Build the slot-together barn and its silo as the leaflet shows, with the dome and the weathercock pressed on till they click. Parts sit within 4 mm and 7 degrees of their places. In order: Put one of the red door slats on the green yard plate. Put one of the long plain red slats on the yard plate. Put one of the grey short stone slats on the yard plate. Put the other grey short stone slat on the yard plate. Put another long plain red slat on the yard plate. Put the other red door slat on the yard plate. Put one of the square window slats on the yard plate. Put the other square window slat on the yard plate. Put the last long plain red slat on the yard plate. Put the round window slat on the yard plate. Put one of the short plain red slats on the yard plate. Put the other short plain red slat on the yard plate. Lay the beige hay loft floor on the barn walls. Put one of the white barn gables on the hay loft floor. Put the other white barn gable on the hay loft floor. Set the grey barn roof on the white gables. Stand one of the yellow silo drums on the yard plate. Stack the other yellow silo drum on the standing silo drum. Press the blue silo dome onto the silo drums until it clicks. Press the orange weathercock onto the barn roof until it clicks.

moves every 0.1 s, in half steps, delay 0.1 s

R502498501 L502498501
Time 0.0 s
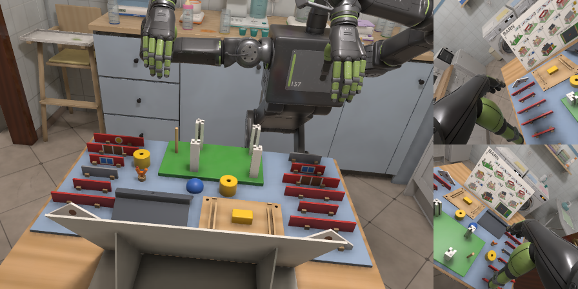C534 R473582465501600501499501400096t515488623i521606624m504606625r487607622l472604602e453592530 L572579438501600501501499600096t515512623i521394624m504394625r487393622l472396602e649545469

B499497500
B498491499
B496482497
B494473496
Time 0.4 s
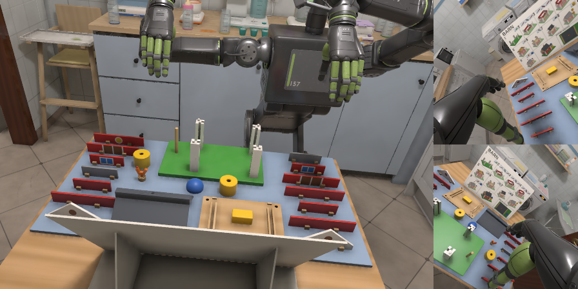C534 R471582466500600501499501400096t515488623i521606624m504606625r487607622l472604602e452593531 L570579438500600501501499600096t515512623i521394624m504394625r487393622l472396602e647545469

L495498504 B491465496
B490458495
B489453494
B487449493
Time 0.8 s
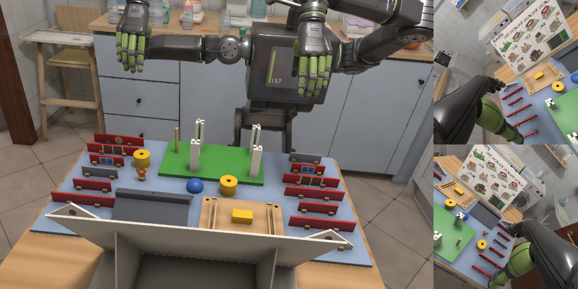C534 R452582472501600501497501400096t515488623i521606624m504606625r487607622l472604602e437593536 L552579443501600501503499600096t515512623i521394624m504394625r487393622l472396602e631545472

B486446493
B487445493
B487445492
B487446492
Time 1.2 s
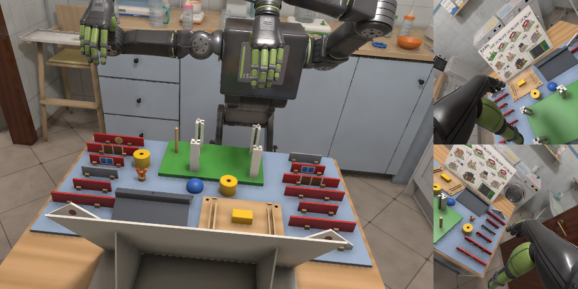C534 R427582481501600501495501400096t515488623i521606624m504606625r487607622l472604602e413593545 L525579450501600501505499600096t515512623i521394624m504394625r487393622l472396602e606545477

B488450494
B489455495
B490461495
B492468495
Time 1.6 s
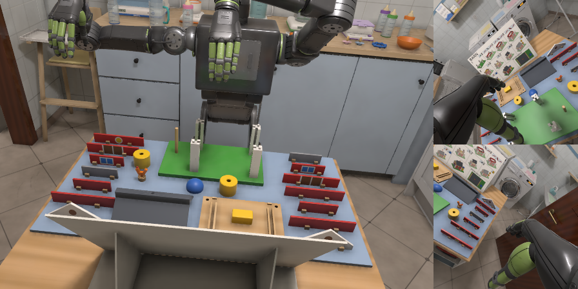C534 R404582490501600501493501400096t515488623i521606624m504606625r487607622l472604602e391592555 L502579457501600501507499600096t515512623i521394624m504394625r487393622l472396602e583545482

B495476496
B497485498
B498494500
hold
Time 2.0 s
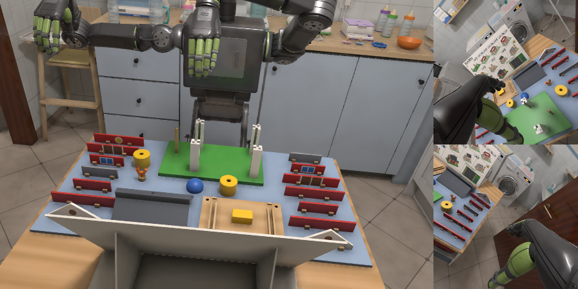C534 R394582494501600501492501400096t515488623i521606624m504606625r487607622l472604602e380592560 L492579460501600501508499600096t515512623i521394624m504394625r487393622l472396602e571545485

hold
hold
hold
hold
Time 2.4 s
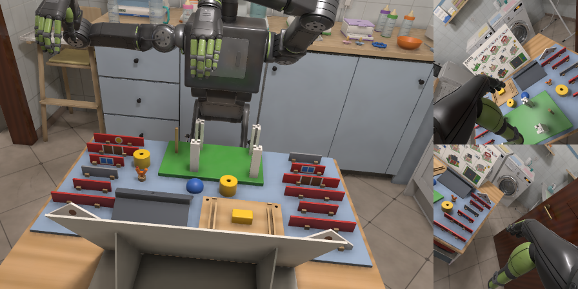C534 R395582494500600501492501400096t515488623i521606624m504606625r487607622l472604602e380592560 L493579460501600501508499600096t515512623i521394624m504394625r487393622l472396602e571545485

hold
hold
hold
hold
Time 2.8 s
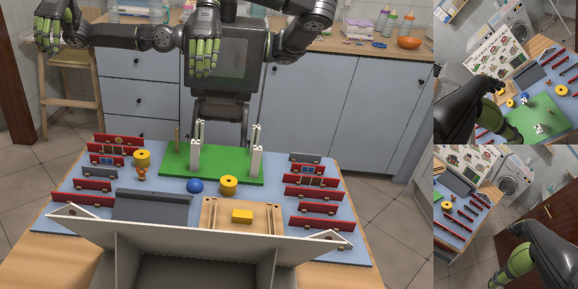C534 R395582494501600501492501400096t515488623i521606624m504606625r487607622l472604602e380592560 L492579460501600501508499600096t515512623i521394624m504394625r487393622l472396602e570545485

hold
Lr500501500
Li501500500m501500500r500518501l500505503
Li502500500r501548490l503533506
Li502500500m502500500r502562461l507560489
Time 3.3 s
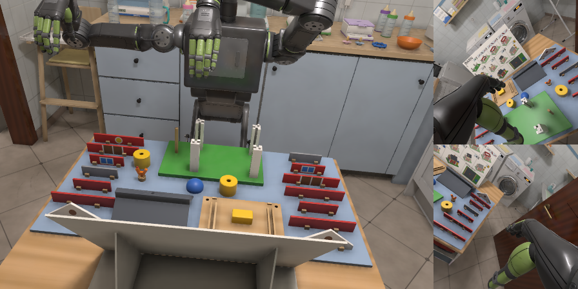C534 R395582494501600501492501400096t515488623i521606624m504606625r487607622l472604602e380592560 L492579460501600501508499600096t515512623i521394624m504394625r487398622l472397603e570545485

Lr502544449l507557460
Lr501517458l502529455
Ll500505470
Lr501500494l501499489
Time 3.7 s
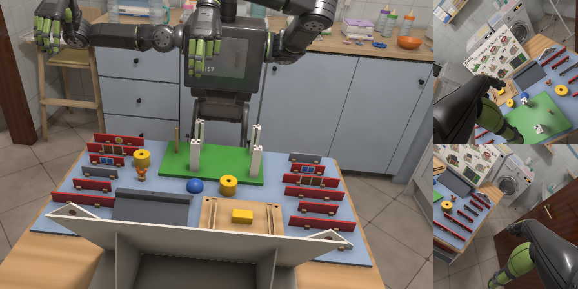C534 R395582494501600501492501400096t515488623i521606624m504606625r487607622l472604602e380592560 L492579460501600501508499600096t515512623i523394624m506394625r490460573l478462571e570545485

Lr501500498l501500496
Rr500499500 Lr500500498
Ri501500500m501500500r500482501l500495503 Lr500500499
Ri502500500r501452490l503467506
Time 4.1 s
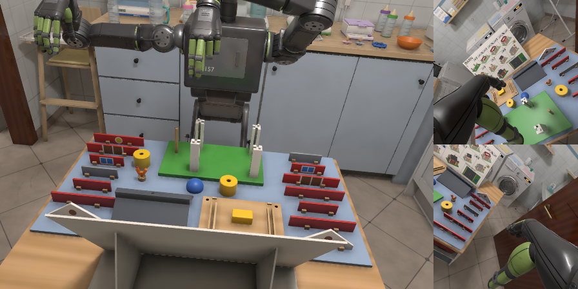C534 R395582494501600501492501400096t515488623i521606624m504606625r487606622l472604602e380592560 L492579460501600501508499600096t515512623i523394624m506394625r490460567l479461560e570545485

Ri502500500m502500500r502438461l507440489
Rr502456449l507443460
Rl502471455
Rr501498481
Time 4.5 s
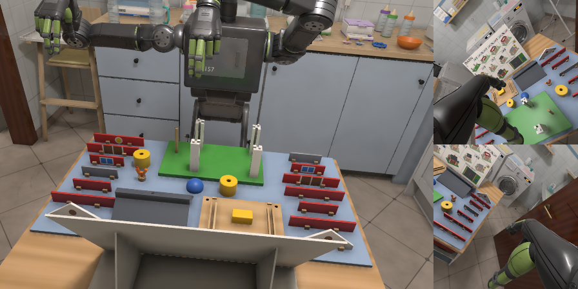C534 R395582494501600501492501400096t515488623i523605624m506606625r489542587l478544591e380592560 L492579460501600501508499600096t515512623i523394624m506394625r490460566l479461560e570545485

Rl501501489
Rr500500495l501500495
R503498499
R502502497499500497500r500500499l500500499
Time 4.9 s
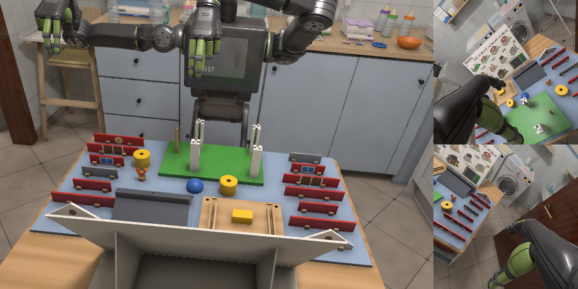C534 R395582494501600501492501400096t515488623i523606624m506606625r490540567l479539561e380592560 L492579460501600501508499600096t515512623i523394624m506394625r490460566l479461560e570545485

R500506493500502496500
R496510488500504496500
R495514482500504493500e500518493
R496518476499504490500e500522488
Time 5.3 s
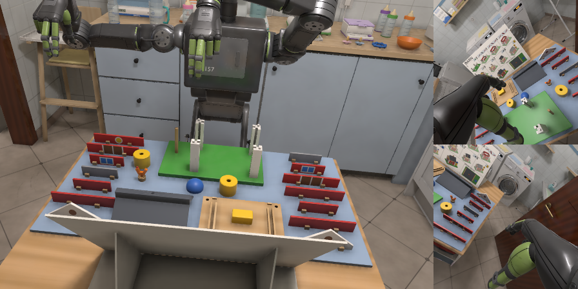C534 R394583492503600501491501400096t515488623i523606624m506606625r490540566l479539560e380593560 L492579460501600501508499600096t515512623i523394624m506394625r490460566l479461560e570545485

R498522470499504490500e501526484
R498528466499504490500e502526482
R500530460499504487500e503526476
R504534453501504487500e504526472
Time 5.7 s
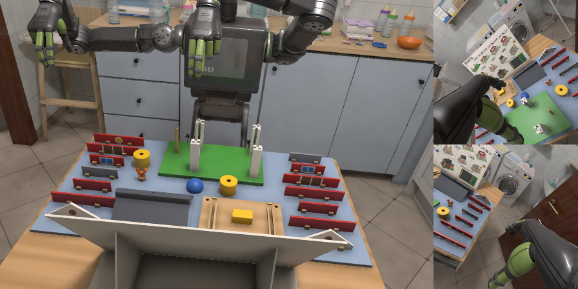C534 R393589485511599500488502401096t515488623i523606624m506606625r490540566l479539560e380598556 L492579460501600501508499600096t515512623i523394624m506394625r490460566l479461560e570545485

R509536449500504488500e505526470
R514538445500502488500e507528467
R520540439500502488500e509526460
R526538433501502491500
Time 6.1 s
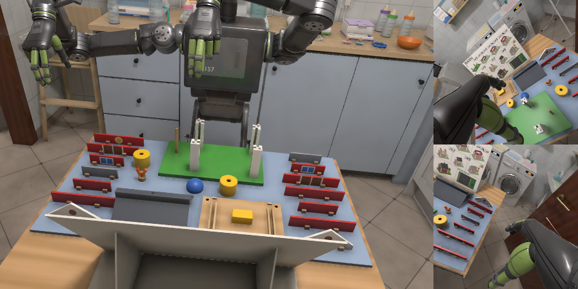C534 R395597474521598501486504401096t515488623i523606624m506606625r490540566l479539560e381603550 L492579460501600501508499600096t515512623i523394624m506394625r490460566l479461560e570545485

R531538432502500494500
R537534431500500496500e512512455
R542532430501498498500e512502455
R546530432e514498452
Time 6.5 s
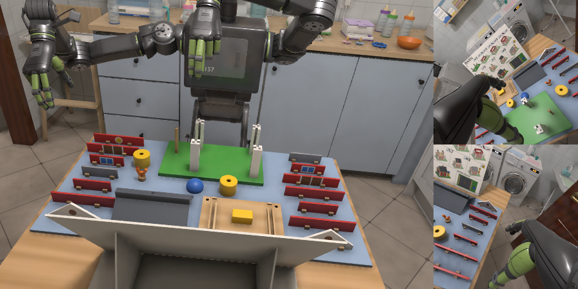C534 R402606458527596502486506401096t515488623i523606624m506606625r490540566l479539560e384607539 L492579460501600501508499600096t515512623i523394624m506394625r490460566l479461560e570545485

R549526434501498503500e516496453
R550522437498496506500e516488453
R550518439497496508500e516486456
R549514446499498509500e517484459
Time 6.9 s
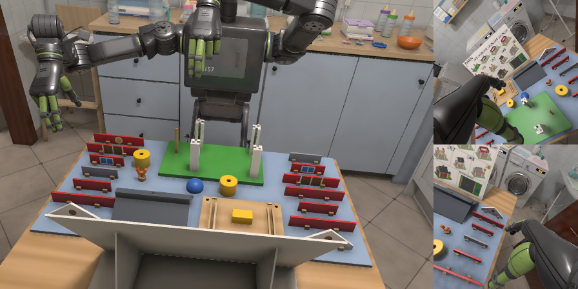C534 R412613443525597504489507401096t515488623i523606624m506606625r490540566l479539560e387605527 L492579460501600501508499600096t515512623i523394624m506394625r490460566l479461560e570545485

R544510450497498512500e518476457
R541508455496496514500e517476461
R536504459496496514500e517476466
R532502464497498512500e517478470
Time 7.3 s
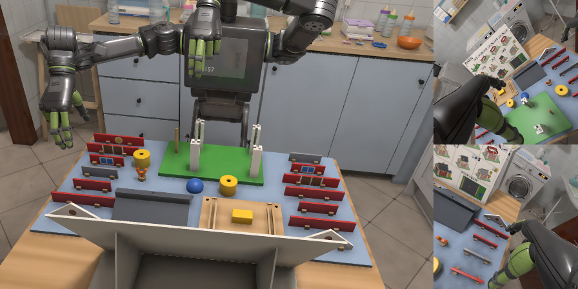C534 R421616431516599504491505401096t515488623i523606624m506606625r490540566l479539560e391601518 L492579460501600501508499600096t515512623i523394624m506394625r490460566l479461560e570545486

R526500469497498512500e515474472
R521498475496498514500e513478480
R516496479495500511500e512482481
R515494484496500510500e510480485
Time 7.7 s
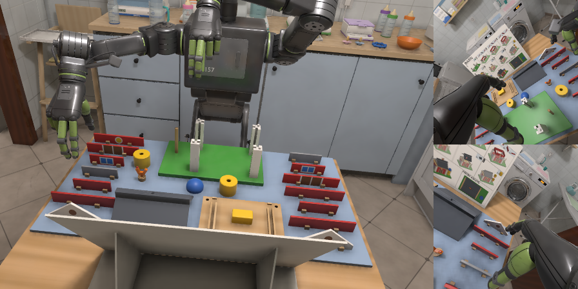C534 R426617424506600502492503400096t515488623i523606624m506606625r490540566l479539560e395595512 L492579460501600501508499600096t515512623i523394624m506394625r490460566l479461560e570544485

R509498489497500508500e507486488
R507494493e504490493
R504496498499500502500
hold
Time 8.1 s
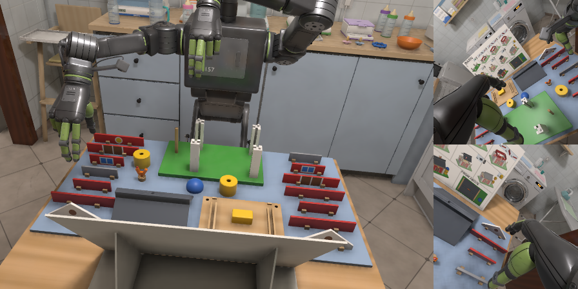C534 R428616420501600500492500400096t515488623i523606624m506606625r490540566l479539560e396592509 L492579460501600501508499600096t515512623i523394624m506394625r490460566l479461560e570545486

hold
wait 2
R503496502
R505494503
hold
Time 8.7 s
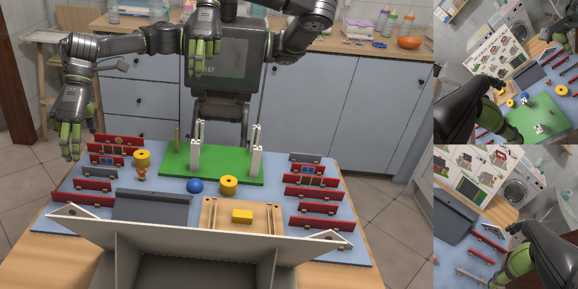C534 R428616420500600500492500400096t515488623i523606624m506606625r490540566l479539560e396592509 L492579460501600501508499600096t515512623i523394624m506394625r490460566l479461560e570545486

R502496504
hold
hold
R501494498t500506501i500490501m500493500 L510488499t500494501i501510501m500507500
R502490494t500512501i500485501m500488500 L521482497t500488501i501515501m500512500
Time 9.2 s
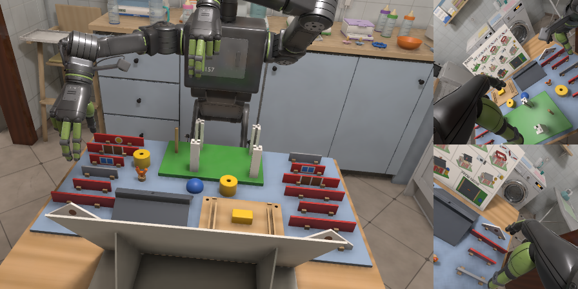C534 R428616420500600500492500400096t515488623i523605624m506606625r490540566l479539560e396592509 L492578460501600501508499600096t515512623i523395624m506394625r490460566l479461560e570545486

R504488493t500513501i501486500m500488500 L543500492t500487501i500514500m500512500
R504488493t500513500i501489500m500488500 L563526486t500487500i500511500m500512500
R504488493t500512500i500488500m500488500 L574542481t500488500i500512500m500512500
R503492492t500513500i500487500m500488500 L576546482t500487500i500513500m500512500
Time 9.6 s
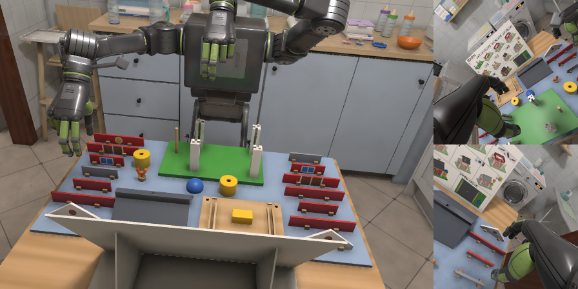C534 R428614419500600500492500400070t515504624i524587625m506590625r490540566l479539560e398591508 L503581457501600501508499600070t515496624i524413625m506410625r490460566l479461560e578547485

R500502486t500513500i500488500m500488500 L576548482t500487500i500512500m500512500e574534499
R498512480t500511500i500489500m500488500 L576550482t500489500i500511500m500512500e574534507
R501518477t500510500i500495500m500489500 L577550480t500490500i500505500m500511500
R502520475t500503500i500496500m500495500 L577550480t500497500i500504500m500505500
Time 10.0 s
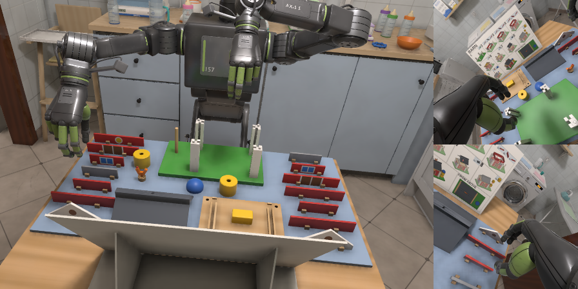C534 R428615415500600500492500400039t515519624i524571625m506575625r490540566l479539560e399591506 L519592452501600501508499600039t515481624i524429625m506425625r490460566l479461560e595555485

R502518475t500503500m500496500 L578548481t500497500m500504500
R501518477t500501500 L578548481t500499500m500501500
R501522484499498502500t501510498i499495499m500494498r500501498l500500498 L577550480t501490498i499505499m500506498r500500498l500500498
R502528489t500504499i500498499m500498499r500500499l500500499 L577550480t500496499i500502499m500502499r500500499l500500499e562540532
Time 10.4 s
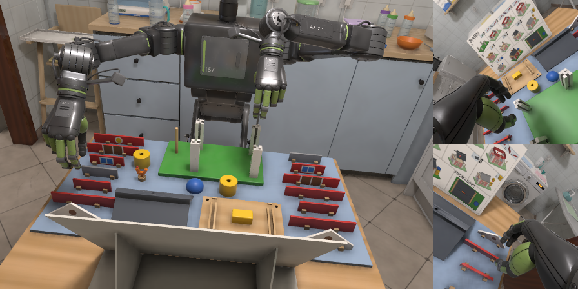C534 R428620409500600500492500400031t515523624i524569625m506569625r490540566l479539560e403593502 L536604447500600501508499600032t515477624i524431625m506430625r490460566l479461560e611565488

R500528493t499500500i500501500m500501500r500500501l501500500 L576550482497500501500t499500500i500499500m500499500r500500501e559538537
R500528493t499496501r500500501 L576548482t499504501m500498501r500500501e555538540
R500530493l500500501 L577548480
R500530493 L577550480
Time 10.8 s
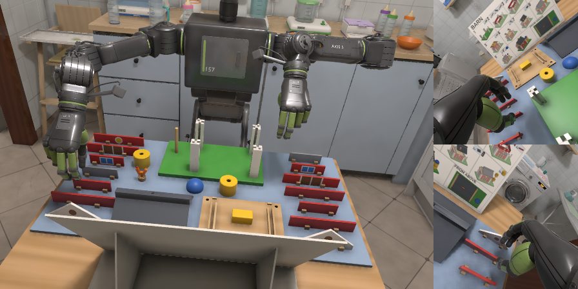C534 R428627406500600500493500400029t515525624i524569625m506569625r490540566l479539559e404595501 L553615442500600500508500600029t515475624i524431625m506431625r490460566l478461559e624574496

R500522496 L574550481
R500516500 L574548481
R499514502 L568546482
R499512502 L561546486
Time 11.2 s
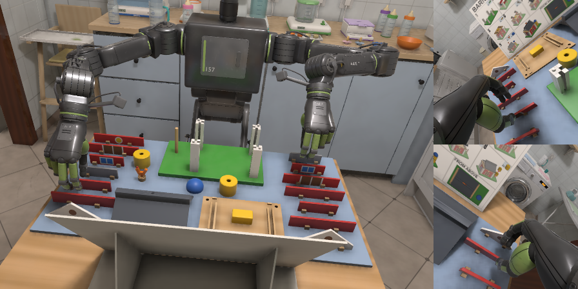C534 R428632405500600500493500400030t515524624i524569625m506569625r490540566l478539560e404598501 L569627437500600500508500600030t515476624i524431625m506431625r490460566l478461559e634582506

R501512503 L539542491
R501512503 L519534496
R499508502 L506518499
hold
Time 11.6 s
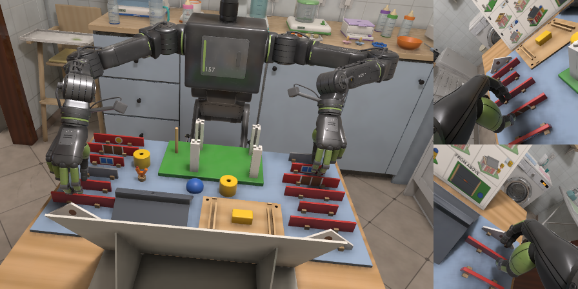C534 R428635405500600500493500400030t515524624i524569625m506569625r490540566l478539560e404600501 L577635435500600500508500600030t515476624i524431625m506431625r490460566l478461559e637587511

hold
hold
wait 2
R499498502 L501496503
R497498501 L501494503
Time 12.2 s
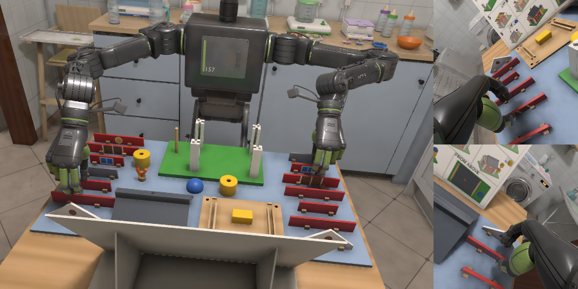C534 R428635405500600500493500400030t515524624i524569625m506569625r490540566l478539560e404600501 L577636435500600500508500600030t515476624i524431625m506431625r490460566l478461559e637587511

hold
hold
hold
R502518504t500505500i500496500m500496500 L498512503t500495500i500504500m500505500
R504538505500502500500 L498526503
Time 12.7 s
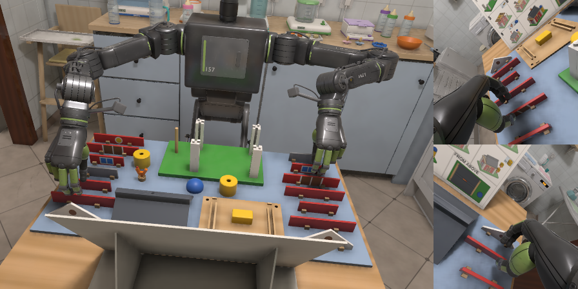C534 R427635405500600500493500400030t515524624i524569625m506569625r490540566l478539560e404600501 L577635435500600500508500600030t515476624i524431625m506431625r490460566l478461559e638587511

R502546504t500505500i500495500m500496500 L500536504t500495500i500505500m500505500
R502540501t500504500i500495500m500496500 L500540504t500496500i500505500m500505500e500504500
R502522501t500504500i500495500m500496500 L501534503t500496500m500505500
Rt500504500i500495500m500496500 L499524502t500496500i500505500m500505500
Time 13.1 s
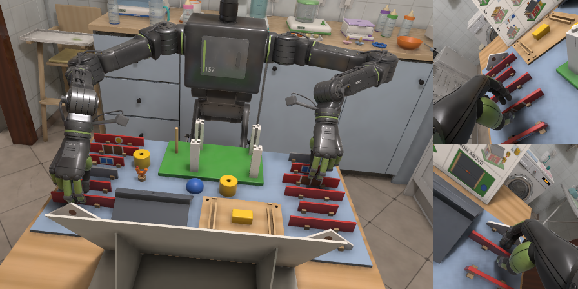C534 R428645405500600500492500400019t515530624i524564625m506565625r490540566l478539560e404604502 L577643436500600500508500600019t515470624i524436625m506437625r490460566l478461559e638588511

Rt500504500i500495500m500496500 L499514502t500496500i500505500m500505500
Rt500504500i500495500m500496500 Lt500496500i500505500m500505500
Rt500504500i500495500m500496500 L501498503t500496500i500505500m500505500
Rt500504500i500495500m500495500 Lt500496500i500505500m500505500
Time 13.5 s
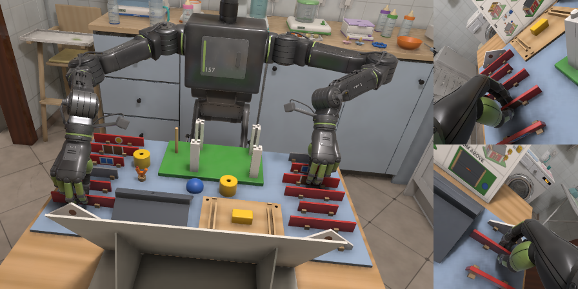C534 R428645405500600500492500400009t515535624i524557625m506559625r490540566l478539560e404604502 L577647436500600500508500600008t515465624i524442625m506444625r490460566l478461559e637589510

Rt500504500i500495500m500495500 Lt500495500i500505500m501500500
Rt500499500i500500499m500495500 Lt500495498i499502499m500503498
Rt500502499i499499499m501500500 Lt502484494i498507497m499508496r500500498l501500499
Rt501513496i498493498m500496498r500500499l501500499 Lt503475489i497512494m499513493r500500497l501500497
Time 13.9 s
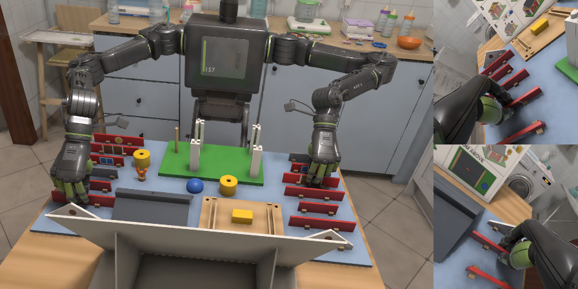C534 R428645405500600500492500400003t515536625i524554626m506555626r490540566l478539560e404604502 L577646436500600500508500600003t515463625i524446626m507445626r490460566l478461559e637589510

Rt502524491i497488496m499492495r500500497l501500497 Lt503473488i497513494m499514493
Rt503529487i496484494m499487493 Li497514494m499514492r500500497l501500497
Ri496484493l501499496 Lr500500497
Rm499487493r500500499 Lm496514493l500499498
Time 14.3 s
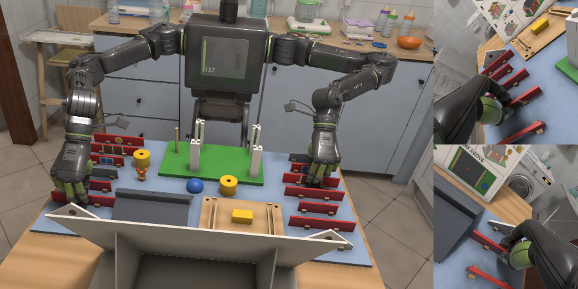C534 R428645405500600500492500400001t515539624i523554626m506554625r490540564l479539557e404604502 L577647436500600500508500600000t515462624i524446625m509446625r490460563l479461556e637589510

Lr500500497l500500498
hold
Lm496514492r500499497l500499498
hold
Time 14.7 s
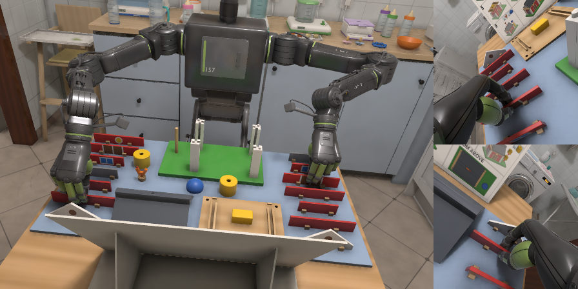C534 R428646405500600500492500400000t515539624i521554626m509554625r490540563l479538555e404604502 L577647436500600500508500600000t515462624i524446625m509446625r491460559l479461553e637589510

hold
Lt504473488i496513494r499499498l500499499
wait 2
Lm496512494l501502502
Lr500499500
Lt504474488
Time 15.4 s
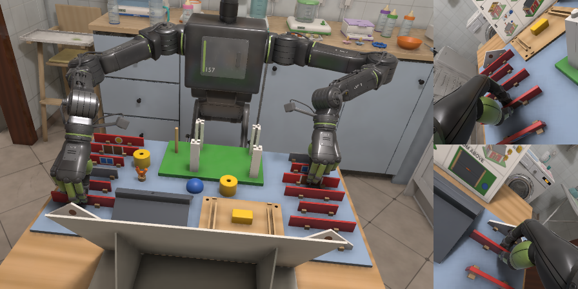C534 R428646405500600500492500400000t515539624i521554626m509554625r490540563l479538555e404604502 L577647436500600500508500600000t515461624i522446625m508446625r490458556l479459552e637589510

Lm499513493l502502502
hold
Lt504474488l501501501
hold
hold
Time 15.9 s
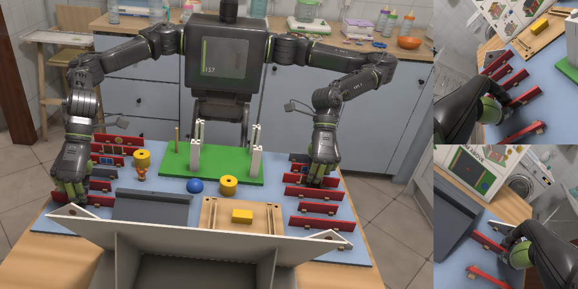C534 R428646405500600500492500400000t515539624i521554626m509554625r490540563l479538555e404604502 L577647436500600500508500600000t515461624i522446625m507446625r490458557l480462554e637589510

hold
L499478502
L494460506
L470448517
L446442530
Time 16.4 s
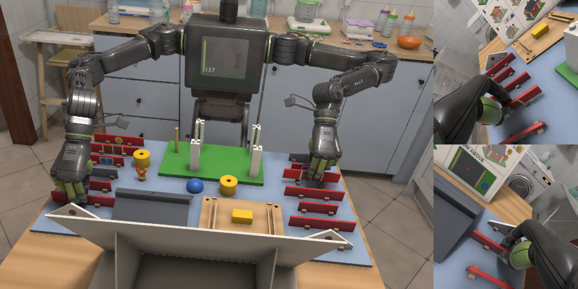C534 R428645405500600500492500400000t515539624i521554626m509554625r490540563l479538555e404604502 L576641437500600500508500600000t515461624i522446625m507446625r490458557l479462554e638588511

L429444538
L421448542
L418448543e463468453
L420448544502500501500e454458452
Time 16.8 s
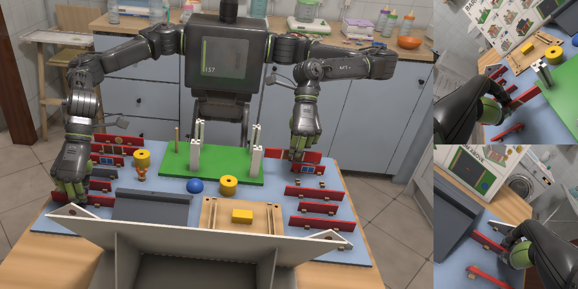C534 R428645405500600500492500400000t515539624i521554626m509554625r490540563l479538555e404604502 L560630445500600499508501600000t515461624i522446625m507446625r490458557l479462554e633584504

L420448544
L420448544
L417448545
L417448545
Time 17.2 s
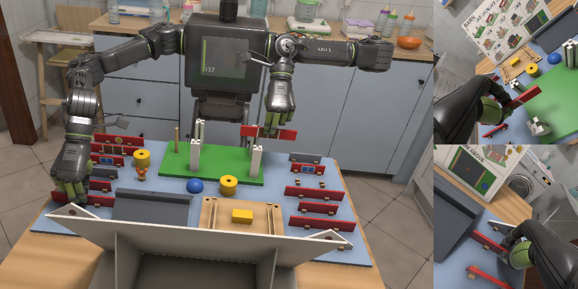C534 R428645405500600500492500400000t515539624i521554626m509554625r490540563l479538555e404604502 L542618454500600500508500600000t515461624i522446625m507446625r490458557l479462554e622575493

L420450544
L420456544e420448469
L424482542
L434512536
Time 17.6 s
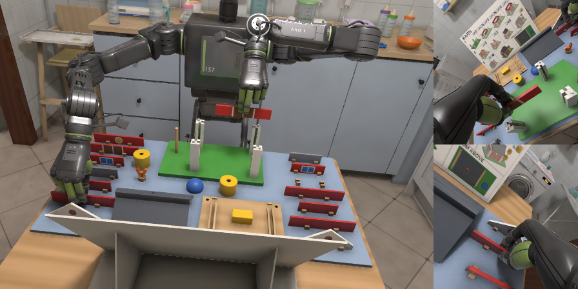C534 R428645405500600500492500400000t515539624i521554626m509554625r490540563l479538555e404604502 L524609464500600500508500600000t515461624i522446625m507446625r490458557l479462554e605564485

L461532525
L486536510
L501522503
L502506501
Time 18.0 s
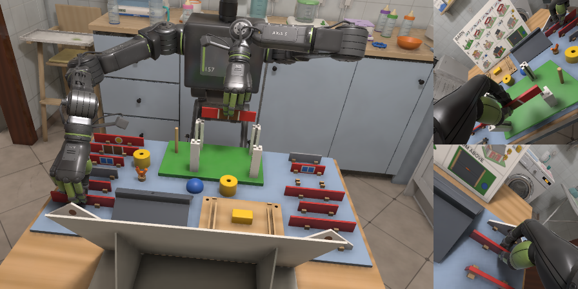C534 R428646405500600500492500400000t515539624i521554626m509554625r490540563l479538555e404604502 L516615468500600500508500600000t515461624i522446625m507446625r490458557l479462554e594564480

hold
hold
L503498502
hold
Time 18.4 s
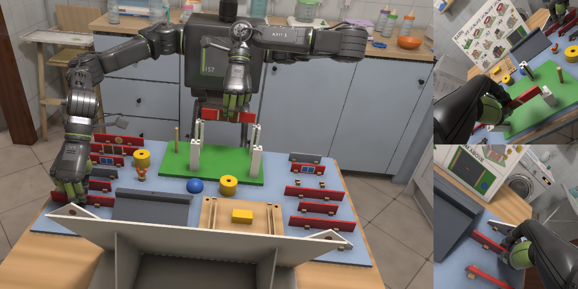C534 R428646405500600500492500400000t515539624i521554626m509554625r490540563l479538555e404604502 L516616468500600500508500600000t515461624i522446625m507446625r490458557l479462554e594564480

L503504502
L503512502498504499500
L503514499
L503512499
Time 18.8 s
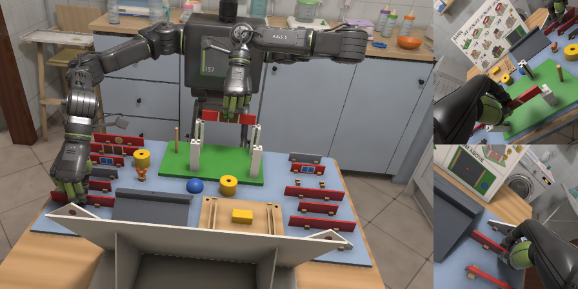C534 R428646405500600500492500400000t515539624i521554626m509554625r490540563l479538555e404604502 L516618468500600500509500600000t515461624i522446625m507446625r490458557l479462554e594565479

L503514502
L502516504
L502528501
L502544501
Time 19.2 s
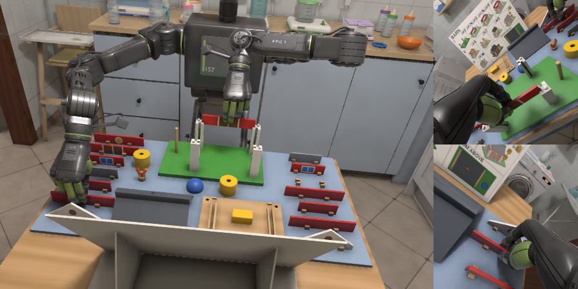C534 R428646405500600500492500400000t515539624i521554626m509554625r490540563l479538555e404604502 L516621468500600500509500600000t515461624i522446625m507446625r490458557l479462554e594567479

L503556502e494526491
L503562502
L503560502
L501554503
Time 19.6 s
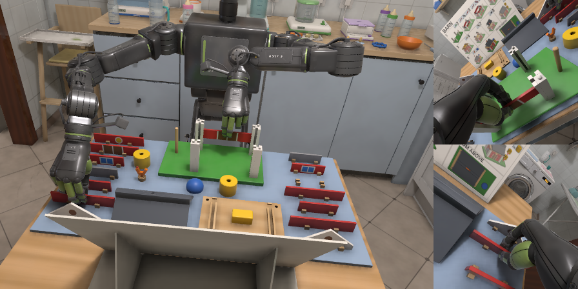C534 R428646405500600500492500400000t515539624i521554626m509554625r490540563l479538555e404604502 L517635468501600500510500600000t515461624i522446625m507446625r490458557l479462554e593573476

L501540503
L502526501
L503512502
hold
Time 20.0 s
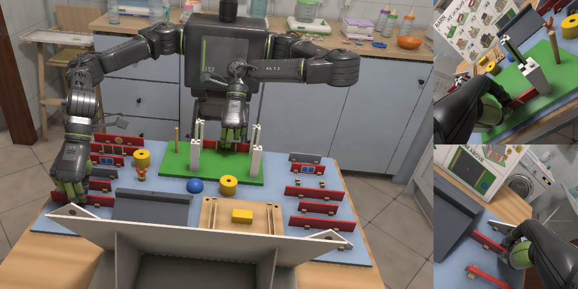C534 R428646405500600500492500400000t515539624i521554626m509554625r490540563l479538555e404604502 L517643468500600500510500600000t515461624i522446625m507446625r490458557l479462554e592579475

hold
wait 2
L502500501
L503500502
hold
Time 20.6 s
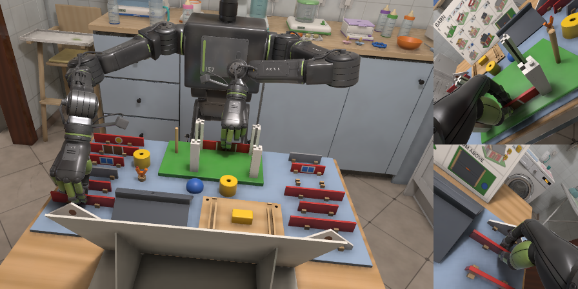C534 R428646405500600500492500400000t515539624i521554626m509554625r490540563l479538555e404604502 L517643468500600499510501600000t515461624i522446625m507446625r490458557l479462554e592580475

hold
R501480503 Lt503480492i498510496m499510495l500500501
R503460502 L502502501t501493498i499504499m500503499l500500501
R505438503e500472496 L503500502t500501500i500499500m500499500l501500500
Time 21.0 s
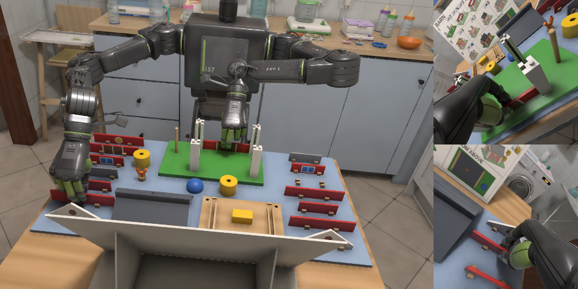C534 R428643405500600500492500400000t515539624i521554626m509554625r490540563l479538555e404604502 L517643468500600499510501600000t515461624i522446625m507446625r490458557l479462554e593580475

R513426506e500466496 L503500502t500503500i500497500m500497500l501500500
R535422513e504468493 L502500501t500505500i500495500m500495500
R562428522e508474491 L502494501t500514500i501485500m500484499r500501502l500500501
R581442530e508474491 L502476501t500512500i501488500m499487500r500502506l500500502
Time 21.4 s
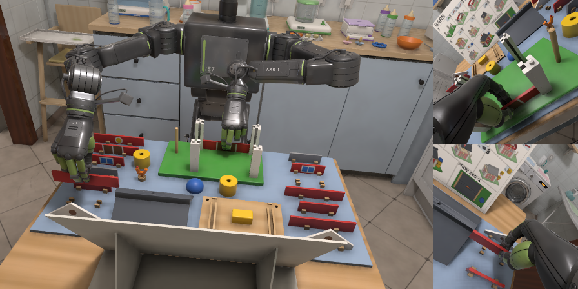C534 R433628407500600500492500400000t515539624i521554626m509554625r490540563l479538555e404597501 L517643468501600500510500600009t515466624i522441626m508441626r490458557l479462554e593580475

R588462537e513484487 L503456502t500508500i501492500m499492500l500499504e505470508
R591468536e518490483 L505430503t500502500i501498500e509454513
R593470536 L512412500r500500502e520450520
R595474537501500498500 L533412500r500500502e545456531
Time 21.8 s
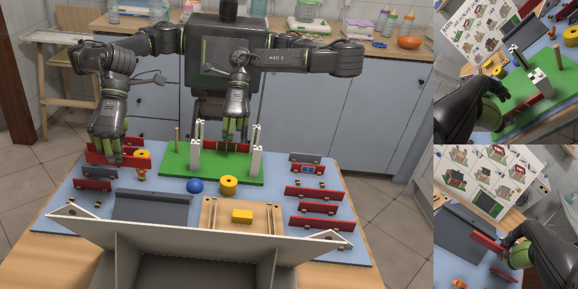C534 R452620415500600500492500400000t515539624i521554626m509554625r490540563l479538555e407593498 L518632468500600499510501600030t515476624i523431626m507431625r490459563l479462558e594574476

R595472537 L555418499r500500502l500500501
R597472538 L578444497r500500502
R596472539 L594472493500498500500r500500502
R594472538 L600494492
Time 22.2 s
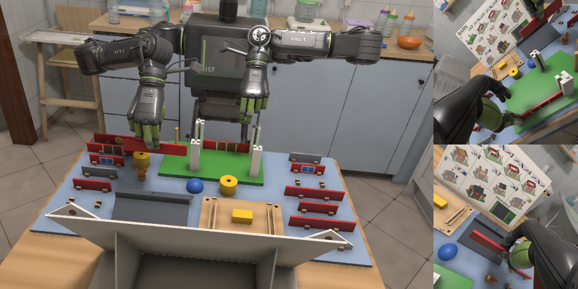C534 R473614423500600500492500400000t515539624i521554626m509554625r490540563l479538555e414590492 L531617467500600499509501600030t515476624i524431626m507431625r490459565l479461559e608567485

R593472536 L600508495
R592472537e559474471 L600518495e589538584
R591472539e561474475 L599522494
R591478539e567476476 L598524496500498500500
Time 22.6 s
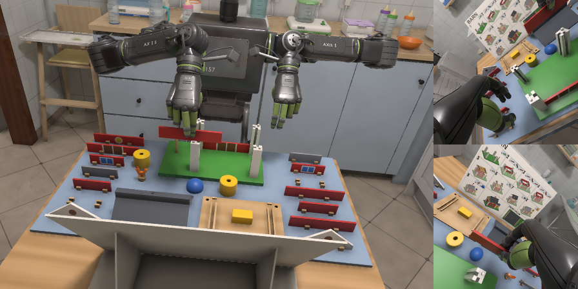C534 R493609431500600499492499400000t515539624i521554626m509554625r490540563l479538555e426586486 L554620465500600499509501600030t515476624i524431626m507431625r490460566l479461559e629575502

R591486536503498499500 L595528496
R581508533e559484485 L581540495
R566532527e540486492 L563552495
R536544518 L534550498
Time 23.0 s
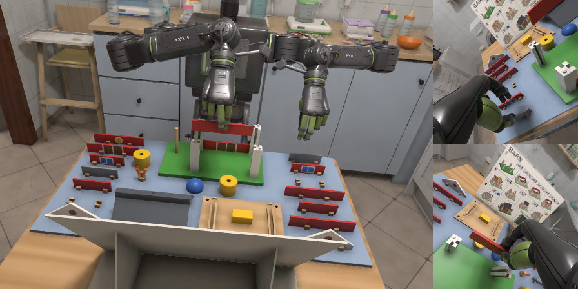C534 R511608438499600500492500400000t515539624i521554626m509554625r490540563l479538555e441581481 L572626464499600500508500600030t515476624i524431626m507431625r490460566l479461559e643585522

R509540508 L511540502
R498522503 L498522503
R497506501 L496506502
R501498503498500499500
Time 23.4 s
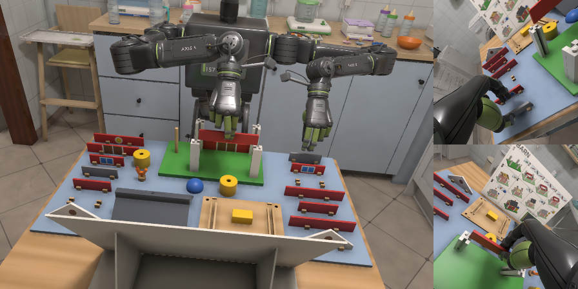C534 R515616440500600500492500400000t515539624i521554626m509554625r490540563l479538555e443583481 L576636463500600500508500600030t515476624i524431626m507431625r490460566l479461559e645589528

hold
hold
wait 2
R496498502 L496496502
R494498501 L494496501
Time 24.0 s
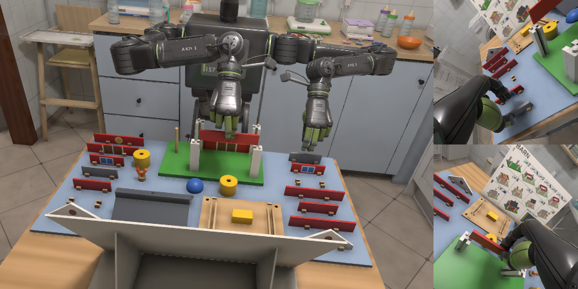C534 R516616440500600500492500400000t515539624i521554626m509554625r490540563l479538555e443583481 L576636463500600500508500600030t515476624i524431626m507431625r490460566l479461559e645589528

hold
hold
hold
R497504505496502500500 L498510503t500495500i500506500m500505500
R495510508493502500500 L498524503
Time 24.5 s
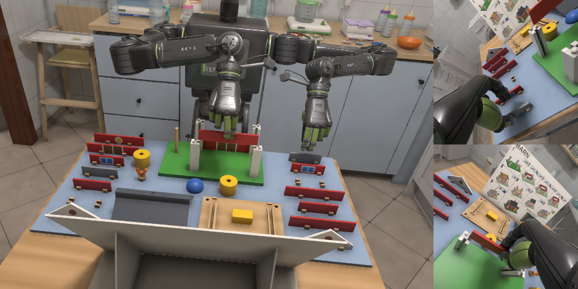C534 R515616440500600500492500400000t515539624i521554626m509554625r490540563l479538555e443584481 L576636463500600500508500600030t515476624i524431626m507431625r490460566l479461559e645589527

R493512507 L498536503i500506500m500506500
R495510504498500499500 L498540503t500496500i500506500m500506500
R499514502 L499534502t500496500i500506500m500506500
R499520502 L497524501500500500500t500496500i500506500m500506500
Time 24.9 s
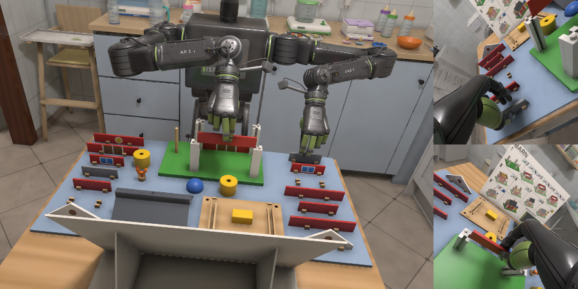C534 R515619441500600497491497400000t515539624i521554626m509554625r490540563l479538555e441585481 L576643463500600500508500600018t515471624i524438626m507437626r490460566l479461559e645590527

R499534502 L497512501t500496500i500506500m500506500
R497550501 Lt500496500i500506500m500506500
R497562501 L499498502t500496500i500506499m500506499
R497564501e494530501 Lt500495500
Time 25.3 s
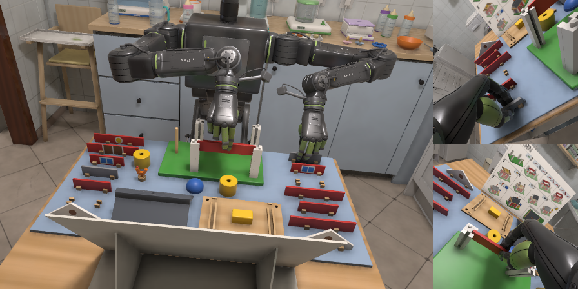C534 R515627441500600497492497400000t515539624i521554626m509554625r490540563l479538555e441590481 L576647463500600500508500600006t515466624i524445626m507445626r490460566l479461559e644591526

R497558501 Lt500494498i499504498
R497548501 Lt501483494i498508497m499507496r500500497l500499498
R497534501 Lt503474488i496513494m498512493l501500497
R497520501 Lt503473488i496515494m498513493r500500497l501499497
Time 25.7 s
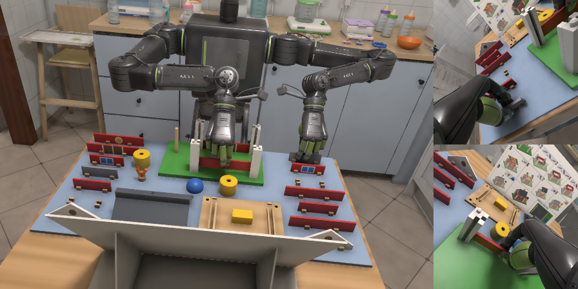C534 R515640440501600497492497400000t515539624i521554626m509554625r490540563l479538555e440597481 L576647463500600500508500600002t515464624i524447626m507447626r490459565l478461559e644591526

Lt503473488i496516493m499514492r500500497l501499497
Lr500500497
Lr500500497l500500498
R497500501 Lr500500497l500500498
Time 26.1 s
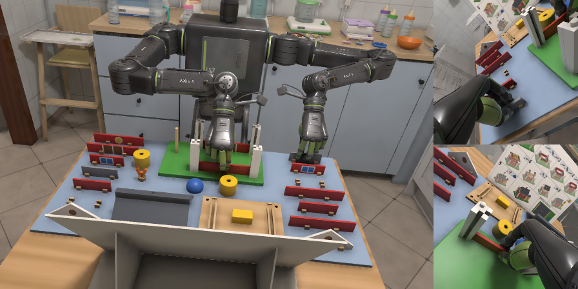C534 R515643440501600497492497400000t515538624i521553626m508554625r490540563l479538555e440598481 L576647463500600500508500600000t515463624i528448625m504448625r490459561l479460555e644591526

Lm500513493l501502500
L497498505i494510496
hold
Li494510496
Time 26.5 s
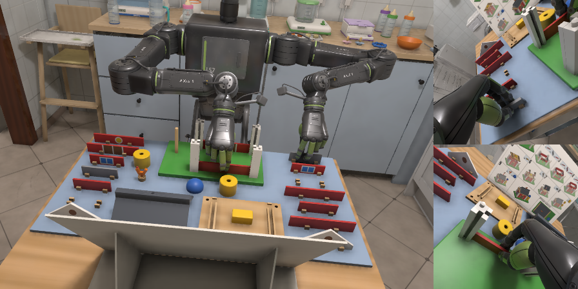C534 R515643440501600497492497400000t515538624i521553626m508554625r490540563l479538555e440598481 L576647463500600500508500600000t516463624i528448626m505448625r490460559l479462554e644591526

hold
Lt503474488
hold
hold
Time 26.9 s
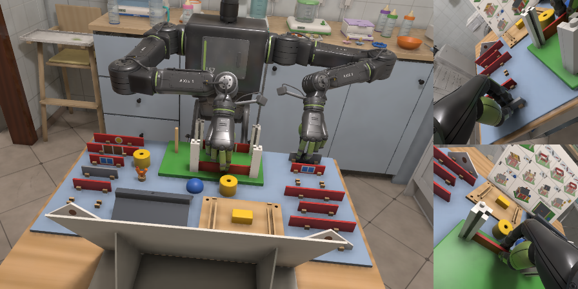C534 R515643440501600497492497400000t515538624i521553626m508554625r490540563l479538555e440598481 L576647463500600500508500600000t515463624i526447626m504447625r490460559l479462554e644591526

hold
hold
Rt502514495i499492497m499494497 L498480503501502498500
R499502502t499500500i500499500m500499500 L498462503501504498500
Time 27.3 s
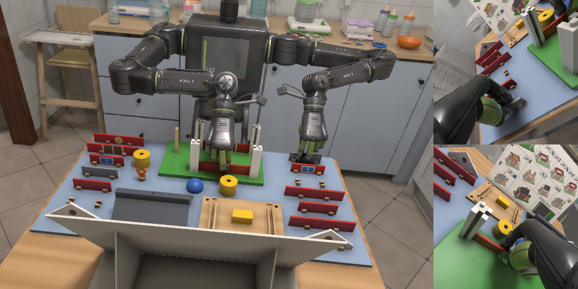C534 R515643440501600497492497400000t515538624i521553626m508554625r490540563l479538555e440598481 L576647463500600500508500600000t515462624i526447626m504447626r490460559l479462554e644591526

Rt500498500i500502500m500502500 L496452502500514500500
R499500502499500502500t500497500i500504500m500504500 L493450500500526500500
R499498502t501491499i500513500m501511499r500500501l500500501 L489452498500534500500
R499492502t501485499i501517500m500514500r500500502l500500502 L487456499500536500500
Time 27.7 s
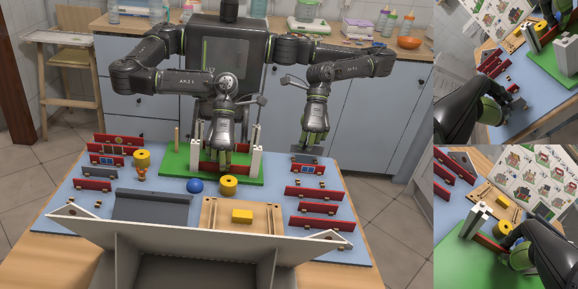C534 R515643440500600496492496400005t514535624i521555626m509556625r490540563l479538555e440598481 L575638463500600500519500598000t515462624i526447626m504447626r490460559l479462554e645590528

R498476503t501490500i501512500 L481458497500536500500e500486500
R498456503i502505500r500500502l500500502 L475460498500536500500
R494432501t500501500m499501500 L473466497499536502500
R488416500501500498500t500501500m498500500 L473472497500536500500
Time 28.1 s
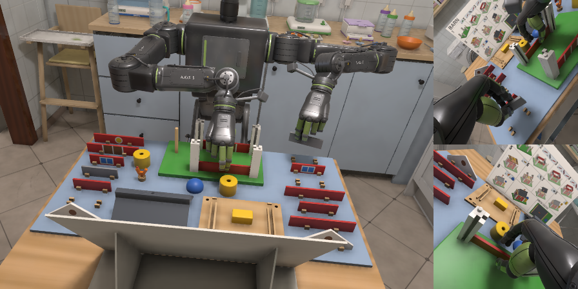C534 R515638440500600496492496400031t515523624i522569626m509570625r490540565l479538557e440595481 L571629462500600500545500589000t515462624i526447626m504447626r490460559l479462554e645587528

R469410500r500500501l500501501e480452506 L469472497500536500500
R447418497e461454513 L467474496500536500500
R424440497l500501501 L465478495500536500500
R407466493502500501500l500500501 L465482495500536500500
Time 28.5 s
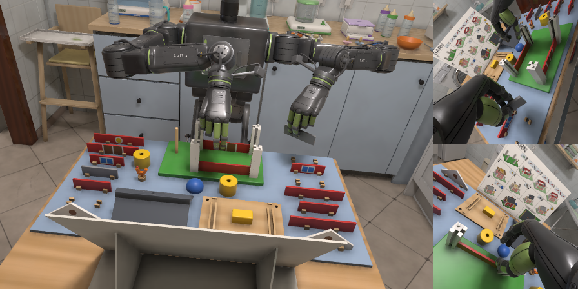C534 R508620440500600496491496400030t515524624i523569626m507570625r490540566l479539558e435586482 L565623461500600500568500573000t515462624i526447626m504447626r490460559l479462554e643585522

R400486493l500500501 L464484496500536500500
R398502492 L464486496500534500500
R400512493e423512546 L464486494499534502500e480486464
R400518493502498501500e425510552 L464486494499536502500
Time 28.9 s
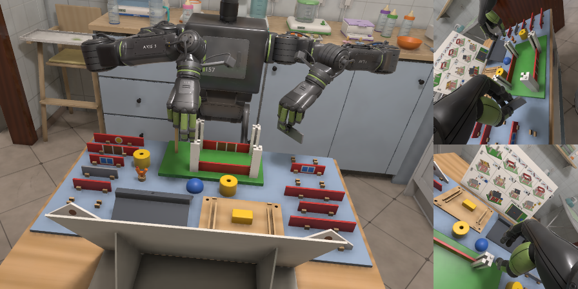C534 R487617438500600497491497400030t515524624i523569626m507570625r490540566l478539559e418587490 L557620460500600500586500552000t515462624i526447626m504447626r490460559l479462554e639583514

R399520495 L463486495500536500500
R399522495 L461488494500536500500
R400520493 L459486493500536500500
R400520493502500501500 L458486495500534500500
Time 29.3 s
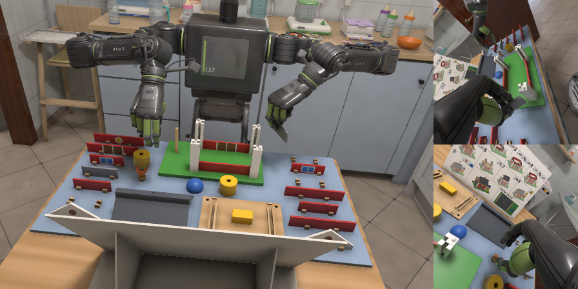C534 R465621436500600498492498400030t515524624i523569626m507570625r490540566l478539559e403590502 L549617458499600500597501526000t515462624i526447626m504447626r490460559l479462554e633581505

R402520495 L457486494500534500500
R402522495 L459490493500532500500
R407526493e465504551 L467498496500524500500
R419530496 L478504498500516500500e478496479
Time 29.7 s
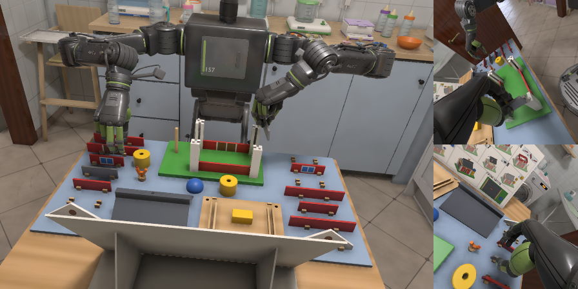C534 R443626434500600499493499400030t515524624i523569626m507570625r490540566l478539559e393594514 L540615456499600501600501500000t515462624i526447626m504447626r490460559l479462554e625580495

R451532499 L491504499
R483536501502500501500
R497522501
R502504501
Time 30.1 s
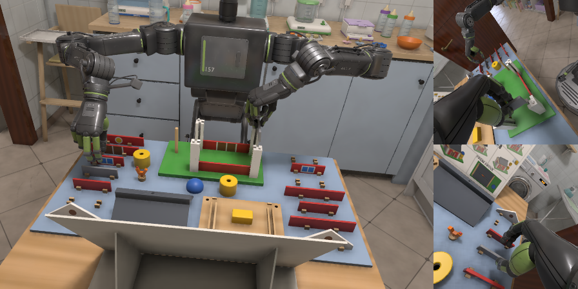C534 R432634434500600500493500400030t515524624i523569626m507570625r490540566l478539559e389595521 L536616456500600501600501493000t515462624i526447626m504447626r490460559l479462554e622580492

hold
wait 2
R502498501
R504498500 L503498502
R506498502 L505498503
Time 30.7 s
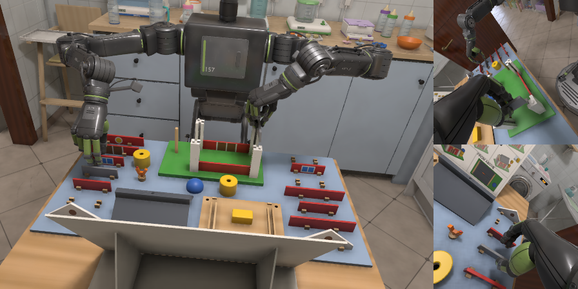C534 R432635434500600500493500400030t515524624i523569626m507570625r490540566l478539559e389595521 L537616456499600501600501493000t515462624i526447626m504447626r490460559l479462554e622580492

hold
hold
hold
R503510499t500504500i500493499m500496500 L500504500498502506500
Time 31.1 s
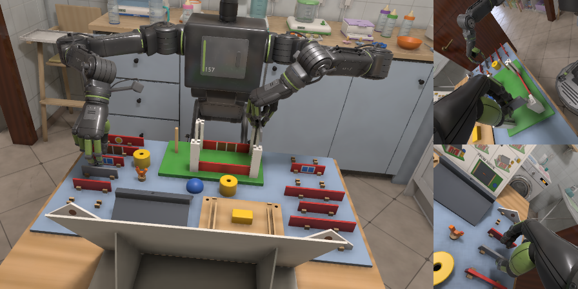C534 R432635434500600500493500400030t515524624i523569626m507570625r490540566l478539559e389595520 L537616456499600501600501493000t515462624i526447626m504447626r490460559l479462554e622580492

R507524497 L500510500500502512500
R507536500t500504500m500496500 L502514501501502513500
R504540500t500504500i500496500m500496500 L502514501502502508500
R502534501i500497500m500496500 L502512501
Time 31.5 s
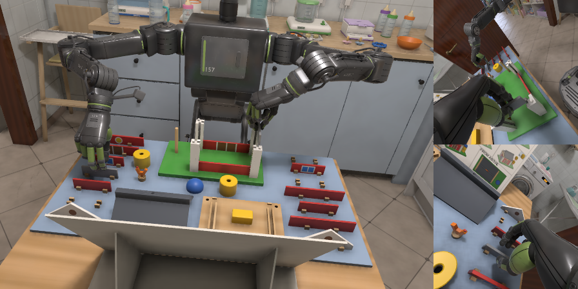C534 R433642433500600501493501400021t515528624i523562625m507565625r490540566l478539559e390597520 L537619455492600502599508491000t515462624i526447626m504447626r490460559l479462554e624583493

R501524503t500503500i500496500m500495500 L499514502499500502500
R501512503t499503500i500496500m500495500 L501528503
Rt499504500i500496500m500495500 L501544503
Rt500504500i500496500m500495500 L502558501
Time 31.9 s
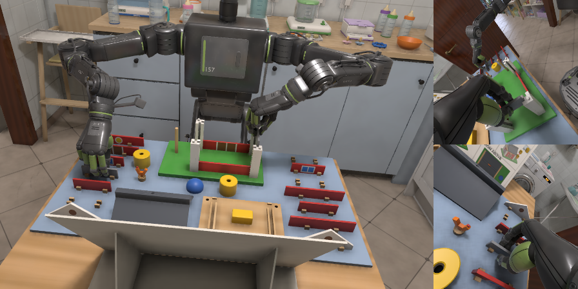C534 R433646433500600500493500400012t515532624i524558625m507559625r490540566l478539559e390599520 L537624456491600501599509491000t515462624i526447626m504447626r490460559l479462554e625586494

Rt500504500i500496500m500495500 L502568501e503520502
Rt500504500i500496500m500495500 L502568501
Rt500504500i500495500m500495500 L502558501
Rt501505498i499498499m499498499 L502542501
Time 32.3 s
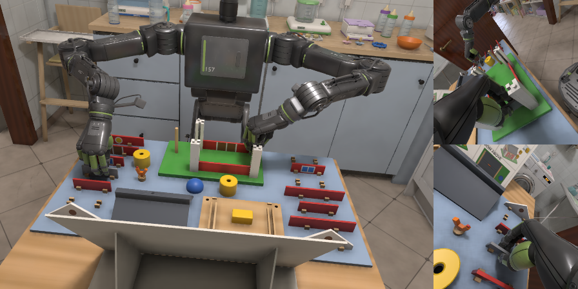C534 R433646433500600500493500400004t515535624i524554626m507555625r490540566l478539559e390599520 L537637455491600502599509491000t515462624i526447626m504447626r490460559l479462554e625591494

Rt502516494i498493497m499494496r500500498l501501498 L502524501
Rt503526489i497489494m499489493r500500497 L501510503
Rt503526489i497487494m499488493l501500497
Rt503526489i497486494m499487493r500500497l500500497
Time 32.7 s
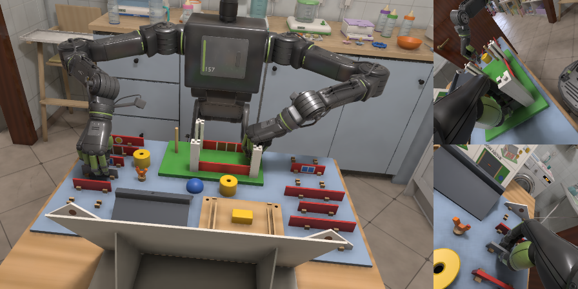C534 R433646433500600500493500400001t515538624i524554625m507554625r490540564l479540558e390599520 L537644455491600501599509491000t515462624i526447626m504447626r490460559l479462554e625594494

Rm498487493r500500497
Rr500500497l500500498
Rr500500497l500501498
Rl502499499
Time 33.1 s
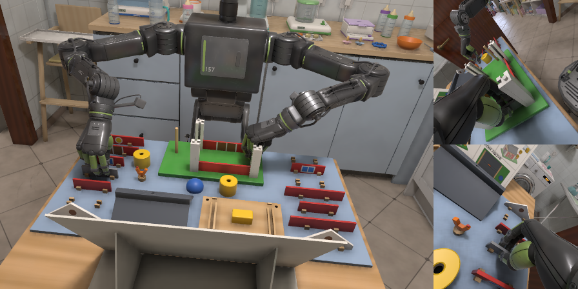C534 R433646433500600500493500400000t515538624i525553625m505554625r491540561l479540555e390599520 L537644455491600501599509491000t515462624i526447626m504447626r490460559l479462554e625594494

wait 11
R499496502
hold
hold
R501498503
hold
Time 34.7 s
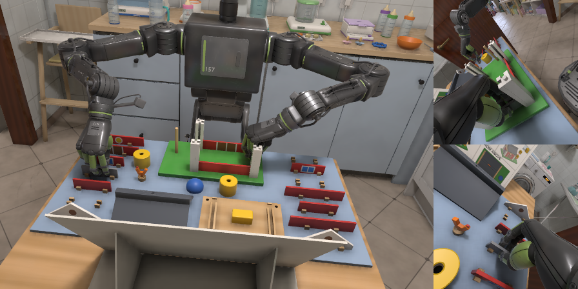C534 R433646433500600500493500400000t515538624i525553625m505553625r491540559l480539554e390599520 L537644455491600501599509491000t515462624i526447626m504447626r490460559l479462554e625594494

R501494503 Lt502481492i497509497m500511495
R501478503500498500500 Lt501493498i499503499m500504498
R502460504500496500500 Lt500501500i500499500m500499500
R510444506500486500500 Lt500503500i500497500m500497500
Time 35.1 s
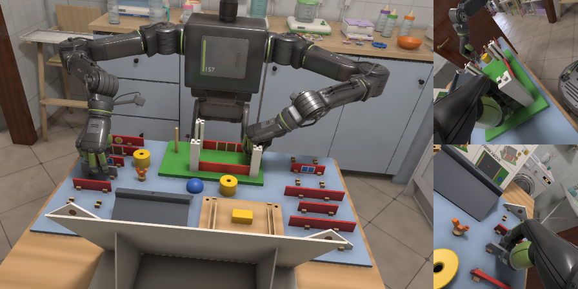C534 R433643433500600500494500400000t515538624i525553625m505553625r491540559l480539554e390599520 L537643455491600501599509491001t515463624i527446626m504447626r490460559l479462554e625594494

R519438507500472500500 Lt500504500i500495500m500495500
R532444513500466500500 L502498501t500515500i499483499m500483499r500500502l500500502
R543452518498466499500 L502492501t500512500i500484499m502486499
R550464522500464500500 L501474503t500507500i498490499r500499504l500499504
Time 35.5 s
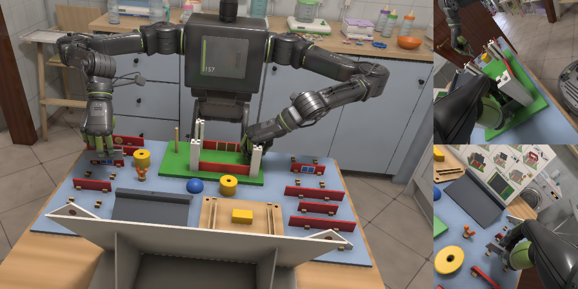C534 R438632435500600500514500401000t515538624i525553625m505553625r491540559l480539554e389595520 L537644455491600502599509491022t515472624i526436626m504435625r490460560l479462555e625594494

R552472523500464500500 L501456503500498500500i498498500m502498500r500500504l500499504
R552478523500464500500 L502436501500494500500i498501500r499499503
R550482522500464500500 L503424499500488500500r500500502
R550484522500464500500 L511430493501478498500r500500502e510462514
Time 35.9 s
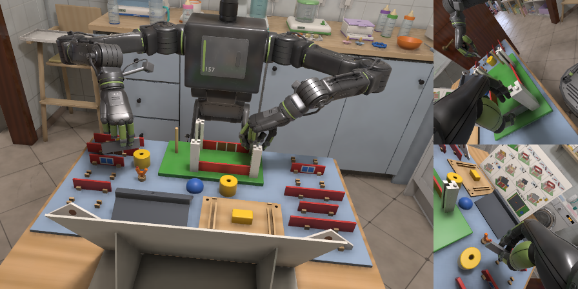C534 R449626440500600500541500409000t515538624i525553625m505553625r491540559l480539554e390594519 L537633455491600501599509494031t515476624i524430625m506430625r490459564l479461559e625591494

R550484522500464500500e506494487 L520444487501468498500
R548484521500464500500 L527460479499466497500
R550482522501464498500 L533472474499464497500
R548484521501464498500 L535486470500464500500
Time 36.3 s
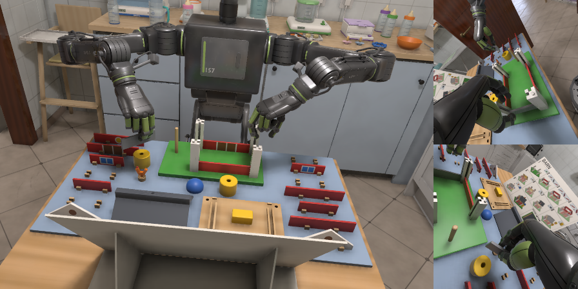C534 R460623445499600500565500424000t515538624i525553625m505553625r491540559l480539554e392593515 L542622451493600499598507518031t515476624i524430625m506430625r490459566l479461560e628584498

R548484521500464500500 L535492470500466500500
R550484522500464500500 L537494471499464497500
R550484522498466499500 L534496472499464497500
R550484522500466500500 L533498474501464498500
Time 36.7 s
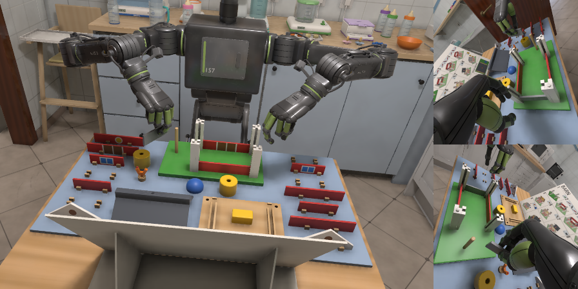C534 R471620449499600500583500444000t515538624i525553625m505553625r491540559l480539554e396593510 L550621444494600498589506544031t515476624i524430625m506430625r490459566l479461560e632583502

R552484523501464498500 L533498474501466498500
R555482525501464498500 L534498472499466497500
R557482526500464500500 L533498474499464497500e505488508
R558482527500466500500 L533496474501464498500
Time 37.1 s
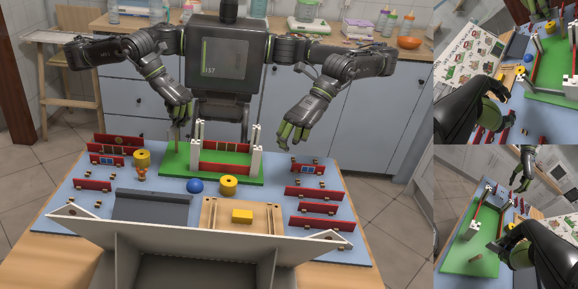C534 R483617454500600500595500469000t515538624i525553625m505553625r491540559l480539554e402593503 L557621438496600497574505567031t515476624i524430625m506430625r490459566l479461560e633582505

R557484526500468500500 L532496473501464498500
R544496521500476500500 L532500473501464498500
R529502514501484498500 L532500473501466498500
R514504509 L532504473501466498500
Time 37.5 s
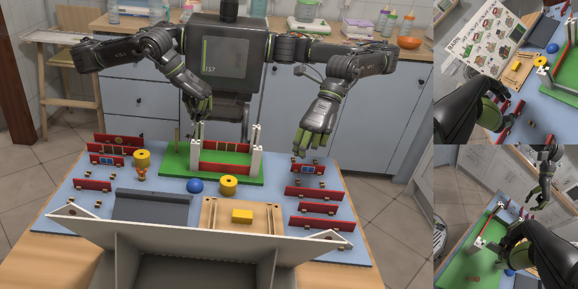C534 R494615459499600500600501490000t515538624i525553625m505553625r491540559l480539554e409592496 L565621431498600498553503585031t515476624i524430625m506430625r490459566l479461560e634580506

L533508471501466498500
R498498503498500499500 L533516474501464498500
L529526476501464498500
R497498501 L522538481501466498500e491502487
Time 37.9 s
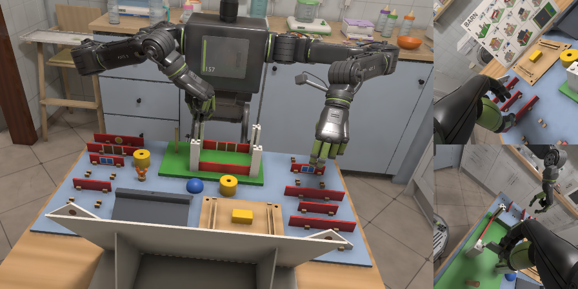C534 R495615460500600500600500492000t515538624i525553625m505553625r491540559l480539554e410592495 L573624425499600499528501596031t515476624i524430625m506430625r490459566l479461560e633580505

L516546486501470498500e491502487
L507542493501480498500
L502534501500488500500
L500520504
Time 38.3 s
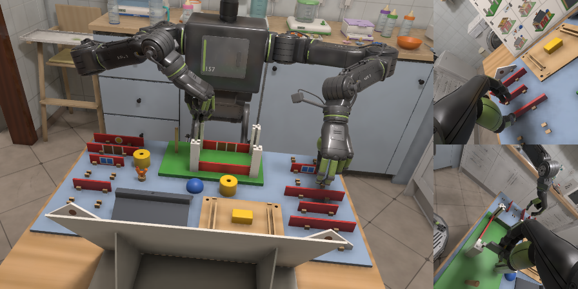C534 R495615459500600500600500492000t515538624i525553625m505553625r491540559l480539554e410592495 L576634422500600500509500600031t515476624i524430625m506430625r490459566l479461560e631581502

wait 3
R499498502
L497496501
hold
L496496502
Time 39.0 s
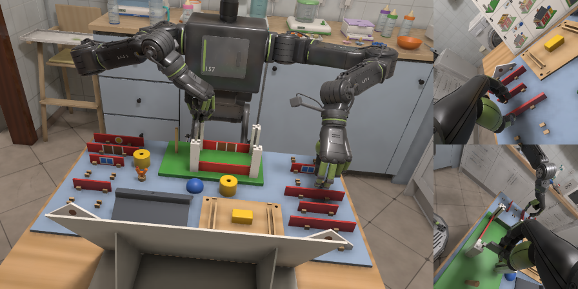C534 R495615459500600500600500492000t515538624i525553625m505553625r491540559l480539554e410592495 L576636422500600500508500600031t515476624i524430625m506430625r490459566l479461560e631582502

hold
R496498502
hold
R499500502 L499500502t500496500i500505500m500505500
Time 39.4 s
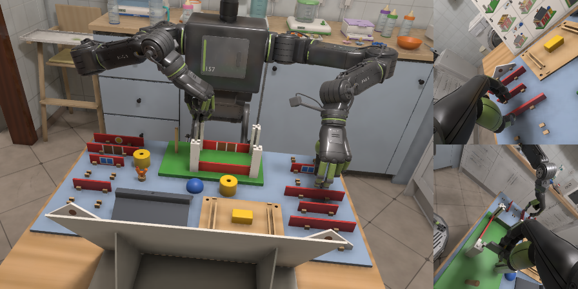C534 R495615459500600500600500492000t515538624i525553625m505553625r491540559l480539554e410592495 L575635422500600500508500600031t515476624i524430625m506430625r490459566l479461560e631582502

R502508504 L499510502
R503516507501500503500 L501524503i500505500m500505500
R501518506 L501536503t500497500i500505500m500505500
R500514504 L501540503500498500500t500497500i500505500m500505500
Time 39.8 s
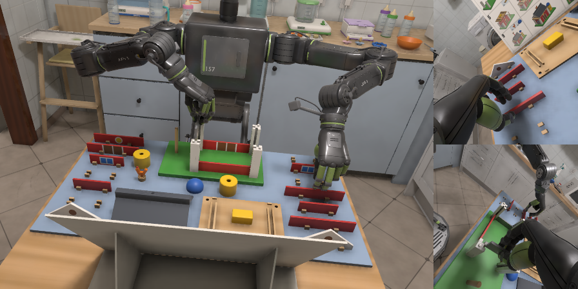C534 R495618460499600500600501492000t515538624i525553625m505553625r491540559l480539554e410593495 L576639422500600500508500600022t515472624i524436625m506436625r490459566l479461560e631583502

R498514503 L499534502t500497500i500505500m500505500
R496518502 L499524502t500497500i500505500m500505500
R497534501 L499512502t500497500i500505500m500505500
R499550502 Lt499496500i500505500m500505500
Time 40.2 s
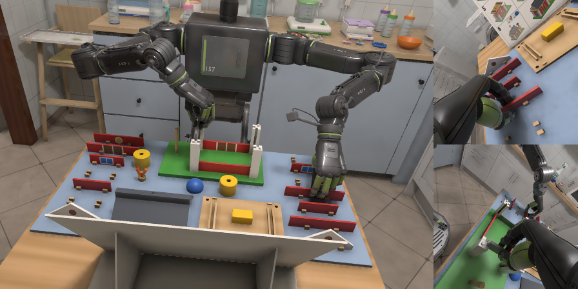C534 R495622460499600500600501492000t515538624i525553625m505553625r491540559l480539554e410595496 L576647422500600500507500600012t516469624i524442626m506442625r490459566l479461560e631586501

R498562503e492524509 Lt499496500i500506500m500505500
R498566503 Lt500496500i500506500m500505500
R498560503 Lt500496501m500502500
R496550502 Lt501494498i498504498m500503498
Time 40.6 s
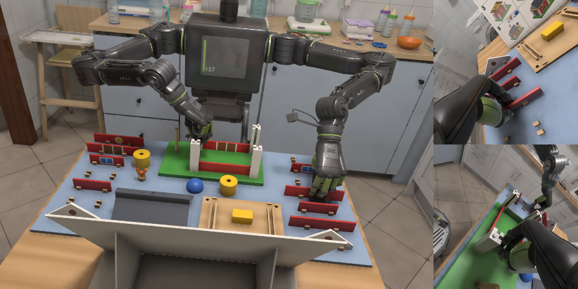C534 R495636460499600501600501492000t515538624i525553625m505553625r491540559l480539554e408601498 L576647422500600500507500600004t515466625i525447626m506447626r490459566l479461560e631587501

R497534501 Lt502484494i497508496m499507495r500500498l500500498
R497522501 Lt503474488i496512494m499512493r500500497
R496510502 Lt503473488i496514494m499513493l501500497
Li496515494m499514493r500500497
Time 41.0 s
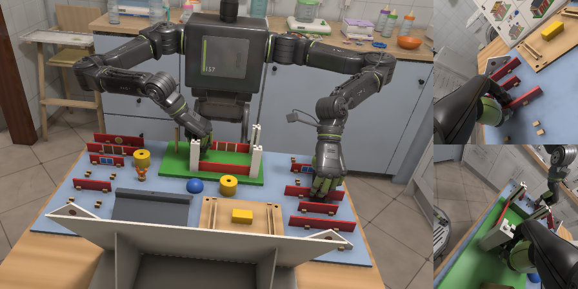C534 R495643460499600501600501492000t515538624i525553625m505553625r491540559l480539554e408605499 L576647422500600500507500600001t515463624i523447626m507447625r490459564l479461558e631587501

Li497515493r500500497l501499497
Li498516493
Lr500500498l501501498
hold
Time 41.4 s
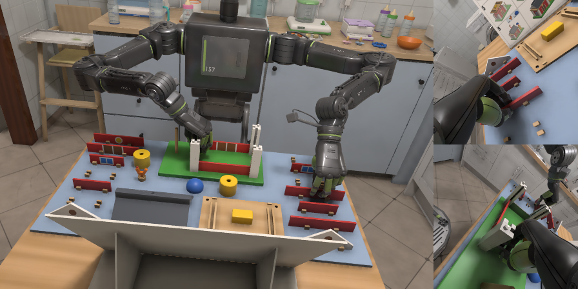C534 R495643460499600500600501492000t515538624i525553625m505553625r491540559l480539554e408605499 L576647422500600500507500600000t514463624i523448626m501448625r490459561l479460555e631587501

Lm504514492
Li496513494
hold
Li496514494
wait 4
R498502503t501513495i498493497m500493496l500499500 L497480505
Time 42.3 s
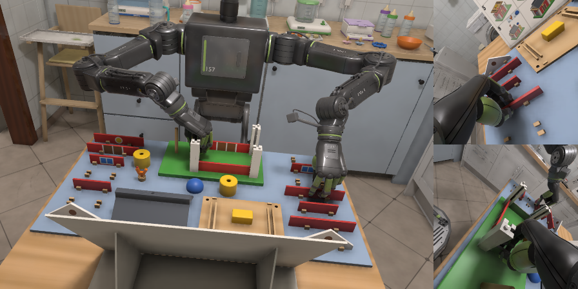C534 R495643460499600500600501492000t515538624i525553625m505553625r491540559l480539554e408605499 L576647422500600500507500600000t515463624i527448626m503448625r491460560l480462554e631587501

Rt500499500i500499500m500499500l500500501 L497460505e499478502
Rt500498500i500502500m500502500l500501500 L490436505e497472501
R496500502t500496500i500504500m500504500l500501500 L479420508e493474496
Rt500490500i500511499m500511500r500500502l500500501 L459420512e488470490
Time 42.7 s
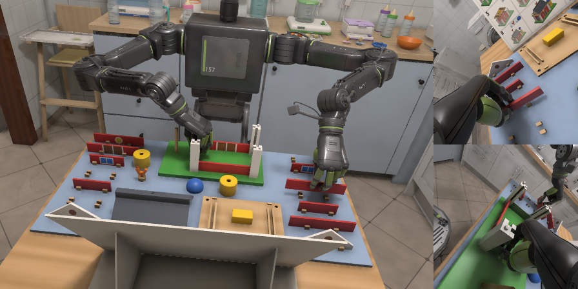C534 R495643460499600500600501492003t515536624i525555626m505555625r491540559l480539554e408606499 L575639422500600500507500600000t515464624i527449626m503448625r491460560l480462554e631583502

R499492502t500488500i500516499m501516499r500500503l500500503 L442426517
R499476502t500491500i499512500m501511500r500500504l500500503 L426440524
R499454502500502500500t500496500r499501503l500500503 L415454526
R499434502500506500500i499500501r499501503l500500503 L409468528
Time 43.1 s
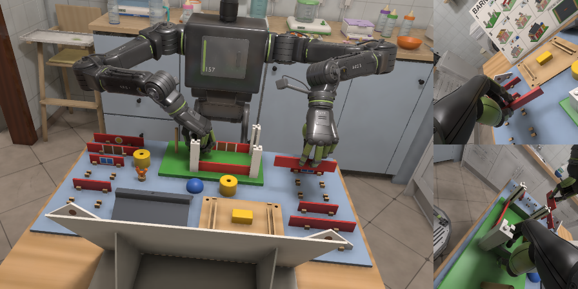C534 R495641460499600501600501492029t515525624i525569625m505569625r491540562l479539556e408605499 L563624426500600500507500600000t515464624i527449625m503448625r491460560l480462554e627577498

R496420502500512500500r500500502l500500502 L406474528e446466461
R486422503500522500500i500499500r500500502 L405476530
R475434503500530500500l500500501e474458519 L408476529
R462452504498534499500 L406476528
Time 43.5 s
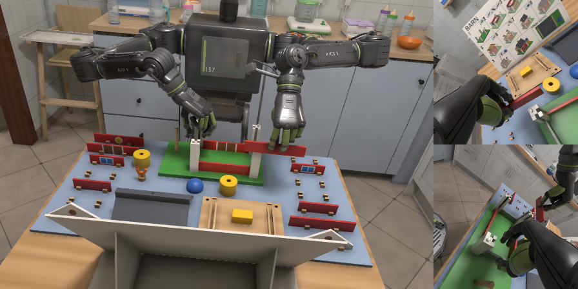C534 R493626460499600501598501482030t515524624i524569626m506570625r490540565l479539559e407597498 L543618432500600500507500600000t515464624i527449625m503448625r491460560l480462554e615570489

R451466502498536499500 L406478528
R446484503500536500500 L411482529
R446494503500534500500 L420486525
R447500502500534500500 L446504518
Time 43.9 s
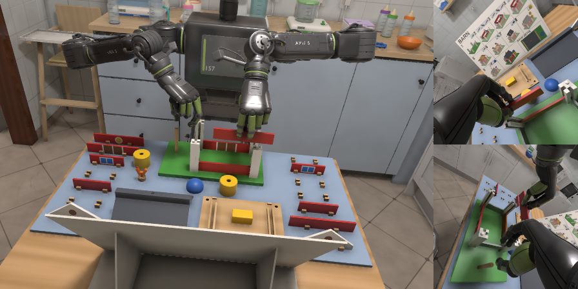C534 R483619461499600500590501456030t515524624i524569625m506570625r490540566l479539560e399592506 L522614438500600500507500600000t515464624i527449625m503448625r491460560l480462554e599564481

R448504503500536500500 L472518511
R453508503502536501500 L491514504
R453512503502534501500
R453512503500534500500 L503498502
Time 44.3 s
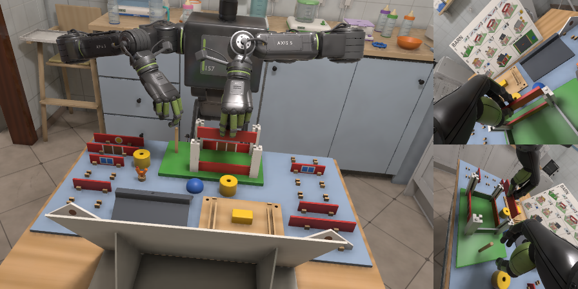C534 R472620461500600500575500434030t515524624i524569625m506570625r490540566l479539560e392592516 L514616440500600500507500600000t515464624i527449625m503448625r491460560l480462554e592565478

R451510502499534502500 L502498504
R451510502499534502500
R451512502500536500500
R450512504500536500500
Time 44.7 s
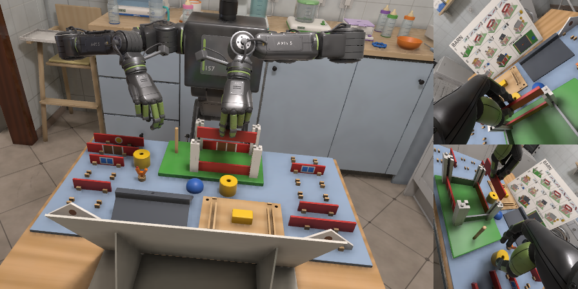C534 R461623461500600500555500416030t515524624i524569625m506570625r490540566l479539560e387592525 L514616440500600500507500600000t515464624i527449625m503448625r491460560l480462554e592565478

R450512504500534500500
R450510504499534502500
R448512503499536502500
R446514503502536501500
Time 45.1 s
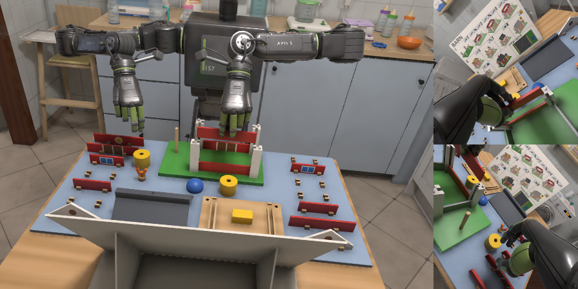C534 R449626461500600500530500405030t515524624i524569625m506570625r490540566l479539560e384593533 L514616440500600500507500600000t515464624i527449625m503448625r491460560l480462554e592565478

R443514504502534501500
R441514503499532502500
R446518503499530502500
R463524503500522500500
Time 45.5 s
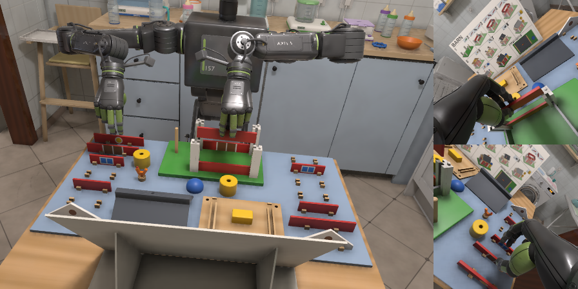C534 R436630461500600500504500400030t515524624i524569625m506570625r490540566l479539560e382593540 L514616440500600500507500600000t515464624i527449625m503448625r491460560l480462554e592565478

R483526501500512500500
R494516501
hold
hold
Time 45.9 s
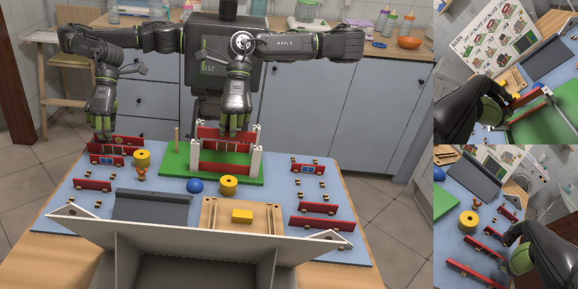C534 R431635461501600500493500400030t515524624i524569625m506570625r490540566l479539560e381593543 L514616440500600500507500600000t515464624i527449625m503448625r491460560l480462554e592565478

R503498502
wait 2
L503498502
R504496500 L504498500
hold
R503498502
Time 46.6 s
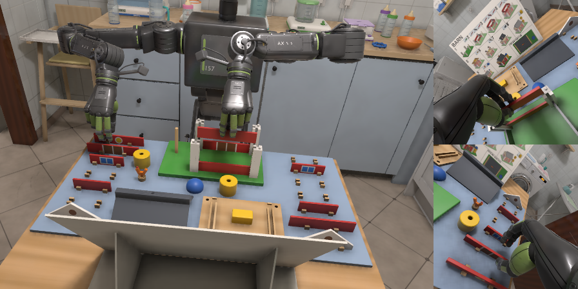C534 R431635462500600500493500400030t515524624i524569625m506570625r490540566l479539560e381594543 L514616440500600500507500600000t515464624i527449625m503448625r491460560l480462554e593565479

hold
hold
R504510500t500504500i500495500m501496500 L503508499502498501500
R506524499 L504516498e497502501
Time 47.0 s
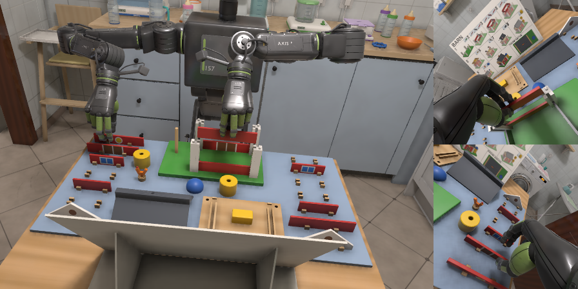C534 R431635462500600500493500400030t515524624i524569625m506570625r490540566l479539560e381594543 L514616440500600500507500600000t515464624i527449625m503448625r491460560l480462554e593565479

R506536499t500504500i500495500m500496500e500504496 L503516499
R506540499499500502500t500504500i500495500m500496500 L503510502
R504534500i500495500m500496500 L503512502
R503528502t500503500i500494500m500496500 L503520502
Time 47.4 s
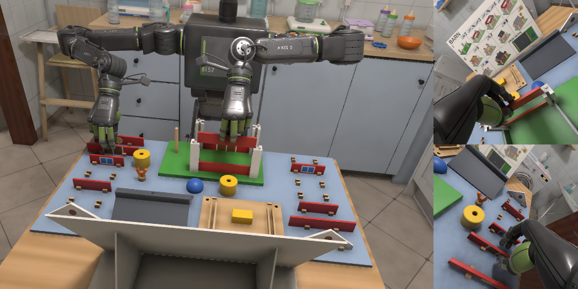C534 R432644461500600500493500400019t515529624i524562626m506564625r490540566l479539560e381595542 L515620440500600501506499600000t515464624i527449625m503448625r491460560l480462554e593566479

R502512501t500503500i500494500m500495500 L502534501
Rt500504500i500494500m500495500 L502548501
Rt500504500i500494500m500495500 L502552501
Rt500504500i500494499m500495500 L502546504
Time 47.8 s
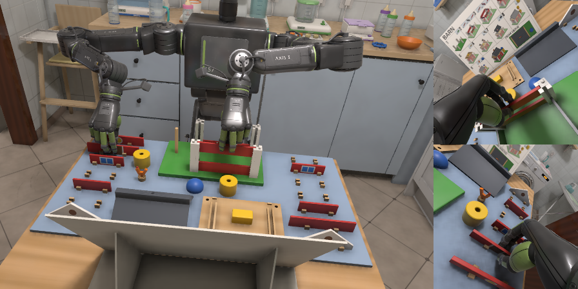C534 R432647461500600500493500400008t515533624i524555626m506558625r490540566l479539560e381596542 L515629439500600501506499600000t515464624i527449626m503448625r491460560l480462554e593570477

Rt500504500i500499499m500495500 L502532504
Rt500499500m500495500 L503518502500500500500
Rt500505499i498496499m500499499 L502506501
Rt501515495i497490497m499495497r500500498l500501498 L502500501
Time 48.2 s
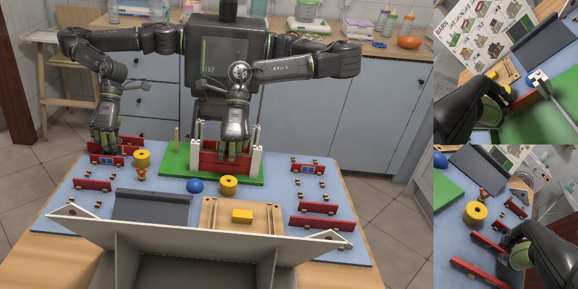C534 R432647461500600500493500400004t515534625i524554625m507553626r490540566l479539560e381596542 L515635440500600501506499600000t515464624i527449626m503448625r491460560l480462554e592574476

Rt503526490i496486495m499490494r500500497l501500497
Rt503527487i496485493m499488493l501500497
Rt503526488r500500498l502499497
Ri498484493l501499497
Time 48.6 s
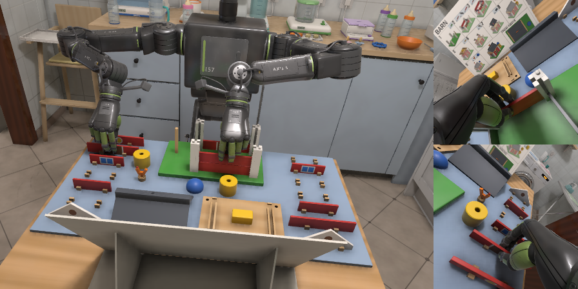C534 R432647461500600500493500400000t515538624i522553626m507553625r490540563l479539557e381596542 L515635439500600501506499600000t515464624i527449625m503448625r491460560l480462554e592574476

Rt503524489
hold
Rt502525489i494489496
Ri492489495
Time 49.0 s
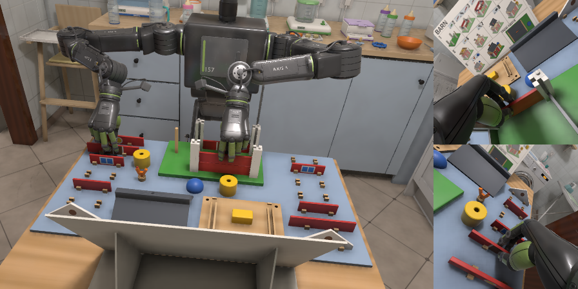C534 R432647461500600500492500400000t516537624i529552626m507553624r490540562l480538555e381596542 L515635439500600501506499600000t515464624i527449625m503448625r491460560l480462554e592574476

hold
hold
hold
hold
R502476504 L501500503t501486495i497507497m501507496l500501500
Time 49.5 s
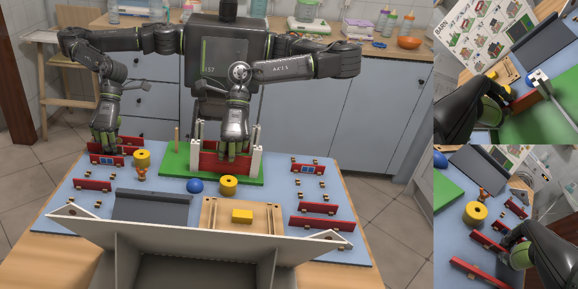C534 R432647461500600500493500400000t515538624i524553626m507553624r490540562l480538554e381596542 L515635439500600501506499600000t515464624i527449625m503448625r491460560l480462554e592574476

R503452502 Lt499500500i500501500m500501500l500500501
R512428503 Lt500502500i500498500m500498500l500499500
R524412503 L503498502t500503500i501495500m499496500l500499500
R547410504501500498500 L503498502t501509500i500487499m499488500r500500502l500500501e497492501
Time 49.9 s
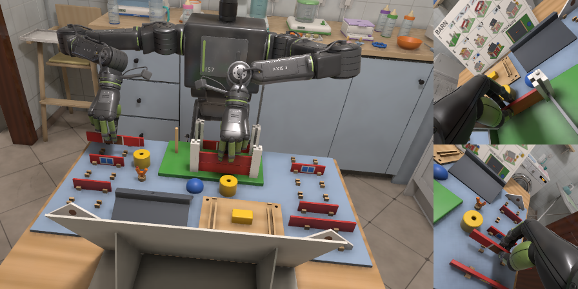C534 R433635461500600500492500400000t515538624i524553626m507553624r490540562l480538554e381594542 L515635440500600501506499600004t515466624i527447626m502447625r491460560l479461554e592574476

R569416506 L502492501t501513500i498481500m501484500l500500503
R587434508 L502476501t500508500i498486500m503488500
R600452511 L503458502t500503500i497494500m503494500r500500502l500500503
R607468511e548476405 L508434503t500499500m503498500l500500503
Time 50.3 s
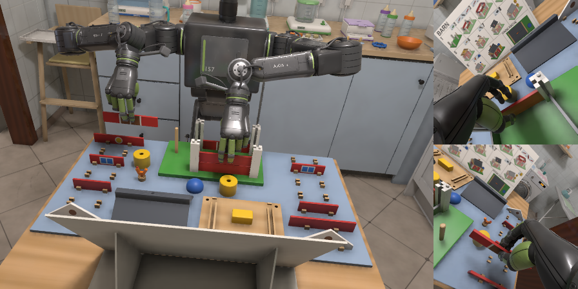C534 R449619462500600500492500400000t515538624i524553626m507553624r490540562l480538554e385590528 L515632440500600501506499600031t515477624i526430625m504432625r491460562l479461557e592573476

R610480510e561472404 L517418506r499500502l500500502
R611488511501500498500 L544424509r499500502
R613492512 L570442513r500500502
R614492511 L589472516r500500502
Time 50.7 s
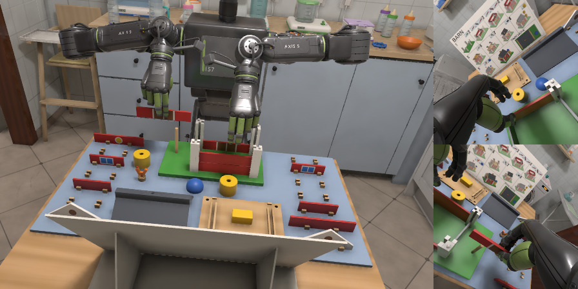C534 R472616465500600500492500400000t515538624i524553626m507553624r490540562l480538554e399585507 L521617441500600501506499600031t515476624i524430625m506430625r490460564l479461559e597566480

R614492511e594456430 L598498517e586510547
R613492512e595436447 L598514517500502500500e587518553
R609492515e599440456 L594520519
R607494514501498498500e601446467 L594524519
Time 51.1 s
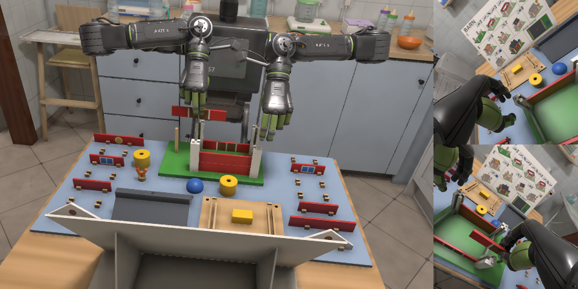C534 R497614467499600500492500400000t515538624i524553626m507553624r490540562l480538554e420576491 L543617444500600501507499600031t515476624i524430625m506430625r490460566l479461559e616568491

R597494512e594452479 L595524518
R572502510e573476485 L594524517498500499500
R545510507e545498488 L591526517
R519508503 L576540515
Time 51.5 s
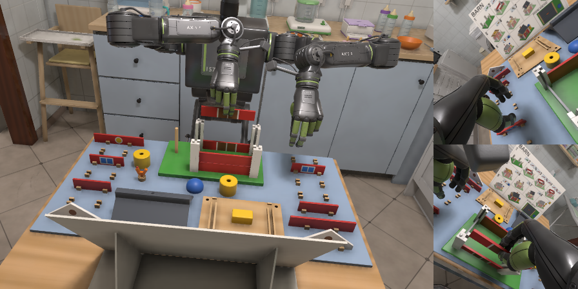C534 R516615468499600500492500400000t515538624i524553626m507553624r490540562l480538554e440566485 L564623448500600500507500600031t515476624i524430625m506430625r490460566l479461559e633576506

L556552512
L531550508
L510540504
L501520503
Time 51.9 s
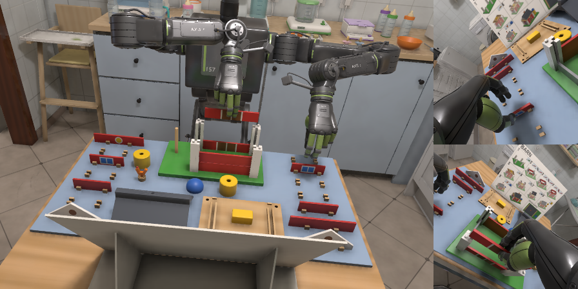C534 R518616468500600500492500400000t515538624i524553626m507553624r490540562l480538554e443567484 L575634450500600500507500600031t515476624i524430625m506430625r490460566l479461559e641584517

L499504502
L499498502
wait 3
R496498502 L496498502
R493498503 L494496501
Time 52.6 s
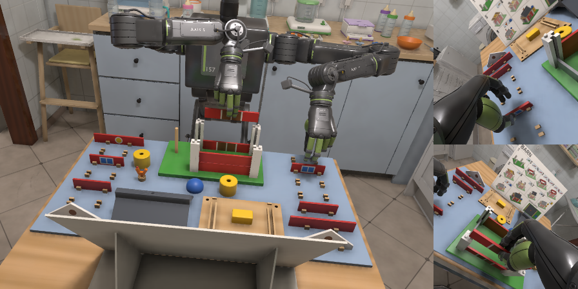C534 R517616468500600500493500400000t515538624i524553626m507553624r490540562l480538554e443567484 L575636450500600500507500600031t515476624i524430625m506430625r490460566l479461559e641585517

hold
hold
R499498502
hold
R497502501497500501500 L499506502t500495500i500505500m500505500
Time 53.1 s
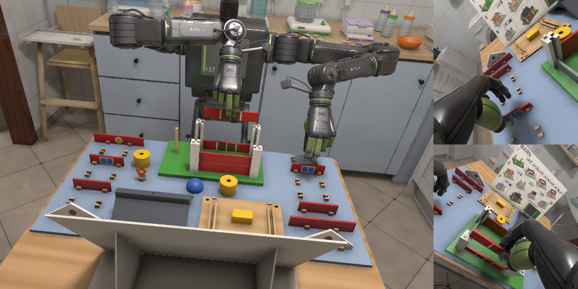C534 R517616468500600500493500400000t515538624i524553626m507553624r490540562l480538554e442567484 L575635449500600500507500600031t515476624i524430625m506430625r490460566l479461559e641585517

R491512499494500501500 L499518502
R491516499 L498530503t500495500i500505500m500505500
R494514498 L498538503t500496500i500505500m500505500
R497514501 L499538502t500496500i500505500m500505500
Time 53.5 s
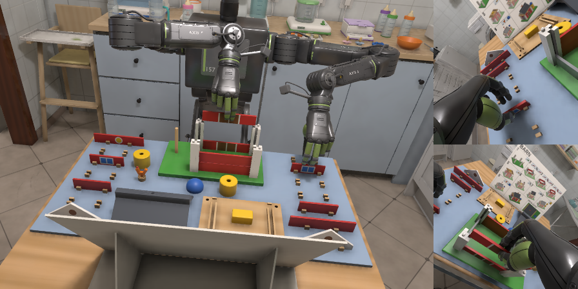C534 R516619468499600498493498400000t515538624i524553626m507553624r490540562l480538554e442568484 L575641450500600500507500600020t515471624i524436625m506436625r490460566l479461559e641586517

R499514502 L499530502t500496500i500505500m500505500
R499524502 L499518502t499496500i500505500m500505500
R499540502 Lt499496500i500505500m500505500
R497550501 Lt500496500i500505500m500505500
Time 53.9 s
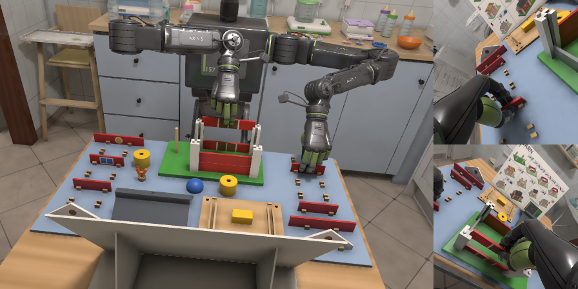C534 R516624468499600498493498400000t515538624i524553626m507553624r490540562l480538554e442570483 L575647450500600500507500600009t515466624i524442626m506442625r490460566l479461559e640588516

R497552501 Lt500495500i499506500m500505500
R497544501497500501500 Lt500495500i499506500m500505500
R497530501i497488495e507508497 Lt501490497i499504498m500504498r500500499
R497514501e503500499 Lt502480491i498508495m500508494r500500497l501499498
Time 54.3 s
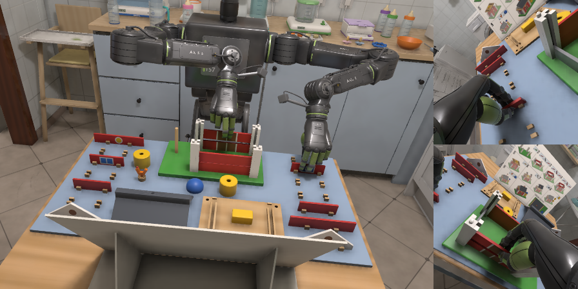C534 R516634468499600497493497400000t515538624i523553626m507553624r490540562l480538554e442577482 L575647449500600500507500600003t515464625i524446627m506446626r490460566l479461559e640588516

R497504501 Lt504471486i497512493m499512492
Lt503474488r500500497l501499497
Ri498489495 Li496514494m498514492r500500497
Ll500500498
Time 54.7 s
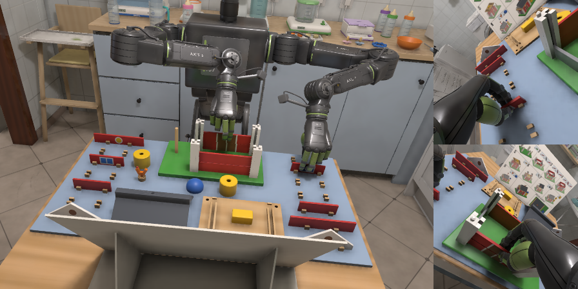C534 R516636468499600497493497400000t515538624i523553626m507553624r490540562l480538554e443577482 L575647450500600500507500600000t515461624i524446625m506446625r490460562l479460556e640588516

Lm501514493l501502498
Lt505474488
hold
Lt503475488
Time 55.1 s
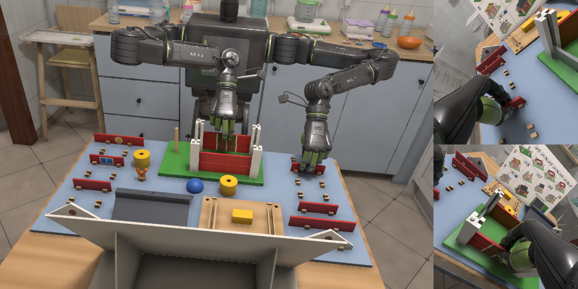C534 R516636468499600497493497400000t515538624i523553626m507553624r490540562l480538554e443577482 L575647450500600500507500600000t515461624i522446625m506446625r490460561l480462554e640588516

hold
hold
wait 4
Rt501513496i499494498m499494497 L499480502500502500500
Rt499500500i500499500m500499500 L498462503500506500500
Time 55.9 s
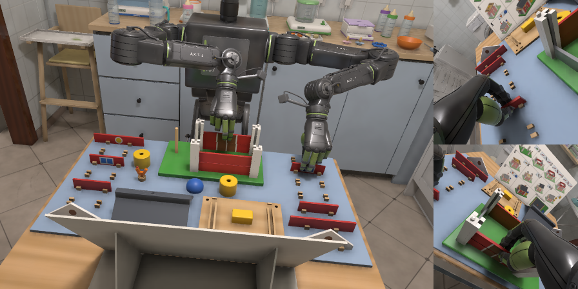C534 R516636468499600497493497400000t515538624i523553626m507553624r490540562l480538554e443577482 L575646450500600500508500600000t515461623i522446625m506446625r490460561l480462554e640588516

Rt500498500i500502500m500502500 L496454502500516500500
Rt500496500i500504500m500504500 L494452501500526500500e505486515
R499498502t500491500i500513500m500512500r500500501l500500501 L489452502500532500500e506482516
R499492502t500486500i500515500m500514501r500500502l500500503 L485454505498536499500e504488512
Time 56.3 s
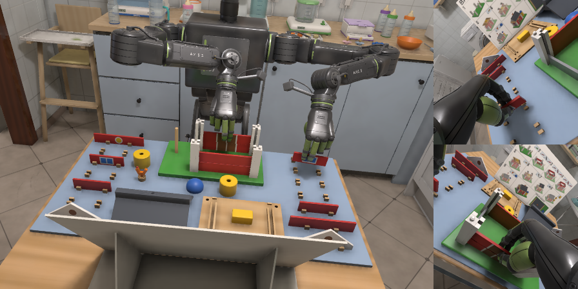C534 R515636467499600497493497400005t515535624i523555626m507555624r490540562l480538554e443577482 L574638450500600500519500598000t515461623i522446625m506446625r490460561l480462554e641586519

R498474503t500491500i500511500 L482460505498536499500
R498450503t500496500r500500502l500501503 L478462505500536500500
R490426501r500500502l500501502 L475466506500536500500
R474410496501500498500t500501500m499501500 L472470506500536500500
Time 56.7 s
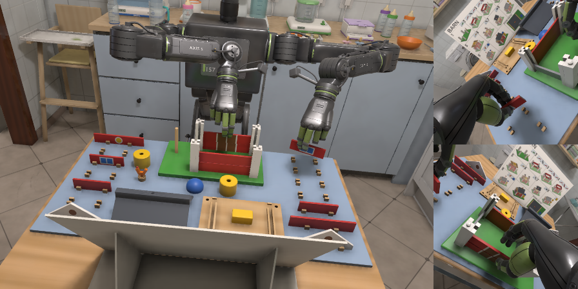C534 R515628468499600497493497400031t515523624i523569626m507569625r490540564l479538558e442574482 L570628450500600500548500588000t515461623i522446625m506446625r490460561l480462554e642583520

R444424488m499500500l500500501 L471472505500536500500
R413452480l500500501e415484536 L468476506500536500500
R397486475e402504542 L465478506500536500500
R393508475e402522547 L467480507500536500500
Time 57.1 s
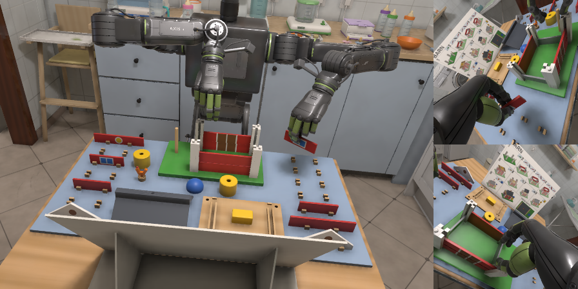C534 R501615464500600497492497400030t515524624i524570626m506569625r490540566l479539559e429568488 L563623451500600500571500571000t515461623i522446625m506446625r490460561l480462554e640581516

R395520476502500501500 L467484507500536500500
R395524476 L467486507500536500500
R395526476 L464486508500536500500
R392524476 L462486507500536500500
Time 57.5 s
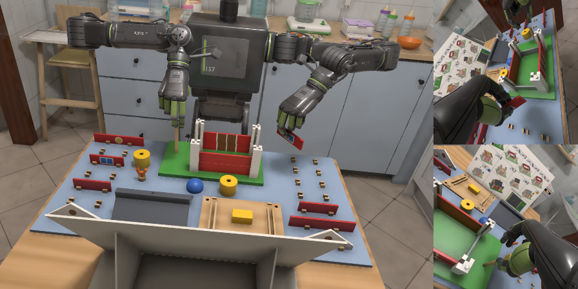C534 R478620458500600499493499400030t515524624i524570626m506569625r490540566l479539560e407575500 L556620453500600500587500549000t515461623i522446625m506446625r490460561l480462554e637580511

R392524476499502502500e435528573 L462486507500534500500
R392526476e444522573 L461486509500534500500
R395522476 L461488509500536500500
R396524477500500500500 L460486508500536500500
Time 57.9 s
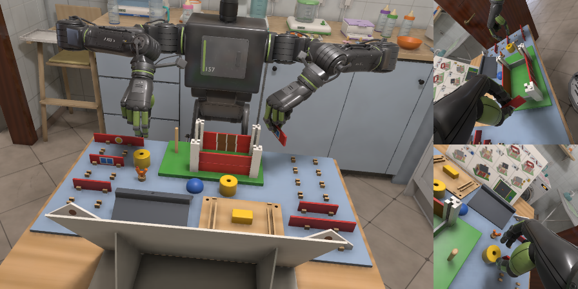C534 R455625453500600499492499400030t515524624i524569626m506569625r490540566l479539560e392582516 L548617454499600500597500523000t515461623i522446625m506446625r490460561l480462554e632578503

R398526478 L459488509500534500500
R406526481 L459490509500532500500e464492463
R436528488 L470498507500524500500e472494473
R468530494 L481504504500516500500e482496484
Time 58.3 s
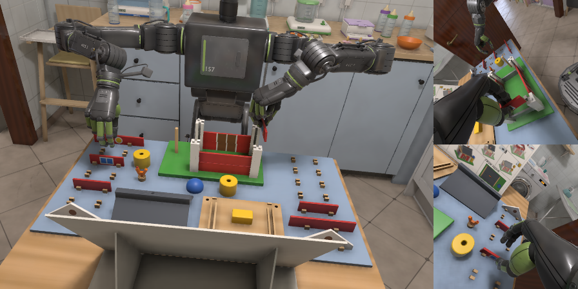C534 R434632448500600499492499400030t515524624i524570626m506569625r490540566l479539560e385587530 L538615455500600500600500498000t515461623i522446625m506446625r490460561l480462554e624577495

R489518498502502501500 L493504503e491498492
R500504500 L499500502e496504495
R503498502499500502500 Le500500500
hold
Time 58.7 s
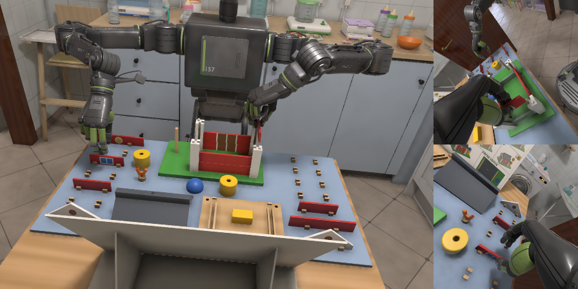C534 R431635447500600500492500400030t515524624i523570626m506569625r490540566l479539560e384588531 L537616456500600500600500493000t515461623i522446625m506446625r490460561l480462554e622577493

hold
R502496501
hold
R504496500 L503498502
R506496502 L504498500
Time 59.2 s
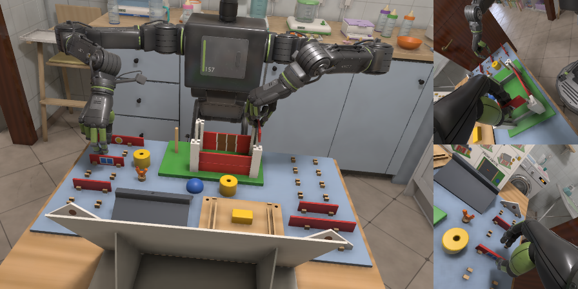C534 R432635447500600500492500400030t515524624i523570626m506569625r490540566l479539560e384588531 L537616456500600500600500493000t515461623i522446625m506446625r490460561l480462554e622576493

L503498502
hold
hold
hold
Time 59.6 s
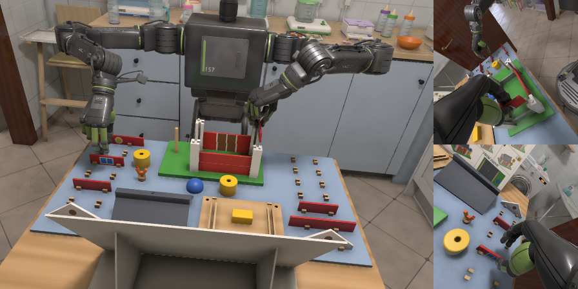C534 R432635447500600500492500400030t515524624i523570626m506569625r490540566l479539560e385588531 L537616456500600500600500493000t515461623i522446625m506446625r490460561l480462554e622577493

R506510502t500504500i500494500m500495500 L502504501497502505500
R511524502 L502510501496504510500
R511536502i500493500m500495500 L503514499496504510500
R509540501t500503501i500493500m500495500 L503514499
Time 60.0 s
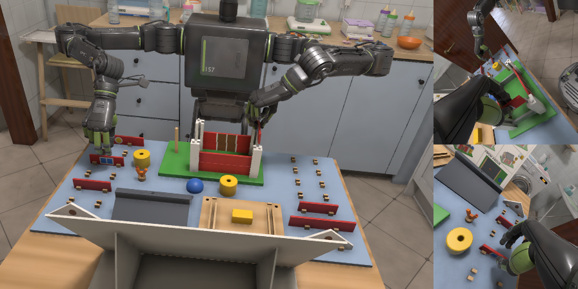C534 R433639447500600500492500400022t515528624i524564626m506565625r490540566l479539560e385589530 L537618456495600499599505491000t515461623i522446625m506446625r490460561l480462554e623578494

R506536502t500503501i500493500m500495500 L502514501
R502526501t500504500i500493500m500495500 L501518503
R499512502t500506500i500493500m500495500 L501530503
R501502503t500507500i500493500m500495500 L501544503
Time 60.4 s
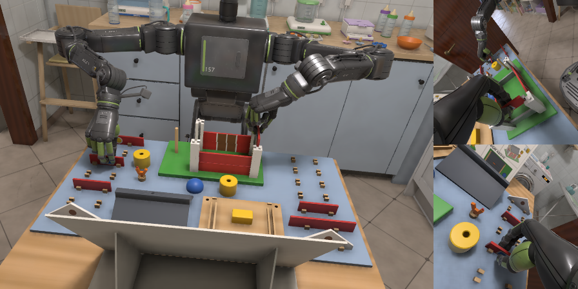C534 R434646447500600500492500400011t515531625i524556626m506559626r490540566l479539560e385592529 L537622455494600498599506490000t515461623i522446625m506446625r490460561l480462554e624581494

Rt500506500i500495499m500494500 L502554501
Rt500502500m500494500 L502554501499500502500
Rt500507498i499494498m500498499 L502540501
Rt502518493i497489496m500495496r500500498l500501498 L501522503
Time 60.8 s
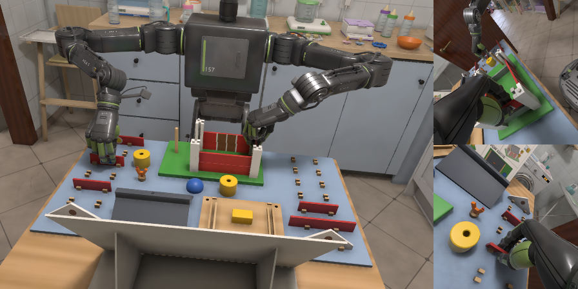C534 R434646447500600500492500400003t515534625i524553626m506553626r490540566l479539560e385592529 L537634455494600498599506490000t515461623i522446625m506446625r490460561l480462554e625586494

Rt503528488i496485494m499491493r500500497l501500497 L501508503
Rt503529487i495483493m499488493l501500497
Ri494482492r500500497l501501497
Rm499489494r500500497l500500498
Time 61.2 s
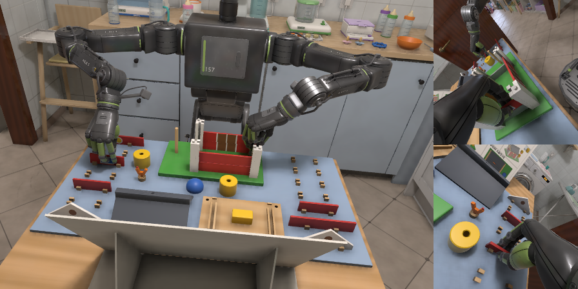C534 R434646447500600500492500400000t516537624i527552626m506553624r490540563l479539557e385592529 L537636455493600498599506490000t515461623i522446625m506446625r490460561l480462554e625587494

Rl501499498
Ri496487495
hold
Rt504527488
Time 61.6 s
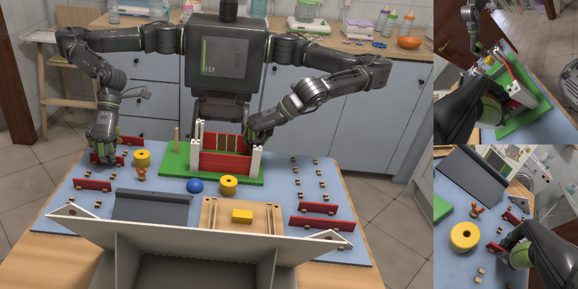C534 R434646447500600500492500400000t515538624i524553627m505553625r491540560l480539554e385592529 L537636455493600498599506490000t515461623i522446625m506446625r490460561l480462554e625587494

hold
Rt503526488
hold
hold
hold
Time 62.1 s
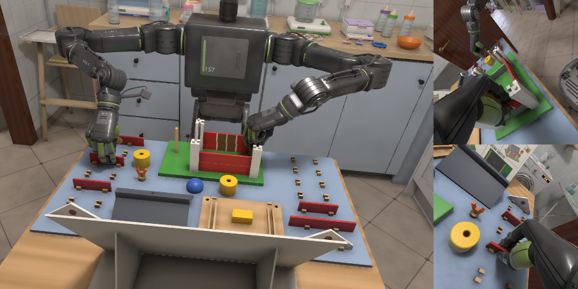C534 R434646447500600500492500400000t515538624i525553627m505554625r491540560l480539554e385592529 L537636455493600498599506490000t515461623i522446625m506446625r490460561l480462554e625587494

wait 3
R499500502
hold
hold
R501498503
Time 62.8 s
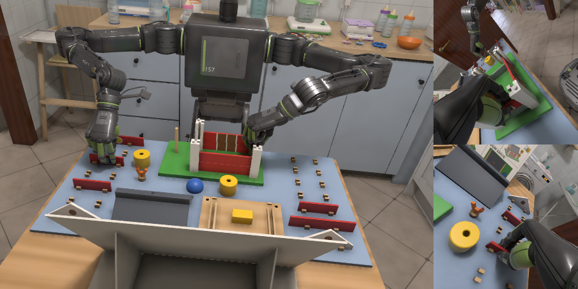C534 R434647447500600500492500400000t515538624i525553627m505554625r491540560l480539554e385592530 L537636455493600498599506490000t515461623i522446625m506446625r490460561l480462554e625587494

hold
R501494503 Lt502481492i498511496m499510495l499500500
R501480503500498500500 L502500501t500493498i499504499m500504499l499500500
R501460503500494500500e499482502 Lt500501500i500499500m500499500l501500500e498502499
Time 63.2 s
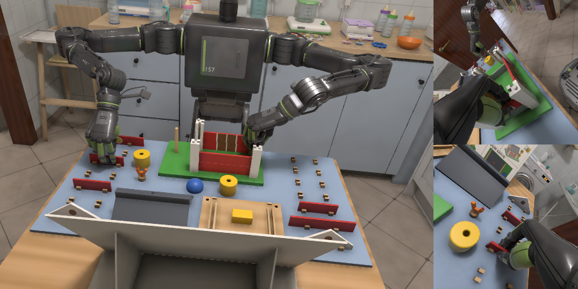C534 R434646447500600500492500400000t515538624i525554627m505554625r491540560l480539554e385592530 L537636455493600498599506490000t515461623i522446625m506446625r490460561l479462554e625587494

R510446504500484500500 Lt500503500i500497500m500497500l501500500
R518440505500474500500 Lt500505500i500495500m500495500
R529444507500468500500 L501498503t500514500i500485500m500484499r500500502l500500502
R540450509500464500500 L501492503t500512501i501488500m500487500e497492498
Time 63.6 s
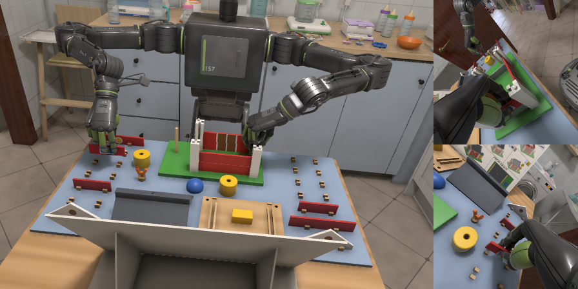C534 R436636448500600500504500400000t515539624i525553627m505554625r491540560l480539554e385588531 L537636455494600498599506490007t515464624i522443626m506443626r490460561l479462554e625588494

R547462511500464500500 L501474503m500492500r500501503l500499504e499482502
R550468510500464500500e508488484 L502454501500498500500t500502500i501498500r500500502
R549476512500464500500 L506432494500488500500r500500502
R550476510498464499500 L511422483500476500500r500500502
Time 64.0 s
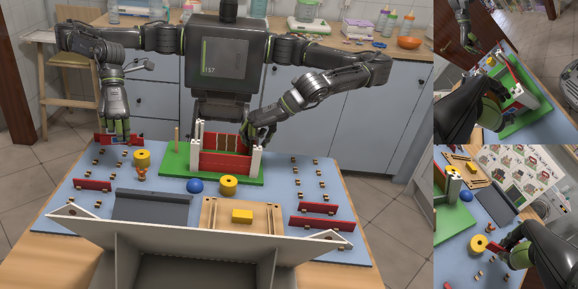C534 R445628450500600500531500405000t515539624i525553627m505554625r491540560l480539554e386586528 L537631455494600498599506491030t515476625i523431626m506431626r490460564l479462558e625584494

R552482512501464498500 L523440467501468498500r500500502l500500501
R550482510500464500500 L532462449501464498500
R548484509500464500500 L535482444501462498500
R547482511500464500500 L535494444501462498500
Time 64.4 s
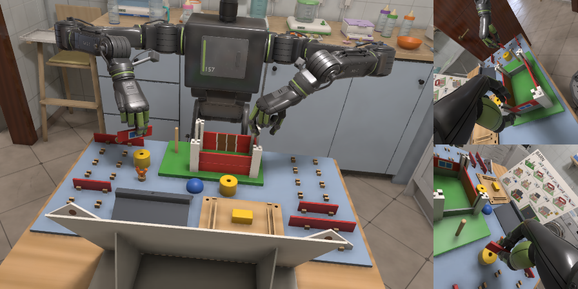C534 R456624452500600500556500417000t515539624i525553627m505554625r491540560l480539554e388584524 L541618448495600497599505514030t515475624i523431626m506431626r490460566l479461559e626579496

R549482512500464500500 L534500446500462500500
R549482512500464500500 L534500446500462500500
R547482511501466498500 L533500448501464498500e499488502
R549482512499466497500 L531502451499464497500
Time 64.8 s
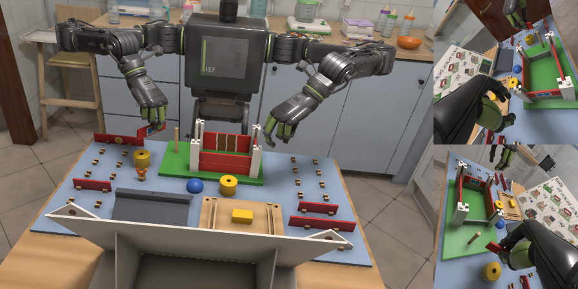C534 R467620454499600500577500436000t515539624i525553627m505554625r491540560l480539554e391584517 L549618435496600497591504542030t515475624i523431626m506431626r490460566l479461559e627578497

R551482513498464499500 L531500451498462499500
R551482513500464500500 L531500451500462500500
R555480511500464500500e532490461 L531500451501462498500
R556480512500464500500e538486458 L529502450501464498500
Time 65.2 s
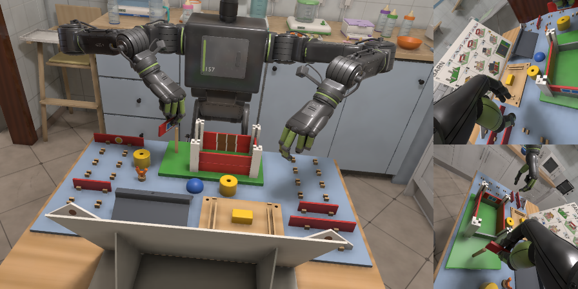C534 R478617456500600500591500459000t515539624i525553627m505554625r491540560l480539554e397583509 L556618423498600497575503566030t515475624i523431626m506431626r490460566l479461559e626576497

R558482513500466500500 L532502449500464500500
R555488514501470498500 L532500449500462500500
R542504512501476498500 L533500448501462498500e477486483
R523516508498484499500 L531504447501462498500
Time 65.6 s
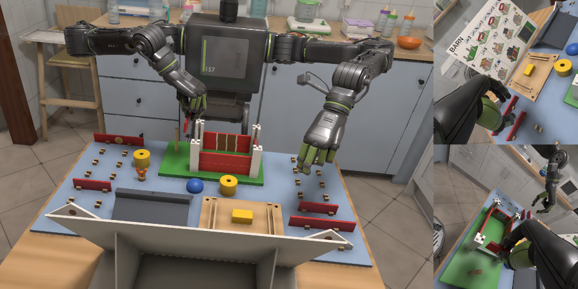C534 R491613459500600500599500484000t515539624i525553627m505554625r491540560l480539554e405581500 L564619412499600498553502585030t515475624i523431626m506431626r490460566l479461559e622575494

R507512504498492499500 L531512447500462500500
R501504503 L530524448500464500500
L526540455500464500500
R499498502 L519554467500466500500
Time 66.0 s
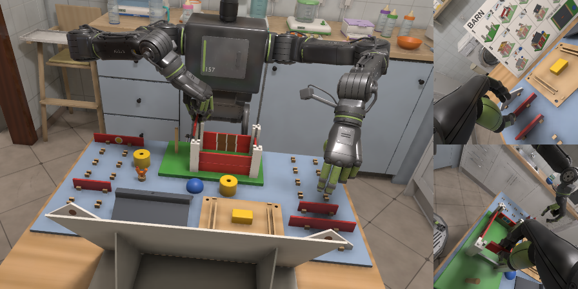C534 R494616459501600500600499492000t515539624i525553627m505554625r491540560l480539554e407583498 L571623399500600500527500596030t515475624i523431626m506431626r490460566l479461559e617574489

L511556483500476500500
L503544495498488499500e491508492
L501524503498494499500
hold
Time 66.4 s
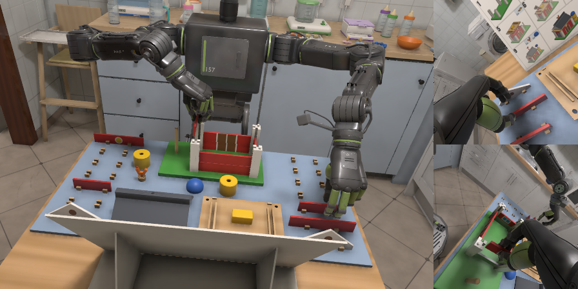C534 R494616459501600500600499492000t515539624i525553627m505554625r491540560l480539554e407583498 L574635394500600500509500600030t515475624i523431626m506431626r490460566l479461559e613577486

hold
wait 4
L498496503
hold
hold
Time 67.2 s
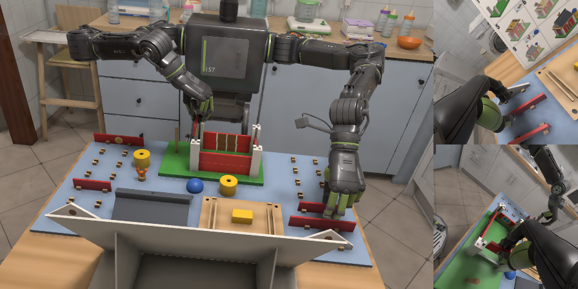C534 R494616459501600500600499492000t515539624i525553627m505554625r491540560l480539554e407583498 L574635394500600499508501600030t515475624i523431626m506431626r490460566l479461559e613577486

L499498502
hold
R501500503503500499500 L499504502t500496500i500506500m500506500
R502506504506500494500 L499516502
R504512505508502491500 L499530502i500506500m500506500
R502512504507502493500 L499540502t500496501i500506500m500506500
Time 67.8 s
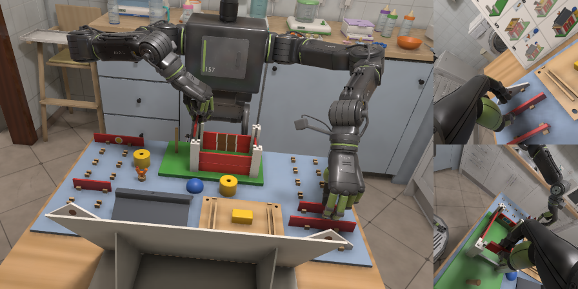C534 R494617460502600502600498492000t515539624i525553627m505554625r491540560l480539554e407584498 L574637394500600499508501600023t515473624i523435626m506435626r490460566l479461559e613577485

R501512503 L501540503i500506500m500506500
R501512503 L501532503t500496500i500506500m500506500
R501522503 L500518504t500494500i500506500m500506500
R499538502 Lt500493500i500506500m500506500
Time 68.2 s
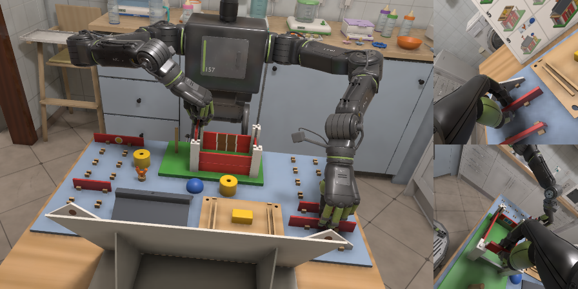C534 R495620460506600505599495491000t515539624i525553627m505554625r491540560l480539554e407587498 L574646394500600500508500600012t515469625i523442626m506442626r490460566l479461559e613581485

R498550503 L499498502t500494500i500506500m500506500
R498558503e496522502 Lt500497499i500504499m500502499
R499550502 Lt501488495i499506497m499506496r500500499l500499499
R499532502 Lt502477491i497510495m499510494r500500497l501499498
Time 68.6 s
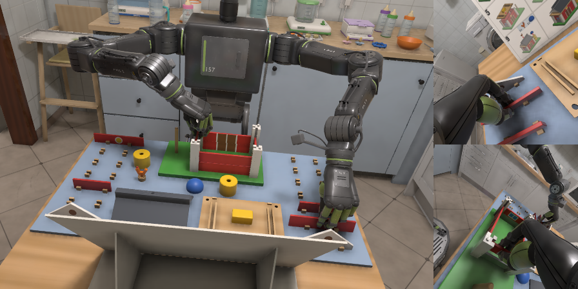C534 R495631460506600506599495491000t515539624i525554627m505554625r491540560l480539554e406591499 L574647394500600499508501600003t515465625i524447627m507447627r490460566l479461559e613582485

R498516503 Lt503469486i497512494m499512493l501499497
L500498504501500498500i497512494r500500497
Li497512494r500500497l500500498
Li496512494r500500497l500500498
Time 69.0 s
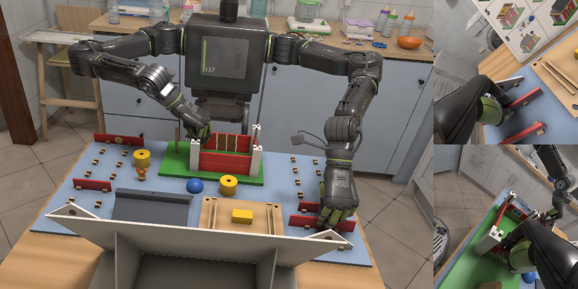C534 R495635460506600505599494491000t515539624i525554627m505554625r491540560l480539554e406594499 L574647394500600500508500600000t515464624i524449626m508448625r490460563l479460557e613582484

Lt503471487r500500497l500500498
Li498510496l502502499
Lt503473488i498511495
Lm497513493
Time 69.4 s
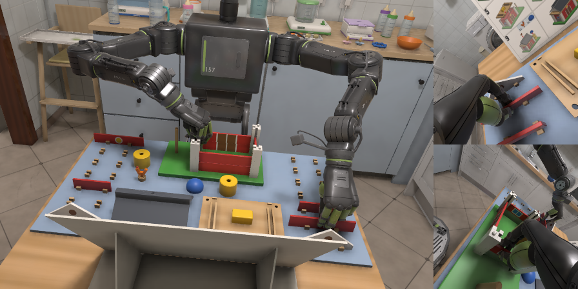C534 R495635460506600505599494491000t515539624i525554627m505554625r491540560l480539554e406594499 L574647394500600500508500600000t515462624i523447626m508447625r490460560l479461554e613582484

Li497512495
Lm496511494
hold
hold
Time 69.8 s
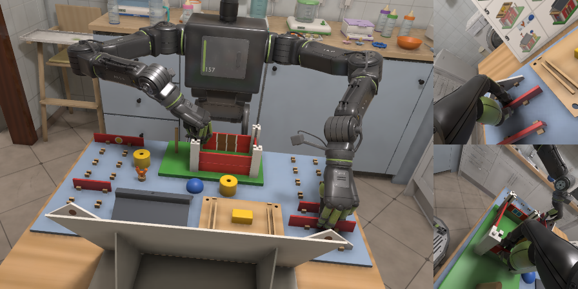C534 R495635460506600505599494491000t515539624i525554627m505554625r491540560l480539554e406594499 L574647394500600500508500600000t516462624i524447626m509447625r491460559l480462554e613582484

hold
hold
hold
Rt501513495i498493498m500494497l500499500 L498478503
R499502502t501500500i500499500m500499500l500500501 L494460506
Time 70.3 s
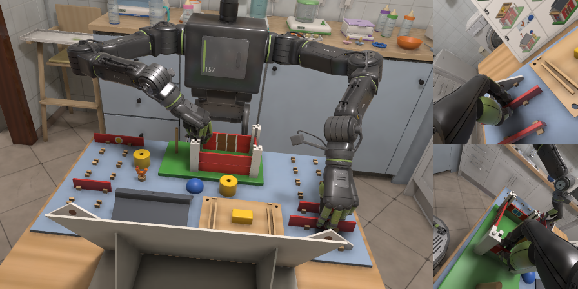C534 R495635460506600505599494491000t515539624i525554627m505554625r491540560l480538554e406594499 L574647395501600500508500600000t515462624i524446626m506446625r491460559l480462554e613582484

Rt500498500i500502500m500502500l500501500 L472450522e502470508
R498500503t500496500i500504500m500504500l500501500 L447450542e500464507
R498498503t500491500i500513499m500511500r500500501l500500501 L431454553e497468505
R499492502t500485500i499521497m500514500r500500503l500500503 L426460557e490470501
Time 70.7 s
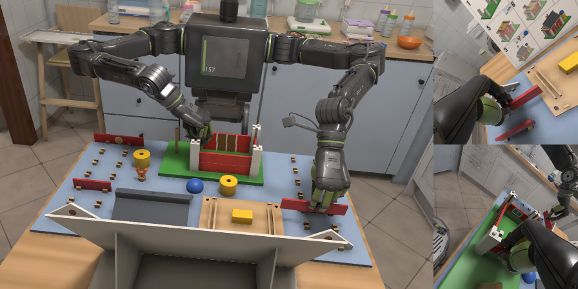C534 R495635460506600505599495491006t515535624i524555627m505557625r491540560l479539554e406594499 L566637401500600500508500600000t515462624i524446626m506446625r491460559l480462554e613576486

R499474502t500490500i499517498m501510500r500500504 L422460560e486468500
R499454502500502500500t500496500i499507499l500500503 L424460561e482468498
R493436503500512500500i500498500r499500502 L424460561e477468495
R484430506500522500500r499500502l500500502 L422462560e471468493
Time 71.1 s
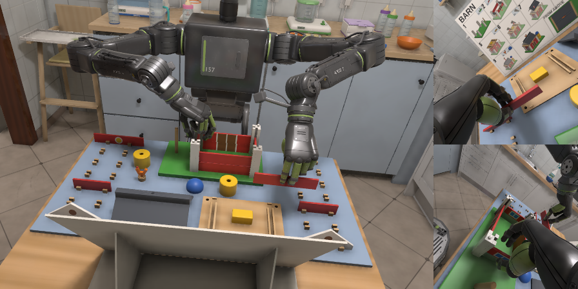C534 R494629460506600505599495489032t515524624i524572625m506569625r491540564l479539558e406591499 L549628414501600499507500600000t515462624i524446626m506446625r491460559l480462554e611569487

R466446512499530502500i500498500 L424462561e467468493
R451466514499536502500r500500501 L423462562e462468493
R443486516499538502500 L421460561e458468492
R443502516499536502500 L422462560e453468492
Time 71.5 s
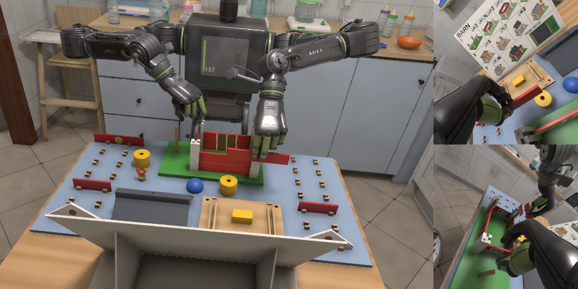C534 R488619462506600503595495469030t515524624i524570625m506569625r490540566l479539559e399584506 L534621425501600500507500600000t515462624i524446626m506446625r491460559l480462554e604561485

R445508515499536502500 L426464557e450468492
R448508515501536503500 L434472553e451470495
R451510514501536503500 L454492539
R453510515501536503500 L473512523
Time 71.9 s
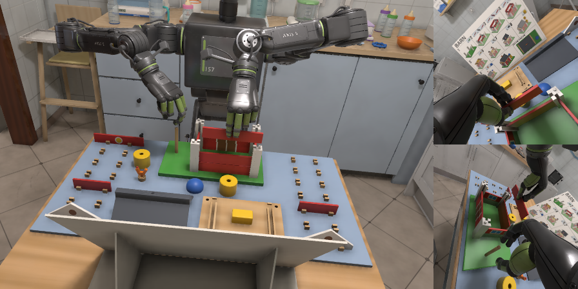C534 R474621465505600501580496440030t515524624i524570625m506569625r490540566l479539559e390584519 L516614439501600500508500600000t515462624i524446626m506446625r491460559l480462554e593554484

R454510513501536503500 L491512511
R454510513501538503500
R454510513500538504500
R453508515500536504500
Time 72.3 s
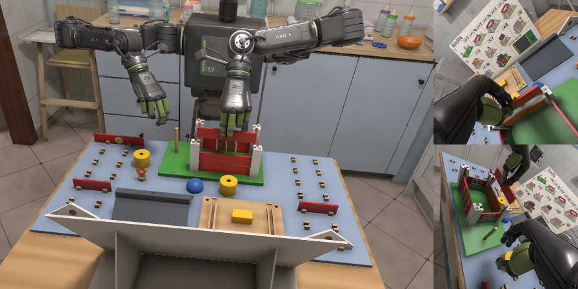C534 R463624468504600500560498420030t515524624i524570625m506569625r490540566l479539559e385585530 L514616441501600500507500600000t515462624i524446626m506446625r491460559l480462554e590554483

R451508514501536503500
R451510514501536503500
R451512514501536503500
R450510516501536503500
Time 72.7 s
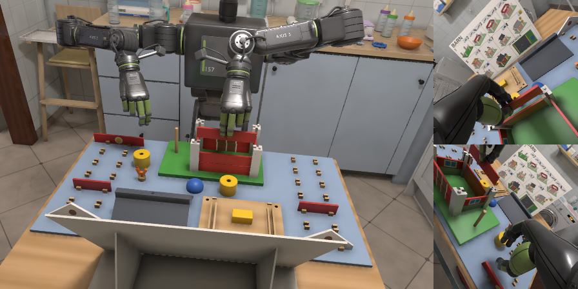C534 R452626471502600499535498406030t515524624i524570625m506569625r490540566l479539559e382587539 L514616441501600500508500600000t515462624i524446626m506446625r491460559l480462554e590554483

R447510516501536503500
R444512517502536501500
R443514516502536501500
R445516515501532503500
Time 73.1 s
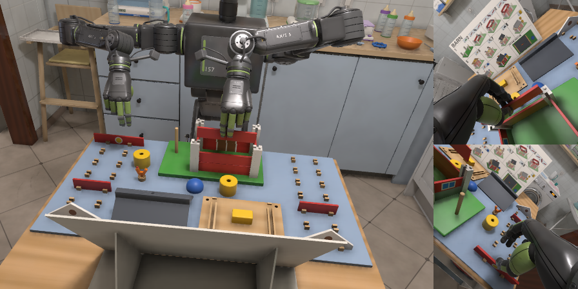C534 R439629474502600499508499400030t515524624i524570625m506569625r490540566l479539559e380589549 L514616441501600500508500600000t515462624i524446626m506446625r491460559l480462554e590554483

R462524511501524503500
R481528507502514501500
R493518503
hold
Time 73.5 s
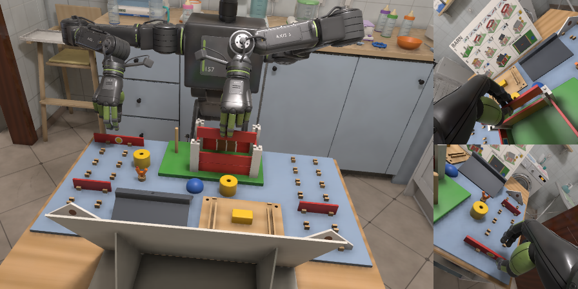C534 R432635476501600500492500400030t515524624i524570625m506569625r490540566l479539559e380591555 L514616441501600500508500600000t515462624i524446626m506446625r491460559l480462554e590554483

hold
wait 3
L503500502
hold
hold
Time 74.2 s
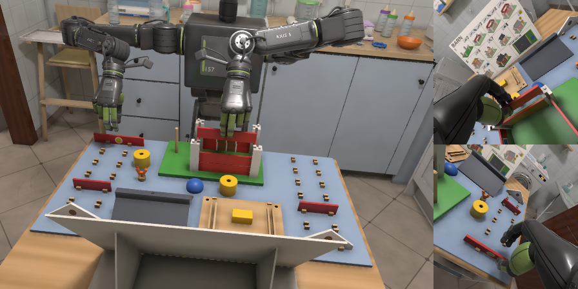C534 R432635475500600500492500400030t515524624i524570625m506569625r490540566l479539559e380591555 L514616441501600500508500600000t515462624i524446626m506446625r491460559l480462554e590554483

hold
R507510500t500504500i500496500m500495500 L503506499496502500500
R508524498 L506512499492502497500
R508536498t500504500i500496500m500495500 L504514500
R507542500501500503500t500504500i500495500m500495500 L502512501
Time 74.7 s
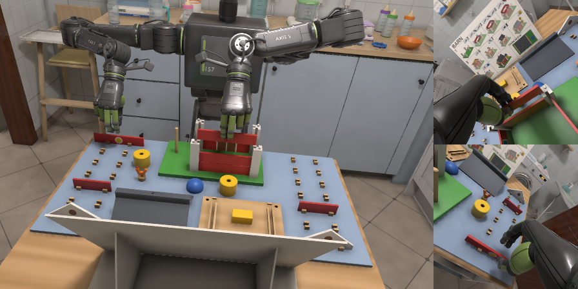C534 R433638475501600500492500400024t515527624i524567625m506566625r490540566l479539559e380591554 L514618440502600497508503600000t515462624i524446626m506446625r491460559l480462554e591555483

R504536500t500504500m500495500 L502512501
R502526501i500495500m500495500 L502516501
R501510503t500504500i500495500m500495500 L503524502
R502502504t500504500i500495500m500495500 L502532504
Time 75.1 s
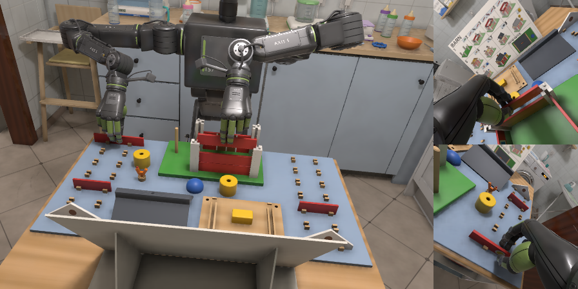C534 R433646475500600500492500400014t515531624i524562625m506560625r490540566l479539559e380592553 L515621440502600497508503600000t515462624i524446626m506446625r491460559l480462554e590557482

Rt500504500i500495500m500495500 L503526502
Rt500504500i500495500m500495500 L502516501
Rt500504500i500495500m500499500 L502508501e496498500
Rt500501500i500496500m500499500
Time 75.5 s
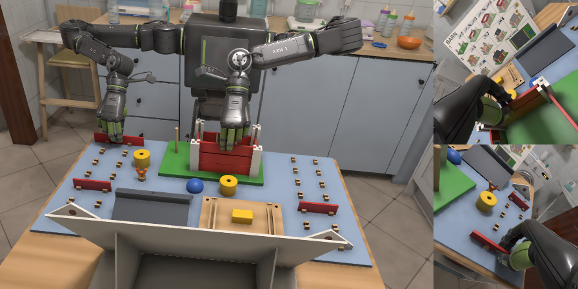C534 R433647475500600500492500400004t515535624i524556626m506555626r490540566l479539559e380592553 L515627440502600497508503600000t515462624i524446626m506446625r491460559l480462554e590560480

Rt501510497i499496498m499494497r500500499l500500499
Rt502520491i497491495m499489494r500500497l501500497
R502498501t503528487i497487493m499486492
Rt503526488r500500497l501501497
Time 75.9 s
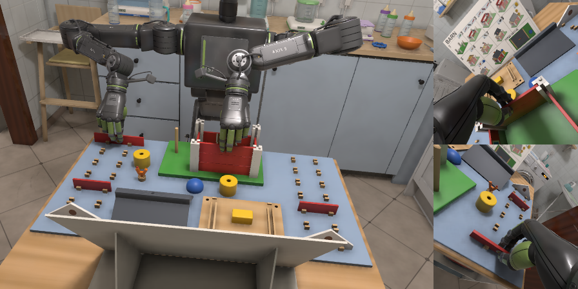C534 R433647475500600500492500400001t515537624i524554625m506554625r490540565l479539558e380592553 L515627440502600497508503600000t515462624i524446626m506446625r491460559l480462554e589559480

Rm498486493r500500498l501499497
Rm496486492
hold
hold
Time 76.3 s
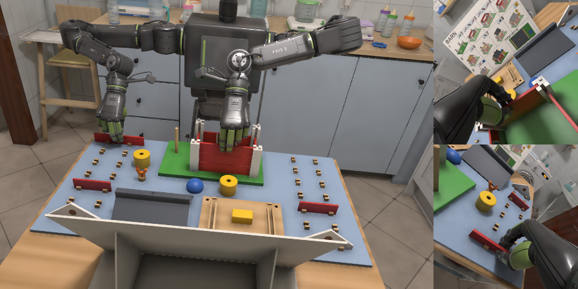C534 R433647475500600500492500400000t516538624i525553625m508553625r490540561l479538555e380592553 L515627440502600497508503600000t515462624i524446626m506446625r491460559l480462554e590559480

Ri495487494
hold
hold
hold
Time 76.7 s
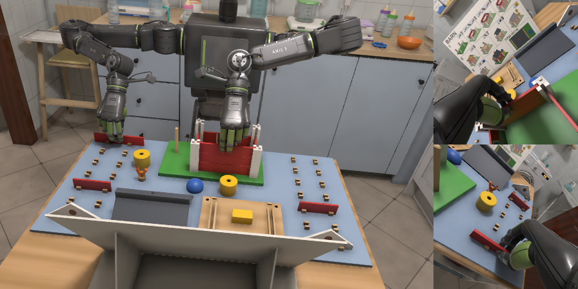C534 R433647475500600500492500400000t515538624i524554625m504553625r490540561l479538554e380592553 L515627440502600497508503600000t515462624i524446626m506446625r491460559l480462554e590559480

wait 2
R501476503 Lt501487495i498506498m500506497l499500500
R503452502 Lt501500500i500501500m500501500l500500501
R513426501 Lt500502500i500498500m500498500l501500500
R526410500498500499500 Lt500504500i500495500m499496500l501500500
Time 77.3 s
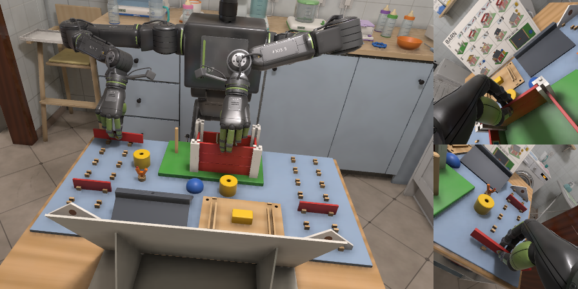C534 R433642475500600500492500400000t515538624i523554625m504553625r490540561l479538554e380592553 L514627440502600497508503600002t515462624i524446627m506446626r491460559l479462554e590559480

R547410497e508470450 L502498501t500510499i500487499m500489499r500500502l500500501e498500499
R569416496501500498500 L502492501t500515500i499484499m500485500r500500503l500499503
R587432494 L503476502t500509500i500489499m500489500r500499503l500500503
R600452495 L507458500t500504501i500496500m500495500r499499503
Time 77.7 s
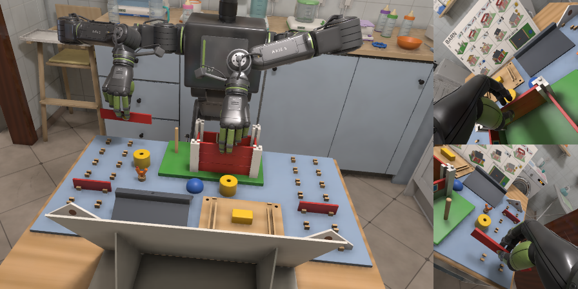C534 R442623474500600499492499400000t515538624i523554625m504553625r490540561l479538554e381585542 L514627440502600497509503600022t515472624i524434626m506435625r491460561l479462556e590559480

R608466495e552448388 L519442493r499499503l500500501
R612476495501498498500 L534436484i500501500r500500502l500499501
R613484493 L560460469r500500502
R613488493 L581490459502500501500l500499501e561514520
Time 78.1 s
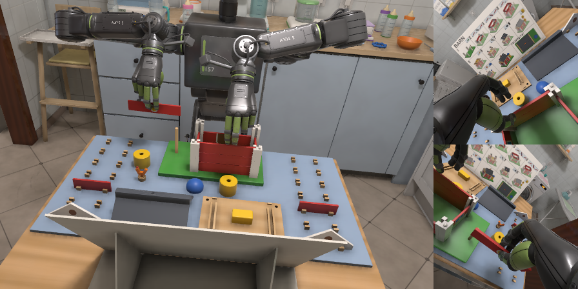C534 R465615472500600500492500400000t515538624i523554625m504553625r490540561l479538554e393575517 L518616438502600497508503600031t515476625i524430626m506430625r490459564l479462558e594555484

R613490493 L589508452e563520521
R612490495 L589510452l500500501e558524520
R611490497501498498500 L589510452502500501500e554528520
R608490497 L588508454e547528520
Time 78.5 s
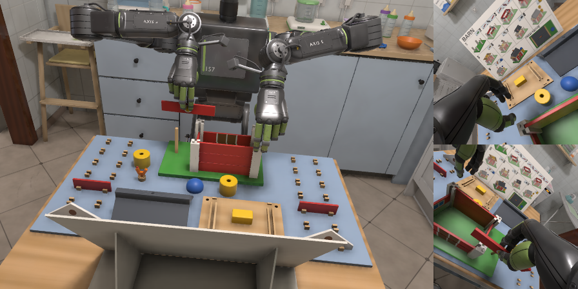C534 R489613470499600500492500400000t515538624i523554625m504553625r490540561l479538554e414567497 L537616427501600498508502600031t515476625i524431625m506430625r490459566l479461559e607559488

R606492496 L588508454e540526518
R596496497 L586510455500498500500
R568510498 L584518454
R536524499 L579528458502500501500
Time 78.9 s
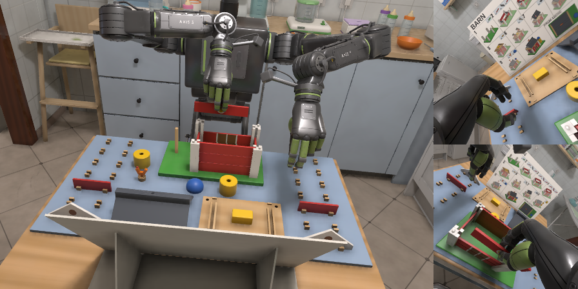C534 R512612469499600500493500400000t515538624i523554625m504553625r490540561l479538554e438562487 L557619417501600499508501600031t515476625i524431625m506430625r490459566l479461559e617565492

R512518500 L561546468
L541562476e510528499
L521558490
L506542499
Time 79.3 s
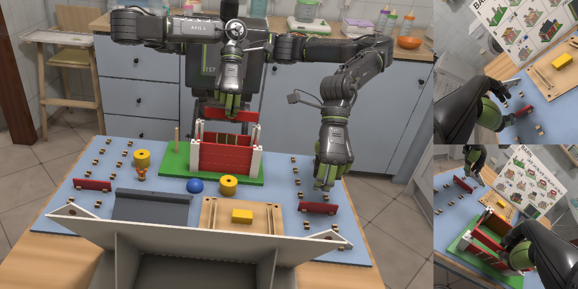C534 R517616469499600500493500400000t515538624i523554625m504553625r490540561l479538554e443564485 L571629409500600500508500600030t515476625i524431625m506430625r490459566l479461559e621572493

L499522502
hold
hold
hold
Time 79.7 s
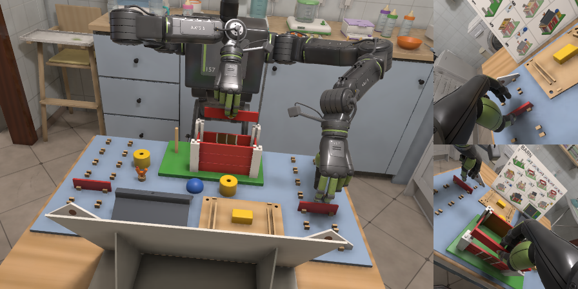C534 R517616469500600500493500400000t515538624i523554625m504553625r490540561l479538554e443564485 L572635408500600500508500600030t515476625i524431625m506430625r490459566l479461559e621575493

L498498503
hold
R496498502
hold
R496498502
hold
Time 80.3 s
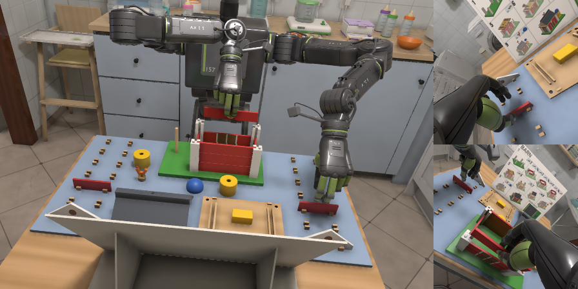C534 R517616469500600500493500400000t515538624i523554625m504553625r490540561l479538554e442564485 L572636408500600500508500600030t515476625i524431625m506430625r490459566l479461559e621575493

hold
R493506500499496502500 L498510503t500494500i500505500m500504500
R488514500498492503500 L496524502m500505500
R489516498498492503500 L496534502t500494500i500506500
R494514498 L496538502t500495500i500506500m500505500
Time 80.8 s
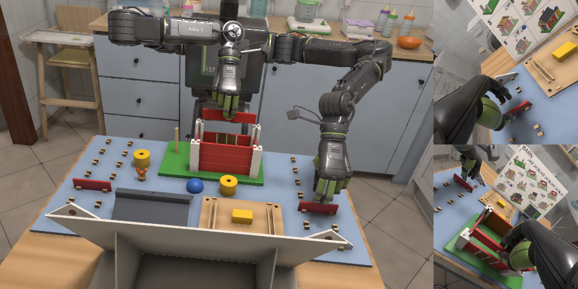C534 R516617468498600499496499400000t515538624i523554625m504553625r490540561l479538554e441565485 L572639408500600500508500600023t515472625i524434626m506434625r490459566l479461559e621576492

R497514501 L498534503t500495500i500506500m500505500
R498516503 L499524502t500495500i500506500m501505500
R498524503e499506497 L499510502t500495500i500506500m501505500
R497534501 Lt500495500i500506500m500505500
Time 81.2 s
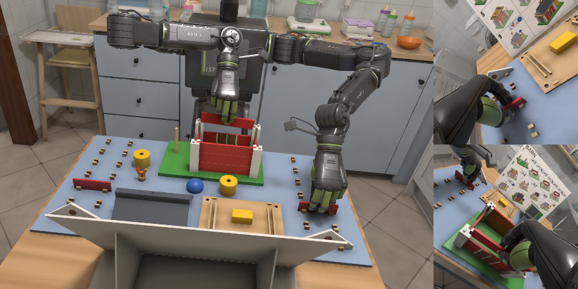C534 R515621468497600499498499400000t515538624i523554625m504553625r490540561l479538554e440567485 L572646408500600500508500600011t515466625i524441626m506439625r490459566l479461559e621579491

R497530501 Lt499495500i500506500m500505500
R496526502 Lt500499499i500502499m500505500
R497520501500500500500 Li499501499m500505500
Lt500490497i498506498m500502498
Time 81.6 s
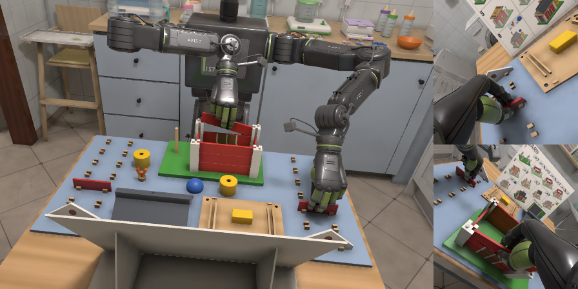C534 R515626468498600499498498400000t516538624i523553625m504552624r490540561l479538554e441569484 L572646409500600500508500600003t515464625i525445626m507445626r490459566l479461559e621579491

Lt502478493i497511497m499506496r500500498l500499498
R498502503 Lt503469487i497515494m499510493r500500497l501500497
L499498502t503470487i496517493m499513493l501499497
Lr500500497l501499497
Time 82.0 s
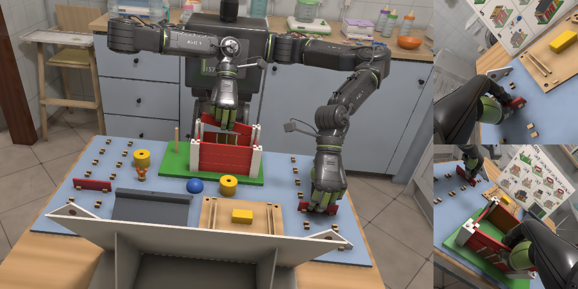C534 R515627468498600498498498400000t516538624i523553624m504552624r490540561l479538554e441570484 L572647408500600500508500600001t515461625i524446626m507445625r490459564l478461558e621579491

Lr500500497
Ll500500498
L496498502r500500497l500500498
L494498501
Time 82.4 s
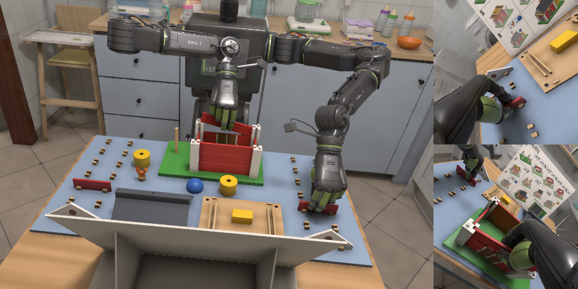C534 R515627468498600498498498400000t516539623i522552624m504551623r490540561l479538554e441570484 L572647408500600500508500600000t516461625i525446626m509446625r490459561l479460554e621579491

L494498501500500500500t503471486r500499497l500499498
hold
hold
Lm496513493r500499498l500499499
hold
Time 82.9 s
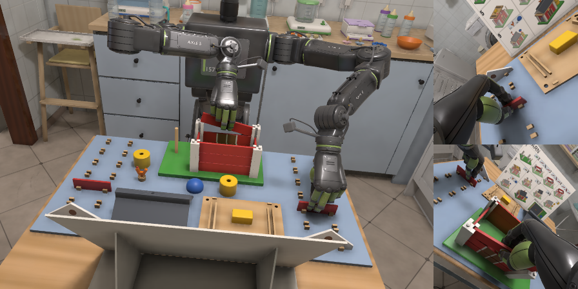C534 R515627468498600498498498400000t516540623i522552624m504550623r490540561l479538554e441570484 L571647408500600500508500600000t515461625i525446626m509446625r490459557l478459552e620579491

Lt504471487l501501500
Li496513495l501502502
hold
Ll501502502
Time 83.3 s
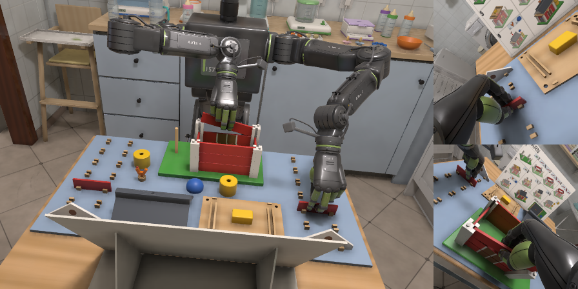C534 R515628468498600498498498400000t516540623i522552624m504549623r490540561l479538554e441570484 L571647408500600500508500600000t515461625i524446626m504445625r490458556l479460552e620579491

Li497514494
hold
Lt504472487l501501501
hold
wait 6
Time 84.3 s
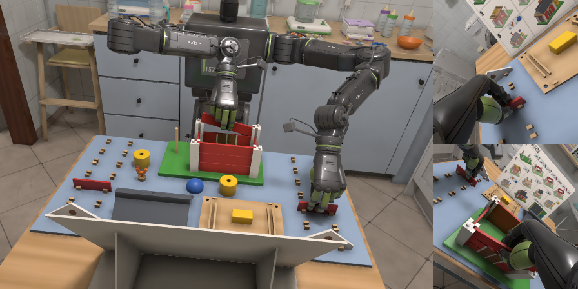C534 R515628468498600498498498400000t516541623i522551624m504549623r490540561l479538554e441570484 L571647408500600500508500600000t515461625i523446626m504445625r490458556l479462554e620579491

hold
hold
hold
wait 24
R496492502499500494500
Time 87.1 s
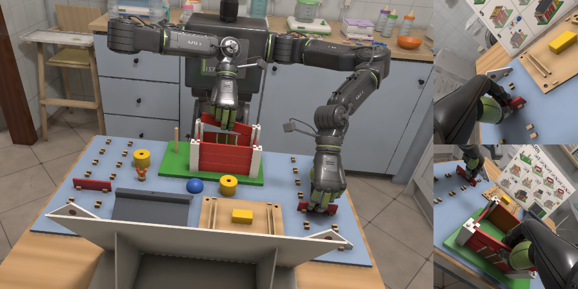C534 R515628468498600498498498400000t516540623i522552624m504550623r490540561l479538554e441570484 L571647408500600500508500600000t515461624i523446626m504445625r490458556l479462554e620579491

R496484502499500487500
R496480502499500483500
R496480502499500483500
R497480501497500482500
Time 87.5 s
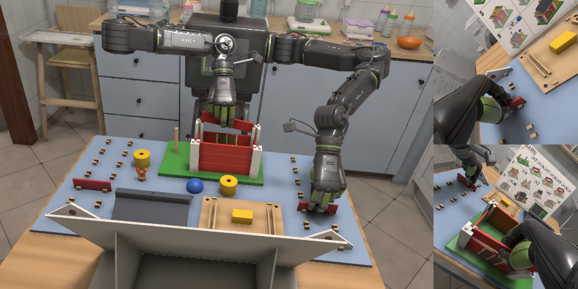C534 R515625468505600498498498400000t516539623i523553624m504550624r490540561l479538554e437571485 L571647408500600500508500600000t515461624i523446626m504445625r490458556l479462554e620579491

R498482499497500482500
R500488500499500487500
R501492503500500493500
R501496503
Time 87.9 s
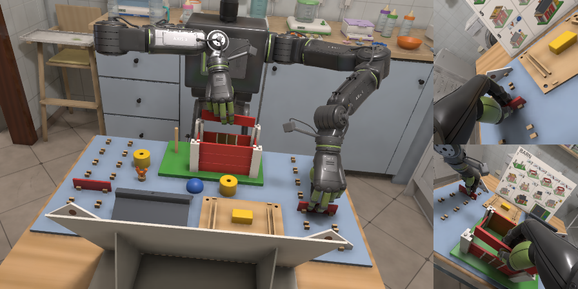C534 R516622468518598497498497400000t517538624i523554625m504551624r490540561l479538554e431573486 L571647408500600500508500600000t515461624i523446626m504445625r490458556l479462554e621579491

hold
hold
hold
R499498502497494498500
R499500502494490498500
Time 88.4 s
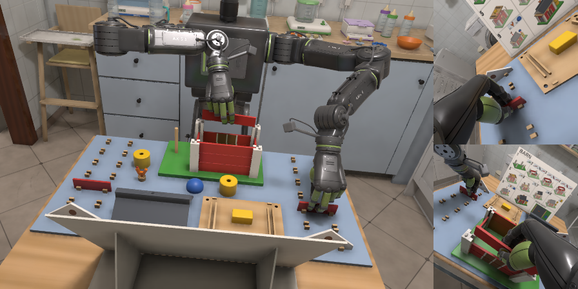C534 R516622468519598497499497400000t517538624i523554625m504551624r490540561l479538554e431573486 L571647408500600500508500600000t515461624i523446626m504445625r490458556l479462554e621579491

R496500502494488501500
R498500503496488500500
hold
hold
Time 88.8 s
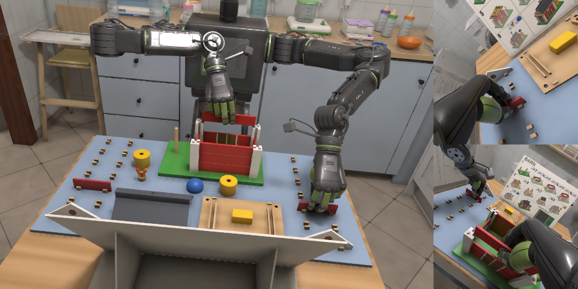C534 R516622468520598495507493400000t517538624i523554625m504551624r490540561l479538554e428574487 L571647408500600500508500600000t515461624i523446626m504445625r490458556l479462554e621579491

hold
R499504502
R499510502
R501514503
R499516502
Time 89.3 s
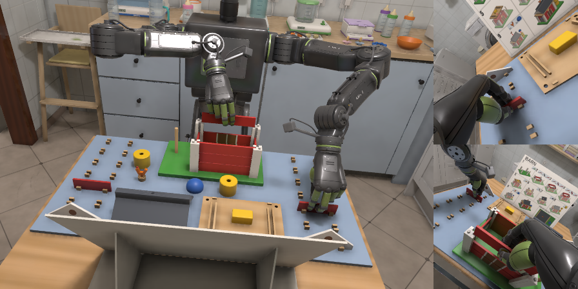C534 R516623468520598495507493400000t517538624i523554625m504551624r490540561l479538554e428575487 L571647408500600500508500600000t515461624i523446626m504445625r490458556l479462554e621579491

R498524503
R498532503e502514497
R499526502
R497516501
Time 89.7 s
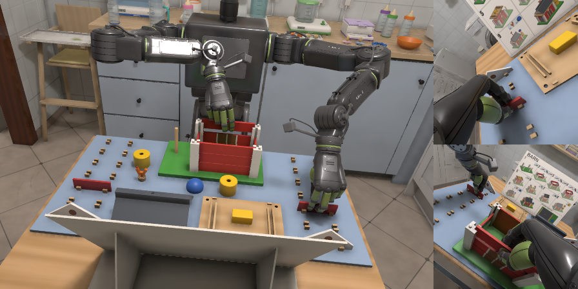C534 R516629468520598495507493400000t517538624i523554625m504551624r490540561l479538554e428578486 L571647408500600500508500600000t515461624i523446626m504445625r490458556l479462554e621579491

hold
hold
R499500502
hold
Rt500519492i498490496m501491495 L499496502
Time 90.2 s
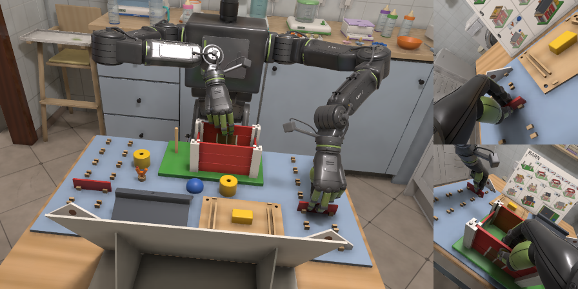C534 R516631468520598495507493400000t517538624i523554625m504551624r490540561l479538554e428579486 L571647408500600500508500600000t515461624i523446626m504445625r490458556l479462554e621579491

Rt500507498i499496499m500497499 L499480502
R499502502t500499500i500501500m500501500 L498460503500504500500e501480506
Rt500497500i500503500m499503500 L493446507500516500500
R498500503t500496500i500505500m499505500 L489442514500528500500
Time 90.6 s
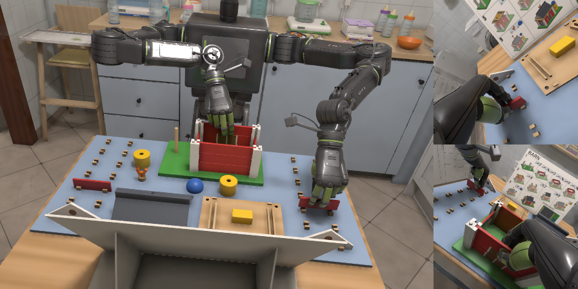C534 R516631468520598495507493400003t518536624i523555625m504552624r490540561l479538554e428579486 L571641409500600500511500599000t515461624i523446626m504445625r490458556l479462554e621577492

Rt499487500i501515500m500517501r500500502l500500502 L483446523500534500500
R499492502t498489500i501513500m502515501l500500503 L478452531500534500500
R499476502t498493500i501508500r500500502 L472460537500536500500
R496456502m502503500r500500502 L470470540500536500500
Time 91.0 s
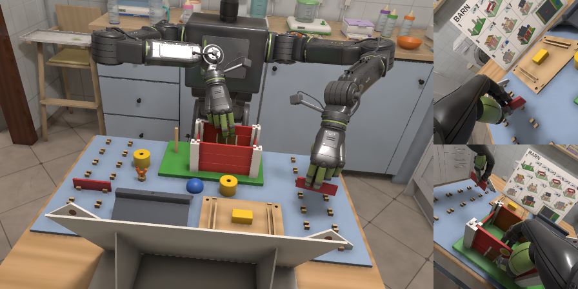C534 R516631468520598495507494400028t516525624i523569625m504568625r490540563l479538557e428579486 L567631414500600500535500594000t515461624i523445626m504445625r490458556l479462554e624575495

R493432500r500500502l500500501 L469478542500536500500
R484420495501500503500m501500500 L472480541500536500500
R456442477501502503500r500501501l500501501e461470528 L472482541500536500500e505498508
R426474460501504503500 L470484540500536500500
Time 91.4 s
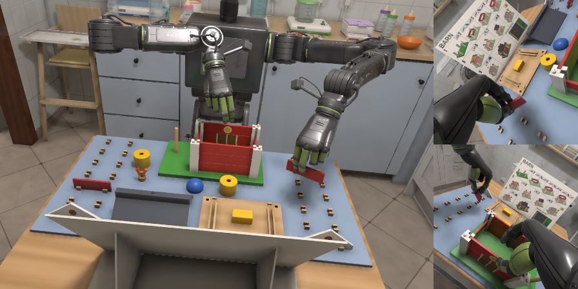C534 R514617467519598495507493400030t515524624i524569625m506569625r490540565l479538558e426572488 L561626423500600500560500580000t515461624i523445626m504445625r490458556l479462554e627575498

R411496453501504506500r500500501l500501501 L469484537500536500500
R410508452501504506500 L471484538501536498500
R410512452501504506500l500500501 L473484539501536498500
R410512452500504507500e448514541 L473484539502536501500
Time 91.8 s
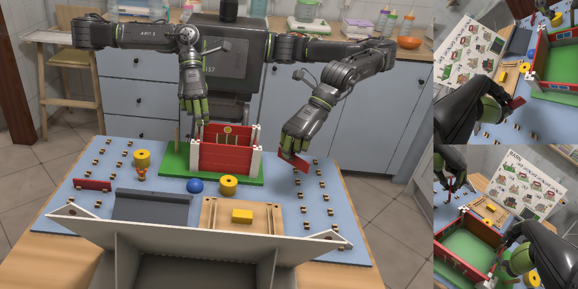C534 R495617456516599496504495400029t515524624i524569625m506569625r490540566l479539559e412574496 L555623431500600500580500560000t515461624i523445626m504445625r490458556l479462554e627575499

R410510452500506507500 L470484540502536501500
R411510453500506507500 L472484541500536500500
R411512453503506507500 L472484541500536500500
R411512453503506507500 L469484542500536500500e491494492
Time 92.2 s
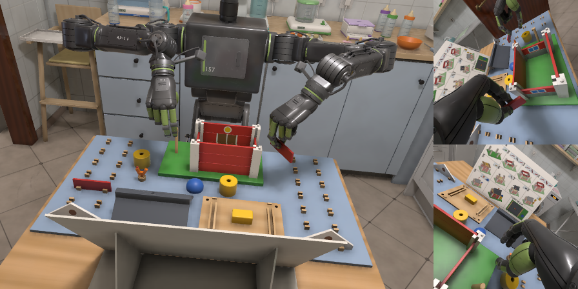C534 R478619446511599496501496400029t515524624i524569625m506569625r490540566l478539559e401578505 L549620438500600500592500539000t515461624i523445626m504445625r490458556l479462554e627576498

R411512453500504507500 L468482543500536500500
R413510454500504507500 L468480543500536500500
R413510454501506506500e488502516 L467482545502536501500
R411510453501506506500 L468486546503532499500
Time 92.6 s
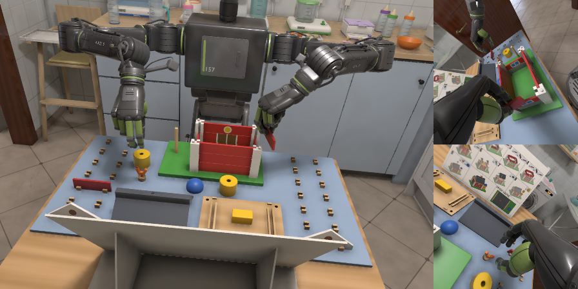C534 R456622434506600498497498400029t515524624i524569625m506569625r490540566l478539559e396581511 L541616449500600499600500509000t515461624i523445626m504445625r490458556l479462554e624575496

R411510453501504506500 L475494539500524500500
R415514455501504506500 L483504527500516500500
R428528461501504506500 L491504514500508500500
R442544468501504506500
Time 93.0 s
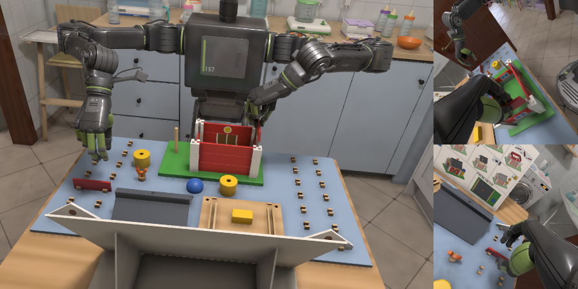C534 R438625425503600500494500400029t515524624i524569625m506569625r490540566l478539559e395583513 L537615456500600500600500493000t515461624i523445626m504445625r490458556l479462554e622575493

R467548481
R489540495
R499522502
hold
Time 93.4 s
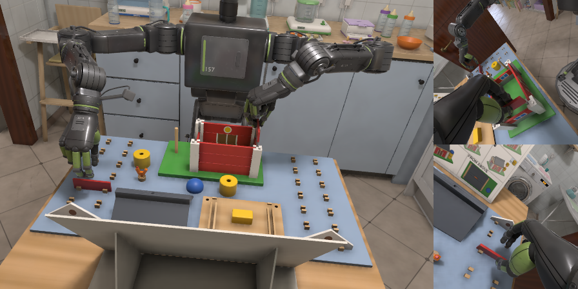C534 R430635420501600501493501400029t515524624i524569625m506569625r490540566l478539559e395587512 L536616456500600500600500492000t515461624i523445626m504445625r490458556l479462554e622575493

R502498504499500502500
hold
R502496501
hold
hold
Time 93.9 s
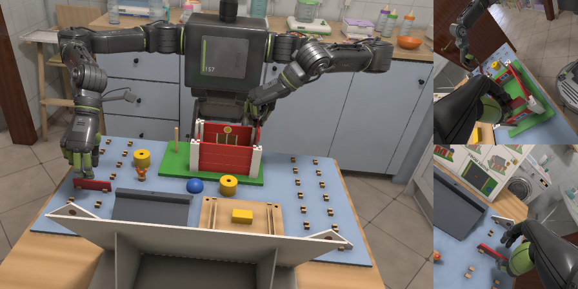C534 R430636420500600500493500400029t515524624i524569625m506569625r490540566l478539559e395587512 L536616456500600500600500492000t515461624i523445626m504445625r490458556l479462554e622575493

R503496502
L503498502
hold
hold
R502498501
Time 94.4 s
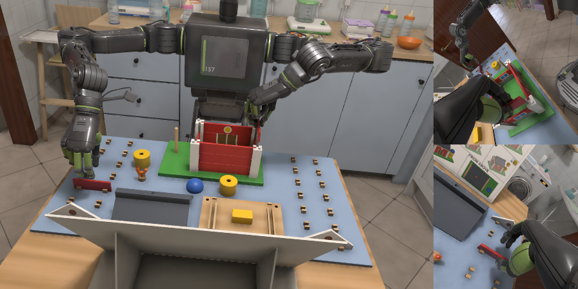C534 R430635420500600500493500400029t515524624i524569625m506569625r490540566l478539559e395587512 L537616456500600500600500492000t515461624i523445626m504445625r490458556l479462554e622575493

hold
R504504500t500504500i500496500m500495500 L502502501502500501500
R507514500 L503508499503502507500
R509526501t500504500i500495500m500495500 L502512497505502508500
R507538500t500503500i500495500m500495500e504510493 L501512498
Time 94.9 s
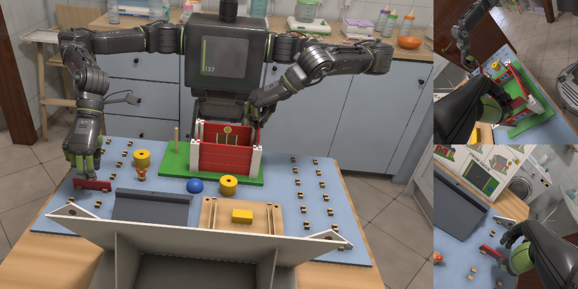C534 R431638419500600500493500400022t515528624i524566625m506565625r490540566l478539559e395588511 L537617456497600502600503491000t515461624i523445626m504445625r490458556l479462554e622577493

R504538500t500503500i500495500m500495500e504510493 L501512503502500501500
R502528501t500503500i500495500m500495500e502508497 L501514503
R502518504t500503500i500495500m500495500 L501520503
Rt499504500i500495500m500495500 L501528503
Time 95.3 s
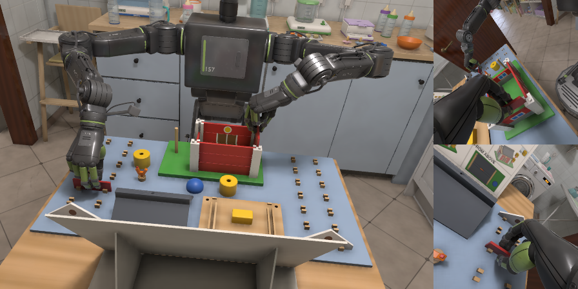C534 R432646419500600500493500400013t516531624i524560625m506559625r490540566l478539559e396590510 L537621455496600503600504491000t515461624i523445626m504445625r490458556l479462554e623579493

Rt499504500i500495500m500495500 L502532501
Rt500504500i500495500m500495500 L502524501
Rt500504500i500495500m500495500 L501512503e502502501
Rt501504499i499498499m500498499 Le498498499
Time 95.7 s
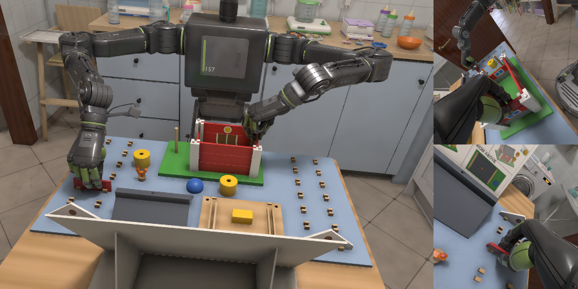C534 R432646419500600500493500400004t515535624i524554626m506554626r490540566l478539559e396590510 L537627455496600503600504491000t515461624i523445626m504445625r490458556l479462554e623582493

Rt502515495i498494497m499493496r500501498l501501498
Rt503524490i497489495m499489493r500500497
Rt503526488i497487494m499487492l501501497
Rt503526488i497486494m499486492r500500497
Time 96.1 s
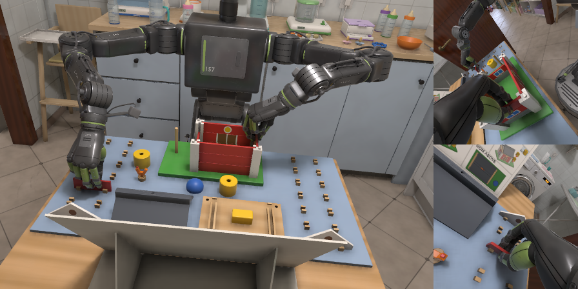C534 R432646419500600500493500400001t515537624i523553625m507553625r490540564l479540558e396590510 L537627455496600503600504491000t515461624i523445626m504445625r490458556l479462554e623581493

Rt503525489r500500497l500500498
Rr500500497l500500498 L502498501
Rl501498499
hold
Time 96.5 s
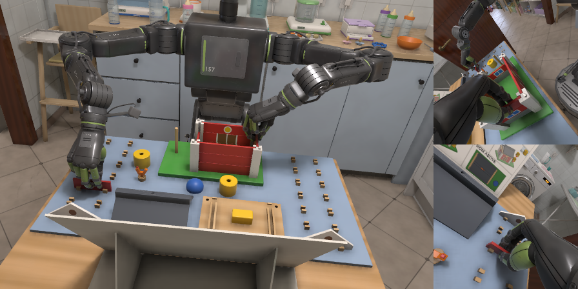C534 R432646419500600500493500400000t515538624i524553625m504553625r491540561l479540555e396590510 L537627455496600503600504491000t515461624i523445626m504445625r490458556l479462554e623581493

Rt503525489
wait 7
R501478503 L501500503t502485495i499507498m500507497l500500501
R502458504500496500500 Lt499500500i500501500m500501500l500500501
R509440508500484500500 Lt500502500i500498500m500498500l501500500
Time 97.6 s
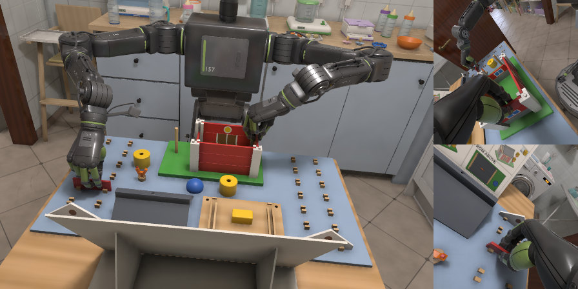C534 R432645419500600500493500400000t515538624i524553625m504553625r491540560l480538555e395590510 L537627455496600503600504491000t515461625i524445627m504445625r490458556l479462554e623581493

R520434513500472500500 Lt500504500i500496500m500496500l500500499
R534440521500468500500 L502498501t501509499i499488499m500489499r500501502l500500501
R546450529500466500500 L500492500t501522499i499480499m501477500r500503503l500499503
R552464533500464500500 L499474502t500522499i499479498m501479500r500501506l500500503
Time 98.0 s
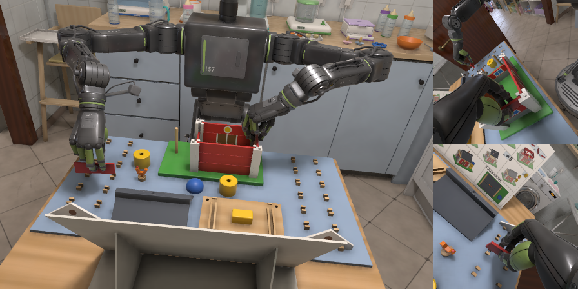C534 R436632422500600500510500401000t515538624i524553625m504553625r491540560l480538555e394586512 L537627455496600503600504491010t515466625i524440627m504440625r490458556l479462554e623581493

R553472536500464500500 L500456500499498502500t500515500i500486499m502487500r500501504
R551478535500464500500 L498442489499488502500r500500503l500500502e494472501
R551482535500464500500e500492500 L494440475498476499500i501498500m501499500r500500502e490462501
R551482535501464498500e502494497 L491460459499468497500r500500502
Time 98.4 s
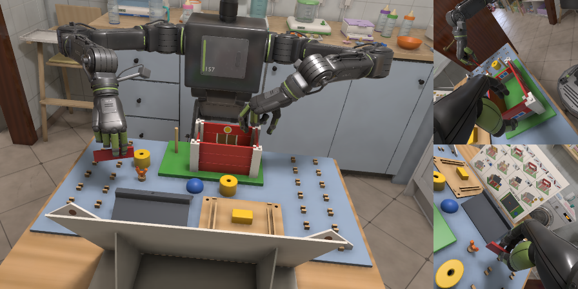C534 R448626430499600500537500407000t515538624i524553625m504553625r491540560l480538555e394585513 L537619454495600503600505495052t515487624i523420625m506420625r490460562l478462557e623578493

R549482531501464498500e502498497 L489486446500464500500r500500502l501499501
R549484531500464500500e508496491 L489500443500462500500r500500502
R551484532500464500500 L489504446498462499500r500500502
R550480534500464500500 L490500449498462499500
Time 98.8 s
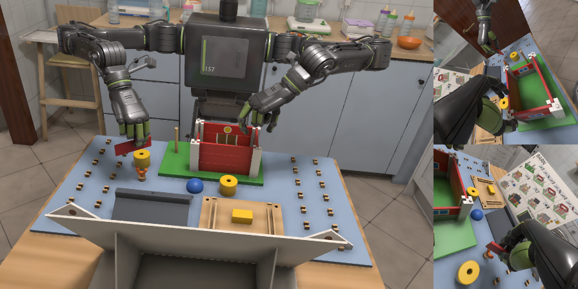C534 R459623437500600500562500421000t515538624i524553625m504553625r491540560l480538555e395584512 L534615443496600502598503522052t515487624i524419625m506420625r491460564l479461559e619573491

R550482534500464500500 L489502450498462499500
R550484534501464498500 L489504450498464499500e475478487
R550484534501464498500 L491504451498464499500
R552482533500464500500 L491504454498462499500
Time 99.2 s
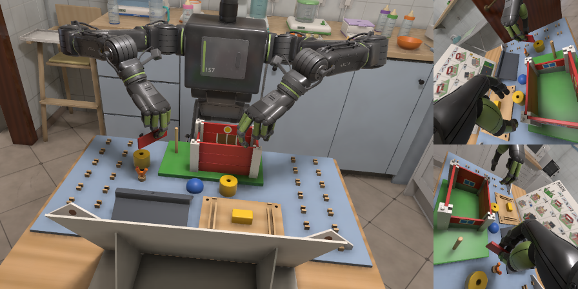C534 R468620443499600500579500439000t515538624i524553625m504553625r491540560l480538555e397583509 L532615432497600501589502546052t515487624i524419625m506420625r491460565l479461559e614570488

R556482535500464500500 L491504454498462499500
R555478537500464500500 L491502451498464499500
R556480538500464500500 L489504453500464500500
R560482540500466500500 L489504453500462500500e454480483
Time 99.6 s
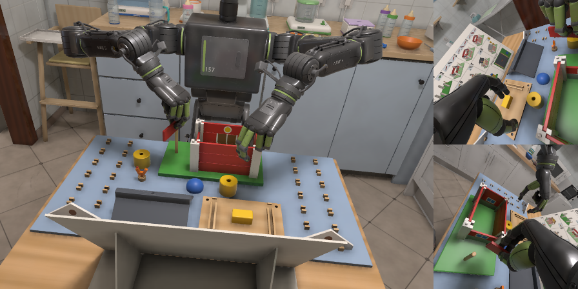C534 R481615451500600500594500466000t515538624i524553625m504553625r491540560l480538555e401583504 L529617420498600500570502571052t515487624i524419625m506420625r491460565l479461559e607566485

R558488539501468498500 L489502450498462499500
R543502530499476497500 L489504450499462497500
R524518518500484500500 L491512451501462498500
R511514509 L488522452500462500500
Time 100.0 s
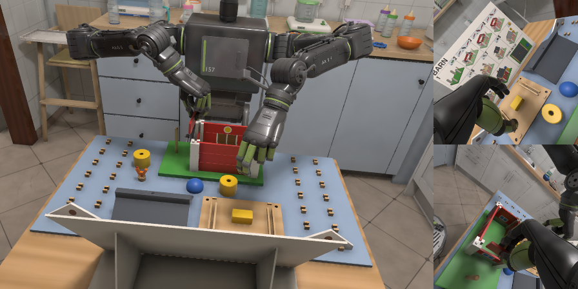C534 R493614459500600500599500489000t515538624i524553625m504553625r491540560l480538555e407583498 L527618408499600500547501588052t515487624i524419625m506420625r491460565l479461559e596562481

L488530455498464499500
L492542464499464497500e442510482
L496552476500466500500e449512484
L499548487500476500500e468520487
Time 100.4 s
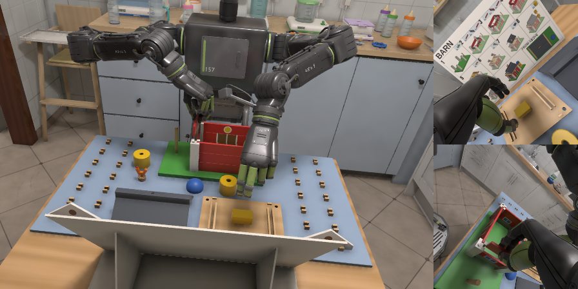C534 R494616460500600500600500492000t515538624i524553625m504553625r491540560l480538555e408584498 L525624399500600500523500597052t515487624i524419625m506420625r491460565l479461559e583564477

L500540496498488499500e482518491
L502522501498496499500e492510495
L502506504500498500500
hold
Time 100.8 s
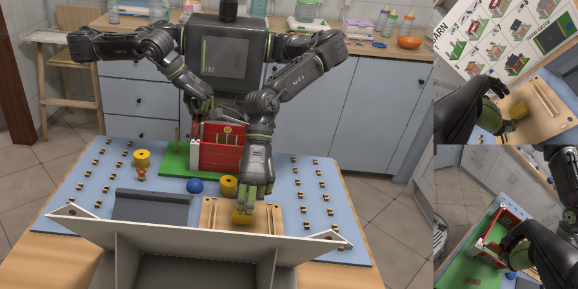C534 R494616460500600500600500492000t515538624i524553625m504553625r491540560l480538555e408584498 L524635396500600500508500600052t515487624i524419625m506420625r491460565l479461559e579567475

hold
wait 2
R502500501
hold
hold
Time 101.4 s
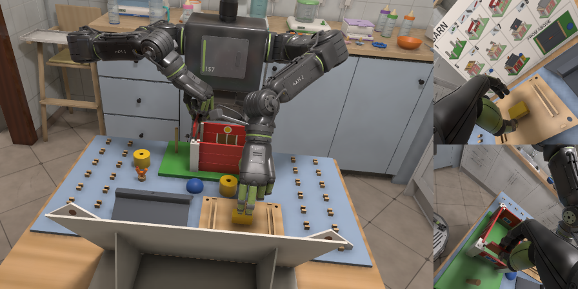C534 R494616460500600500600500492000t515538624i524553625m504553625r491540560l480538555e408584498 L524635396500600500508500600052t515487624i524419625m506420625r491460565l479461559e579567475

R501498503
hold
L501500503t500495500i500505500m500505500
R505506503500498500500 L501512503
R508514505502496501500 L501526503t500495500i500505500m500505500
R507514504 L501538503t500496500i500504500m500505500
R503510502e504496498 L502544501t500496500i500504500m500505500
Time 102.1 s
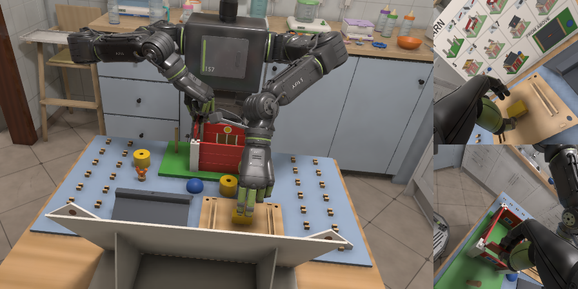C534 R495618460499600501600501494000t515538624i524553625m504553625r491540560l480538555e409585497 L524638397500600500508500600043t515483624i524424625m506425625r491460565l479461559e579569474

R502512501 L503540502t500496500i500504500m500505500e504538490
R501516503 L501528503t500496500i500504500m500505500
R501524503 L501514503t500496500i500504500m500505500
R501530503 Lt500495500i500504500m500505500
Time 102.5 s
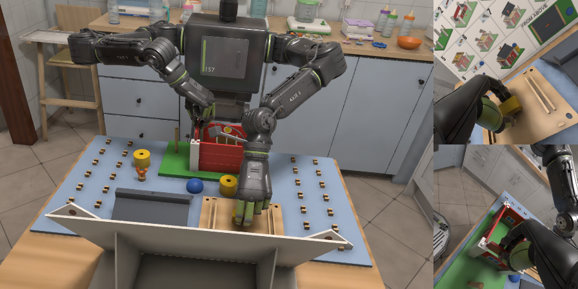C534 R495621460499600501600501494000t515538624i524553625m504553625r491540560l480538555e408585497 L525647397500600500508500600033t515478625i524429625m506431625r491460565l479461559e580575473

R499526502 L502498501t500495500i500504500m500499500
R501516503 Lt500495500i500504500m500499500
R501506503 Lt499500500i500504500
R502502501 Lt500494498i500502499m500504499
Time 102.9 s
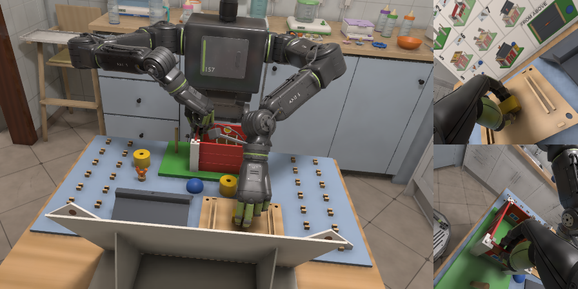C534 R495627460500600501600501494000t515538624i524553625m504553625r491540560l480538555e408588497 L525647396500600500508500600026t515474625i524433625m506432625r491460565l479461559e579575473

Lt501483495i499507498m500509497r499499498l500499498
Lt503473490i498512496m499513495r500500497l500500497
Lt503472490i498513496m499513495
Li498513496m499513495r500500497l501500498
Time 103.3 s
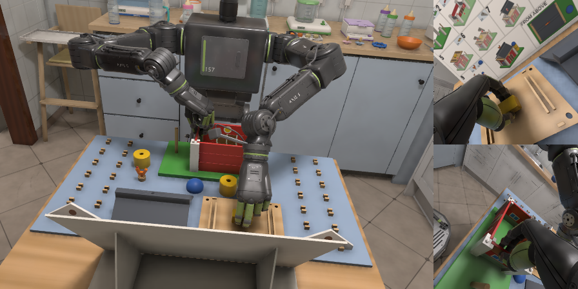C534 R495627460499600501600501494000t515538624i524553625m504553625r491540560l480538555e408588497 L525647397500600500508500600023t515472624i524434625m506434625r490460564l479461558e579575473

Lr500500497l501499498
Ll501499498
L502496501r500500497l500500498
hold
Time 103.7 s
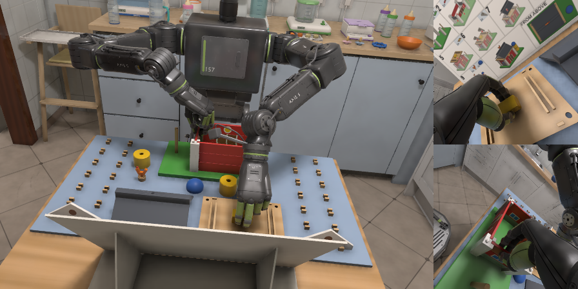C534 R495627460499600501600501494000t515538624i524553625m504553625r491540560l480538555e408588497 L525647396500600500508500600022t515471624i524434625m506434625r491460560l479460555e579575473

Lr500499497l500500498
hold
hold
Ll501502502
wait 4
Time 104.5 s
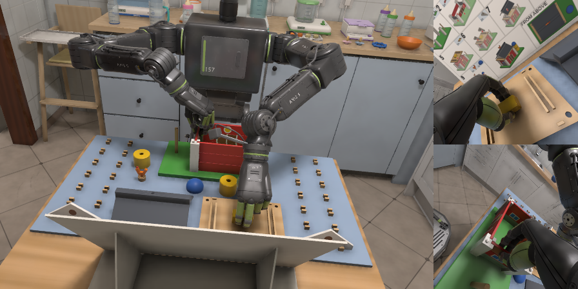C534 R495627460499600501600501494000t515538624i524553625m504553625r491540560l480538555e408588497 L525647396500600500508500600022t515471624i523434625m506434625r491459557l479462554e579575473

L501496503l501500500
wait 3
Rt501513495i498493497m500493496 L502474501
R501502503t499500500i500499500m500499500 L501448503
R501500503t500498500i500502500m500502500 L501422510
Rt500496500i500504500m500504500 L499408521e509450515
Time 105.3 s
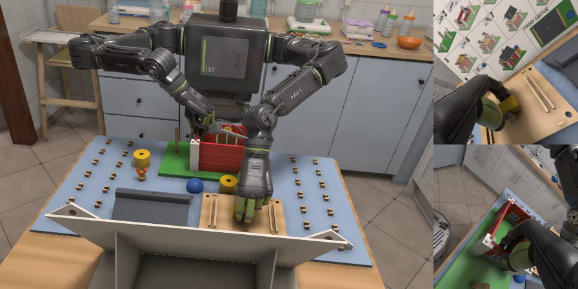C534 R495627460499600501600501494001t515537624i523553625m504553625r491540560l480538555e408588497 L525642396500600500508500600022t515471624i523434625m506434625r491459557l480462554e580573473

R501498503t501491500i501514501m500513500r500500501l500500501 L493404538e512442522
R501492503t501486500i500516500m501516500r500500503l500501503 L490410557e519442526
R501472503t500492500i500511499m502511500r499501503 L488428578e526446530
R498452499t500497500i500504499r499501503l500501503 L486446593e526448530
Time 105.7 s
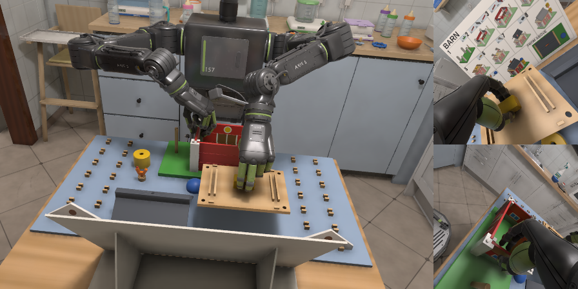C534 R495627460499600501600501494017t515530624i524562626m504561625r491540561l479538555e408588497 L524625402500600500508500600022t515471624i523434625m506434625r491459557l480462554e584561478

R484442485500512500500r500500502 L483466601e524456529
R465442469500524500500r500500502 L482476603e520462529
R449468453500532500500l500500501 L482486607e513466527
R438496444500536500500r500500501 L482490607e510468525
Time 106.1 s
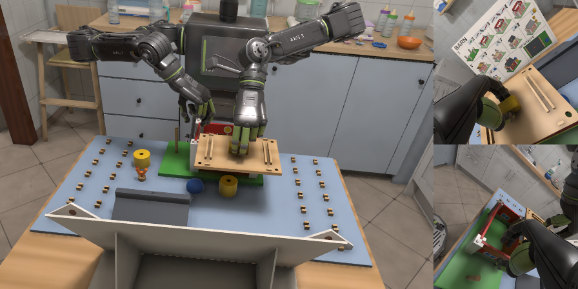C534 R491616457499600501599501485030t515524624i524569625m506569625r490540565l479539559e407583499 L520614425500600500508501600022t515471624i523434625m506434625r491459557l480462554e590550485

R437510443500538500500 L481492604e504470524
R440512445500538500500 L484494596e499474521
R445512449499538502500 L489502573e494482513
R447512450499538502500 L493510548502502501500e495492504
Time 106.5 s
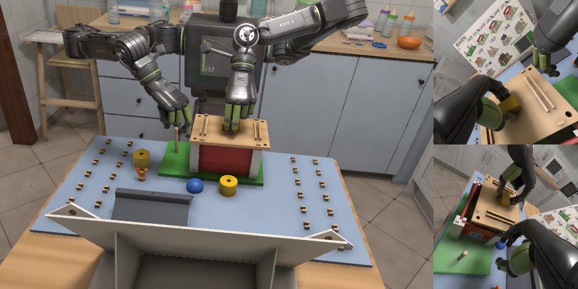C534 R478617444500600501591500458030t515524624i524569625m506569625r490540566l479539559e403583503 L516612448500600499508501600022t515471624i523434625m506434625r491459557l480462554e591543491

R448510448500538500500 L497508524
R448510451500536500500
R450510452499536502500
R451508455499538502500
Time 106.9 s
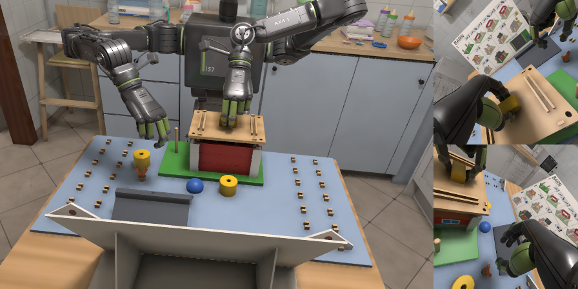C534 R466620432501600502575501433030t515524624i524569625m506569625r490540566l479539559e401583505 L515614454500600500508500600022t515471624i523434625m506434625r491459557l480462554e590542492

R451508455497538501500
R451510455497538501500e505492496
R450510452499538502500
R450508452499536502500
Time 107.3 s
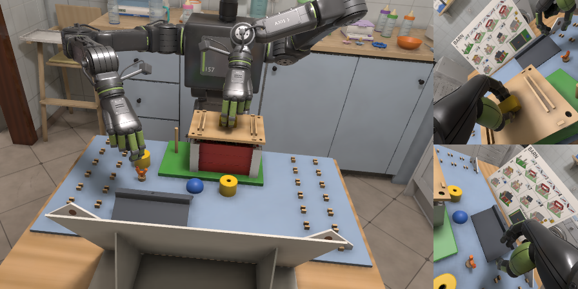C534 R454622421501600501552500415030t515524624i524569625m506569625r490540566l479539559e401583505 L515614454500600500508500600022t515471624i523434625m506434625r491459557l480462554e590542492

R448510451500536500500
R447512450500538500500
R444512446499538502500
R443512445499536502500
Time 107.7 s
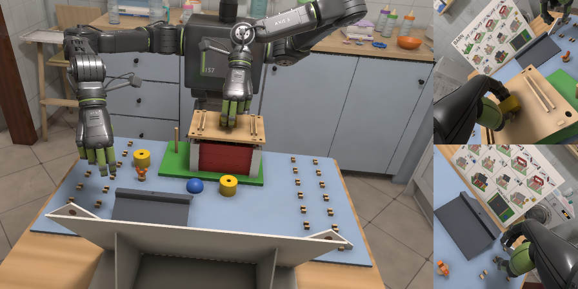C534 R442625409501600501526501403030t515524624i524569625m506569625r490540566l479539559e404583501 L515614454500600500508500600022t515471624i523434625m506434625r491459557l480462554e590542492

R439514443499536502500
R440516445499534502500
R458524462499524502500
R480528480499514502500
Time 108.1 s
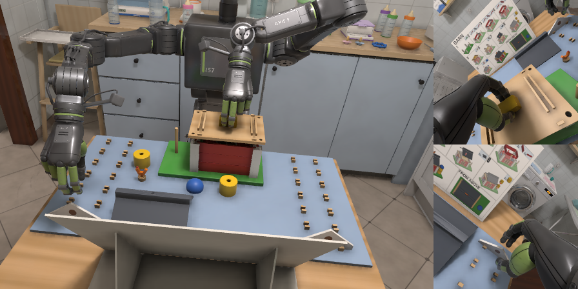C534 R428628396501600501499501400030t515524624i524569625m506569625r490540566l479539559e412585495 L515614454500600500508500600022t515471624i523434625m506434625r491459557l480462554e590542492

R493518493
hold
hold
hold
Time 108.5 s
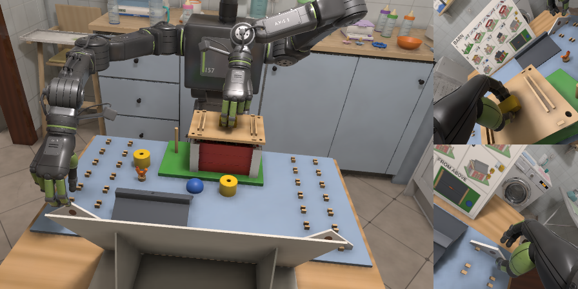C534 R425633393500600500492500400030t515524624i524569625m506569625r490540566l479539559e414587492 L515614454500600500508500600022t515471624i523434625m506434625r491459557l480462554e590542492

hold
hold
R503496502
L503500502
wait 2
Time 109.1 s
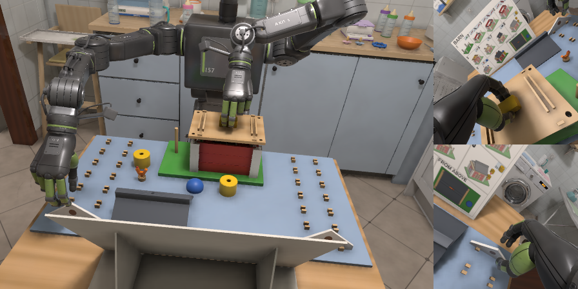C534 R426633393500600500492500400030t515524624i524569625m506569625r490540566l479539559e414587493 L515614454500600500508500600022t515471624i523434625m506434625r491459557l480462554e591542492

L501496503
hold
R503504502t500504500i500496500m500495500e503494499 L502502501
R506518499e507506493 L503510502500502500500
R508534495i500496500m500495500e510520492 L503516502
R507550497t500503500i500496500m501495500e510524492 L503514502
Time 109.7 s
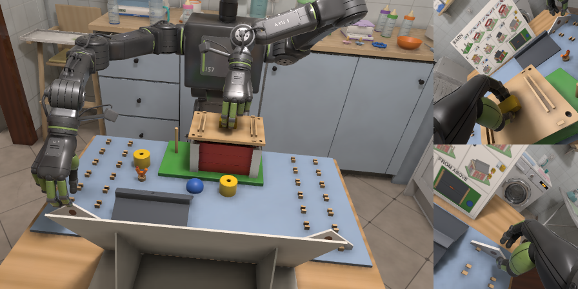C534 R426634393500600500492500400024t515527624i524566625m506565625r490540566l479539559e415587492 L515615454500600500509500600022t515471624i523434625m506434625r491459557l480462554e590542491

R506546499t500503500i500496500m501495500 L502510501
R503534502i500496500m500495500 L501508503
R501520503t500503500i500496500m500495500 L502506504
R502506501t500503500i500496500m500495500
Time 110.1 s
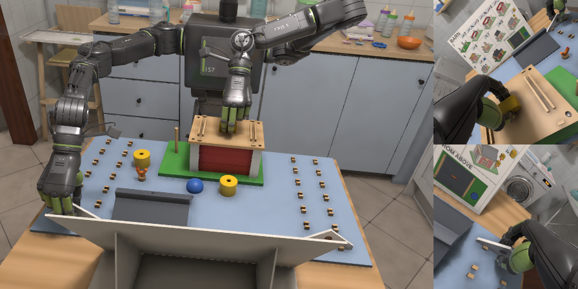C534 R427645392500600500493500400015t515530624i524562625m507560625r490540566l479539559e416591491 L515619454500600500509500600022t515471624i523434625m506434625r491459557l480462554e590544490

R503500502t500503500i500496500m500495500 L502498501
Rt500503500i500495500m500494500
Rt499504500i500495500m500498500
Ri500495500m500500499
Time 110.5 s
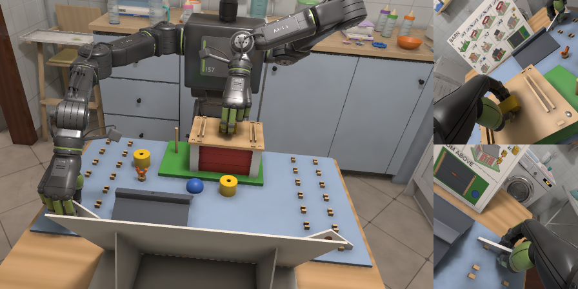C534 R427646392500600500493500400007t516534624i524557625m507554626r490540566l479539559e416592491 L515619454500600500509500600022t515471624i523434625m506434625r491459557l480462554e590544490

Rt500499500m500498499
Rt501509497i498496498m499492497r500500499l500500499
Rt502520492i497491495m499487494r500500497l500500497
Rt503527488i497488494m498485492l501500497
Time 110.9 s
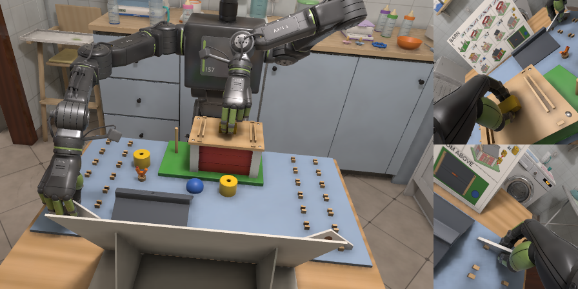C534 R427646392500600500493500400003t515535624i524554626m507553626r490540566l479539559e416592491 L515619454500600500509500600022t515471624i523434625m506434625r491459557l480462554e590544490

Rr500500497
Rt503525489i497489495l501499497
Rm496488493
hold
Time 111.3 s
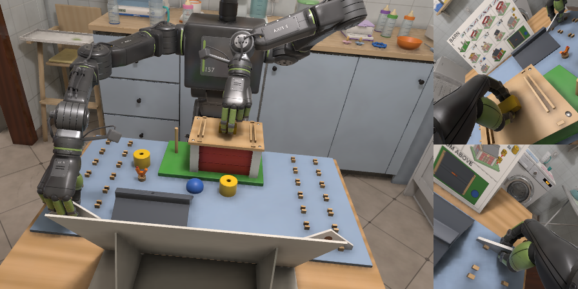C534 R427646391500600500492500400000t516537623i524553625m509553625r490540562l479539556e416592491 L515619454500600500509500600022t515471624i523434625m506434625r491459557l480462554e590544490

hold
Rt503524490l501500500
Rm499487493
hold
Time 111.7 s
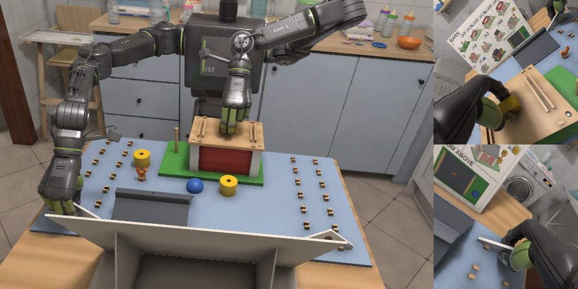C534 R427646391500600500493500400000t515538623i523553625m506553626r490540562l479538554e416592491 L515619454500600500509500600022t515471624i523434625m506434625r491459557l480462554e590544490

hold
hold
hold
R502476504500498500500 L503500502t501486496i499507498m500507498l500500501
R504454505500494500500 Lt499500500i500501500m500501500l500500501
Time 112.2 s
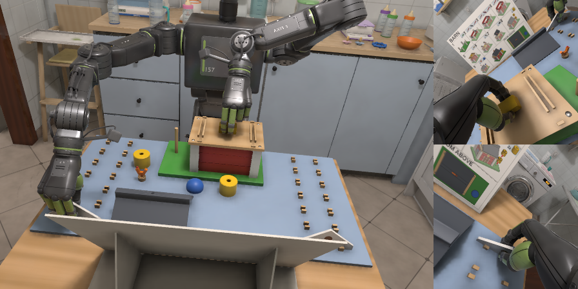C534 R427646392500600500493500400000t516538623i523553625m509553626r490540562l480538555e416592491 L515619454500600500509500600022t515471624i523434625m506434625r491459557l480462554e590544490

R512430510500486500500 Lt500502500i500498500m500498500l501500500
R522416518500476500500 L502498504t500504500i500496500m500496500l501500500
R535420531500468500500 Lt500510500i500490500m500490500r500501502l500500501
R547432542498464499500 L502492501t500510500i500489500m500490500r500500504l500500503
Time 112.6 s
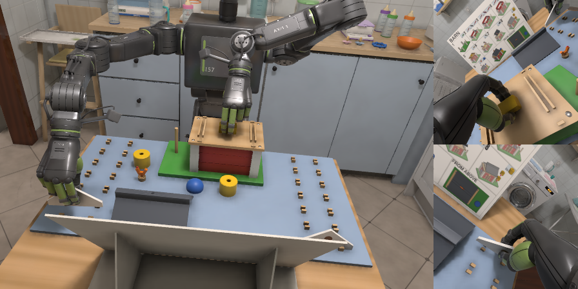C534 R429633394500600500503500400000t516538623i523553625m509553626r490540562l480538555e414587493 L515619454500600500509500600028t515474624i524431625m506432625r491459557l480462554e590544490

R556448550498462499500e472476525 L502476501t500506500i500495500m500494500r500501503
R560464555500464500500e475482524 L503460499m500499500r499499505
R562474556500464500500 L513446487r499500504l500500501
R561480553500464500500 L526442469r499500504e527490517
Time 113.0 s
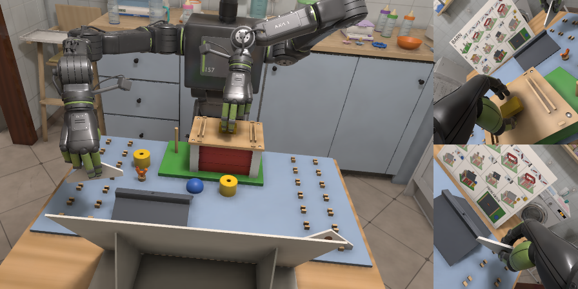C534 R440622404500600499531499405000t516538623i523553625m509553626r490540562l480538555e408582498 L515615454500600500509500600045t515483624i524423625m506423625r491460561l479462557e591543491

R559486552500464500500 L545470448r500500502l500499501
R559486552501462498500 L558504430r500500502
R559488552503464499500 L563520424l500499501
R559486552500464500500 L565522423
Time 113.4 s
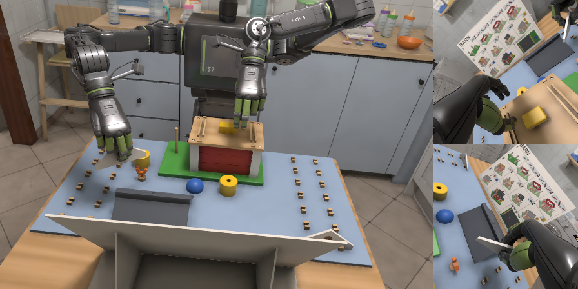C534 R453619416500600499556499417000t516538623i523553625m509553626r490540562l480538555e404582501 L524609443500600501509499600044t515483624i523424625m506424625r490460565l479462558e598545493

R557486552500464500500 L563522426l500500501e526530493
R557484552501464498500 L562524428498498499500
R558486554501464498500 L562522425
R558486554500464500500 L563522424
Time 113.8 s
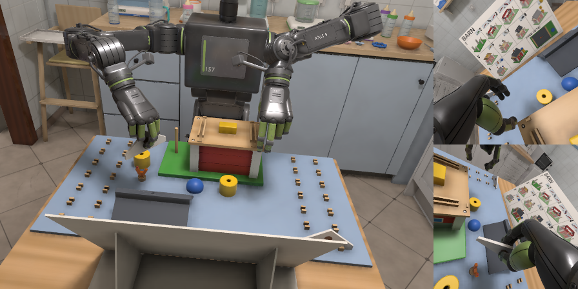C534 R466616427500600500577500436000t516538623i523553625m509553626r490540562l480538555e404583502 L538614425500600501509499600044t515483624i523424625m506424625r490460566l478461559e605552491

R560486555500462500500 L561522423
R563484557500464500500 L562522425e501532484
R565484558502464501500e519492486 L560522427e495530482
R566482561501464498500e520492484 L560522427497498501500
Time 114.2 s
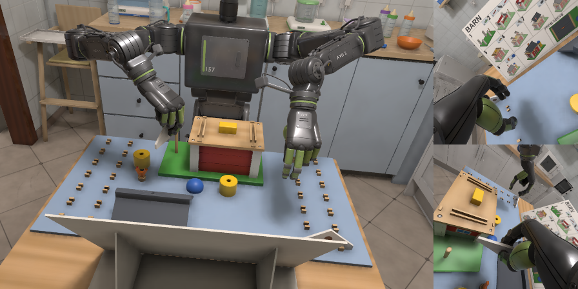C534 R479614439500600499592500460000t516538623i523553625m509553626r490540562l480538555e406583500 L551620408500600501509499600044t515483624i523424625m506424625r490460566l478461559e607560487

R569484563501466498500e525494480 L560522427
R567486562500468500500e528494478 L560522424
R550496548500476500500e519498486 L558522428
R532506532501484498500 L550524437
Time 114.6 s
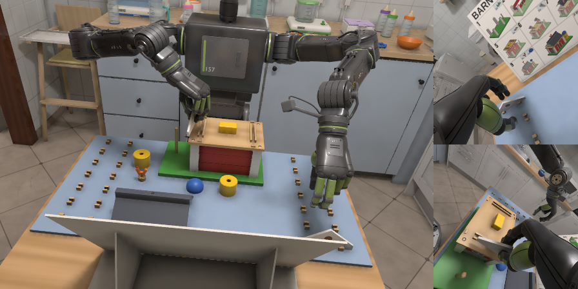C534 R494611452500600500599500485000t516538623i523553625m509553626r490540562l480538555e411581496 L565625391500600501508499600044t515483624i523424625m506424625r490460566l478461559e604568482

R514506516 L531526458
R503500507 L512528481
L502516497
L500502500498498499500
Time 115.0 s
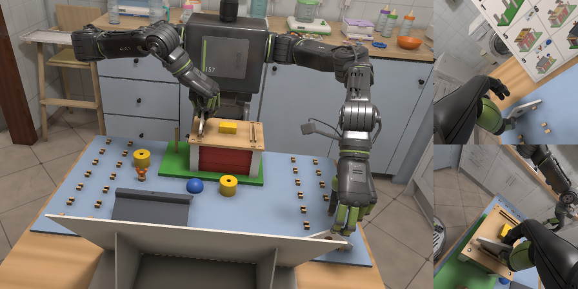C534 R498612456500600500600500492000t516538623i523553625m509553626r490540562l480538555e412581495 L573632381499600501508500600044t515483624i523424625m506424625r490460566l478461559e599577478

hold
hold
hold
hold
R499500502 L497496505
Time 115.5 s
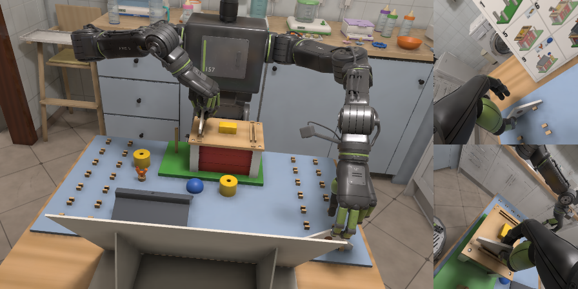C534 R498612457500600500600500492000t516538623i523553625m509553626r490540562l480538555e412581495 L573633380500600500507500600044t515483624i523424625m506424625r490460566l478461559e598577477

R496500502
L498496503
R499498502
hold
hold
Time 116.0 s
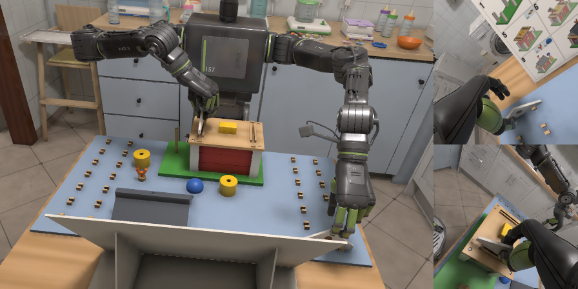C534 R498612456500600500600500492000t516538623i523553625m509553626r490540562l480538555e412582495 L572632381500600500507500600044t515483624i523424625m506424625r490460566l478461559e598577477

R505508503502498511500 L501514503t500495500i500504500m501505500
R507516504504496519500 L501532503
R508514503503496518500 L502550504i500504500m500505500
R506508502500498512500 L501554503t500496500i500504500m500505500
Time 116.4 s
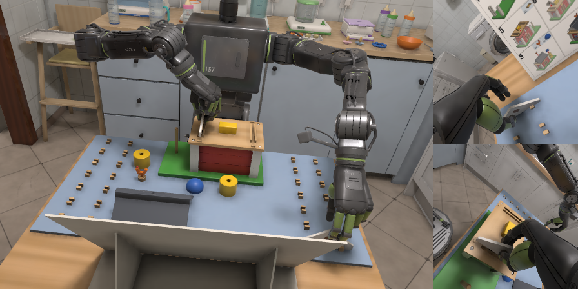C534 R498615457491600502599509494000t516538623i523553625m509553626r490540562l480538555e415580493 L573638381500600500507500600036t515479624i523427625m507428625r490460566l478461559e599579477

R503504502 L500546504i500504500m500505500
R501500503 L498532503t500496500i500504500m500505500
R501500503500502496500 L498514503t500496500i500504500m500505500
R502500501503502492500 Lt500496500i500504500m500505500
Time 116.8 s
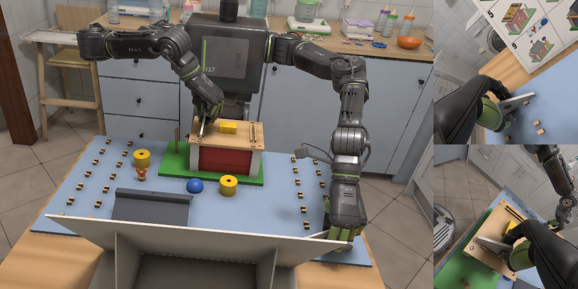C534 R499616457488599502599512494000t516538623i523553625m509553626r490540562l480538555e417579491 L573647381500600500507500600027t515475624i523432625m506434625r490460566l478461559e599584477

R498500499505500489500 L499498502t500496500i500504500m500505500
R494500498506500487500 Lt500496500i500504500m500505500
R492502497503500488500 Lt500496500i500504500m500505500
R492502497499500490500 Lt500496500i500504500m500505500
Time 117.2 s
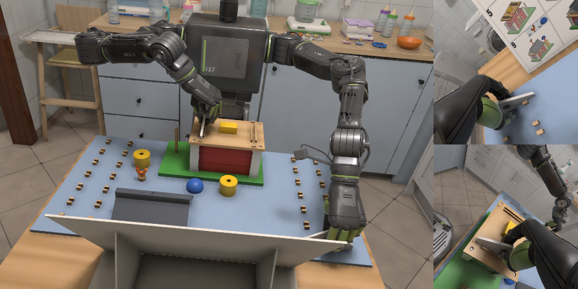C534 R499616456496600506600504494000t516538623i523553625m509553626r490540562l480538555e415583492 L573648381500600500507500600017t515470624i523437625m506440625r490460566l478461559e599585476

R494504501496500495500 Lt500496500i500504500m500505500
R497506505491500499500 Lt500496500i500505500m500505500
R498502506 Lt500496500i500505500m500505500
Lt499495500i500505500m500501500
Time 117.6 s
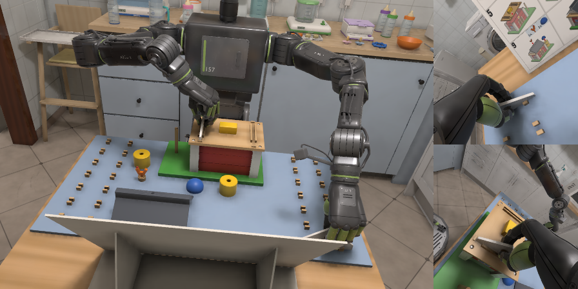C534 R498617456500600501600500494000t516538623i523553625m509553626r490540562l480538555e413585494 L573647381500600500507500600007t516466624i524442625m506446626r490460566l478461559e599585477

Lt499500500i500505500
Li500505500
Lt501493498i499502499m499506498
Lt502481494i498506497m499510496r500500497l501499498
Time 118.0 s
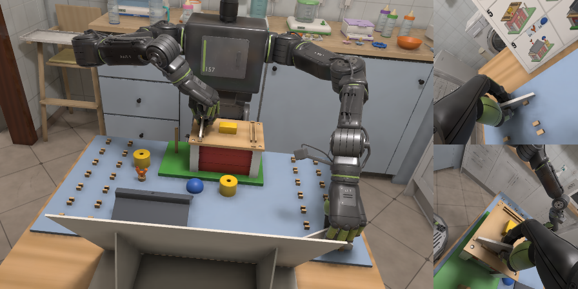C534 R498617456500600501600501494000t516538623i523553625m509553626r490540562l480538555e412585494 L573647381500600500507500600005t515466625i524447626m506446626r490460566l478461559e599585476

Lt503471488i497510495m499514493
Lt504471487i497512494m499515492r500500497l501499497
Lm498515491r500500498l501501497
Lt503473488
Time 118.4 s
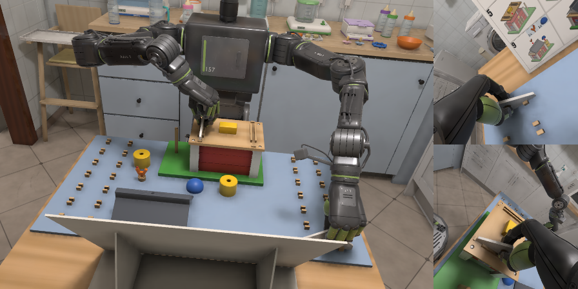C534 R498617456500600501600501494000t516538623i523553625m509553626r490540562l480538555e412585494 L573647381500600500507500600000t515462624i522446625m506447626r490460563l479460557e599585476

Lt504474488
Lm502513493
Lm502513493
L500496504t504474488
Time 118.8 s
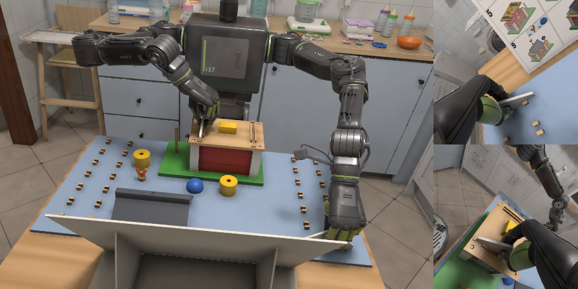C534 R498617456500600501600501494000t516538623i523553625m509553626r490540562l480538555e412585494 L573648381500600500508500600000t515462624i522446625m507447626r490460562l479461555e599585476

hold
hold
hold
hold
R499500502t501512496i499494498m498493497l499500500 L498478503500502500500
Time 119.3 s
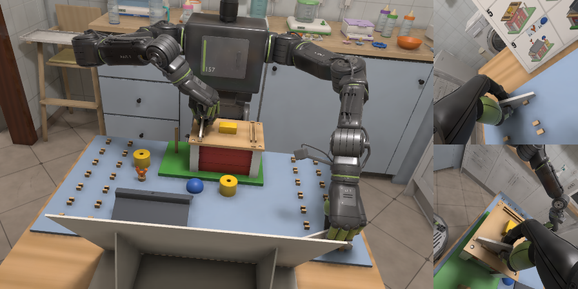C534 R498617456499600501600501494000t516538623i523553625m509553626r490540562l480538555e412585494 L573647381500600500507500600000t516462624i522446625m508446626r490460562l479461555e599584477

R499502502t500501500i500499500m500499500l500500501 L497456505500504500500e499480502
Rt500498500i500502500m500502500l501500500 L495434511500514500500e506470506
R499500502t500496500i500504500m501504500l501500500 L490424520500526500500
R499498502t500490500i501512500m501515499r500500501l500500501 L484426533500534500500
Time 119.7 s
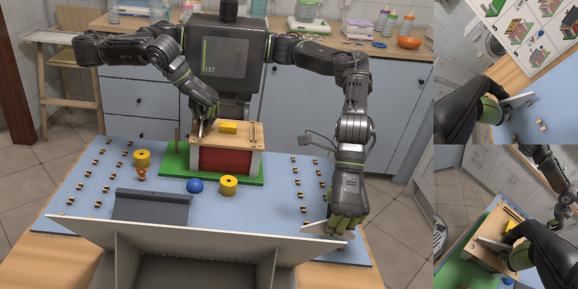C534 R498618456500600501600501494004t516536624i524555625m509555626r490540562l480538555e412585494 L572637382500600500515500599000t516461624i522446625m508446626r490460562l479461555e600580478

R501492503t500480500i500520500m500522499r500500502l500501503 L477436544500536500500
R501474503t499486500i500516500m498516499 L470450555500536500500
R499454502500502500500m497507500r500500502l500501503e504472500 L467462560500536500500
R492442490500512500500t500499500i500502500r500500502 L467472560500536500500
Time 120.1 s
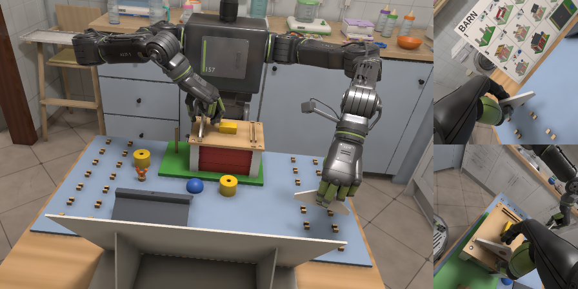C534 R498614456499600502600501494040t515519624i524574625m508575625r490540564l479539557e413584494 L566625392500600499542500591000t516461624i522446625m508446626r490460562l479461555e608575482

R484444476500524500500 L469478561502536501500e524492518
R478466460500532500500r500500501l500500501 L466482561502536501500
R474492451500536500500 L467484560501536498500
R473506450500538500500 L468486558503536499500
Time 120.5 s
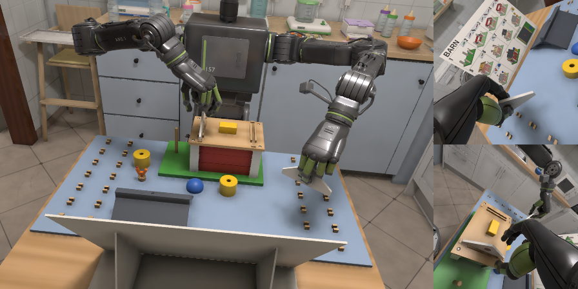C534 R495605449500600502597501475041t515519624i524574625m507574625r490540565l479539559e413577495 L559620405500600499565500576000t516461624i522446625m508446626r490460562l479461555e614573487

R473508450498538499500 L468486558502536501500
R475508453498538499500 L467486560500536500500
R476508456499538502500 L467486560500536500500
R477508457499536502500 L467486560502536501500
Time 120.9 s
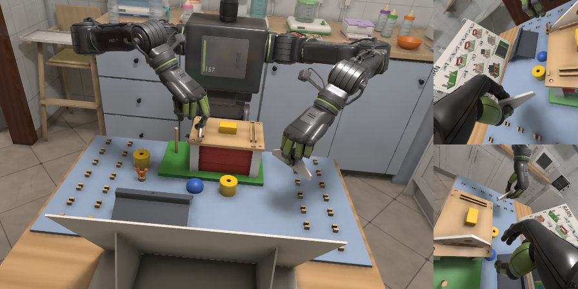C534 R489607438500600502585501448040t515519624i524574625m507574625r490540565l479539559e412577496 L552617418500600499584500555000t516461624i522446625m508446626r490460562l479461555e618574490

R477508457498536499500e504488500 L467486560502536501500e503498502
R477508457498538499500 L466486561500536500500e502494504
R477506457499538502500 L465482563500536500500
R479508458499536502500 L464482567503536499500
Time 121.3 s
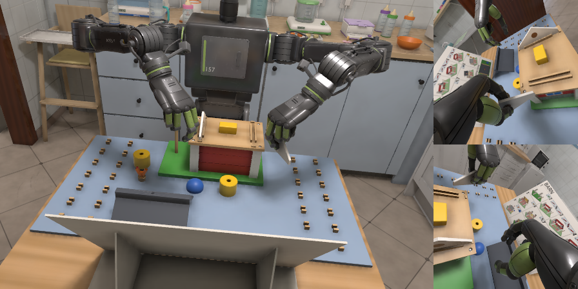C534 R484610427501600501566500425040t515519624i524574625m507574625r490540565l479539559e412575496 L545615431500600499596500530000t516461624i522446625m508446626r490460562l479461555e619574491

R478508460500536500500 L464486567503536499500
R479508458500538500500 L462484568500534500500
R477508457499538502500 L462484568500532500500e492494495
R476508456497538501500 L469494556500526500500e493494496
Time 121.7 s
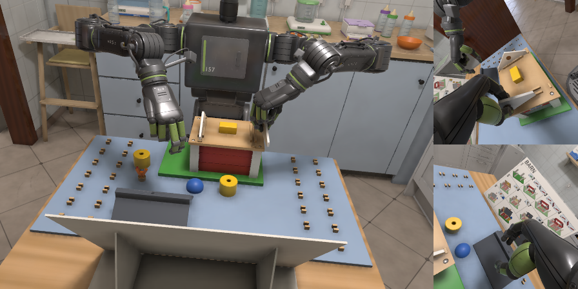C534 R479612417501600501542501409040t515519624i524574625m507574625r490540565l479539559e415574494 L537611446500600500600500503000t516461624i522446625m508446626r490460562l479461555e619574491

R477510454498536499500 L478504538502516501500e497498498
R476512452500536500500 L490506520502508501500e496506495
R477520454501538503500 Le498506496
R481530459499536502500
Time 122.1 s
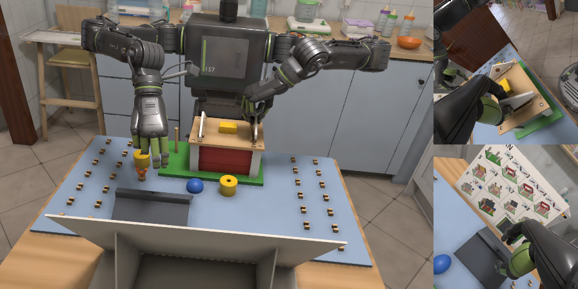C534 R474614406501600500515500401040t515519624i524574625m507574625r490540565l479539559e421573491 L533612453500600500600500492000t516461624i522446625m508446626r490460562l479461555e618574490

R483542468499534502500
R487544483500524500500
R496536495498512499500
R499522502
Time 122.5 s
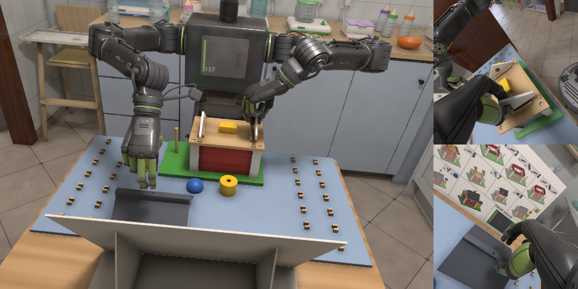C534 R471623400500600500494501400040t515519624i524574625m507574625r490540565l479539559e426576487 L533612452500600500600500492000t516461624i522446625m508446626r490460562l479461555e618574490

R501506503499502502500
hold
hold
R500508500t500504500i500496500m500495500 L496508500499502494500
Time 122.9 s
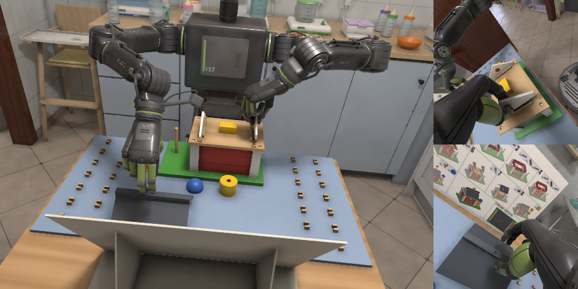C534 R471625400500600500492500400040t515519624i524574625m507574625r490540565l479539559e427577487 L533612452500600500600500492000t516461624i522446625m508446626r490460562l479461555e618574490

R500522500 L492516497498506489500
R502534501t500504500i500496500m500495500e506510494 L494514498498504489500
R502538501t500503500i500496500m500495500 L496508500496502491500
R502530501t500503500i500496500m500495500 L496504502499500494500
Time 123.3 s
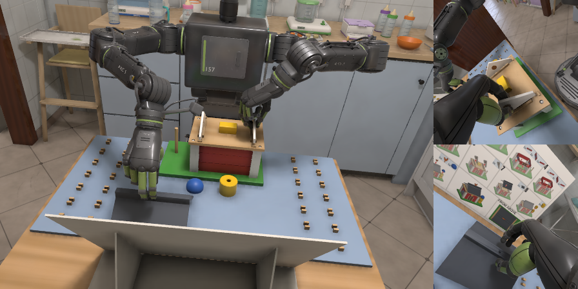C534 R471631400500600500492500400032t515523624i524570625m507569625r490540565l479539559e427579486 L533615452506600499599494490000t516461624i522446625m508446626r490460562l479461555e615573488

R499522502t500503500i500496500m500495500
R498512503t500503500i500496500m500495500 L496500502498500503500
Rt499503500i500496500m500495500 L495500504497500508500
Rt499503500i500496500m500495500 L501500506495500511500
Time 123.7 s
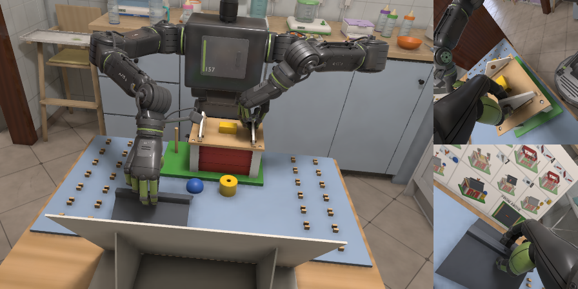C534 R471636400500600500492500400023t516526624i524565625m507563625r490540565l479539559e427581486 L532616452506600498599494490000t516461624i522446625m508446626r490460562l479461555e615573488

Rt500498500i500496500m500499499 L506500506494500513500
Ri500496500m500500499 L506500509495500511500
Ri500496500 L506500509499500509500
Rt500501500i499500500 L503504502506502506500
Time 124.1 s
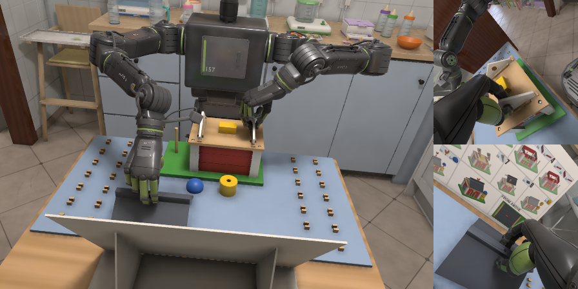C534 R471636400500600500492500400021t515525624i524561625m507561625r490540565l479539559e427581486 L533616453498600494599502490000t516461624i522446625m508446626r490460562l479461555e619576490

Rt500508499i499497499m499496499l500500499 L501508498511502502500
Rt501518496i498493497m499492497r500500497l500500498 L499506497
Rt502525492i498488496m499488495l501500497
Rt503523491i498489496m499489495
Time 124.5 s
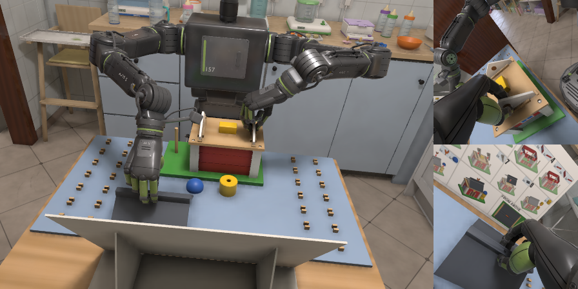C534 R471636400500600500492500400013t515531623i523559625m506559624r490540565l479539559e427581486 L533618452496600499599504489000t516461624i522446625m508446626r490460562l479461555e619578490

Rt503524491i498487496m499488495r500500497l501501497
Ri498487495m500487495
Rr500500497l500500498
R499496502i499487495r499500497l500500498
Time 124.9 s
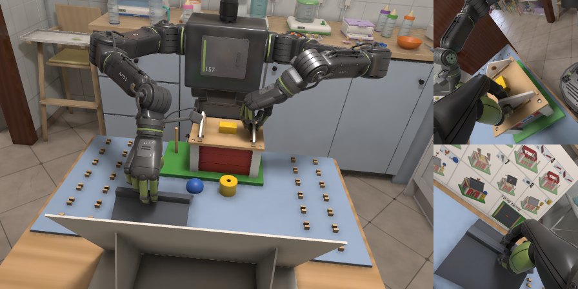C534 R471636400500600500492500400010t515532623i522558625m506558625r491540561l479540555e427581486 L533618452496600499599504489000t516461624i522446625m508446626r490460562l479461555e619578490

L501500503
hold
Rt502525490i498488495r500501498l500501498
hold
hold
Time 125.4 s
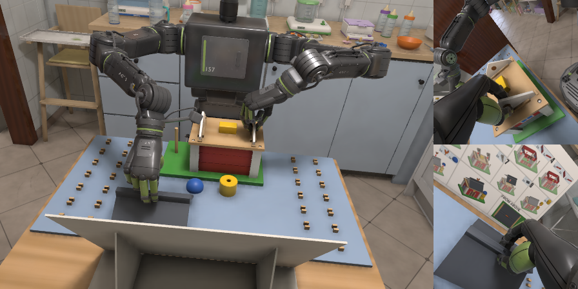C534 R471636400500600500492500400010t516532624i524557625m508557625r490540557l478540552e427581486 L533618452496600499599504489000t516461624i522446625m508446626r490460562l479461555e619578490

Rm498488494l501498502
Rr500501500
hold
Rl501499501
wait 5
R501474503 Lt501487495i499506498m498507497
R502448504 L502502501t500501500i500501500m500501500
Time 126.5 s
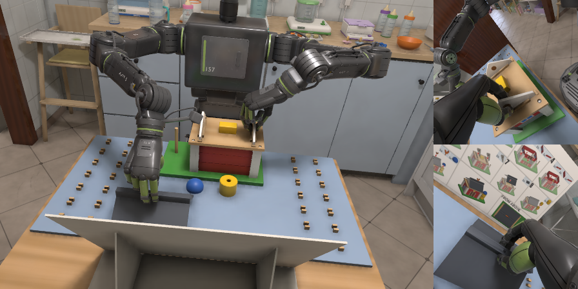C534 R471636400500600500492500400010t516532624i524557625m507557625r490542557l479538554e427581486 L533618452496600499599504489000t516461624i522446625m508446626r490460562l479461555e619578490

R506422509 L501500503t500502500i500498500m500498500
R509406515 Lt500504500i500496500m501496500
R519398526e508446510 L501498503t500509500i500489500m501486499r500500501l500500501
R529400537 L499492502t500510500i501489500m500488499r500500502l500500502e499490502
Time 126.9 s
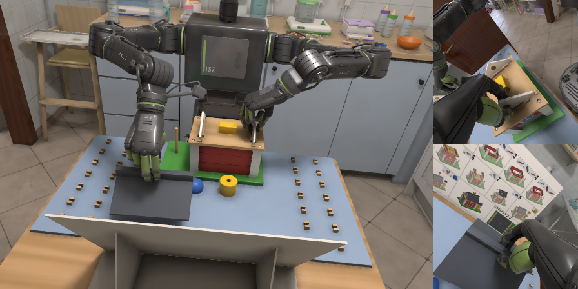C534 R473618402500600500492500400010t516532624i524557625m507557625r490542557l479538554e427575487 L533618452496600499599504489007t516465624i522443625m509443626r490460562l479462555e619578490

R537410550 L499476502t499506500i501494500m498493499
R545420559501498498500 L499456502t499501500i501499500m498500500r500500502l500500502
R552432568 L499432502r500500502
R557444574 L502418504500496500500m499501500r500500502l500500502
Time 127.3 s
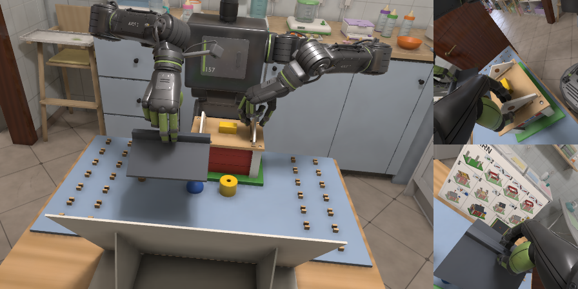C534 R482600413500600500493500400010t516532624i524557625m507557625r490542557l479538554e428563490 L533611452496600499599504489023t515472624i523435625m507434625r490460564l479462557e619576490

R561456579e513460513 L527430510500484500500
R565464581e519460512 L554452515501472498500
R566470582e522466509 L565470517501468498500l500499501
R568474583e526470507 L563480516501466498500
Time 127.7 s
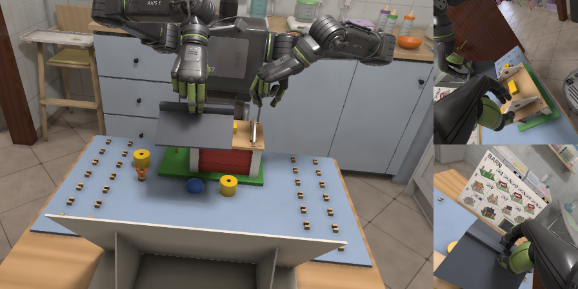C534 R496591430500600499492499400010t516532624i524557625m507557625r490542557l479538554e430555494 L541598454497600499600503504022t515472624i523435625m506434625r490460566l479462559e623570495

R565476584500498500500e531470508 L560484514501466498500
R562482582e533470507 L555486514501466498500
R556506576e532482501 L554486515501466498500
R549530564e529494495 L555484514501466498500
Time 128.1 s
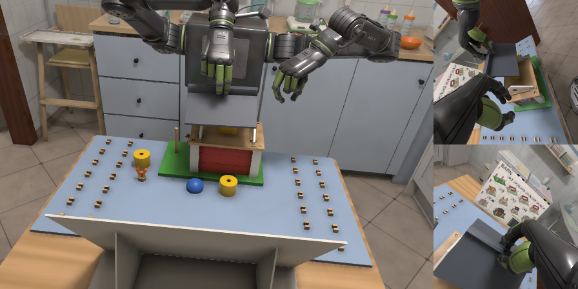C534 R510588448500600499493499400010t516532624i524557625m507557625r490542557l479538554e437548495 L555595457498600499595502530022t515472624i523435625m506434625r490460566l478461560e632571507

R528544539e518506490 L557484515501466498500
R509542515e506512490 L559484516502466497500
R500524504e502510494 L560486514502466497500
Re501504498 L559488516501470498500
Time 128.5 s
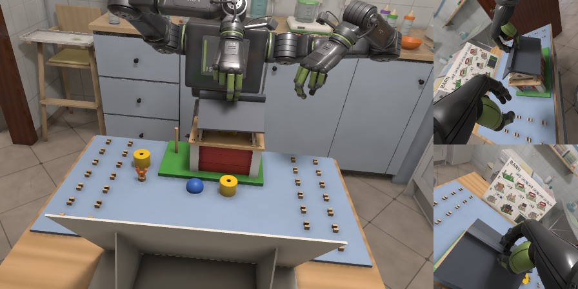C534 R516597455499600499493499400010t516532624i524557625m507557625r490542557l479538554e441548494 L569592460499600500584501554022t515472624i523435625m506434625r490460566l478461560e639574517

L544502513501480498500
L523516508501490498500
R497498501 L507514504
L499504502498500499500
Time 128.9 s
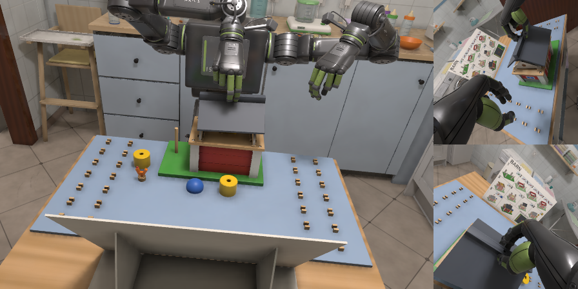C534 R516597455500600499493499400010t516532624i524557625m507557625r490542557l479538554e441549494 L577594462500600501576500565022t515472624i523435625m506434625r490460566l478461560e642578525

hold
hold
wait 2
L496496502
hold
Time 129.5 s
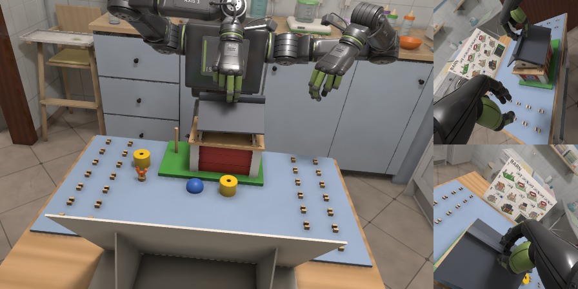C534 R515597455500600499493499400010t516532624i524557625m507557625r490542557l479538554e441549494 L577594462500600500576500565022t515472624i523435625m506434625r490460566l478461560e643578525

hold
hold
R492506497500502500500
R488514493500504500500
R489514495499504497500
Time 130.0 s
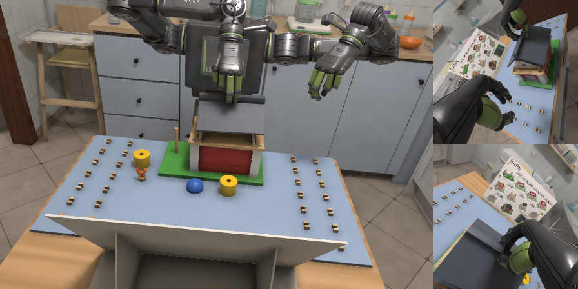C534 R515598455499600499493499400010t516532624i524557625m507557625r490542557l479538554e440549493 L577594462500600500576500565022t515472624i523435625m506434625r490460566l478461560e643578525

R493510500499502494500
R499506502
R503502502
R505504503500500504500
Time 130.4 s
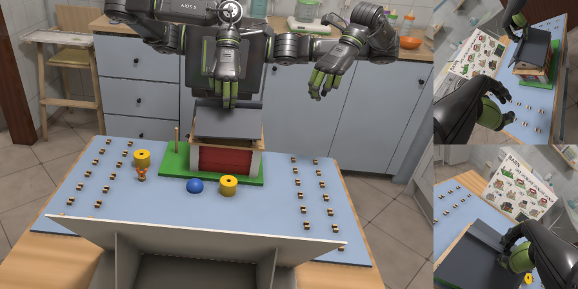C534 R514601454502600499491499400010t516532624i524557625m507557625r490542557l479538554e439551493 L577594462500600500576500565022t515472624i523435625m506434625r490460566l478461560e643578525

R503508502499500509500
R501512503500500507500
R498514503
R496514502
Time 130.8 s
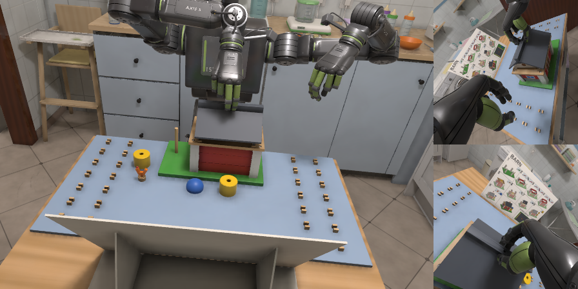C534 R515603454497600499491499400010t516532624i524557625m507557625r490542557l479538554e442551492 L577594462500600500576500565022t515472624i523435625m506434625r490460566l478461560e643578525

R497510501499500502500
R499504502
R498500503500500500500
hold
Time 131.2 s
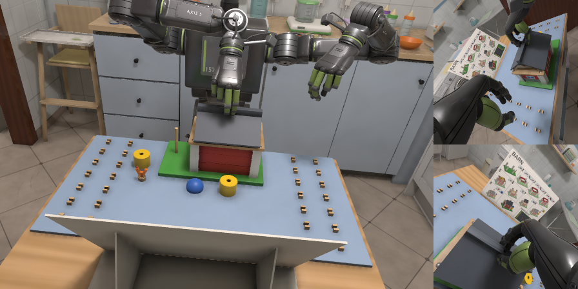C534 R515606454496600499491498400010t516532624i524557625m507557625r490542557l479538554e442552491 L577594462500600500576500565022t515472624i523435625m506434625r490460566l478461560e643578525

hold
R499500502t502519493i498491496m499491495l500500501
Rt500507498i499497499m500497499l500500501
Rt500499500i500501500m500501500l501500500
Rt500497500i500503500m500503500l500500499
R498498503t500495500i500505500m500505500
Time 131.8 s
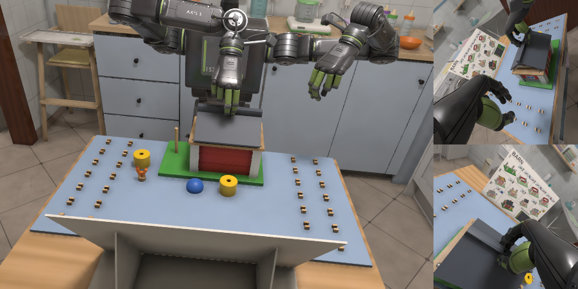C534 R515606454496600499491499400012t515531624i524558625m507558625r490542557l479538554e442552491 L577594462500600500576500565022t515472624i523435625m506434625r490460566l478461560e643578525

R498494503t500483500i500518500m500519500r500498503l500500503
R499476502t500476500i500526500m500527500r500499506
R497456501500498500500t500482500i500522500m499522500r500499506e500480512
R497446493500488500500t500491500m499511500l501500502e491480514
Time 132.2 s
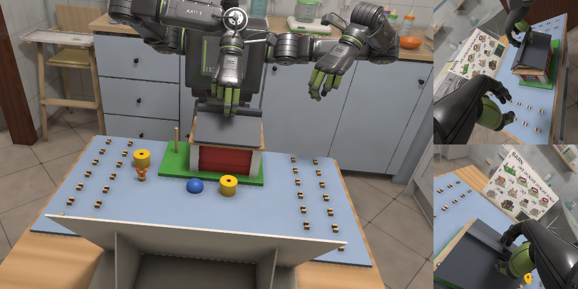C534 R515605454496600499491499400035t515520624i524570625m507571625r490540559l479538555e442551492 L577594462500600500576500565022t515472624i523435625m506434625r490460566l478461560e643578525

R496448483499478497500r500500502
R499472468500472496500r500500502
R499496457500468496500r500500502l500501501
R498512454499466497500r500500502
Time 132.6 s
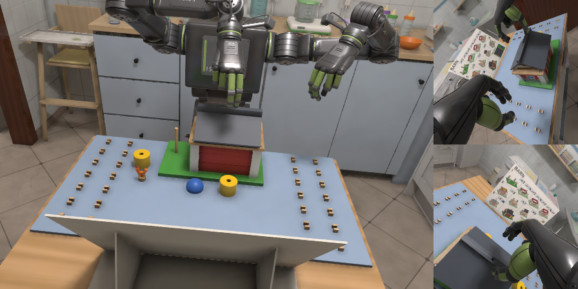C534 R515595449498600499506499400065t515506624i524587625m506587625r490540564l479538558e439550493 L577594462500600500576500565022t515472624i523435625m506434625r490460566l478461560e643578525

R496516457498464496500
R499518461498464496500l500501501
R499518464500464496500
R498520466500464496500
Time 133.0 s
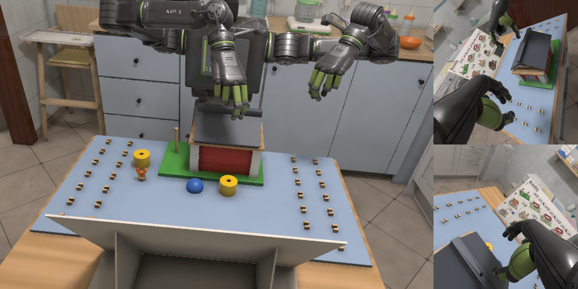C534 R515598440500600499533499405065t515506624i524587625m506587625r490540566l479539559e435559490 L577594462500600500576500565022t515472624i523435625m506434625r490460566l478461560e643578525

R499522468499466497500
R498526473499466497500e498534489
R499530476502464497500e496536491
R497532479502464497500
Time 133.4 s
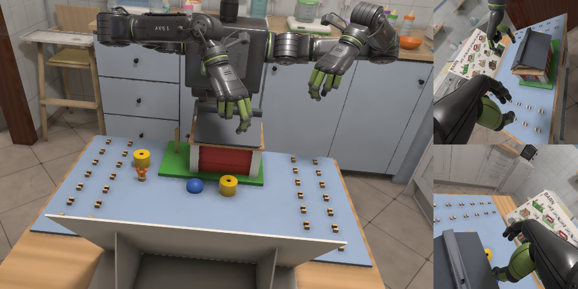C534 R516604432503600501557499418065t515506624i524587625m506587625r490540566l479539559e433568487 L577594462500600500576500565022t515472624i523435625m506434625r490460566l478461560e643578525

R497534482501464498500
R498536485501466498500
R500538486502466497500
R499540490502464497500
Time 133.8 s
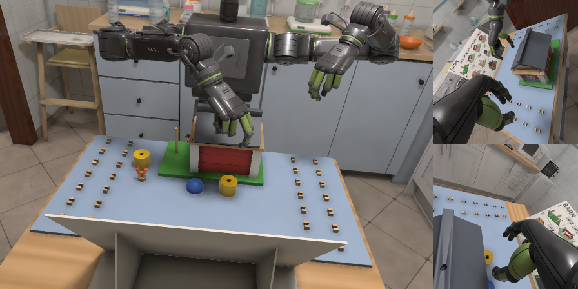C534 R516611428504600504577500436065t515506624i524587625m506587625r490540566l479539559e434577484 L577594462500600500576500565022t515472624i523435625m506434625r490460566l478461560e643578525

R498542492501464498500
R497544493501464498500
R499546494503464499500
R499548497503466499500
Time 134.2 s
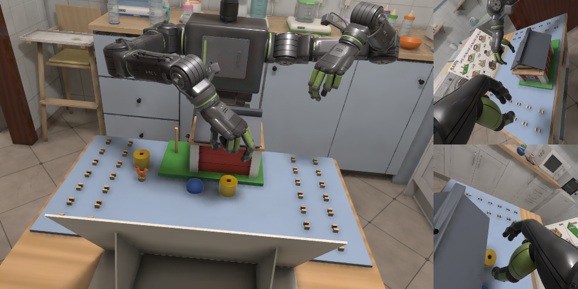C534 R516621425504600507592499460065t515506624i524587625m506587625r490540566l479539559e439587481 L577594462500600500576500565022t515472624i523435625m506434625r490460566l478461560e643578525

R500548500503470499500
R497542501500480500500
R497536501500488500500
R498520503
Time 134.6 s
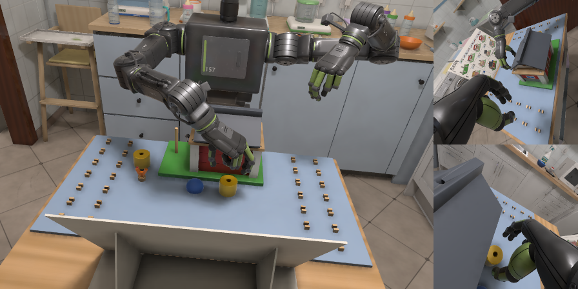C534 R516631424502599510598500481065t515506624i524587625m506587625r490540566l479539559e445594480 L577594462500600500576500565022t515472624i523435625m506434625r490460566l478461560e643578525

hold
hold
R497498501
hold
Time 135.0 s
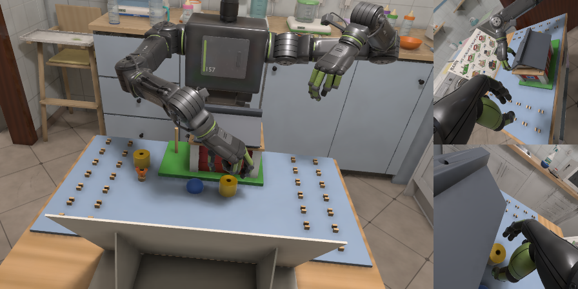C534 R516634425502599510599500484065t515506624i524587625m506587625r490540566l479539559e446595480 L577594462500600500576500565022t515472624i523435625m506434625r490460566l478461560e643578525

R499500502t500506500i500494500m500495500
R502510504e504498498
R505524503t500506500i500494500m500495500
R503534502t500505500i500495500m500495500
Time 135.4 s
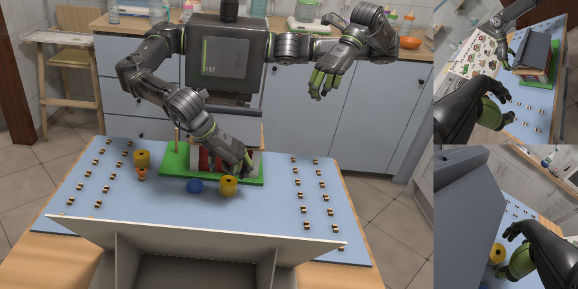C534 R517635424502599511599500483057t515510624i524582625m506583625r490540566l479539559e446595480 L577594462500600500576500565022t515472624i523435625m506434625r490460566l478461560e643578525

R501542503t500505500i500495500m500495500
R501536503i500495500m500495500
R498526503t499504500i500495500m500495500
R498512503t499504500i500496500m500495500
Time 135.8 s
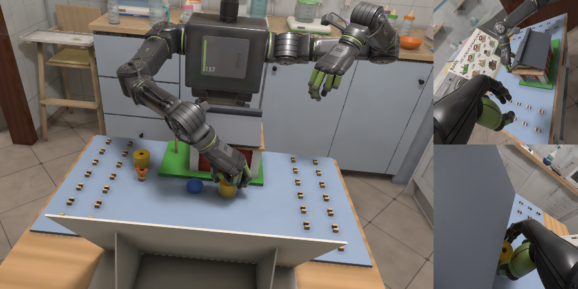C534 R518644425502599511599500483046t516516624i524576625m506577625r490540566l479539559e447600480 L577594462500600500576500565022t515472624i523435625m506434625r490460566l478461560e643578525

Rt500499500i500501500m500495500
Rt501507499i499497500m500497499
Rt502523495i498490498m500491496r500500498l500500498
Rt503537489i498483496m499484494r500500497
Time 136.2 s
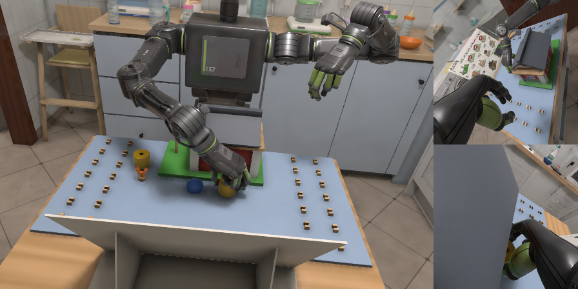C534 R518645425502599510599500483043t515516624i524575625m506574626r490540566l479539559e446601480 L577594462500600500576500565022t515472624i523435625m506434625r490460566l478461560e643578525

Rt504538487i498481495m499483493l501500497
Rt504538487i498479495m500481494r500500497
R499498502r500500497l501501498
Rm500481494l500500498
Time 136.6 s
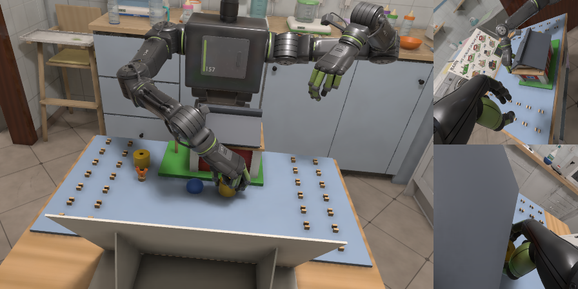C534 R517646425502599510599500483038t515520624i524574625m505573624r491540563l479539557e446601480 L577594462500600500576500565022t515472624i523435625m506434625r490460566l478461560e643578525

Rr500500497l500500498
hold
Rt504538486r500500497l500501498
hold
R497500501
Rr499501499l500501498
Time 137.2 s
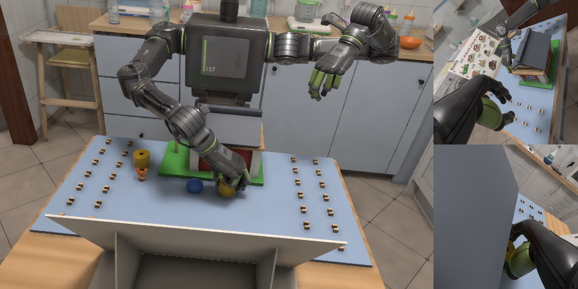C534 R517646425502599510599500484038t515520624i524573625m506573625r491540558l479541553e447601480 L577594462500600500576500565022t515472624i523435625m506434625r490460566l478461560e643578525

hold
hold
Rr500501499l502497502
hold
Rl502498503
Rl501499502
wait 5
R497478501
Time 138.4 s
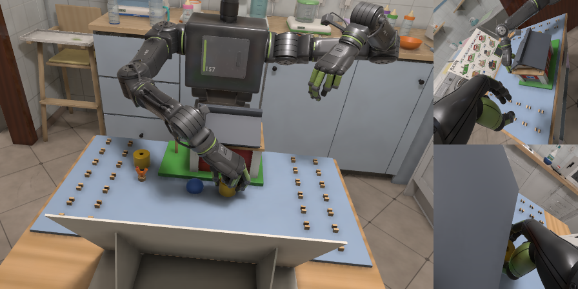C534 R517646425502599510599500484038t515520624i524573625m506573625r490541557l480538554e447601480 L577594462500600500576500565022t515472624i523435625m506434625r490460566l478461560e643578525

R497452501
R498424503500506500500
R497406505500514500500e487448499
R493396507500520500500e479438503
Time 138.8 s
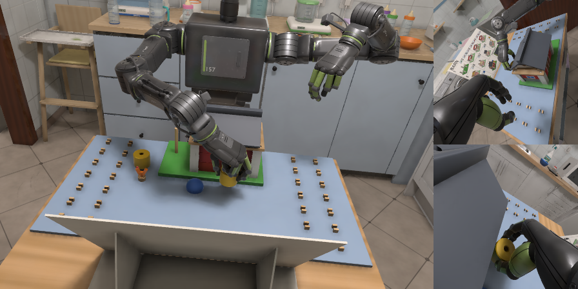C534 R517634424502599510598500480038t515520624i524573625m505573625r490541557l480538554e446596480 L577594461500600500576500565022t515472624i523435625m506434625r490460566l478461560e643578525

R489392510500526500500
R483392515500532500500
R476396523500534500500
R465404532501534498500e449440524
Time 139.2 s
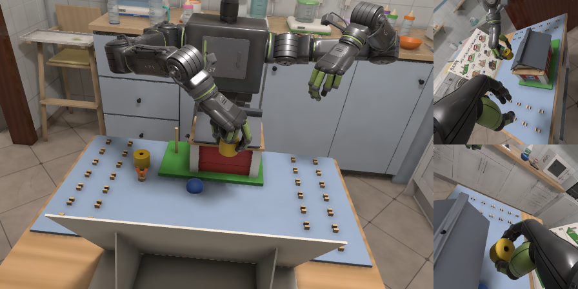C534 R515614426504599510593500462038t515520624i524573625m505573625r490541557l480538554e439583481 L577594462500600500576500565022t515472624i523435625m506434625r490460566l478461560e643578525

R457412542501536498500
R447430549500536500500
R439450559500536500500
R430470565500536500500
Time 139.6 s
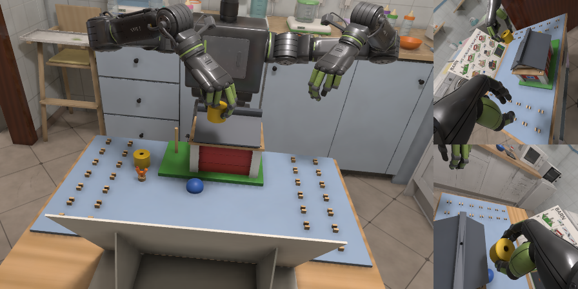C534 R505595436507600507577500436038t515520624i524573625m505573625r490541557l480538554e426571489 L577594462500600500576500565022t515472624i523435625m506434625r490460566l478461560e643578525

R427486570503536499500
R427502570503534499500e424490563
R428520568502534501500e428496568
R434544563502534501500
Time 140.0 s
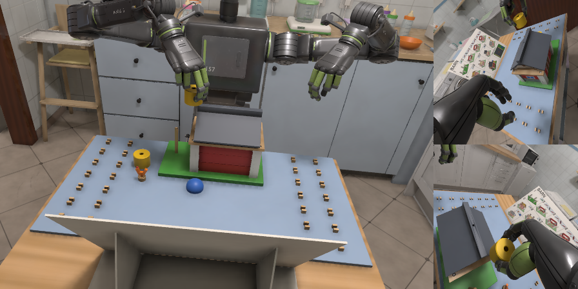C534 R489594451509599505556499417038t515520624i524573625m505573625r490541557l480538554e408568502 L577594462500600500576500565022t515472624i523435625m506434625r490460566l478461560e643578525

R444564552502534501500
R460576536500530500500
R476582523500526500500
R489570514502518501500
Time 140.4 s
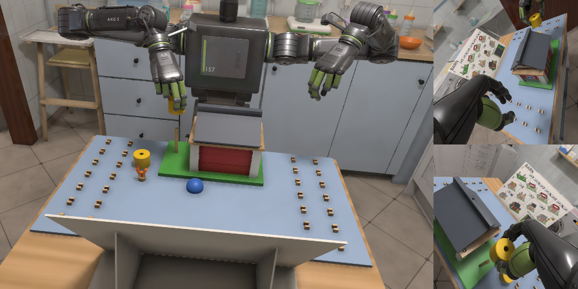C534 R478609461510599503534499406038t515520624i524573625m505573625r490541557l480538554e396572514 L577594462500600500576500565022t515472624i523435625m506434625r490460566l478461560e643578525

R497550505502512501500
R499526502
hold
hold
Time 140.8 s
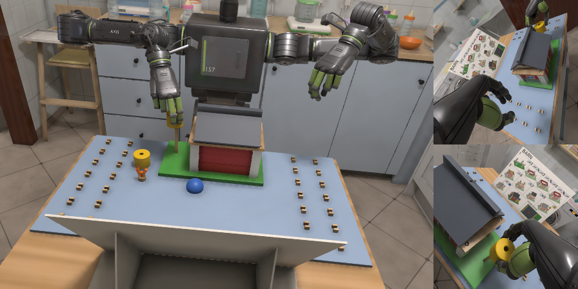C534 R477618462510599503527500404038t515520624i524573625m505573625r490541557l480538554e394577514 L577594462500600500576500565022t515472624i523435625m506434625r490460566l478461560e643578525

hold
R502506504
R506514506499502497500
R506514506
R501512503e500500500
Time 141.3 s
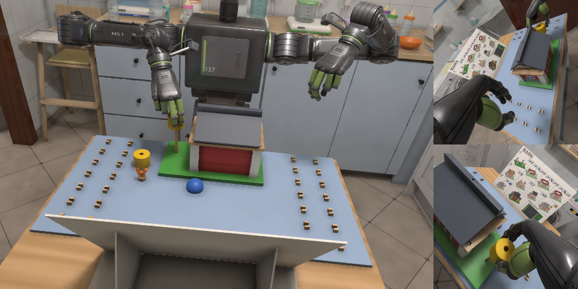C534 R478620463511599502527499404038t515520624i524573625m505573625r490541557l480538554e394578514 L577594462500600500576500565022t515472624i523435625m506434625r490460566l478461560e643578525

R499512502e500500500
R499516502e500502500
R499530502e498512499
R499544502
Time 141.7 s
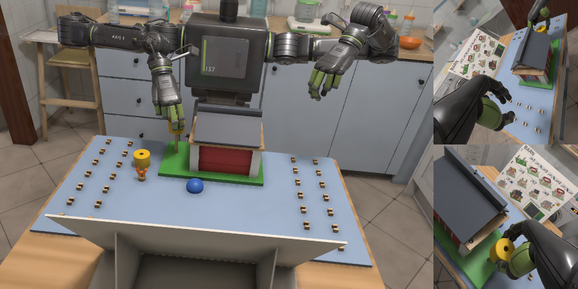C534 R478624463511599502526499404038t515520624i524573625m505573625r490541557l480538554e394578514 L577594462500600500576500565022t515472624i523435625m506434625r490460566l478461560e643578525

R499556502
R499560502
R497556501
R499546502
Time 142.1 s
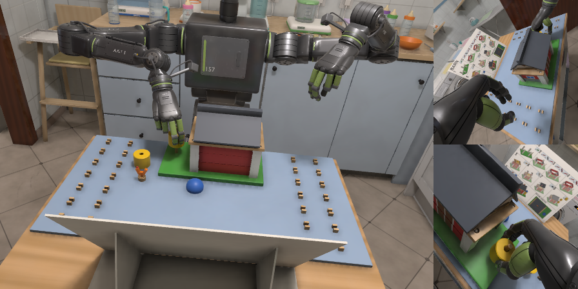C534 R478637463511599503527500404038t515520624i524573625m505573625r490541557l480538554e394584513 L577594462500600500576500565022t515472624i523435625m506434625r490460566l478461560e643578525

R499530502499500502500
R499518502
R499508502
hold
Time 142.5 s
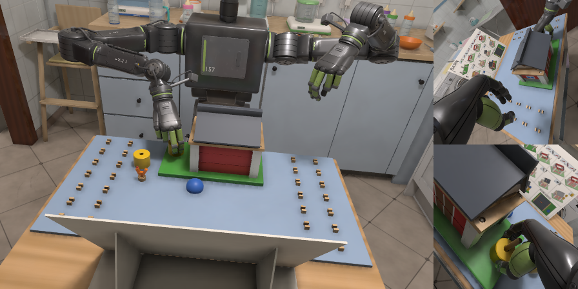C534 R478643463511599502527499404038t515520624i524573625m505573625r490541557l480538554e394588512 L577594462500600500576500565022t515472624i523435625m506434625r490460566l478461560e643578525

hold
Rt503529491i498484496m500486495l499500500
R499502502t501510498i499495499m500495499l499500500
Rt500499500i500501500m500501500l501500500
R499500502t500497500i500503500m500503500l501500500
Rt500496500i500505500m500505500
R499494502t500486500i500515500m500515500r500499504l500500503
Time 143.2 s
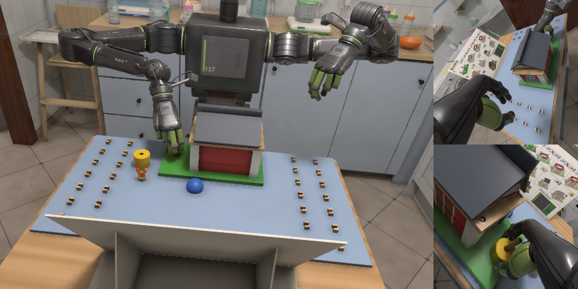C534 R478643463511599502527499404044t515517624i524576625m505575625r490542556l479538554e394588512 L577594462500600500576500565022t515472624i523435625m506434625r490460566l478461560e643578525

R499474502t500488500i500511500m501512500
R497452501500502500500t500493500i500506500m501507500r500499507e501472503
R489430495499510502500l501500501e502458504
R474418488500518504500m500499500r500500504l500500501
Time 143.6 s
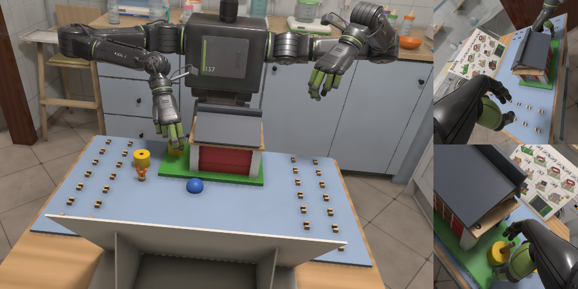C534 R478636463511599502525499403067t515506624i524588626m506588625r490540562l479538557e394585513 L577594462500600500576500565022t515472624i523435625m506434625r490460566l478461560e643578525

R445440475500526507500r500500502
R420474459500530512500r500500502l500501501
R411502453500532512500
R420520459501528510500l500501501
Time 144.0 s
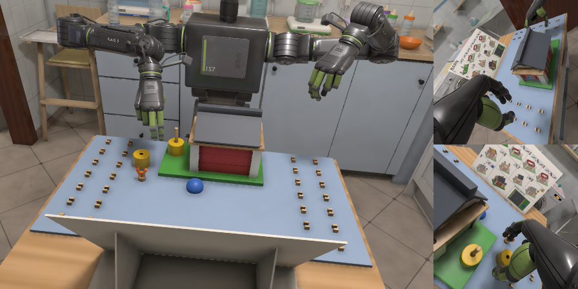C534 R464626455504600500505500400066t515506624i524587626m506587625r490540565l479538558e393580516 L577594462500600500576500565022t515472624i523435625m506434625r490460566l478461560e643578525

R447534476500518507500
R478538491500510504500l500500501e497508501
R494524498
hold
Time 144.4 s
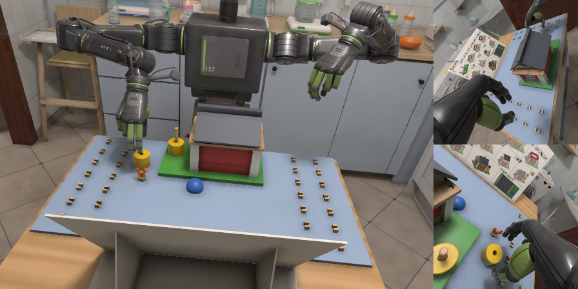C534 R455634450500600500492500400066t515506624i524587626m506587625r490540566l478539559e392582517 L577594462500600500576500565022t515472624i523435625m506434625r490460566l478461560e643578525

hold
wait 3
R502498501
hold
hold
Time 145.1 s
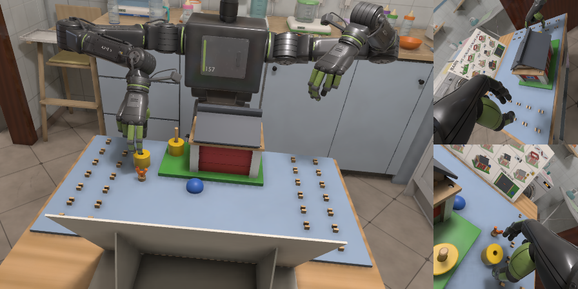C534 R455634450500600500492500400066t515506624i524587626m506587625r490540566l478539559e392582517 L577594462500600500576500565022t515472624i523435625m506434625r490460566l478461560e643578525

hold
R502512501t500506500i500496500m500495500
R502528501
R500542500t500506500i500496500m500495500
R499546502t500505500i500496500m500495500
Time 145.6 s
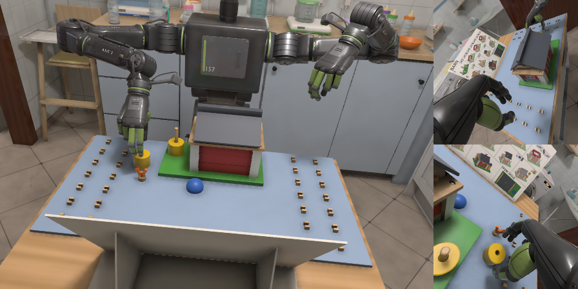C534 R455636450500600500492500400061t515509624i524585626m506584625r490540566l478539559e392583516 L577594462500600500576500565022t515472624i523435625m506434625r490460566l478461560e643578525

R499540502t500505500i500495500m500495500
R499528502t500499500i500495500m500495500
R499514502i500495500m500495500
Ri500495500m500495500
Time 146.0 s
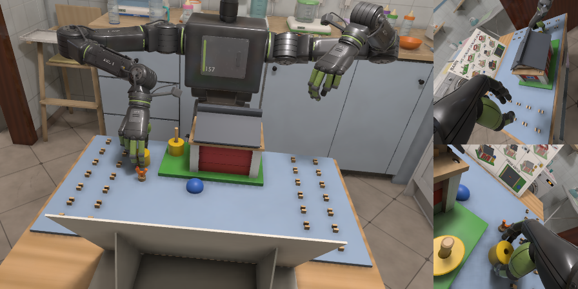C534 R455646450500600500493500400049t515514624i524579626m506577625r490540566l478539559e392587516 L577594462500600500576500565022t515472624i523435625m506434625r490460566l478461560e643578525

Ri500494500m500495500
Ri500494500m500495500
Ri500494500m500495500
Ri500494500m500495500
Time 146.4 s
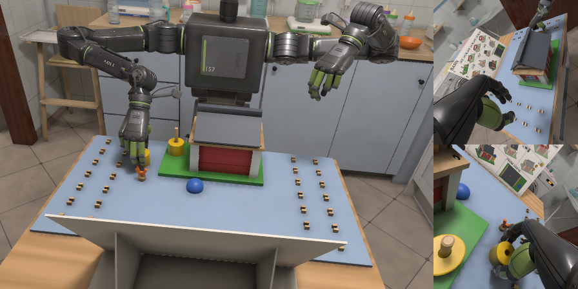C534 R455646450500600500492500400045t515511624i524572626m506571625r490540566l478539559e392588516 L577594462500600500576500565022t515472624i523435625m506434625r490460566l478461560e643578525

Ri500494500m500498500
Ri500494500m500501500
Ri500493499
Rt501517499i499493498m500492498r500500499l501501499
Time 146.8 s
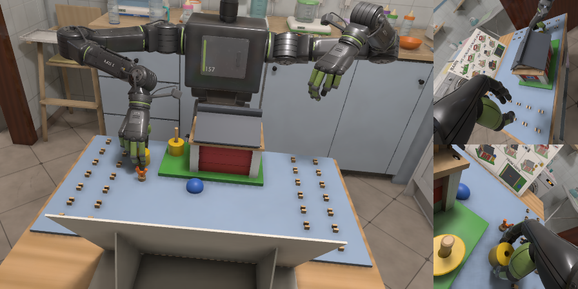C534 R455646450500600500492500400042t515510624i524566626m506569626r490540566l478539559e392588516 L577594462500600500576500565022t515472624i523435625m506434625r490460566l478461560e643578525

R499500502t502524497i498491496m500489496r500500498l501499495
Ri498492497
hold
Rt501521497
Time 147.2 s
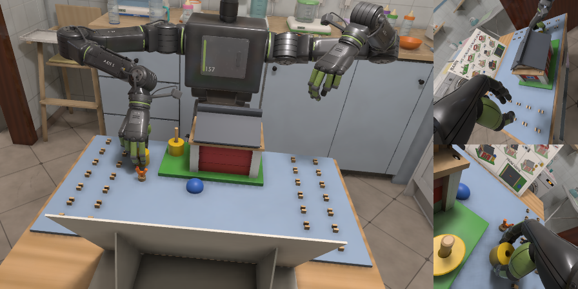C534 R455646450500600500492500400038t515512624i524564625m506567625r490540564l479538556e392588516 L577594462500600500576500565022t515472624i523435625m506434625r490460566l478461560e643578525

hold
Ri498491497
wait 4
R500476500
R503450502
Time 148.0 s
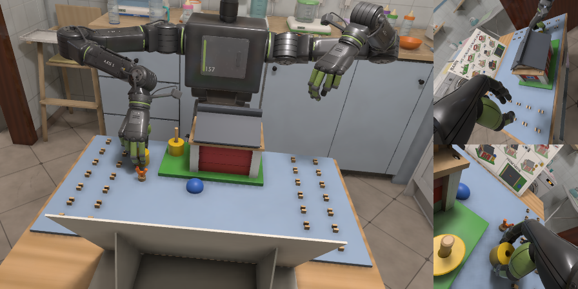C534 R455646450500600500492500400038t515513624i523564625m506567625r490540564l479538554e392588516 L577594462500600500576500565022t515472624i523435625m506434625r490460566l478461560e643578525

R514424509e502462501
R525408516
R547410527
R566422537501500498500
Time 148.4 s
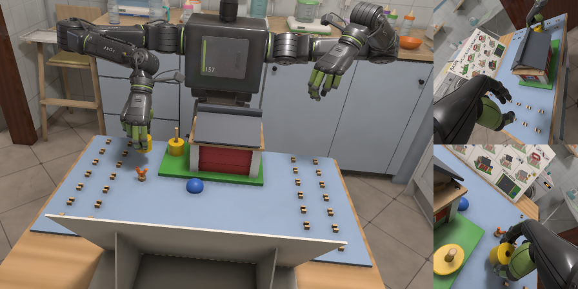C534 R458632452500600500492500400038t515513624i523564625m506567625r490540564l479538554e393581515 L576594462500600500576500565022t515472624i523435625m506434625r490460566l478461560e643578525

R576440544
R578456545e548456457
R563476535e539466465
R540494523e527482477
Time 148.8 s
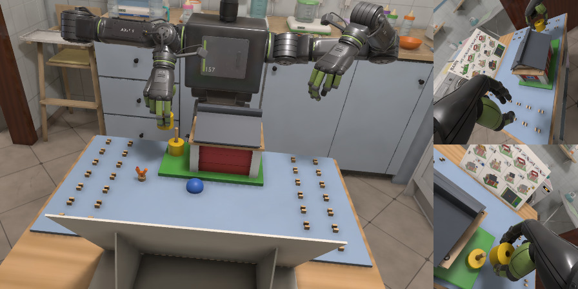C534 R474618460500600500492500400038t515513624i523564625m506567625r490540564l479538554e401572507 L577594462500600500576500565022t515472624i523435625m506434625r490460566l478461560e643578525

R518500513
hold
R497498501
hold
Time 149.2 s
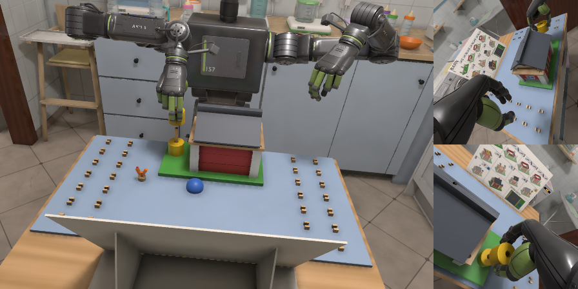C534 R479618463500600500492500400038t515513624i523564625m506567625r490540564l479538554e405569504 L577594462500600500576500565022t515472624i523435625m506434625r490460566l478461560e643578525

hold
hold
R502506494502500501500
R501512487502500504500
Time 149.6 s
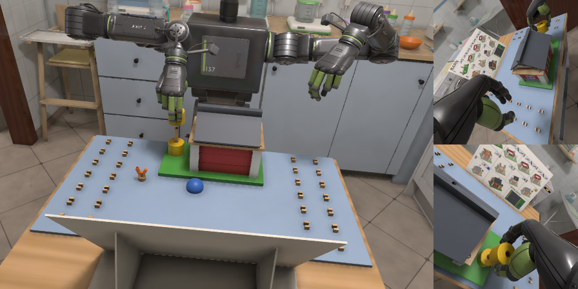C534 R479618463500600500492500400038t515513624i523564625m506567625r490540564l479538554e405569504 L577594462500600500576500565022t515472624i523435625m506434625r490460566l478461560e643578525

R500512488
R500512496
R500512500
R499512502
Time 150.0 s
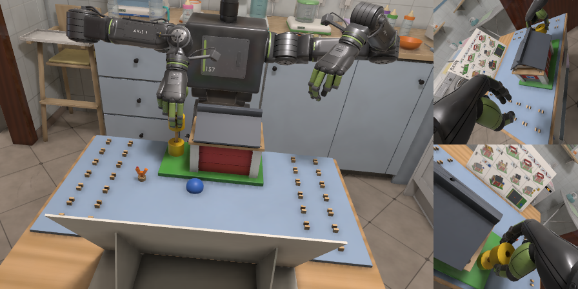C534 R480621461498600501492501400038t515513624i523564625m506567625r490540564l479538554e407570502 L577594462500600500576500565022t515472624i523435625m506434625r490460566l478461560e643578525

R498520503
R499530502
R499538502
R499540502
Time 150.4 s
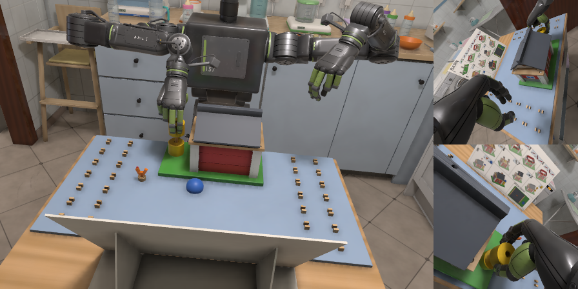C534 R480627461498600501492501400038t515513624i523564625m506567625r490540564l479538554e407573501 L577594462500600500576500565022t515472624i523435625m506434625r490460566l478461560e643578525

R499532502
R499518502
R499508502
hold
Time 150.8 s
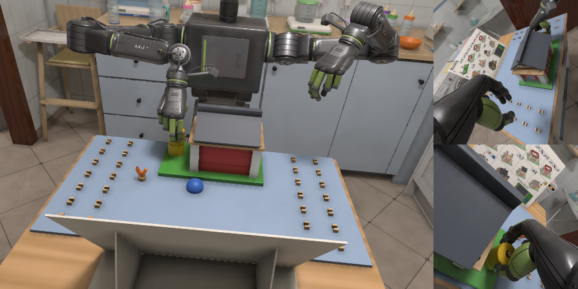C534 R480633461498600501492501400038t515513624i523564625m506567625r490540564l479538554e407577500 L577594462500600500576500565022t515472624i523435625m506434625r490460566l478461560e643578525

hold
Rt501511499i499496499m500495499
R499500502t500499500i500499500m500499500
Rt500498500i500502500m500502500
Rt500496500i500504500m500504500
R498498503t500492500i500517500m500515500l500500501
R496492502t500489500i500521500m500518500r500500501
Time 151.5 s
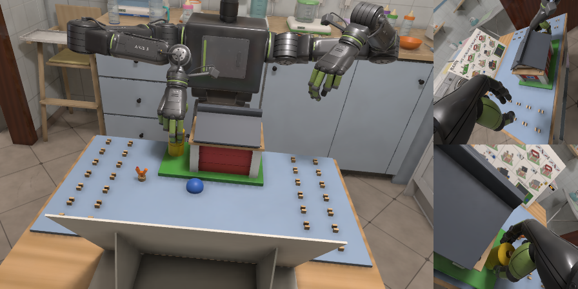C534 R480633461498600501492501400045t515509624i523568625m506571625r490540564l479538554e407577500 L577594462500600500576500565022t515472624i523435625m506434625r490460566l478461560e643578525

R497474501t500496500i500516500r500500502l500501504
R499454502t501503500m500506500e503470507
R499430502
R499410502
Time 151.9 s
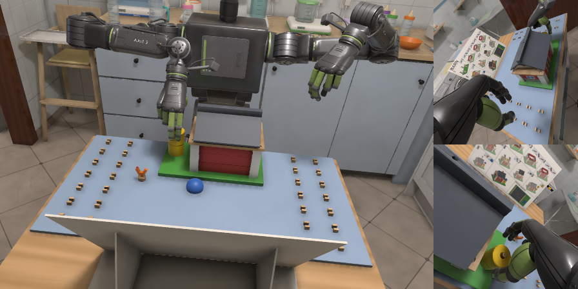C534 R479626461498600501492501400067t515504624i523586625m506587625r490540566l479538558e407574501 L577594462500600500576500565022t515472624i523435625m506434625r490460566l478461560e643578525

R498398503500498500500l500501501
R498394503500494500500t500501500
R499394502501484498500e498460522
R498394499499474497500e494466525
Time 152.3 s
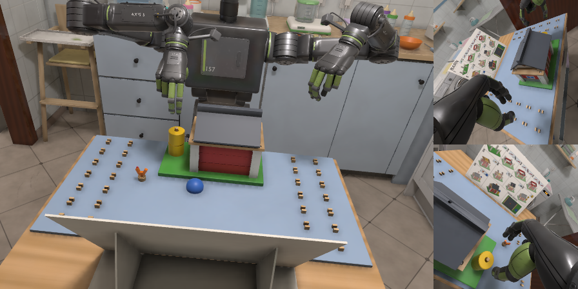C534 R479604461498600501496501400065t515506624i523587625m506587625r490540566l479539559e407565504 L577594462500600500576500565022t515472624i523435625m506434625r490460566l478461560e643578525

R498396496499470497500e497474519
R500396493499466497500
R504400486499464497500
R508406479499464497500
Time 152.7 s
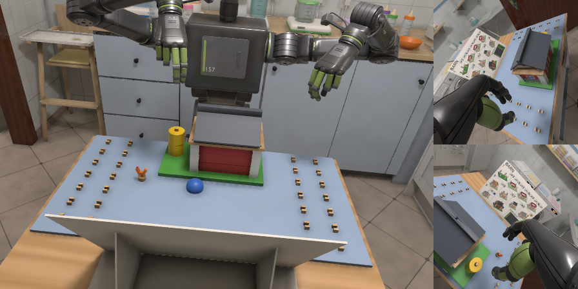C534 R480581459500600501520501402065t515507624i523587625m506587625r490540566l479539559e407559508 L577594462500600500576500565022t515472624i523435625m506434625r490460566l478461560e643578525

R516428460500464496500
R522454443500464496500
R525498435499466497500
R526538436499466497500
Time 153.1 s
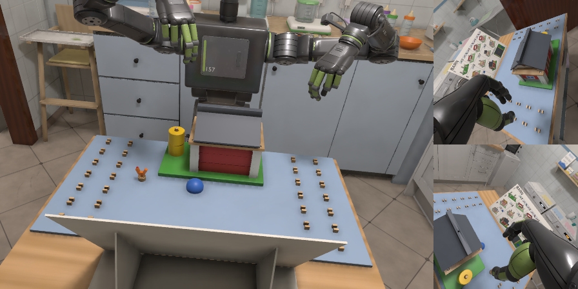C534 R485568449502600502546501411065t515507624i523587625m506587625r490540566l479539559e413557503 L577594462500600500576500565022t515472624i523435625m506434625r490460566l478461560e643578525

R522562443499464497500e517540466
R518570452499464497500
R514574459499466497500
R513580465501466498500
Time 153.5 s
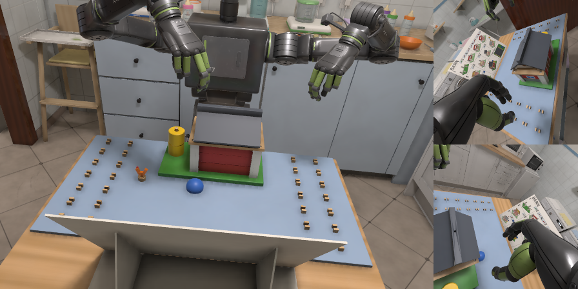C534 R490581437503600504568501427065t515507624i523587625m506587625r490540566l479539559e418565495 L577594462500600500576500565022t515472624i523435625m506434625r490460566l478461560e643578525

R512584470501466498500
R512586474502464497500
R508592479502464497500e513554482
R505596484501466498500
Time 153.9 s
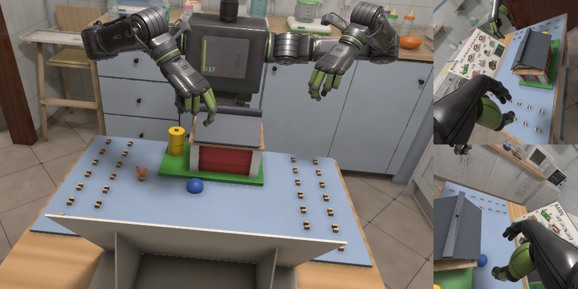C534 R493600430503600507586501449065t515507624i523587625m506587625r490540566l479539559e422578489 L577594462500600500576500565022t515472624i523435625m506434625r490460566l478461560e643578525

R503598488501466498500
R503600492501466498500
R503596495501470498500
R501588498501476498500
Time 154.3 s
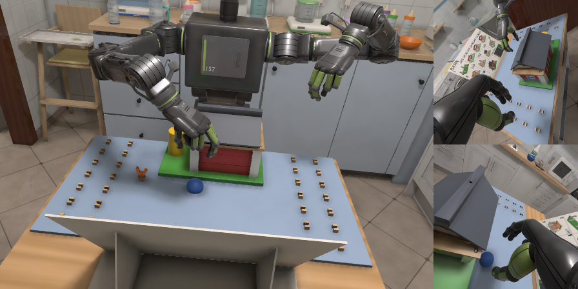C534 R494623427503600510596500473065t515507624i523587625m506587625r490540566l479539559e426590486 L577594462500600500576500565022t515472624i523435625m506434625r490460566l478461560e643578525

R499570502500484500500
R497550501500490500500
R499526502e507508497
hold
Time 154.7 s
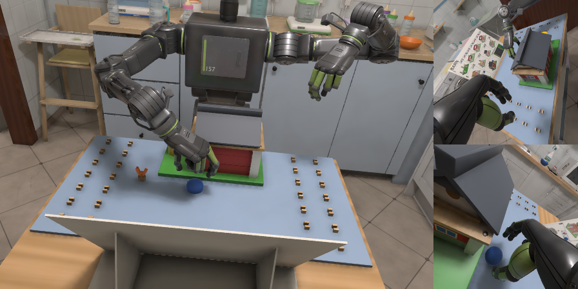C534 R495637426502599511599500484065t515507624i523587625m506587625r490540566l479539559e429599485 L577594462500600500576500565022t515472624i523435625m506434625r490460566l478461560e643578525

hold
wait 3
R496498502
hold
hold
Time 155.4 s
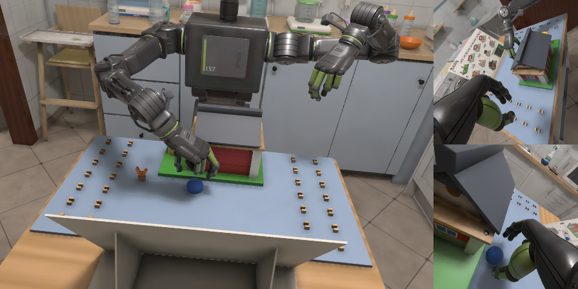C534 R494637426502599511599500484065t515507624i523587625m506587625r490540566l479539559e429599485 L577594462500600500576500565022t515472624i523435625m506434625r490460566l478461560e643578525

hold
R500510500t500505500i500495500m500495500
R502524501
R503536502t500505500i500495500m500495500
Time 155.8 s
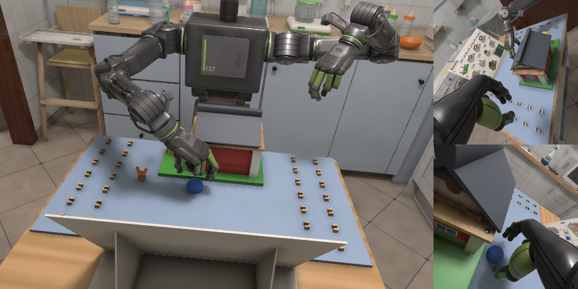C534 R494638426502599511599500483063t515508624i523586625m506586625r490540566l479539559e429600485 L577594462500600500576500565022t515472624i523435625m506434625r490460566l478461560e643578525

R502542501t500504500i500495500m500495500
R499538502t500504500i500495500m500495500
R498526503t500504500i500495500m500495500
R498512503499500502500t500504500i500495500m500495500
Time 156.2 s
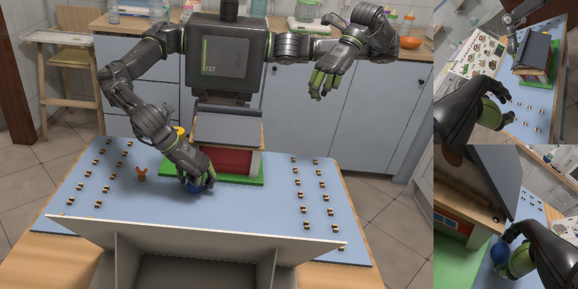C534 R495648426502599511599500484049t515514624i523578625m506578625r490540566l479539559e430604485 L577594462500600500576500565022t515472624i523435625m506434625r490460566l478461560e643578525

Rt500504500i500495500m500495500
Rt499504500i500495500m500495500
Rt500506499i500497499m500497499
Rt501522496i499491498m500491497r500501498l500500498
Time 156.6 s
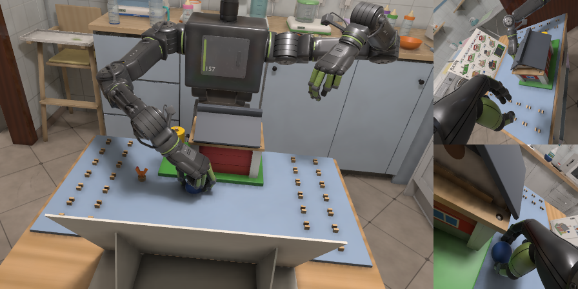C534 R495649426501599510599500484043t515516625i524573626m506574626r490540566l479539559e430605485 L577594462500600500576500565022t515472624i523435625m506434625r490460566l478461560e643578525

Rt503536489i498484496m499484494r500500497
Rt504539487i498482495m499482493l501500497
Rt504539487i498479495m499479493r500500497
Rr500500497l501501498
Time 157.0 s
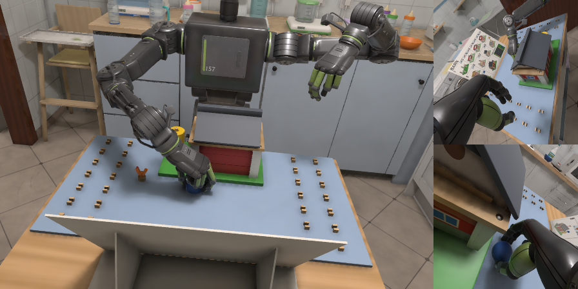C534 R495648426501599510599500484039t515519624i523573625m506574625r490540563l479539557e430605485 L577594462500600500576500565022t515472624i523435625m506434625r490460566l478461560e643578525

Rt504539486l500500498
Rr500500498l501498499
Rl501498499
Ri498480494
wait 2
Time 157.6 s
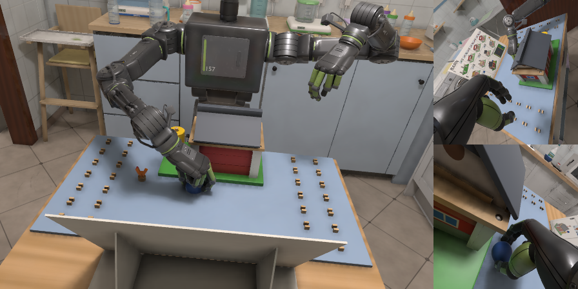C534 R495648426501599510599500484039t515519624i524572625m505573626r491540560l480538554e430605485 L577594462500600500576500565022t515472624i523435625m506434625r490460566l478461560e643578525

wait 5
R499476502
R499450502
R499420502e499458494
R498400503499502497500e497446493
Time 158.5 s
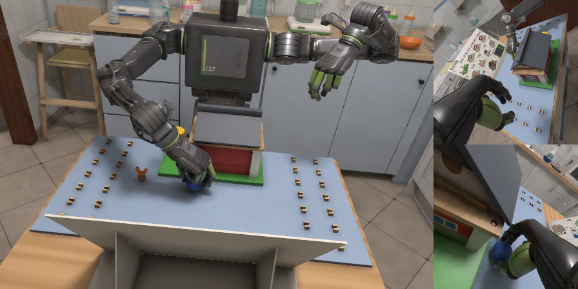C534 R495643426501599510599500484039t515519624i524572625m505573626r491540560l480538554e430603485 L577594462500600500576500565022t515472624i523435625m506434625r490460566l478461560e643578525

R497394505500512500500
R495398508500526500500
R489408517500534500500
R486420526500536500500
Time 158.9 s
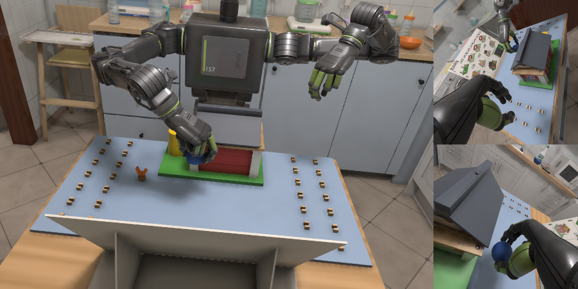C534 R495622427502599510596500474038t515519624i524572625m505573626r491540560l480538554e427591485 L577594462500600500576500565022t515472624i523435625m506434625r490460566l478461560e643578525

R481436538501536498500e446462532
R476450549501538498500e439466540
R473466558500538500500
R470480562500538500500
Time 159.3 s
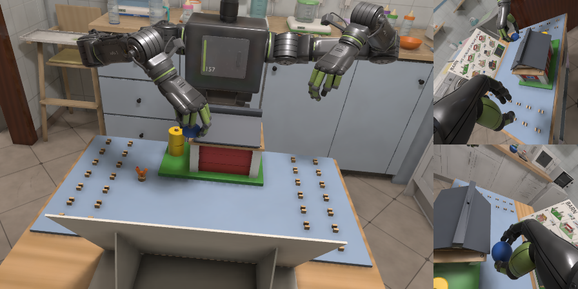C534 R491608435505599509585500447038t515519624i524572625m505573626r491540560l480538554e416583492 L577594462500600500576500565022t515472624i523435625m506434625r490460566l478461560e643578525

R469490563501538498500
R468500565503538499500
R468510565502536501500
R469520563502536501500
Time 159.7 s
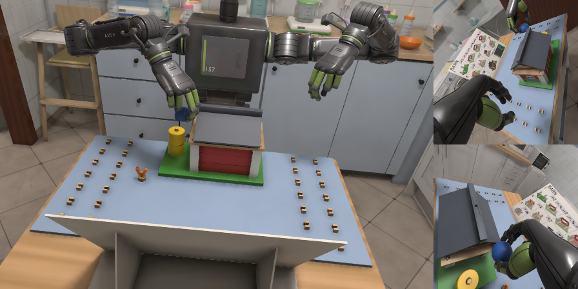C534 R485606449508599507566500425038t515519624i524572625m505573626r491540560l480538554e403580503 L577594462500600500576500565022t515472624i523435625m506434625r490460566l478461560e643578525

R473536558503536499500
R476550549501534498500
R485552531500526500500e483508523
R494544513502518501500
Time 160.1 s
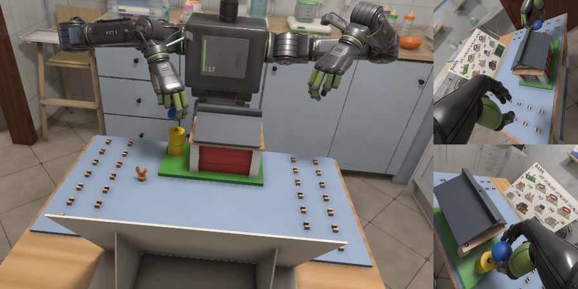C534 R479614461510599504543500410038t515519624i524572625m505573626r491540560l480538554e395582512 L577594462500600500576500565022t515472624i523435625m506434625r490460566l478461560e643578525

R500524504
hold
R499500502500500500500
hold
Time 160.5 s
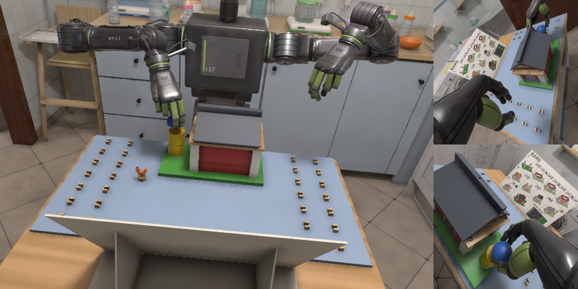C534 R478621463510599504536500407038t515519624i524572625m505573626r491540560l480538554e394583513 L577594462500600500576500565022t515472624i523435625m506434625r490460566l478461560e643578525

R499500502
R502506501
R506514502502502501500
R504514500
R502510501
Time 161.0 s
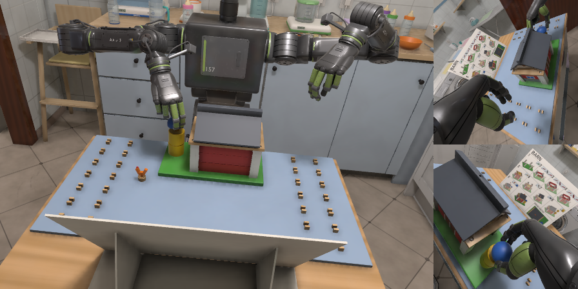C534 R479622463510599505535501406038t515519624i524572625m505573626r491540560l480538554e394584513 L577594462500600500576500565022t515472624i523435625m506434625r490460566l478461560e643578525

R499510502
R499510502
hold
hold
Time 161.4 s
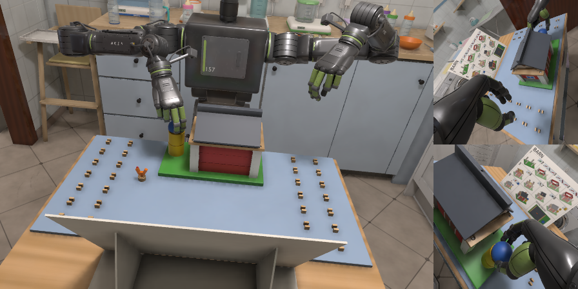C534 R479625463509599505535501406038t515519624i524572625m505573626r491540560l480538554e394585512 L577594462500600500576500565022t515472624i523435625m506434625r490460566l478461560e643578525

hold
R499504502
R499510502
R499512502
R499516502
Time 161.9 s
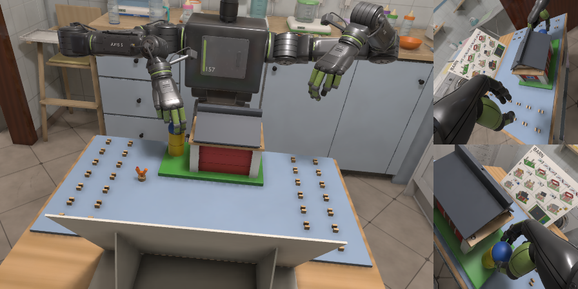C534 R479626463510599505535501406039t515519624i524572625m505573625r491540560l480538554e394586512 L577594462500600500576500565022t515472624i523435625m506434625r490460566l478461560e643578525

R499518502
R498520503
R498522503
hold
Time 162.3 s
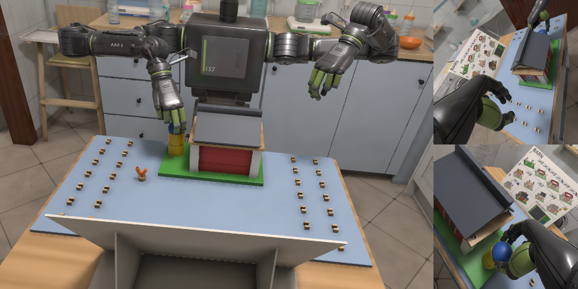C534 R479626463510599504535500406039t515518624i524572625m505572625r491540560l480538554e394586512 L577594462500600500576500565022t515472624i523435625m506434625r490460566l478461560e643578525

R497514501
R499508502
R499502502
R499498502
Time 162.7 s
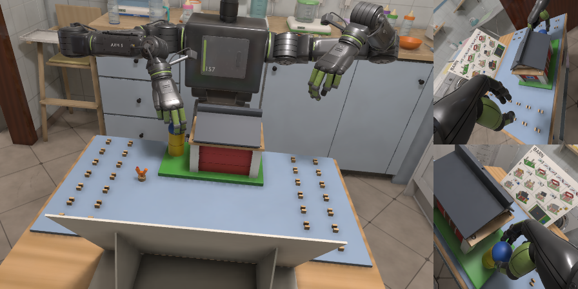C534 R479626463510599505535501406039t515518624i524572625m505572625r491540560l480538554e394586512 L577594462500600500576500565022t515472624i523435625m506434625r490460566l478461560e643578525

R499498502
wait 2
Rt502521495i499490498m500490497
R498500503t500499500i500499500m500499500
Rt500498500i500502500m500502500
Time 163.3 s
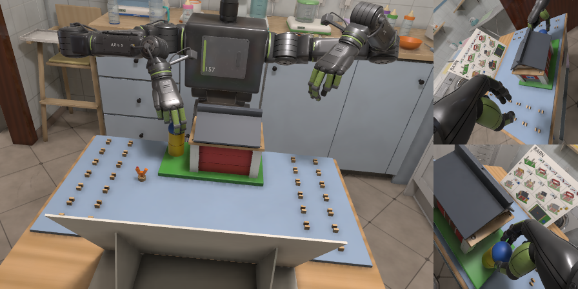C534 R479626463509599505535502406039t515518624i524572625m505573626r491540560l480538554e395586512 L577594462500600500576500565022t515472624i523435625m506434625r490460566l478461560e643578525

R499498502t500496500i500504500m500504500
Rt500491500i500510500m500510500r500500502l500500501
R499494502i499511500m501510499l500500502
R499478502t500496500i499506500m501505499l500501504
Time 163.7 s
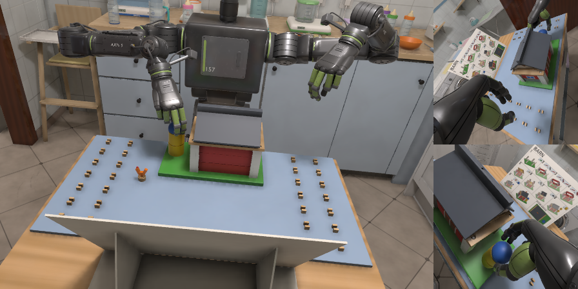C534 R479626463509599505535502406054t515511624i525580625m505581626r491540561l479538555e394586512 L577594462500600500576500565022t515472624i523435625m506434625r490460566l478461560e643578525

R497462498r499500502
R485456483499508502500t500502500i500499500l500501503
R472462466498516503500r500500502
R459480445498524503500r500500502
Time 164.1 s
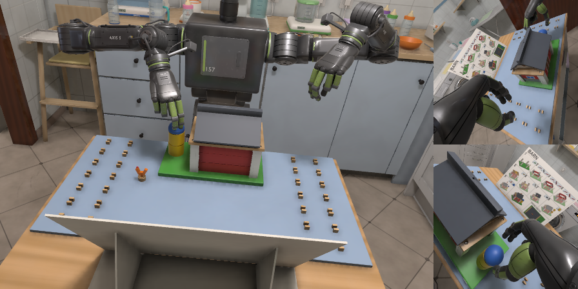C534 R477618460509600504531501405058t515510624i524583625m506583625r490540563l479539559e395583512 L577594462500600500576500565022t515472624i523435625m506434625r490460566l478461560e643578525

R449502435498528506500r500500502e507492493
R448514432497532508500r500500502
R450514433497532508500
R450516433499530509500
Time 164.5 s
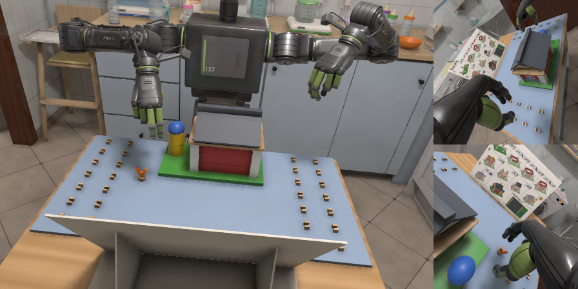C534 R466619445505600501509501400058t515510624i524583625m506583625r490540566l479539559e396581510 L577594462500600500576500565022t515472624i523435625m506434625r490460566l478461560e643578525

R454518438497526508500
R469524459497518505500
R485528483499510502500
R495516497
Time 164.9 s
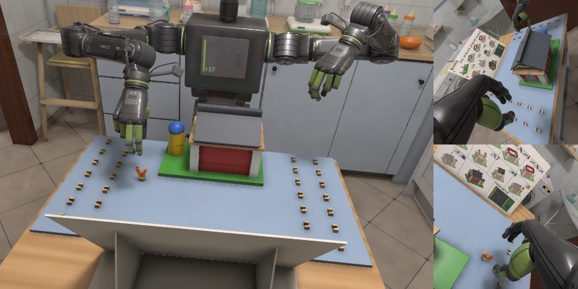C534 R458624433500600500492500400058t515510624i524583625m506583625r490540566l479539559e399583506 L577594461500600500576500565022t515472624i523435625m506434625r490460566l478461560e643578525

hold
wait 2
Ri500501500m500499500
Rt500495501i498507501m499489497
Rt500487501i495515501m499468479
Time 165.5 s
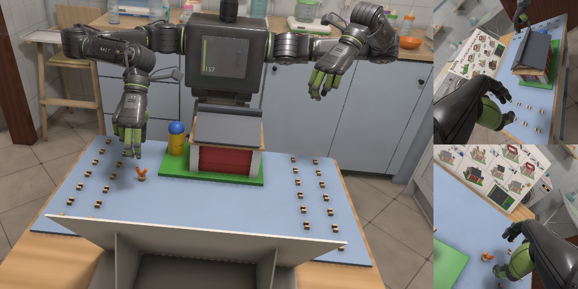C534 R458625433500600500492500400058t515510624i524583625m506583625r490540566l479539559e399584506 L577594462500600500576500565022t515472624i523435625m506434625r490460566l478461560e643578525

Rt500481499i494516499m500463461
Rt500483498i494514497m501475457
Rm501491474
Rm501498490
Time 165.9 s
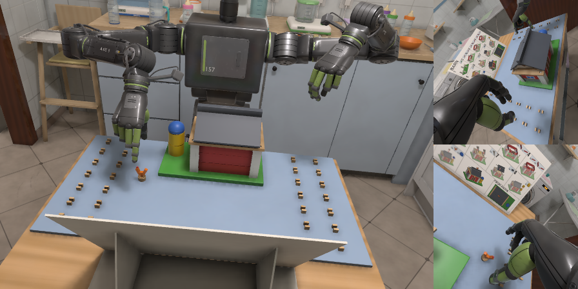C534 R458625433500600500492500400066t515492624i518601625m506545588r490540566l479539559e399584506 L577594462500600500576500565022t515472624i523435625m506434625r490460566l478461560e643578525

Rm500500495
hold
hold
hold
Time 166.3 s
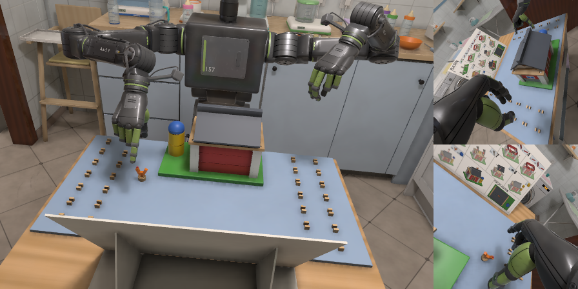C534 R458625433500600500492500400071t515488623i516605624m506544575r490540566l479539559e399584506 L577594462500600500576500565022t515472624i523435625m506434625r490460566l478461560e643578525

hold
R499502502t500516501i499483501
R499504502
R499506502t500514501i500485501
R499504502t500512500i500487500
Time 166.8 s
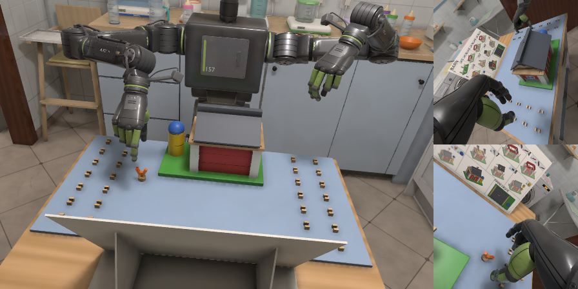C534 R458626433500600500492500400049t515502624i515589625m506544574r490540566l479539559e399585506 L577594462500600500576500565022t515472624i523435625m506434625r490460566l478461560e643578525

R499504502t500514500i500487500
R498504503t500513500i500488500
R500506504t500511500i500495500
R501506503t500508500i500495500
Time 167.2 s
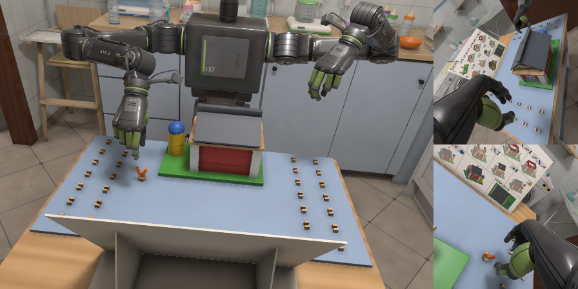C534 R458628433500600500492500400027t515517625i515575625m506544574r490540566l479539559e399585506 L577594462500600500576500565022t515472624i523435625m506434625r490460566l478461560e643578525

R500506500t500501499i500495499
R499506502t501512497i502482496m500500498r500501498l500500499
R499506502t500506499i500494499m500500499r500500499l499500500
R499504502t502518496i502485496m500500498r500500498l500500498
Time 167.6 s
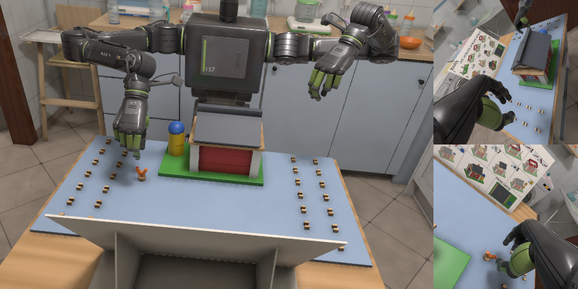C534 R458629433500600500492500400012t516526623i516563623m506544573r490540565l479539559e399586506 L577594462500600500576500565022t515472624i523435625m506434625r490460566l478461560e643578525

R499504502t500495501i499509502m500500501r500500501l500500501
R499504502t499492502
R499506502m500500502
R499506502
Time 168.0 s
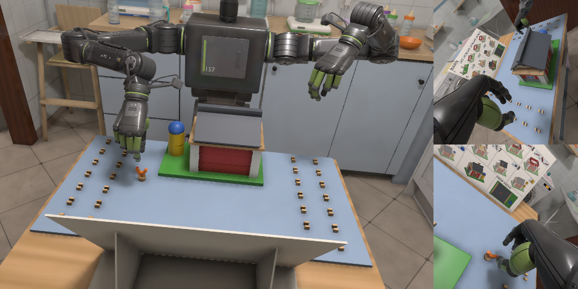C534 R458631433500600500492500400016t515525624i516569625m506543574r490540566l478539559e399587506 L577594462500600500576500565022t515472624i523435625m506434625r490460566l478461560e643578525

R501504503
R501504503e500496500
R501506503
R499504502
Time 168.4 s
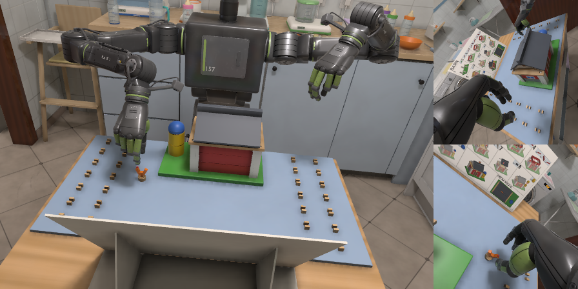C534 R458632433500600500492500400019t515523625i515571625m506543574r490540566l478539560e399587506 L577594462500600500576500565022t515472624i523435625m506434625r490460566l478461560e643578525

R499506502
R499504502
R499502502
hold
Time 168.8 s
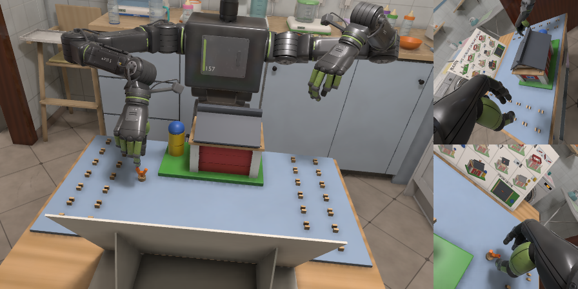C534 R458634433500600500492500400019t515522625i515571625m506543574r490540566l478539560e399587506 L577594462500600500576500565022t515472624i523435625m506434625r490460566l478461560e643578525

hold
R499512502t500507500i499497500
R499528502499500502500
R499540502t500506500i500496500
R501544503t500505500i500496500
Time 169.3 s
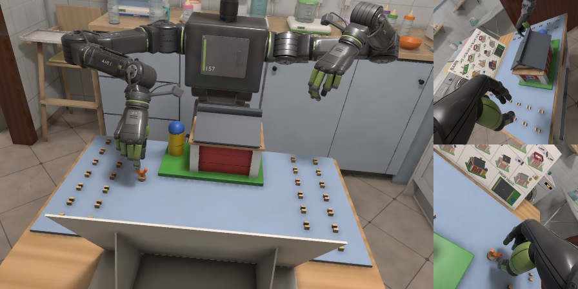C534 R458637433500600500492500400014t515527625i515569625m506543574r490540566l478539560e399589506 L577594462500600500576500565022t515472624i523435625m506434625r490460566l478461560e643578525

R498538503500500500500t500505500i500496500
R498526503t500505500i500496500
R499512502t500505500i500496500
Rt500505500i500496500
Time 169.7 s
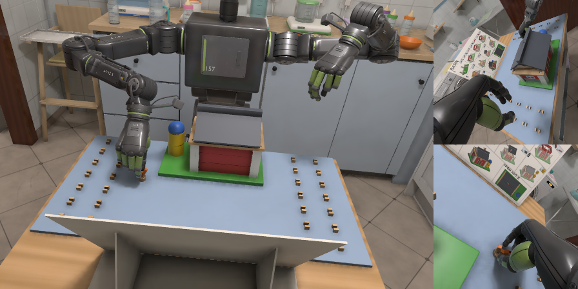C534 R458646433500600500492500400006t515533625i515565625m506543574r490540566l478539560e399593506 L577594462500600500576500565022t515472624i523435625m506434625r490460566l478461560e643578525

Rt500505500i500496500
R499498502t500505500i501495500
Rt500505500i501495500
Rt500500499i501495500
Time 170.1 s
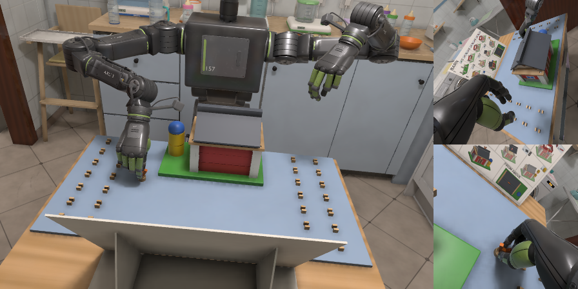C534 R458646433500600500492500400000t515538625i516560625m506543574r490540566l478539560e399593506 L577594462500600500576500565022t515472624i523435625m506434625r490460566l478461560e643578525

Rt501508497i501495498
Rt502519493i502485494m500500497r500500498l501500498
Rt503529488i504477489r500500497
Rt504530486i505475487m500500497l501500497
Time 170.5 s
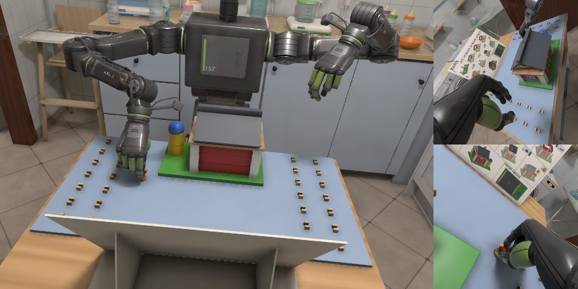C534 R458646433500600500492500400000t515539624i516558625m506544574r490540565l479539559e399593506 L577594462500600500576500565022t515472624i523435625m506434625r490460566l478461560e643578525

R499498502i505474487m500500497r500500497l501500497
Rm500500497r500500497
Rm500500497l500500498
Rm500500497r500500497l500500498
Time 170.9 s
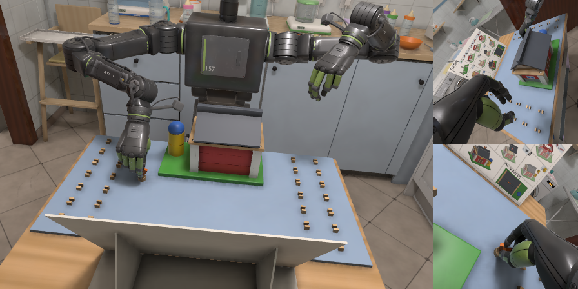C534 R458646433500600500492500400000t515541624i516557625m506544570r490540562l479539556e399593506 L577594462500600500576500565022t515472624i523435625m506434625r490460566l478461560e643578525

Rl501499499
Rm500500498
hold
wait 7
R499478502
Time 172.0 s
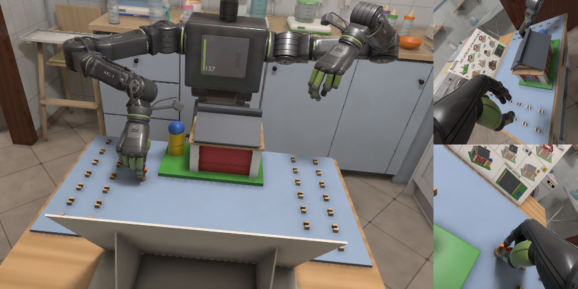C534 R458646433500600500492500400000t514541624i517557625m506544566r491540559l480538554e399593506 L577594462500600500576500565022t515472624i523435625m506434625r490460566l478461560e643578525

R502454501e500474500 Le500502500
R507428504
R515412510497502501500
R531404515497504501500
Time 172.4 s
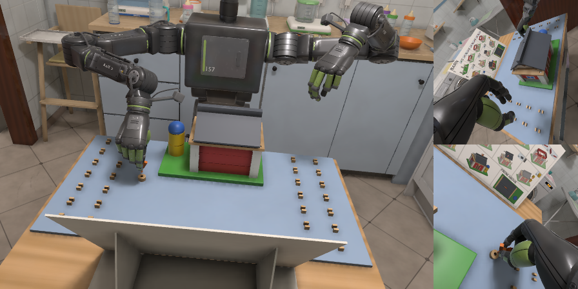C534 R458640433500600500492500400000t514541624i517557625m506544566r491540559l480538554e400589505 L577594462500600500576500565022t515472624i523435625m506434625r490460566l478461560e643578525

R544406521497504501500
R559412526497504501500e532452475
R571422531497504501500e543450470
R580432534497504501500e552452467
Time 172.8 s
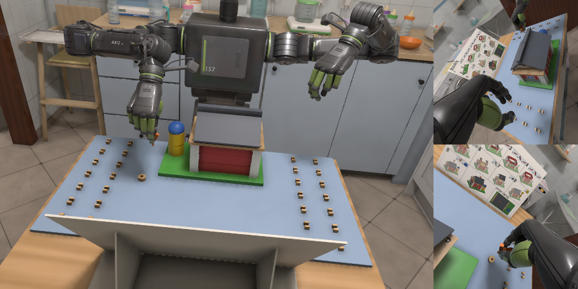C534 R468617437499600497489497401000t514541624i517557625m506544566r491540559l480538554e405579502 L577594462500600500576500565022t515472624i523435625m506434625r490460566l478461560e643578525

R586440536497504501500e560454465
R590448538497504501500e569456466
R590452541497504501500e574456469
R590454541497502501500e581456473
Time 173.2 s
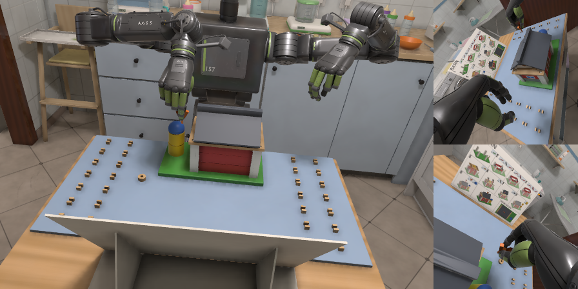C534 R486604444498600494485494401000t514541624i517557625m506544566r491540559l480538554e418569494 L577594462500600500576500565022t515472624i523435625m506434625r490460566l478461560e643578525

R590454541497502501500
R589458540497504501500e587446489
R584464536e583430508
R561486527497502501500e560442514
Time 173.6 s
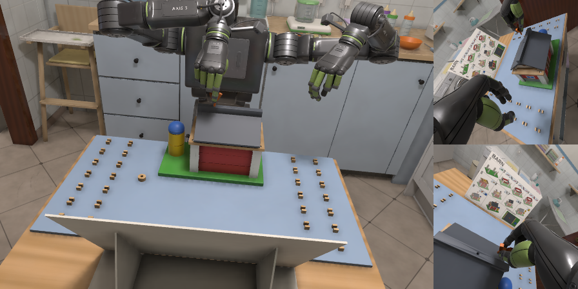C534 R507595452496600491483491402000t514541624i517557625m506544566r491540559l480538554e436558489 L577594462500600500576500565022t515472624i523435625m506434625r490460566l478461560e643578525

R534508517e535476505
R512510507e514496500
R501504503
hold
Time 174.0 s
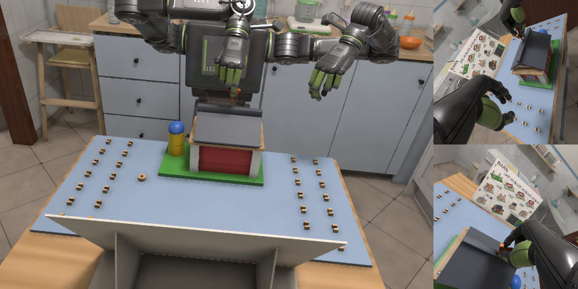C534 R516594456496599490482489402000t514541624i517557625m506544566r491540559l480538554e445551491 L577594462500600500576500565022t515472624i523435625m506434625r490460566l478461560e643578525

hold
hold
hold
R493506500500502500500
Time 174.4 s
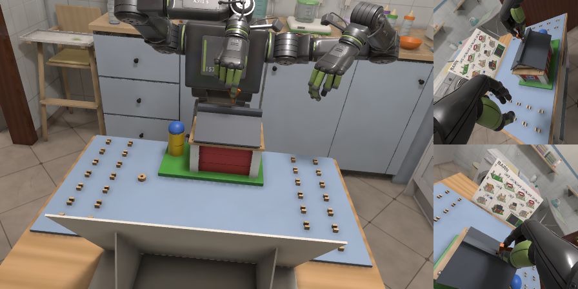C534 R516594456496599490482490402000t514541624i517557625m506544566r491540559l480538554e445551491 L577594462500600500576500565022t515472624i523435625m506434625r490460566l478461560e643578525

R489514498499504502500
R492514497
R496510500498502499500
R497508501
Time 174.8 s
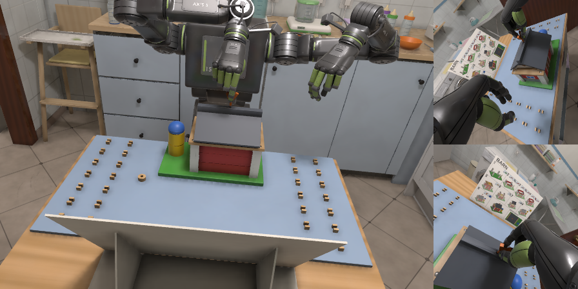C534 R515597455495599490480489403000t514541624i517557625m506544566r491540559l480538554e445552490 L577594462500600500576500565022t515472624i523435625m506434625r490460566l478461560e643578525

R497508501
R499510502
R498508503
R498504503
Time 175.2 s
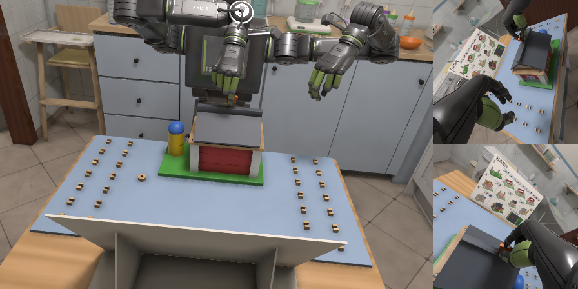C534 R515599455496599490479489403000t514541624i517557625m506544566r491540559l480538554e445553490 L577594462500600500576500565022t515472624i523435625m506434625r490460566l478461560e643578525

hold
hold
hold
R499504502
R499510502
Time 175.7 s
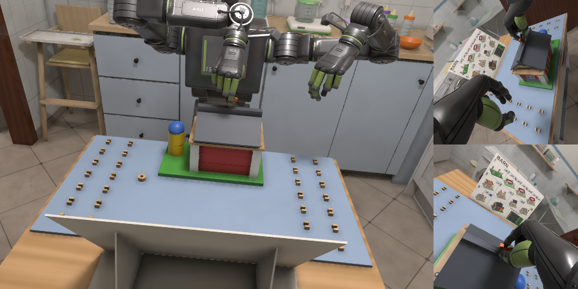C534 R515600455496599489479489403000t514541624i517557625m506544566r491540559l480538554e445553490 L577594462500600500576500565022t515472624i523435625m506434625r490460566l478461560e643578525

R499512502
R499516502
R497520501
R497520501
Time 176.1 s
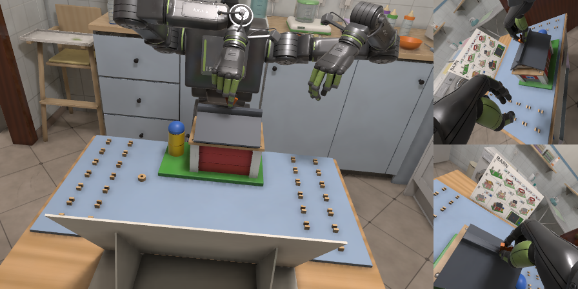C534 R515601455496599489479488403000t513542624i517558625m506544566r491540559l480538554e445554489 L577594462500600500576500565022t515472624i523435625m506434625r490460566l478461560e643578525

R497514501502500501500
Rt504515494i502484494l499499500
R497508501i502484493
R497502501
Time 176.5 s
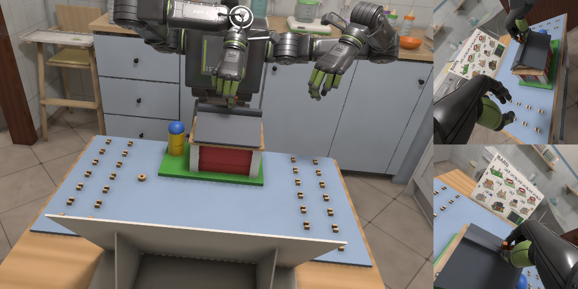C534 R515602455496599489479488403000t512544623i516558625m506544566r491540559l479538554e445554489 L577594462500600500576500565022t515472624i523435625m506434625r490460566l478461560e643578525

R497496501i503483493
R497492501
Ri503486495
R498494503
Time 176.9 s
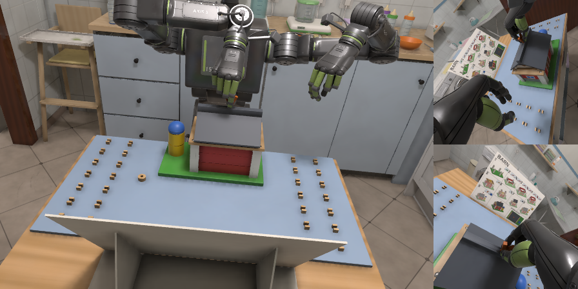C534 R515601455495599490479489403000t512543623i516557625m506544566r491540559l478537554e445554489 L577594462500600500576500565022t515472624i523435625m506434625r490460566l478461560e643578525

hold
hold
R499498502499504502500
R501500503500508504500
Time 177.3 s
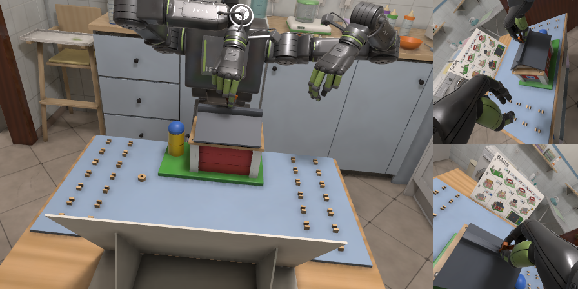C534 R515601455495599490479489403000t513543623i518558625m506544566r491540559l478537554e445554489 L577594462500600500576500565022t515472624i523435625m506434625r490460566l478461560e643578525

R502502504498512506500
R502502504499514509500
R502502504499514509500e532482506
R501502506498510506500
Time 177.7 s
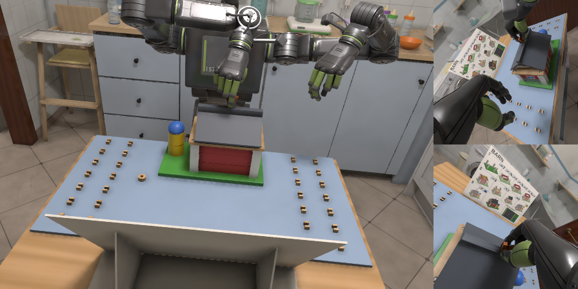C534 R515602455489599490471487405000t512544623i518558625m506544566r491540559l478537554e450553489 L577594462500600500576500565022t515472624i523435625m506434625r490460566l478461560e643578525

hold
Re505494503
hold
hold
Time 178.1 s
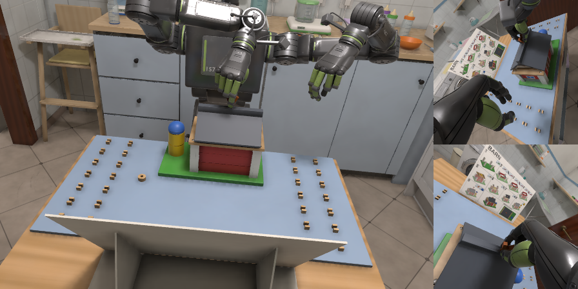C534 R515602455486598489468485407000t513544623i518558625m506544566r491540559l478537554e453550490 L577594462500600500576500565022t515472624i523435625m506434625r490460566l478461560e643578525

Rt503511496i501489496
Rt501504499i500496499
Rt500499500i500501500
Rt500497500i500503500
Rt500495500i500505500
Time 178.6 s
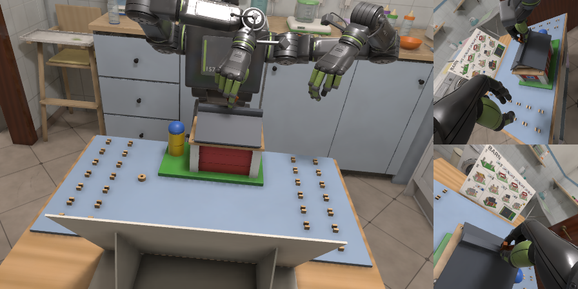C534 R515602455486598489468485406000t512542623i518560626m506544566r491540559l478537554e453550490 L577594462500600500576500565022t515472624i523435625m506434625r490460566l478461560e643578525

Rt502489501i499506500m500499503r500500502l500501503
Rt502488501i498506500m500500506
R497498501t502493501i498501500m500500506r499501504l501500502
Ri499497500m500500502r499500504l501500502
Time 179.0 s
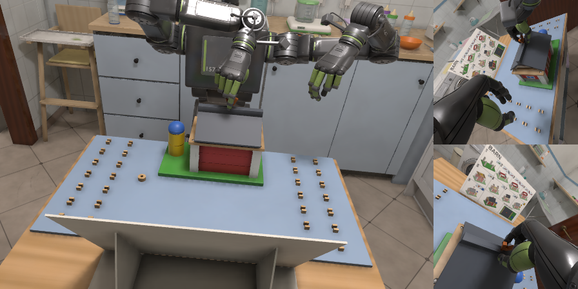C534 R515602455486598489468485406008t514531624i516566626m506543570r491540561l478538556e453550490 L577594462500600500576500565022t515472624i523435625m506434625r490460566l478461560e643578525

Rm500500502r500500504
Rm500500502r500500502
R499496502r500500502l500501501
R499494502501500498500m500500502
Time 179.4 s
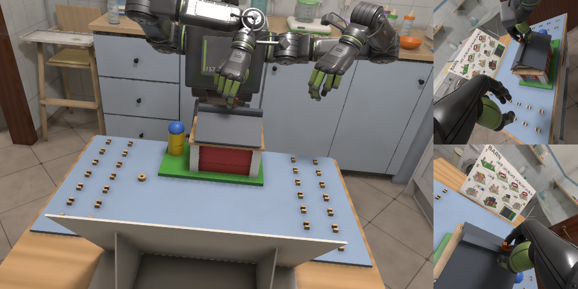C534 R515602455486598489468485406007t515531625i516563626m507543573r490540565l479538558e453550490 L577594462500600500576500565022t515472624i523435625m506434625r490460566l478461560e643578525

R497490501503496495500l500501501
R496486500505490492500
R494482498506486490500
R492480497509484489500
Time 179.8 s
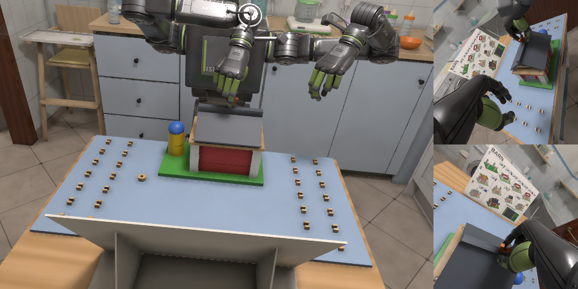C534 R515600455491599492472490405007t515531625i516563626m507543574r490540566l479539559e450550490 L577594462500600500576500565022t515472624i523435625m506434625r490460566l478461560e643578525

R494482498509486489500
R497484498508490491500
R498490499503494495500
R499496502
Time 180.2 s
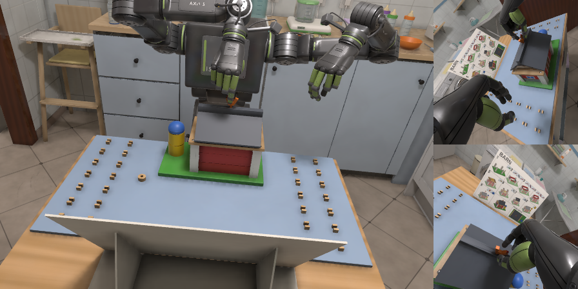C534 R515597454499600498480498402007t515531625i516563626m507543574r490540566l479539559e444552491 L577594462500600500576500565022t515472624i523435625m506434625r490460566l478461560e643578525

hold
hold
Rt500506500i500495500
hold
Rt500506500i500494500
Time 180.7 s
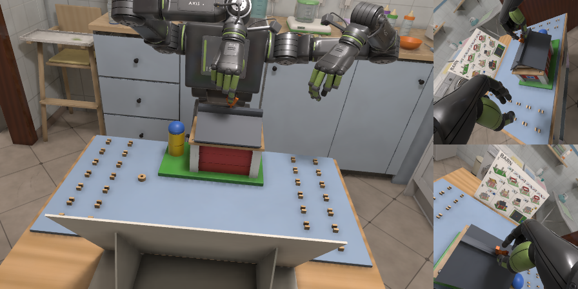C534 R515597454499600498481498402006t515532625i516562626m507543574r490540566l479539559e443552491 L577594462500600500576500565022t515472624i523435625m506434625r490460566l478461560e643578525

Rt500506500i500494500
Rt501505500i501494500
Rt500506500i501494500
Rt501508497i502491497m500500499
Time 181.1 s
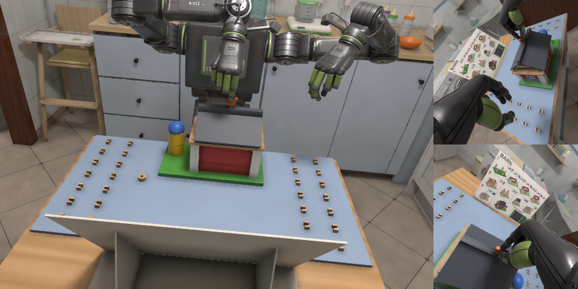C534 R515597454499600498481498402000t515539625i516554626m507543574r490540566l479539559e443552491 L577594462500600500576500565022t515472624i523435625m506434625r490460566l478461560e643578525

Rt502516494i503484494m500500497r500500497l500500498
Rt502518493i503483493l501500497
Rt500503499i499501500m500500497r500500497
Rm499500500r500501500l501500500
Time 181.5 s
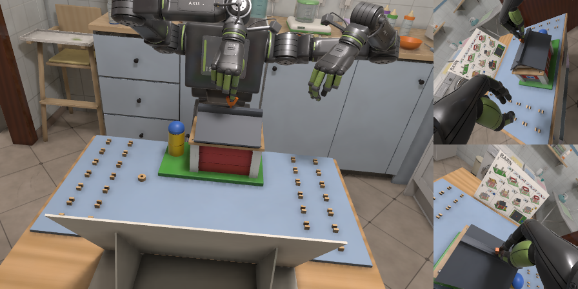C534 R515597454499600498481498402000t515540625i518548625m507543572r490540564l479539558e443552491 L577594462500600500576500565022t515472624i523435625m506434625r490460566l478461560e643578525

Rt501504499m500500501r500500502l500500502
Rt503524491i504479491m500500498r500501498l500501499
Rr500500497l500500497
Rm500500497
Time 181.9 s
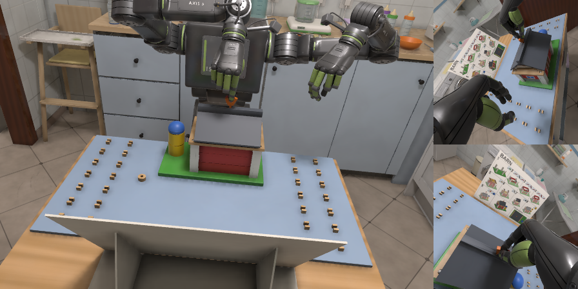C534 R515596454499600498481498402000t514542624i517552626m506543571r490541564l479539558e443552491 L577594462500600500576500565022t515472624i523435625m506434625r490460566l478461560e643578525

Rt504522492i504478490m500500497r500500497l501501498
R498500503m500500497l501501498
Rm500500497r500501497l500501498
Rm500500497l500500498
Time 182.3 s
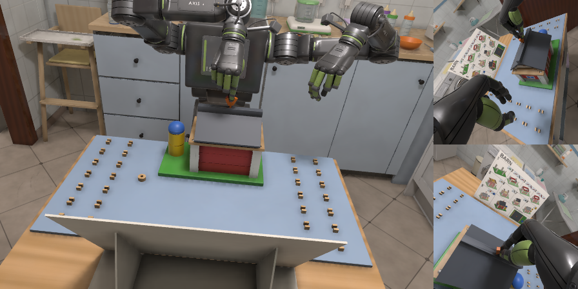C534 R515597454499600498481498402000t513542625i517551625m506543567r490541560l479540554e443552491 L577594462500600500576500565022t515472624i523435625m506434625r490460566l478461560e643578525

Rr500501498l500501498
Rm500501498r499501498
Rl501499502
Rl501499502
Rl501499502
Rl501499501
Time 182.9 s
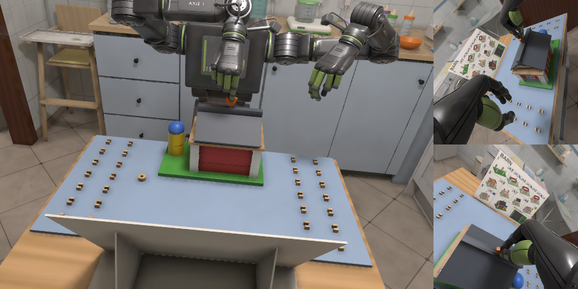C534 R515597454499600498481498402000t513543625i517551625m506544563r490542557l479540553e443552491 L577594462500600500576500565022t515472624i523435625m506434625r490460566l478461560e643578525

hold
Rl501498501
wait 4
R499500502500514500500
R499500502501530498500
R500502504503534499500
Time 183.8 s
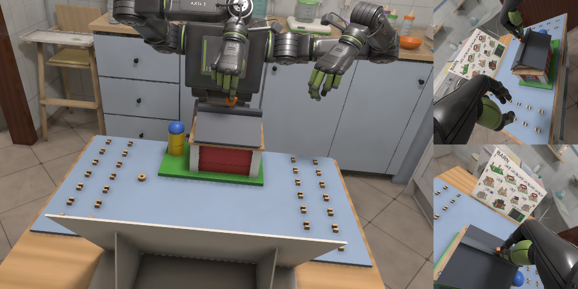C534 R515597454499600498474498404000t513543625i517551625m506544563r490542557l479538554e445552491 L577594462500600500576500565022t515472624i523435625m506434625r490460566l478461560e643578525

R498502503502530501500e533480507
R499500502500518500500
hold
R496502502500502500500
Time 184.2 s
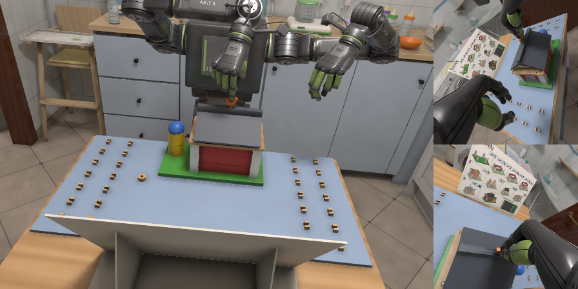C534 R515597454499600498456498410000t513543625i517551625m506544563r490542557l479538554e450549491 L577594462500600500576500565022t515472624i523435625m506434625r490460566l478461560e643578525

hold
hold
R499502502500504500500
R499502502500508500500
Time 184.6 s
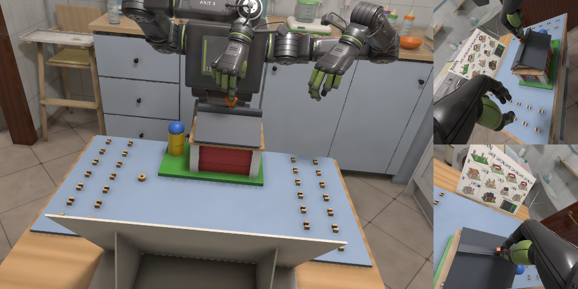C534 R515597454499600498455498411000t513543625i517550625m506544563r490542557l479538554e450549491 L577594462500600500576500565022t515472624i523435625m506434625r490460566l478461560e643578525

R499506502
R499510502
R498512503
R498516503
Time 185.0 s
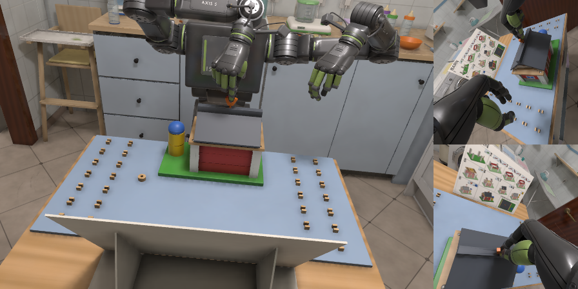C534 R515597454499600497452497412000t513543625i517550625m506544563r490542557l479538554e452549491 L577594462500600500576500565022t515472624i523435625m506434625r490460566l478461560e643578525

R499518502
R499520502
Rt505523491
R498518503504500500500i503483493
R498512503i502487495
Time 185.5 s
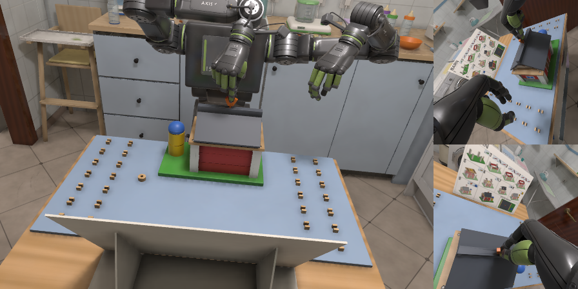C534 R515597454499600497452497412000t512542625i517550625m506544563r490542557l479538554e451549491 L577594462500600500576500565022t515472624i523435625m506434625r490460566l478461560e643578525

R496506502
R496500502
R497496501
hold
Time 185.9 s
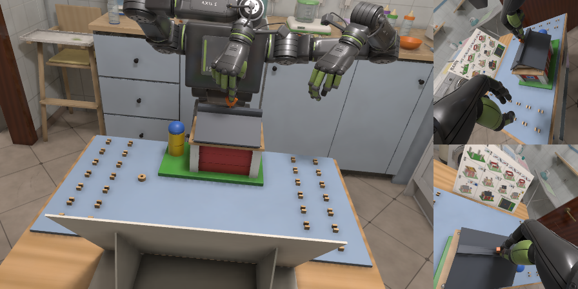C534 R515597455499600498452498412000t513543625i518551626m506544563r490542557l479538554e452549491 L577594462500600500576500565022t515472624i523435625m506434625r490460566l478461560e643578525

hold
hold
R499494502t503505498i499499499m500499508r500498507l500501505
R499488502t501484499i497514500e503490507
R499474502i498517501m500500506e505474518
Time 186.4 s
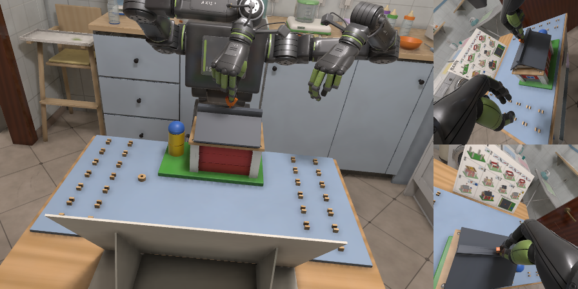C534 R515597455499600499452498412000t513543625i518552626m506544565r490541558l479538555e452549491 L577594462500600500576500565022t515472624i523435625m506434625r490460566l478461560e643578525

R495464504500498500500i498515501m500500505e501466524
R477456509498488499500i499505499m500500502r500500502l500500501e475472524
R456458513498478499500i499499499m500500502e444484521
R442474517498472499500t501500501m500500501r500500502
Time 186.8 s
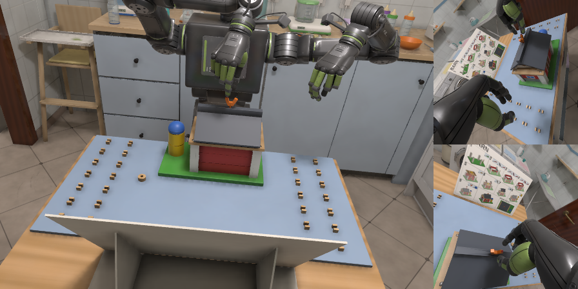C534 R513590455499600499456498410012t514529624i516567627m506543573r490540564l479539559e449543496 L577594462500600500576500565022t515472624i523435625m506434625r490460566l478461560e643578525

R434492518500468500500
R437502517500466500500
R440502516500464500500t500501500
R442502517500464500500
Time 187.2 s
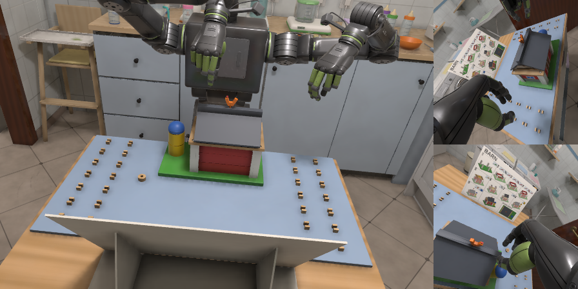C534 R500587459499600498478498402011t515528625i515566626m506543574r490540566l478539560e431545500 L576594462500600500576500565022t515472624i523435625m506434625r490460566l478461560e643578525

R442500517500466500500
R443502516500466500500
R444500517500464500500
R444502517500464500500
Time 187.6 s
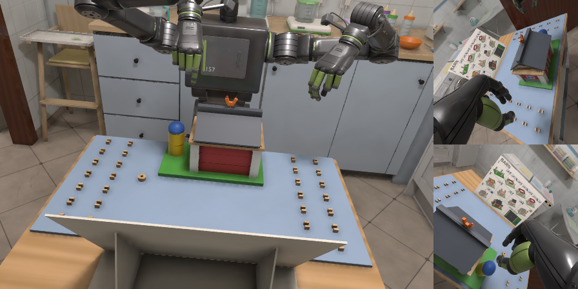C534 R488588462500600499505499400010t515529625i515566626m506543574r490540566l478539560e413553506 L577594462500600500576500565022t515472624i523435625m506434625r490460566l478461560e643578525

R443502516500466500500
R443502516500466500500
R443502516500466500500
R440502516499464502500
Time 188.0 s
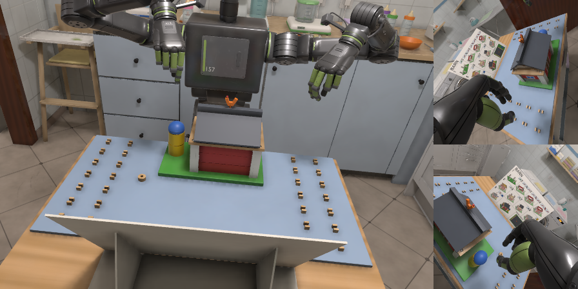C534 R476589465500600499532499405010t515529625i515566626m506543574r490540566l478539560e399563515 L577594462500600500576500565022t515472624i523435625m506434625r490460566l478461560e643578525

R439504518501464503500
R436506519502466501500
R437508517500470500500
R454516513500480500500
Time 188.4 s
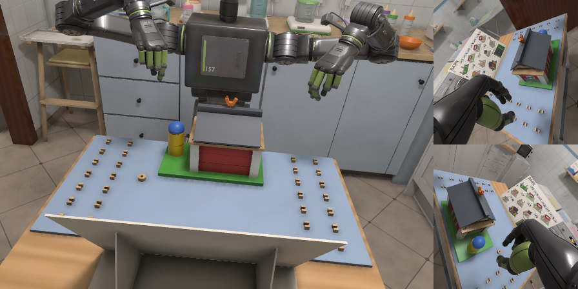C534 R465590469500600500554500416010t515529625i515566626m506543574r490540566l478539560e389573525 L577594462500600500576500565022t515472624i523435625m506434625r490460566l478461560e643578525

R479524508502488501500
R493518503
hold
hold
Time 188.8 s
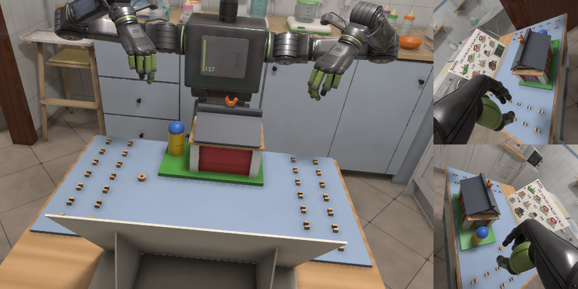C534 R457594471500600500565500424010t515529625i515566626m506543574r490540566l478539560e386577530 L576594462500600500576500565022t515472624i523435625m506434625r490460566l478461560e643578525

hold
hold
R499498502
hold
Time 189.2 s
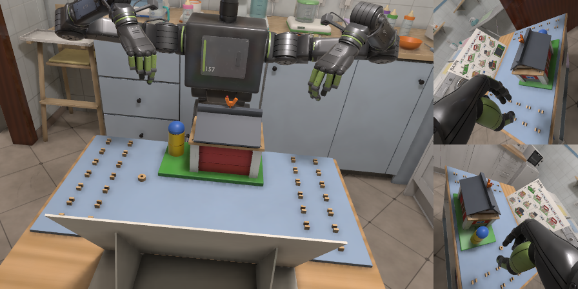C534 R457594471500600500565500424010t515529625i515566626m506543574r490540566l478539560e386577530 L577594462500600500576500565022t515472624i523435625m506434625r490460566l478461560e643578525

hold
hold
hold
hold
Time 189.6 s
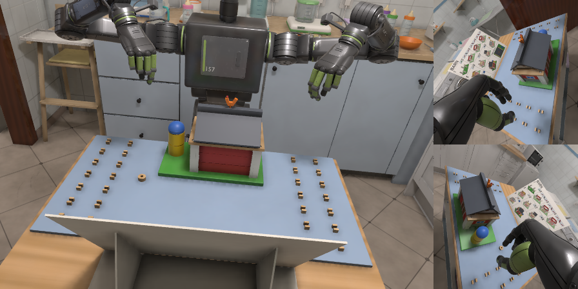C534 R457594471500600500565500424010t515529625i515566626m506543574r490540566l478539560e386577530 L577594462500600500576500565022t515472624i523435625m506434625r490460566l478461560e643578525

done
